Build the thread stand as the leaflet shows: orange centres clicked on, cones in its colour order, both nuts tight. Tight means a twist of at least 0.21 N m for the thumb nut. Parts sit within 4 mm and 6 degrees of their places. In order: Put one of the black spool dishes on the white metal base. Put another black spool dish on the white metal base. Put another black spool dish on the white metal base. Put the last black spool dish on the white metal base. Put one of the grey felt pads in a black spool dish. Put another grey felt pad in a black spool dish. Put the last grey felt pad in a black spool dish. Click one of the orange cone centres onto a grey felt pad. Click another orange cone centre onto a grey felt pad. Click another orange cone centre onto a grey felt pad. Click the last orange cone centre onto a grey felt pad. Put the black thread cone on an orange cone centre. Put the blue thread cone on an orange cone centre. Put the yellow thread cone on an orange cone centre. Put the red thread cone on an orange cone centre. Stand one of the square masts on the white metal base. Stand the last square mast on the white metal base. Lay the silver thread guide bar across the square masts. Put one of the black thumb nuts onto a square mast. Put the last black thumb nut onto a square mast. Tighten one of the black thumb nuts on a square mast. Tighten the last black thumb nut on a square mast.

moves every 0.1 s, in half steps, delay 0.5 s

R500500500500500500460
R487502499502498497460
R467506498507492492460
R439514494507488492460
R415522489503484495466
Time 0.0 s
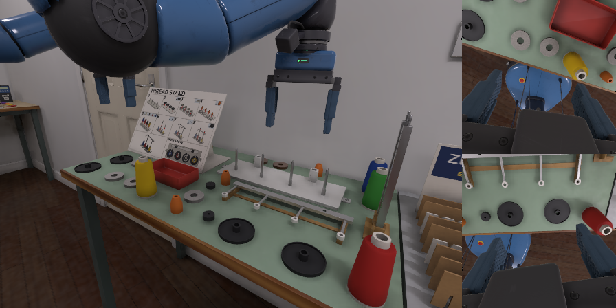C520 R530528360500600500591500458094e469493313 L417528421500600500591500458094e366493364

R402524486500480500500
R399524487499478502500
R399526487498480503500
R399526487495480504500
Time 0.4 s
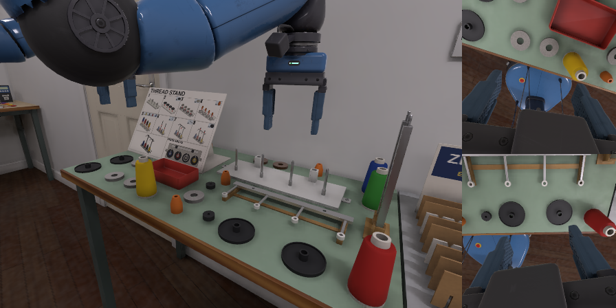C520 R525529359503600503592498462068e465495311 L417528421500600500591500458094e366493364

R400526485495480504500
R400526485495480504500
R399526487497480505500
R399524487498480503500
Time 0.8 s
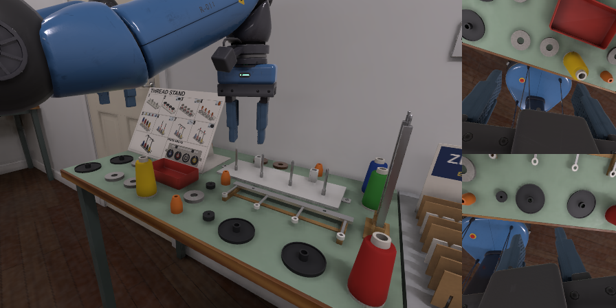C520 R503535357504600504597497476042e450500302 L417528421500600500591500458094e366493364

R399524487499480502500
R401526488500480500500
R401526488502480501500
R399526487501480503500
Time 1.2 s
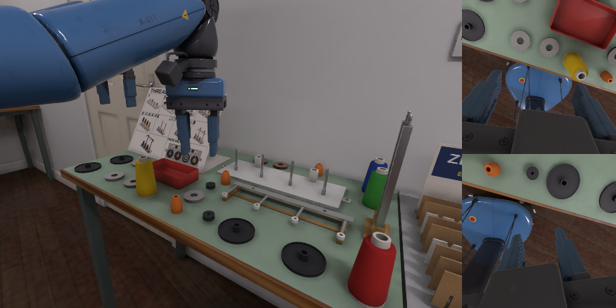C520 R481540354501600500600499491042e438502291 L417528421500600500591500458094e366493364

R399524487501480503500
R400524490501480503500
R400526490499480502500
R400526490499480502500
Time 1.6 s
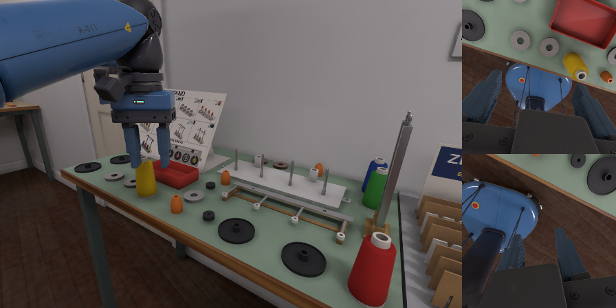C520 R459546351501600500600499507042e433501279 L417528421500600500591500458094e366493364

R409522490501482503500
R427518491501486503500
R453512494499490502500
R479504500
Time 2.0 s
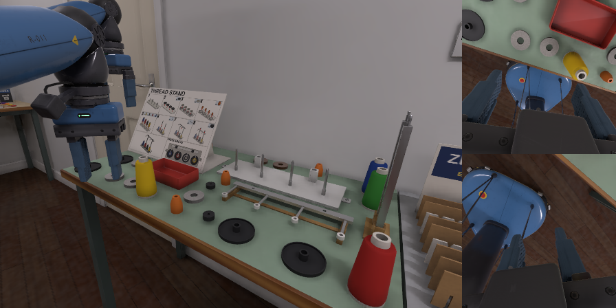C520 R437551349501600500598499522042e436500269 L417528421500600500591500458094e366493364

hold
hold
hold
B503499498
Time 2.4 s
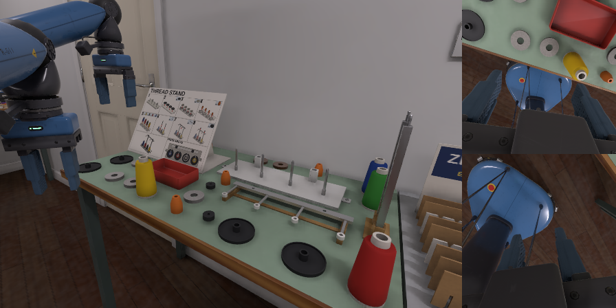C520 R419556346501600500594499534042e443500270 L417528421500600500591500458094e366493364

B507496494
B512493489
B517491485
B521489481
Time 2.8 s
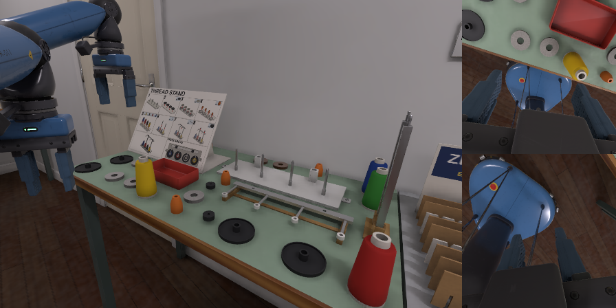C520 R418556346500600499594500535042e443500271 L417528421500600500591500458094e366493364

B525487478
B528485475
B531483472
B533481470
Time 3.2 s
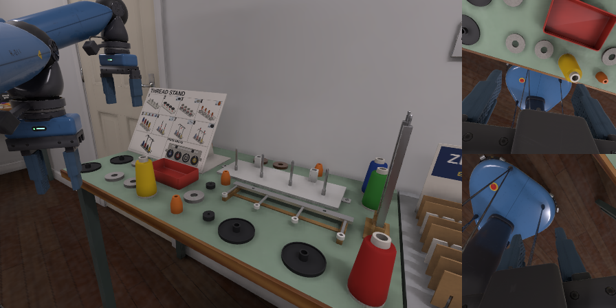C520 R422556348500600500594500533042e445500272 L423528422500600500590500456094e370493366

B535480468
B537480467
B538480466
B538479466
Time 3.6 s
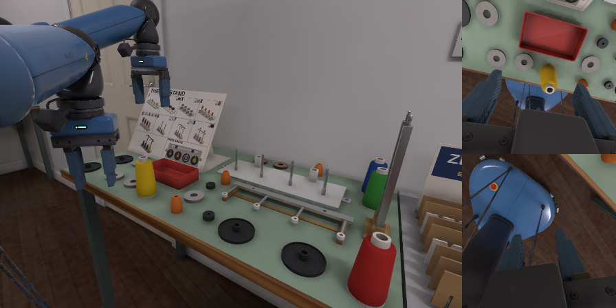C520 R437556353500600499597500526042e453500275 L443528427500600500586500450094e385493374

B537479466
B536480468
B535481469
B533482470
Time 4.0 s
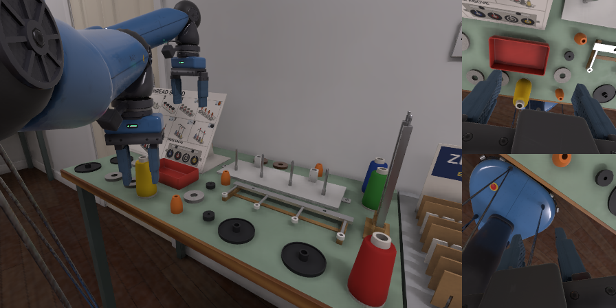C520 R457556357500600500599500516042e466500278 L471528430500600500581500441094e407493383

B530483473
B527485476
B523488479
R497500498501500498500 B519490482
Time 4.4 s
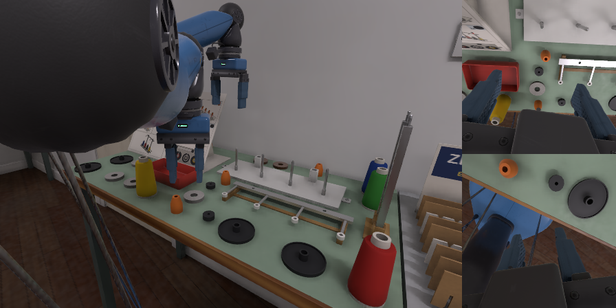C520 R479556359500600499600500506042e479500280 L500528431500600500575500433094e431493391

B515492487
B511495491
B506497495
R497498501
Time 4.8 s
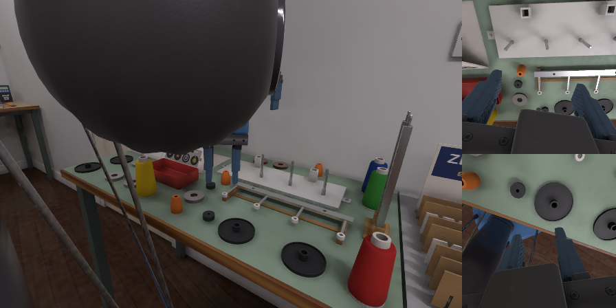C520 R496556360500600499600500498042e490500280 L523528430500600500569500427094e452493395

hold
hold
L498498499
hold
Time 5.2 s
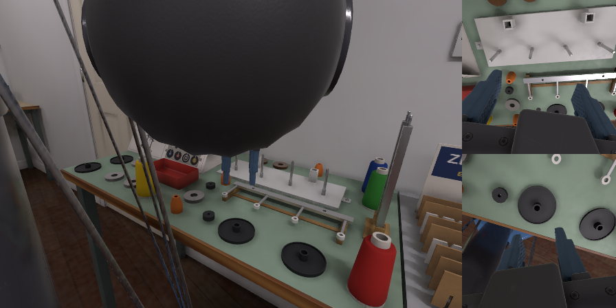C520 R504556359500600500600500494042e496500280 L533528428500600500566500425094e463493397

hold
hold
R500508500e500508500 L500508500e500508500
R498524499e500524500 L498522499e500524500
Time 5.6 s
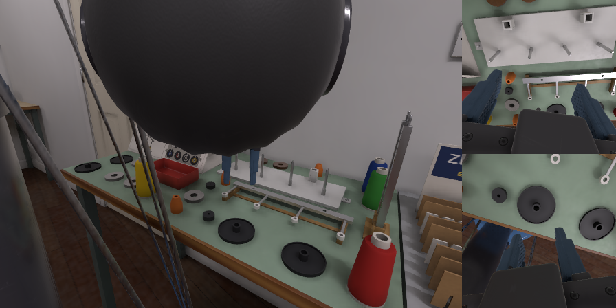C520 R503556359500600500600500494042e496500280 L533528428500600500566500425094e463493397

R498538499e500538500 L498538499e500538500
R500548500e500542500 L500548500e498544499
R502550501e500542500 L502550501e498542499
R502544501e500540500 L500544500e498542499
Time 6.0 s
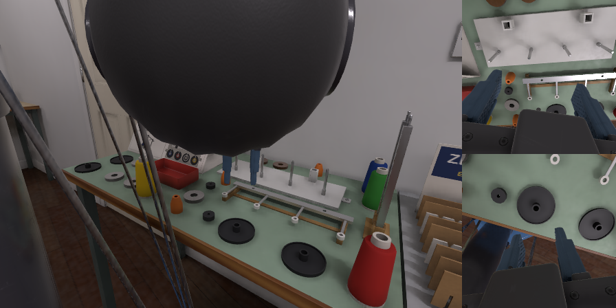C520 R504556359500600500600500494042e496500280 L533528428500600500566500425094e463493397

R500538500e500540500 L500540500e500540500
R498530499e500540500 L498530499e502540501
R498514499e500528500 L498514499e503528502
L500502500
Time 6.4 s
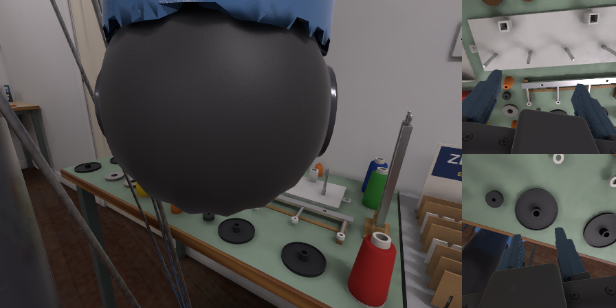C520 R503566359500600500600500494042e496507280 L533537428500600500566500425094e463500397

R500500500
hold
hold
R498526503 L477504508503496495460
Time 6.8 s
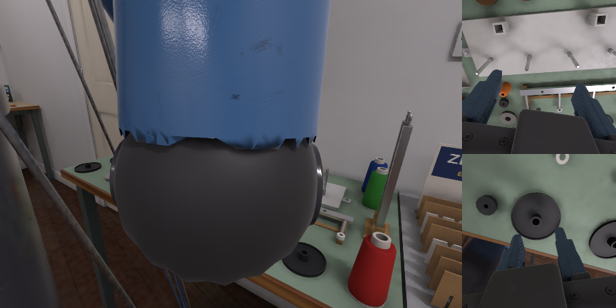C520 R504574359500600500600500494042e496516280 L533545428500600500566500425094e463509397

R496552507 L451508514506494490460
R495558509 L422514520506490490460
R496548507500500500460 L401516525503488495500
R498532503502500501460 L394518525501488498500
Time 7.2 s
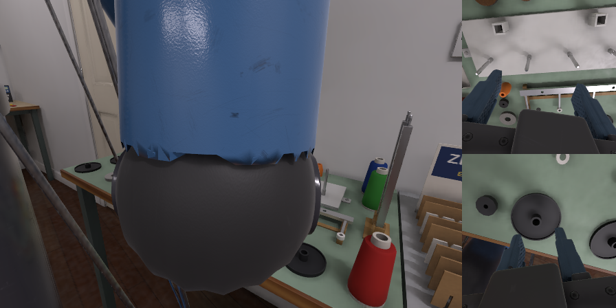C520 R504573359500600500600500494042e496517280 L533545428500600500566500425094e463510397

R499516502502500501460 L394518525502486501462
R500506500500500500464 L394518525501486503500
L392518524498488503500
L391518526497486505500
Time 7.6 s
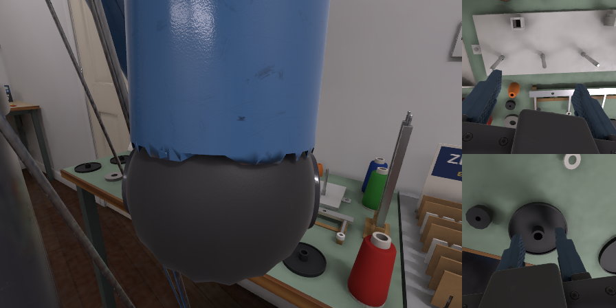C520 R503584361500600499600500494042e497518281 L520547432506600504570498429087e453515394

L391518526499486506500
L391518526496486507500
L392518524496486507500
L394518525497488505500
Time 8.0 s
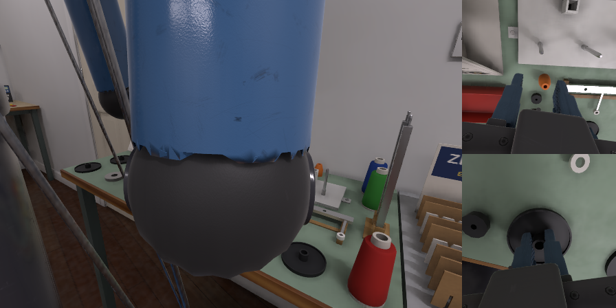C520 R503587361500600500600500494016e497518282 L497551437506600504577498436042e436519388

L393518527498488503500
L391518526498486503500
L391518526499486502500
L393520527499486502500
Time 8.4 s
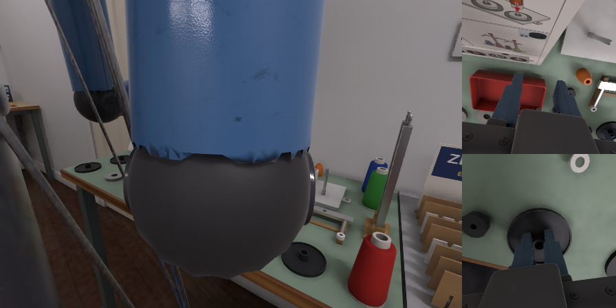C520 R503587361500600500600500494016e497518282 L473555443502600502583499445042e427520381

L393518527501486503500
L392518529501486503500
L393518527501486503500
L393520527501482503500
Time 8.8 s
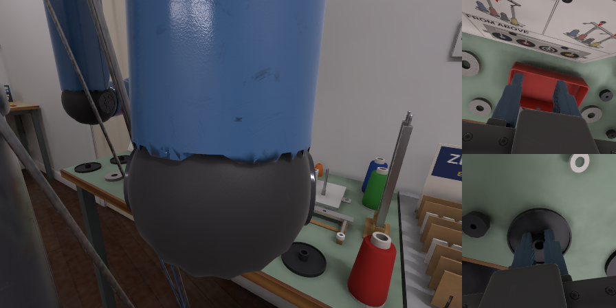C520 R503587361500600500600500494016e497518282 L449559449501600500588499453042e425519375

L392520529501478503500
L392524529499482502500
L396528526499490502500
L415532521501496503500
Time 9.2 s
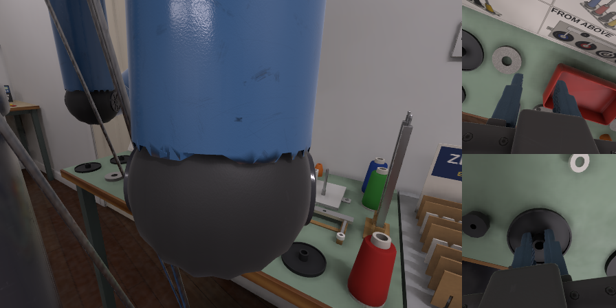C520 R503587361500600500600500494016e497518282 L426563455501600500593499463042e427519376

L440532517501498503500
L467520509
hold
hold
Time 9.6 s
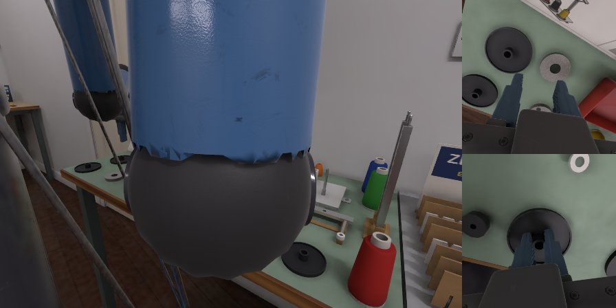C520 R503587361500600500600500494016e497518282 L403568460501600500597499476042e426519383

hold
R500472500 L502526508
R506446506 L504552514
R528444527500502500500 L502558513
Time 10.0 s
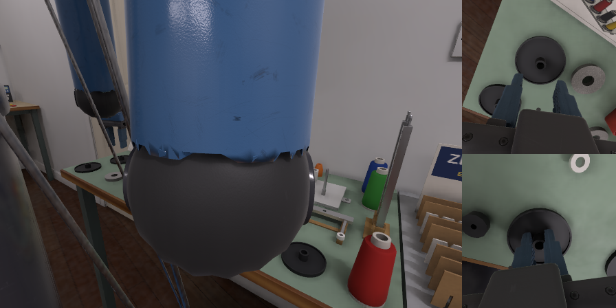C520 R503587361500600500600500494016e497518282 L392574463500600500597500477042e423519389

R551454547500504500500 L503550511500500500460
R564464559498508499500 L503532506500500500460
R568468563498512499500 L502514501502500501460
R568470563500512500500 L500504500
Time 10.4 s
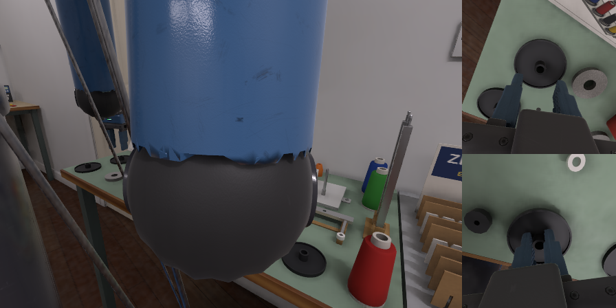C520 R503583361500600500600500494016e497518282 L392577464500600500597500477042e423519390

R567472560501512498500 L501502498500500500469
R567472560501512498500
R565474559500510500500
R554478551500508500500
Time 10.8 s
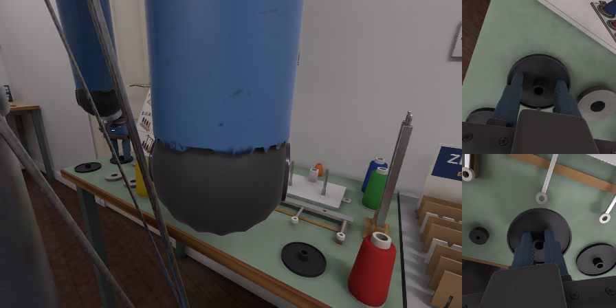C520 R514573372500600500599500490016e496519292 L392587466500600500597500477038e422519392

R540484539501506498500 L500500500
R523492520
L498500499
R500498500
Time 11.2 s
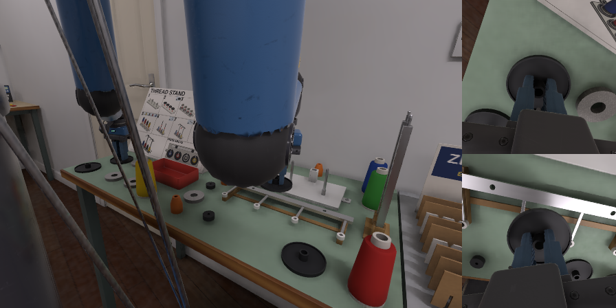C520 R529567385500600500598500481016e501519309 L393587466500600500597500477016e422519392

hold
hold
hold
L504468500
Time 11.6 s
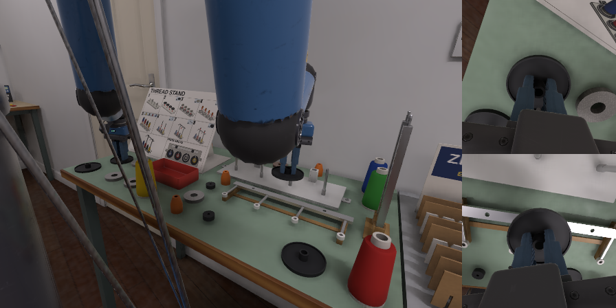C520 R537565392500600500597500477016e506517319 L393587466500600500597500477016e422519392

L513438498
L542430491
L572436483
L589440481500504500500
L590444482501510498500
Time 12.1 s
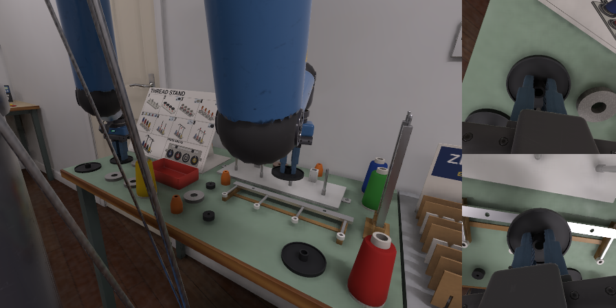C520 R537565392500600500597500477016e506517319 L392587466500600500597500477016e422519392

L590446482499512497500
L593446481499510497500
L594446484503508499500
L594448484508508498500
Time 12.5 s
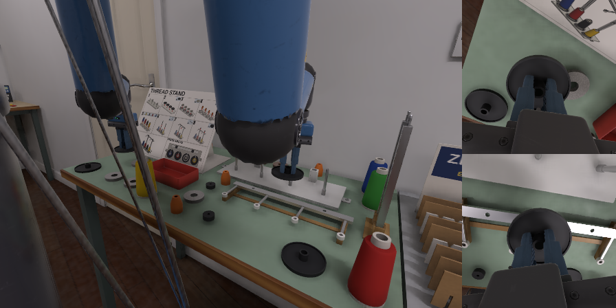C520 R537565392500600500597500477016e506517319 L401573464499600500597501477016e425519387

L594448484512510495500
L596446485515510494500
L596448485517508491500
L596448485518508489500
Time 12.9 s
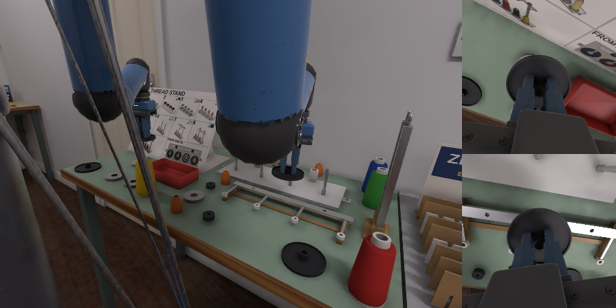C520 R537565392500600500597500477016e506517319 L421561460499600501595501470016e427520381

L597448486516508488500
L598448484514508487500
L598446484513508485500
L600446485512510484500
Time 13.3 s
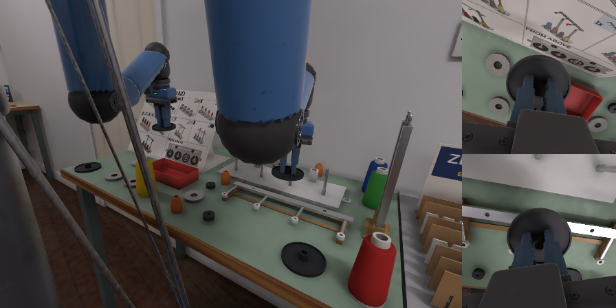C520 R537565392500600500597500477016e506517319 L442549456501600509593502464016e426519378

L601450483510510483500
L602454482507510483500
L605464481505514487500
L605480481500514491500
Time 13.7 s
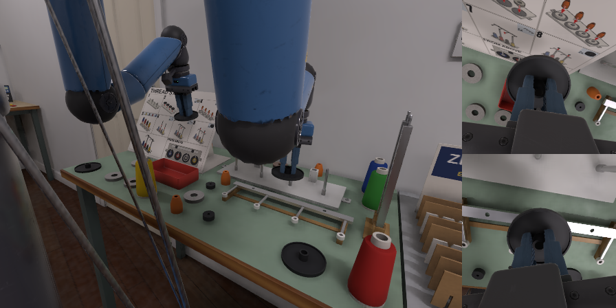C520 R537565392500600500597500477016e506517319 L463538453510597521591500459016e425519378

L591516480491510500500
L573554481484506507500
L542586487483504514500
L514600492484504516500
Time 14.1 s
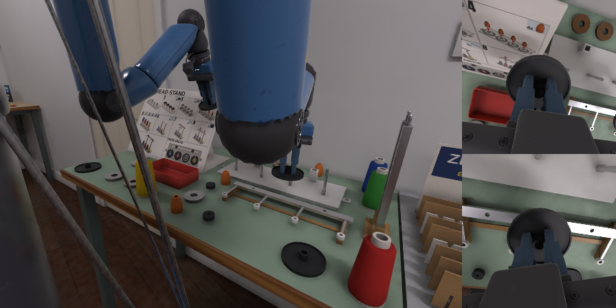C520 R537565392500600500597500477016e506517319 L485527449522594527588493452016e430519384

L498602495483502522500
L494594494481502526500
L494576494481502521500
L496556495486502517500
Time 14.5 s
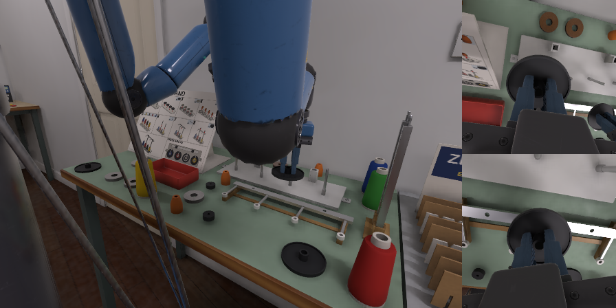C520 R537565392500600500597500477016e506517319 L504530445524595521584490446016e438518390

L497530498492500509500
hold
L498498499500500500500
hold
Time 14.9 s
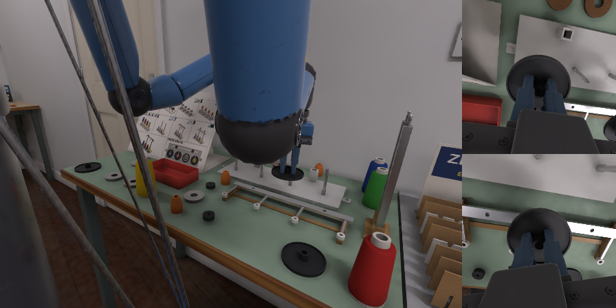C520 R537565392500600500597500477016e506517319 L505552443508599507584497445016e441518392

L500502500
L502518501
L502538501
L502556501
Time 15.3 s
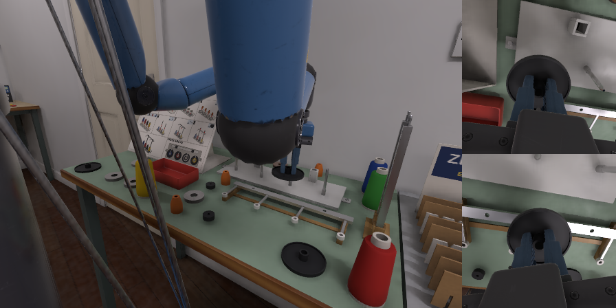C520 R537565392500600500597500477016e506517319 L505560443500600500584500445016e443517394

L500566500500500500500
L498566499
L500562500
L500550500
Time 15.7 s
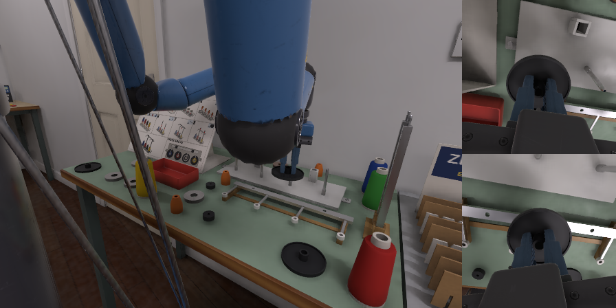C520 R537565392500600500597500477016e506517319 L505562443500600500584500445016e443517393

L500534500500500500516
L500520500
L500508500
L500502500
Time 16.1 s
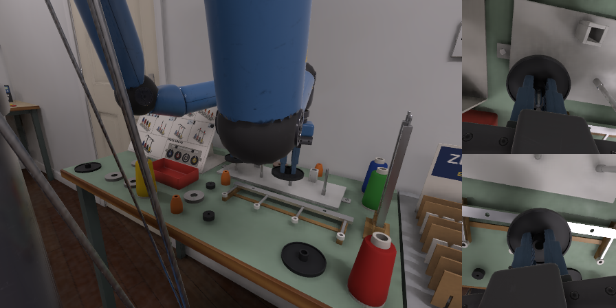C520 R537565392500600500597500477016e506517319 L505576443499600500584500445016e443517393

hold
hold
hold
hold
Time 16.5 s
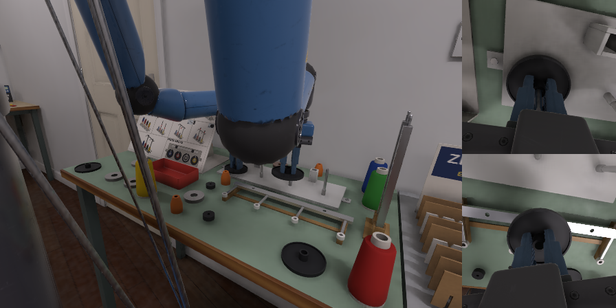C520 R537565392500600500597500477016e506517319 L505584443499600500584500445021e443517393

R510490526 L498468499
R523480557 L498432499500500500510
R532474578 L499410502
R535476584500502500500 L496400503501500498500
R531486575 L490394506506500494500
R522500556 L479396509510500487500
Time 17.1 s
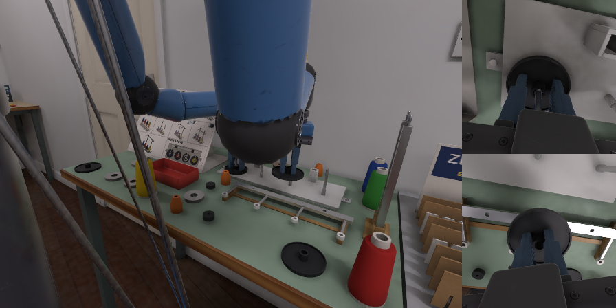C520 R537565392500600500597500477016e506517319 L505585443499600500584500445032e443517393

R511502529 L464402512513500485500
L448408515516498484500
L431422521517492486500
L416438527516484488500
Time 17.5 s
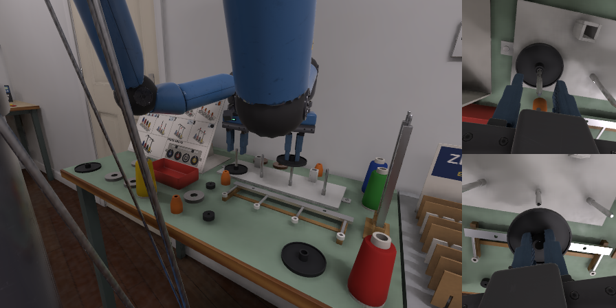C520 R543560407500600500597500477016e513511334 L504566443501600501584500445042e442517393

L408456529514482492500
L401470529512482495500
L396482531509482500500
L393492527506482506500
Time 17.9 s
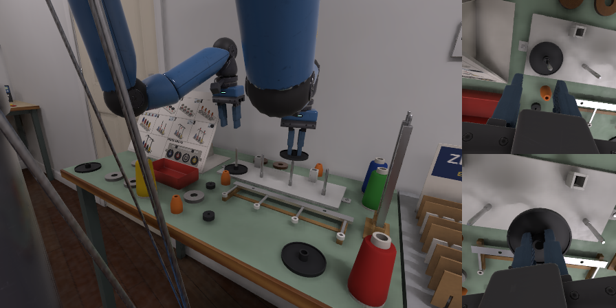C520 R546560415500600500597500477016e516507342 L497545446512599510584496445042e437518390

L391502523502482508500
L391510519500484509500
R500500500 L390516512497484510500
L390524505494484510500
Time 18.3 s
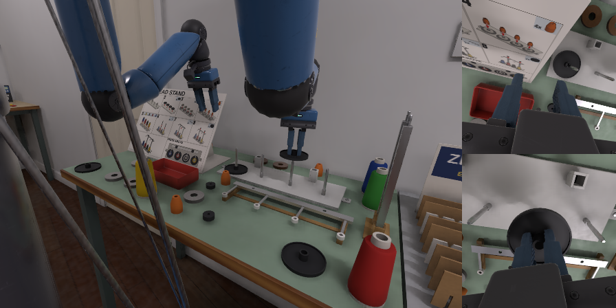C520 R546560415500600500597500477016e516507342 L477534452517596522589495455042e428519383

L391530498491484509500
L394536493489482508500
L398540486487482507500
L398544482485484506500
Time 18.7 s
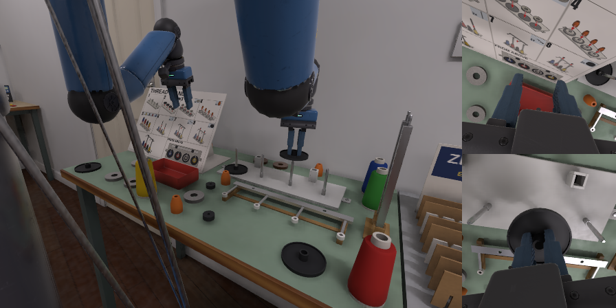C520 R546560415500600500597500477016e516507342 L454534457510596526594499467042e426519378

L400548478482484504500
L404550476481484501500
L407552473482484499500
L408554471485484498500
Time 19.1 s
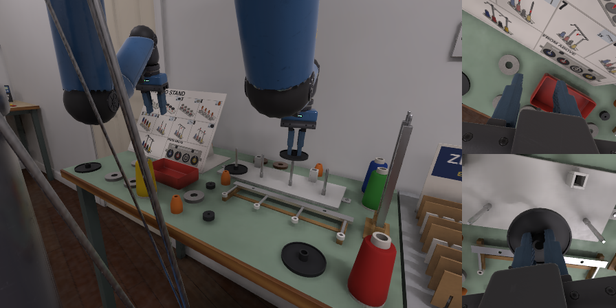C520 R546560415500600500597500477016e516507342 L431540457502598520598502479042e426519374

L408554471491486500500
L409554474496486500500
L408554476499484502500
L411554475501486503500
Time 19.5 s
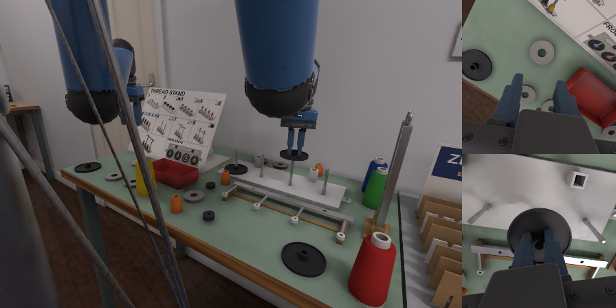C520 R546560415500600500597500477016e516507342 L409551453499600508599502490042e428519375

L423546478499488502500
L440534485499490502500
L465520492
L489506496
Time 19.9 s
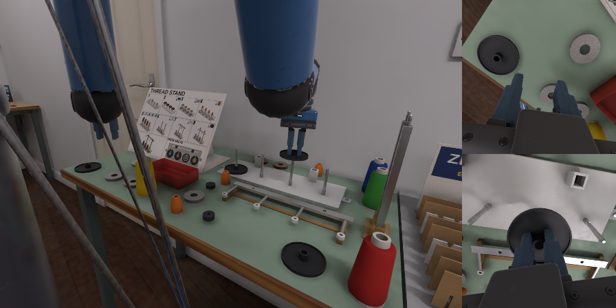C520 R546560415500600500597500477016e516507342 L389563447501600500600499501042e427519379

hold
hold
R500520500 L501526507
R498540499497500501500 L499552513
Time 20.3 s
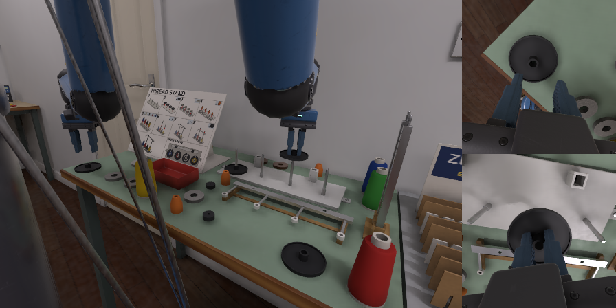C520 R546560415500600500597500477016e516507342 L373572443501600500599499510042e425519382

R498556499 L498558512
R500566500 L500550509500498500460
R501568498 L500532504502498501460
R501562498 L499514502502500501460
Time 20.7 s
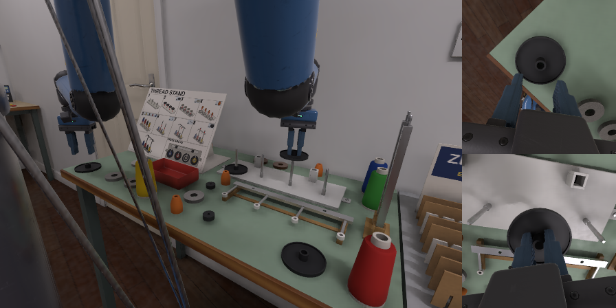C520 R546560415500600500597500477016e516507342 L372573442500600500599500511042e425519383

R500550500
R500534500501500498516 L500500500500500500466
R500518500
R498510499
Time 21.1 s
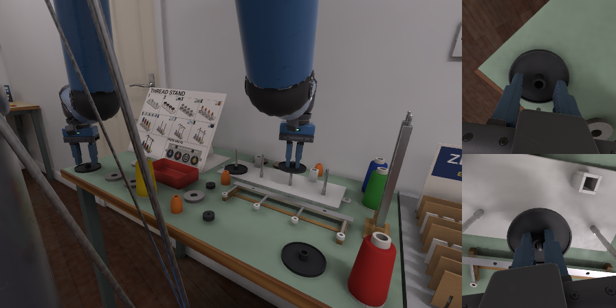C520 R546572415499600498597500477016e516507342 L372585445500600499599500512042e423519384

hold
hold
hold
hold
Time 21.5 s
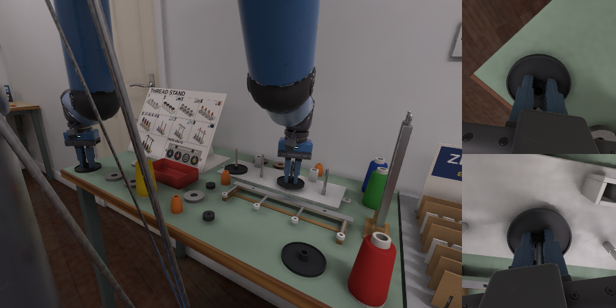C520 R546583415500600499597500476016e517506344 L372587445500600500599500512017e423519384

hold
hold
R494492474 L503468499
R488486443500500500510 L513438501
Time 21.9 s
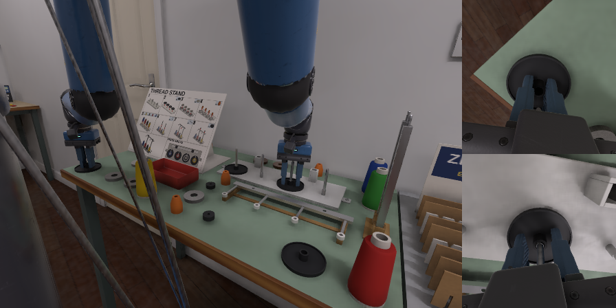C520 R546585415500600499597500476032e516506344 L371587445500600500599500512017e423519384

R483484420 L542430503500502500500
R483480408 L572436506
R483480403500504500500 L586440509500506500500
R483480403499508502500 L591444510499512497500
R481480402499514502500 L593446511499512497500
R481480402500518500500 L592448512501512498500
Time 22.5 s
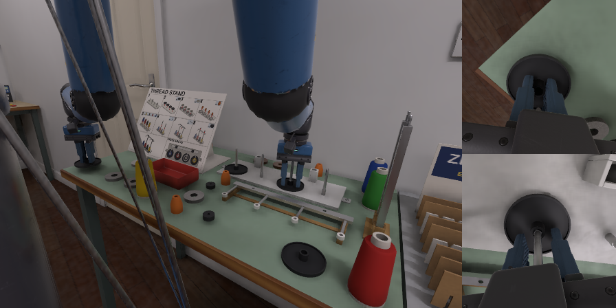C520 R545583409500600499597499477032e514510337 L373580445500600500599500512017e424519383

R484480402500520500500 L593448513503512499500
R484480402500520500500 L594448512507510499500
R484480402500520500500 L593450513512510500500
R486482403500520500500 L595450514514510499500
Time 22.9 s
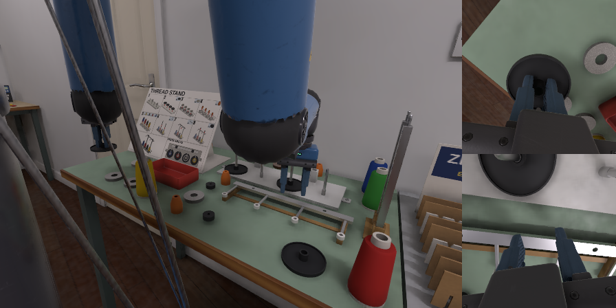C520 R541579389500600499596500474042e506517317 L390567447499600500600501506017e428519377

R485486404498520499500 L596452513516510495500
R485492409498520499500 L598454509517510494500
R488504427 L600458506516510493500
R491516447499504502500 L605462501512510491500
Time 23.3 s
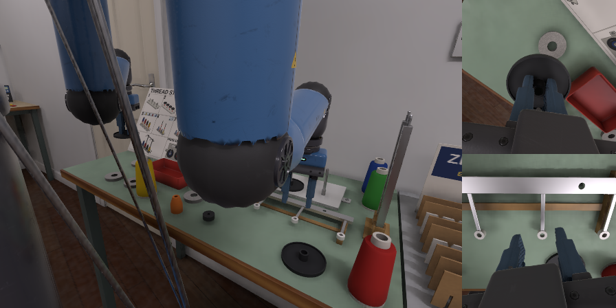C520 R537574368500600500592500460042e497520298 L410555450499600503600501498017e428519373

R495512472 L607468498510510490500
L607472493508510491500
L608476487504510489500
L608480483502512488500
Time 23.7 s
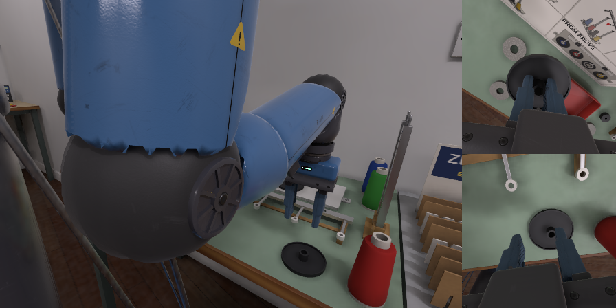C520 R534571347500600500585500447042e486517283 L431544452501599515600501491017e426519370

L608484478501512489500
R500500500 L607488473499510490500
L606492470496510491500
L607498468495510493500
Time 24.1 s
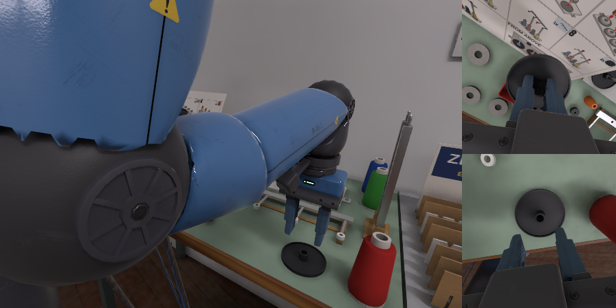C520 R533573339500600500584500445042e480516279 L454537451507597523599496483017e424519373

L606502466494510494500
L603504464493512496500
L601512463493514501500
L598522463492514507500
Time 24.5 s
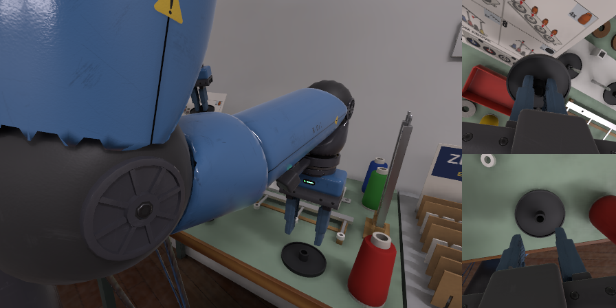C520 R533573340500600500584500445042e481516279 L477533447516596523596490476017e426520380

L593536465489512512500
L584552469487508515500
L565572474486504517500
L543586481488504518500
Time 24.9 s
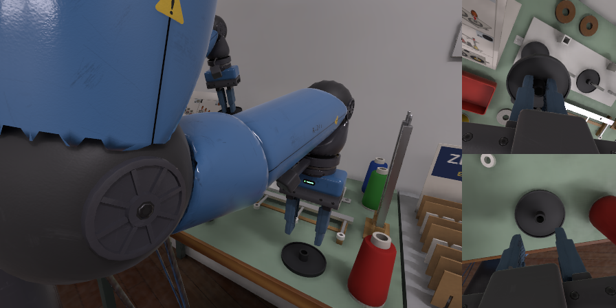C520 R533573340500600500584500445042e481516279 L500534439521596518594485469017e434519386

L519582487491502516500
L503566495493502512500
L498536499496502507500
L498510499
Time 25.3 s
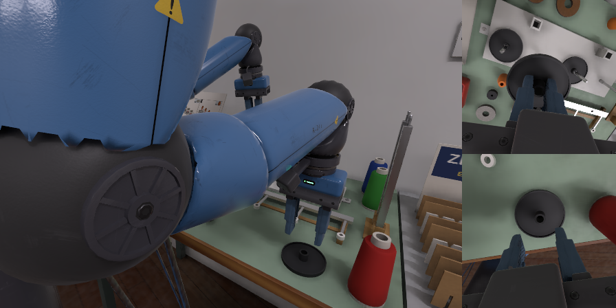C520 R533573340500600500584500445042e481516279 L520542432514599509592491462017e448516392

hold
L500500500
R500504500 L500502500
R504526505 L500520500499500502500
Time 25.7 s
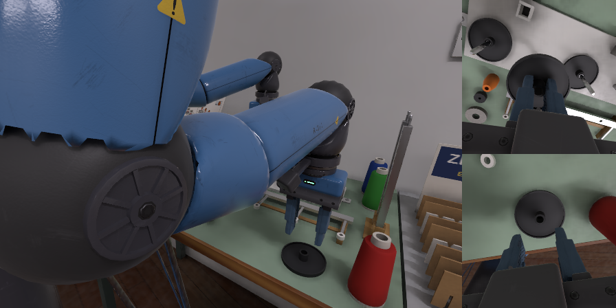C520 R533573340500600500584500445042e481516279 L526559429501600501592499460017e454514394

R509550508 L500540500
R509556508 L502556501
R508552507501500498460 L500566500
R505534503501500498460 L498568499
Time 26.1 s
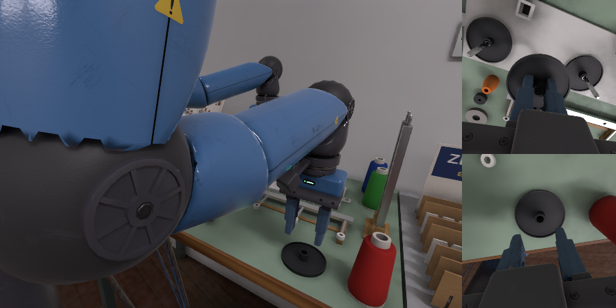C520 R533573340500600500584500445042e481516279 L526560429500600501592500460017e454514394

R500514500500500500460 L498562499
R500504500 L500548500
R500500500 L500534500501500498515
R500498500500500500469 L500520500
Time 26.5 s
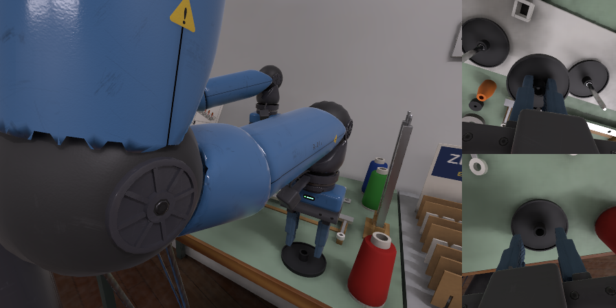C520 R534582341499600500584500445042e482516281 L526568429499600500592501460017e454514394

L500510500
L500502500
hold
hold
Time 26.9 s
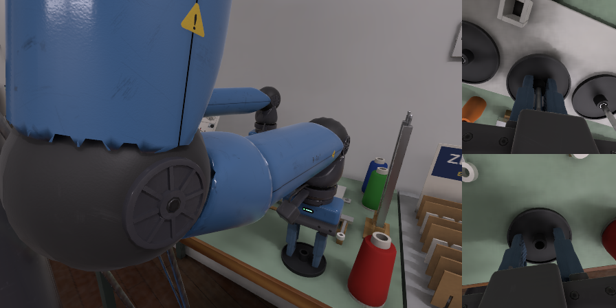C520 R535587341500600500584500445031e483517282 L526582429499600500592501460017e455514394

hold
R500500500
hold
hold
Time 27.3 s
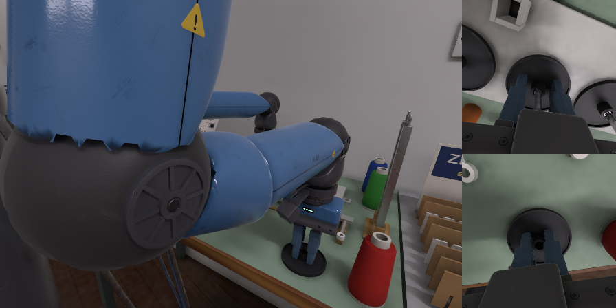C520 R535587341500600500584500445017e483517282 L526585429500600500592500460032e455514394

R500472500 L500466500
R505444507 L500430500500500500540
R517442535 L493406501499500502540
R533452564 L482398504499500502540
R543458579 L457410511500500500540
R545462583 L428430517499498502540
R543466583 L406458521499492502527
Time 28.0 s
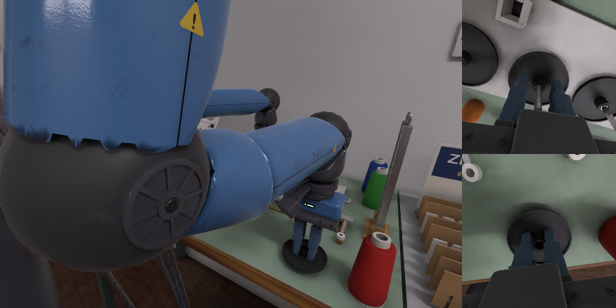C520 R535583341500600500584500445017e482516282 L526579429500600500592500460032e454514394

R541468583 L393482523500486500500
R544468582 L387500522500486500500
R545468583 L389512523499488502500
R544470584 L391520523499488502500
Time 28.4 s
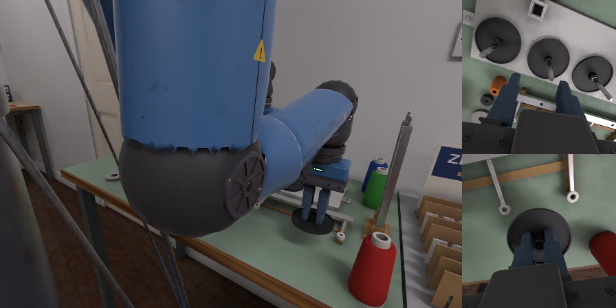C520 R543572355500600500584500445017e491519291 L519559430500600501592500460056e451515393

R544472584 L392524524499490502500
R545474583 L392524522501490503500
R544480582 L390524521501490503500
R535492568 L391522523502490501500
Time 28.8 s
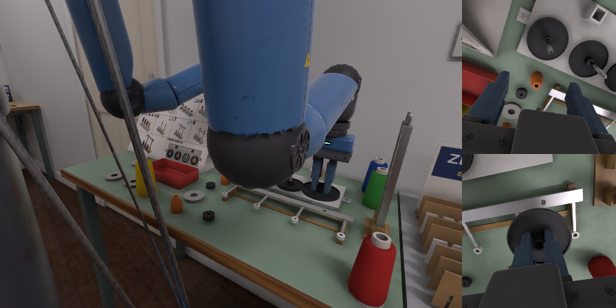C520 R552565374500600500584500445017e504519308 L496556435501600500595499468076e437519388

R525502549 L391522523502490501500
R514504524 L392524522501490503500
R503502506 L392524522499490502500
L392522522500490500500
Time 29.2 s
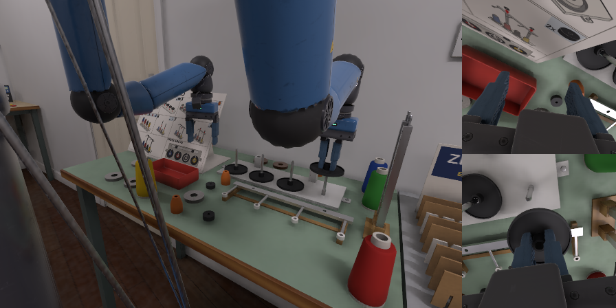C520 R562560392500600499584500445017e516514326 L473561441500600500597500476076e426520380

L390524521502490501500
L391524523501490503500
L393522523501492503500
L409520520501492503500
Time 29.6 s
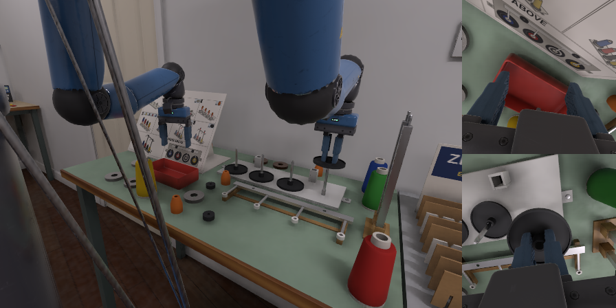C520 R567560401500600500584500445017e523508336 L449566446500600500599500483076e423519371

L428516514501494503500
L458508509
L485502503
hold
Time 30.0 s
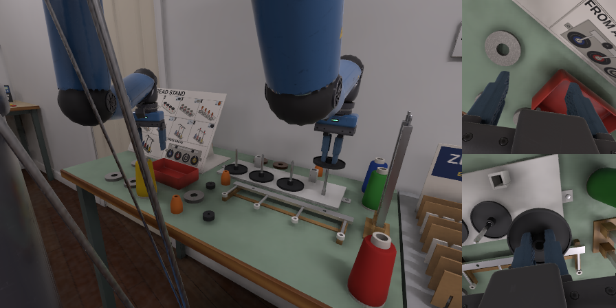C520 R567560401500600500584500445017e522508335 L425571451501600500600499490076e427519371

hold
R500518500 L502526505
R500540500 L502552513500498500500
R500558500 L501560514
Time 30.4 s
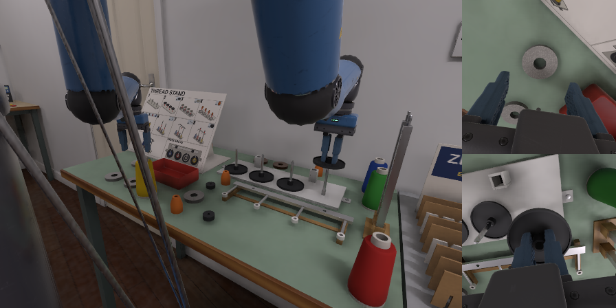C520 R567560401500600500584500445017e522508335 L413574454500600500600500494076e428519375

R502566501500502500500 L500552512500500500460
R502568501 L501532507500500500460
R500562500500500500500 L501514503500500500460
R499548497 L501504498
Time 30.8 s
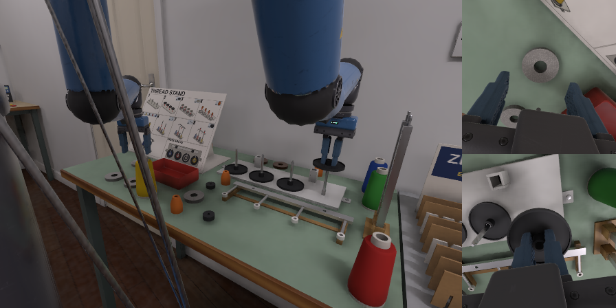C520 R567563401500600500584500445017e522508335 L413578454500600500600500494076e428519375

R501534498500500500515 L499500497500500500460
R500520500 L498500499500500500490
R500508500 L500500500500500500490
R500504500 L500500500500500500490
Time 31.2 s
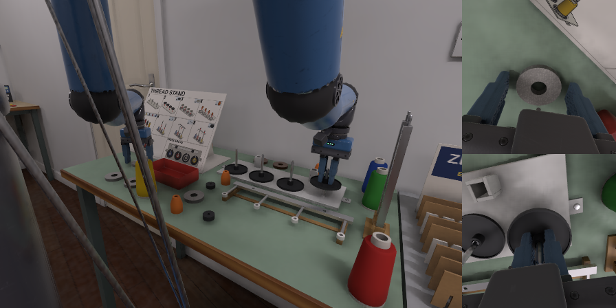C520 R567578401499600499583500445017e523508336 L413587457500600500600500494070e427519379

hold
hold
hold
hold
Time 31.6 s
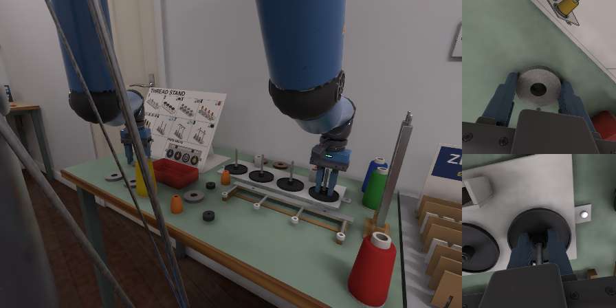C520 R567584401499600499583500445030e524507338 L413588456500600500600500494055e427519379

hold
R483492477 L500466500
R467484452500500500540 L504432497
R456480432501500498540 L520414493
R449476423500500500540 L540410486500500500500
R446476420500498500540 L562422480
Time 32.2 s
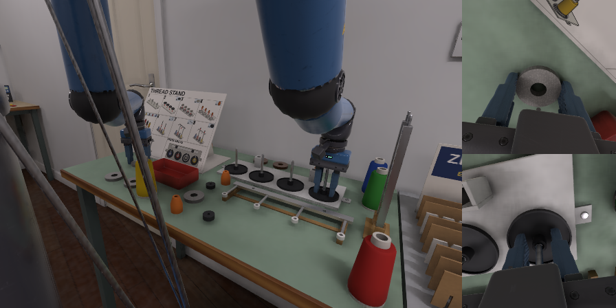C520 R567585401499600499583500445032e524507338 L413588457500600500600500494055e427519379

R448474421500494500540 L581440474498502499500
R447474422499492502533 L588458474498510499500
R447472422499488502500 L590472475501520498500
R446472421500488500500 L591480473499530497500
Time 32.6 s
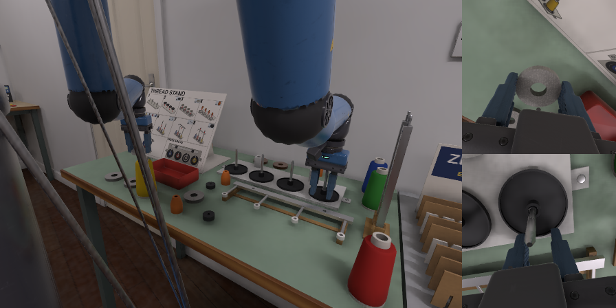C520 R560581390500600499583500445032e517513327 L416573456500600500600500494055e427519377

R446472421500488500500 L595486470498534499500
R446472421500488500500 L600490469498534499500
R449474423500490500500 L603494468499532497500
R457478434499492502500 L605498467499530497500
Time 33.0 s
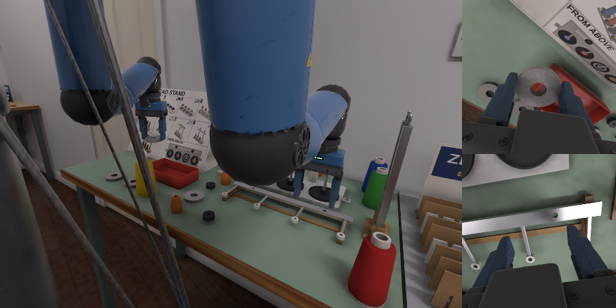C520 R548575373500600500586500449072e505519309 L433561450499600500599501489055e426519373

R467482452499494502500 L605500467498528499500
R482490474498496499500 L607502468498526499500
R493498492 L607504468499524497500
L607504468499524497500
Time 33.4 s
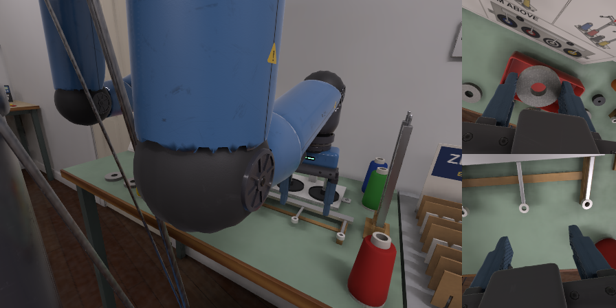C520 R536569356500600501590500457076e493519292 L454558444499600500594501465055e424519372

L607504468498524499500
L607504468500524500500
L605504467501524498500
L606502466499524497500
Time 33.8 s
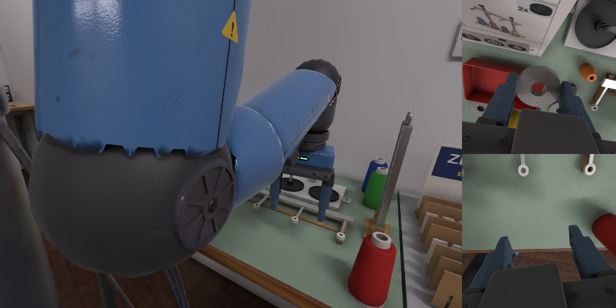C520 R531566347501600500592499460076e486517282 L477558437499600500585501447055e425519378

L608502467498524499500
L607504468498524499500
L605504467499524497500
L605502467501524498500
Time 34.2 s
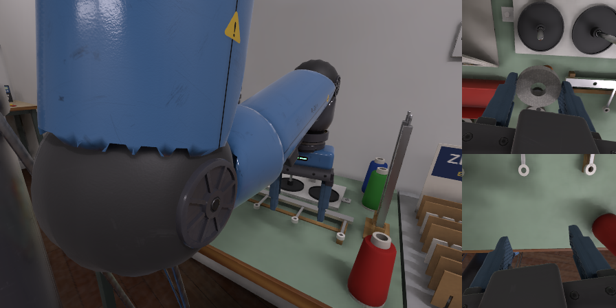C520 R531566347501600500592499460076e486517282 L500559430499600500574501433055e434519386

L603502468500524500500
L589502472498520499500
L569500479499514497500
L538500489501508498500
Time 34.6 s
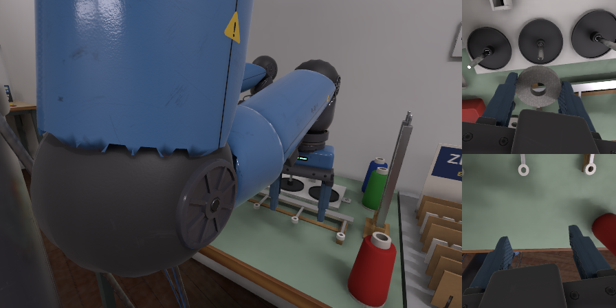C520 R531566347501600500592499460076e486517282 L523560422499600500560500420055e449516391

L512498495
hold
hold
L500522500
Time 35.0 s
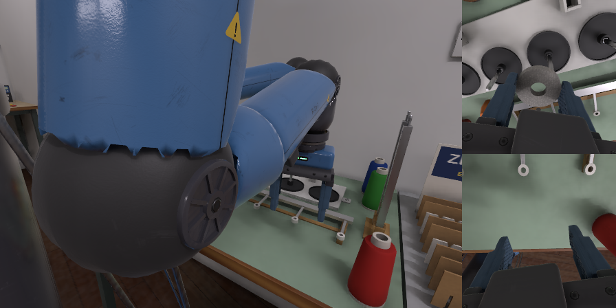C520 R531566347501600500592499460076e486517282 L543561416499600500547500412055e466510393

L502546501
L502562501
L500568500
L500564500
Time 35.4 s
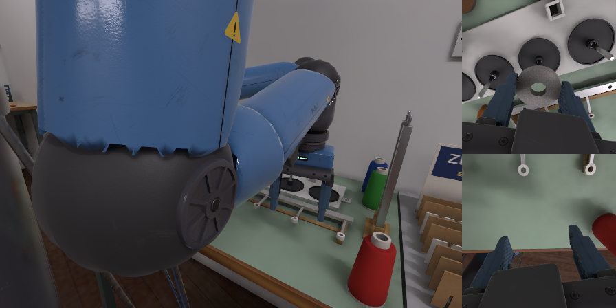C520 R531566347501600500592499460076e486517282 L546561415500600500545500411055e470508393

L500552500
L500536500
L498526499500500500514
L500516500
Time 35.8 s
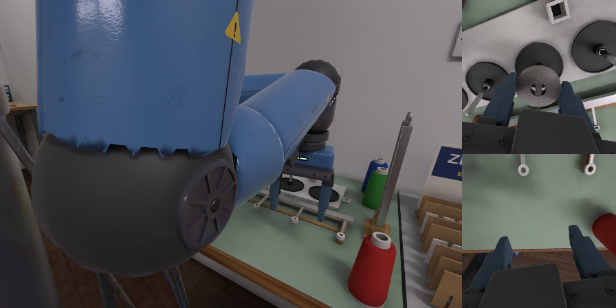C520 R531566347500600500592499460076e486517282 L547572415499600500545501411055e470507393

L500508500
hold
hold
L500500500
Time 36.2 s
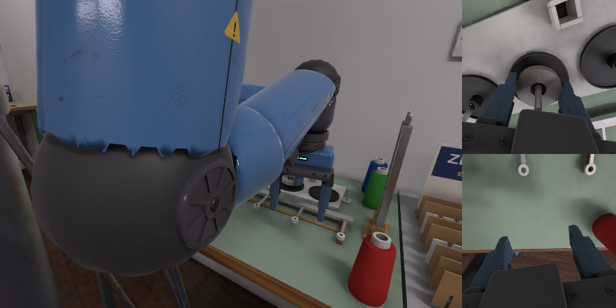C520 R531566347501600500592499460076e486517282 L547582415499600500545500411055e472506393

hold
hold
hold
L494470499
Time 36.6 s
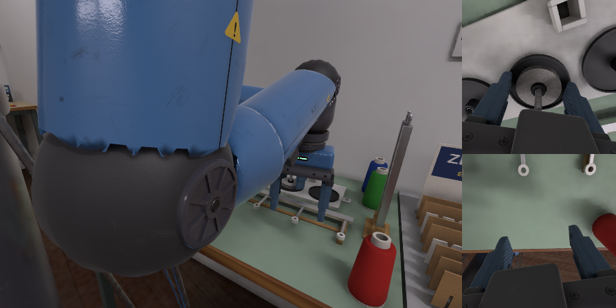C520 R531566347501600500592499460076e486517282 L547584415499600500545500411069e473506394

L483442497500500500507
L456438496500498500500
L430446495500492500500
L414460493500480500500
L408472492500470500500
L401480493499468502500
L401486493499468502500
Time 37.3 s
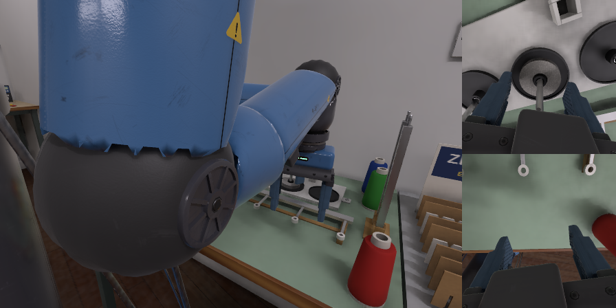C520 R531566347500600500592500460076e486517282 L545578415499600500545500411069e469508393

L414492493499474502500
L432494494499480502500
L463498496
L488500498
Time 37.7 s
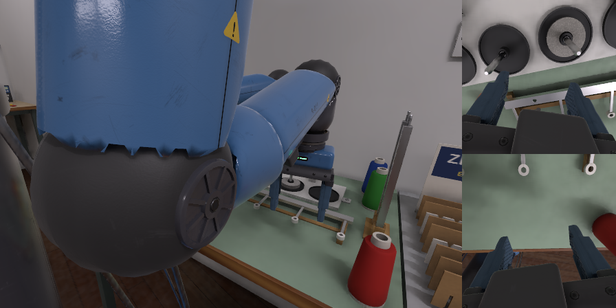C520 R531566347500600500592499460076e486517282 L528568414501600500557500418076e452516389

hold
hold
B500500503
B500498513
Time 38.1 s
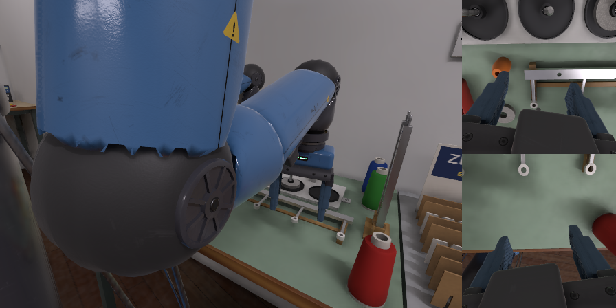C520 R531566347500600500592499460076e486517282 L510566412500600500572500430076e436519384

B500496528
B499494542
B499493553
B500491562
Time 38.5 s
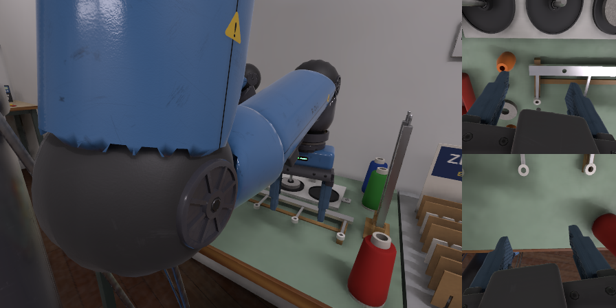C520 R531566347500600500592499460076e486517282 L508566412500600500573500431076e435519383

B500490568
B500490571
B500491570
B500491567
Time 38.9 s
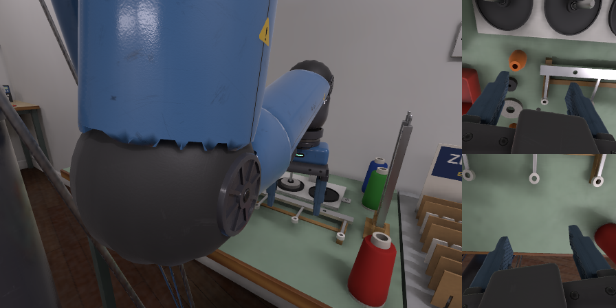C520 R530566353501600500595499468076e490517284 L502566415500600500578500437076e431519381

B500491561
B500493551
B499495539
B499497526
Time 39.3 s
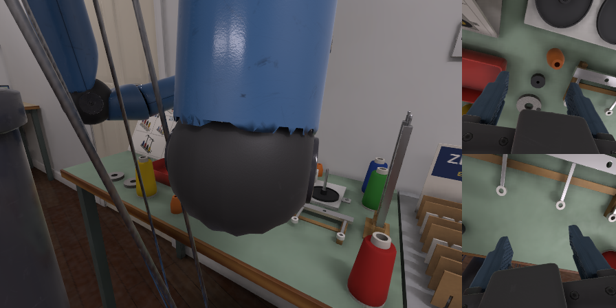C520 R525566366501600500599499487076e501517290 L486566422500600500589500454076e423519374

B500498512
hold
hold
L476504494500494500500
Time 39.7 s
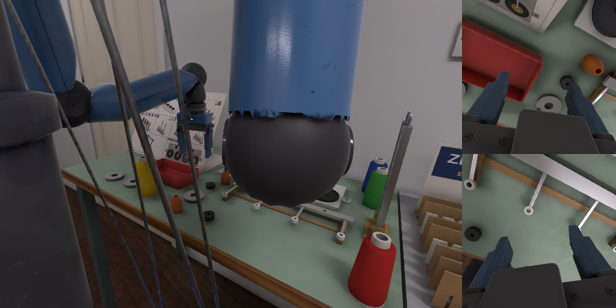C520 R519566377501600500600499506076e509517298 L470566424500600500596500471076e417519366

L446510486500488500500
L425514479500482500500
L414514477500478500500
L410516477502478501500
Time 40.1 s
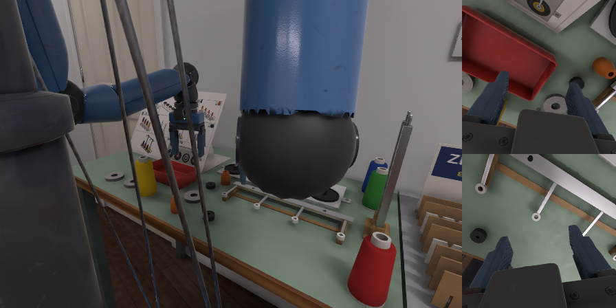C520 R517566379501600500599499511076e511517300 L466566425500600500597500476076e416519363

L410518477502478501500
L412516476500478500500
L416516478499480502500
L428514481501482503500
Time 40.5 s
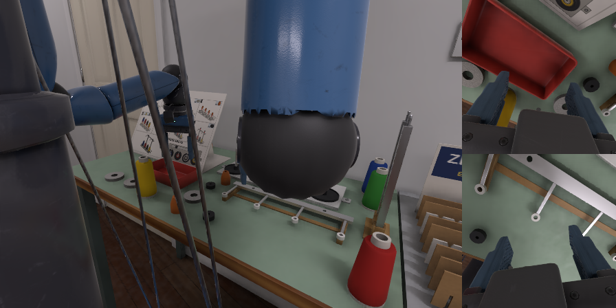C520 R517566380500600500599500511076e511517300 L456568422500600499599500484076e411520357

L444510485502486501500
L470506492
hold
L500500500
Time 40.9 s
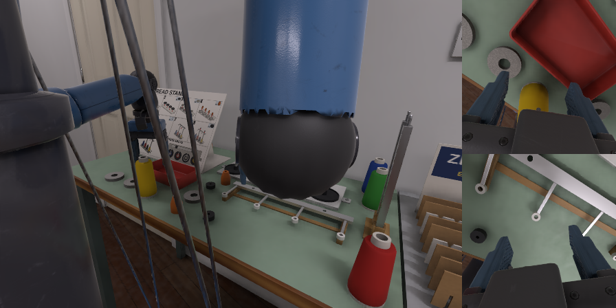C520 R517566379501600500599499511076e511517300 L436571417501600500600499501076e405518343

L500500500499500502500
hold
L499504502
L499526506
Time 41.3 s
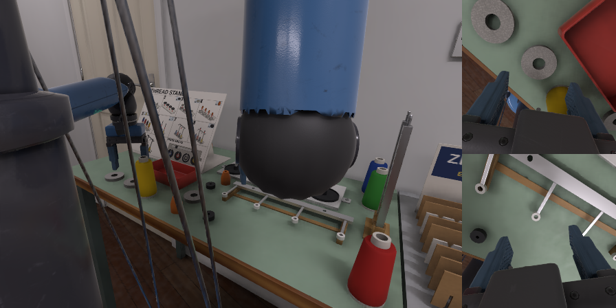C520 R517566379501600500599499511076e511517300 L424574414501600500599499511076e406517336

L498548512
L498556512
L499550511500500500460
L500532504500500500460
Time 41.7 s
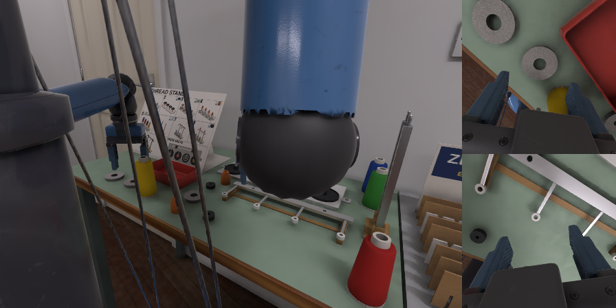C520 R517566379501600500599499511076e511517300 L424574414500600500599500511076e406517336

L500514500500500500460
L500504500
L500502500502500501460
L500500500502500501490
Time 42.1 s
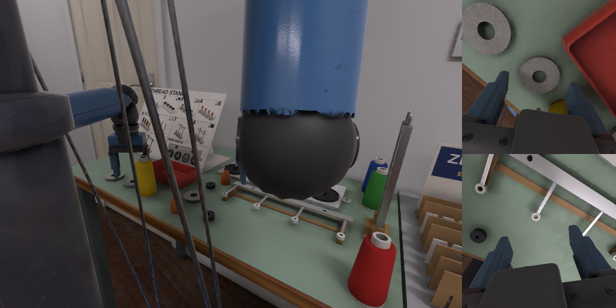C520 R517566379501600500599499511076e511517300 L424583416500600500599500511076e407517338

L500500500500500500490
L500500500500500500490
hold
hold
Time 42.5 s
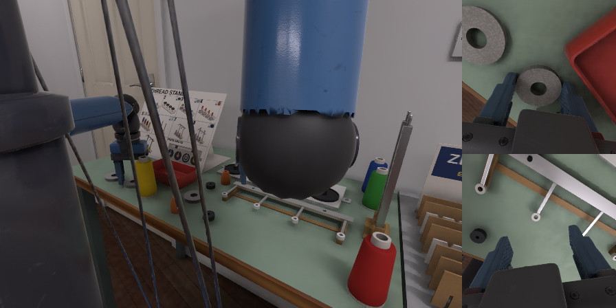C520 R517566379501600500599499511076e511517300 L423587416500600499599500511057e407518339

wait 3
L500470500
L504438500
L526424503
L550424505
L572436511498500499500
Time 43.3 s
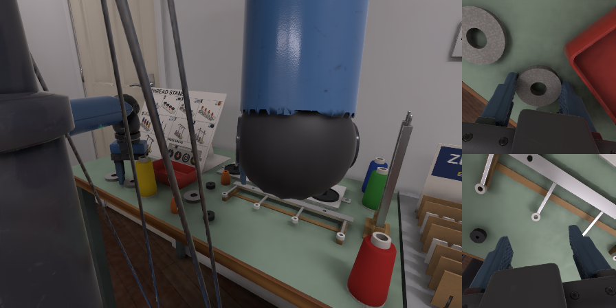C520 R517566379501600500599499511076e511517300 L423587416499600500599501511057e407518339

L587452512498502499500
L596466513498514499500
L599476512498528499500
L601482513498532499500
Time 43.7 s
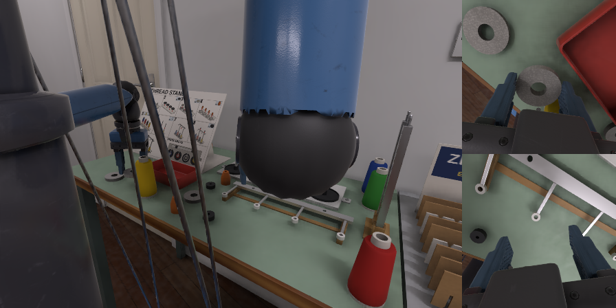C520 R517566379501600500599499511076e511517300 L426577417499600501599500511057e406518339

L603486512501530498500
L605490513501528498500
L605492513498526499500
L604494515498524499500
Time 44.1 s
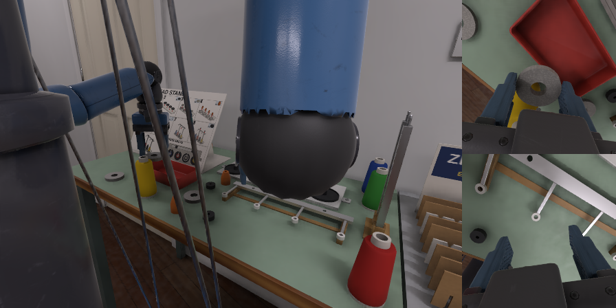C520 R517566379501600500599499511076e511517300 L444565419499600500600501507057e407519349

L602496514501522498500
L603498512501520498500
L603498512501520498500
L603496512501520498500
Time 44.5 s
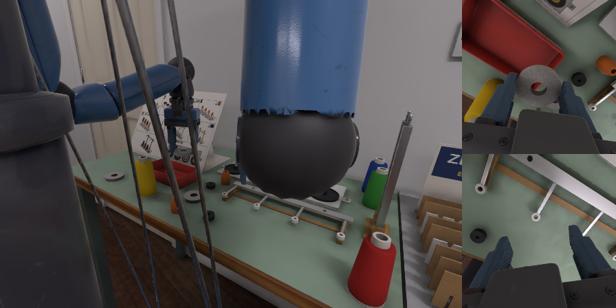C520 R517566379501600500599499511076e511517300 L466562422499600500599501484057e415519362

L603496512498520499500
L605498513498520499500
L601498513501520498500
L585498511501518498500
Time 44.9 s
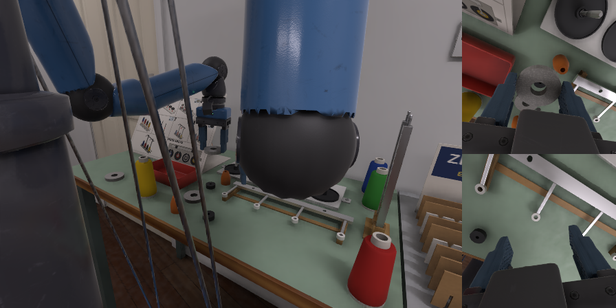C520 R517566379501600500599499511076e511517300 L488562424499600500595501468057e429516373

L564498508501512498500
L535498503501506498500
L509498500
hold
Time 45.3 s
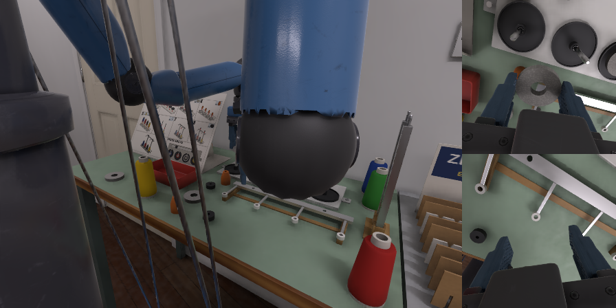C520 R517566379501600500599499511076e511517300 L511561427499600500589501454057e447508382

hold
hold
hold
L502522501
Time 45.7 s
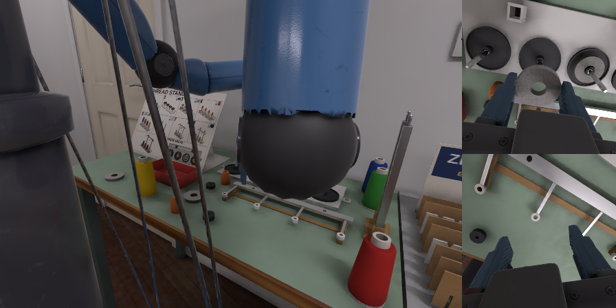C520 R518566379501600500599499511076e511517300 L526561429499600500584501445057e458500386

L502544501
L500562500
L498570499
L498564499
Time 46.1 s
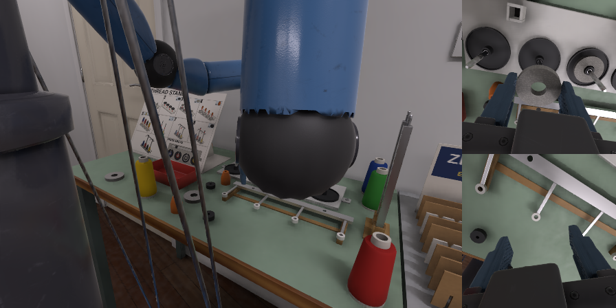C520 R517566379501600500599499511076e511517300 L525561429500600500584501445057e458501386

L500550500
L500536500
L500526500500500500514
L500516500500502500512
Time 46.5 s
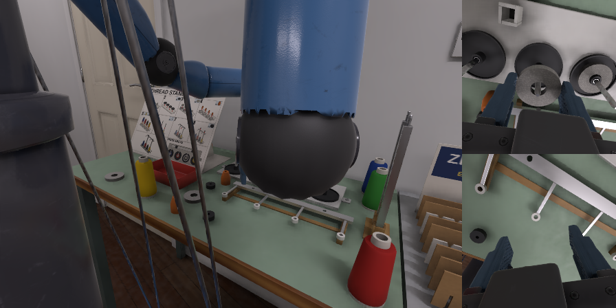C520 R517566379501600500599499511076e511517300 L526572429499600500584501445057e459500387

L500508500
L500504500
hold
hold
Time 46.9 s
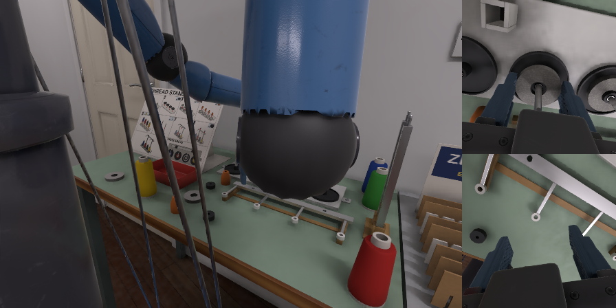C520 R517566379501600500599499511076e511517300 L526582429499600500584501445057e462497388

hold
hold
L485478494
L467456489500498500507
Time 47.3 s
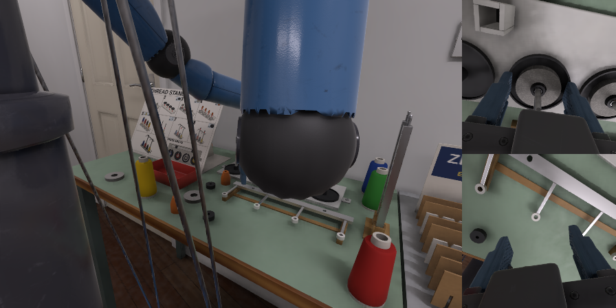C520 R517566379501600500599499511076e511517300 L526584429500600500583501445069e463495389

L442454481500496500500
L419462473500494500500
L405468470500492500500
L399472467499490502500
R481504505500498500500 L398474466499490502500
R454508516500494500500 L398474466499490502500
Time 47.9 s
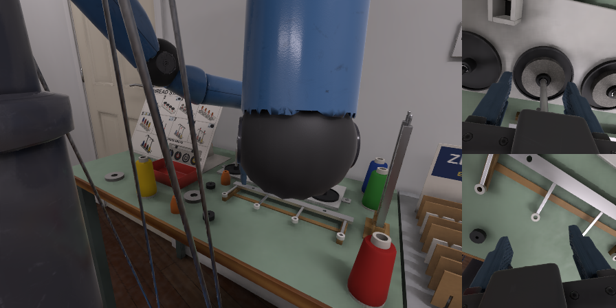C520 R518566380500600500599500511076e511517300 L523579428500600500584501445069e457501386

R432512524500492500500 L396476469499490502500
R417514529500490500500 L396478474499490502500
R409516532500488500500 L393480479500490500500
R407516531501488503500 L390482487500492500500
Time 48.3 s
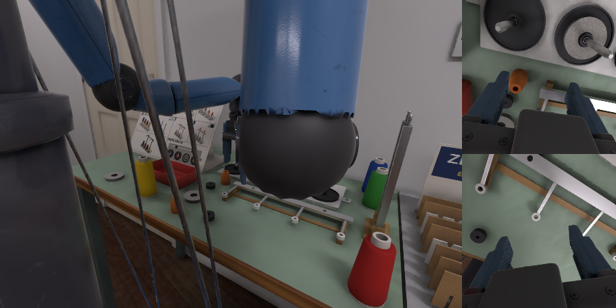C520 R517566379501600500599499511076e511517300 L503572421500600500586500450076e438513375

R409516532501490503500 L389486493499492502500
R409514532499490502500 L390490500499492502500
R421512527499490502500 L390492507499492502500
R437510522501492503500 L390494512499490502500
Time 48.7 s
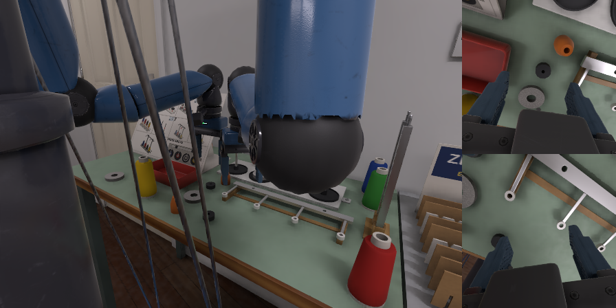C520 R504569384501600500599499516076e515518306 L481566415500600500590500456076e420519364

R461506512 L390496516501490503500
R486502504 L392498522502492501500
R497500501 L392502524502490501500
L392508524501488503500
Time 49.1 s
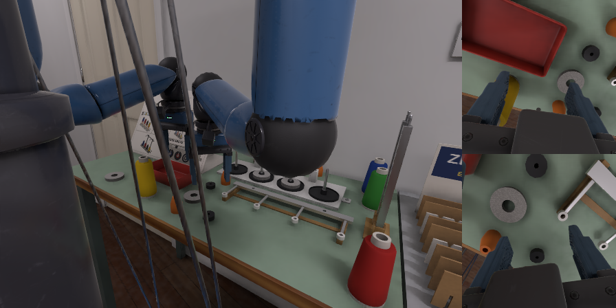C520 R484572391501600500597499525076e514519318 L457563413500600500592500462076e407519352

R500500500500498500500 L394518525501490503500
L399530526499492502500
L420542520
L448552512501498503500
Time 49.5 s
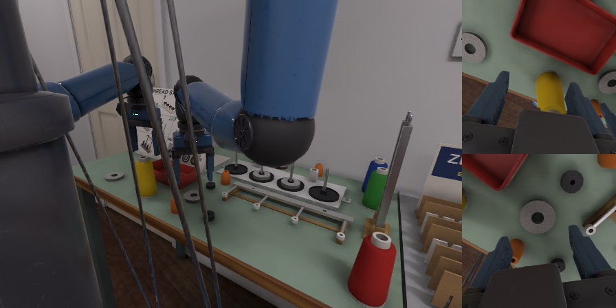C520 R475574394500600500596500528076e512519323 L433562417501600500595499468076e406518343

L474538506
L492516502
hold
hold
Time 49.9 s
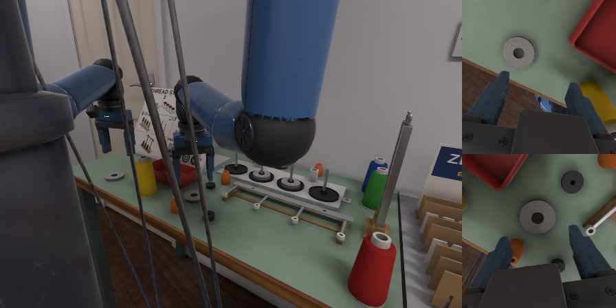C520 R475574394500600500596500529076e512519323 L410566422501600499597499475076e411519344

R499526506
R498552512
R498558512
R497550510500500500460
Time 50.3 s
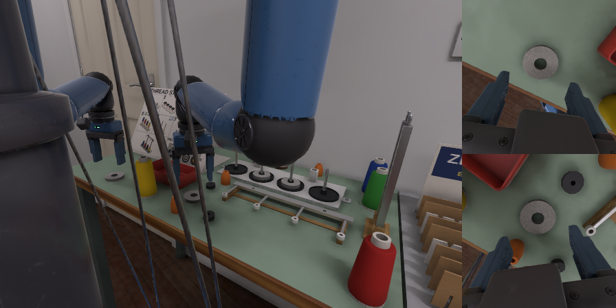C520 R474574394500600500596500529076e512519324 L403574424500600500597500476076e412519345

R497532505500500500460
R499516502502500501460
R501506498502500501460
R501500498500500500460
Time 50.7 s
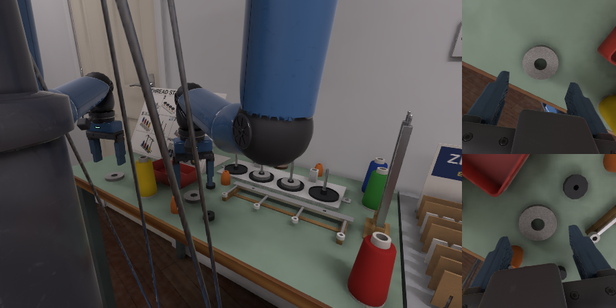C520 R474580395500600500596500529076e511519325 L403574424500600500597500476076e412519345

R500500500500500500490
R500500500500500500490
R500500500500500500490
hold
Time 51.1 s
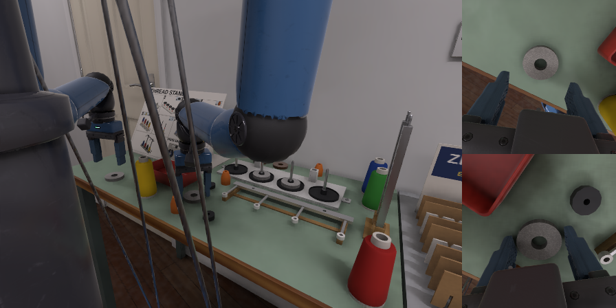C520 R474587397500600500596500529057e510519326 L403574424500600500597500476076e412519345

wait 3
R503470499
R512444500
R545446502
R578458505498502499500
R596466505498508499500
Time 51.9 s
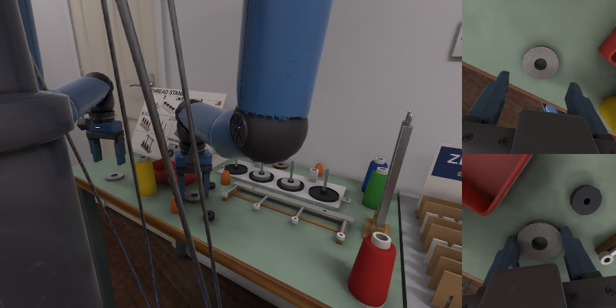C520 R474588397500600500596500529056e510519326 L403574424500600500597500476076e412519345

R600470506501514498500
R601474504501514498500
R598474505499514497500
R598476505499514497500
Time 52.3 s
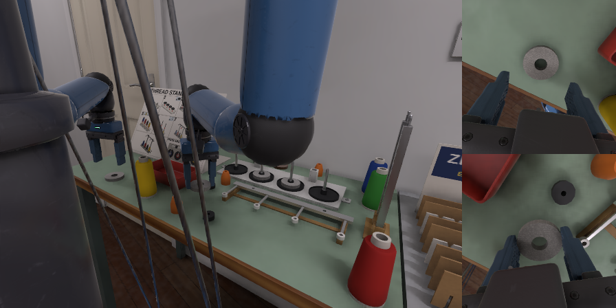C520 R481578397500600500596500529056e512519324 L403574424500600500597500476076e412519345

R601476504499512497500
R603476505500512500500
R603478505500512500500
R603478505499512497500
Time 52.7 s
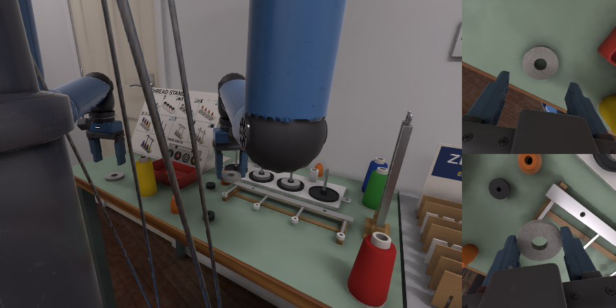C520 R502571398499600500598501520056e513519319 L403574424500600500597500476076e412519345

R601478504499512497500
R600478506499514497500
R602480507499516497500
R603484505499514497500
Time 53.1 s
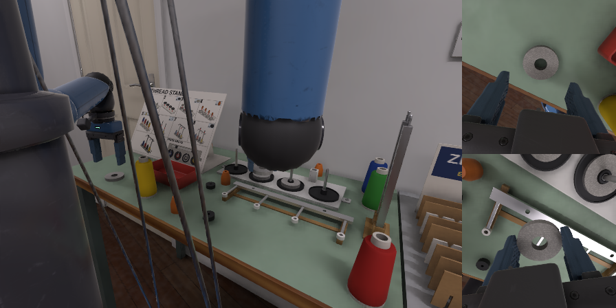C520 R524566399499600500599501510056e513520320 L403574424500600500597500476076e412519345

R599490503500510500500
R583500503500506500500
R560510504
R531510501
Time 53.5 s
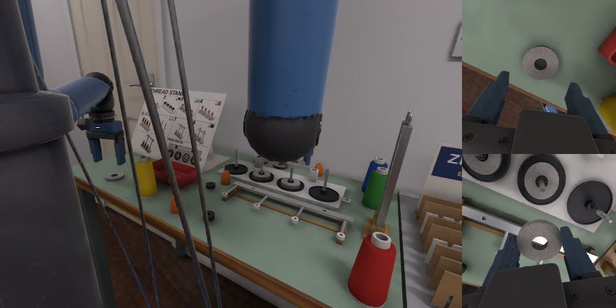C520 R546561400499600500600501500056e515519327 L403574424500600500597500476076e412519345

hold
hold
R500498500
R500502500 L500504500
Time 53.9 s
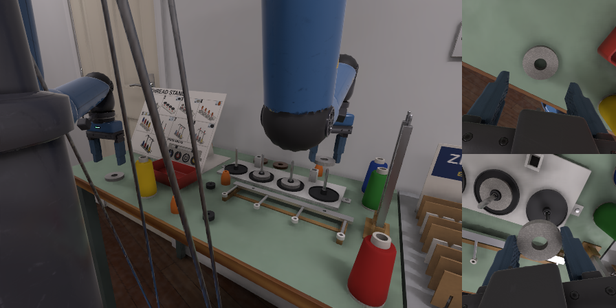C520 R565560401499600500600501494056e522518335 L403574424500600500597500476076e412519345

R500522500 L502526505
R500544500501500498500 L503548511
R499560502 L505556512
R499570502 L503552511500498500460
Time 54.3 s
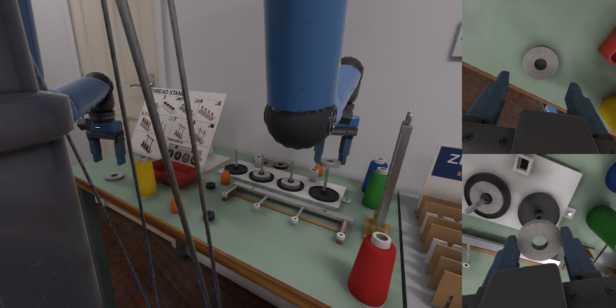C520 R567561401500600500600500494056e523518337 L403574424500600500597500476076e412519345

R500564500 L502534505500500500460
R501550498 L499514502503500499460
R499538497 L500504500503500499460
R498526499502500501514 L501500498500500500490
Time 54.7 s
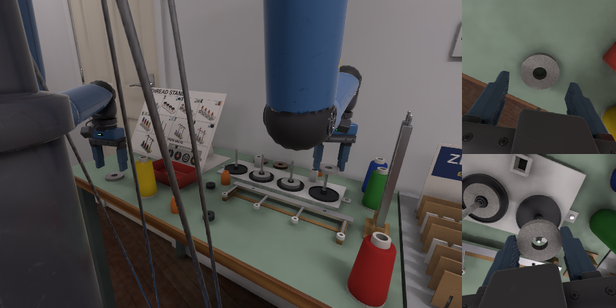C520 R567568401500600500600500494056e522518336 L404581426500600500597500476076e412519346

R500516500 L501500498500500500490
R502508501 L499500502500500500490
hold
hold
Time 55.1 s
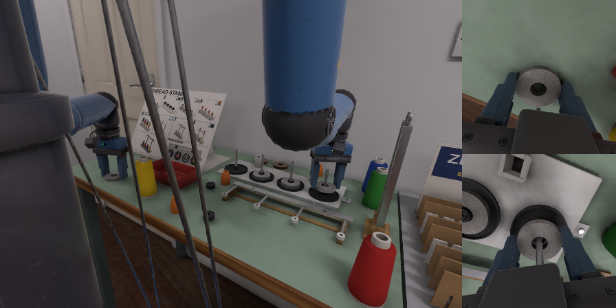C520 R567581401500600500600500494056e522518335 L404587427500600500597500477057e412519348

hold
hold
hold
R501474514 L501472498
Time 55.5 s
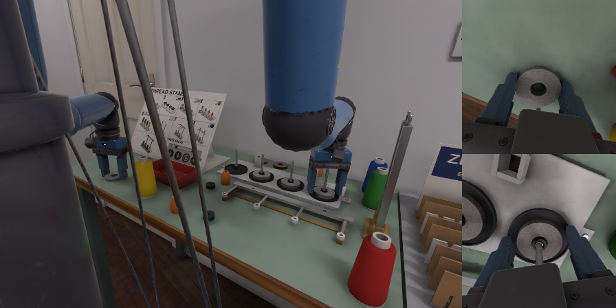C520 R567584401500600501600500494070e522518335 L404587427500600500597500477057e412519348

R505452528500502500500 L509444496
R509456542505512498500 L542440491500502500500
R508472551512524495500 L576450487500506500500
R512478557515530494500 L591458485498510499500
R513480562516532495484 L594464484498510499500
R514482565516532495500 L597468483498510499500
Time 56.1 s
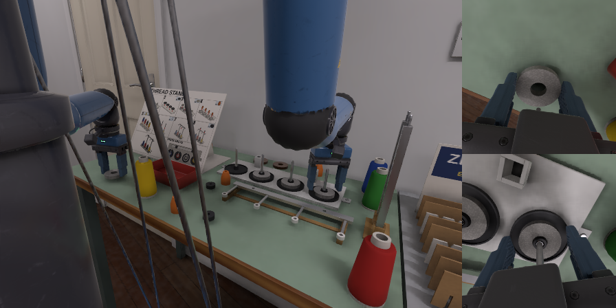C520 R568580404500600501600500494070e522518336 L404583427500600500597500477057e412519347

R513484562517532494500 L598470484499510497500
R513486555517532494500 L598472489499510497500
R511490550516530495500 L600474494499510497500
R511498550511522497500 L601478504498510499500
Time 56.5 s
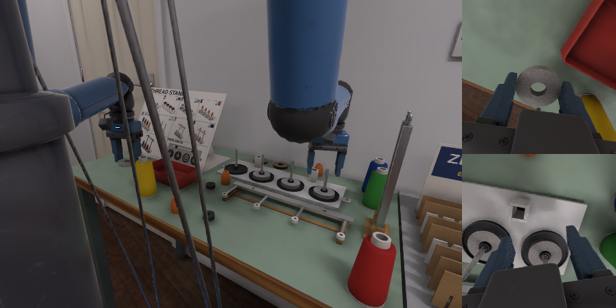C520 R570574415504599509597498475070e525517341 L420572424499600500596501472057e409519345

R511504550508512498500 L601482513498512499500
R506504533 L603486521498510499500
L602488527500510500500
R500500500500500500500 L599490532501510498500
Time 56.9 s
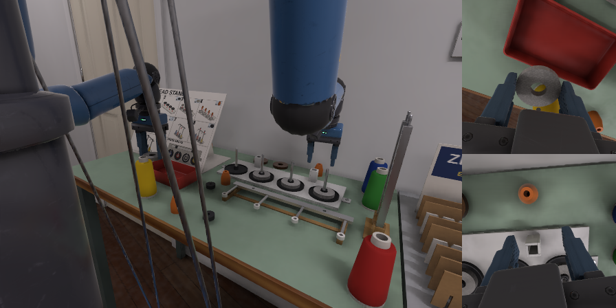C520 R573571428512597519588499452054e527515346 L441566421499600500594501465057e407519348

R499498497 L595492535501510498500
L593494538501508498500
L593496543501508498500
L591498546498510499500
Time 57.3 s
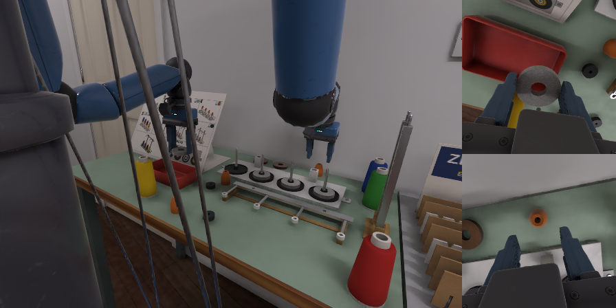C520 R575571437515596523584500445054e529513352 L464562424499600500591501458057e414519361

L588498547498510499500
L574498539501508498500
L555498529501506498500
L531498515
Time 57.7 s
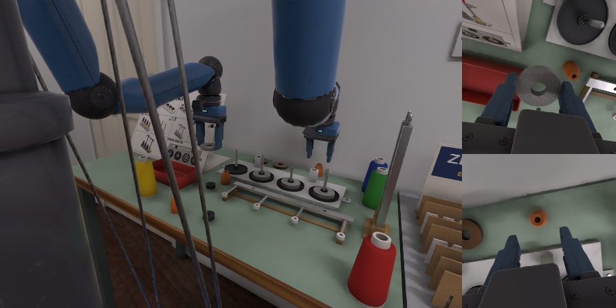C520 R575571436515596523583500445054e529513352 L484561432499600500587501451057e428516374

hold
hold
hold
hold
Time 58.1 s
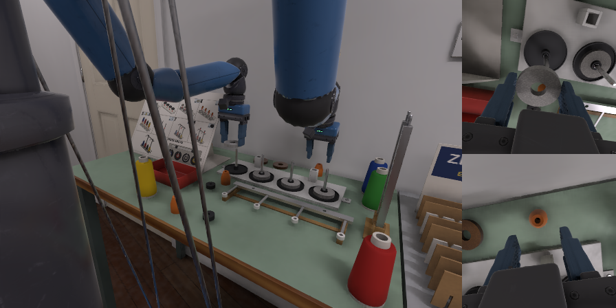C520 R575571436515596523583500445054e529513352 L502561442499600499584500446057e443508387

hold
R508528511 L500522500
R516556520 L500546500502500501500
R517564523 L502562501
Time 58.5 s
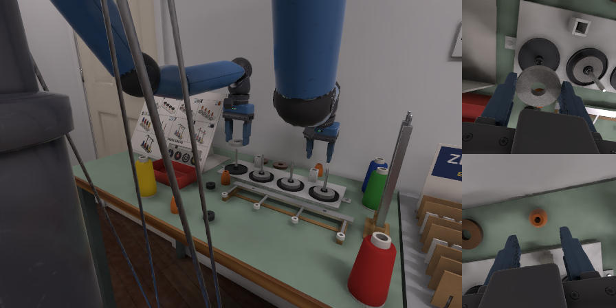C520 R575571436515596523583500445054e529513352 L505561443500600500583500445057e446506389

R513556521500500500460 L502568501
R508536514500500500460 L500564500
R504516505501500498460 L498550499
L498536499
R498500499500500500460 L498526499501500498514
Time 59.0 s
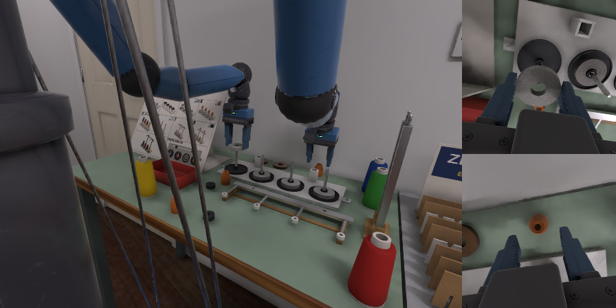C520 R576577438515596523583500445054e530511355 L505566443499600500584500445057e446506389

R500498500500500500469 L500516500500500500512
L500508500500500500500
R500500500 L500502500
hold
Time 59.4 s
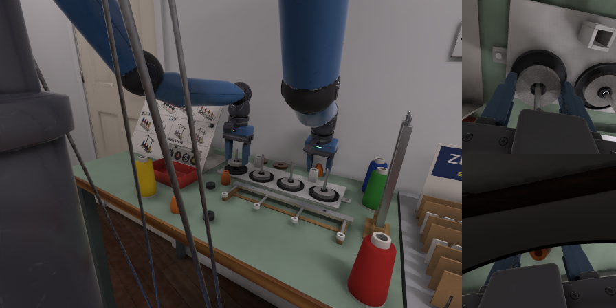C520 R579586442515596523583500445045e533508360 L505580443499600500584501445057e447505390

L500500500
hold
hold
hold
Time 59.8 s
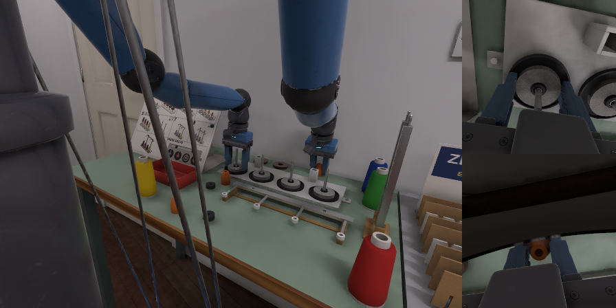C520 R578586442516596523583500445029e533508360 L505584443499600500584501445057e448504391

R500472500 L492478486
R498446495 L482460471
R490436469 L464462445500504500500
R483440440 L451472424500508500485
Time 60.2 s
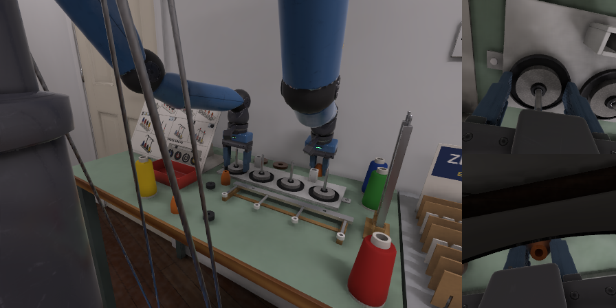C520 R578586442516596523583500445029e533508360 L505584443500600500584500445069e448504391

R480446425 L445480414500512500500
R479452419 L445484414500516500500
R479458419 L444486416499518502500
R479460419 L444488416497516501500
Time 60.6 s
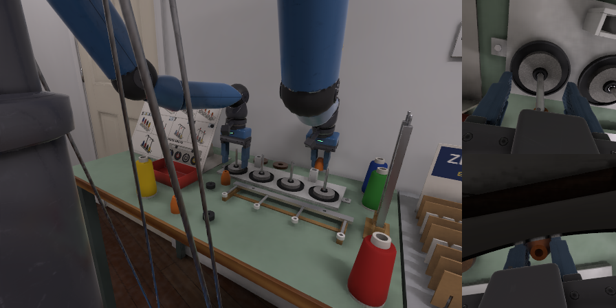C520 R578579441516596523583500445029e532509358 L502579439500600500583500445069e444508387

R480462418 L445488414497516501500
R480468418 L443488413499516502500
R482482430 L443490413499516502500
R487496449 L443490413500516500500
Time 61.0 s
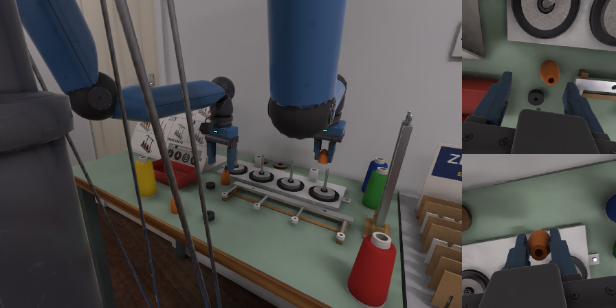C520 R574567424516596523584500445029e525516344 L490574420500600501577500437062e430516372

R494502474 L444492416498516499500
L446496420497516501500
R500500500 L457504434
L468510450
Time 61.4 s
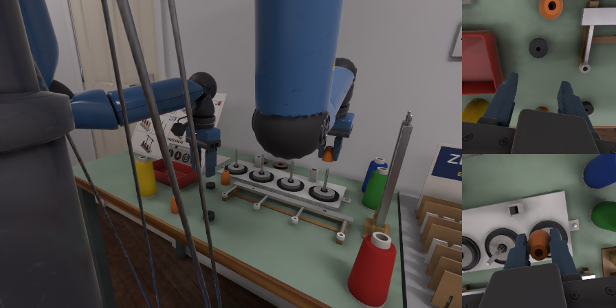C520 R569559407516596523584500445029e518519329 L478571402500600501569501428054e414519359

L483508472
hold
hold
L500500500500502500500
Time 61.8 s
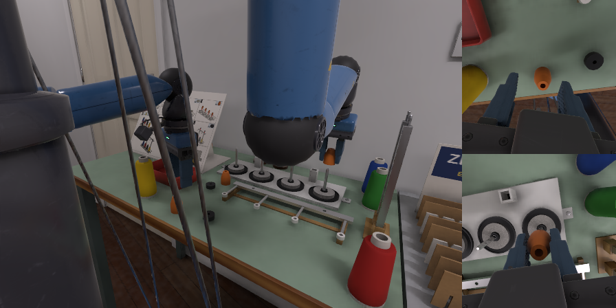C520 R568559402516596523584500445029e515519324 L466570384500600500560500420054e396518349

hold
L500500500500500500500
R498502499 L502504501
R498520499 L504528505
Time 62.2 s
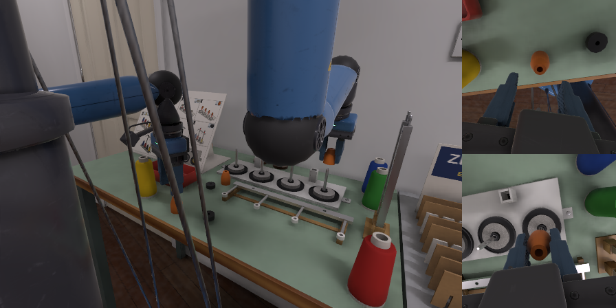C520 R568559402516596523584500445029e515519324 L463571379500600500560500420054e390517348

R499540497 L509556508
R500556500 L511564509
R502566501 L508558507500500500460
R500560500 L504536505501500498460
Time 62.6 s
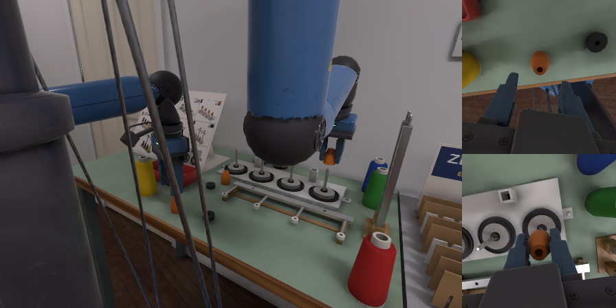C520 R568559402516596523584500445029e515519324 L463572379500600500560500420054e390517348

R500548500 L502516501501500498460
R500534500 L500506500
R500524500 L498502499500500500460
R500516500
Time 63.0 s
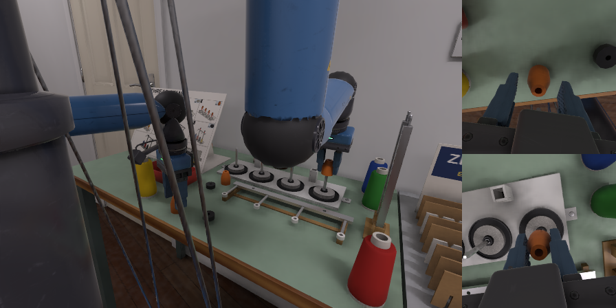C520 R568569402515596522583500445029e514519323 L465583380499600500560500420054e392517348

R500514500
hold
hold
hold
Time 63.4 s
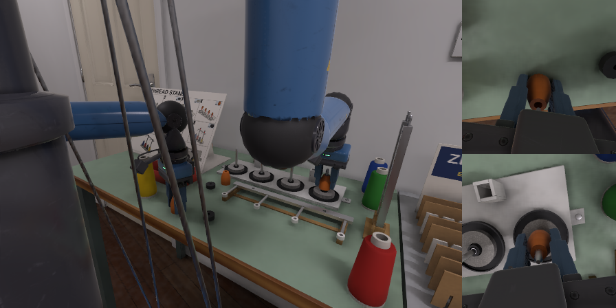C520 R568579402515596523583500445029e513519323 L465587381500600500560500420030e393517349

hold
L503498504
L504498505
hold
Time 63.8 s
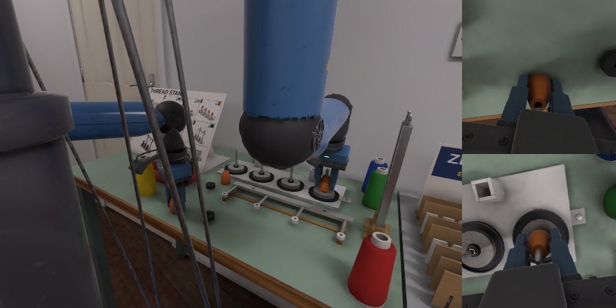C520 R568579402516596523583499445029e514519323 L465587380500600500560500420029e393517349

hold
hold
R502506501
R500498500
L502500501
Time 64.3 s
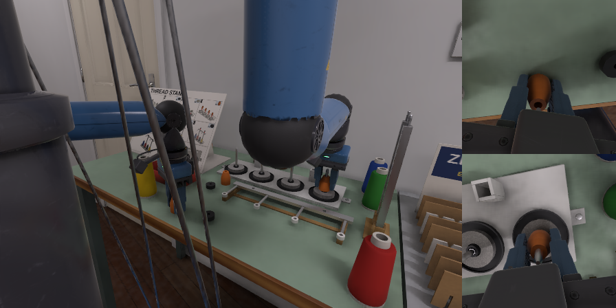C520 R568579402516596523584499445029e514519323 L465587381500600500560500420029e393517349

R500496500
hold
hold
R502496501500500500517
hold
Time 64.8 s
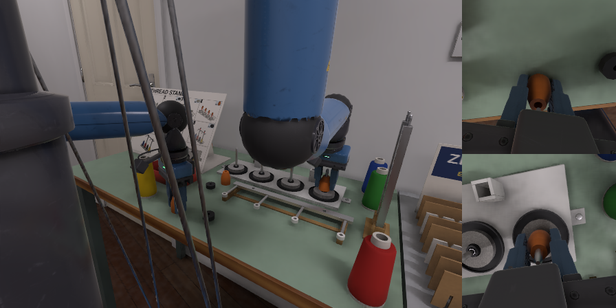C520 R568579402516596523584499445029e513520322 L465587381500600500560500420029e393517349

hold
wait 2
R498500499
hold
hold
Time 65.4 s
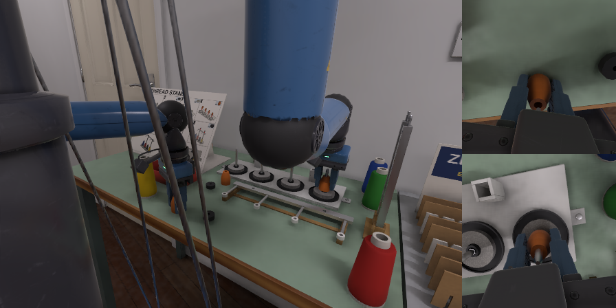C520 R568579402516596523584500445029e513520322 L465587381500600500560500420029e393517349

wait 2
R492474489 L503470502
R484450475497498501507 L513440510
R475456463488488505500 L538440530
R470470456480478512500 L565452552
R466478451476476514500 L579460563
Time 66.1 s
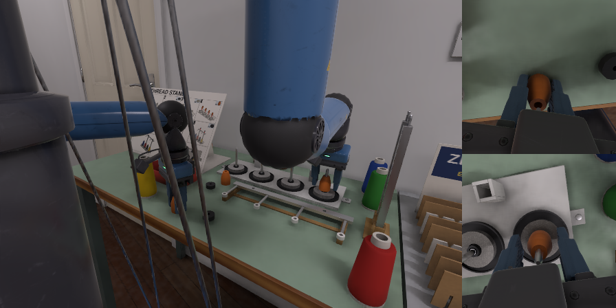C520 R568579402516596523584499445046e513519323 L465587381500600500560500420029e393517349

R467482449474476513500 L582466567
R469484453478478511500 L582468567
R476486461482484508500 L580470566
R485492478490490506500 L581470564
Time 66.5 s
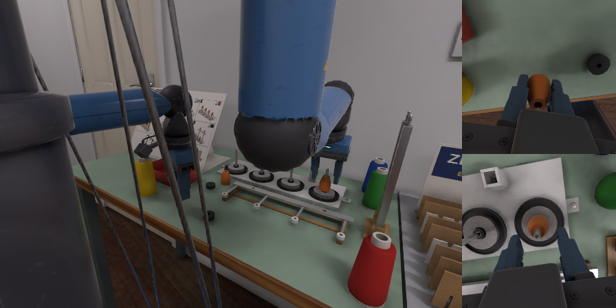C520 R564571397514597520586499448046e511519320 L469577384501600500560500420029e397518350

R495496493496496503500 L581470564
L583470565
L582472567
L582474567
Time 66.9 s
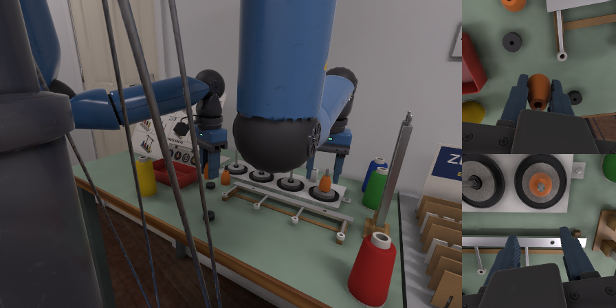C520 R557567387502600505593500464053e511519319 L487569398500600500560500420029e417519360

L578480565
R498500499 L566490553
L551500540
L528504520
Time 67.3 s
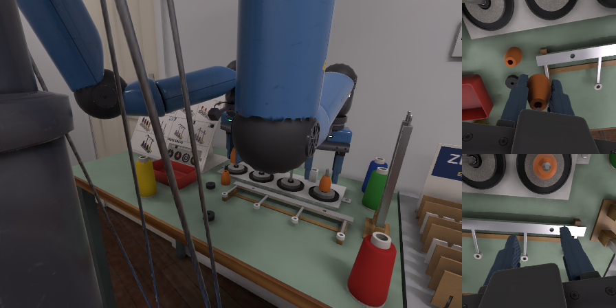C520 R555566384500600500595500469053e511519319 L505563413500600500560500420029e437514372

L508502507
L498500499
hold
L499502497
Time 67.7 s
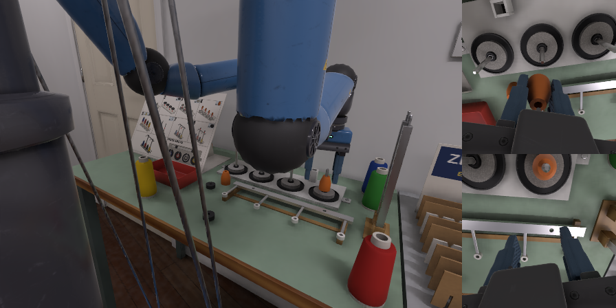C520 R555566384500600500595500468053e511519319 L522559426499600500560500420029e455503384

L501520498501500498500
L501540498
L500556500
L500564500
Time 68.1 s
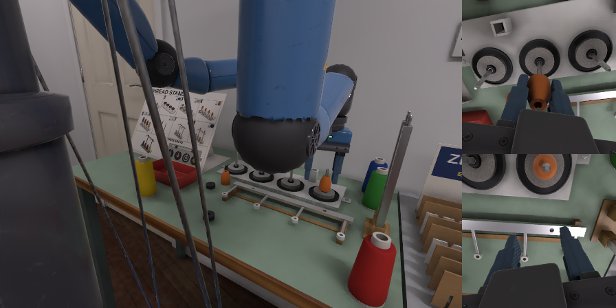C520 R555566384500600500595500468053e511519319 L526560429500600500560500420029e458500386

L500560500
L500548500
L500534500
L500522500
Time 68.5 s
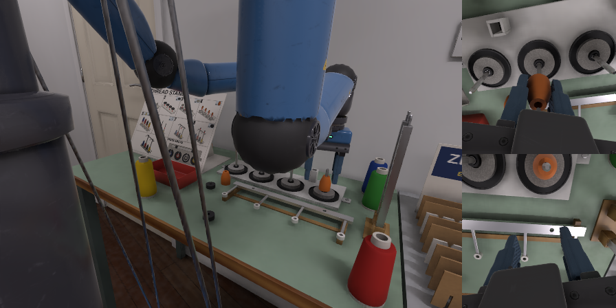C520 R555566384500600500595500468053e511519319 L526564429501600501560500420029e458501386

L500514500
L500512500
L502512501
hold
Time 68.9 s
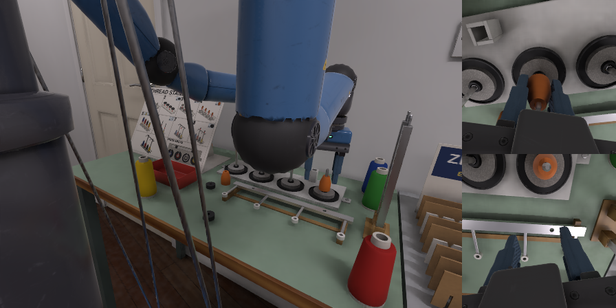C520 R555566384500600500595500468053e511519319 L526577429501600501560500420029e460499387

hold
L502504501
L502498501
L502496501
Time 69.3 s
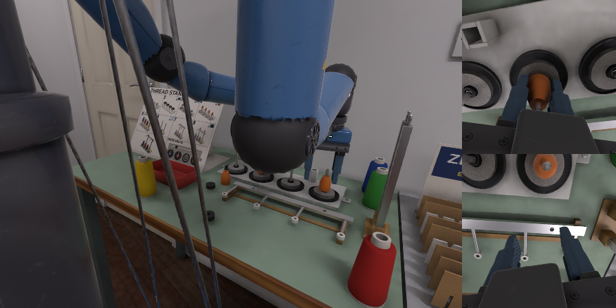C520 R555566383500600500595500468053e511519319 L526580429501600501560500420029e461498388

hold
L502496501
hold
hold
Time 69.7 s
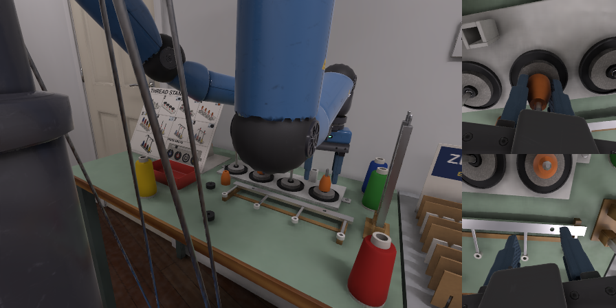C520 R555566383500600500595500468053e511519319 L526580429501600501560500420029e461498388

L502496501501500498517
hold
hold
hold
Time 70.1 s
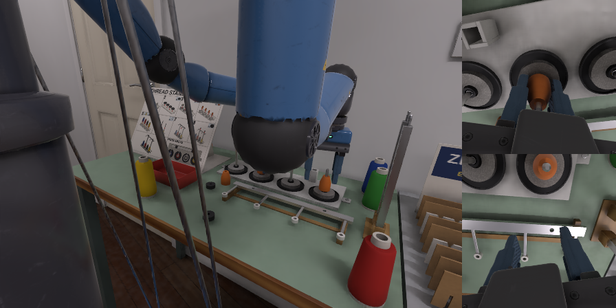C520 R555566384500600500595500468053e511519319 L526580429501600501560500420029e460498388

hold
hold
hold
hold
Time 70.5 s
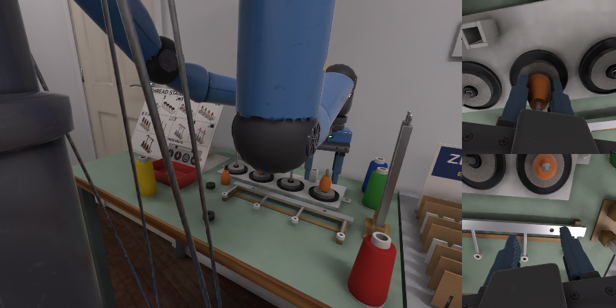C520 R555566384500600500595500468053e511519319 L526580429501600501560500420029e460499388

hold
hold
L498500499
L497500498
hold
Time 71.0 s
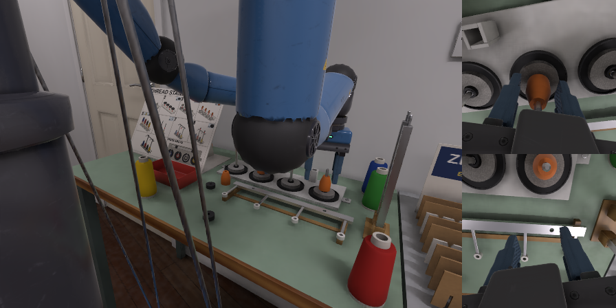C520 R555566384500600500595500468053e511519319 L526579429501600501560500420046e460499388

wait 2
L473494483
R496500503 L443486466
R473500515500498500500 L416484458
R448502528500494500500 L402480461
R427506540500490500500 L393482465499496502500
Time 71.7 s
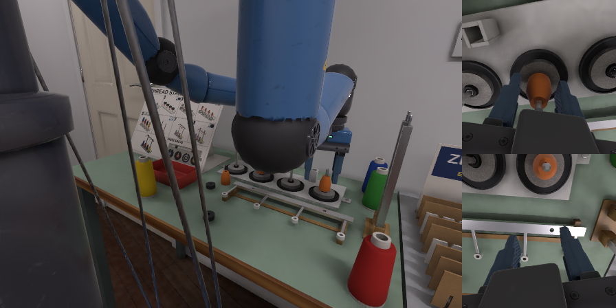C520 R555566384500600500595500468053e511519319 L525579429501600501560500420046e459499387

R418508548500490500500 L393482470499490502500
R414508551500490500500 L394482473499484502500
R414508551502488501500 L395482475499480502500
R415508549502488501500 L394482477499480502500
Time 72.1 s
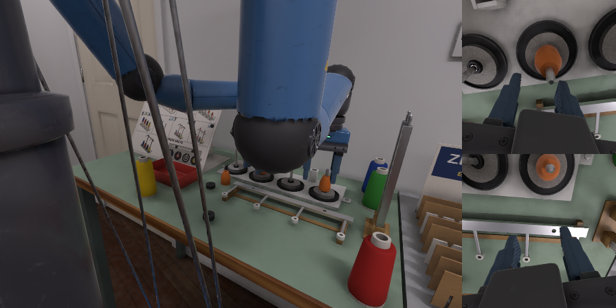C520 R553566385500600500595500469053e511519319 L515577423502600501560500420046e447509380

R413506550502490501500 L391482478499480502500
R411506549501490503500 L390482480499482502500
R413508550501488503500 L394482480498484503500
R414508551500488500500 L409486483499486502500
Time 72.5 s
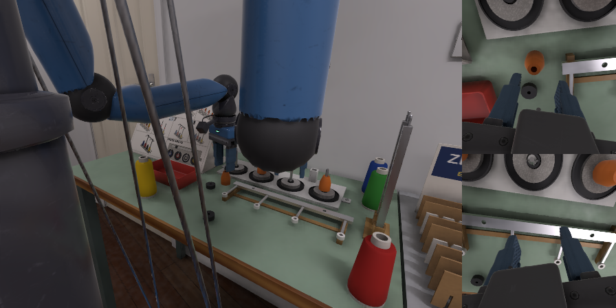C520 R536568395501600499597499476053e512519320 L492572416502600501565500424046e427517368

R417508550500490500500 L429488488499488502500
R428506542501492503500 L460494494
R446504531501494503500 L488498498
R471502518
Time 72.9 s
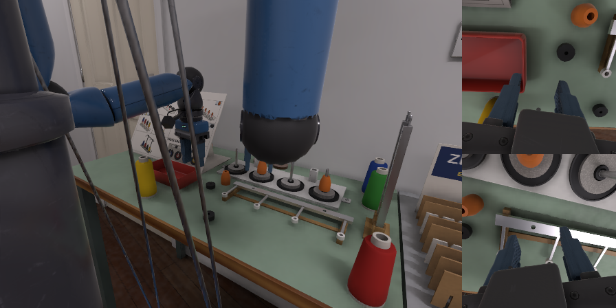C520 R517569406500600500599500485053e513519327 L468568412501600501575500434046e410520356

hold
hold
hold
R502528505
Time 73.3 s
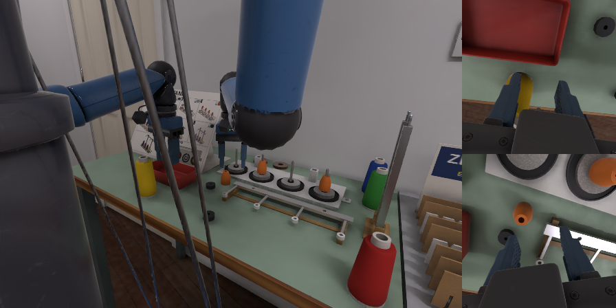C520 R499571416501600500600499492053e510518337 L453566409501600500581500441046e403519347

R500558512
R500566512
R502558508500498500460
R501538503500498500460
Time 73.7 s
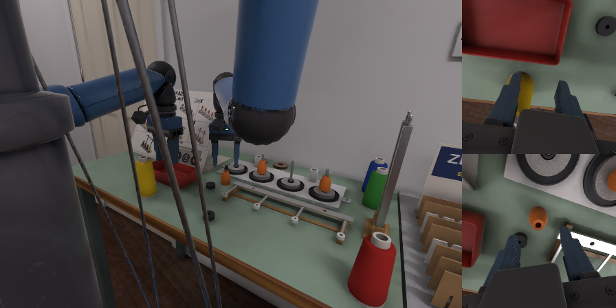C520 R495572418500600500600500493053e509518340 L453566409500600500580500441046e403519348

R500516500503500499460
R500504500
R500500500500500500460
R500500500500500500466
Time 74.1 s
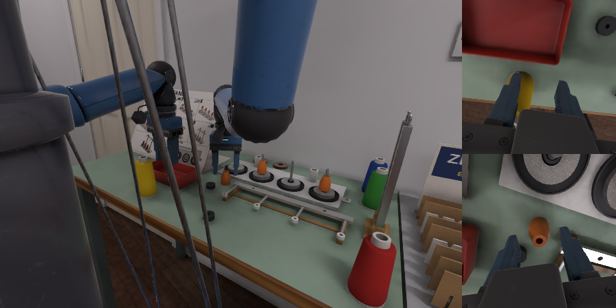C520 R496581420500600499600500493053e509517342 L453566409500600500581500441046e403519348

R500500500
hold
hold
hold
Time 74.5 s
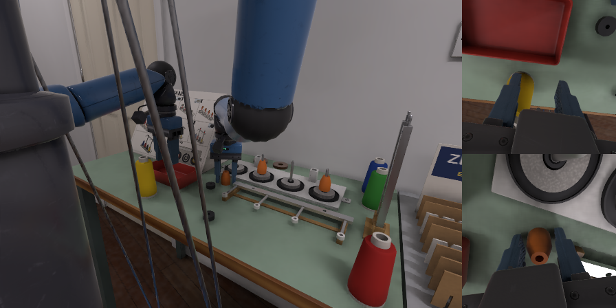C520 R496587421500600500600500494034e509517343 L453566409500600500581500441046e403519348

hold
R503468499
R513438498
R544434495500504500500
R577442490497506501500
R595448489497508501500
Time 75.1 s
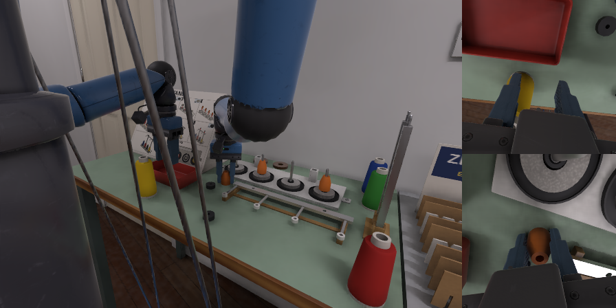C520 R496587421500600500600500494029e509517343 L453566409500600500581500441046e403519348

R600454489498510499500
R601458488499512497500
R601458488499512497500
R601460488498512499500
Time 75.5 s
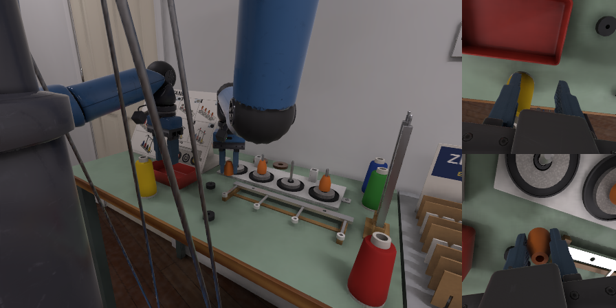C520 R500577420500600501600500493029e510517341 L453566409500600500581500441046e403519348

R599466487500514500500
R586482489501510498500
R566498493
R536504497
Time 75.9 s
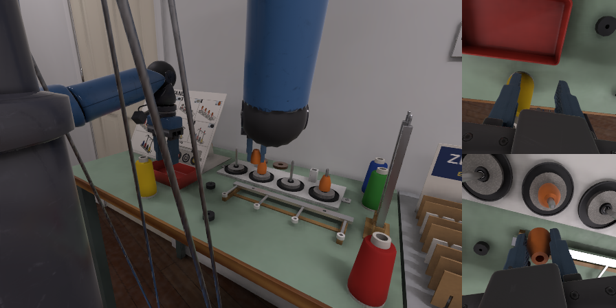C520 R521566418500600500599500486029e514518339 L453566409500600500581500441046e403519348

hold
hold
hold
hold
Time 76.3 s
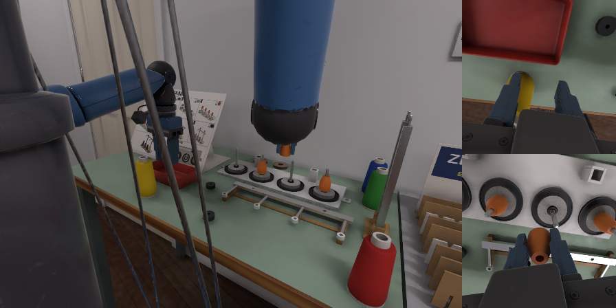C520 R542559415500600501597501477029e519517340 L453566409500600500581500441046e403519348

hold
R501520498
R501542498
R500558500
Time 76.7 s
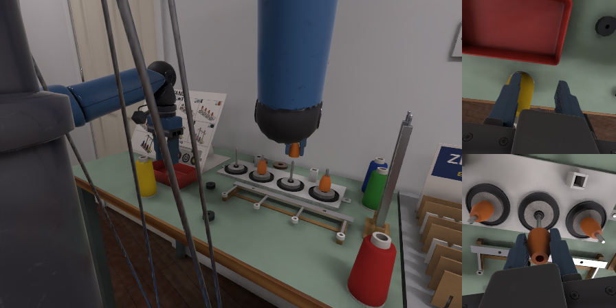C520 R546560415500600500597500477029e520517341 L453566409500600500581500441046e403519348

R500564500
R500560500
R500548500
R500534500
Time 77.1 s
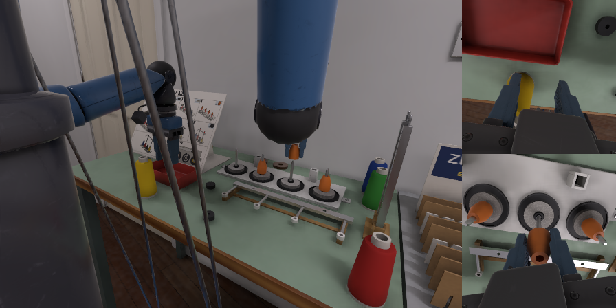C520 R546563415500600500597500477029e520517341 L453566409500600500581500441046e403519348

R500522500
R500514500
R500512500
R500514500
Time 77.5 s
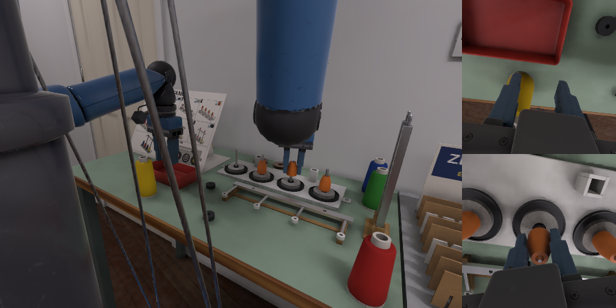C520 R546576415500600500597500477029e519517340 L453566409500600500581500441046e403519348

hold
hold
R500506500
R500498500
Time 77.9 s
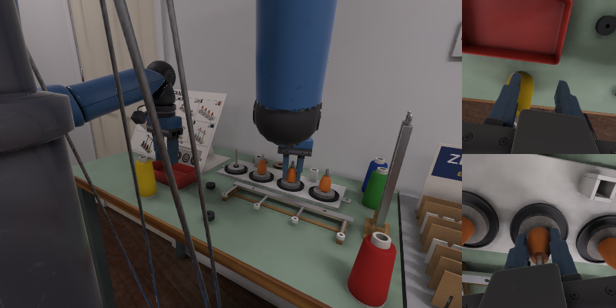C520 R546580415500600501597500477029e519517340 L453566409500600500580500441046e403519348

R500496500
hold
hold
R500496500500500500517
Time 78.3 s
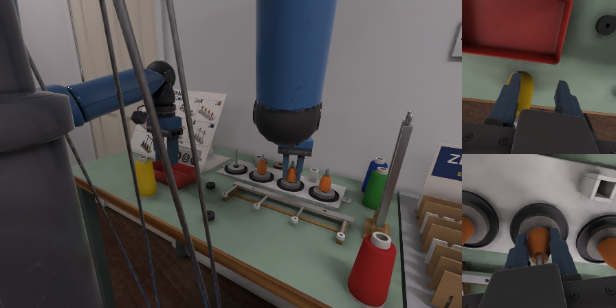C520 R546580415500600500597500477029e519517340 L453566409500600500581500441046e403519348

hold
hold
R500498500
hold
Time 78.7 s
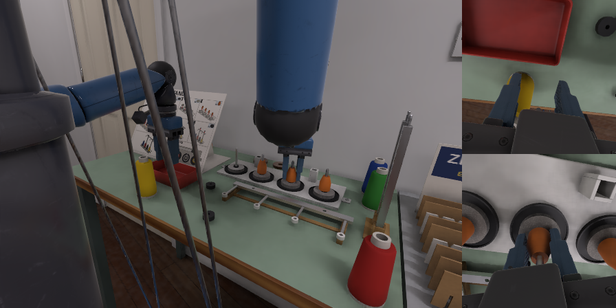C520 R546580415500600500597500477029e519518339 L453566409500600500581500441046e403519348

hold
R503470506 L495482520507500495514
R506438515502500501500 L492460543516500488500
R509422525506498501504 L489446560520500484500
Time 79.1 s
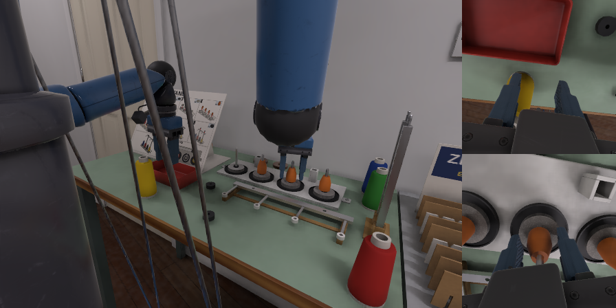C520 R546579415500600500597500477046e519517339 L453566409500600500581500441046e403519348

R510424531509494505500 L488438571524502481500
R509432533516488509500 L487434576526502482500
R507442532524484511500 L487432576526502482500
R507448529529482509504 L487432573524502481500
R508446530530480508500 L487434568524502481500
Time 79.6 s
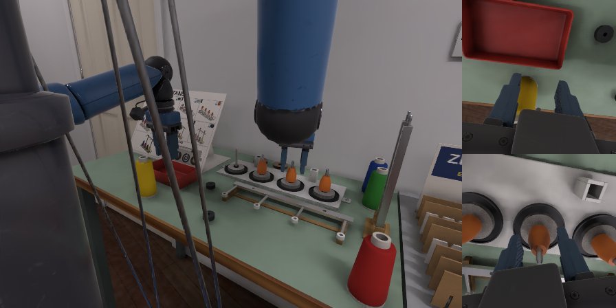C520 R547573417500600501597500477046e520517341 L452562414504600506580500441047e404519347

R507444532531480506497 L490444559522500485500
R506442533531480506500 L492458543518500489500
R509440533530480503507 L495476525510500494500
R511438534530480500500
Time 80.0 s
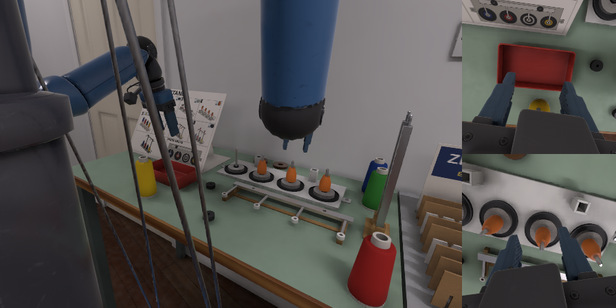C520 R549558423494599513599508486050e522516344 L449547430518595523580499439060e407519348

R511438534531480499500
R509436533531480497500
R509436533530480496500 L500500500
R511438534528482495500
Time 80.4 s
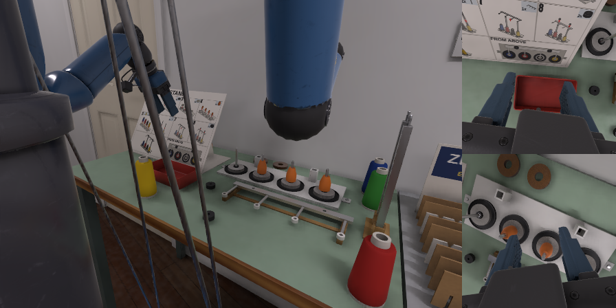C520 R551545430485593534599514504051e524516343 L447535443530588538579500439060e409519352

R508446530525484493500
R506458522519488495500
R503476511511494497500
R501492503
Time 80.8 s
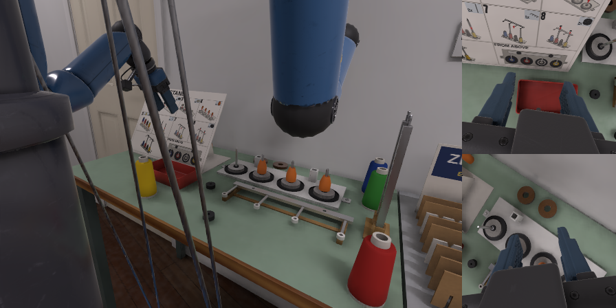C520 R553531438479583552597510522048e527515345 L447534444530587539579500439060e410519352

R498498499502500501500
R498500499
hold
B500500502
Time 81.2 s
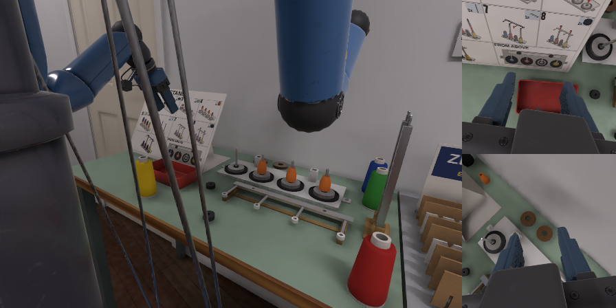C520 R555520444476573564594501535048e530514348 L447534444530587539579500439060e410519352

B499502511
R500500500 B497505526
B496508543
B495511555
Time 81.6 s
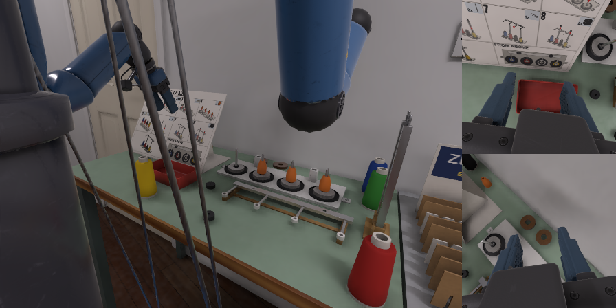C520 R555519445475572565593500535048e530514348 L447534444530587539579500439060e410519352

B494512561
B493512559
B494510552
B496507538
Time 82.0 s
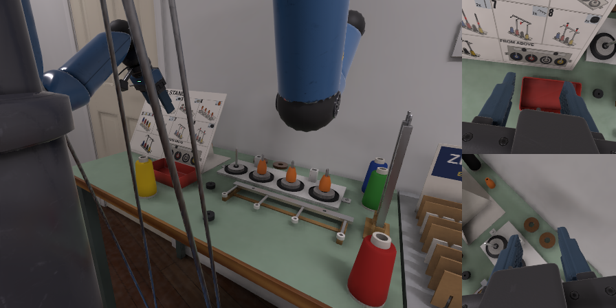C520 R550519448472572564592500539048e528514350 L442534443528587540581500442060e407519350

L505498498500500500500 B498503520
hold
L503500502
hold
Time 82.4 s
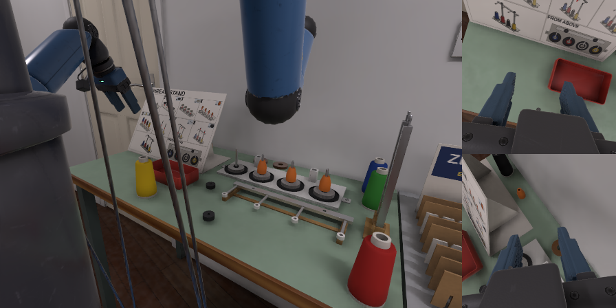C520 R519519462462572558584500555048e516514362 L414535438521587544590500457060e397519341

hold
hold
hold
hold
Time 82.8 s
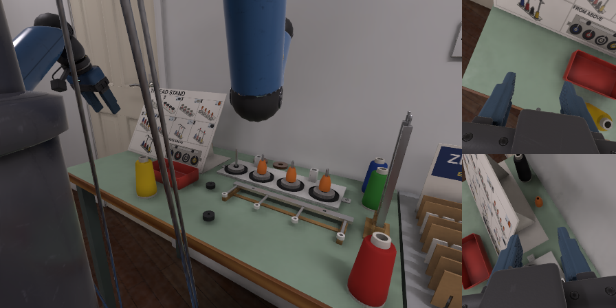C520 R507519465458572555580500560048e511514366 L403534434518587546593500464060e394519336

hold
hold
hold
R498502499 L498502499
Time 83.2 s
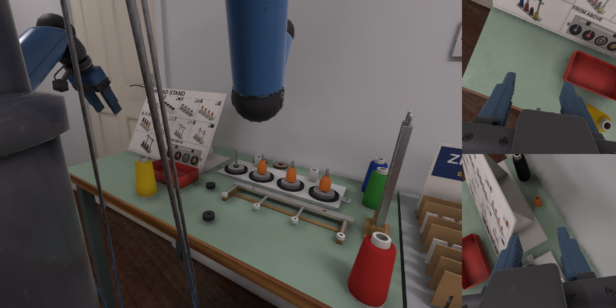C520 R507519466458572555580500560048e511514366 L404534434518587546593500464060e394519336

R498512499e500512500 L498512499e500512500
R500524500e500526500 L500526500e500528500
R500536500e500538500 L502536501e500538500
R502544501e499542497 L502544501e499540497
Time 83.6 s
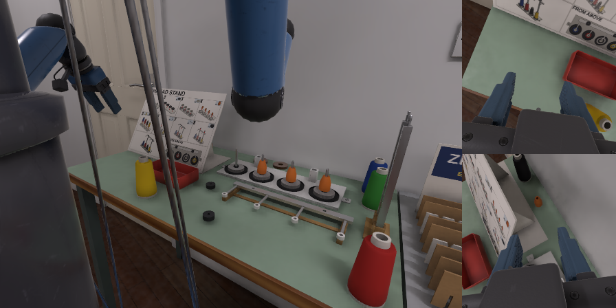C520 R507519465458572555580500560048e511514366 L404534434518587546593500464060e394519336

R500552500e498542495 L500550500e500540496
R500546500e499540497 L498546499e500540496
R500540500e500540500 L498540499e500540500
R500538500e500540500 L501538498e500540500
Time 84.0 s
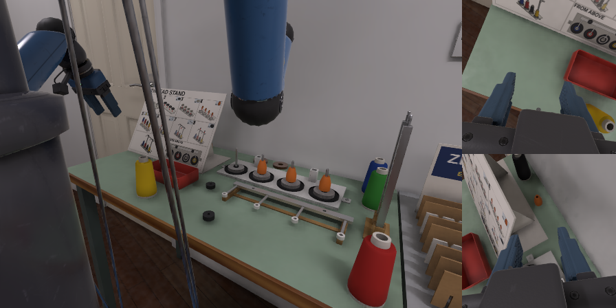C520 R507522465458572555580500560048e511517365 L403537434518587546593500464060e394522336

R500536500e500540500 L500536500e499540502
R500538500e500540500 L500538500e500540500
R500540500e500540500 L500540500e500540500
R499540497e500540500 L500540500e500540500
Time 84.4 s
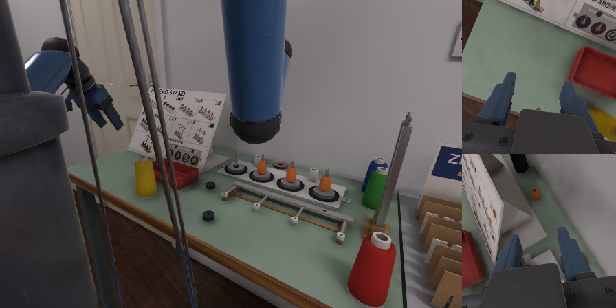C520 R507532466458572555580500560048e510526365 L404548434518587546593500464060e394531335

R499538497e500540500 L500538500e500540500
R500536500e500540500 L500538500e500540500
R500536500e501540503 L501538498e500540500
R500540500e500540500 L500540500e500540500
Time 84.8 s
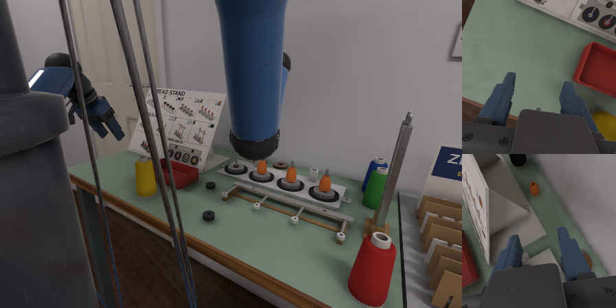C520 R507541466458572555580500560048e511535365 L404556434518587546593500464060e394540335

R500540500e500540500 L500540500e500540500
R500536500e501540503 L500534500e501540503
R500524500e502536505 L500524500e501540507
R500512500e502522505 L500512500e500524504
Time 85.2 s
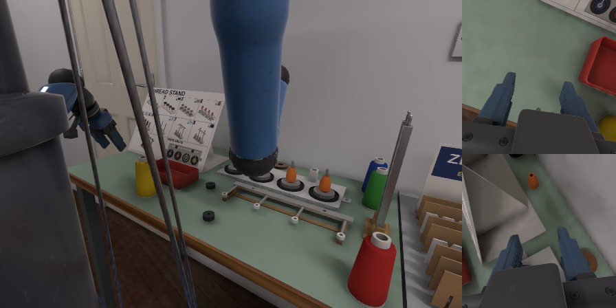C520 R507550465458572555580500560048e511544365 L404565434518587546593500464060e394549335

hold
hold
hold
hold
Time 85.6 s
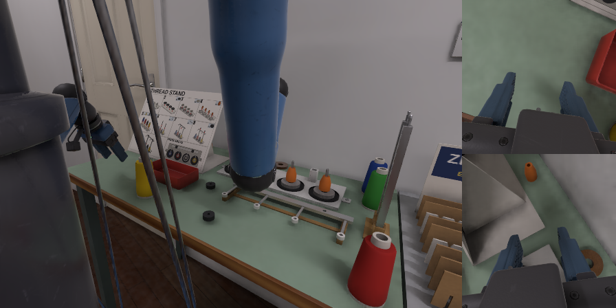C520 R507558465458572555580500560048e511552365 L404574434518587546593500464060e394558335

R498502503
R488506516503496499500
R476512535505492498500
R465516549507488495500
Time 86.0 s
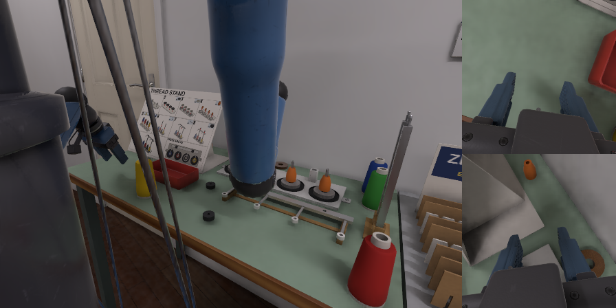C520 R507560466458572555580500560048e511555366 L404575434518587546593500464060e394561336

R457516561510486494500
R456514567510486494500
R457514568510486494500
R460516567508488498500
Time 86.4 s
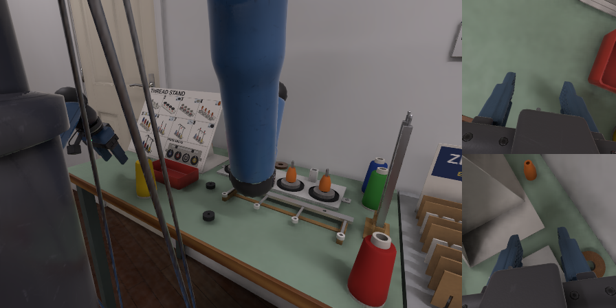C520 R506560467457571555579499561048e511555366 L404575434518587546593500464060e394561336

R461522565503488502500
R458530559497488505500
R457536549492488509500
R463532534491490511500
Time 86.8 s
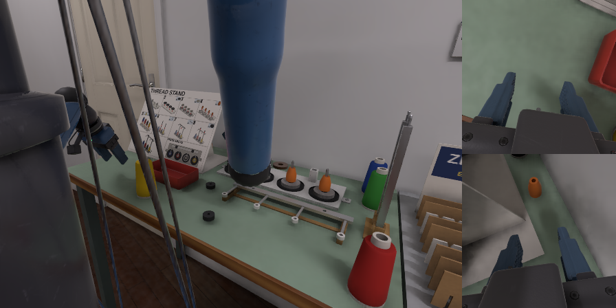C520 R497564480454570555572493569048e509552374 L404575434518587546593500464060e394561336

R472524521492492509500
R483514509
hold
R501500498500500500500
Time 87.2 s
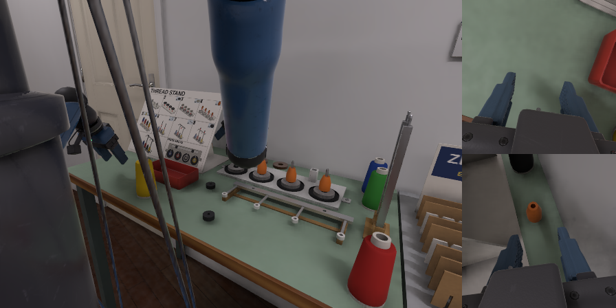C520 R488569494448568552565492575048e508545386 L404575434518587546593500464060e394561336

hold
R499502502
R485516510
R473528519
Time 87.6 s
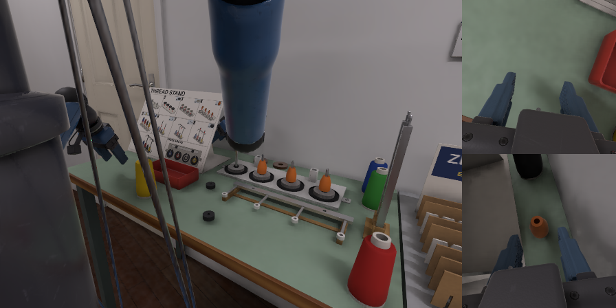C520 R482575500441567545561500580048e508539394 L404576434518587546593500464060e394561336

R469534522500498500500
R473532519
R481524514
R488514509500500500460
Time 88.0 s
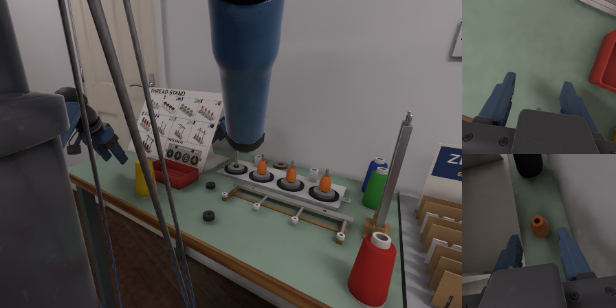C520 R482575500441567545561500580048e508539394 L404575434518587546593500464060e394561336

R492506507500500500460
R494504503500500500460
R497502501
hold
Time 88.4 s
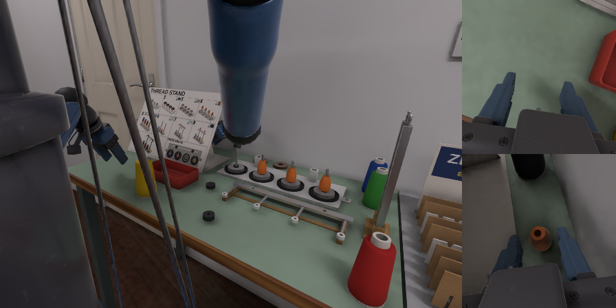C520 R476582504440567544560500580048e505535399 L404576434518587546593500464060e394561336

R500500500500500500464
hold
hold
hold
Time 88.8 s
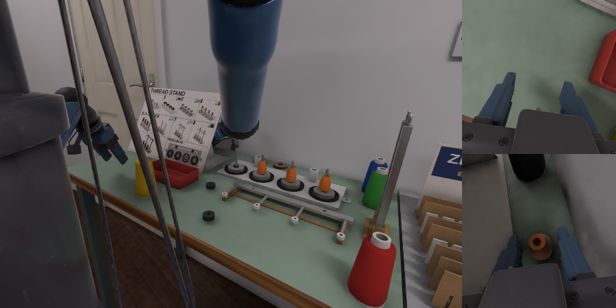C520 R473585506440567544560500580048e505533401 L404575434518587546593500464060e394561336

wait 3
R504496497502502501500
R508492493503504504500
R514486487503506504500
R521478482504508505500
R534470473505514507500
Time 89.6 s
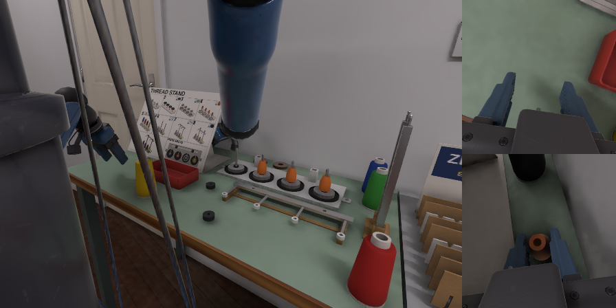C520 R473585506440567544560500580030e505533401 L404576434518587546593500464060e394561336

R543464464504520509500
R550460455501524507500
R558456450499528506500
R561452445495532504500
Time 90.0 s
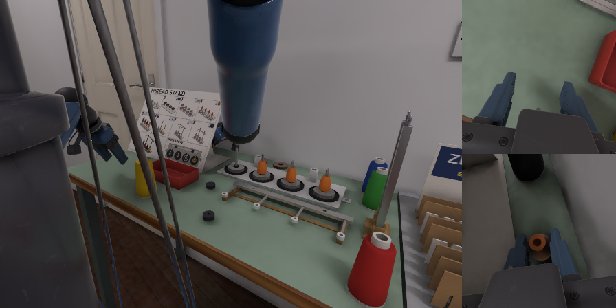C520 R475583504441565547562500579030e505536397 L404576434518587546593500464060e394561336

R562452438495534502500
R556452433494534499500
R552454428493534496500
R546456422494534494500
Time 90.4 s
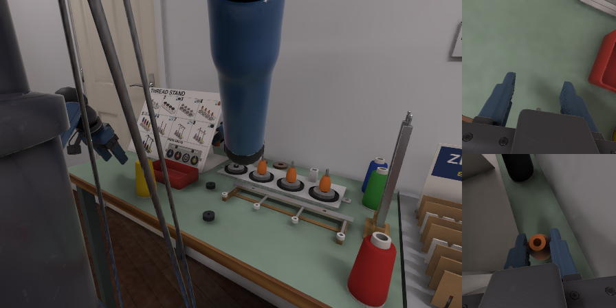C520 R484576497445561557572502569030e507546384 L404576434518587546593500463060e394561336

R540462417496534495500
R528470413497534496500
R518480411497532496500
R507492419497530496500
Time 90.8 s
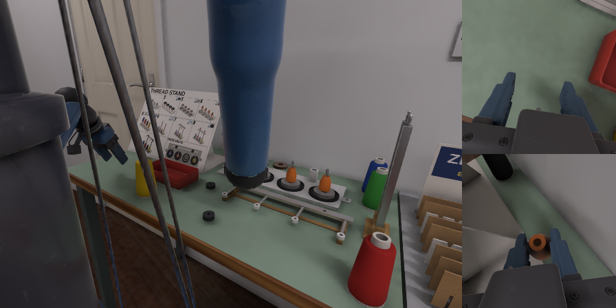C520 R497565483460563567587505549030e508554370 L404576434518587546593500463060e394561336

R496502429499526497500
R492510445499520497500
R493512459499516497500
R494510474500510500500
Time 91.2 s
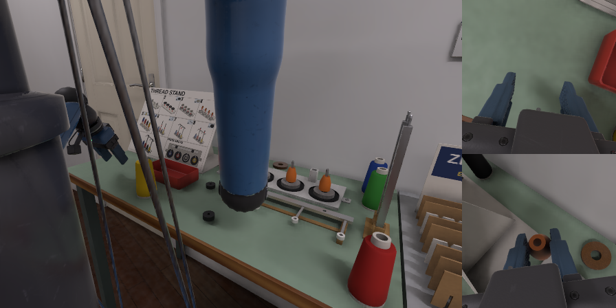C520 R506557465480566572597503524030e505559355 L404576434518587546593500464060e394561336

R494506485500506500500
hold
hold
R500502500
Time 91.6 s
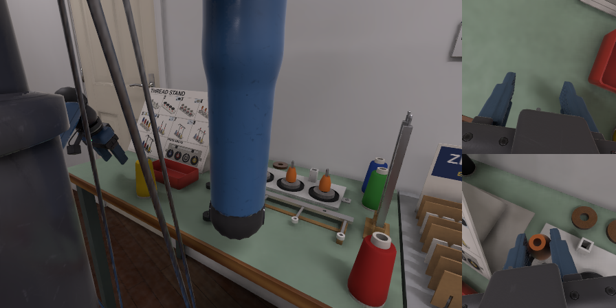C520 R506556449496567574600501505030e502561339 L404575434518587546593500464060e394561336

hold
R501502498
R499518497
R499538497503500499500
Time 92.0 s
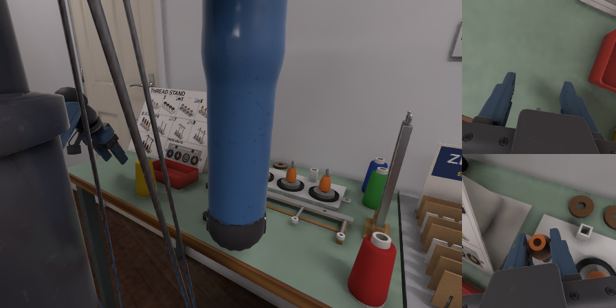C520 R505558445500567574600500499030e501561334 L404575434518587546593500464060e394561336

R498556499
R498566499
R500562500
R500550500
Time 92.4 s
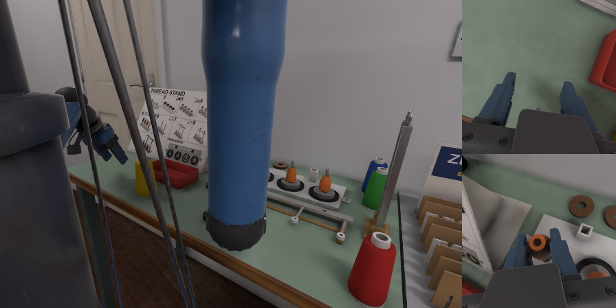C520 R505558445500567574600500499030e501561334 L404576434518587546593500464060e394561336

R500536500
R500524500
R501514503
R501512503
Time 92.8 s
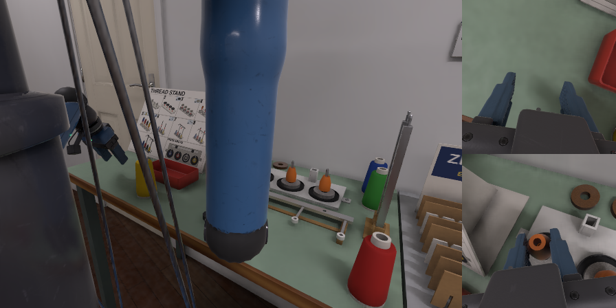C520 R504569445501566575600500499030e501560327 L404575434518587546593500464060e394561336

hold
hold
R501506503
R500500500
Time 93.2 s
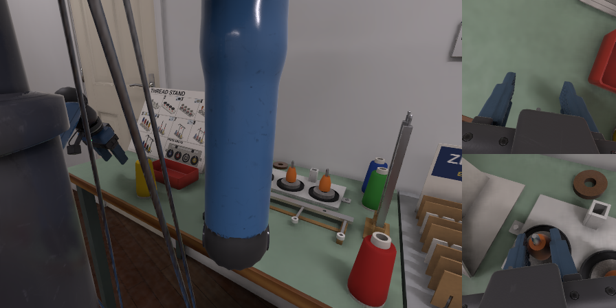C520 R505578445501566575600500499030e501560324 L404575434518587546593500464060e394561336

R500498500
hold
hold
hold
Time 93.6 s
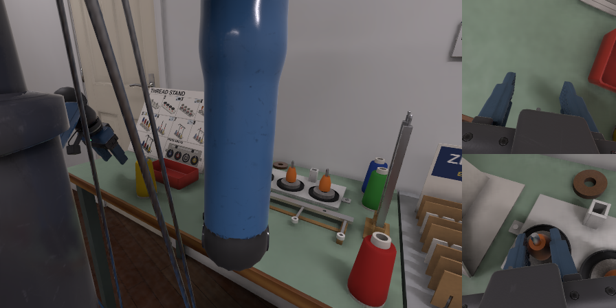C520 R505578445501566575600500499030e501560323 L404575434518587546593500464060e394561336

hold
hold
R500496500
hold
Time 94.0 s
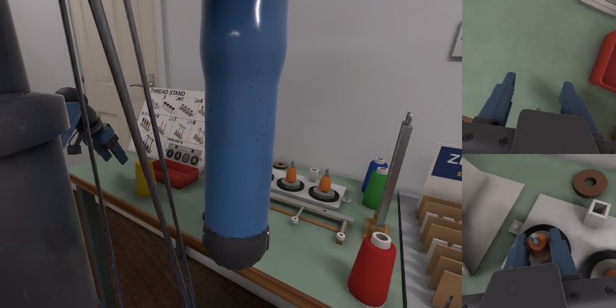C520 R505578445500566575600500499030e501560324 L404576434518587546593500464060e394561336

hold
R500496500500500500517
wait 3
R498500499500500500500
R500502500
R501492507502502501500
R501472519503506504500
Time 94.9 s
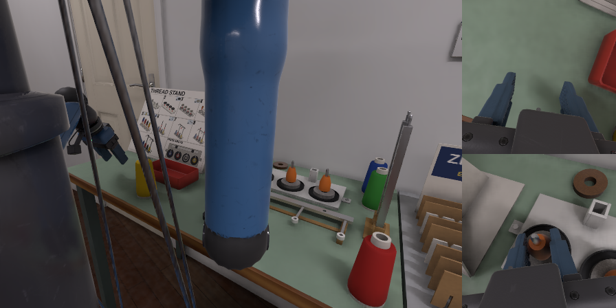C520 R505578445500566575600500499032e501560324 L404575434518587546593500464060e394561336

R502450529501510507529
R506432533498514508500
R514424524492514509500
R522424506485510510500
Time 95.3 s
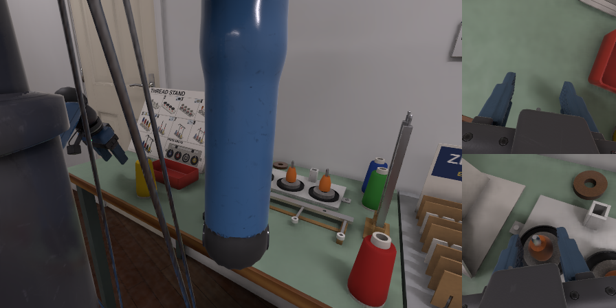C520 R505577445501566575600500499047e501560324 L404576434518587546593500464060e394561336

R535432494481506510500
R550442493478504511500
R556454495481502510500
R548466497485502506500
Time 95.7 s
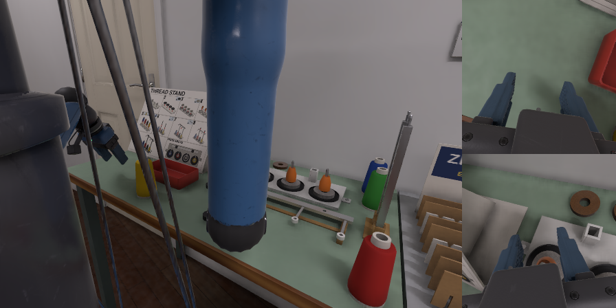C520 R506565451503566575599505491047e501561333 L404576434518587546593500464060e394561336

R532478500
R514490499496500500500
hold
R498500499500500500500
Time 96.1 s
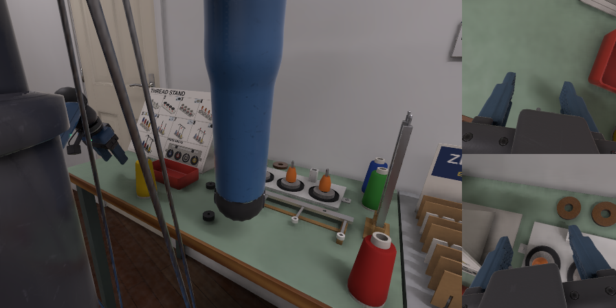C520 R514551450501576565598512485076e504559351 L404575434518587546593500464060e394561336

hold
hold
hold
hold
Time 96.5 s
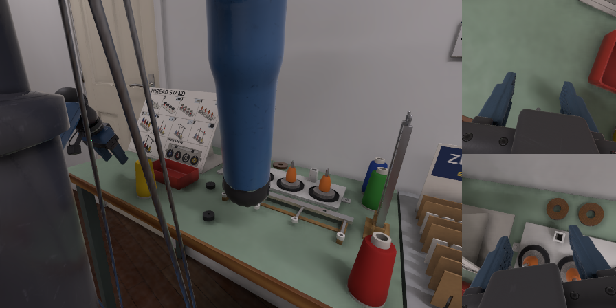C520 R520547450500580560598512484076e507557360 L404576434518587546593500464060e394561336

R500500500
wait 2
R500500500 B500501499
B499504497
B498508493
B498513489
B498517485
B497521481
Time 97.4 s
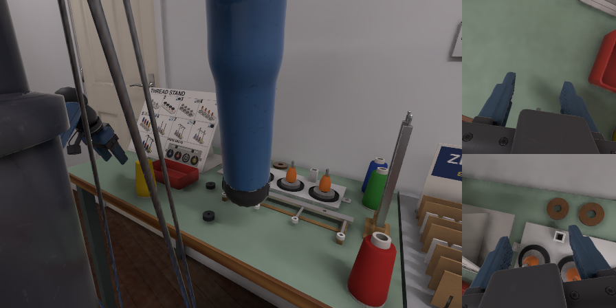C520 R520547450500580560598512484076e507557360 L404576434518587546593500464060e394561336

B496525477
B495529474
B495533471
B495536467
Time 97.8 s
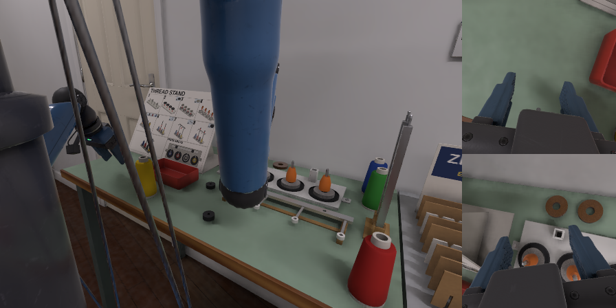C520 R520547448501580560597513482076e505557358 L403575434519587545592500462060e391561337

B494540464
B494543462
B494546459
B493548456
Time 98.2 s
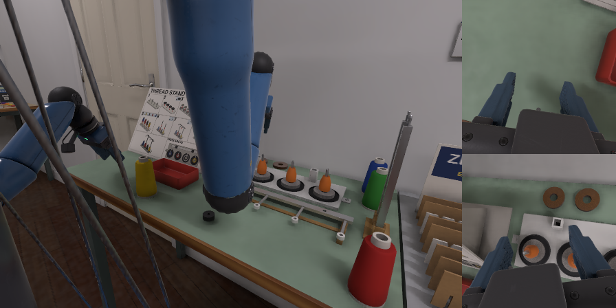C520 R517547442505580560596513475076e496557353 L400576436522587544590500455060e381561339

B493551454
B493554452
B493556450
B492557449
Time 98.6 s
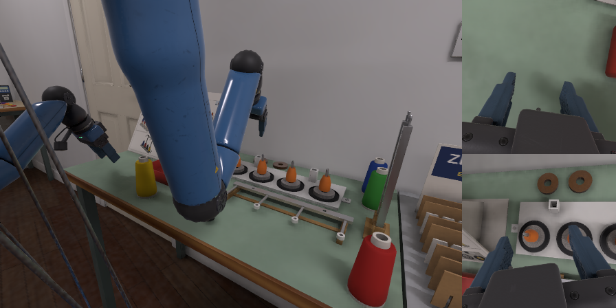C520 R513547432512580559593513465076e482557346 L396575439527587541584500446060e366561345

B492558448
B492559446
B493560446
B493561446
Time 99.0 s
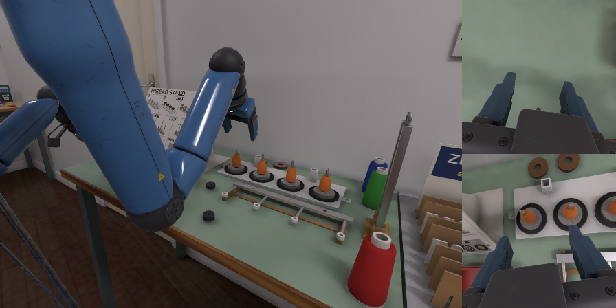C520 R506547420520580557587513452076e463557340 L391575444532587537576500435060e348561355

B492561445
B492561445
B492560446
B492559447
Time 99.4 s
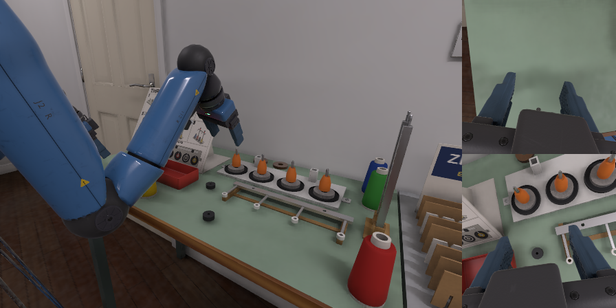C520 R495547408529580553578513439076e441557335 L385575450538587531564500423060e330561368

B492558448
B493557449
B493555450
B493553452
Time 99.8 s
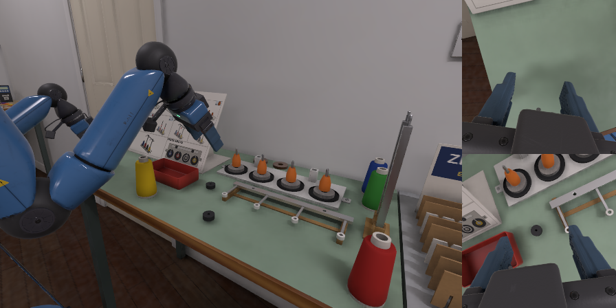C520 R482547397537580547567513426076e416557335 L381576457543587525550500414060e313561386

B493551454
B493549457
B494545459
B494542462
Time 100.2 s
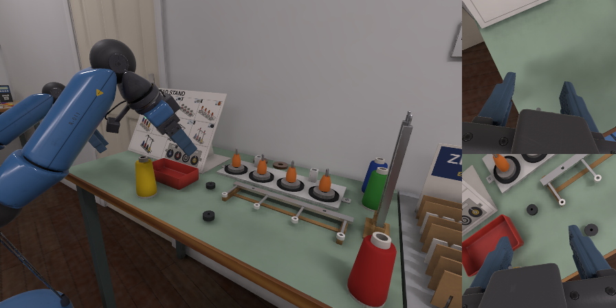C520 R469547389545580541554513417076e393557338 L378575464546587517536500407060e299561406

B494539465
B494536468
B495532471
B496529474
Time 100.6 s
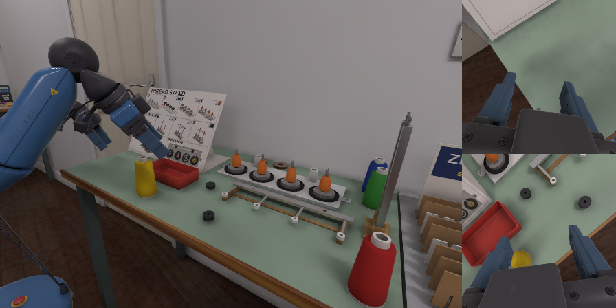C520 R455547384550580534541513410076e374557344 L377575471548587511522500402060e290561424

B497525478
B497520481
B497516485
B498512489
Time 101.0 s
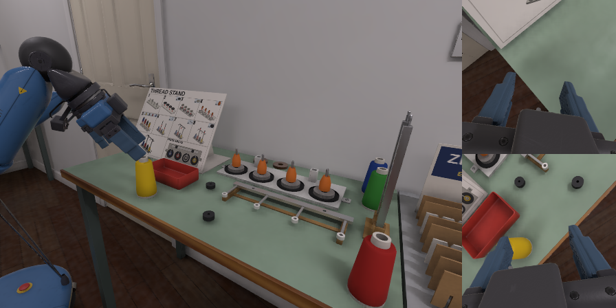C520 R445547381553580528531512406076e360557350 L377576476549587505511500401060e285561439

B498508493
hold
hold
hold
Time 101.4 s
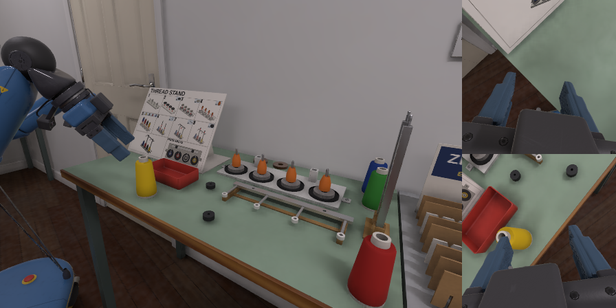C520 R438547380555580524525512404076e351557355 L377576480549587502504500400060e283561449

hold
hold
hold
L501498526500502500500
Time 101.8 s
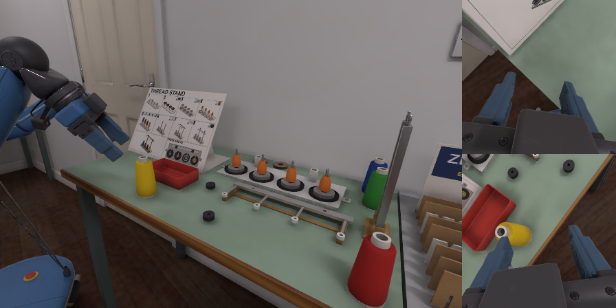C520 R436547380556580523522512403076e348557357 L377576481549587501502500400060e282561453

L505496553499504497500
L508494576500506496500
L511494591498506495500
L515492600499508490500
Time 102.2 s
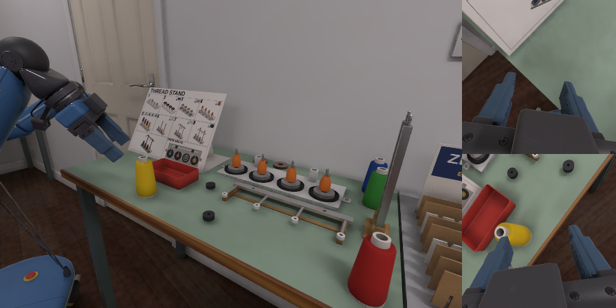C520 R436547379556580523522513403076e348557357 L377576481549587501502500400060e282561453

L521492601498510487500
L536492596498510483500
L554490588499510477500
L573486571499510474500
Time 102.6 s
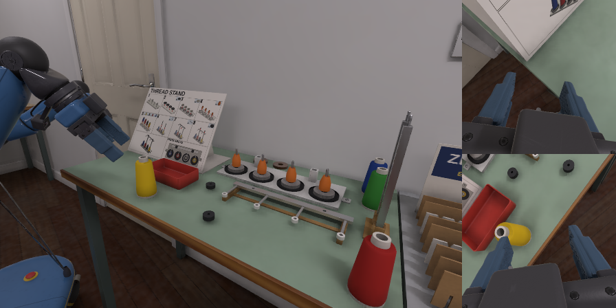C520 R436547379556580523522513403076e348557357 L378575491551586499499499400060e287561455

L587482558497508473500
L598478546497506473500
L601474536499506474500
L602472530499506474500
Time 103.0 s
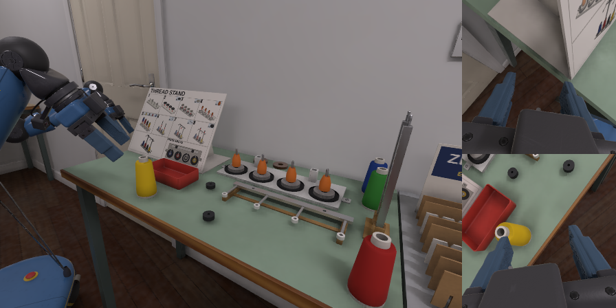C520 R436547380556580523522513403076e348557357 L383573513559581493491498400060e298559466

L602474523498508476500
L600480510498510478500
L593488497499512481500
L572496486498512487500
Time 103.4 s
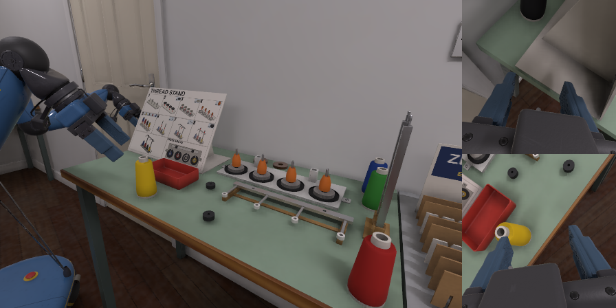C520 R436547380556580523522512403076e348557357 L402570527573567486484498401060e308555478

L547502481498510492500
L523504483
L507500492501502498500
hold
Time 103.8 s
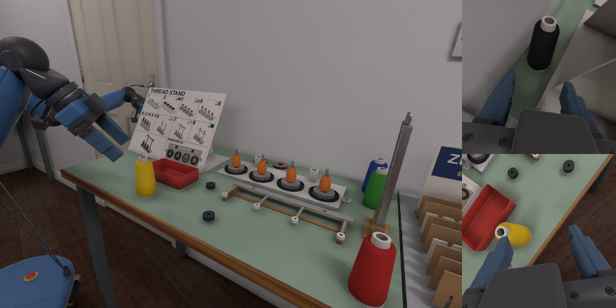C520 R436547380556580523522512403076e348557357 L424564532582553480477499403060e320547488

hold
hold
hold
L501500498
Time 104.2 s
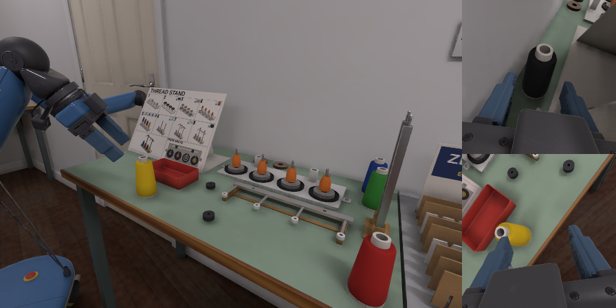C520 R436547380556580523522512403076e348557357 L435564530584547473470500405060e327543491

hold
hold
hold
L522512494
L544526488500502500500
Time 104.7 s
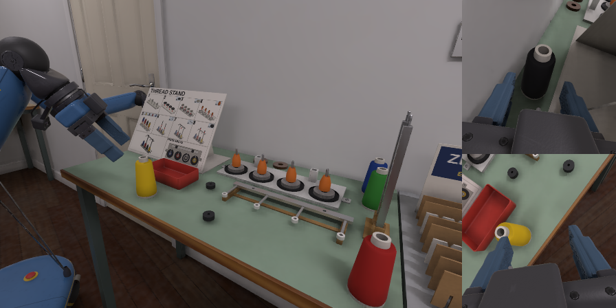C520 R436547380556580523522512403076e348557357 L435564529584547473470500405060e327543491

L550528484
L546526484
L537520487500500500500
L525512493500500500460
L514506496500500500460
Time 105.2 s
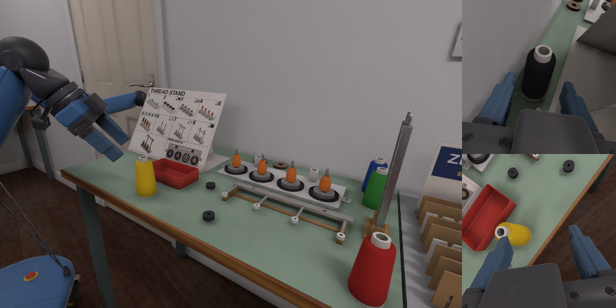C520 R436547380556580523522512403076e348557357 L437566529584547473470500405060e328542491

L506504497500500500460
hold
hold
L500498500500500500460
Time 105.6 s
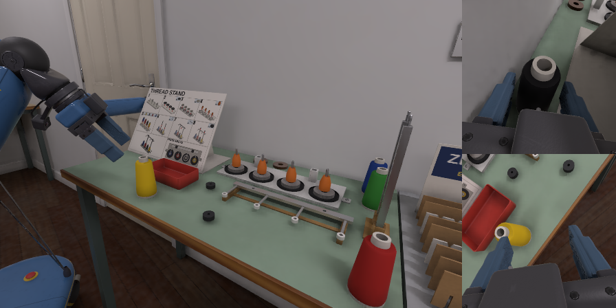C520 R436547380556580523522512403076e348557357 L447571525584547472468500405060e335536493

L500498500500500500490
L500498500500500500490
L499498502500500500490
hold
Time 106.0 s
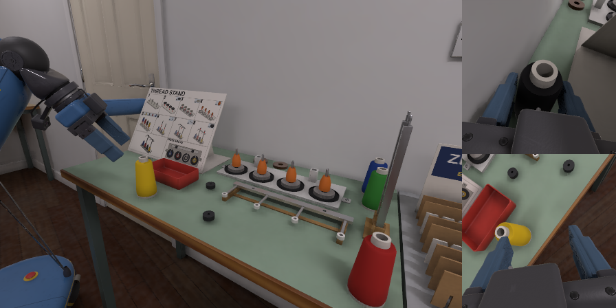C520 R436547380556580523522512403076e348557357 L449573525584547472468500405049e337535493

L500498500
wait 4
L497496501
hold
hold
hold
L489490503
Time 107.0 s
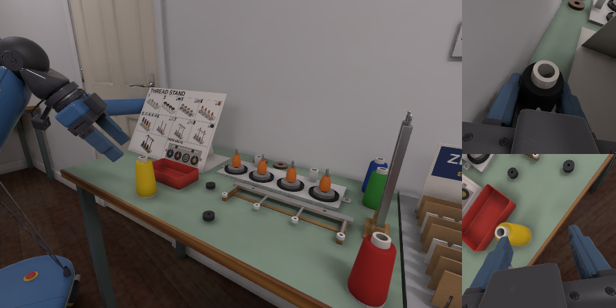C520 R436547380556580523522512403076e348557357 L449573525584547472468500405048e337535493

L478482506
L464476512
L453470515
L451470514
L459474512
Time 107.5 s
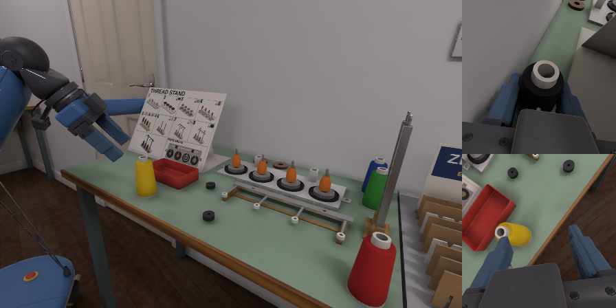C520 R436547380556580523522512403076e348557357 L449572525584547472468500405048e337535493

L477486508
L494496503
hold
L500498500
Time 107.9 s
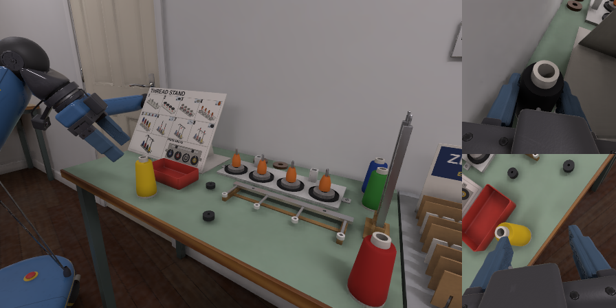C520 R436547380556580523522513403076e348557357 L442567527584547472469500405048e331539492

L496498500
L483496506503498499500
L466494515507494499500
L445492517509492500500
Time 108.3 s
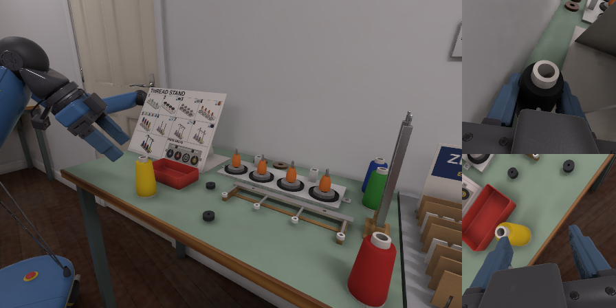C520 R436547380556580523522512403076e348557357 L436564529584547472468500405048e328542492

L425494511507494499500
L414496502504496500500
L408498492503496502500
L407498482502498505500
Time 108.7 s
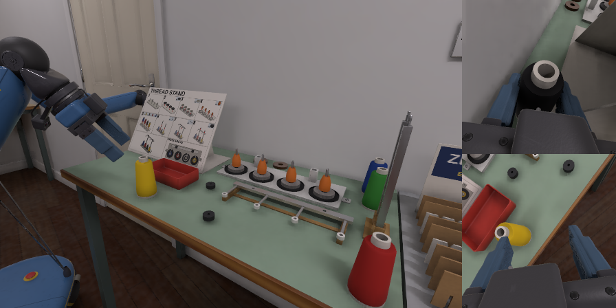C520 R436547380556580523522512403076e348557357 L435564530584547473469501405048e327542492

L408498471
L414498461497502505500
L419496452496502507500
L424492444496502507500
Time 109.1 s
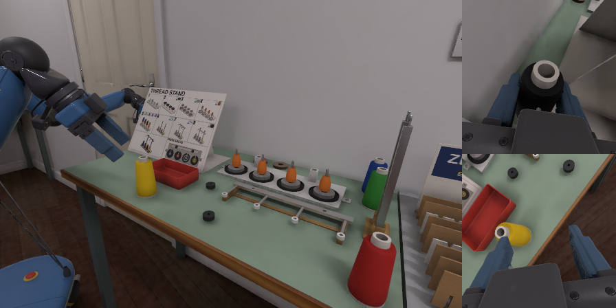C520 R436547380556580523522513403076e348557357 L419563532585549480474506404048e316549487

L432492432496502507500
L445490423497500505500
L457488417498498503500
L475488410496498503500
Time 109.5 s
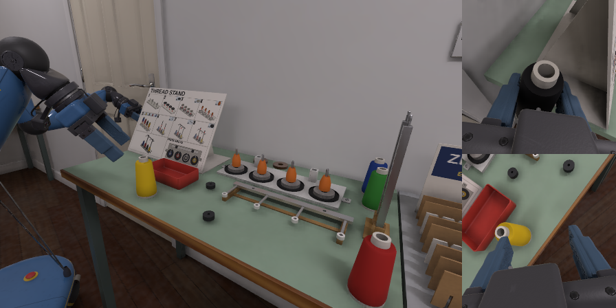C520 R436547380556580523522513403076e348557357 L399563527583552481475505403048e304556477

L488490406497496501500
L507494405497494496500
L520496408497494494500
L531500412497494494500
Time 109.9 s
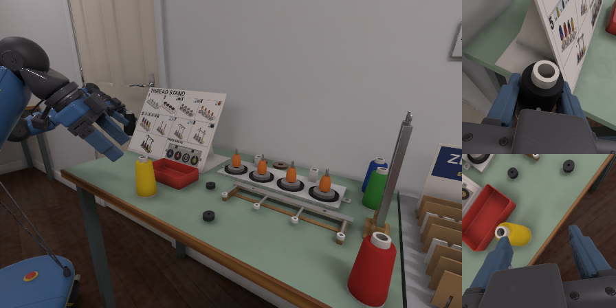C520 R436547380556580523522512403076e348557357 L384561513581556480475502403048e294560465

L540502417498496492500
L542506425499496490500
L542508434499496490500
L534508448498498492500
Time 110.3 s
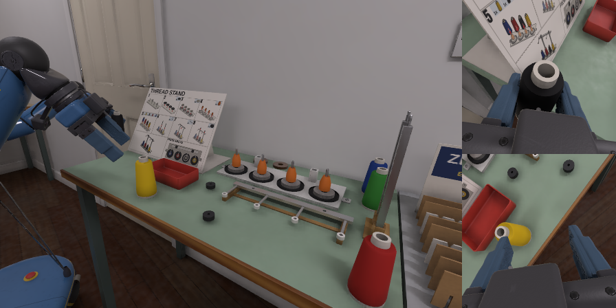C520 R436547380556580523522512403076e348557357 L382559493581556483479501402048e283561451

L526506462498500495500
L515504481
hold
L500500500498500499500
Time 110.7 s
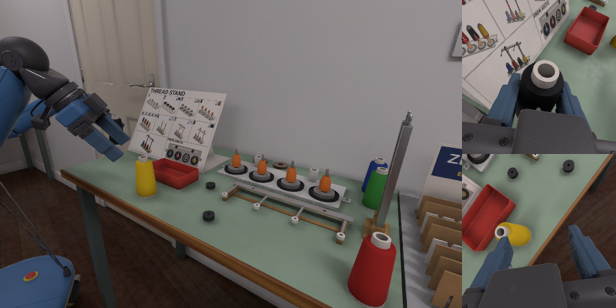C520 R436547380556580523522512403076e348557357 L390560474585551486483500401048e274560448

hold
hold
L500498500
R500494500e500494500 L500492500e502494501
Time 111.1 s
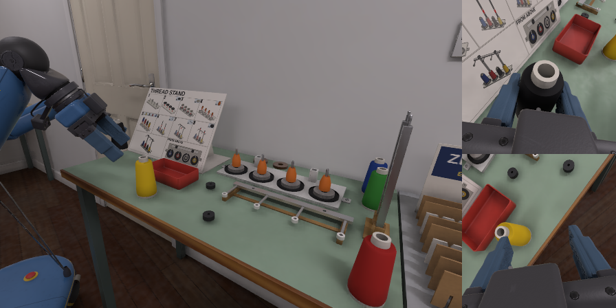C520 R436547380556580523522512403076e348557357 L395561466587547486484500401048e273560450

R500482500e500482500 L500482500e502482501
R500468500e500470500 L500470500e500470500
R498458499e502462501 L500458500e502462501
R498450499e506458501 L500450500e503460502
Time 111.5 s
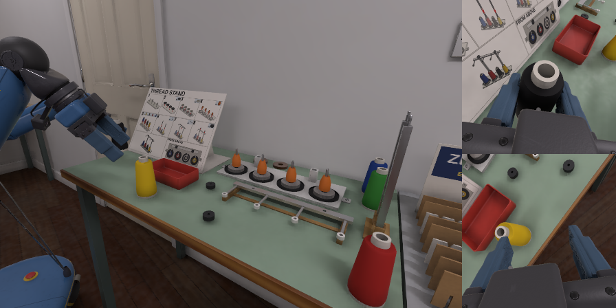C520 R436547380556580523522512403076e348557357 L395561466587547486484500401048e273560450

R500452500e506458501 L498452499e502460501
R500456500e504458500 L500454500e502460501
R500458500e502460501 L500456500e500460500
R500462500e498460499 L500460500e500460500
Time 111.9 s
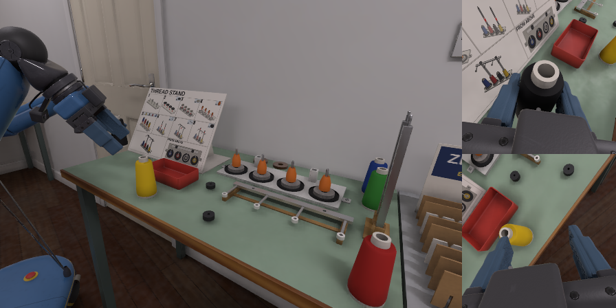C520 R436542380556580523522512403076e348554357 L395556466587547486484500401048e273556450

R500462500e498460499 L498462499e498460499
R500460500e500460500 L498460499e500460500
R500458500e500460500 L500458500e500460500
R500460500e500460500 L500458500e500460500
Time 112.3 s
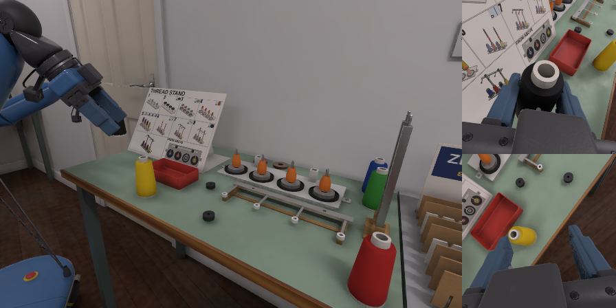C520 R436532380556580523522512403076e349544357 L396545466587547486484500401048e273547450

R500460500e498460499 L500460500e500460500
R498460499e498460499 L500460500e500460500
R498460499e498460499 L500460500e498460499
R500460500e500460500 L498460499e500460500
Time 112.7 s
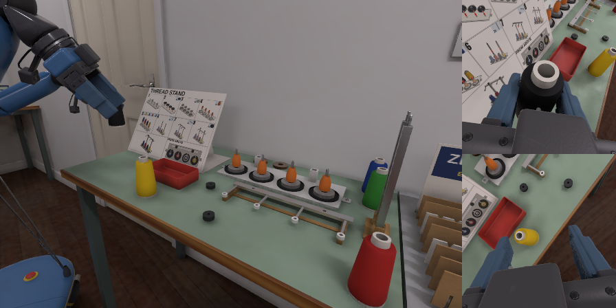C520 R436523380556580523522512403076e349535357 L395537466587547486484500401048e273538450

R500462500e498460499 L498462499e498460499
R500468500e494462499 L500466500e497460498
R500478500e489470499 L500478500e497466498
hold
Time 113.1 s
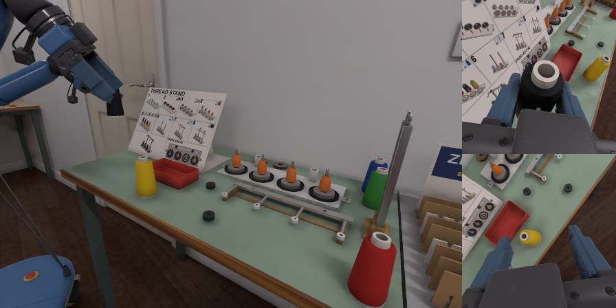C520 R436514380556580523522512403076e349526357 L396528466587547486484500401048e273529450

hold
hold
hold
L500496500
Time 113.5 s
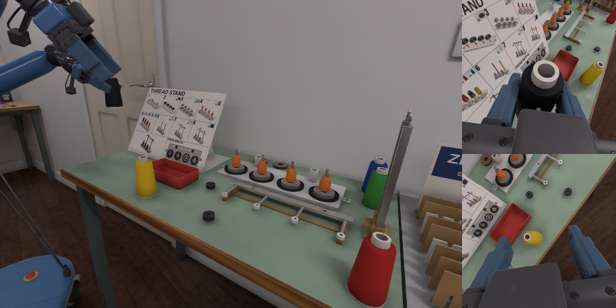C520 R436506380556580523522512403076e349518357 L396520466587547486484500401048e273520450

hold
B501497501
B504492504
B507487507
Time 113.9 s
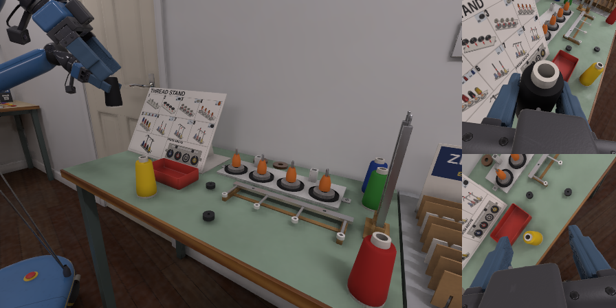C520 R436506380556580523522512403076e348516357 L395520466587547486484500401048e273518450

B509482510
B511476513
B514471516
B517466518
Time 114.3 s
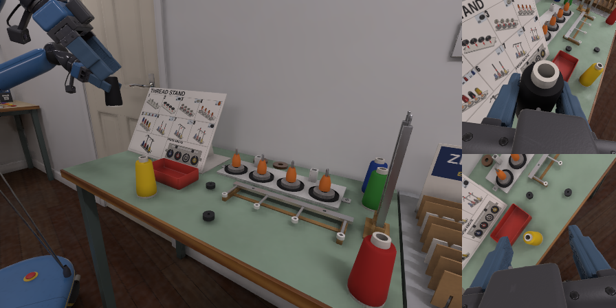C520 R436506380556580523523512403076e348516357 L396520466587547486484500401048e273518449

B519462521
B521458523
B523454525
B525450527
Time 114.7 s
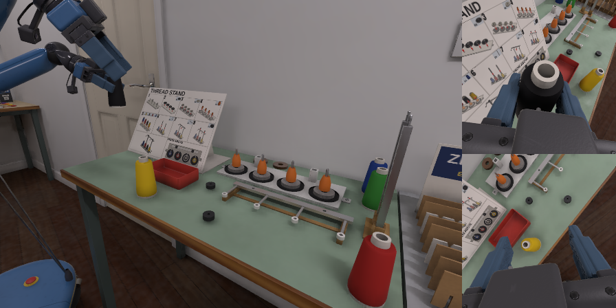C520 R444506378555580525526512404076e356516353 L400520462588547489488500401048e278518443

B526447529
B528444531
B530441532
B531439533
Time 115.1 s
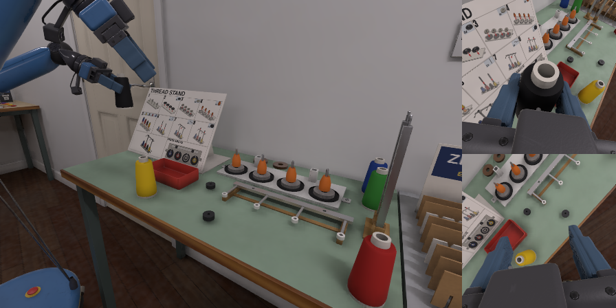C520 R459506375553580529532512406076e372516345 L410520457588547495494500400048e288518430

B532438534
B532437535
B533436535
B533436535
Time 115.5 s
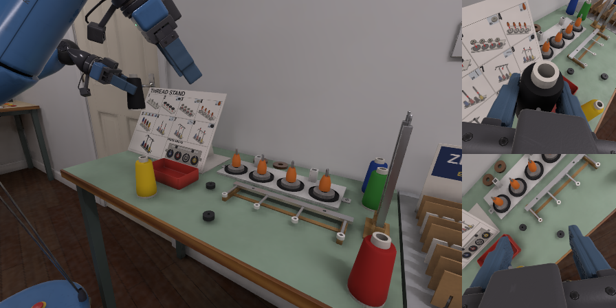C520 R480506373550580534541512409076e395516335 L424520449588547503503500400048e304518412

B533436535
B532436535
B532438535
B531440534
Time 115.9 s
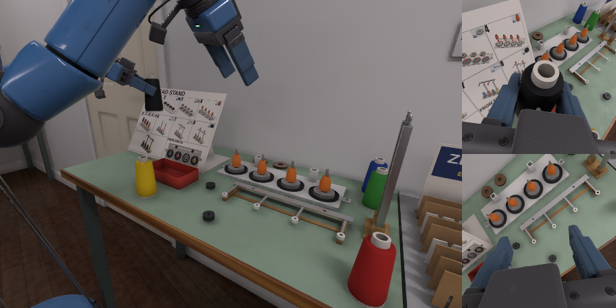C520 R505506373546580539550512414076e424516326 L441520443587547512514500401048e326518393

B530441532
B529443531
B528446530
B526449528
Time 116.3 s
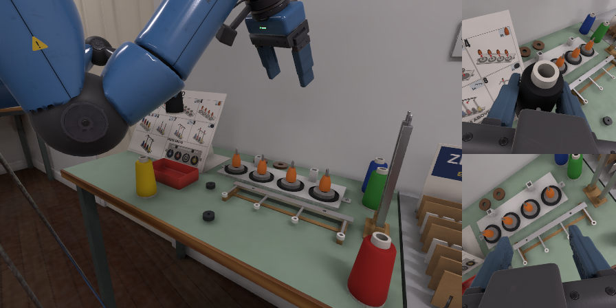C520 R531506375542580543559513420076e455516320 L459520438586547522525500403048e350518376

B523452526
B521456524
R496498500 B519461521
B518465519
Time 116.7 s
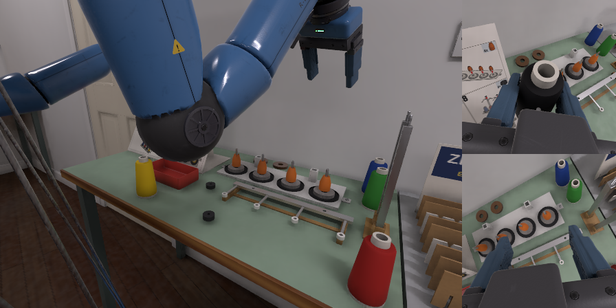C520 R553506380537580547567513427076e484516318 L476520436583547530534500406048e373518363

B515470517
B512475514
B510480511
B508484508
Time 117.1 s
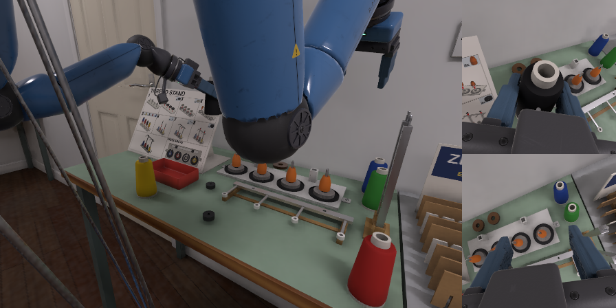C520 R571506386533580550572513432076e507516318 L489520435580547536541500409048e393518354

B505490505
B502495502
hold
hold
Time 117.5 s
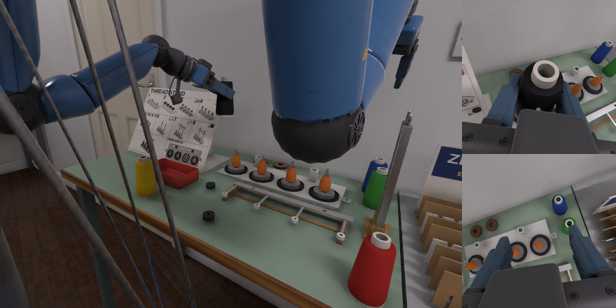C520 R581506390531580552575513435076e522516319 L497520435579547540546500411048e407518350

hold
hold
hold
R512524507493500505500 L526514490495494504500
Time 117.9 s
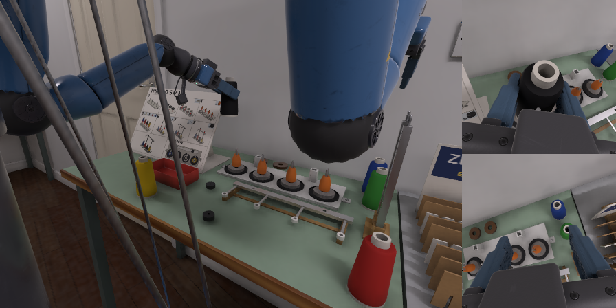C520 R584506391530580552576513436076e527516320 L500520435578547541547500412048e411518348

R522550514485502510500 L550528480492488507500
R529570521478502515500 L568538476492486507500
R534580526474502518500 L579544473492486507500
R535584527472502517500 L584544469494486506500
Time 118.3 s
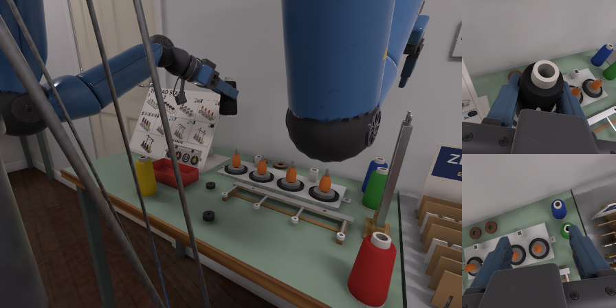C520 R584506391530580552576512436076e527516320 L499520435578547541547500412048e411518348

R536584525473502515500 L584542469498488503500
R535582524473502515500 L584542469502492501500
R533580523472500517500 L584542469505494498500
R533578523473500515500 L582540468507498495500
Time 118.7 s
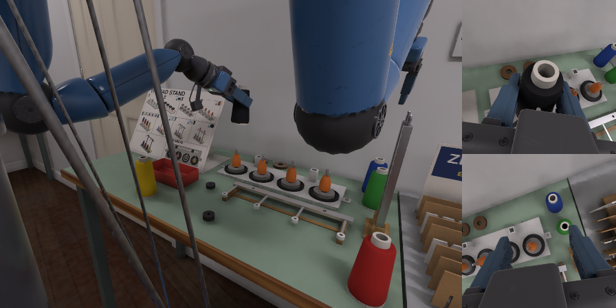C520 R589518394523588541575511434076e530515323 L511527431572553545555497416048e411519352

R533576523474500513500 L581538470508502493500
R529564521477498512500 L569532475507504492500
R522548517483498509500 L556526478507506492500
R511526509491500504500 L530514487
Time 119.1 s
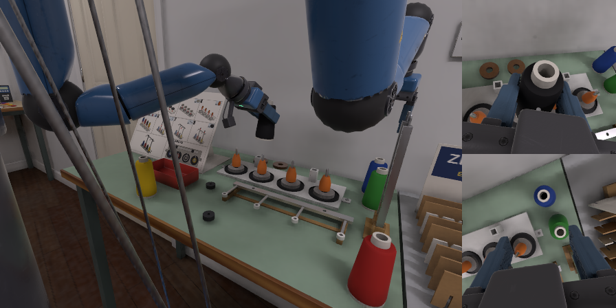C520 R597537400512597521573506431076e538510332 L530536424567555551562498421048e419520360

L507504495
L498498499
hold
hold
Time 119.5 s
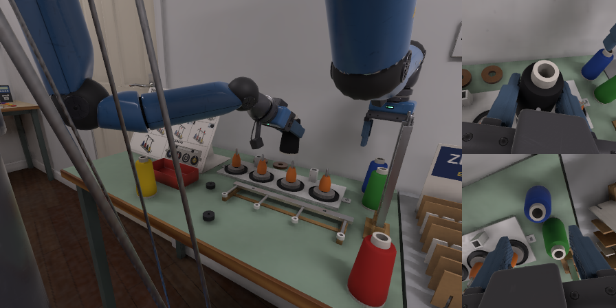C520 R604553405501600502573501431076e548500343 L547544418570548553561500421048e428519363

hold
L499500502
L499502502
hold
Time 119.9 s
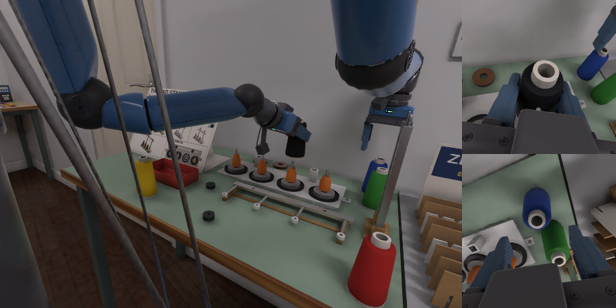C520 R604555405500600500573500431076e551496346 L549545417571546553560500420048e431519363

hold
R506528506 L500518500
R512558511 L500542500
R515570515 L500560500
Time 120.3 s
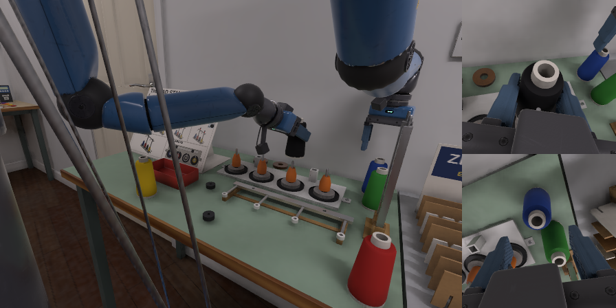C520 R604555406500600500573500431076e551496346 L549546417571546553560500420048e431519363

R515568515 L500570500
R509552509 L498566499
R503532504502500501460 L498554499498500499517
R500518500502500501460 L500532500
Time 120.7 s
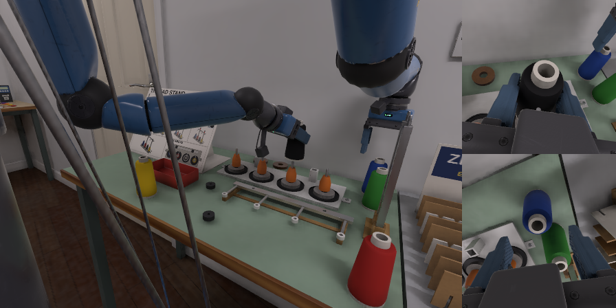C520 R605559406500600500573500431076e551496347 L549549417571546553560500420048e431519363

R500508500501500498460 L502514501
hold
R500502500500500500460
R500500500500500500460
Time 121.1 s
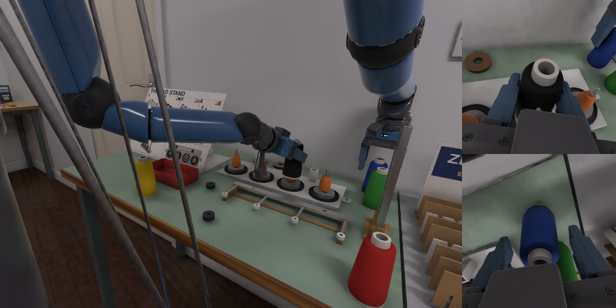C520 R607572409500600500573500431076e556488353 L549563417571547553560500420048e432519364

R500500500500500500490
R500500500500500500490
R500500500500500500490
hold
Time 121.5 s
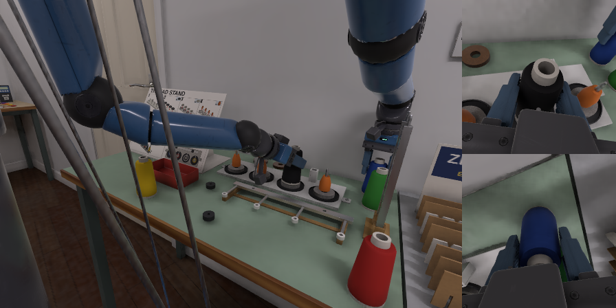C520 R607574409500600500573500431048e557486353 L549567417571547553560499420048e434518364

L498500499
hold
hold
hold
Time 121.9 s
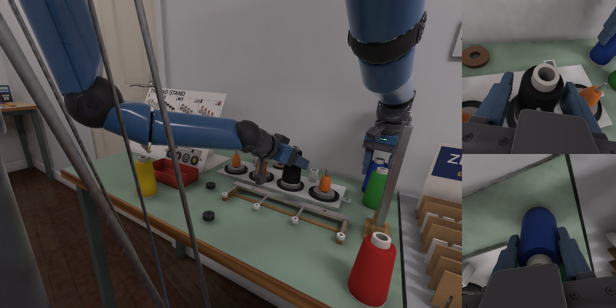C520 R607574409500600500573500431048e557486353 L550567417571547553560499420065e434518364

hold
hold
L498498499
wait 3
R498470503 L478482486
R489440508 L451466473500500500510
R460436526500496500500 L426464468
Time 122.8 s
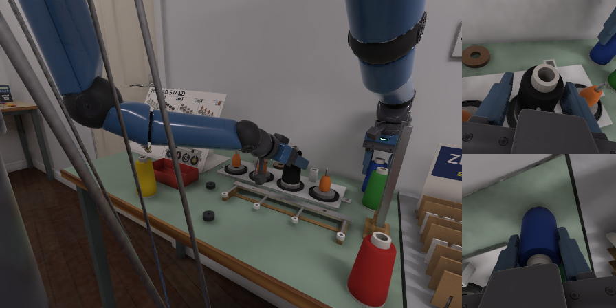C520 R607574409500600500573500431048e557486353 L549566417571546553560499420065e433518364

R431446546500494500500 L409466470
R418454557500492500500 L402474475500496500500
R417462559499490502500 L403482480498492503500
R418468560499488502500 L420490487495482509500
R420468561500488500500 L438494493493472512500
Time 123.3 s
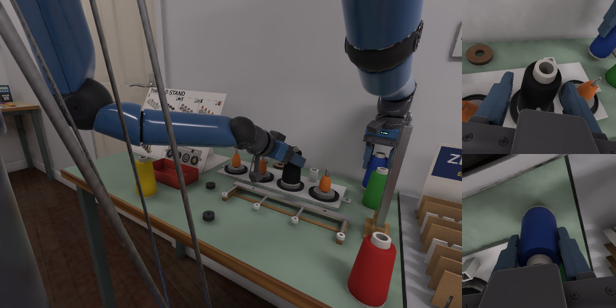C520 R607568410500600500573500431048e554490351 L544563414571547553560499420065e427519362

R417470554500490500500 L442496493489470515500
R410472550502490501500 L436498492487470515500
R403476542502490501500 L430498490484470516500
R400480536500490500500 L425498490484470516500
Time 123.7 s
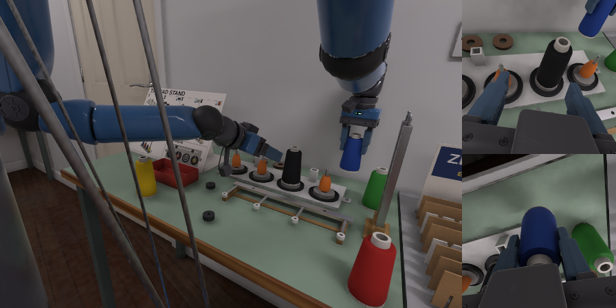C520 R590558421500600500577500436048e546493355 L524557408569548554562500421075e406519357

R398484527500490500500 L419500489482472515500
R396488522499492502500 L416500487478474515500
R395492515499492502500 L409500486475476516500
R395492512502490501500 L401500484475476516500
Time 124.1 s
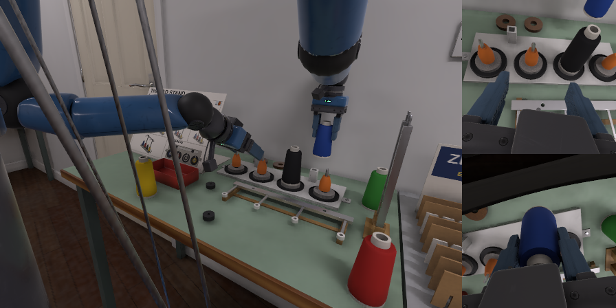C520 R572551433500600500582500443048e538492361 L510556406551559563577501436075e401518357

R395494508502490501500 L396500481474478513500
R392496504500490500500 L393498479473480512500
R392496501500490500500 L390498480471482511500
R397496500500492500500 L392500481470486508500
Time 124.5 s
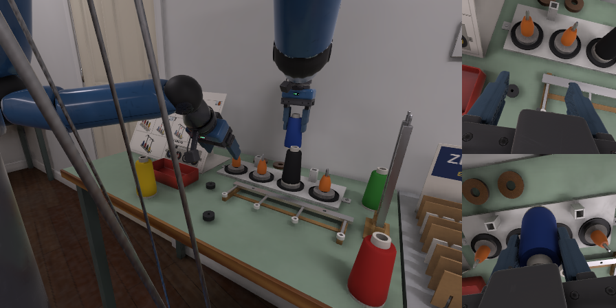C520 R549548440500600500586500449048e527493363 L492556404531573561588503453075e395516357

R418498500499494502500 L401500481472488505500
R439500498499494502500 L411498480475490504500
R462500499 L421496481477492503500
R484500500 L431496484480494503500
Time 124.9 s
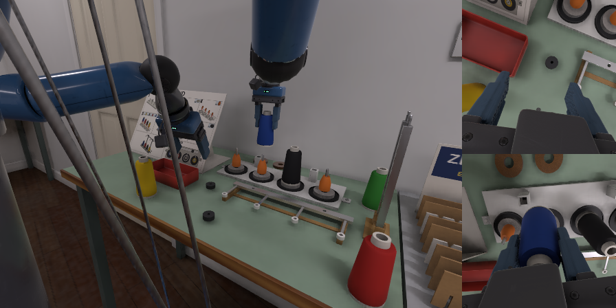C520 R525547442500600500589500455048e517495363 L470555400514586549594504466075e385512351

L450498490486498501500
L477500496
R500498500
hold
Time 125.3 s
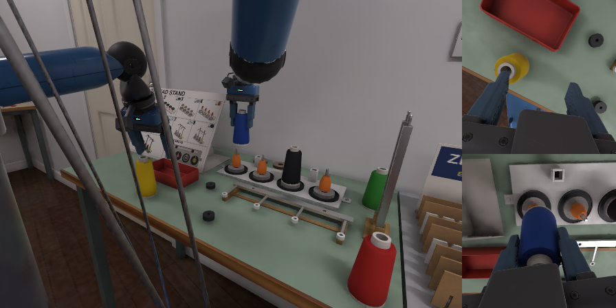C520 R507546442500600500592500460048e509496363 L448555396506595530597502474075e379505331

hold
hold
R501522498 L505526512
R503548499 L508554527
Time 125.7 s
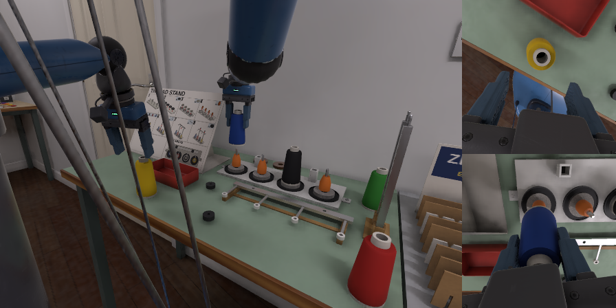C520 R505547442499600500592501460048e508496363 L437555393505598520597499476075e390502315

R502566501499500502500 L508566534
R502570501 L508566534
R500564500 L505552524
R498552499501500498518 L501534510500498500460
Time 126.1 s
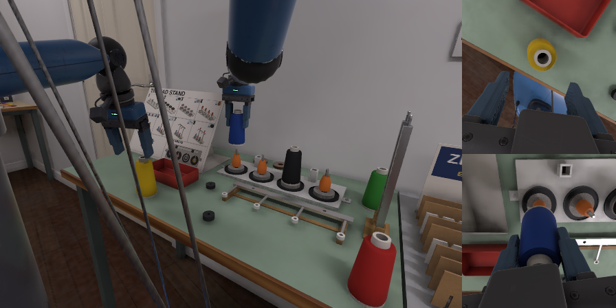C520 R504547442500600500592500461048e508496363 L437555393505598520597500476075e389502315

R498532499 L501518503500498500460
R500514500 L501508498500500500460
L501502498500502500460
L500500500500500500460
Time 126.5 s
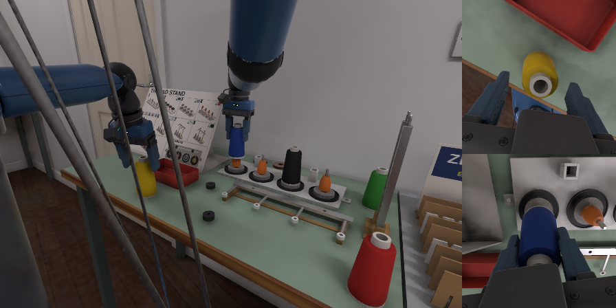C520 R505560442499600499592501460048e508496363 L439568400505598520597500476075e396506319

L500500500500500500490
L500500500500500500490
L500500500500500500490
hold
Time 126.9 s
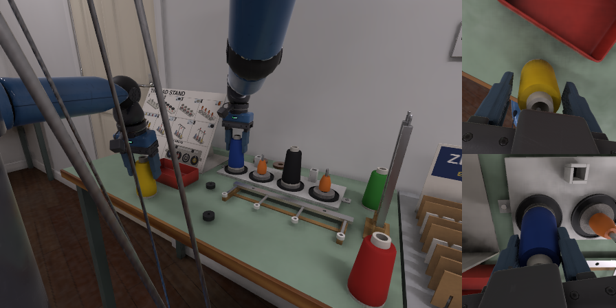C520 R504568442500600499592500460053e508494364 L439574402505598520597500477058e397508321

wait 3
R492498470
R484496438500500500510
R488492420500504500500
R495486415501510498500
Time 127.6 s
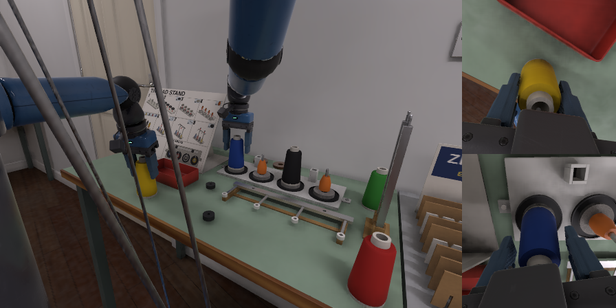C520 R505568442500600499592500460066e508494364 L439574402505598520597500477049e397508321

R502486423503520495500
R506488437502530492500
R506488439501534489500
R507488435503534490500
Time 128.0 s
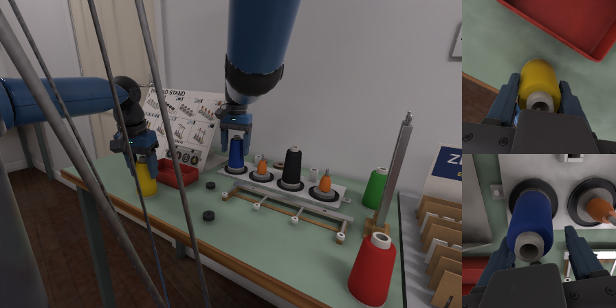C520 R503567434500600500592500460066e507501357 L439574402505598520597500477049e397508321

R510486430503534490500
R512484422503534490500 L500494500
R514484418503534490500 L505468498
R518486418503534490500 L516442495
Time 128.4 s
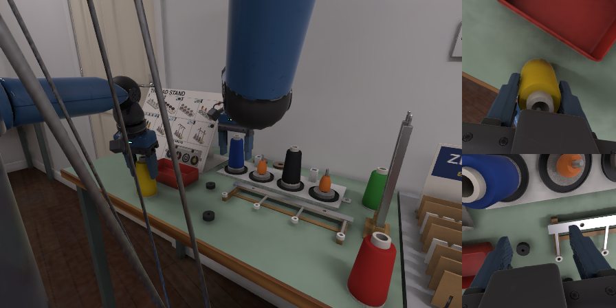C520 R503564418504600502583497445076e507511339 L439574402505598520597500477049e397508321

R524488420503532490500 L546442487500506500500
R528488422502530492500 L577454481500512500500
R531490424500532491500 L596462476500518500500
R535494426503534490500 L602466473498524499500
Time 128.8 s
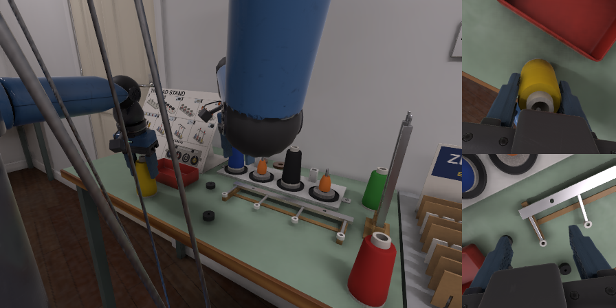C520 R505561402512599503566494425076e507517324 L439573402505598520597500477049e397508321

R538494425503534490500 L607468473498526499500
R540494424503534490500 L608470471498524499500
R543496423503532490500 L610472472498524499500
R546496422503532490500 L609474474498524499500
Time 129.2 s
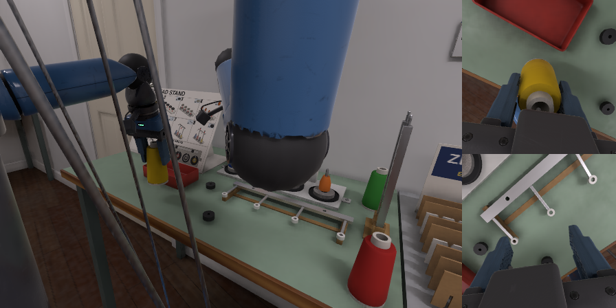C520 R510558384519598501545492411076e509519308 L451561398506598520596500471049e390509330

R547496423503534490500 L609476481500522500500
R549498424501534489500 L612478489500522500500
R551500425501534489500 L614482497498522499500
R551500425503534490500 L613486504498522499500
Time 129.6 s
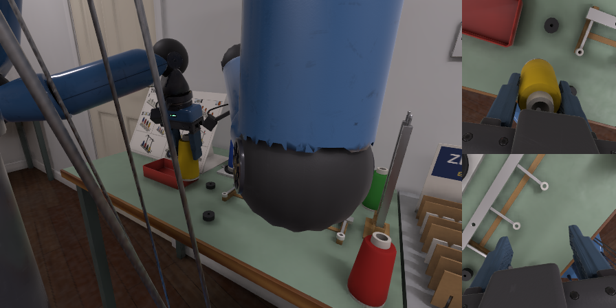C520 R519557367526596498520493402076e511519293 L474554392509598518589500454049e396516349

R551498425503534490500 L612488508501522498500
R551498425503534490500 L610490511501522498500
R546498434503528490500 L609492518499520497500
R536498449500522491500 L609494522499520497500
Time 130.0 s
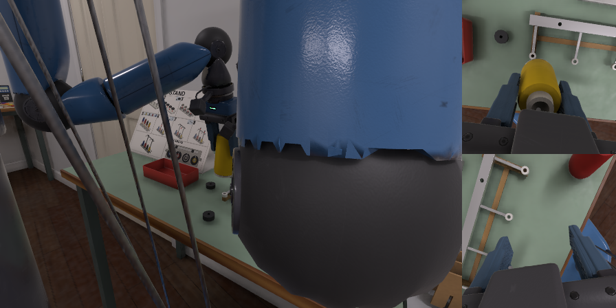C520 R530556350532594493494494400076e510516278 L499549388512598516579500439049e416520359

R519500470500512496500 L609496527500522500500
R508500491499504497500 L610496529500522500500
L609498531501520498500
R500500500 L607498530501520498500
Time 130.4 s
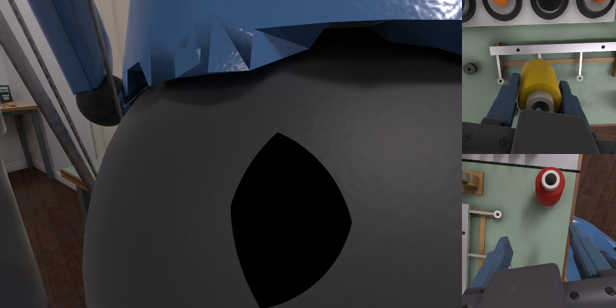C520 R541556334535593487468498405076e502512266 L524547390515598514568500427049e439517365

L593498527499518497500
L575498521499514497500
L543498513501508498500
L513498505
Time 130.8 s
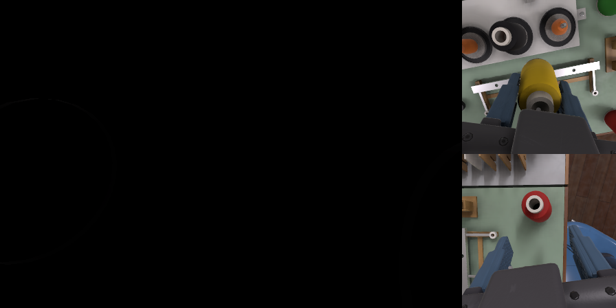C520 R544556328537591484461500408076e496510263 L548547396516598511556500417049e460509370

L499500502
hold
R500502500 L499500502
R516520493 L502518501
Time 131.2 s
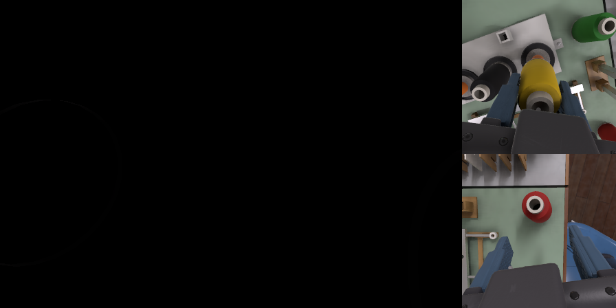C520 R545556328537591484461500408076e497510263 L567547401518598509545500411049e478497375

R534544485 L502540501
R543558481 L500558500
R546562480 L500568500501500498500
R534552485 L500566500
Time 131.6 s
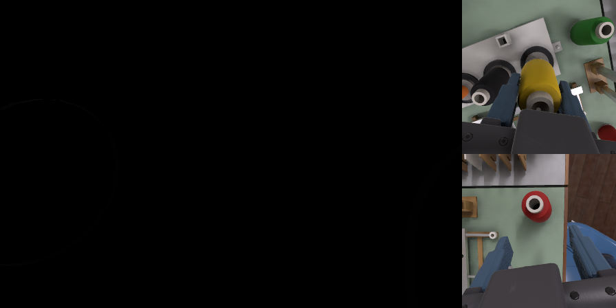C520 R544556328537591484461500408076e496510263 L567547401518598509545500411049e479495376

R519536490501500498460 L498556499500500500517
R509522496501500498460 L498536499
R505510498500500500460 L500518500
R503504499500500500460 L500506500
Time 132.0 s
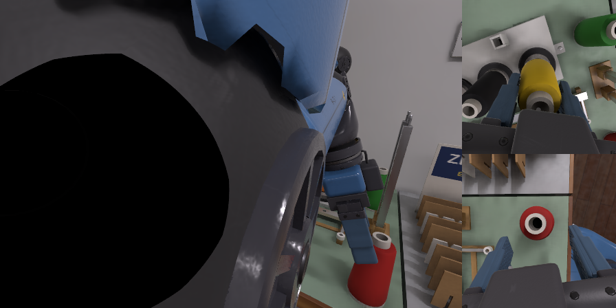C520 R552566325537591483461499408076e490510265 L568557401518598509545500411049e480495376

R500500500500500500460
R498500499500500500490
R500500500500500500490
R500500500500500500490
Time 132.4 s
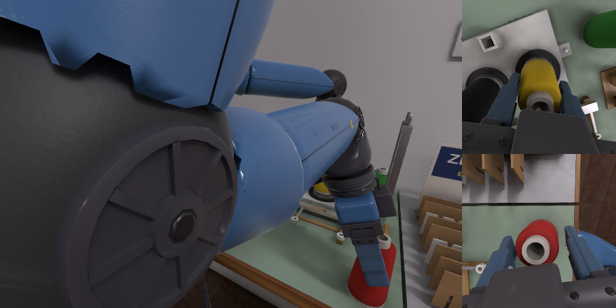C520 R556574323537591484460500408059e486510270 L567568401518598509545500411051e481494376

hold
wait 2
L473504487
L442508472
L418506463
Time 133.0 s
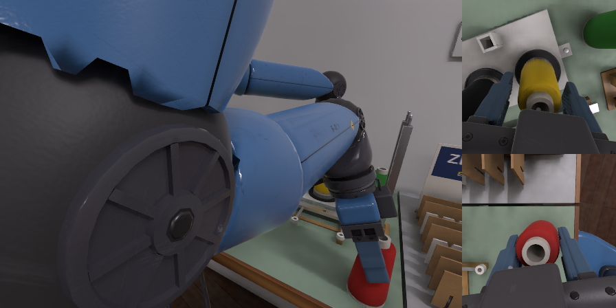C520 R556574323537591484461500408050e486510270 L567568401518598509545500411066e481494376

R498496499 L408498460499498502486
R496470503 L401496460497498505500
R491442511 L400494462496498507500
R478440536500492500500 L399494464496496507500
R461452561500484500500 L397494467496496507500
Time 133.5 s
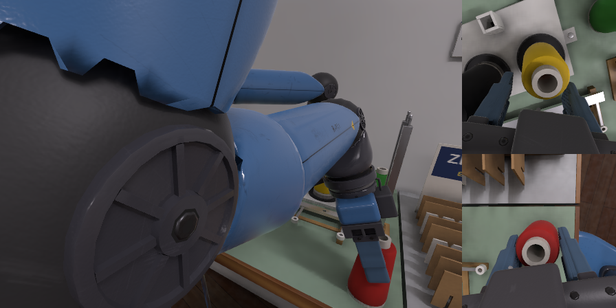C520 R556574323537591484461500408050e486510270 L559569397518598509545500411066e474500374

R454462573500474500500 L394494477496498507500
R453468577500466500500 L392496488496498507500
R447468583502462501500 L392496497496498507500
R444468588501462503500 L392496504496498507500
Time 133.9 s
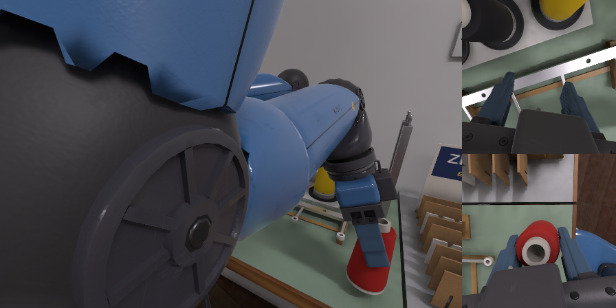C520 R554566325537591484461500408050e486510269 L538568389515599508546500411055e453513368

R444468592499464502500 L392498508496496507500
R446472596500464500500 L394500514496496507500
R454476603500464500500 L393500518496498507500
R463480607500464500500 L394500521498498508500
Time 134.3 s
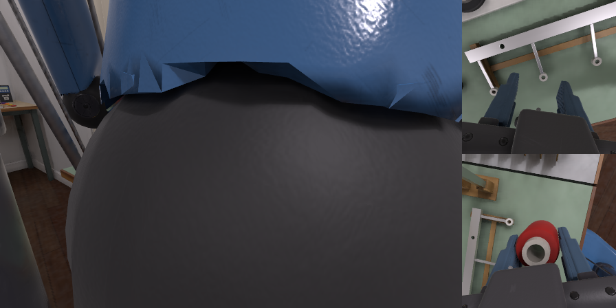C520 R545557341541591493482500402050e500513268 L515566385511599505548499412052e434518363

R471482610500464500500 L395500524498496508500
R477486611502464501500 L399500524496496507500
R484490610502466501500 L415500521497498505500
R489492610500466500500 L436500517500500504500
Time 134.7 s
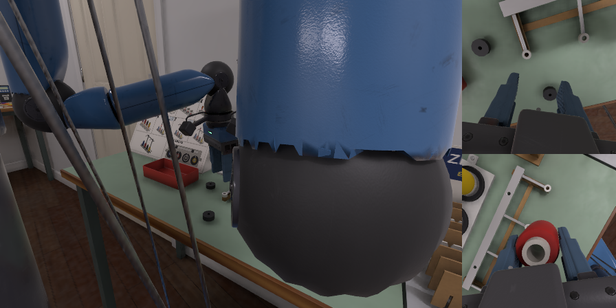C520 R533551361541591504509500400050e510517279 L491566387506600503550499414052e416519359

R493492611500466500500 L465500510
R496494613502466501500
R499498612502468501500
R501498608502468501500 L500500500499498502500
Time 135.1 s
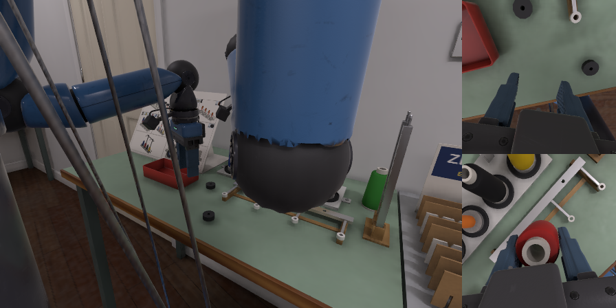C520 R527548386538591514536500407050e510520299 L469566392502600500552499415052e403517350

R503498593502472501500
R501498572501478498500 L500500500500500500500
R501498539501488498500
hold
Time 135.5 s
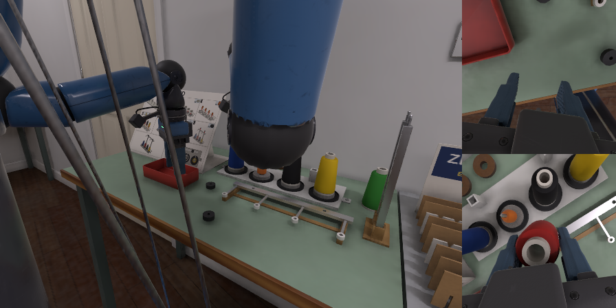C520 R525547410533592523558500419050e509518318 L463566394501600500552500415052e400516345

hold
hold
hold
hold
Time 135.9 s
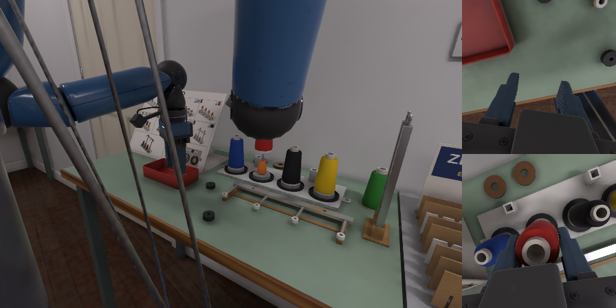C520 R526547429528591529572499431050e510514334 L463566394500600500553500415052e401516345

R500524500
R501550498499500502500
R501566498
R501570498
R499564497
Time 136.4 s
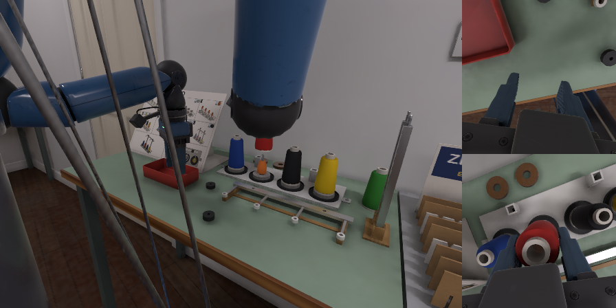C520 R526547429528591530573500431050e510513334 L463566394500600500553500415052e400516345

R498554499500500500516
R498534499
R500514500
R500504500
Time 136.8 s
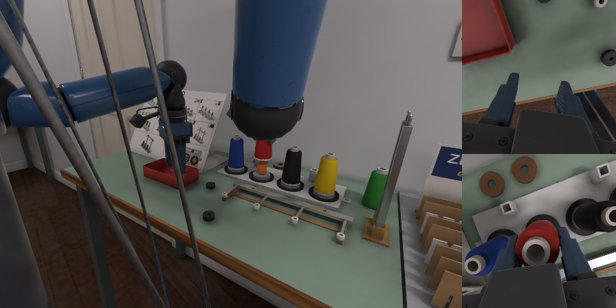C520 R526556429528592529573500431050e510514333 L463566394500600500553500415052e400516345

hold
hold
hold
hold
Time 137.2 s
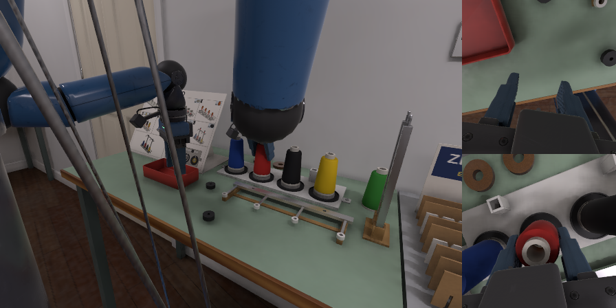C520 R526568429528592529573500431050e510514332 L463566394500600500553500415052e400516345

hold
R480504475
R463510447
R466508421498498503500
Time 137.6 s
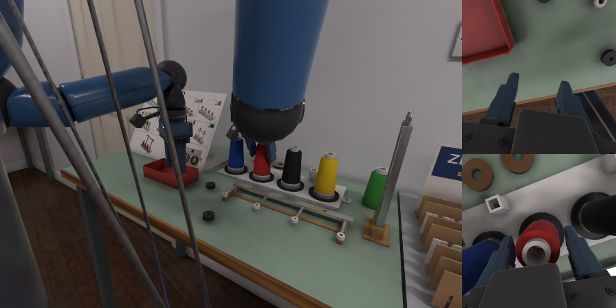C520 R526569429528592529573500431066e510514332 L463566394500600500553500415052e400516345

R483500403493498508478
R509492397487496511500
R536486403484496512500
R560486414483496514500 L500500500
R574490422483496514500
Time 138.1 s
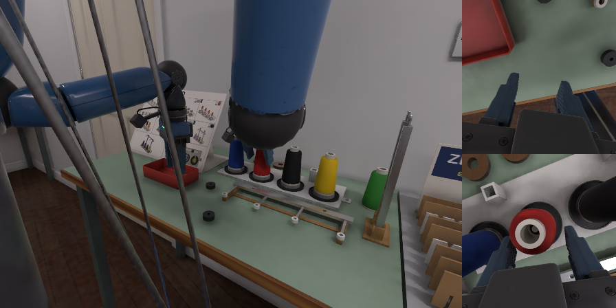C520 R522570423528592529573500431066e509516327 L463566394500600500553500415052e401516345

R580492430483496514500
R585494435481496513500
R588496437481496513500
R590498442483496514500
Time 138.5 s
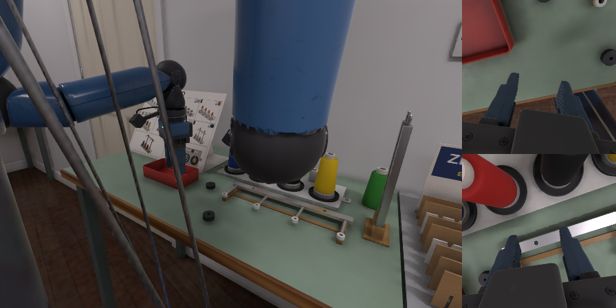C520 R523568402520595522574500433046e510519310 L463566394500600500553500415052e401516345

R579500453487496511500
R561500465489496508500
R534500480
hold
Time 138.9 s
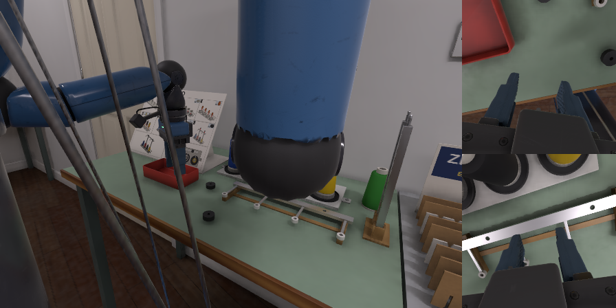C520 R540566386509599511577500436044e511520304 L463566394500600500553500415052e400516345

hold
hold
R500496500 L500496500
R502484501e502486501 L500484500e500486500
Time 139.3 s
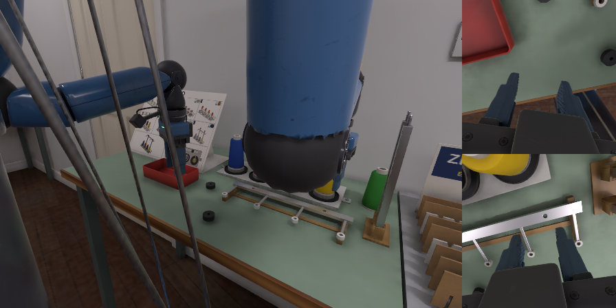C520 R556566375500600501579501438044e514519308 L463566394500600500553500415052e400516345

R502470501e502468501 L500470500e500468500
R500458500e502458501 L500458500e500458500
R498448499e502458501 L500448500e502458501
R498448499e502458501 L500450500e502460501
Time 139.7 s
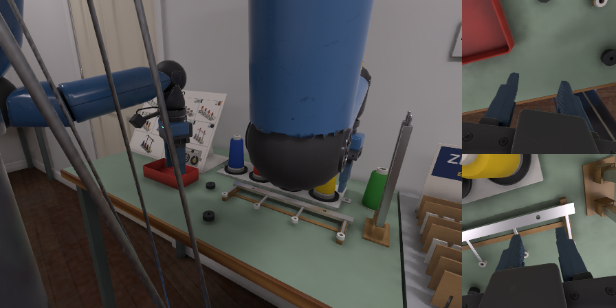C520 R557566375500600500579500438044e514519308 L463566394500600500553500415052e400516345

R500458500e502460501 L500458500e500460500
R500460500e502460501 L500460500e500460500
R500460500e500460500 L500460500e500460500
R500462500e500460500 L500462500e500460500
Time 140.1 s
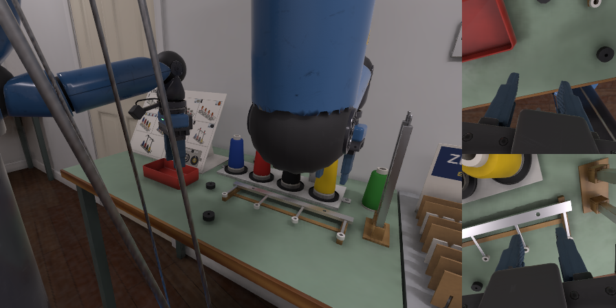C520 R558560375500600500579500438044e515514309 L463560394500600500553500415052e400511345

R500462500e500460500 L500460500e500460500
R500462500e500460500 L500462500e500460500
R500470500e500460500 L500470500e498460499
R500484500e498472499 L500484500e498472499
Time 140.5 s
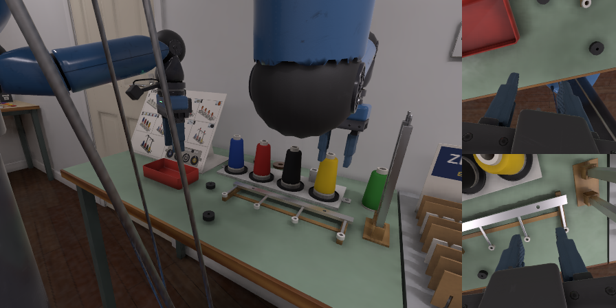C520 R557549375500600500579500438044e515504309 L463549394500600500553500415052e401502345

hold
hold
hold
hold
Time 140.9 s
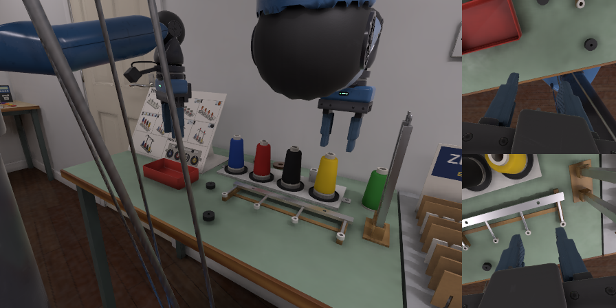C520 R558541375500600500579500438044e515496309 L463541394500600500553500415052e401493345

R504466497
R515432494504500497500
R536418488509498491500
R559422480513494489500
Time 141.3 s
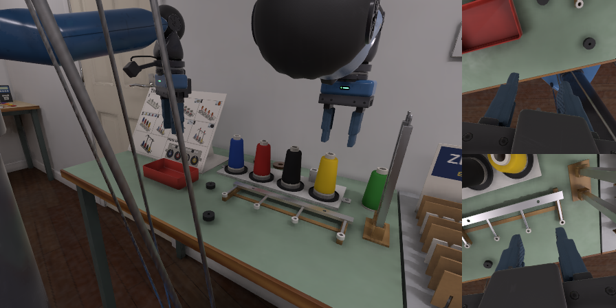C520 R558539375500600500579500438044e514492308 L463539394500600500553500415052e401489345

R580440472510492487500
R593468465503492490500
R585514467493494501500
R567556471486496508500 L500500500
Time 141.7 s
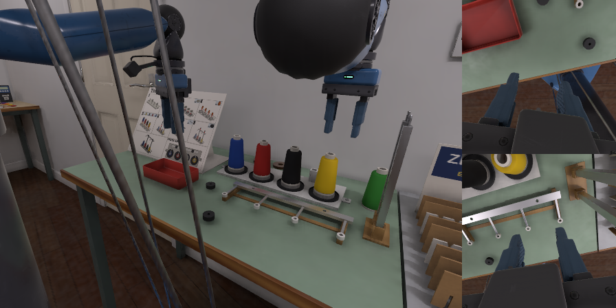C520 R559532374501600502579500438044e515492309 L463539394500600500553500415052e401489345

R536568481484496512500 L500500500
R510560490485498515500
R500536496
hold
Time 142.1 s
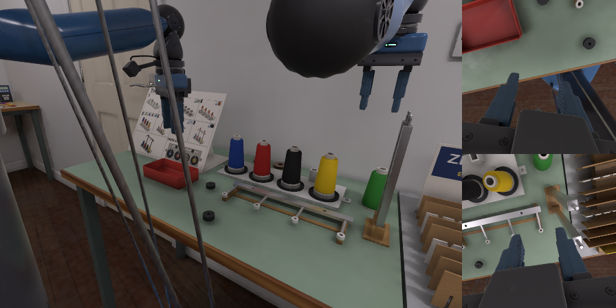C520 R575519369509599509582498443044e519492311 L463539394500600500553500415052e401489345

hold
hold
R508516511
R517532523499498502460
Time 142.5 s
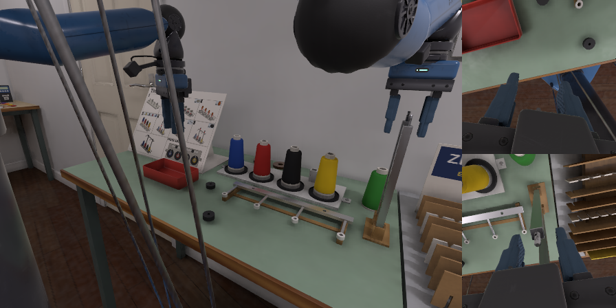C520 R584532364499600499583500445044e525490314 L463539394500600500553500415052e400489345

R515528522499498502460
R510518515500500500460
hold
R500500500501500498465
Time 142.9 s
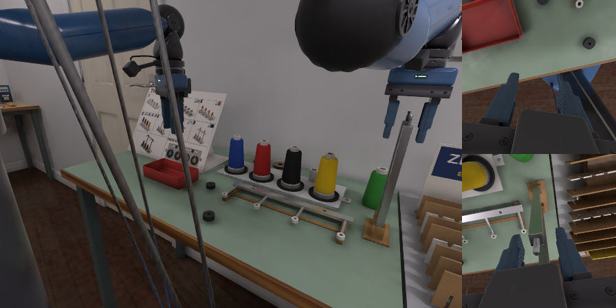C520 R584533364499600498583500445044e525490315 L462539394500600500553500415052e400489345

hold
hold
hold
hold
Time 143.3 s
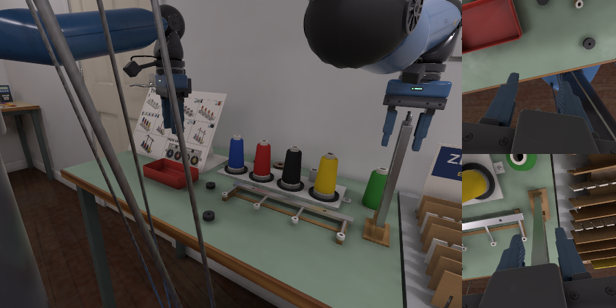C520 R587539368498600497584500445035e528489317 L463539394500600500553500415052e400489345

hold
hold
hold
R500478500
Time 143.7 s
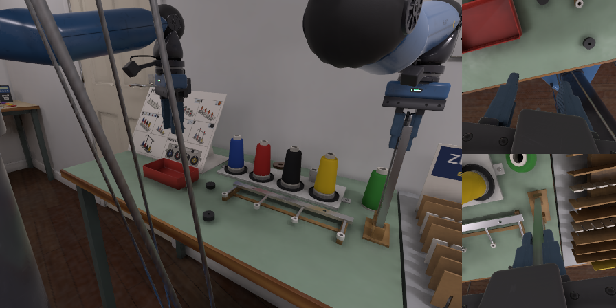C520 R587539368498600498584500445014e528489317 L462539394500600500553500415052e400489345

R500458500
R500450500
R500452500
R500470500
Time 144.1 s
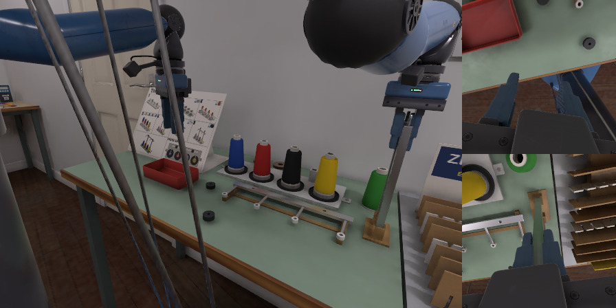C520 R587539368498600497584500445014e528489317 L463539394500600500553500415052e400489345

hold
hold
R502490501501500498500
R502478501506500494500
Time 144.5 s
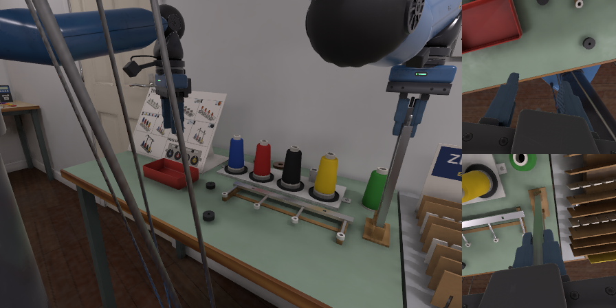C520 R587531368498600498584500445014e529489318 L463539394500600500553500415052e400489345

R501466503510500490500
R503454504512500486500
R504436505515500481500
R501426510519500479500
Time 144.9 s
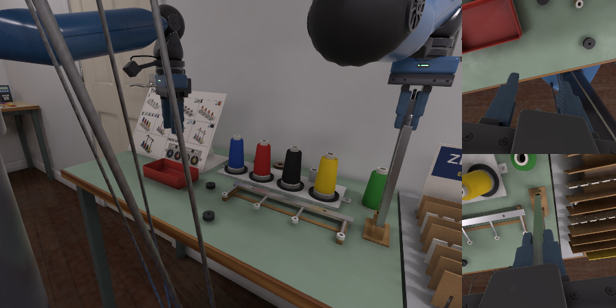C520 R587528368498600498584500445014e530489319 L463539394500600500553500415052e400489345

R492428535519500483500
R481440563515500490500
R472474583506500501500
R465510591499498511500
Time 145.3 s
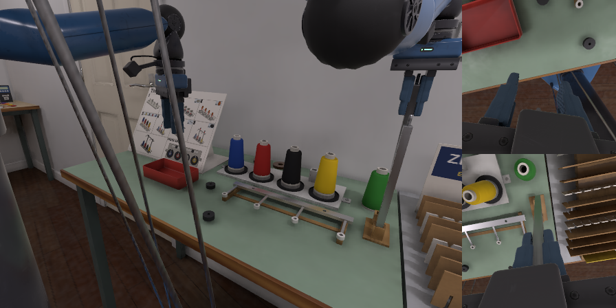C520 R588519369508600506584497445014e528489317 L463539394500600500553500415052e400489345

R463532591492498514500
R459538589487500515500
R460540588484500516500
R462540584484500516500
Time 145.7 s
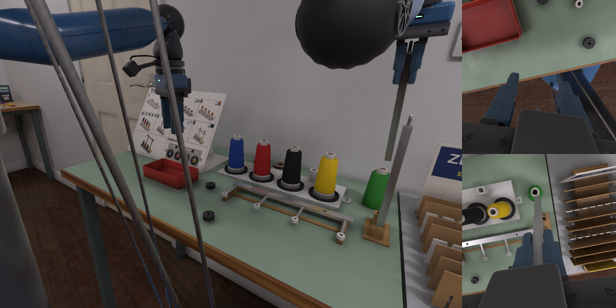C520 R585505378518597517583494445014e526489318 L463539394500600500553500415052e400489345

R464538581486500513500
R467534575488500509500
R471528564493500505500
R478522552496500503500
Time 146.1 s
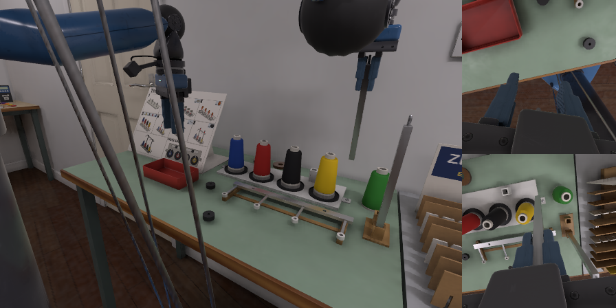C520 R577513399507599509584499445014e530485330 L463539394500600500553500415052e400489345

R485516535
R491508520
R496504507
hold
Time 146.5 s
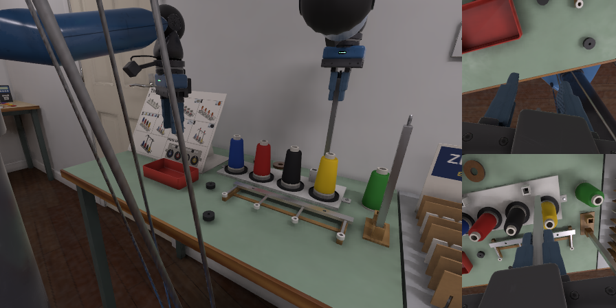C520 R569521416499600498584500445014e534477346 L463539394500600500553500415052e400489345

hold
R500498500
R500500500
R502512501
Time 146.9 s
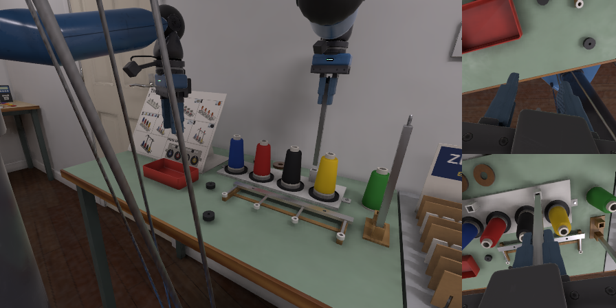C520 R566524423498600497584500445014e534473352 L463539394500600500553500415052e400489345

R503524499
R501524498
R501518498
R500508500
R500500500500500500500
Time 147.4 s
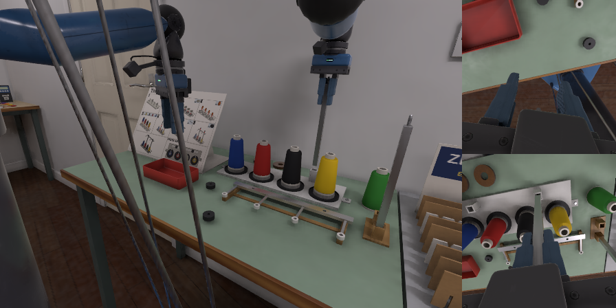C520 R567525423498600497584500445014e534473353 L463539394500600500553500415052e400489345

hold
hold
R500516500
R500534500
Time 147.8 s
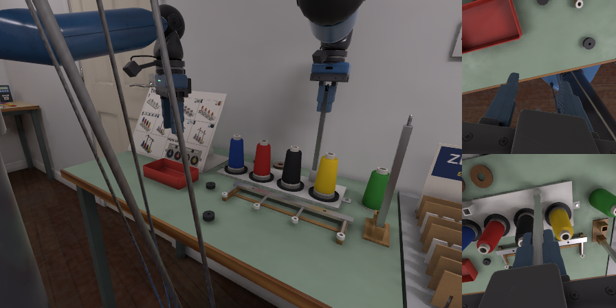C520 R567530423498600497584500445014e534473352 L463539394500600500553500415052e400489345

R500536500
R500528500500500500528
R500518500
R500508500
hold
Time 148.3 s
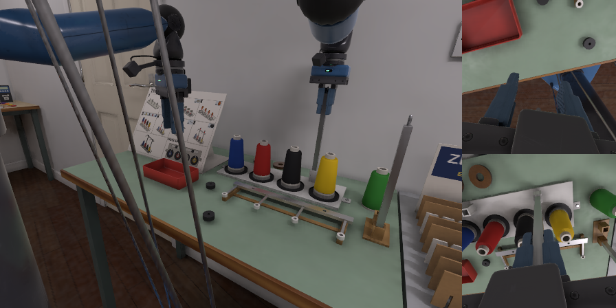C520 R567532423498600497584500445014e534473353 L463539394500600500553500415052e400489345

hold
hold
hold
hold
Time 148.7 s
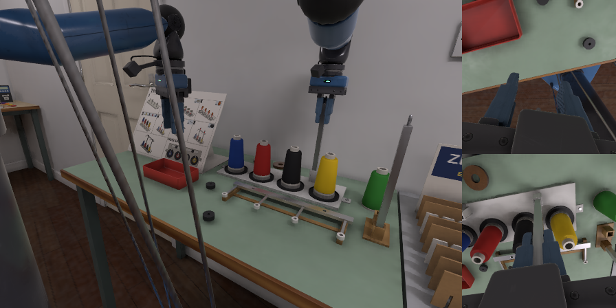C520 R567538423498600497584500445014e534473353 L463539394500600500553500415052e400489345

hold
R488490473
R478480444500500500505
R480474422
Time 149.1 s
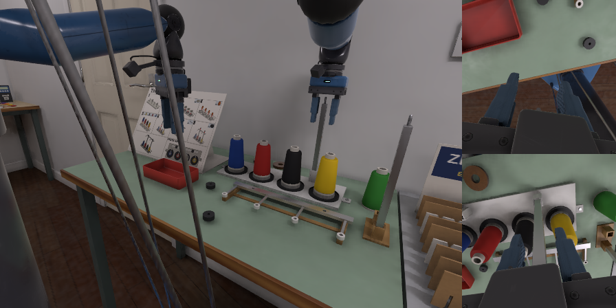C520 R567538423498600497584500445042e534472353 L463539394500600500553500415052e400489345

R487466408
R496464404
R505464404501500498505
R515462408507500495497
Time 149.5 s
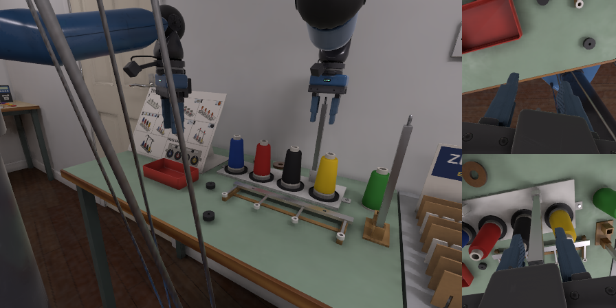C520 R565537419498600497584500445042e533475350 L463539395500600500553500415052e400489345

R522460411512500491500
R527460412513500489500
R529460411512500486500
R532464410511500485500
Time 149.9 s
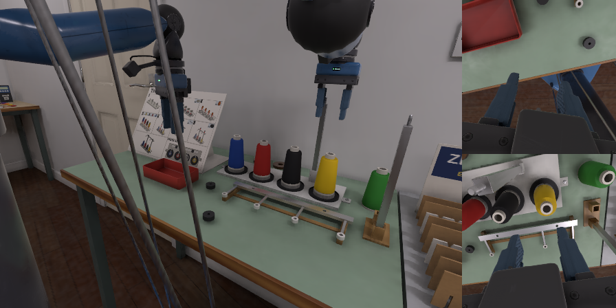C520 R563529400498600498584500445047e527484334 L462539394500600500553500415052e400489345

R535470409507500488500
R535492409498500495500
R531518412491502500500
R522552432486502508500
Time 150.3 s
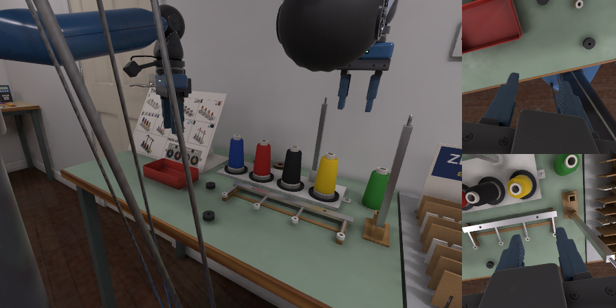C520 R568520381505600508584500445044e522490318 L463539394500600500553500415052e400489345

R511576456484500516500
R502572476483500518500
R497552489485500515500
R497528496492500509500
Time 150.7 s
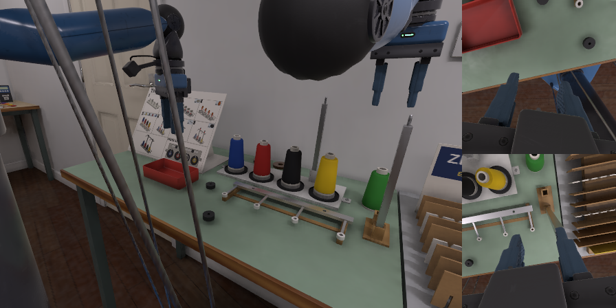C520 R575517361512599511583496445044e515492307 L462539394500600500553500415052e400489345

hold
hold
hold
R507516513
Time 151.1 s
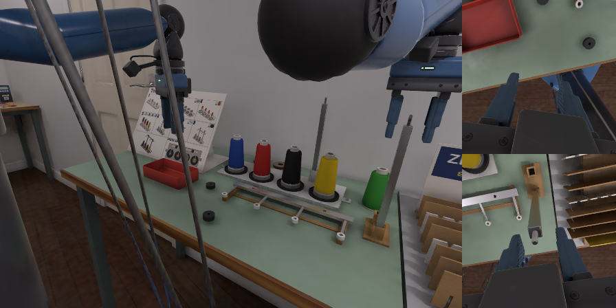C520 R577531352501600500583499445044e515492305 L463539394500600500553500415052e400489345

R514530524498500499460
R514528524498500499460
R509518517501500498460
hold
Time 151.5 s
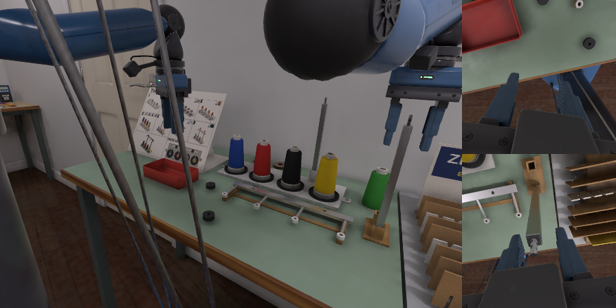C520 R577533352498600498583501445044e516492306 L463539394500600500553500415052e400489345

R500500500500500500472
hold
hold
hold
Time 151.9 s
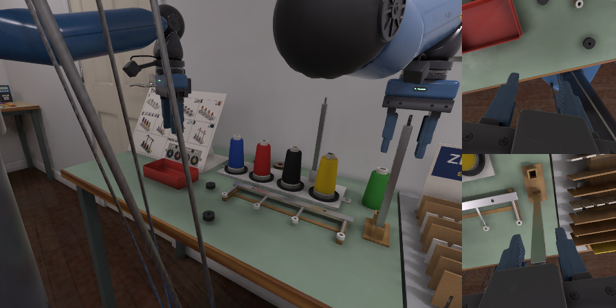C520 R579538356498600497584500445035e519492308 L463539394500600500553500415052e400489345

hold
R500478500
R500458500
R498450499
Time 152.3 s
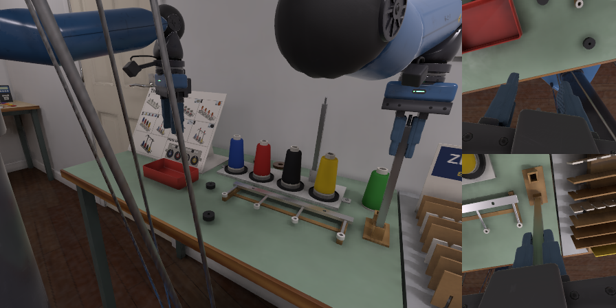C520 R580539357498600497584500445014e519492309 L463539394500600500553500415052e400489345

R498452499
R500470500
hold
hold
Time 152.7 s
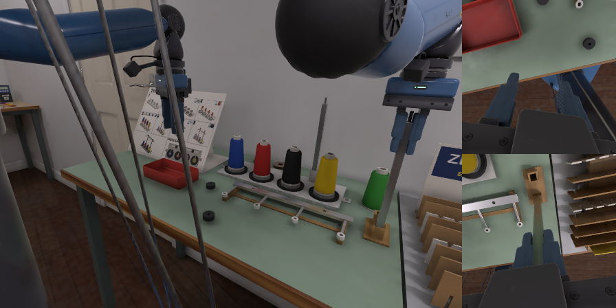C520 R580536357498600497584500445014e519492309 L463539394500600500553500415052e400489345

hold
R499494502504500497500
R496488503506500494500
R492482507508500491500
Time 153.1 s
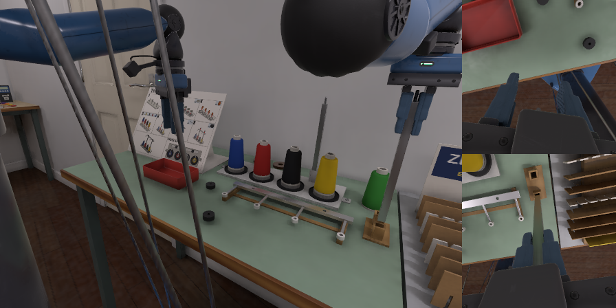C520 R580528357498600497584500445014e521491310 L463539394500600500553500415052e400489345

R482478515510500490500
R460478530509500491500
R439480544507498495500
R431484546505486498500
R433486545504472497500
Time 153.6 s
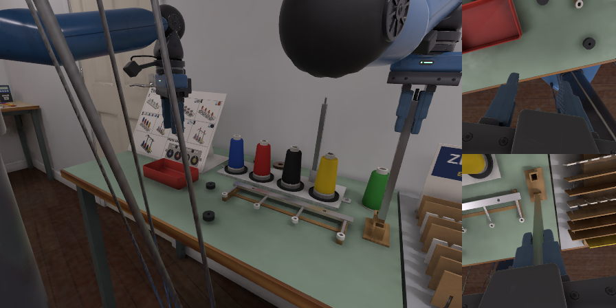C520 R579527357500600499583499445014e520492309 L463539394500600500553500415052e400489345

R434490543504466497500
R435492542503466499500
R433490545503464499500
R429490549503464499500
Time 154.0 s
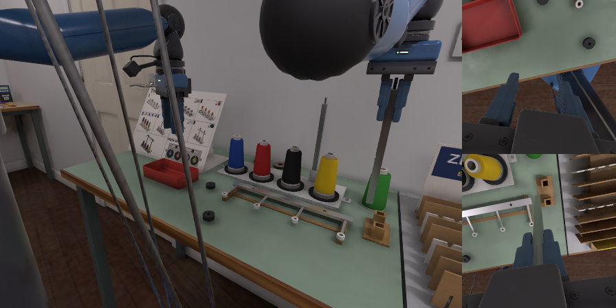C520 R571523363507600506584497445014e515492307 L463539394500600500553500415052e400489345

R420490554503464499500
R415490558503464499500
R412490559503464499500
R412490559503466499500
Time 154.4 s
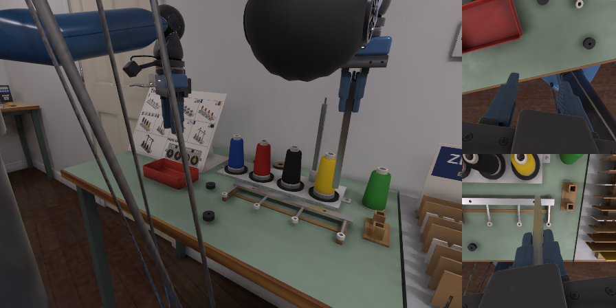C520 R557520373507599509594496466014e512492305 L463539394500600500553500415052e400489345

R416490560502466501500
R422492562500464500500
R434492561498464499500
R445492561498464499500
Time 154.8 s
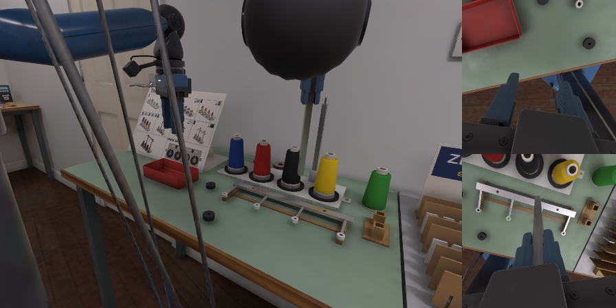C520 R540518385506599513600495493014e512492308 L463539394500600500553500415052e400489345

R454492566497464498500
R462492573493466496500
R478494580490468497500
R495494587486468497500
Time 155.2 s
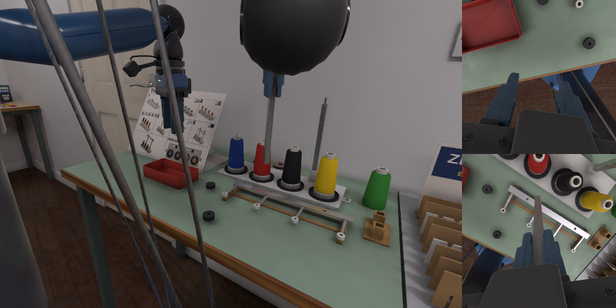C520 R521517398503599515598494519014e512491317 L463539394500600500553500415052e400489345

R516494587483468497500
R533496580485470498500
R543500575491468500500
R546504569498468499500
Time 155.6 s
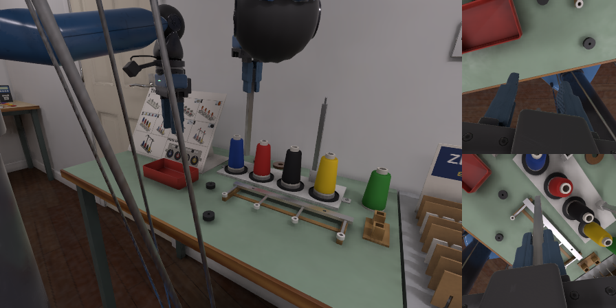C520 R510515413501599511589494545014e510487332 L463539394500600500553500415052e400489345

R546512565501472498500
R542520560500476500500
R534526546502482501500
R522532531503490499500
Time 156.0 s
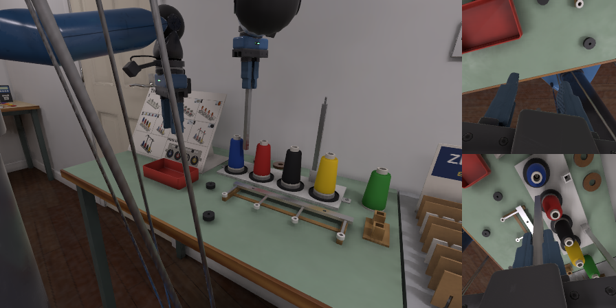C520 R513515431502600499575499566014e511475354 L462539394500600500553500415052e400489345

R514528517
R509518509
R503510502500500500500
hold
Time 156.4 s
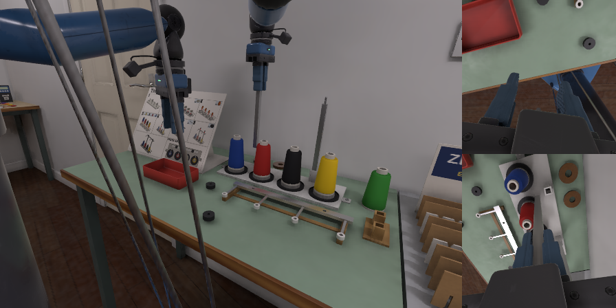C520 R522518446502600497559501581014e515463368 L463539394500600500553500415052e400489345

hold
R498512499
R498526499500498500500
R498524499
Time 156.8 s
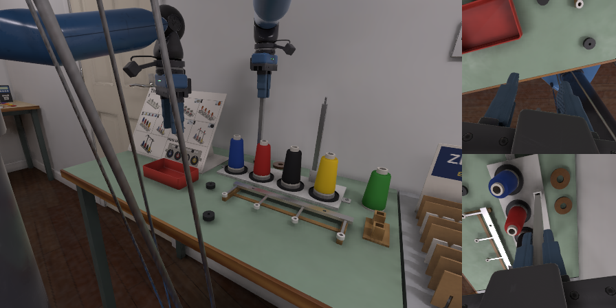C520 R526524451503600498555500583014e517458373 L463539394500600500553500415052e400489345

R500516500
hold
hold
hold
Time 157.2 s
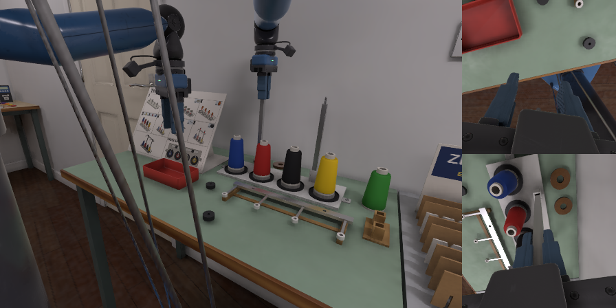C520 R526525451503600498555500583014e517457373 L463539394500600500553500415052e400489345

R498500499
R498502499
R500516500
R500532500
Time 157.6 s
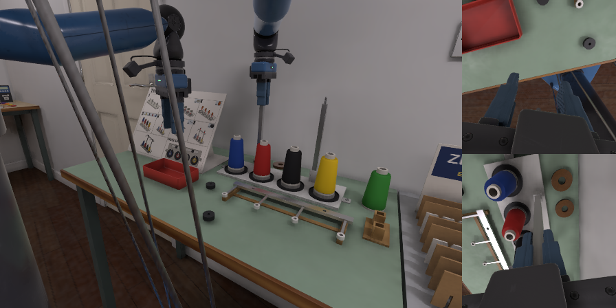C520 R526529451503600498555500584014e517456374 L463539394500600500553500415052e400489345

R500534500
R500528500500500500528
R500518500
R500508500
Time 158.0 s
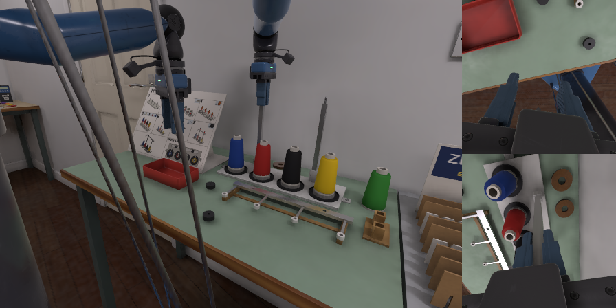C520 R526530451503600498555500584014e517456374 L463539394500600500553500415052e400489345

hold
hold
hold
hold
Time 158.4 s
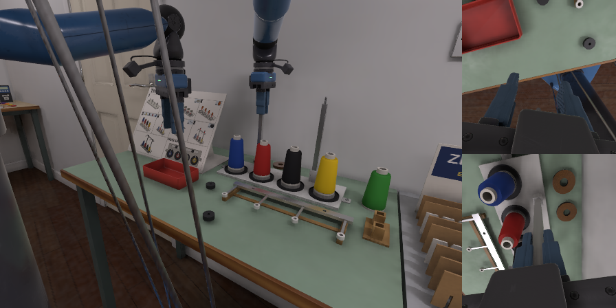C520 R526537451503600498555500584014e517452376 L463539394500600500553500415052e400489345

hold
hold
hold
hold
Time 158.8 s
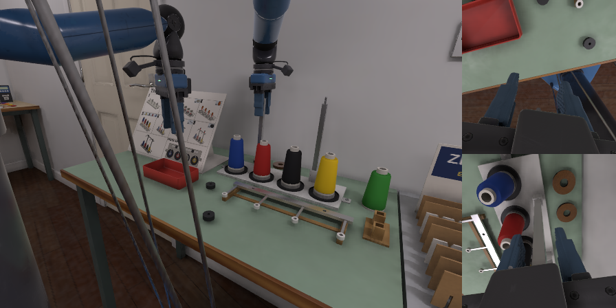C520 R526538451503600498555500584042e517451377 L463539394500600500553500415052e400489345

hold
R519496483
R537492466502500501505
R547500441
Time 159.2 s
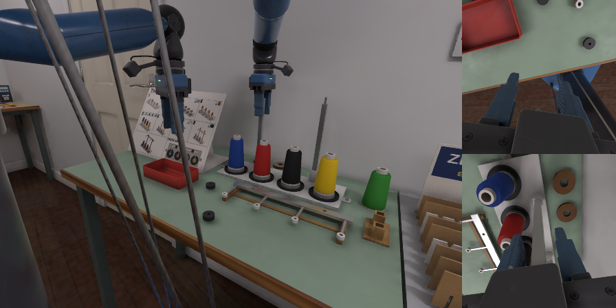C520 R526538451503600498555500584042e517451377 L463539394500600500553500415052e400489345

R548506422
R540516408
R529522404499500502497
R518530402
R511534403500502500500
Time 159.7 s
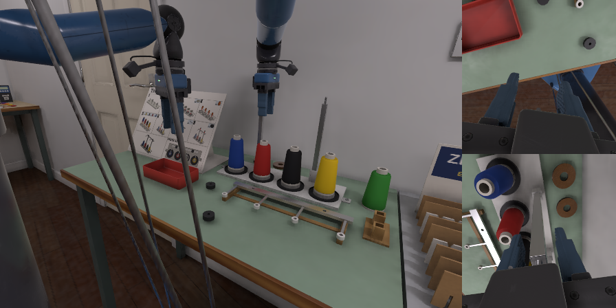C520 R529537447503600498555500584042e518460371 L462539394500600500553500415052e400489345

R505538404500502500507
R503540405
R501544409499500502500
R500552415501500503500
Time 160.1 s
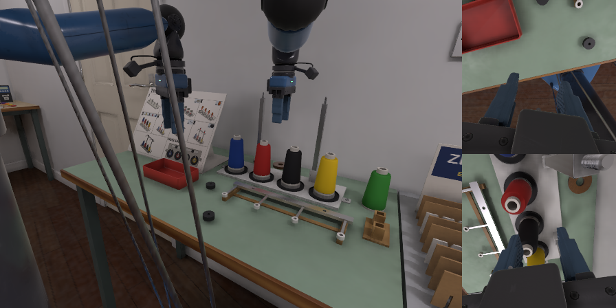C520 R538540429502600499555500584047e520477351 L463539394500600500553500415052e400489345

R499564424
R498576437
R498574458
R500564479
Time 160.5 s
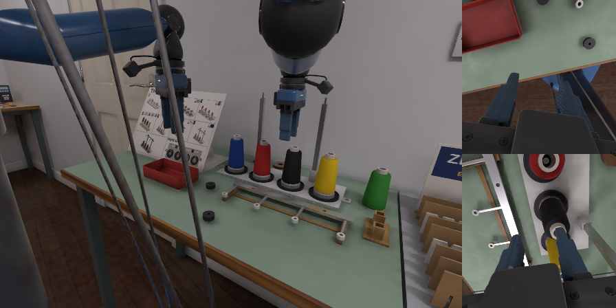C520 R540548408501600500555500583044e518487331 L463539394500600500553500415052e400489345

R499540493
R501514498
R500502500
hold
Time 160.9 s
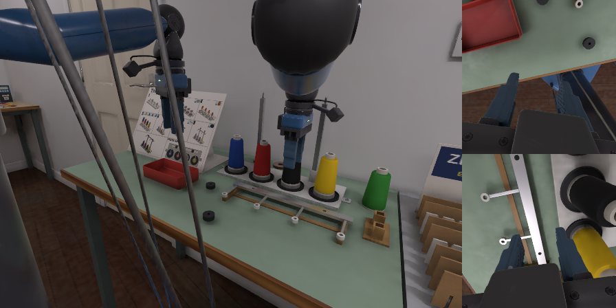C520 R539562391500600500555500583044e515491316 L463539394500600500553500415052e400489345

hold
R495518502
R488546505
R488560505
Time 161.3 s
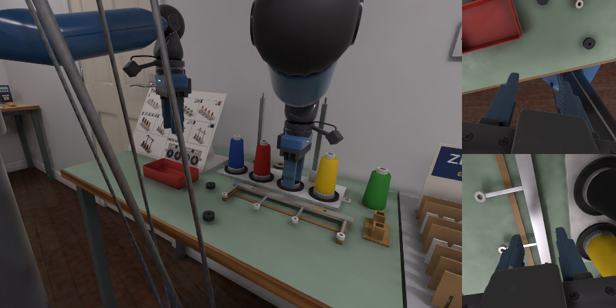C520 R539571388500600500555500583044e515491315 L463539394500600500553500415052e400489345

R492558507500500500460
R494540503500498500460
R497520501502498501460
R498506499502500501462
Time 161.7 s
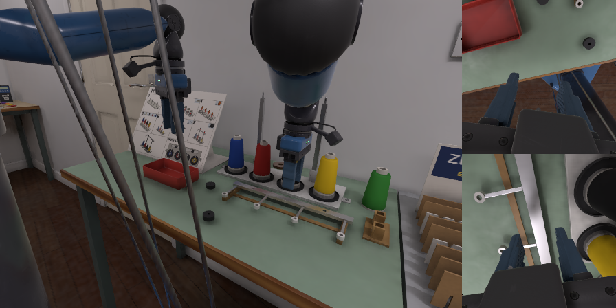C520 R539573388500600500555500583044e515491316 L463539394500600500553500415052e400489345

hold
R500500500
hold
hold
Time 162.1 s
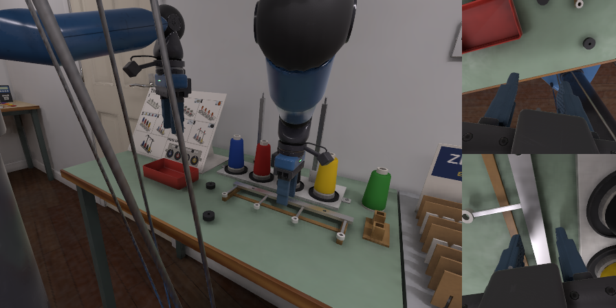C520 R537585390500600499555500583038e516490321 L463539394500600500553500415052e400489345

hold
R502488501
R501474503
R500458504
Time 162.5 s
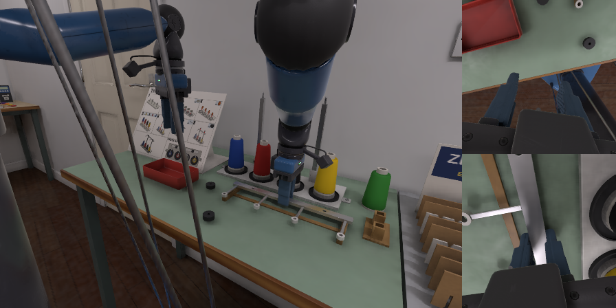C520 R537586389500600500555500583019e516490322 L463539394500600500553500415052e400489345

R501442510
R505426528
R509418546
R512412557498500499500
R511410561
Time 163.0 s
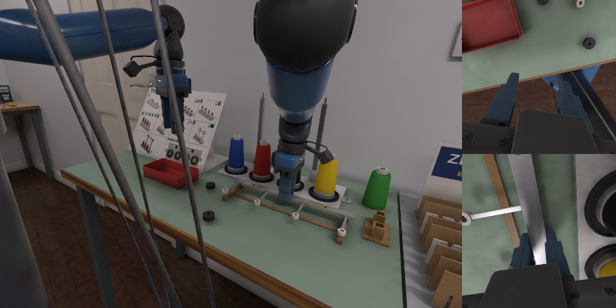C520 R537582390500600500555500583019e516490320 L463539394500600500553500415052e400489345

R510410563
R512408564
R513408562
R513410562
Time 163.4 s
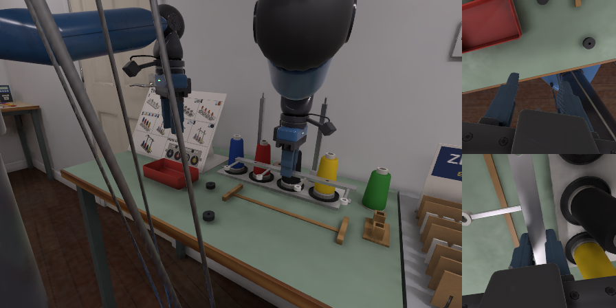C520 R538565397500600500555500584019e516490321 L463539394500600500553500415052e400489345

R510410563
R511412566
R511420561
R512432557
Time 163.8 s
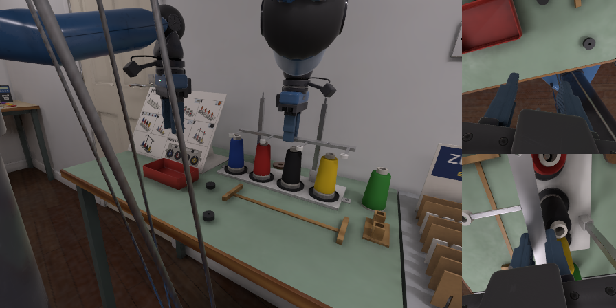C520 R541545411500600500555500584019e519487333 L463539394500600500553500415052e400489345

R510452552
R508472543
R506488531
R503496520
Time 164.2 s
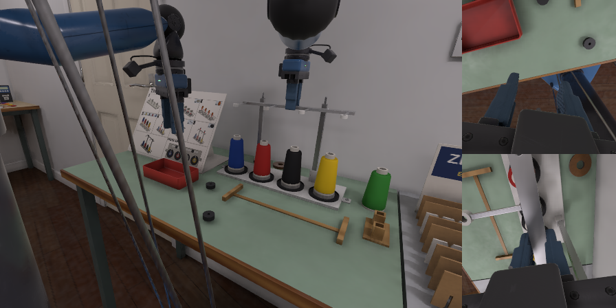C520 R544526425500600500555500583019e522479347 L463539394500600500553500415052e400489345

hold
hold
hold
hold
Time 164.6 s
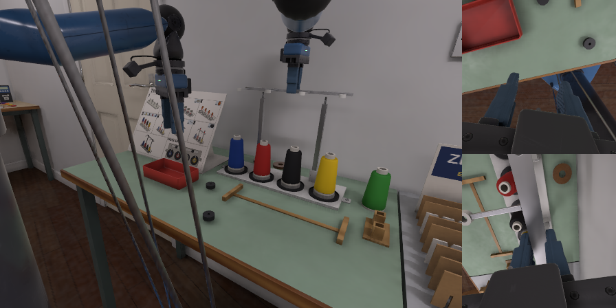C520 R546517436500600499555500584019e525470359 L463539394500600500553500415052e400489345

R500502500 L511520509500498500500
R498506499 L524544518
R500510500 L534560528500496500500
R500512500 L539570533500494500500
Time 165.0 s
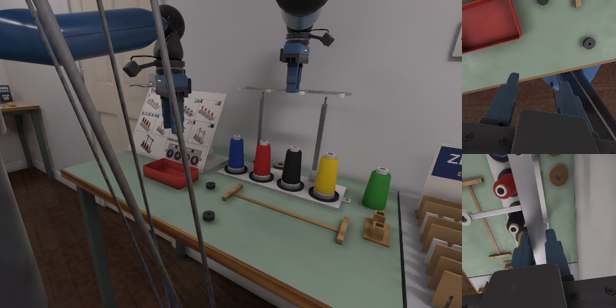C520 R546517438500600500555500584019e526468361 L463539394500600500553500415052e400489345

R500514500 L542574535500494500500
R501514498 L541574532503494499500
L541572532503496499500
R498500499 L540568531501496498500
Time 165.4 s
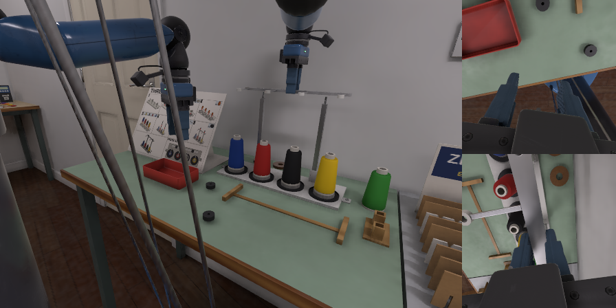C520 R546518437500600500555500584019e526469361 L466545397500600500554500416052e403490347

L534556526501496498500
L524542518500496500500
L513522510
L503506504
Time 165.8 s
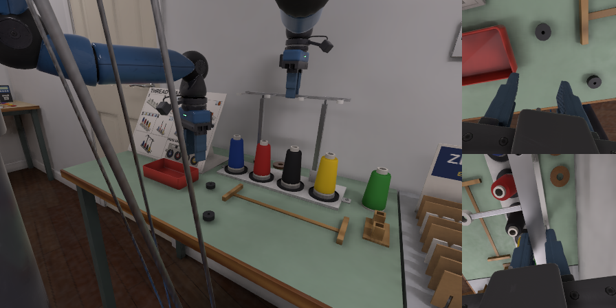C520 R546522437500600500555500584019e525469361 L475562405499600500557500418052e412492354

hold
hold
hold
hold
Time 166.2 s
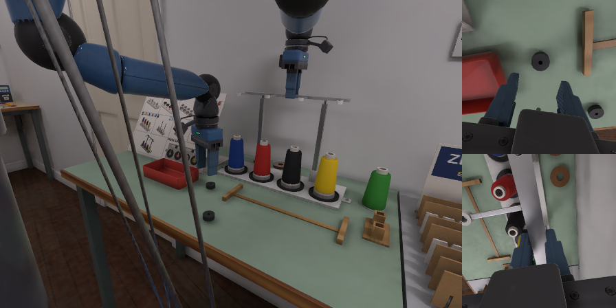C520 R546522438500600500555500584019e525469361 L482574410499600500560500420052e422492362

R500506500 L507526504
R500514500500500500521 L512552507
R500512500 L512556507
R500506500 L508548507501500498460
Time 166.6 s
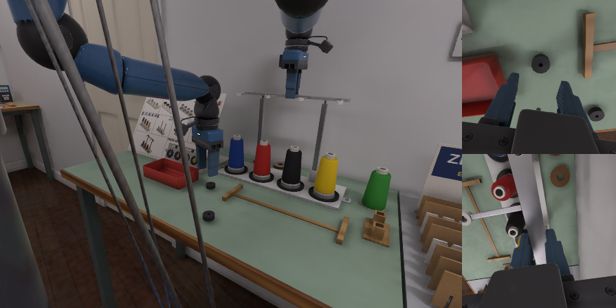C520 R546522437500600500555500584019e525469361 L482574410500600500560500420052e422492362

L505532503501500498460
L500514500500500500460
L500504500
hold
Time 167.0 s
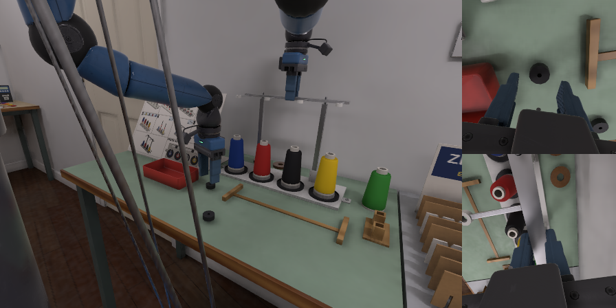C520 R546524437500600500555500584019e525469360 L484581411500600500560500420052e425492364

hold
hold
L500498500500500500460
L500498500500500500466
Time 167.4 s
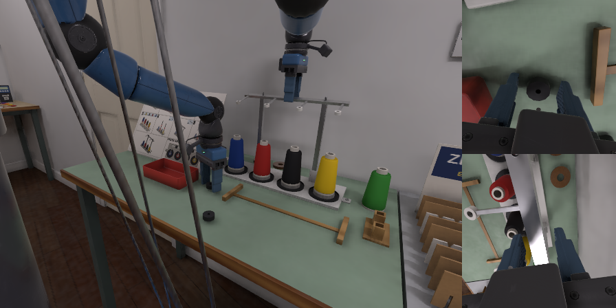C520 R546524438500600500555500584040e525469361 L484587412500600500560500420052e429492367

hold
hold
R497472494
R488448484500500500512
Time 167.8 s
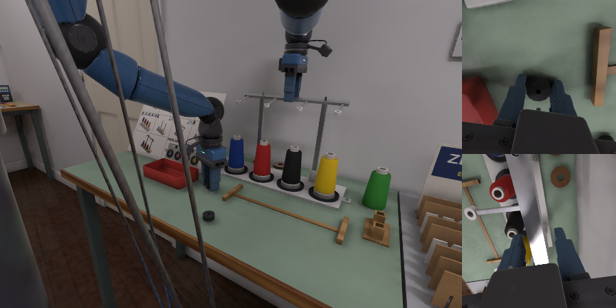C520 R546524438500600500555500584040e525469360 L485587412500600500560500420028e429492368

R465464460500502500500
R445496435500504500500
R437522424500510500500
R439538425499514502500
R440548427497514501500
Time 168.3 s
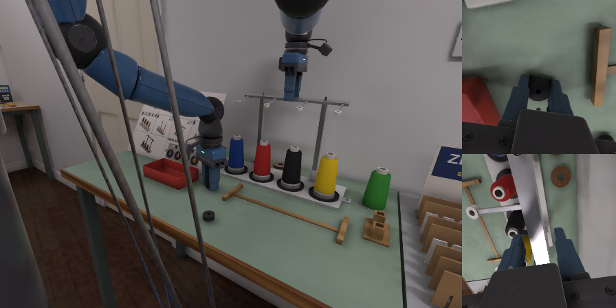C520 R546522437500600500555500584040e525469360 L485587412500600500560500420027e429492368

R442552431498512499500
R444554432500510500500 L500500500
R444554432499510502500
R443552434499510502500
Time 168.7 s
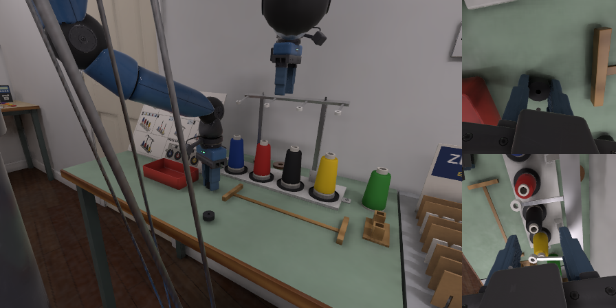C520 R536519426500600501558499581052e520479349 L485587412500600500560500420027e429492368

R443552434500510500500
R444552432500510500500
R444552432499510502500
R443552434499508502500 L500500500
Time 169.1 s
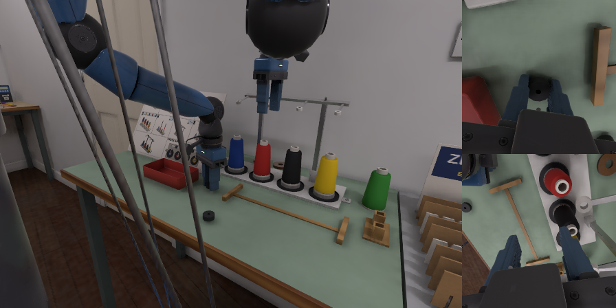C520 R523530410501600500566499575052e513487332 L485587412500600500560500420027e429492368

R443554434500510500500
R447558436502514501500
R450560438501514503500
R454568442499508502500
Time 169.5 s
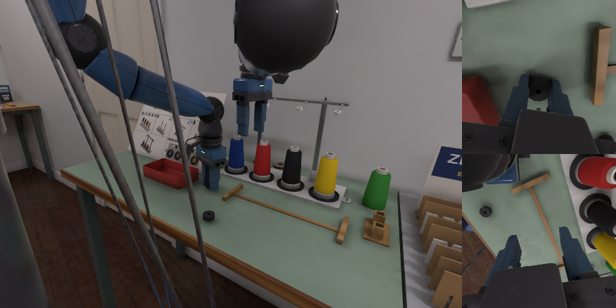C520 R510542395501600500571500570052e510491316 L484587412500600500560500420027e429492368

R460574452500504500500
R474570469
R486558483
R494532494
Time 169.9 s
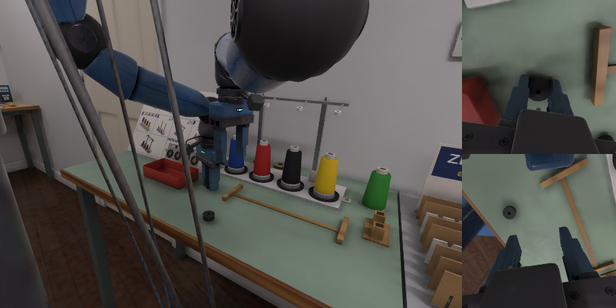C520 R498554381501600500577499564052e510493302 L484587412500600500560500420027e429492368

hold
hold
hold
R494526503
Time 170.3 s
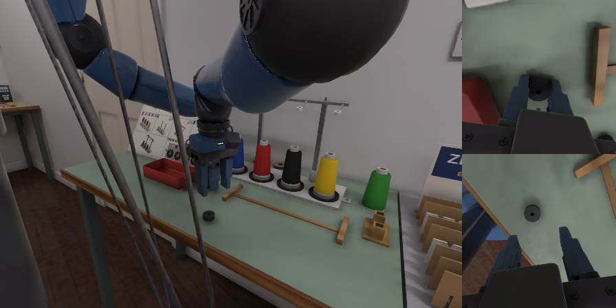C520 R489570370501600500580499560052e511492296 L484587412500600500560500420027e429492368

R488552509
R489558512
R492550509500502500460
R494532506502502501460
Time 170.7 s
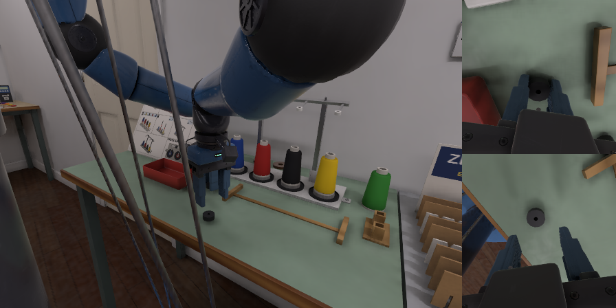C520 R489574370500600500580500560052e511492296 L484587412500600500560500420027e429492368

R497514501502500501460
R500504500500498500460
R500500500500500500465
hold
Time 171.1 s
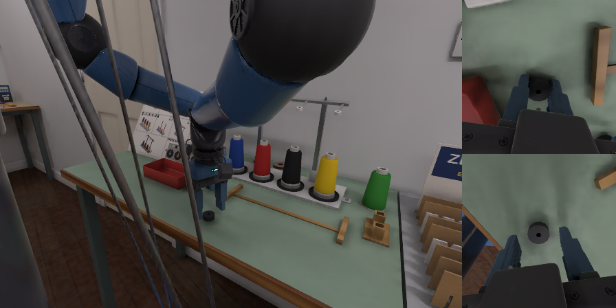C520 R487584371500600500580500560052e510493302 L484587412500600500560500420027e429492368

hold
hold
hold
R501490498 L500488500
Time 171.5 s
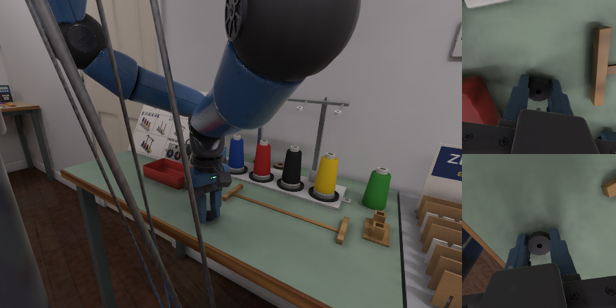C520 R486587372500600500580500560028e509492304 L484587412500600500560500420027e429492368

R503476499 L501476498
R504460500 L503462499
R510446503 L506448501500498500500
R527434506500498500500 L518432505500494500500
R544424511500496500500 L529424509500488500500
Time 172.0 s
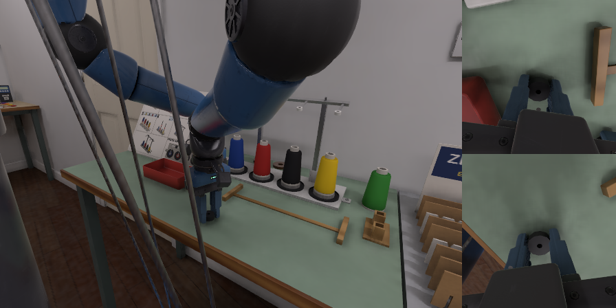C520 R486587372500600500580500559028e509492304 L484587412500600500560500420027e429492368

R556418515498492499500 L531432510500478500500
R562416516498488499500 L527444508500470500500
R564416517498486499500 L526448507499464502500
R564418517498486499500 L527444508500464500500
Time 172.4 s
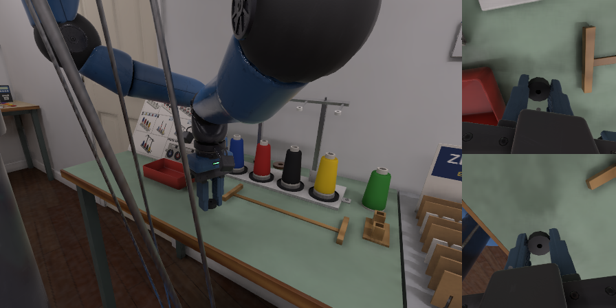C520 R488577372500600501580500560028e510492300 L486577412500600500561500421027e426492365

R564416517499488497500 L529440509500464500500
R565416518501488498500 L530438508500464500500
R566418521500488500500 L534434510500464500500
R569422525500488500500 L535434511500464500500
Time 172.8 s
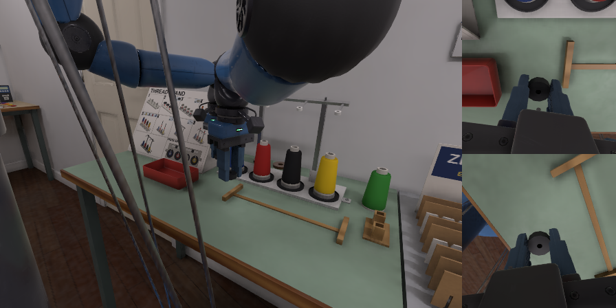C520 R500559375499600500576500565028e511492296 L492563414500600500574500433027e428492366

R570426535505488496500 L534434512500464500500
R574432544510486494500 L533436514498464499500
R574440555513486493500 L531440515498464499500
R572448563513486493500 L527448517499464502500
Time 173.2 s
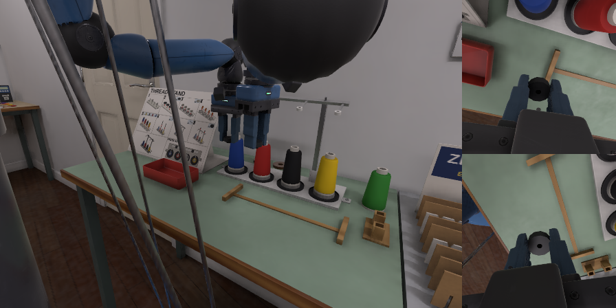C520 R514541379499600501569500572028e510492299 L498549416500600501590500456027e432491369

R573458571508486493500 L525456521500464500500
R571468574503488495500 L525462525500464500500
R569476578498488499500 L523464529500464500500
R566482578493488501500 L523466533500464500500
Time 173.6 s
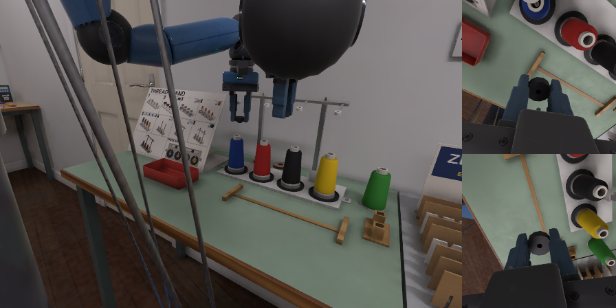C520 R530525387501600506561495579028e511492309 L506535419501600500599499483027e439489373

R558490576487488502500 L521468540500464500500
R552494571486490504500 L520470546500464500500
R542496560492492502500 L520474550500464500500
R533498548496492500500 L517478551500464500500
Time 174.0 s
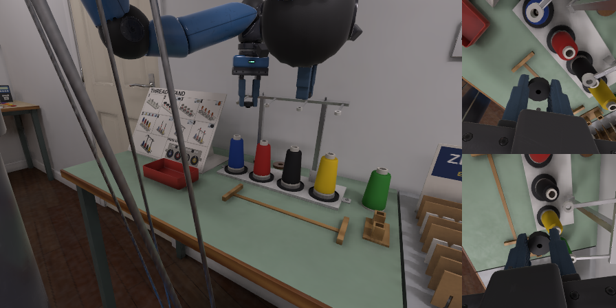C520 R546517403503599510553489584028e518489325 L512525423500600500599500511027e447486379

R521500532498494499500 L516482550501464498500
R513498519 L515486552503464499500
R505498507 L511490550502466501500
R501500503500500500500 L510492547500468500500
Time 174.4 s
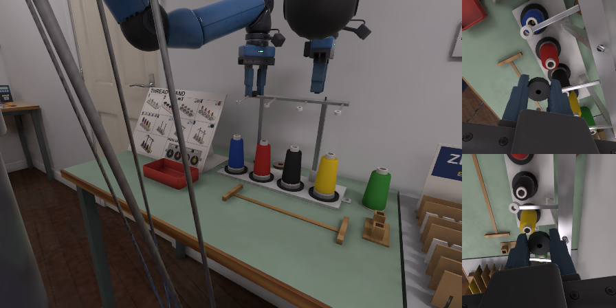C520 R559515419500600501546499589028e528479345 L516519433500600500592500538027e454482385

L509496542501474498500
R500498500 L506496533501480498500
L503498523501486498500
L502498513500492500500
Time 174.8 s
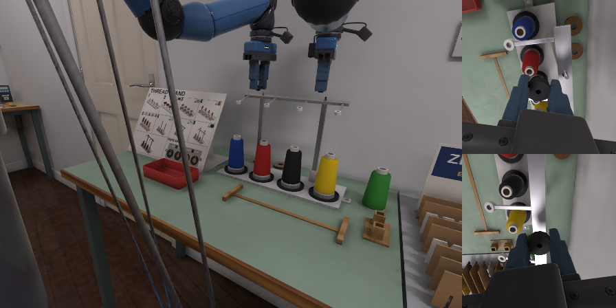C520 R563515426500600500543500590028e532473353 L520515444500600500578500562027e460476393

L500498504500496500500
hold
hold
hold
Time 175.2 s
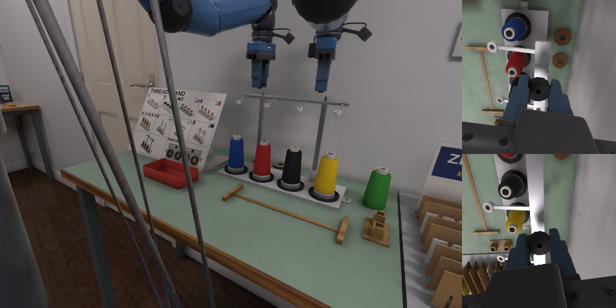C520 R563515426500600500543500591028e532472354 L522515453500600500565500576027e463471399

R504502497 L505500496
R508502493 L508502493
R509504491 L511504492
R509504491 L510504490
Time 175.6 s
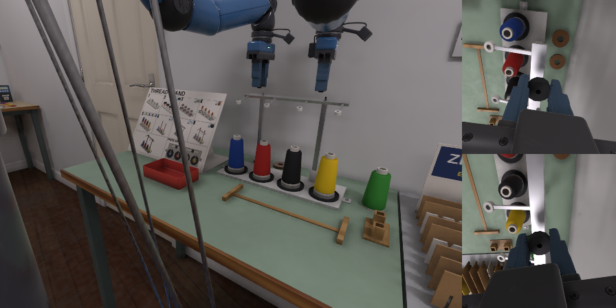C520 R563515426500600500543500590028e532472354 L522515454500600500563500577027e464470401

R511504492 L510504490
R508506493 L509506491
R505510496 L505508496
R501512498 L501512498
R500514500 L498516499
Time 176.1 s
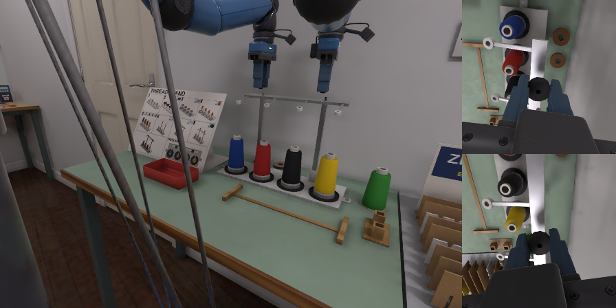C520 R565515425500600500543500591028e533473353 L523515453500600500563500577027e464470400

R498514499 L498514499
R500508500 L500508500
R500502500 L500502500
hold
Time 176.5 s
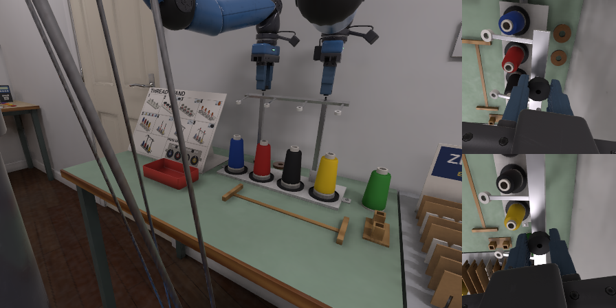C520 R567517423500600500543500590028e533473352 L525517451500600500563500577027e465470399

hold
R500500500500540500500 L500500500500542500500
R500500500500582500500 L500500500500584500500
R500500500500596500500 L500500500500598500500
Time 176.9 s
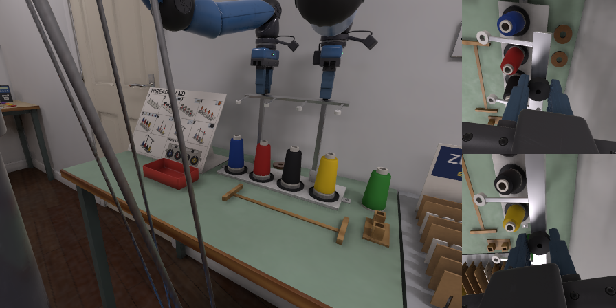C520 R567520423500600500543500591028e533474352 L525519451500600500563500577027e465470399

R501500498500596500500 L500500500500600500500
R501500498499596502500 L500500500500600500500
R498502499499596502500 L500500500500600500500
R498502499500596500500 L500500500500600500500
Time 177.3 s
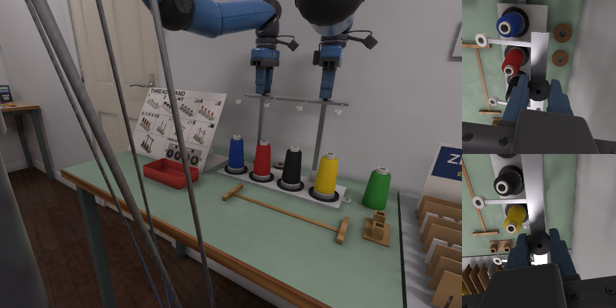C520 R567520423500600500553500585028e533474352 L525519451500600500573500569027e465470399

R498500499500596500500 L500500500500600500500
R498500499501596503500 L500500500500600500500
R500502500501596503500 L500500500500600500500
R500502500499596502500 L498500499502600501500
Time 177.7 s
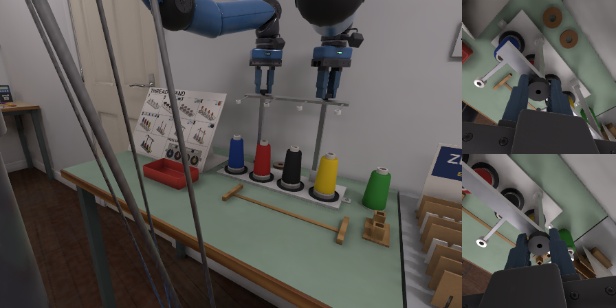C520 R567520423500600500596500527028e533474352 L525520451500600500600500500027e465470399

R498502499500596500500 L498500499502600501500
R498500499500596500500 L500500500500600500500
R498500499502596501500 L500500500499600502500
R500502500502596501500 L500500500500600500500
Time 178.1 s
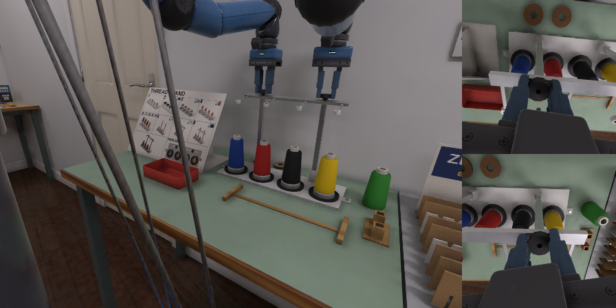C520 R567520423500600500590500456028e533474352 L525520451500600500572500431027e465470399

R500502500500596500500 L500500500500600500500
R500500500500596500500 L500500500500600500500
R500500500500596500500 L500500500500600500500
R500500500500596500500 L500500500500600500500
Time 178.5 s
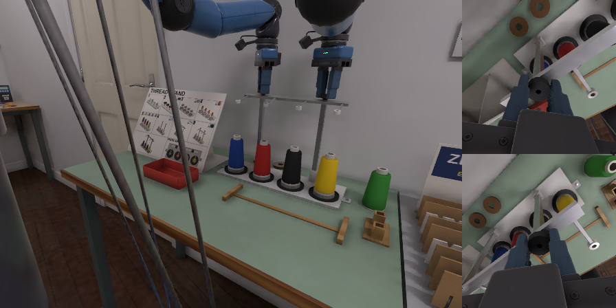C520 R567520423500600500537500407028e533474352 L525520451500600500504500400027e465470399

R500502500500596500500 L500500500500600500500
R500500500500596500500 L498500499500600500500
R500500500500598500500 L498500499500600500500
R500500500500596500500 L500500500500600500500
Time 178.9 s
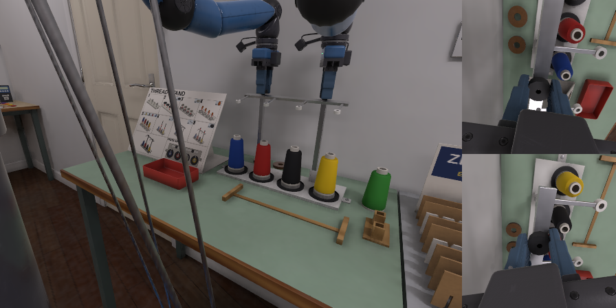C520 R567520423500600500465500406028e533474352 L525520451500600500434500425027e465470399

R500502500500590500514 L500500500500596500514
R498500499500562500512 L500500500500564500513
R498500499500530500500 L500500500500530500500
hold
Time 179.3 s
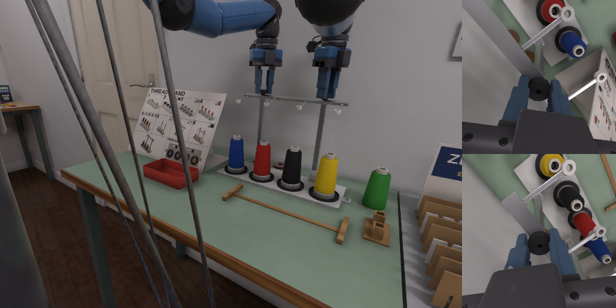C520 R567520423500600500411500454028e533474352 L525520451500600500400500492027e465470399

R500500500 L500500500500502500500
R500500500500500500500
hold
hold
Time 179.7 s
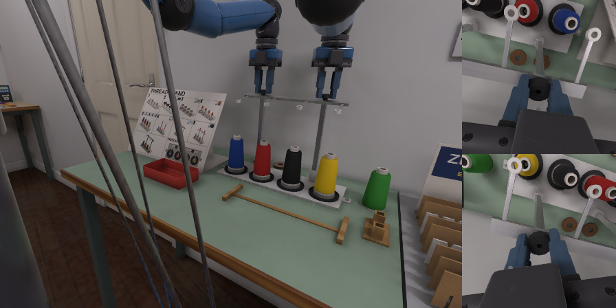C520 R567520423500600500401500515030e533474352 L525520451500600500416500554028e465470399

hold
R500498500500454500500 L500498500500454500500
R500498500500408500500 L500498500500408500500
R500500500500392500500 L500500500500394500500
R501500498500392500500 L498500499500392500500
R501498498500392500500 L498500499500390500500
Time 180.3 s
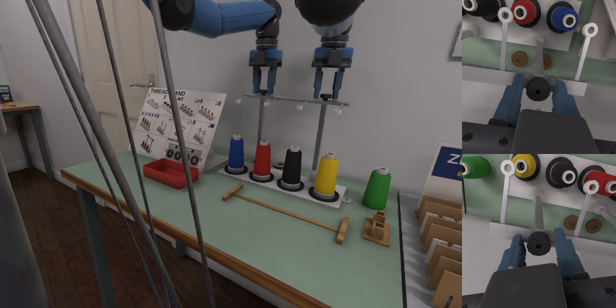C520 R566520423500600500402500519040e533474352 L525520451500600500418500558040e465470399

R498498499500392500500 L500498500500392500500
R498500499500392500500 L500498500500392500500
R500500500500392500500 L500500500500392500500
R500500500500392500500 L498500499500392500500
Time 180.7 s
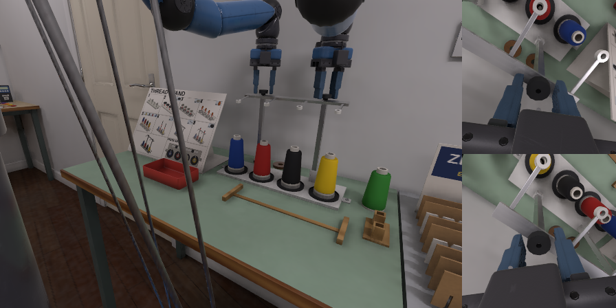C520 R567520423500600500406500465040e533474352 L525520451500600500400500507040e465470399

R500498500500392500500 L498500499500392500500
R500500500498392499500 L500500500500392500500
R500498500498390499500 L500500500500392500500
R498498499500392500500 L500498500500392500500
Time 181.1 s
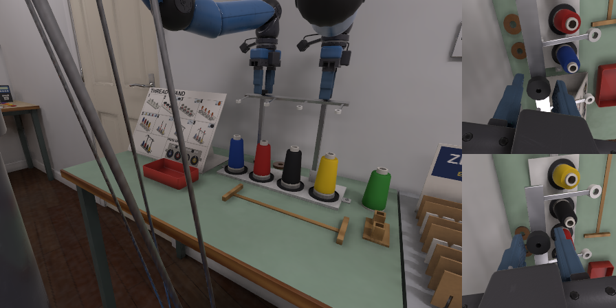C520 R567520423500600500462500407040e533474352 L525520451500600500428500431040e465470399

R498500499500392500500 L500498500500392500500
R501500498500392500500 L501498498500392500500
R500500500500392500500 L499500497500390500500
R500500500500392500500 L498500499500390500500
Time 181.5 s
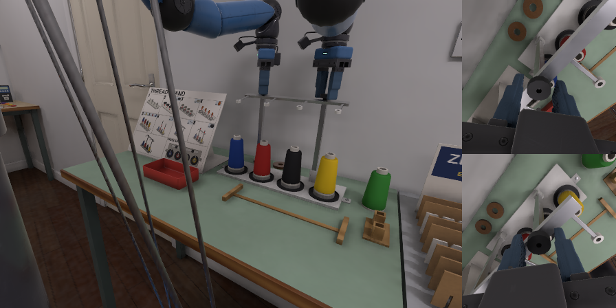C520 R567520423500600500543500409040e533473352 L525520451500600500502500400040e465470399

R500498500500392500500 L500500500500392500500
R500498500500392500500 L500498500501392498500
R500500500500390500500 L500498500501392498500
R498500499500390500500 L498500499500392500500
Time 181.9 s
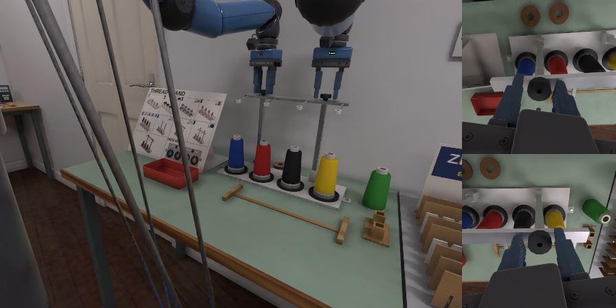C520 R567520423500600500595500470040e533474352 L525520451500600500575500433040e465470399

R499498497500392500500 L500500500500392500500
R501500498501392498500 L500498500500392500500
R500500500501392498500 L500498500500392500500
R500498500500392500500 L500500500500392500500
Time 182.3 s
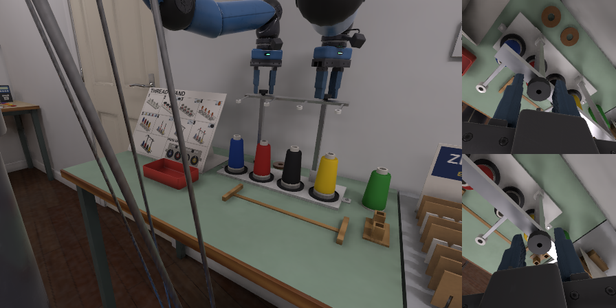C520 R567520423500600500587500550040e533473352 L525520451500600500599500511040e465470399

R500498500500392500460 L498500499501392498460
R500500500500392500500 L498500499501392498500
R498500499500398500500 L500500500500398500500
R498498499500438500500 L500498500500438500500
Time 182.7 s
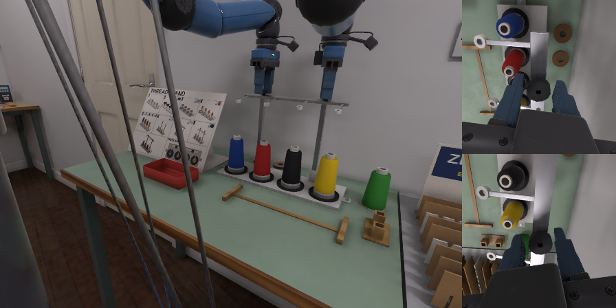C520 R567520423500600500521500598040e533474352 L525520451500600500560500580040e465470399

R500500500500486500500 L501498498500486500500
R500500500500542500500 L501500498500542500500
R501500498500586500500 L500500500500586500500
R500500500500606500500 L500500500500604500500
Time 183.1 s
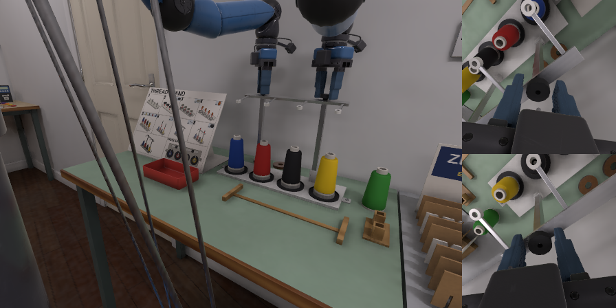C520 R567520423500600500443500582040e533474352 L525520451500600500481500598040e465470399

R500500500500608500500 L500500500500608500500
R500500500500608500500 L498500499500608500500
R498500499500608500500 L498500499500608500500
R499500497500606500500 L500500500499608502500
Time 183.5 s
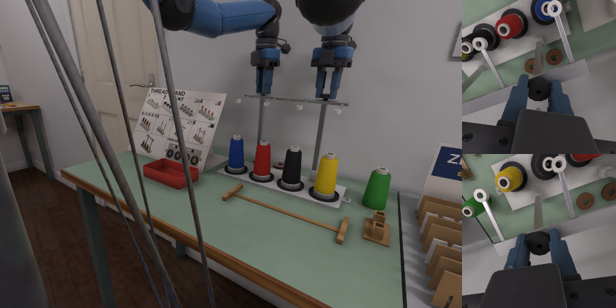C520 R567520423500600500432500573029e533473352 L525520451500600500468500595028e465470399

R499500497500606500500 L500500500499608502500
R500500500499608502500 L498500499500606500500
R500500500499608502500 L498500499500606500500
R498500499499608502500 L498500499499608502500
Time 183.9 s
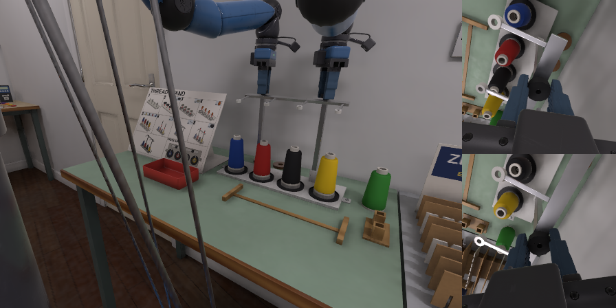C520 R567520423500600500506500600029e533474352 L525520451500600500547500588028e465470399

R498500499499608502500 L500500500499608502500
R498500499499606502500 L498500499502608501500
R498500499499606502500 L498500499502608501500
R498500499499608502500 L498500499501606503500
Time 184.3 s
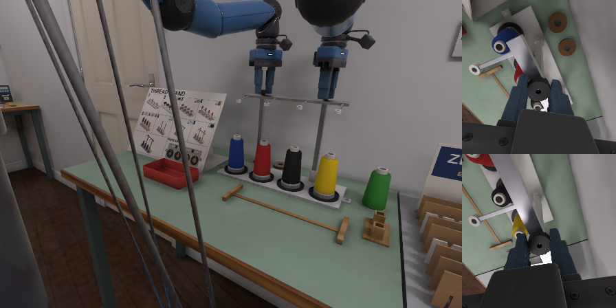C520 R567520423500600501577500563029e533474351 L525520451500600500597499526028e465470399

R498500499499608502500 L500500500501606503500
R498500499499608502500 L500500500500608500500
R498500499502608501500 L500500500500608500500
R500500500502608501500 L498500499502608501500
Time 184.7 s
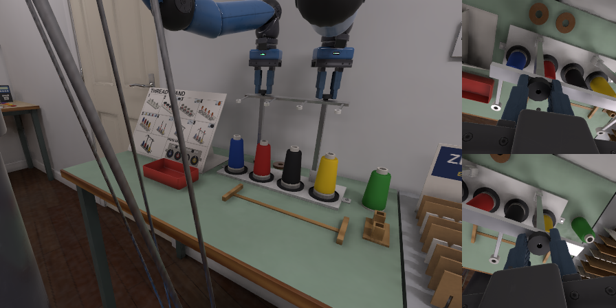C520 R567520423500600500599500487029e533474352 L525520451501600500585500447028e465470399

R500500500500606500500 L498500499502608501500
R500500500500606500500 L499500502500606500500
R500500500502608501500 L499500502500606500500
R500500500500608500500 L500500500500608500500
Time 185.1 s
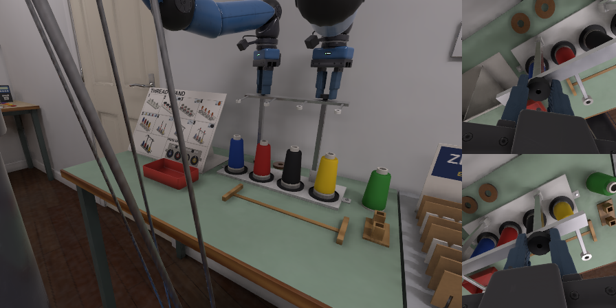C520 R567520423500600500558500418029e533474352 L525520451500600500519500402028e465470399

R500500500500608500500 L500500500502608501500
R500500500500608500500 L500500500500608500500
R500500500500608500500 L500500500500608500500
R500500500500608500500 L500500500500608500500
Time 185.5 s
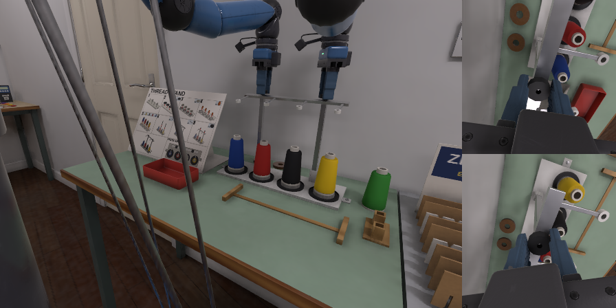C520 R567520423500600500480500402029e533474352 L525520451500600500442500419028e465470399

R498500499500600500515 L500500500500600500515
R498500499500568500511 L500500500500568500512
R500500500500532500500 L498500499500532500500
L498500499500510500500
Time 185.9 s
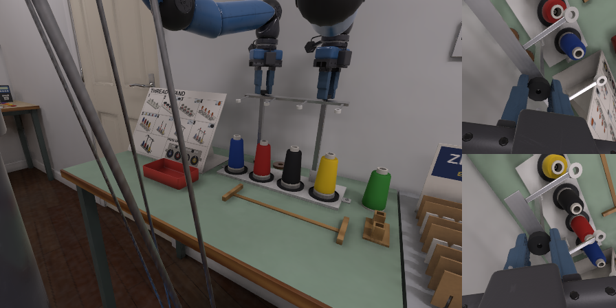C520 R567520423500600500415500448029e533473352 L525520451500600500401500487028e465470399

R500500500500502500500 L500498500500502500500
hold
hold
hold
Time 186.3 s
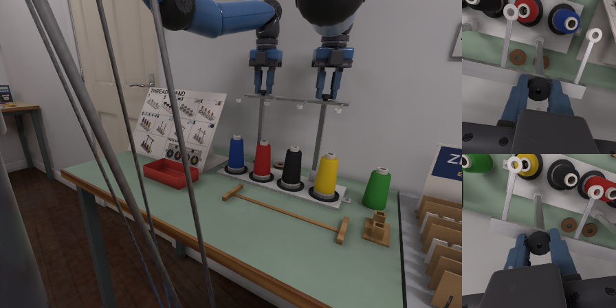C520 R567520423500600500401500514029e533474352 L525520451500600500416500554028e465470399

hold
R498498499500454500500 L500500500500454500500
R498498499500408500500 L500500500500408500500
R500500500500392500500 L500500500500392500500
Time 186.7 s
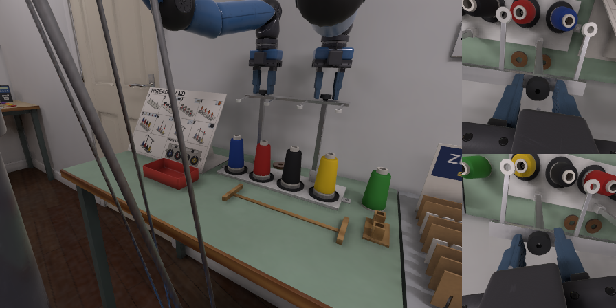C520 R567520423500600500402500519040e533474352 L525520451500600500418500558040e465470399

R500500500500392500500 L498498499500392500500
R500498500500392500500 L498498499500392500500
R500498500500392500500 L500500500500392500500
R501500498500392500500 L500500500500392500500
R501500498500392500500 L500500500500392500500
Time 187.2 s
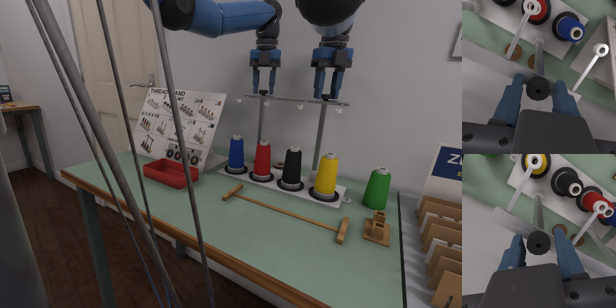C520 R567520423500600500403500475040e533474352 L525520451500600500401500517040e465470399

R498500499500392500500 L500500500500392500500
R498500499500392500500 L501498498500392500500
R500500500500392500500 L499498497500392500500
R500498500501392498500 L498500499500392500500
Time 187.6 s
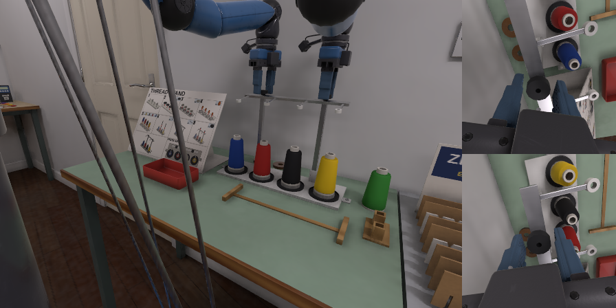C520 R567520423500600500453500412040e533473352 L525520451500600500421500439040e465470399

R500498500501392498500 L500500500500392500500
R498500499500392500500 L500498500500392500500
R500500500498390499500 L500498500500392500500
R500498500498392499500 L500500500500392500500
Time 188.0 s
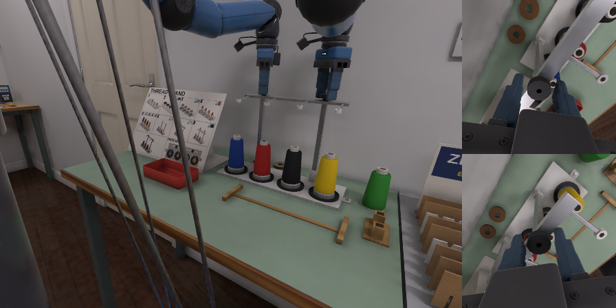C520 R567520423499600500533500406040e533474352 L525520451500600500491500400040e465470399

R500498500500392500500 L500500500500392500500
R500500500500392500500 L500500500500392500500
R499500497500392500500 L498500499500392500500
R498498499500392500500 L498498499500392500500
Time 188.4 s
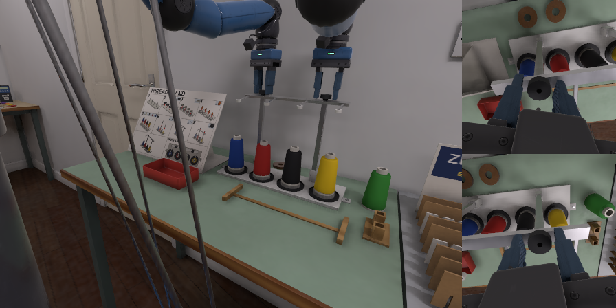C520 R567520423500600500592500461040e533474352 L525520451500600500568500426040e465470399

R500500500500392500500 L500498500500390500500
R500500500500392500500 L500498500500390500500
R500500500500392500500 L500500500500392500500
R500498500500392500500 L500500500500392500500
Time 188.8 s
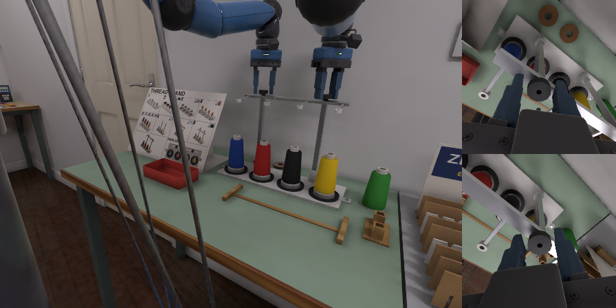C520 R567520423500600500591500541040e533474352 L525520451500600500600500500040e465470399

R500498500501390498500 L500500500500392500500
R498500499501392498460 L498500499500392500460
R498500499500392500500 L499500497503392499500
R500498500500400500500 L499498497502400501500
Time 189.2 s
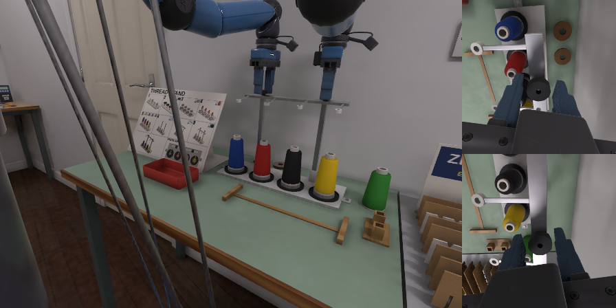C520 R567520423500600500532500595040e533474352 L525520451500600500567500574040e465470399

R501498498500438500500 L500498500500438500500
R501500498500486500500 L500500500500486500500
R500500500500542500500 L500500500500542500500
R500500500500586500500 L500500500500586500500
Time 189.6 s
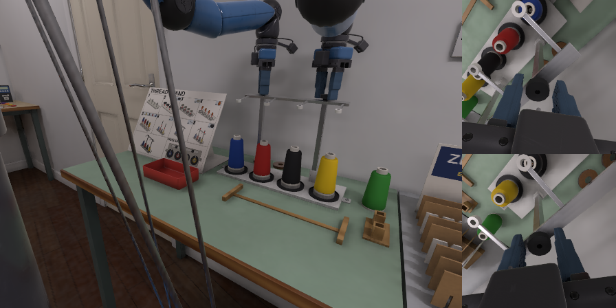C520 R567520423500600500451500587040e533474352 L525520451500600500491500600040e465470400

R500500500500604500500 L500500500500604500500
R500500500500608500500 L500500500500608500500
R500500500500608500500 L500500500500608500500
R498500499500608500500 L500500500500608500500
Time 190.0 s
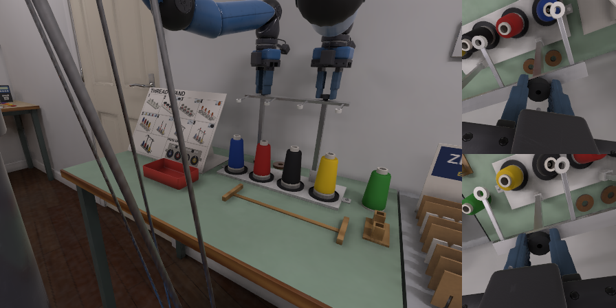C520 R567520423500600500427500568028e533474352 L525520451500600500461500592029e465470399

R499500497500606500500 L500500500500606500500
R501500498500606500500 L500500500500606500500
R500500500499608502500 L498500499499608502500
R500500500499608502500 L498500499499608502500
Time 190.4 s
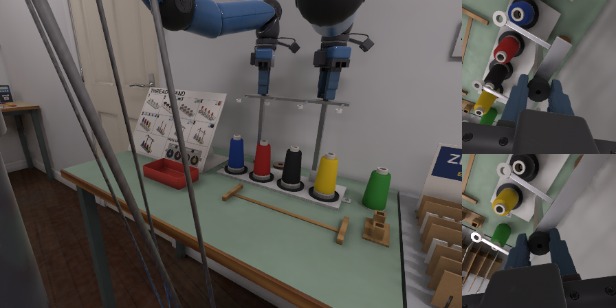C520 R567520423500600500496500600028e533474352 L525520451500600500538500593029e465470399

R498500499500608500500 L498500499499608502500
R498500499500608500500 L498500499499608502500
R498500499499606502500 L498500499499606502500
R498500499499608502500 L498500499499608502500
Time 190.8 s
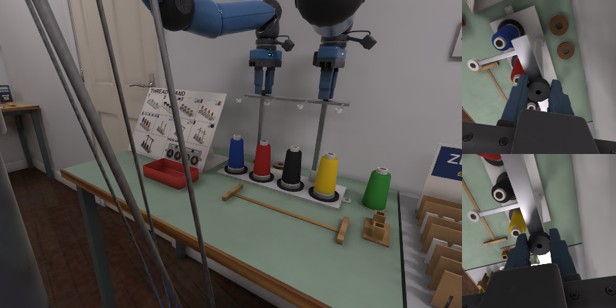C520 R567520423500600500570500571028e533474351 L525520451500600501593500536029e465470399

R498500499500608500500 L498500499499608502500
R498500499502608501500 L498500499499608502500
R500500500502608501500 L498500499502608501500
R500500500500608500500 L498500499502608501500
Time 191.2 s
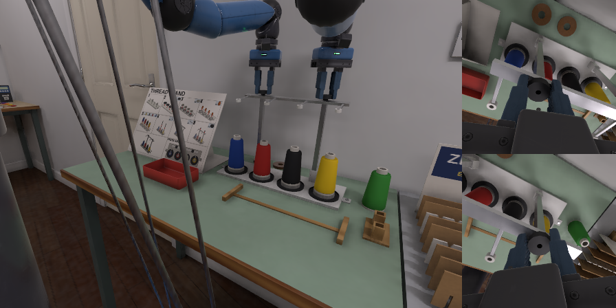C520 R567520423500600500600500497028e533474352 L525520451500600500590500456029e465470399

R500500500500606500500 L500500500500606500500
R500500500502606501500 L500500500500606500500
R500500500502608501500 L500500500502608501500
R498500499500608500500 L500500500502608501500
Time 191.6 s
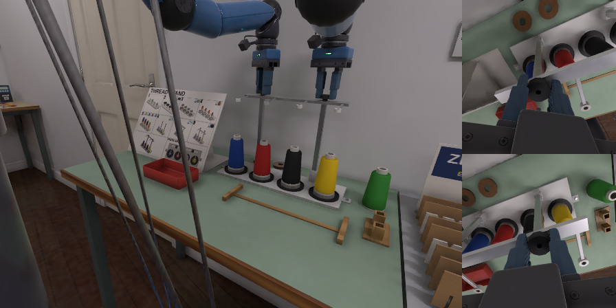C520 R567520423500600500566500425028e533474352 L525520451500600500529500404029e465470399

R498500499500608500500 L500500500500608500500
R500500500500608500500 L500500500500608500500
R500500500500608500500 L500500500500608500500
R500500500500608500500 L500500500500608500500
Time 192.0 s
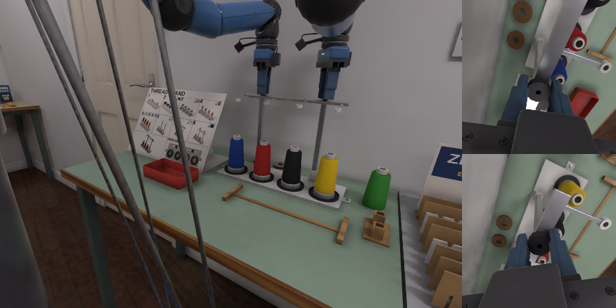C520 R567520423500600500490500400028e533474352 L525520451500600500450500413029e465470399

R500500500500606500500 L500500500500606500500
R500500500500600500515 L500500500500600500514
R500500500500568500512 L500500500500568500511
R500500500500532500500 L500500500500532500500
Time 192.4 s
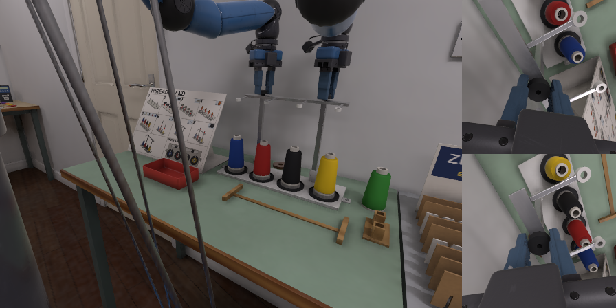C520 R567520423500600500420500439028e533474352 L525520451500600500403500477029e465470399

hold
R498500499500502500500 L500500500500502500500
L500498500
hold
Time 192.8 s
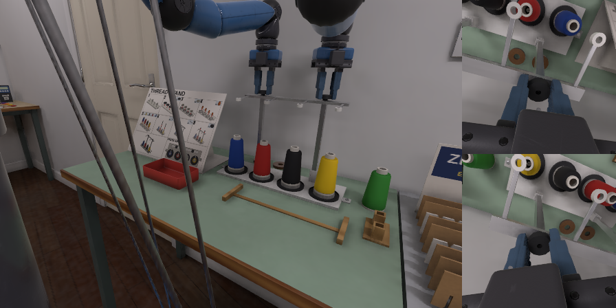C520 R567520423500600500401500511028e533474352 L525520451500600500414500551029e465470399

hold
hold
R500498500500454500500 L498500499500454500500
R500500500500408500500 L498500499500408500500
R500500500500394500500 L500500500500394500500
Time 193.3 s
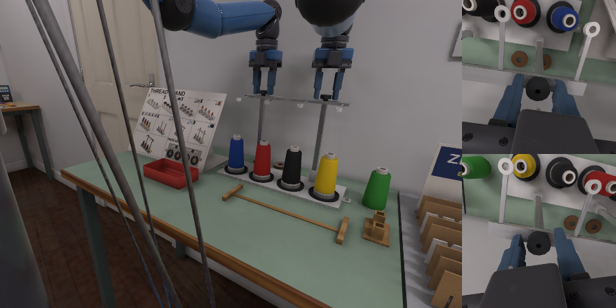C520 R567520423500600500402500519040e533474352 L525520451500600500418500558040e465470399

R500500500500392500500 L500498500500392500500
R500498500500390500500 L500498500500390500500
R501498498500392500500 L500500500500392500500
R501500498500392500500 L500500500500392500500
R498500499500392500500 L498498499500392500500
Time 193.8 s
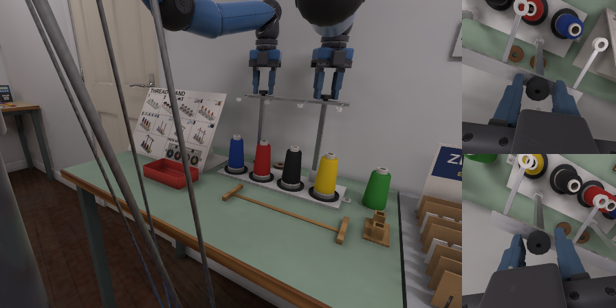C520 R567520423500600500401500485040e533474352 L525520451500600500404500527040e465470399

R498500499500392500500 L498498499500392500500
R500500500500392500500 L500500500500392500500
R500498500500392500500 L500500500500392500500
R500498500500392500500 L501500498500392500500
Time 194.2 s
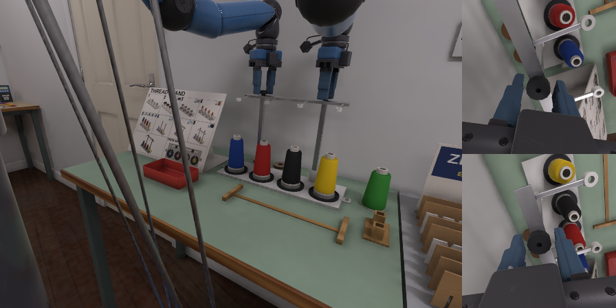C520 R567520423500600500444500417040e533474352 L525520451500600500415500447040e465470399

R500500500500392500500 L501500498500392500500
R500500500500392500500 L500500500500392500500
R500498500501392498500 L500498500500392500500
R498498499501390498500 L498498499500390500500
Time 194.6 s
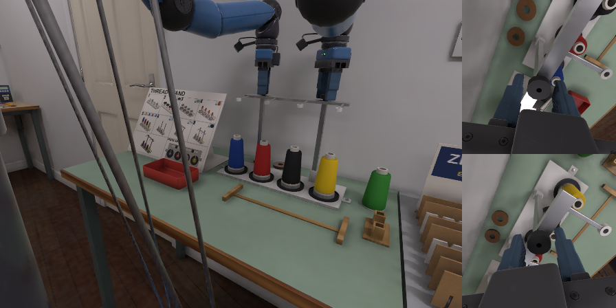C520 R567521423500600500523500403040e533474352 L525520451500600500481500402040e465470399

R498500499498390499500 L498500499500392500500
R500500500498392499500 L498500499500392500500
R500500500500392500500 L500498500500392500500
R501500498500392500500 L500498500501392498500
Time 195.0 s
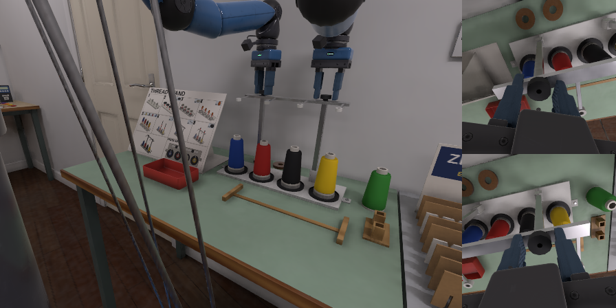C520 R567520423499600500587501451040e533473352 L525520451500600500559500420040e465470399

R501498498500392500500 L500500500501392498500
R498498499500392500500 L500500500500392500500
R498500499500392500500 L500500500500392500500
R500500500500392500500 L500500500500392500500
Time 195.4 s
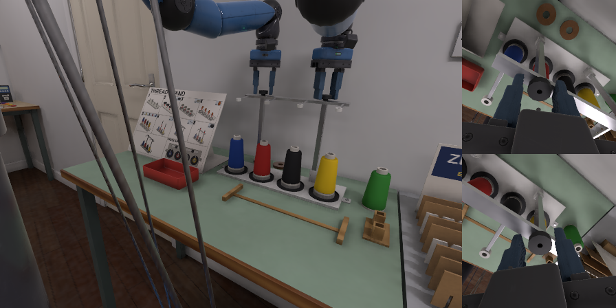C520 R567520423500600500595500532040e533473352 L525520451500600500599500490040e465470399

R500500500500392500500 L498500499500392500500
R500498500500392500460 L500498500500392500460
R500500500500392500500 L500498500500392500500
R500500500500400500500 L500498500500398500500
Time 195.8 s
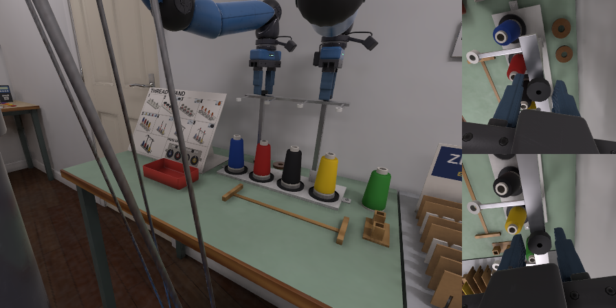C520 R567520423500600500541500591040e533474352 L525520451500600500575500566040e465470399

R498498499500438500500 L499500497500436500500
R498498499500486500500 L499500497500486500500
R500500500500542500500 L500500500500544500500
R500500500500586500500 L500500500500586500500
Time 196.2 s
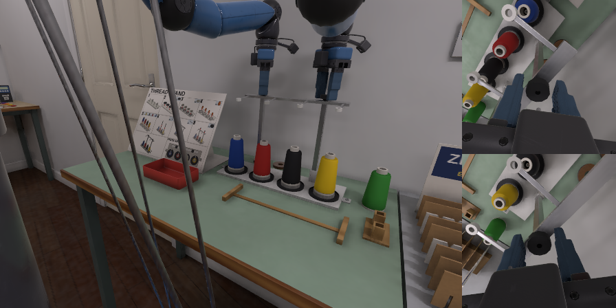C520 R567520423500600500461500592040e533473352 L525520451500600500502500600040e465470399

R501500498500604500500 L500500500500604500500
R501500498500608500500 L500500500500608500500
R500500500500608500500 L500500500500608500500
R498500499500608500500 L498500499500606500500
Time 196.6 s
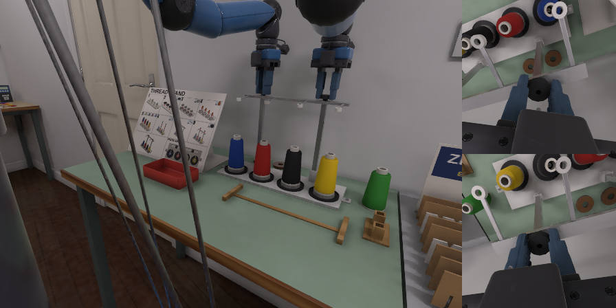C520 R567520423500600500424500565027e533473352 L525520451500600500457500590029e465470399

R498500499500608500500 L498500499500608500500
R500500500500606500500 L500500500500608500500
R500500500500606500500 L500500500499608502500
R501500498500608500500 L500500500499606502500
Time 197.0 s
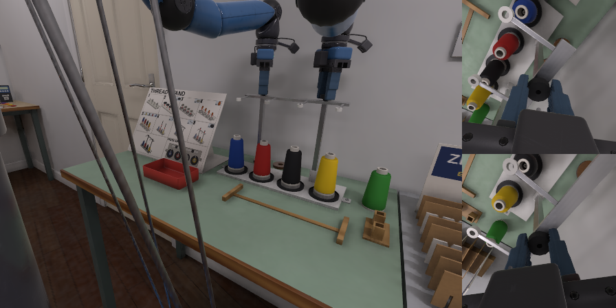C520 R567520423499600500486500599027e533474352 L525520451500600500528500596029e465470399

R501500498499608502500 L498500499500608500500
R498500499499608502500 L498500499500608500500
R498500499499608502500 L499500497499608502500
R498500499499606502500 L499500497499608502500
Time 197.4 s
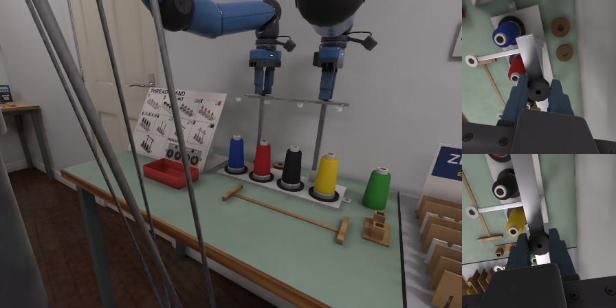C520 R567520423500600501563500578027e533474352 L525520451500600500589500545029e465470399

R498500499499608502500 L498500499500608500500
R498500499499608502500 L500500500500606500500
R498500499499608502500 L500500500502606501500
R498500499499606502500 L500500500502608501500
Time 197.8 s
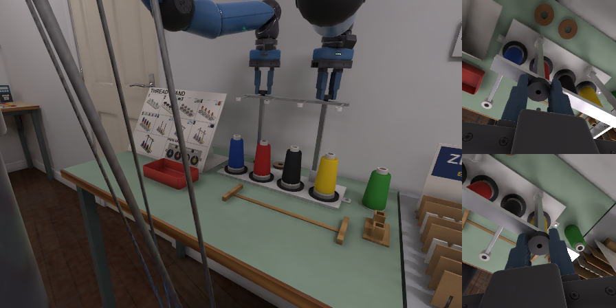C520 R567520423500600501600500507027e533474351 L525520451501600500594500466029e465470399

R498500499499606502500 L500500500500608500500
R498500499501608503500 L500500500500606500500
R498500499502608501500 L498500499500608500500
R498500499502608501500 L498500499500608500500
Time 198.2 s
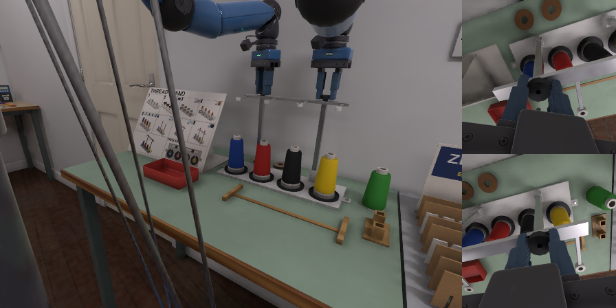C520 R567520423501600500573500432027e533474352 L525520451500600500539500408029e465470399

R500500500501608503500 L500500500500608500500
R500500500501608503500 L500500500500608500500
R499500502500608500500 L500500500500608500500
R499500502500606500500 L499500502500606500500
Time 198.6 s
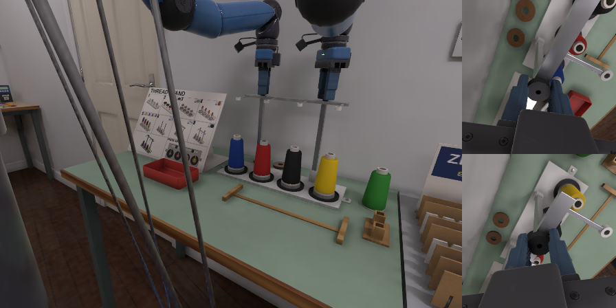C520 R567520423500600500500500400027e533474352 L525520451500600500460500409029e465470399

R500500500502606501500 L499500502500606500500
R500500500502602501514 L500500500500602500514
R500500500500568500513 L498500499500568500511
R500500500500532500500 L500500500500532500500
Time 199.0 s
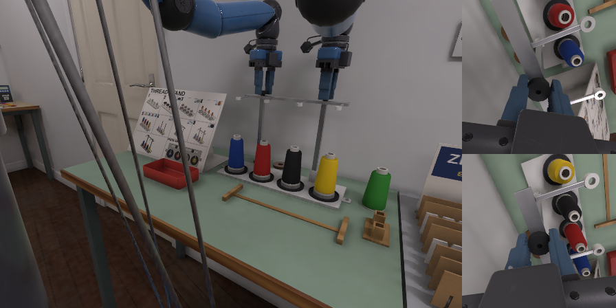C520 R567520423500600500427500432027e533474352 L525520451500600500405500468029e465470399

L500500500
hold
R498498499500500500500 L498498499500500500500
hold
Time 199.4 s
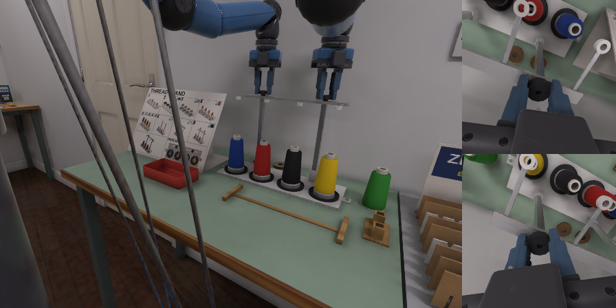C520 R567521423500600500400500505027e533474352 L525520451500600500411500545029e465470399

hold
R500500500 L500500500
hold
hold
R500500500500454500500 L500500500500454500500
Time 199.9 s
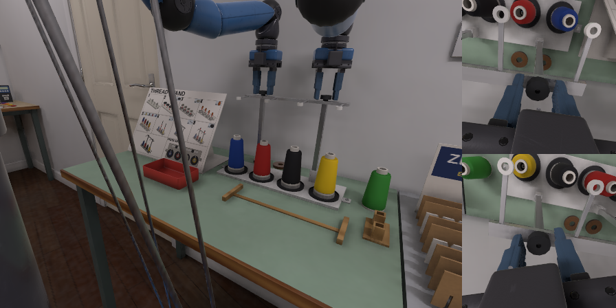C520 R567520423500600500402500519040e533474352 L525520451500600500418500558040e465470399

R500500500500408500500 L501498498500408500500
R500498500500394500500 L501498498500394500500
R498498499500392500500 L500500500502392501500
R498500499500392500500 L500500500502392501500
R500500500500392500500 L498498499500392500500
R500500500500392500500 L498498499500392500500
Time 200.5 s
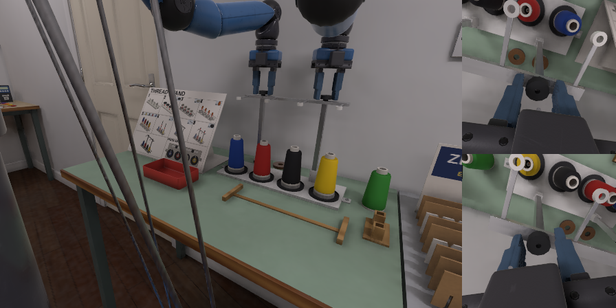C520 R567521423500600500400500495040e533474352 L525520451500600500407500536040e465470399

R501498498500392500500 L500500500500392500500
R501498498500392500500 L500500500500392500500
R500500500500392500500 L500500500500392500500
R498500499500390500500 L500500500500390500500
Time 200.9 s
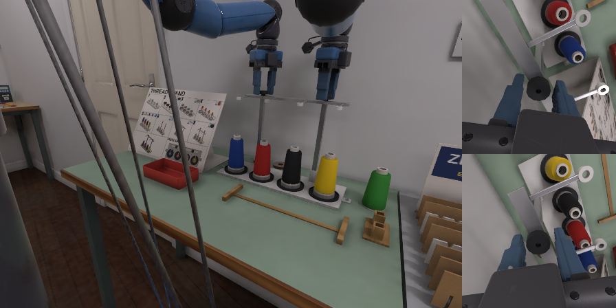C520 R567521423500600500436500423040e533474352 L525520451500600500410500457040e465470399

R498498499500392500500 L500498500500392500500
R500498500500392500500 L498498499500392500500
R500500500500392500500 L498500499500392500500
R500500500500392500500 L500500500500392500500
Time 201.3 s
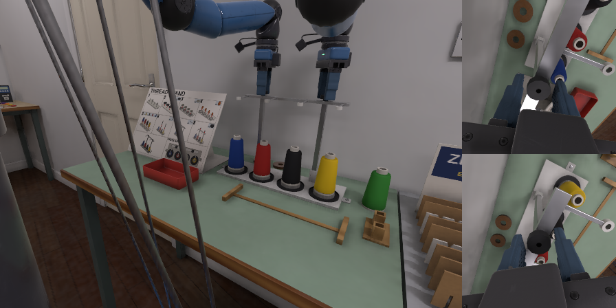C520 R567521423500600500513500401040e533474352 L525520451500600500471500404040e465470399

R500500500500392500500 L500500500501392498500
R500498500500392500500 L500500500501392498500
R500498500500392500500 L498500499500392500500
R500500500501392498500 L500498500500392500500
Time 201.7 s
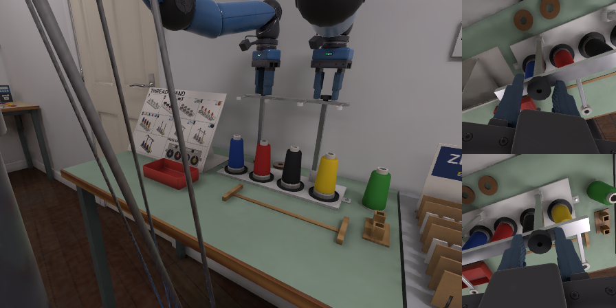C520 R567521423500600500582500443040e533474352 L525520451500600500551500414040e465470399

R499500497501392498500 L501498498500392500500
R498500499498392499500 L501498498500392500500
R500498500498392499500 L500500500500392500500
R500498500500392500500 L500500500500392500500
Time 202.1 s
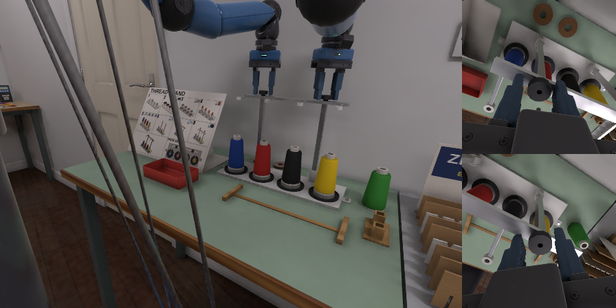C520 R567520423499600500598501521040e533474352 L525521451500600500598500479040e465470399

R500500500500392500500 L498500499500392500500
R500500500500392500500 L498498499500392500500
R498500499500392500492 L500498500500392500492
R498500499500392500500 L500498500501392498500
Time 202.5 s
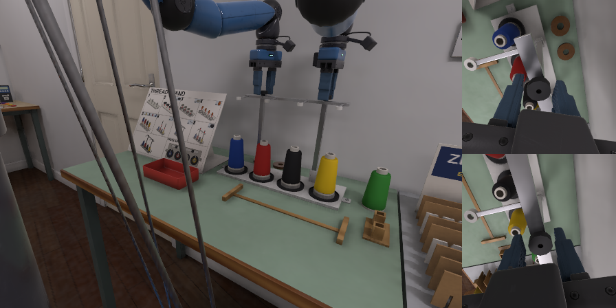C520 R567521423500600500550500586040e533474352 L525520451500600500581500558040e465470399

R500500500500398500492 L500500500500398500492
R500498500500436500500 L498500499500436500500
R501498498500486500492 L500500500502486501500
R501500498500542500500 L500500500500542500492
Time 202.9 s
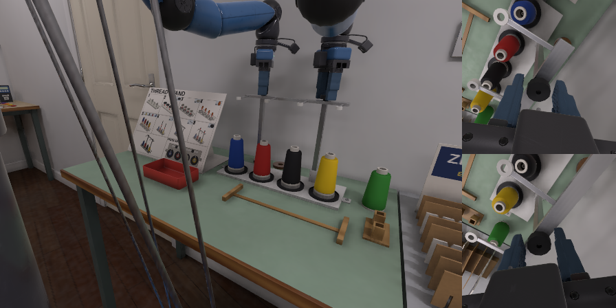C520 R567521423500600500471500596040e533473352 L525520451500600500512500599040e465470399

R500500500500586500500 L501498498500582500500
R498500499500604500492 L498500499500600500492
R498500499500608500492 L500500500500604500500
R500500500500608500500 L500500500500604500500
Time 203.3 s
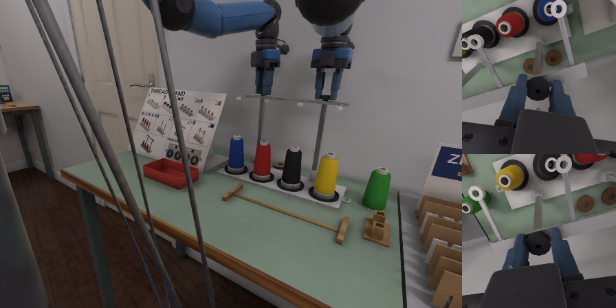C520 R567521423500600500423500563029e533473352 L525520451500600500455500589032e465470399

R500500500500606500500 L500500500500602500500
R500500500500606500500 L500500500500602500492
R498500499500606500500 L498500499500602500500
R499500497500606500500 L498500499500604500500
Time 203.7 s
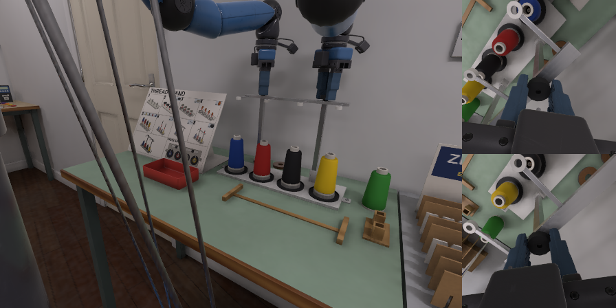C520 R567521423500600500475500597029e533474352 L525520451500600500515500599029e465470399

R501500498500606500500 L500500500500604500500
R500500500500608500500 L500500500499602502500
R500500500499608502500 L498500499499602502500
R500500500499606502500 L498500499500604500500
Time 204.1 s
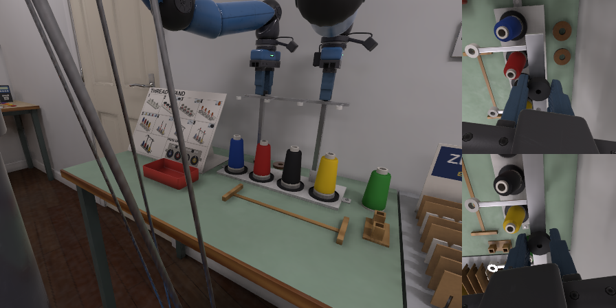C520 R567521423500600500553500585029e533474352 L525520451500600500581500559029e465470399

R498500499500606500500 L498500499500604500500
R498500499500606500500 L498500499499604502500
R498500499499606502500 L500500500499604502500
R498500499499608502500 L500500500502602501500
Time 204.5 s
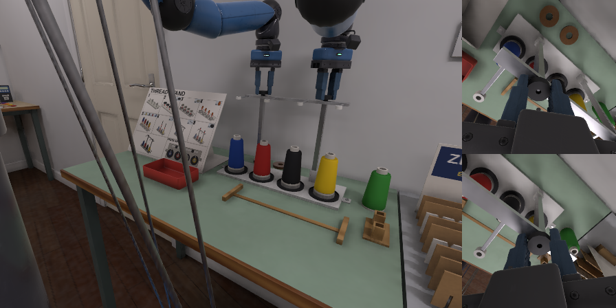C520 R567521423500600500598500519029e533474351 L525520451500600500599500485029e465470399

R498500499500608500500 L500500500502602501500
R498500499500606500500 L500500500500604500500
R500500500500606500500 L498500499500604500500
R497500501500608500500 L498500499500604500500
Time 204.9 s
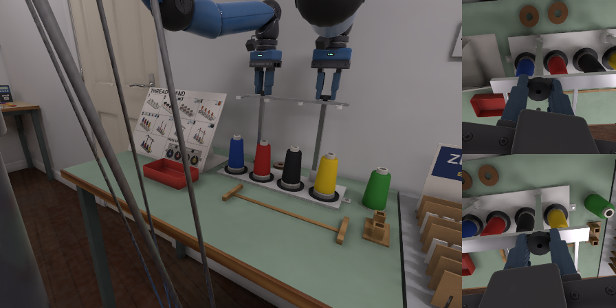C520 R567521423500600500582500442029e533474352 L525520451500600500559500419029e465470399

R500500500500608500500 L497500501500602500500
R500500500500608500500 L499500502500602500500
R500500500500608500500 L499500502500604500500
R500500500500610500492 L500500500500606500500
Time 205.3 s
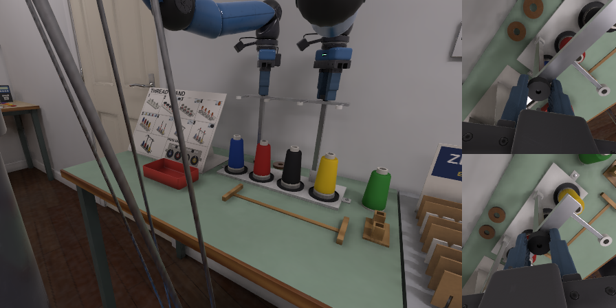C520 R567521423500600500514500401029e533474352 L525520451500600500484500401029e465470399

R499500497500602500500 L500500500500598500500
R499498497500564500492 L498500499500560500500
R498498499500524500492 L498498499500522500500
L500498500500506500492
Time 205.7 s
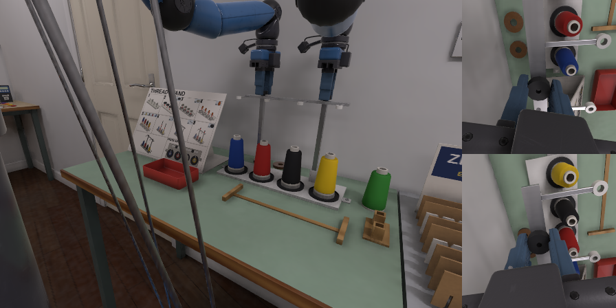C520 R567521423500600500438500421028e533473352 L525521451500600500420500441029e465470399

R498498499500500500492
hold
hold
hold
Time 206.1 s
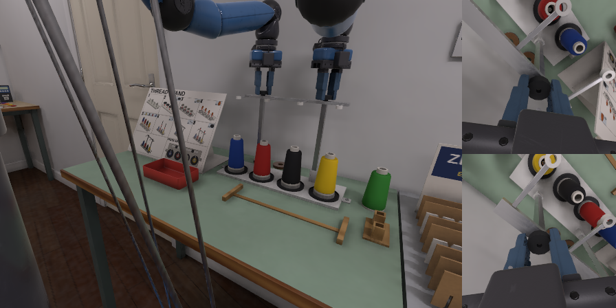C520 R567521423500600500405500468028e533474352 L525521451500600500400500492027e465470399

hold
hold
R498498499500538500500
R498498499500572500500
R498500499500552500500
R498500499500522500500
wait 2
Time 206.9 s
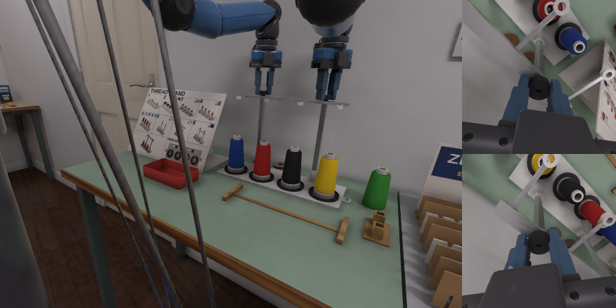C520 R567521423500600500405500469028e533474352 L525521451500600500400500493027e465470399

R498500499500504500518 L501500498500502500519
hold
hold
hold
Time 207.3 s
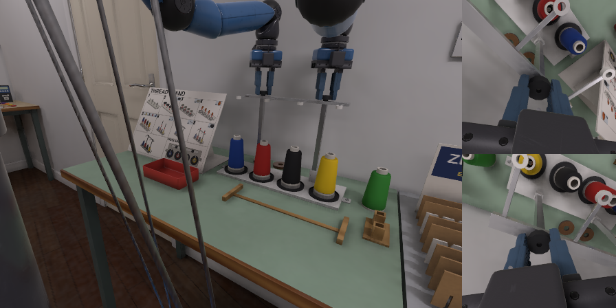C520 R567521423500600500400500502028e533474352 L525521451500600500400500493027e465470399

L498500499
R501498498
R499494497 L498494499
R495470493 L495470493
R488446484503500499500 L487448481501500498500
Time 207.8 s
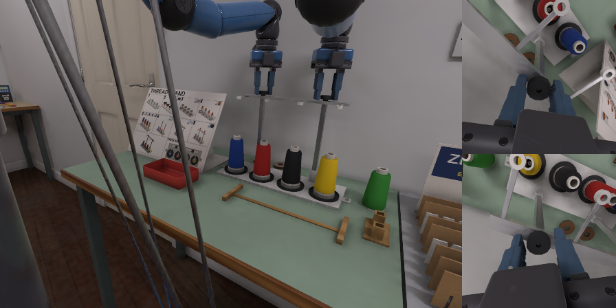C520 R567521423500600500400500503046e533474352 L525521451500600500400500493040e465470399

R472450459515500494500 L472452457506500494500
R455468433521500491500 L457468430510500487500
R444484416521500491500 L447482415512500484500
R441492412517500494500 L444492411512500484500
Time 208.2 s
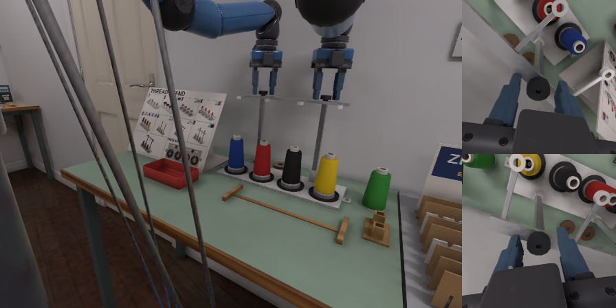C520 R567520423500600500400500504046e533474351 L525520451500600500400500494046e465470399

R449500423514498496500 L452500423510500487500
R462504444509498496500 L463504440508500491500
R480506470504500497500 L481506469503500495500
L495504493
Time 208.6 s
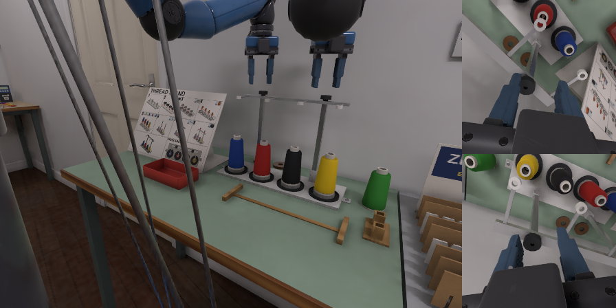C520 R561511415504599509400504504046e528481341 L520511443505600504400506494046e458478392

hold
hold
hold
R497498496
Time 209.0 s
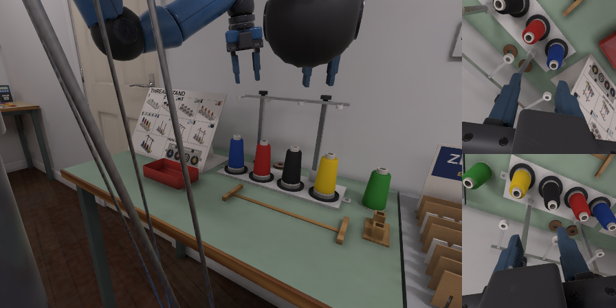C520 R550510399509597521400508504046e518490322 L509510426516598512402517495046e442488377

hold
hold
hold
hold
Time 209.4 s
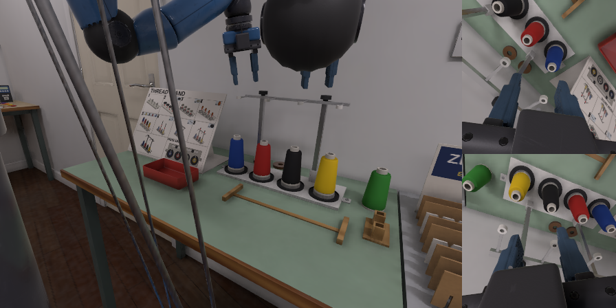C520 R550511398509597521400508504046e518490320 L509510425517598512402518495046e441489376

hold
hold
hold
hold
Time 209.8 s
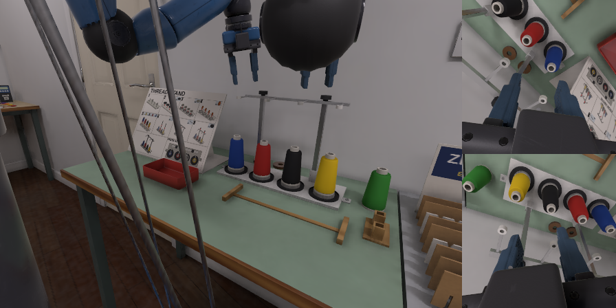C520 R549510398509597521400508504046e517490320 L508510425517598512402518495046e441489376

hold
hold
hold
hold
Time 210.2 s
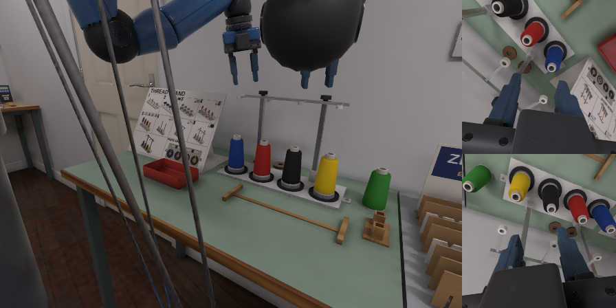C520 R550511398509597521400508504046e517490320 L509510425517598512402517495046e441489376

hold
hold
hold
hold
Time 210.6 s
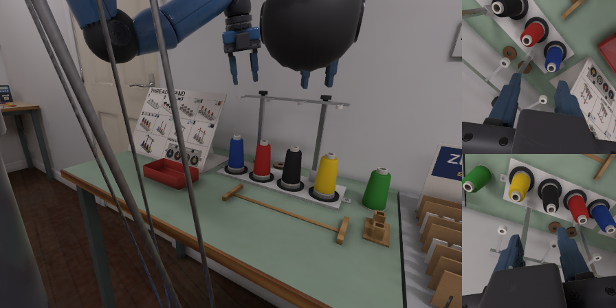C520 R549510398509597521400508504046e517490320 L509510425517598512402518495046e441489376

done
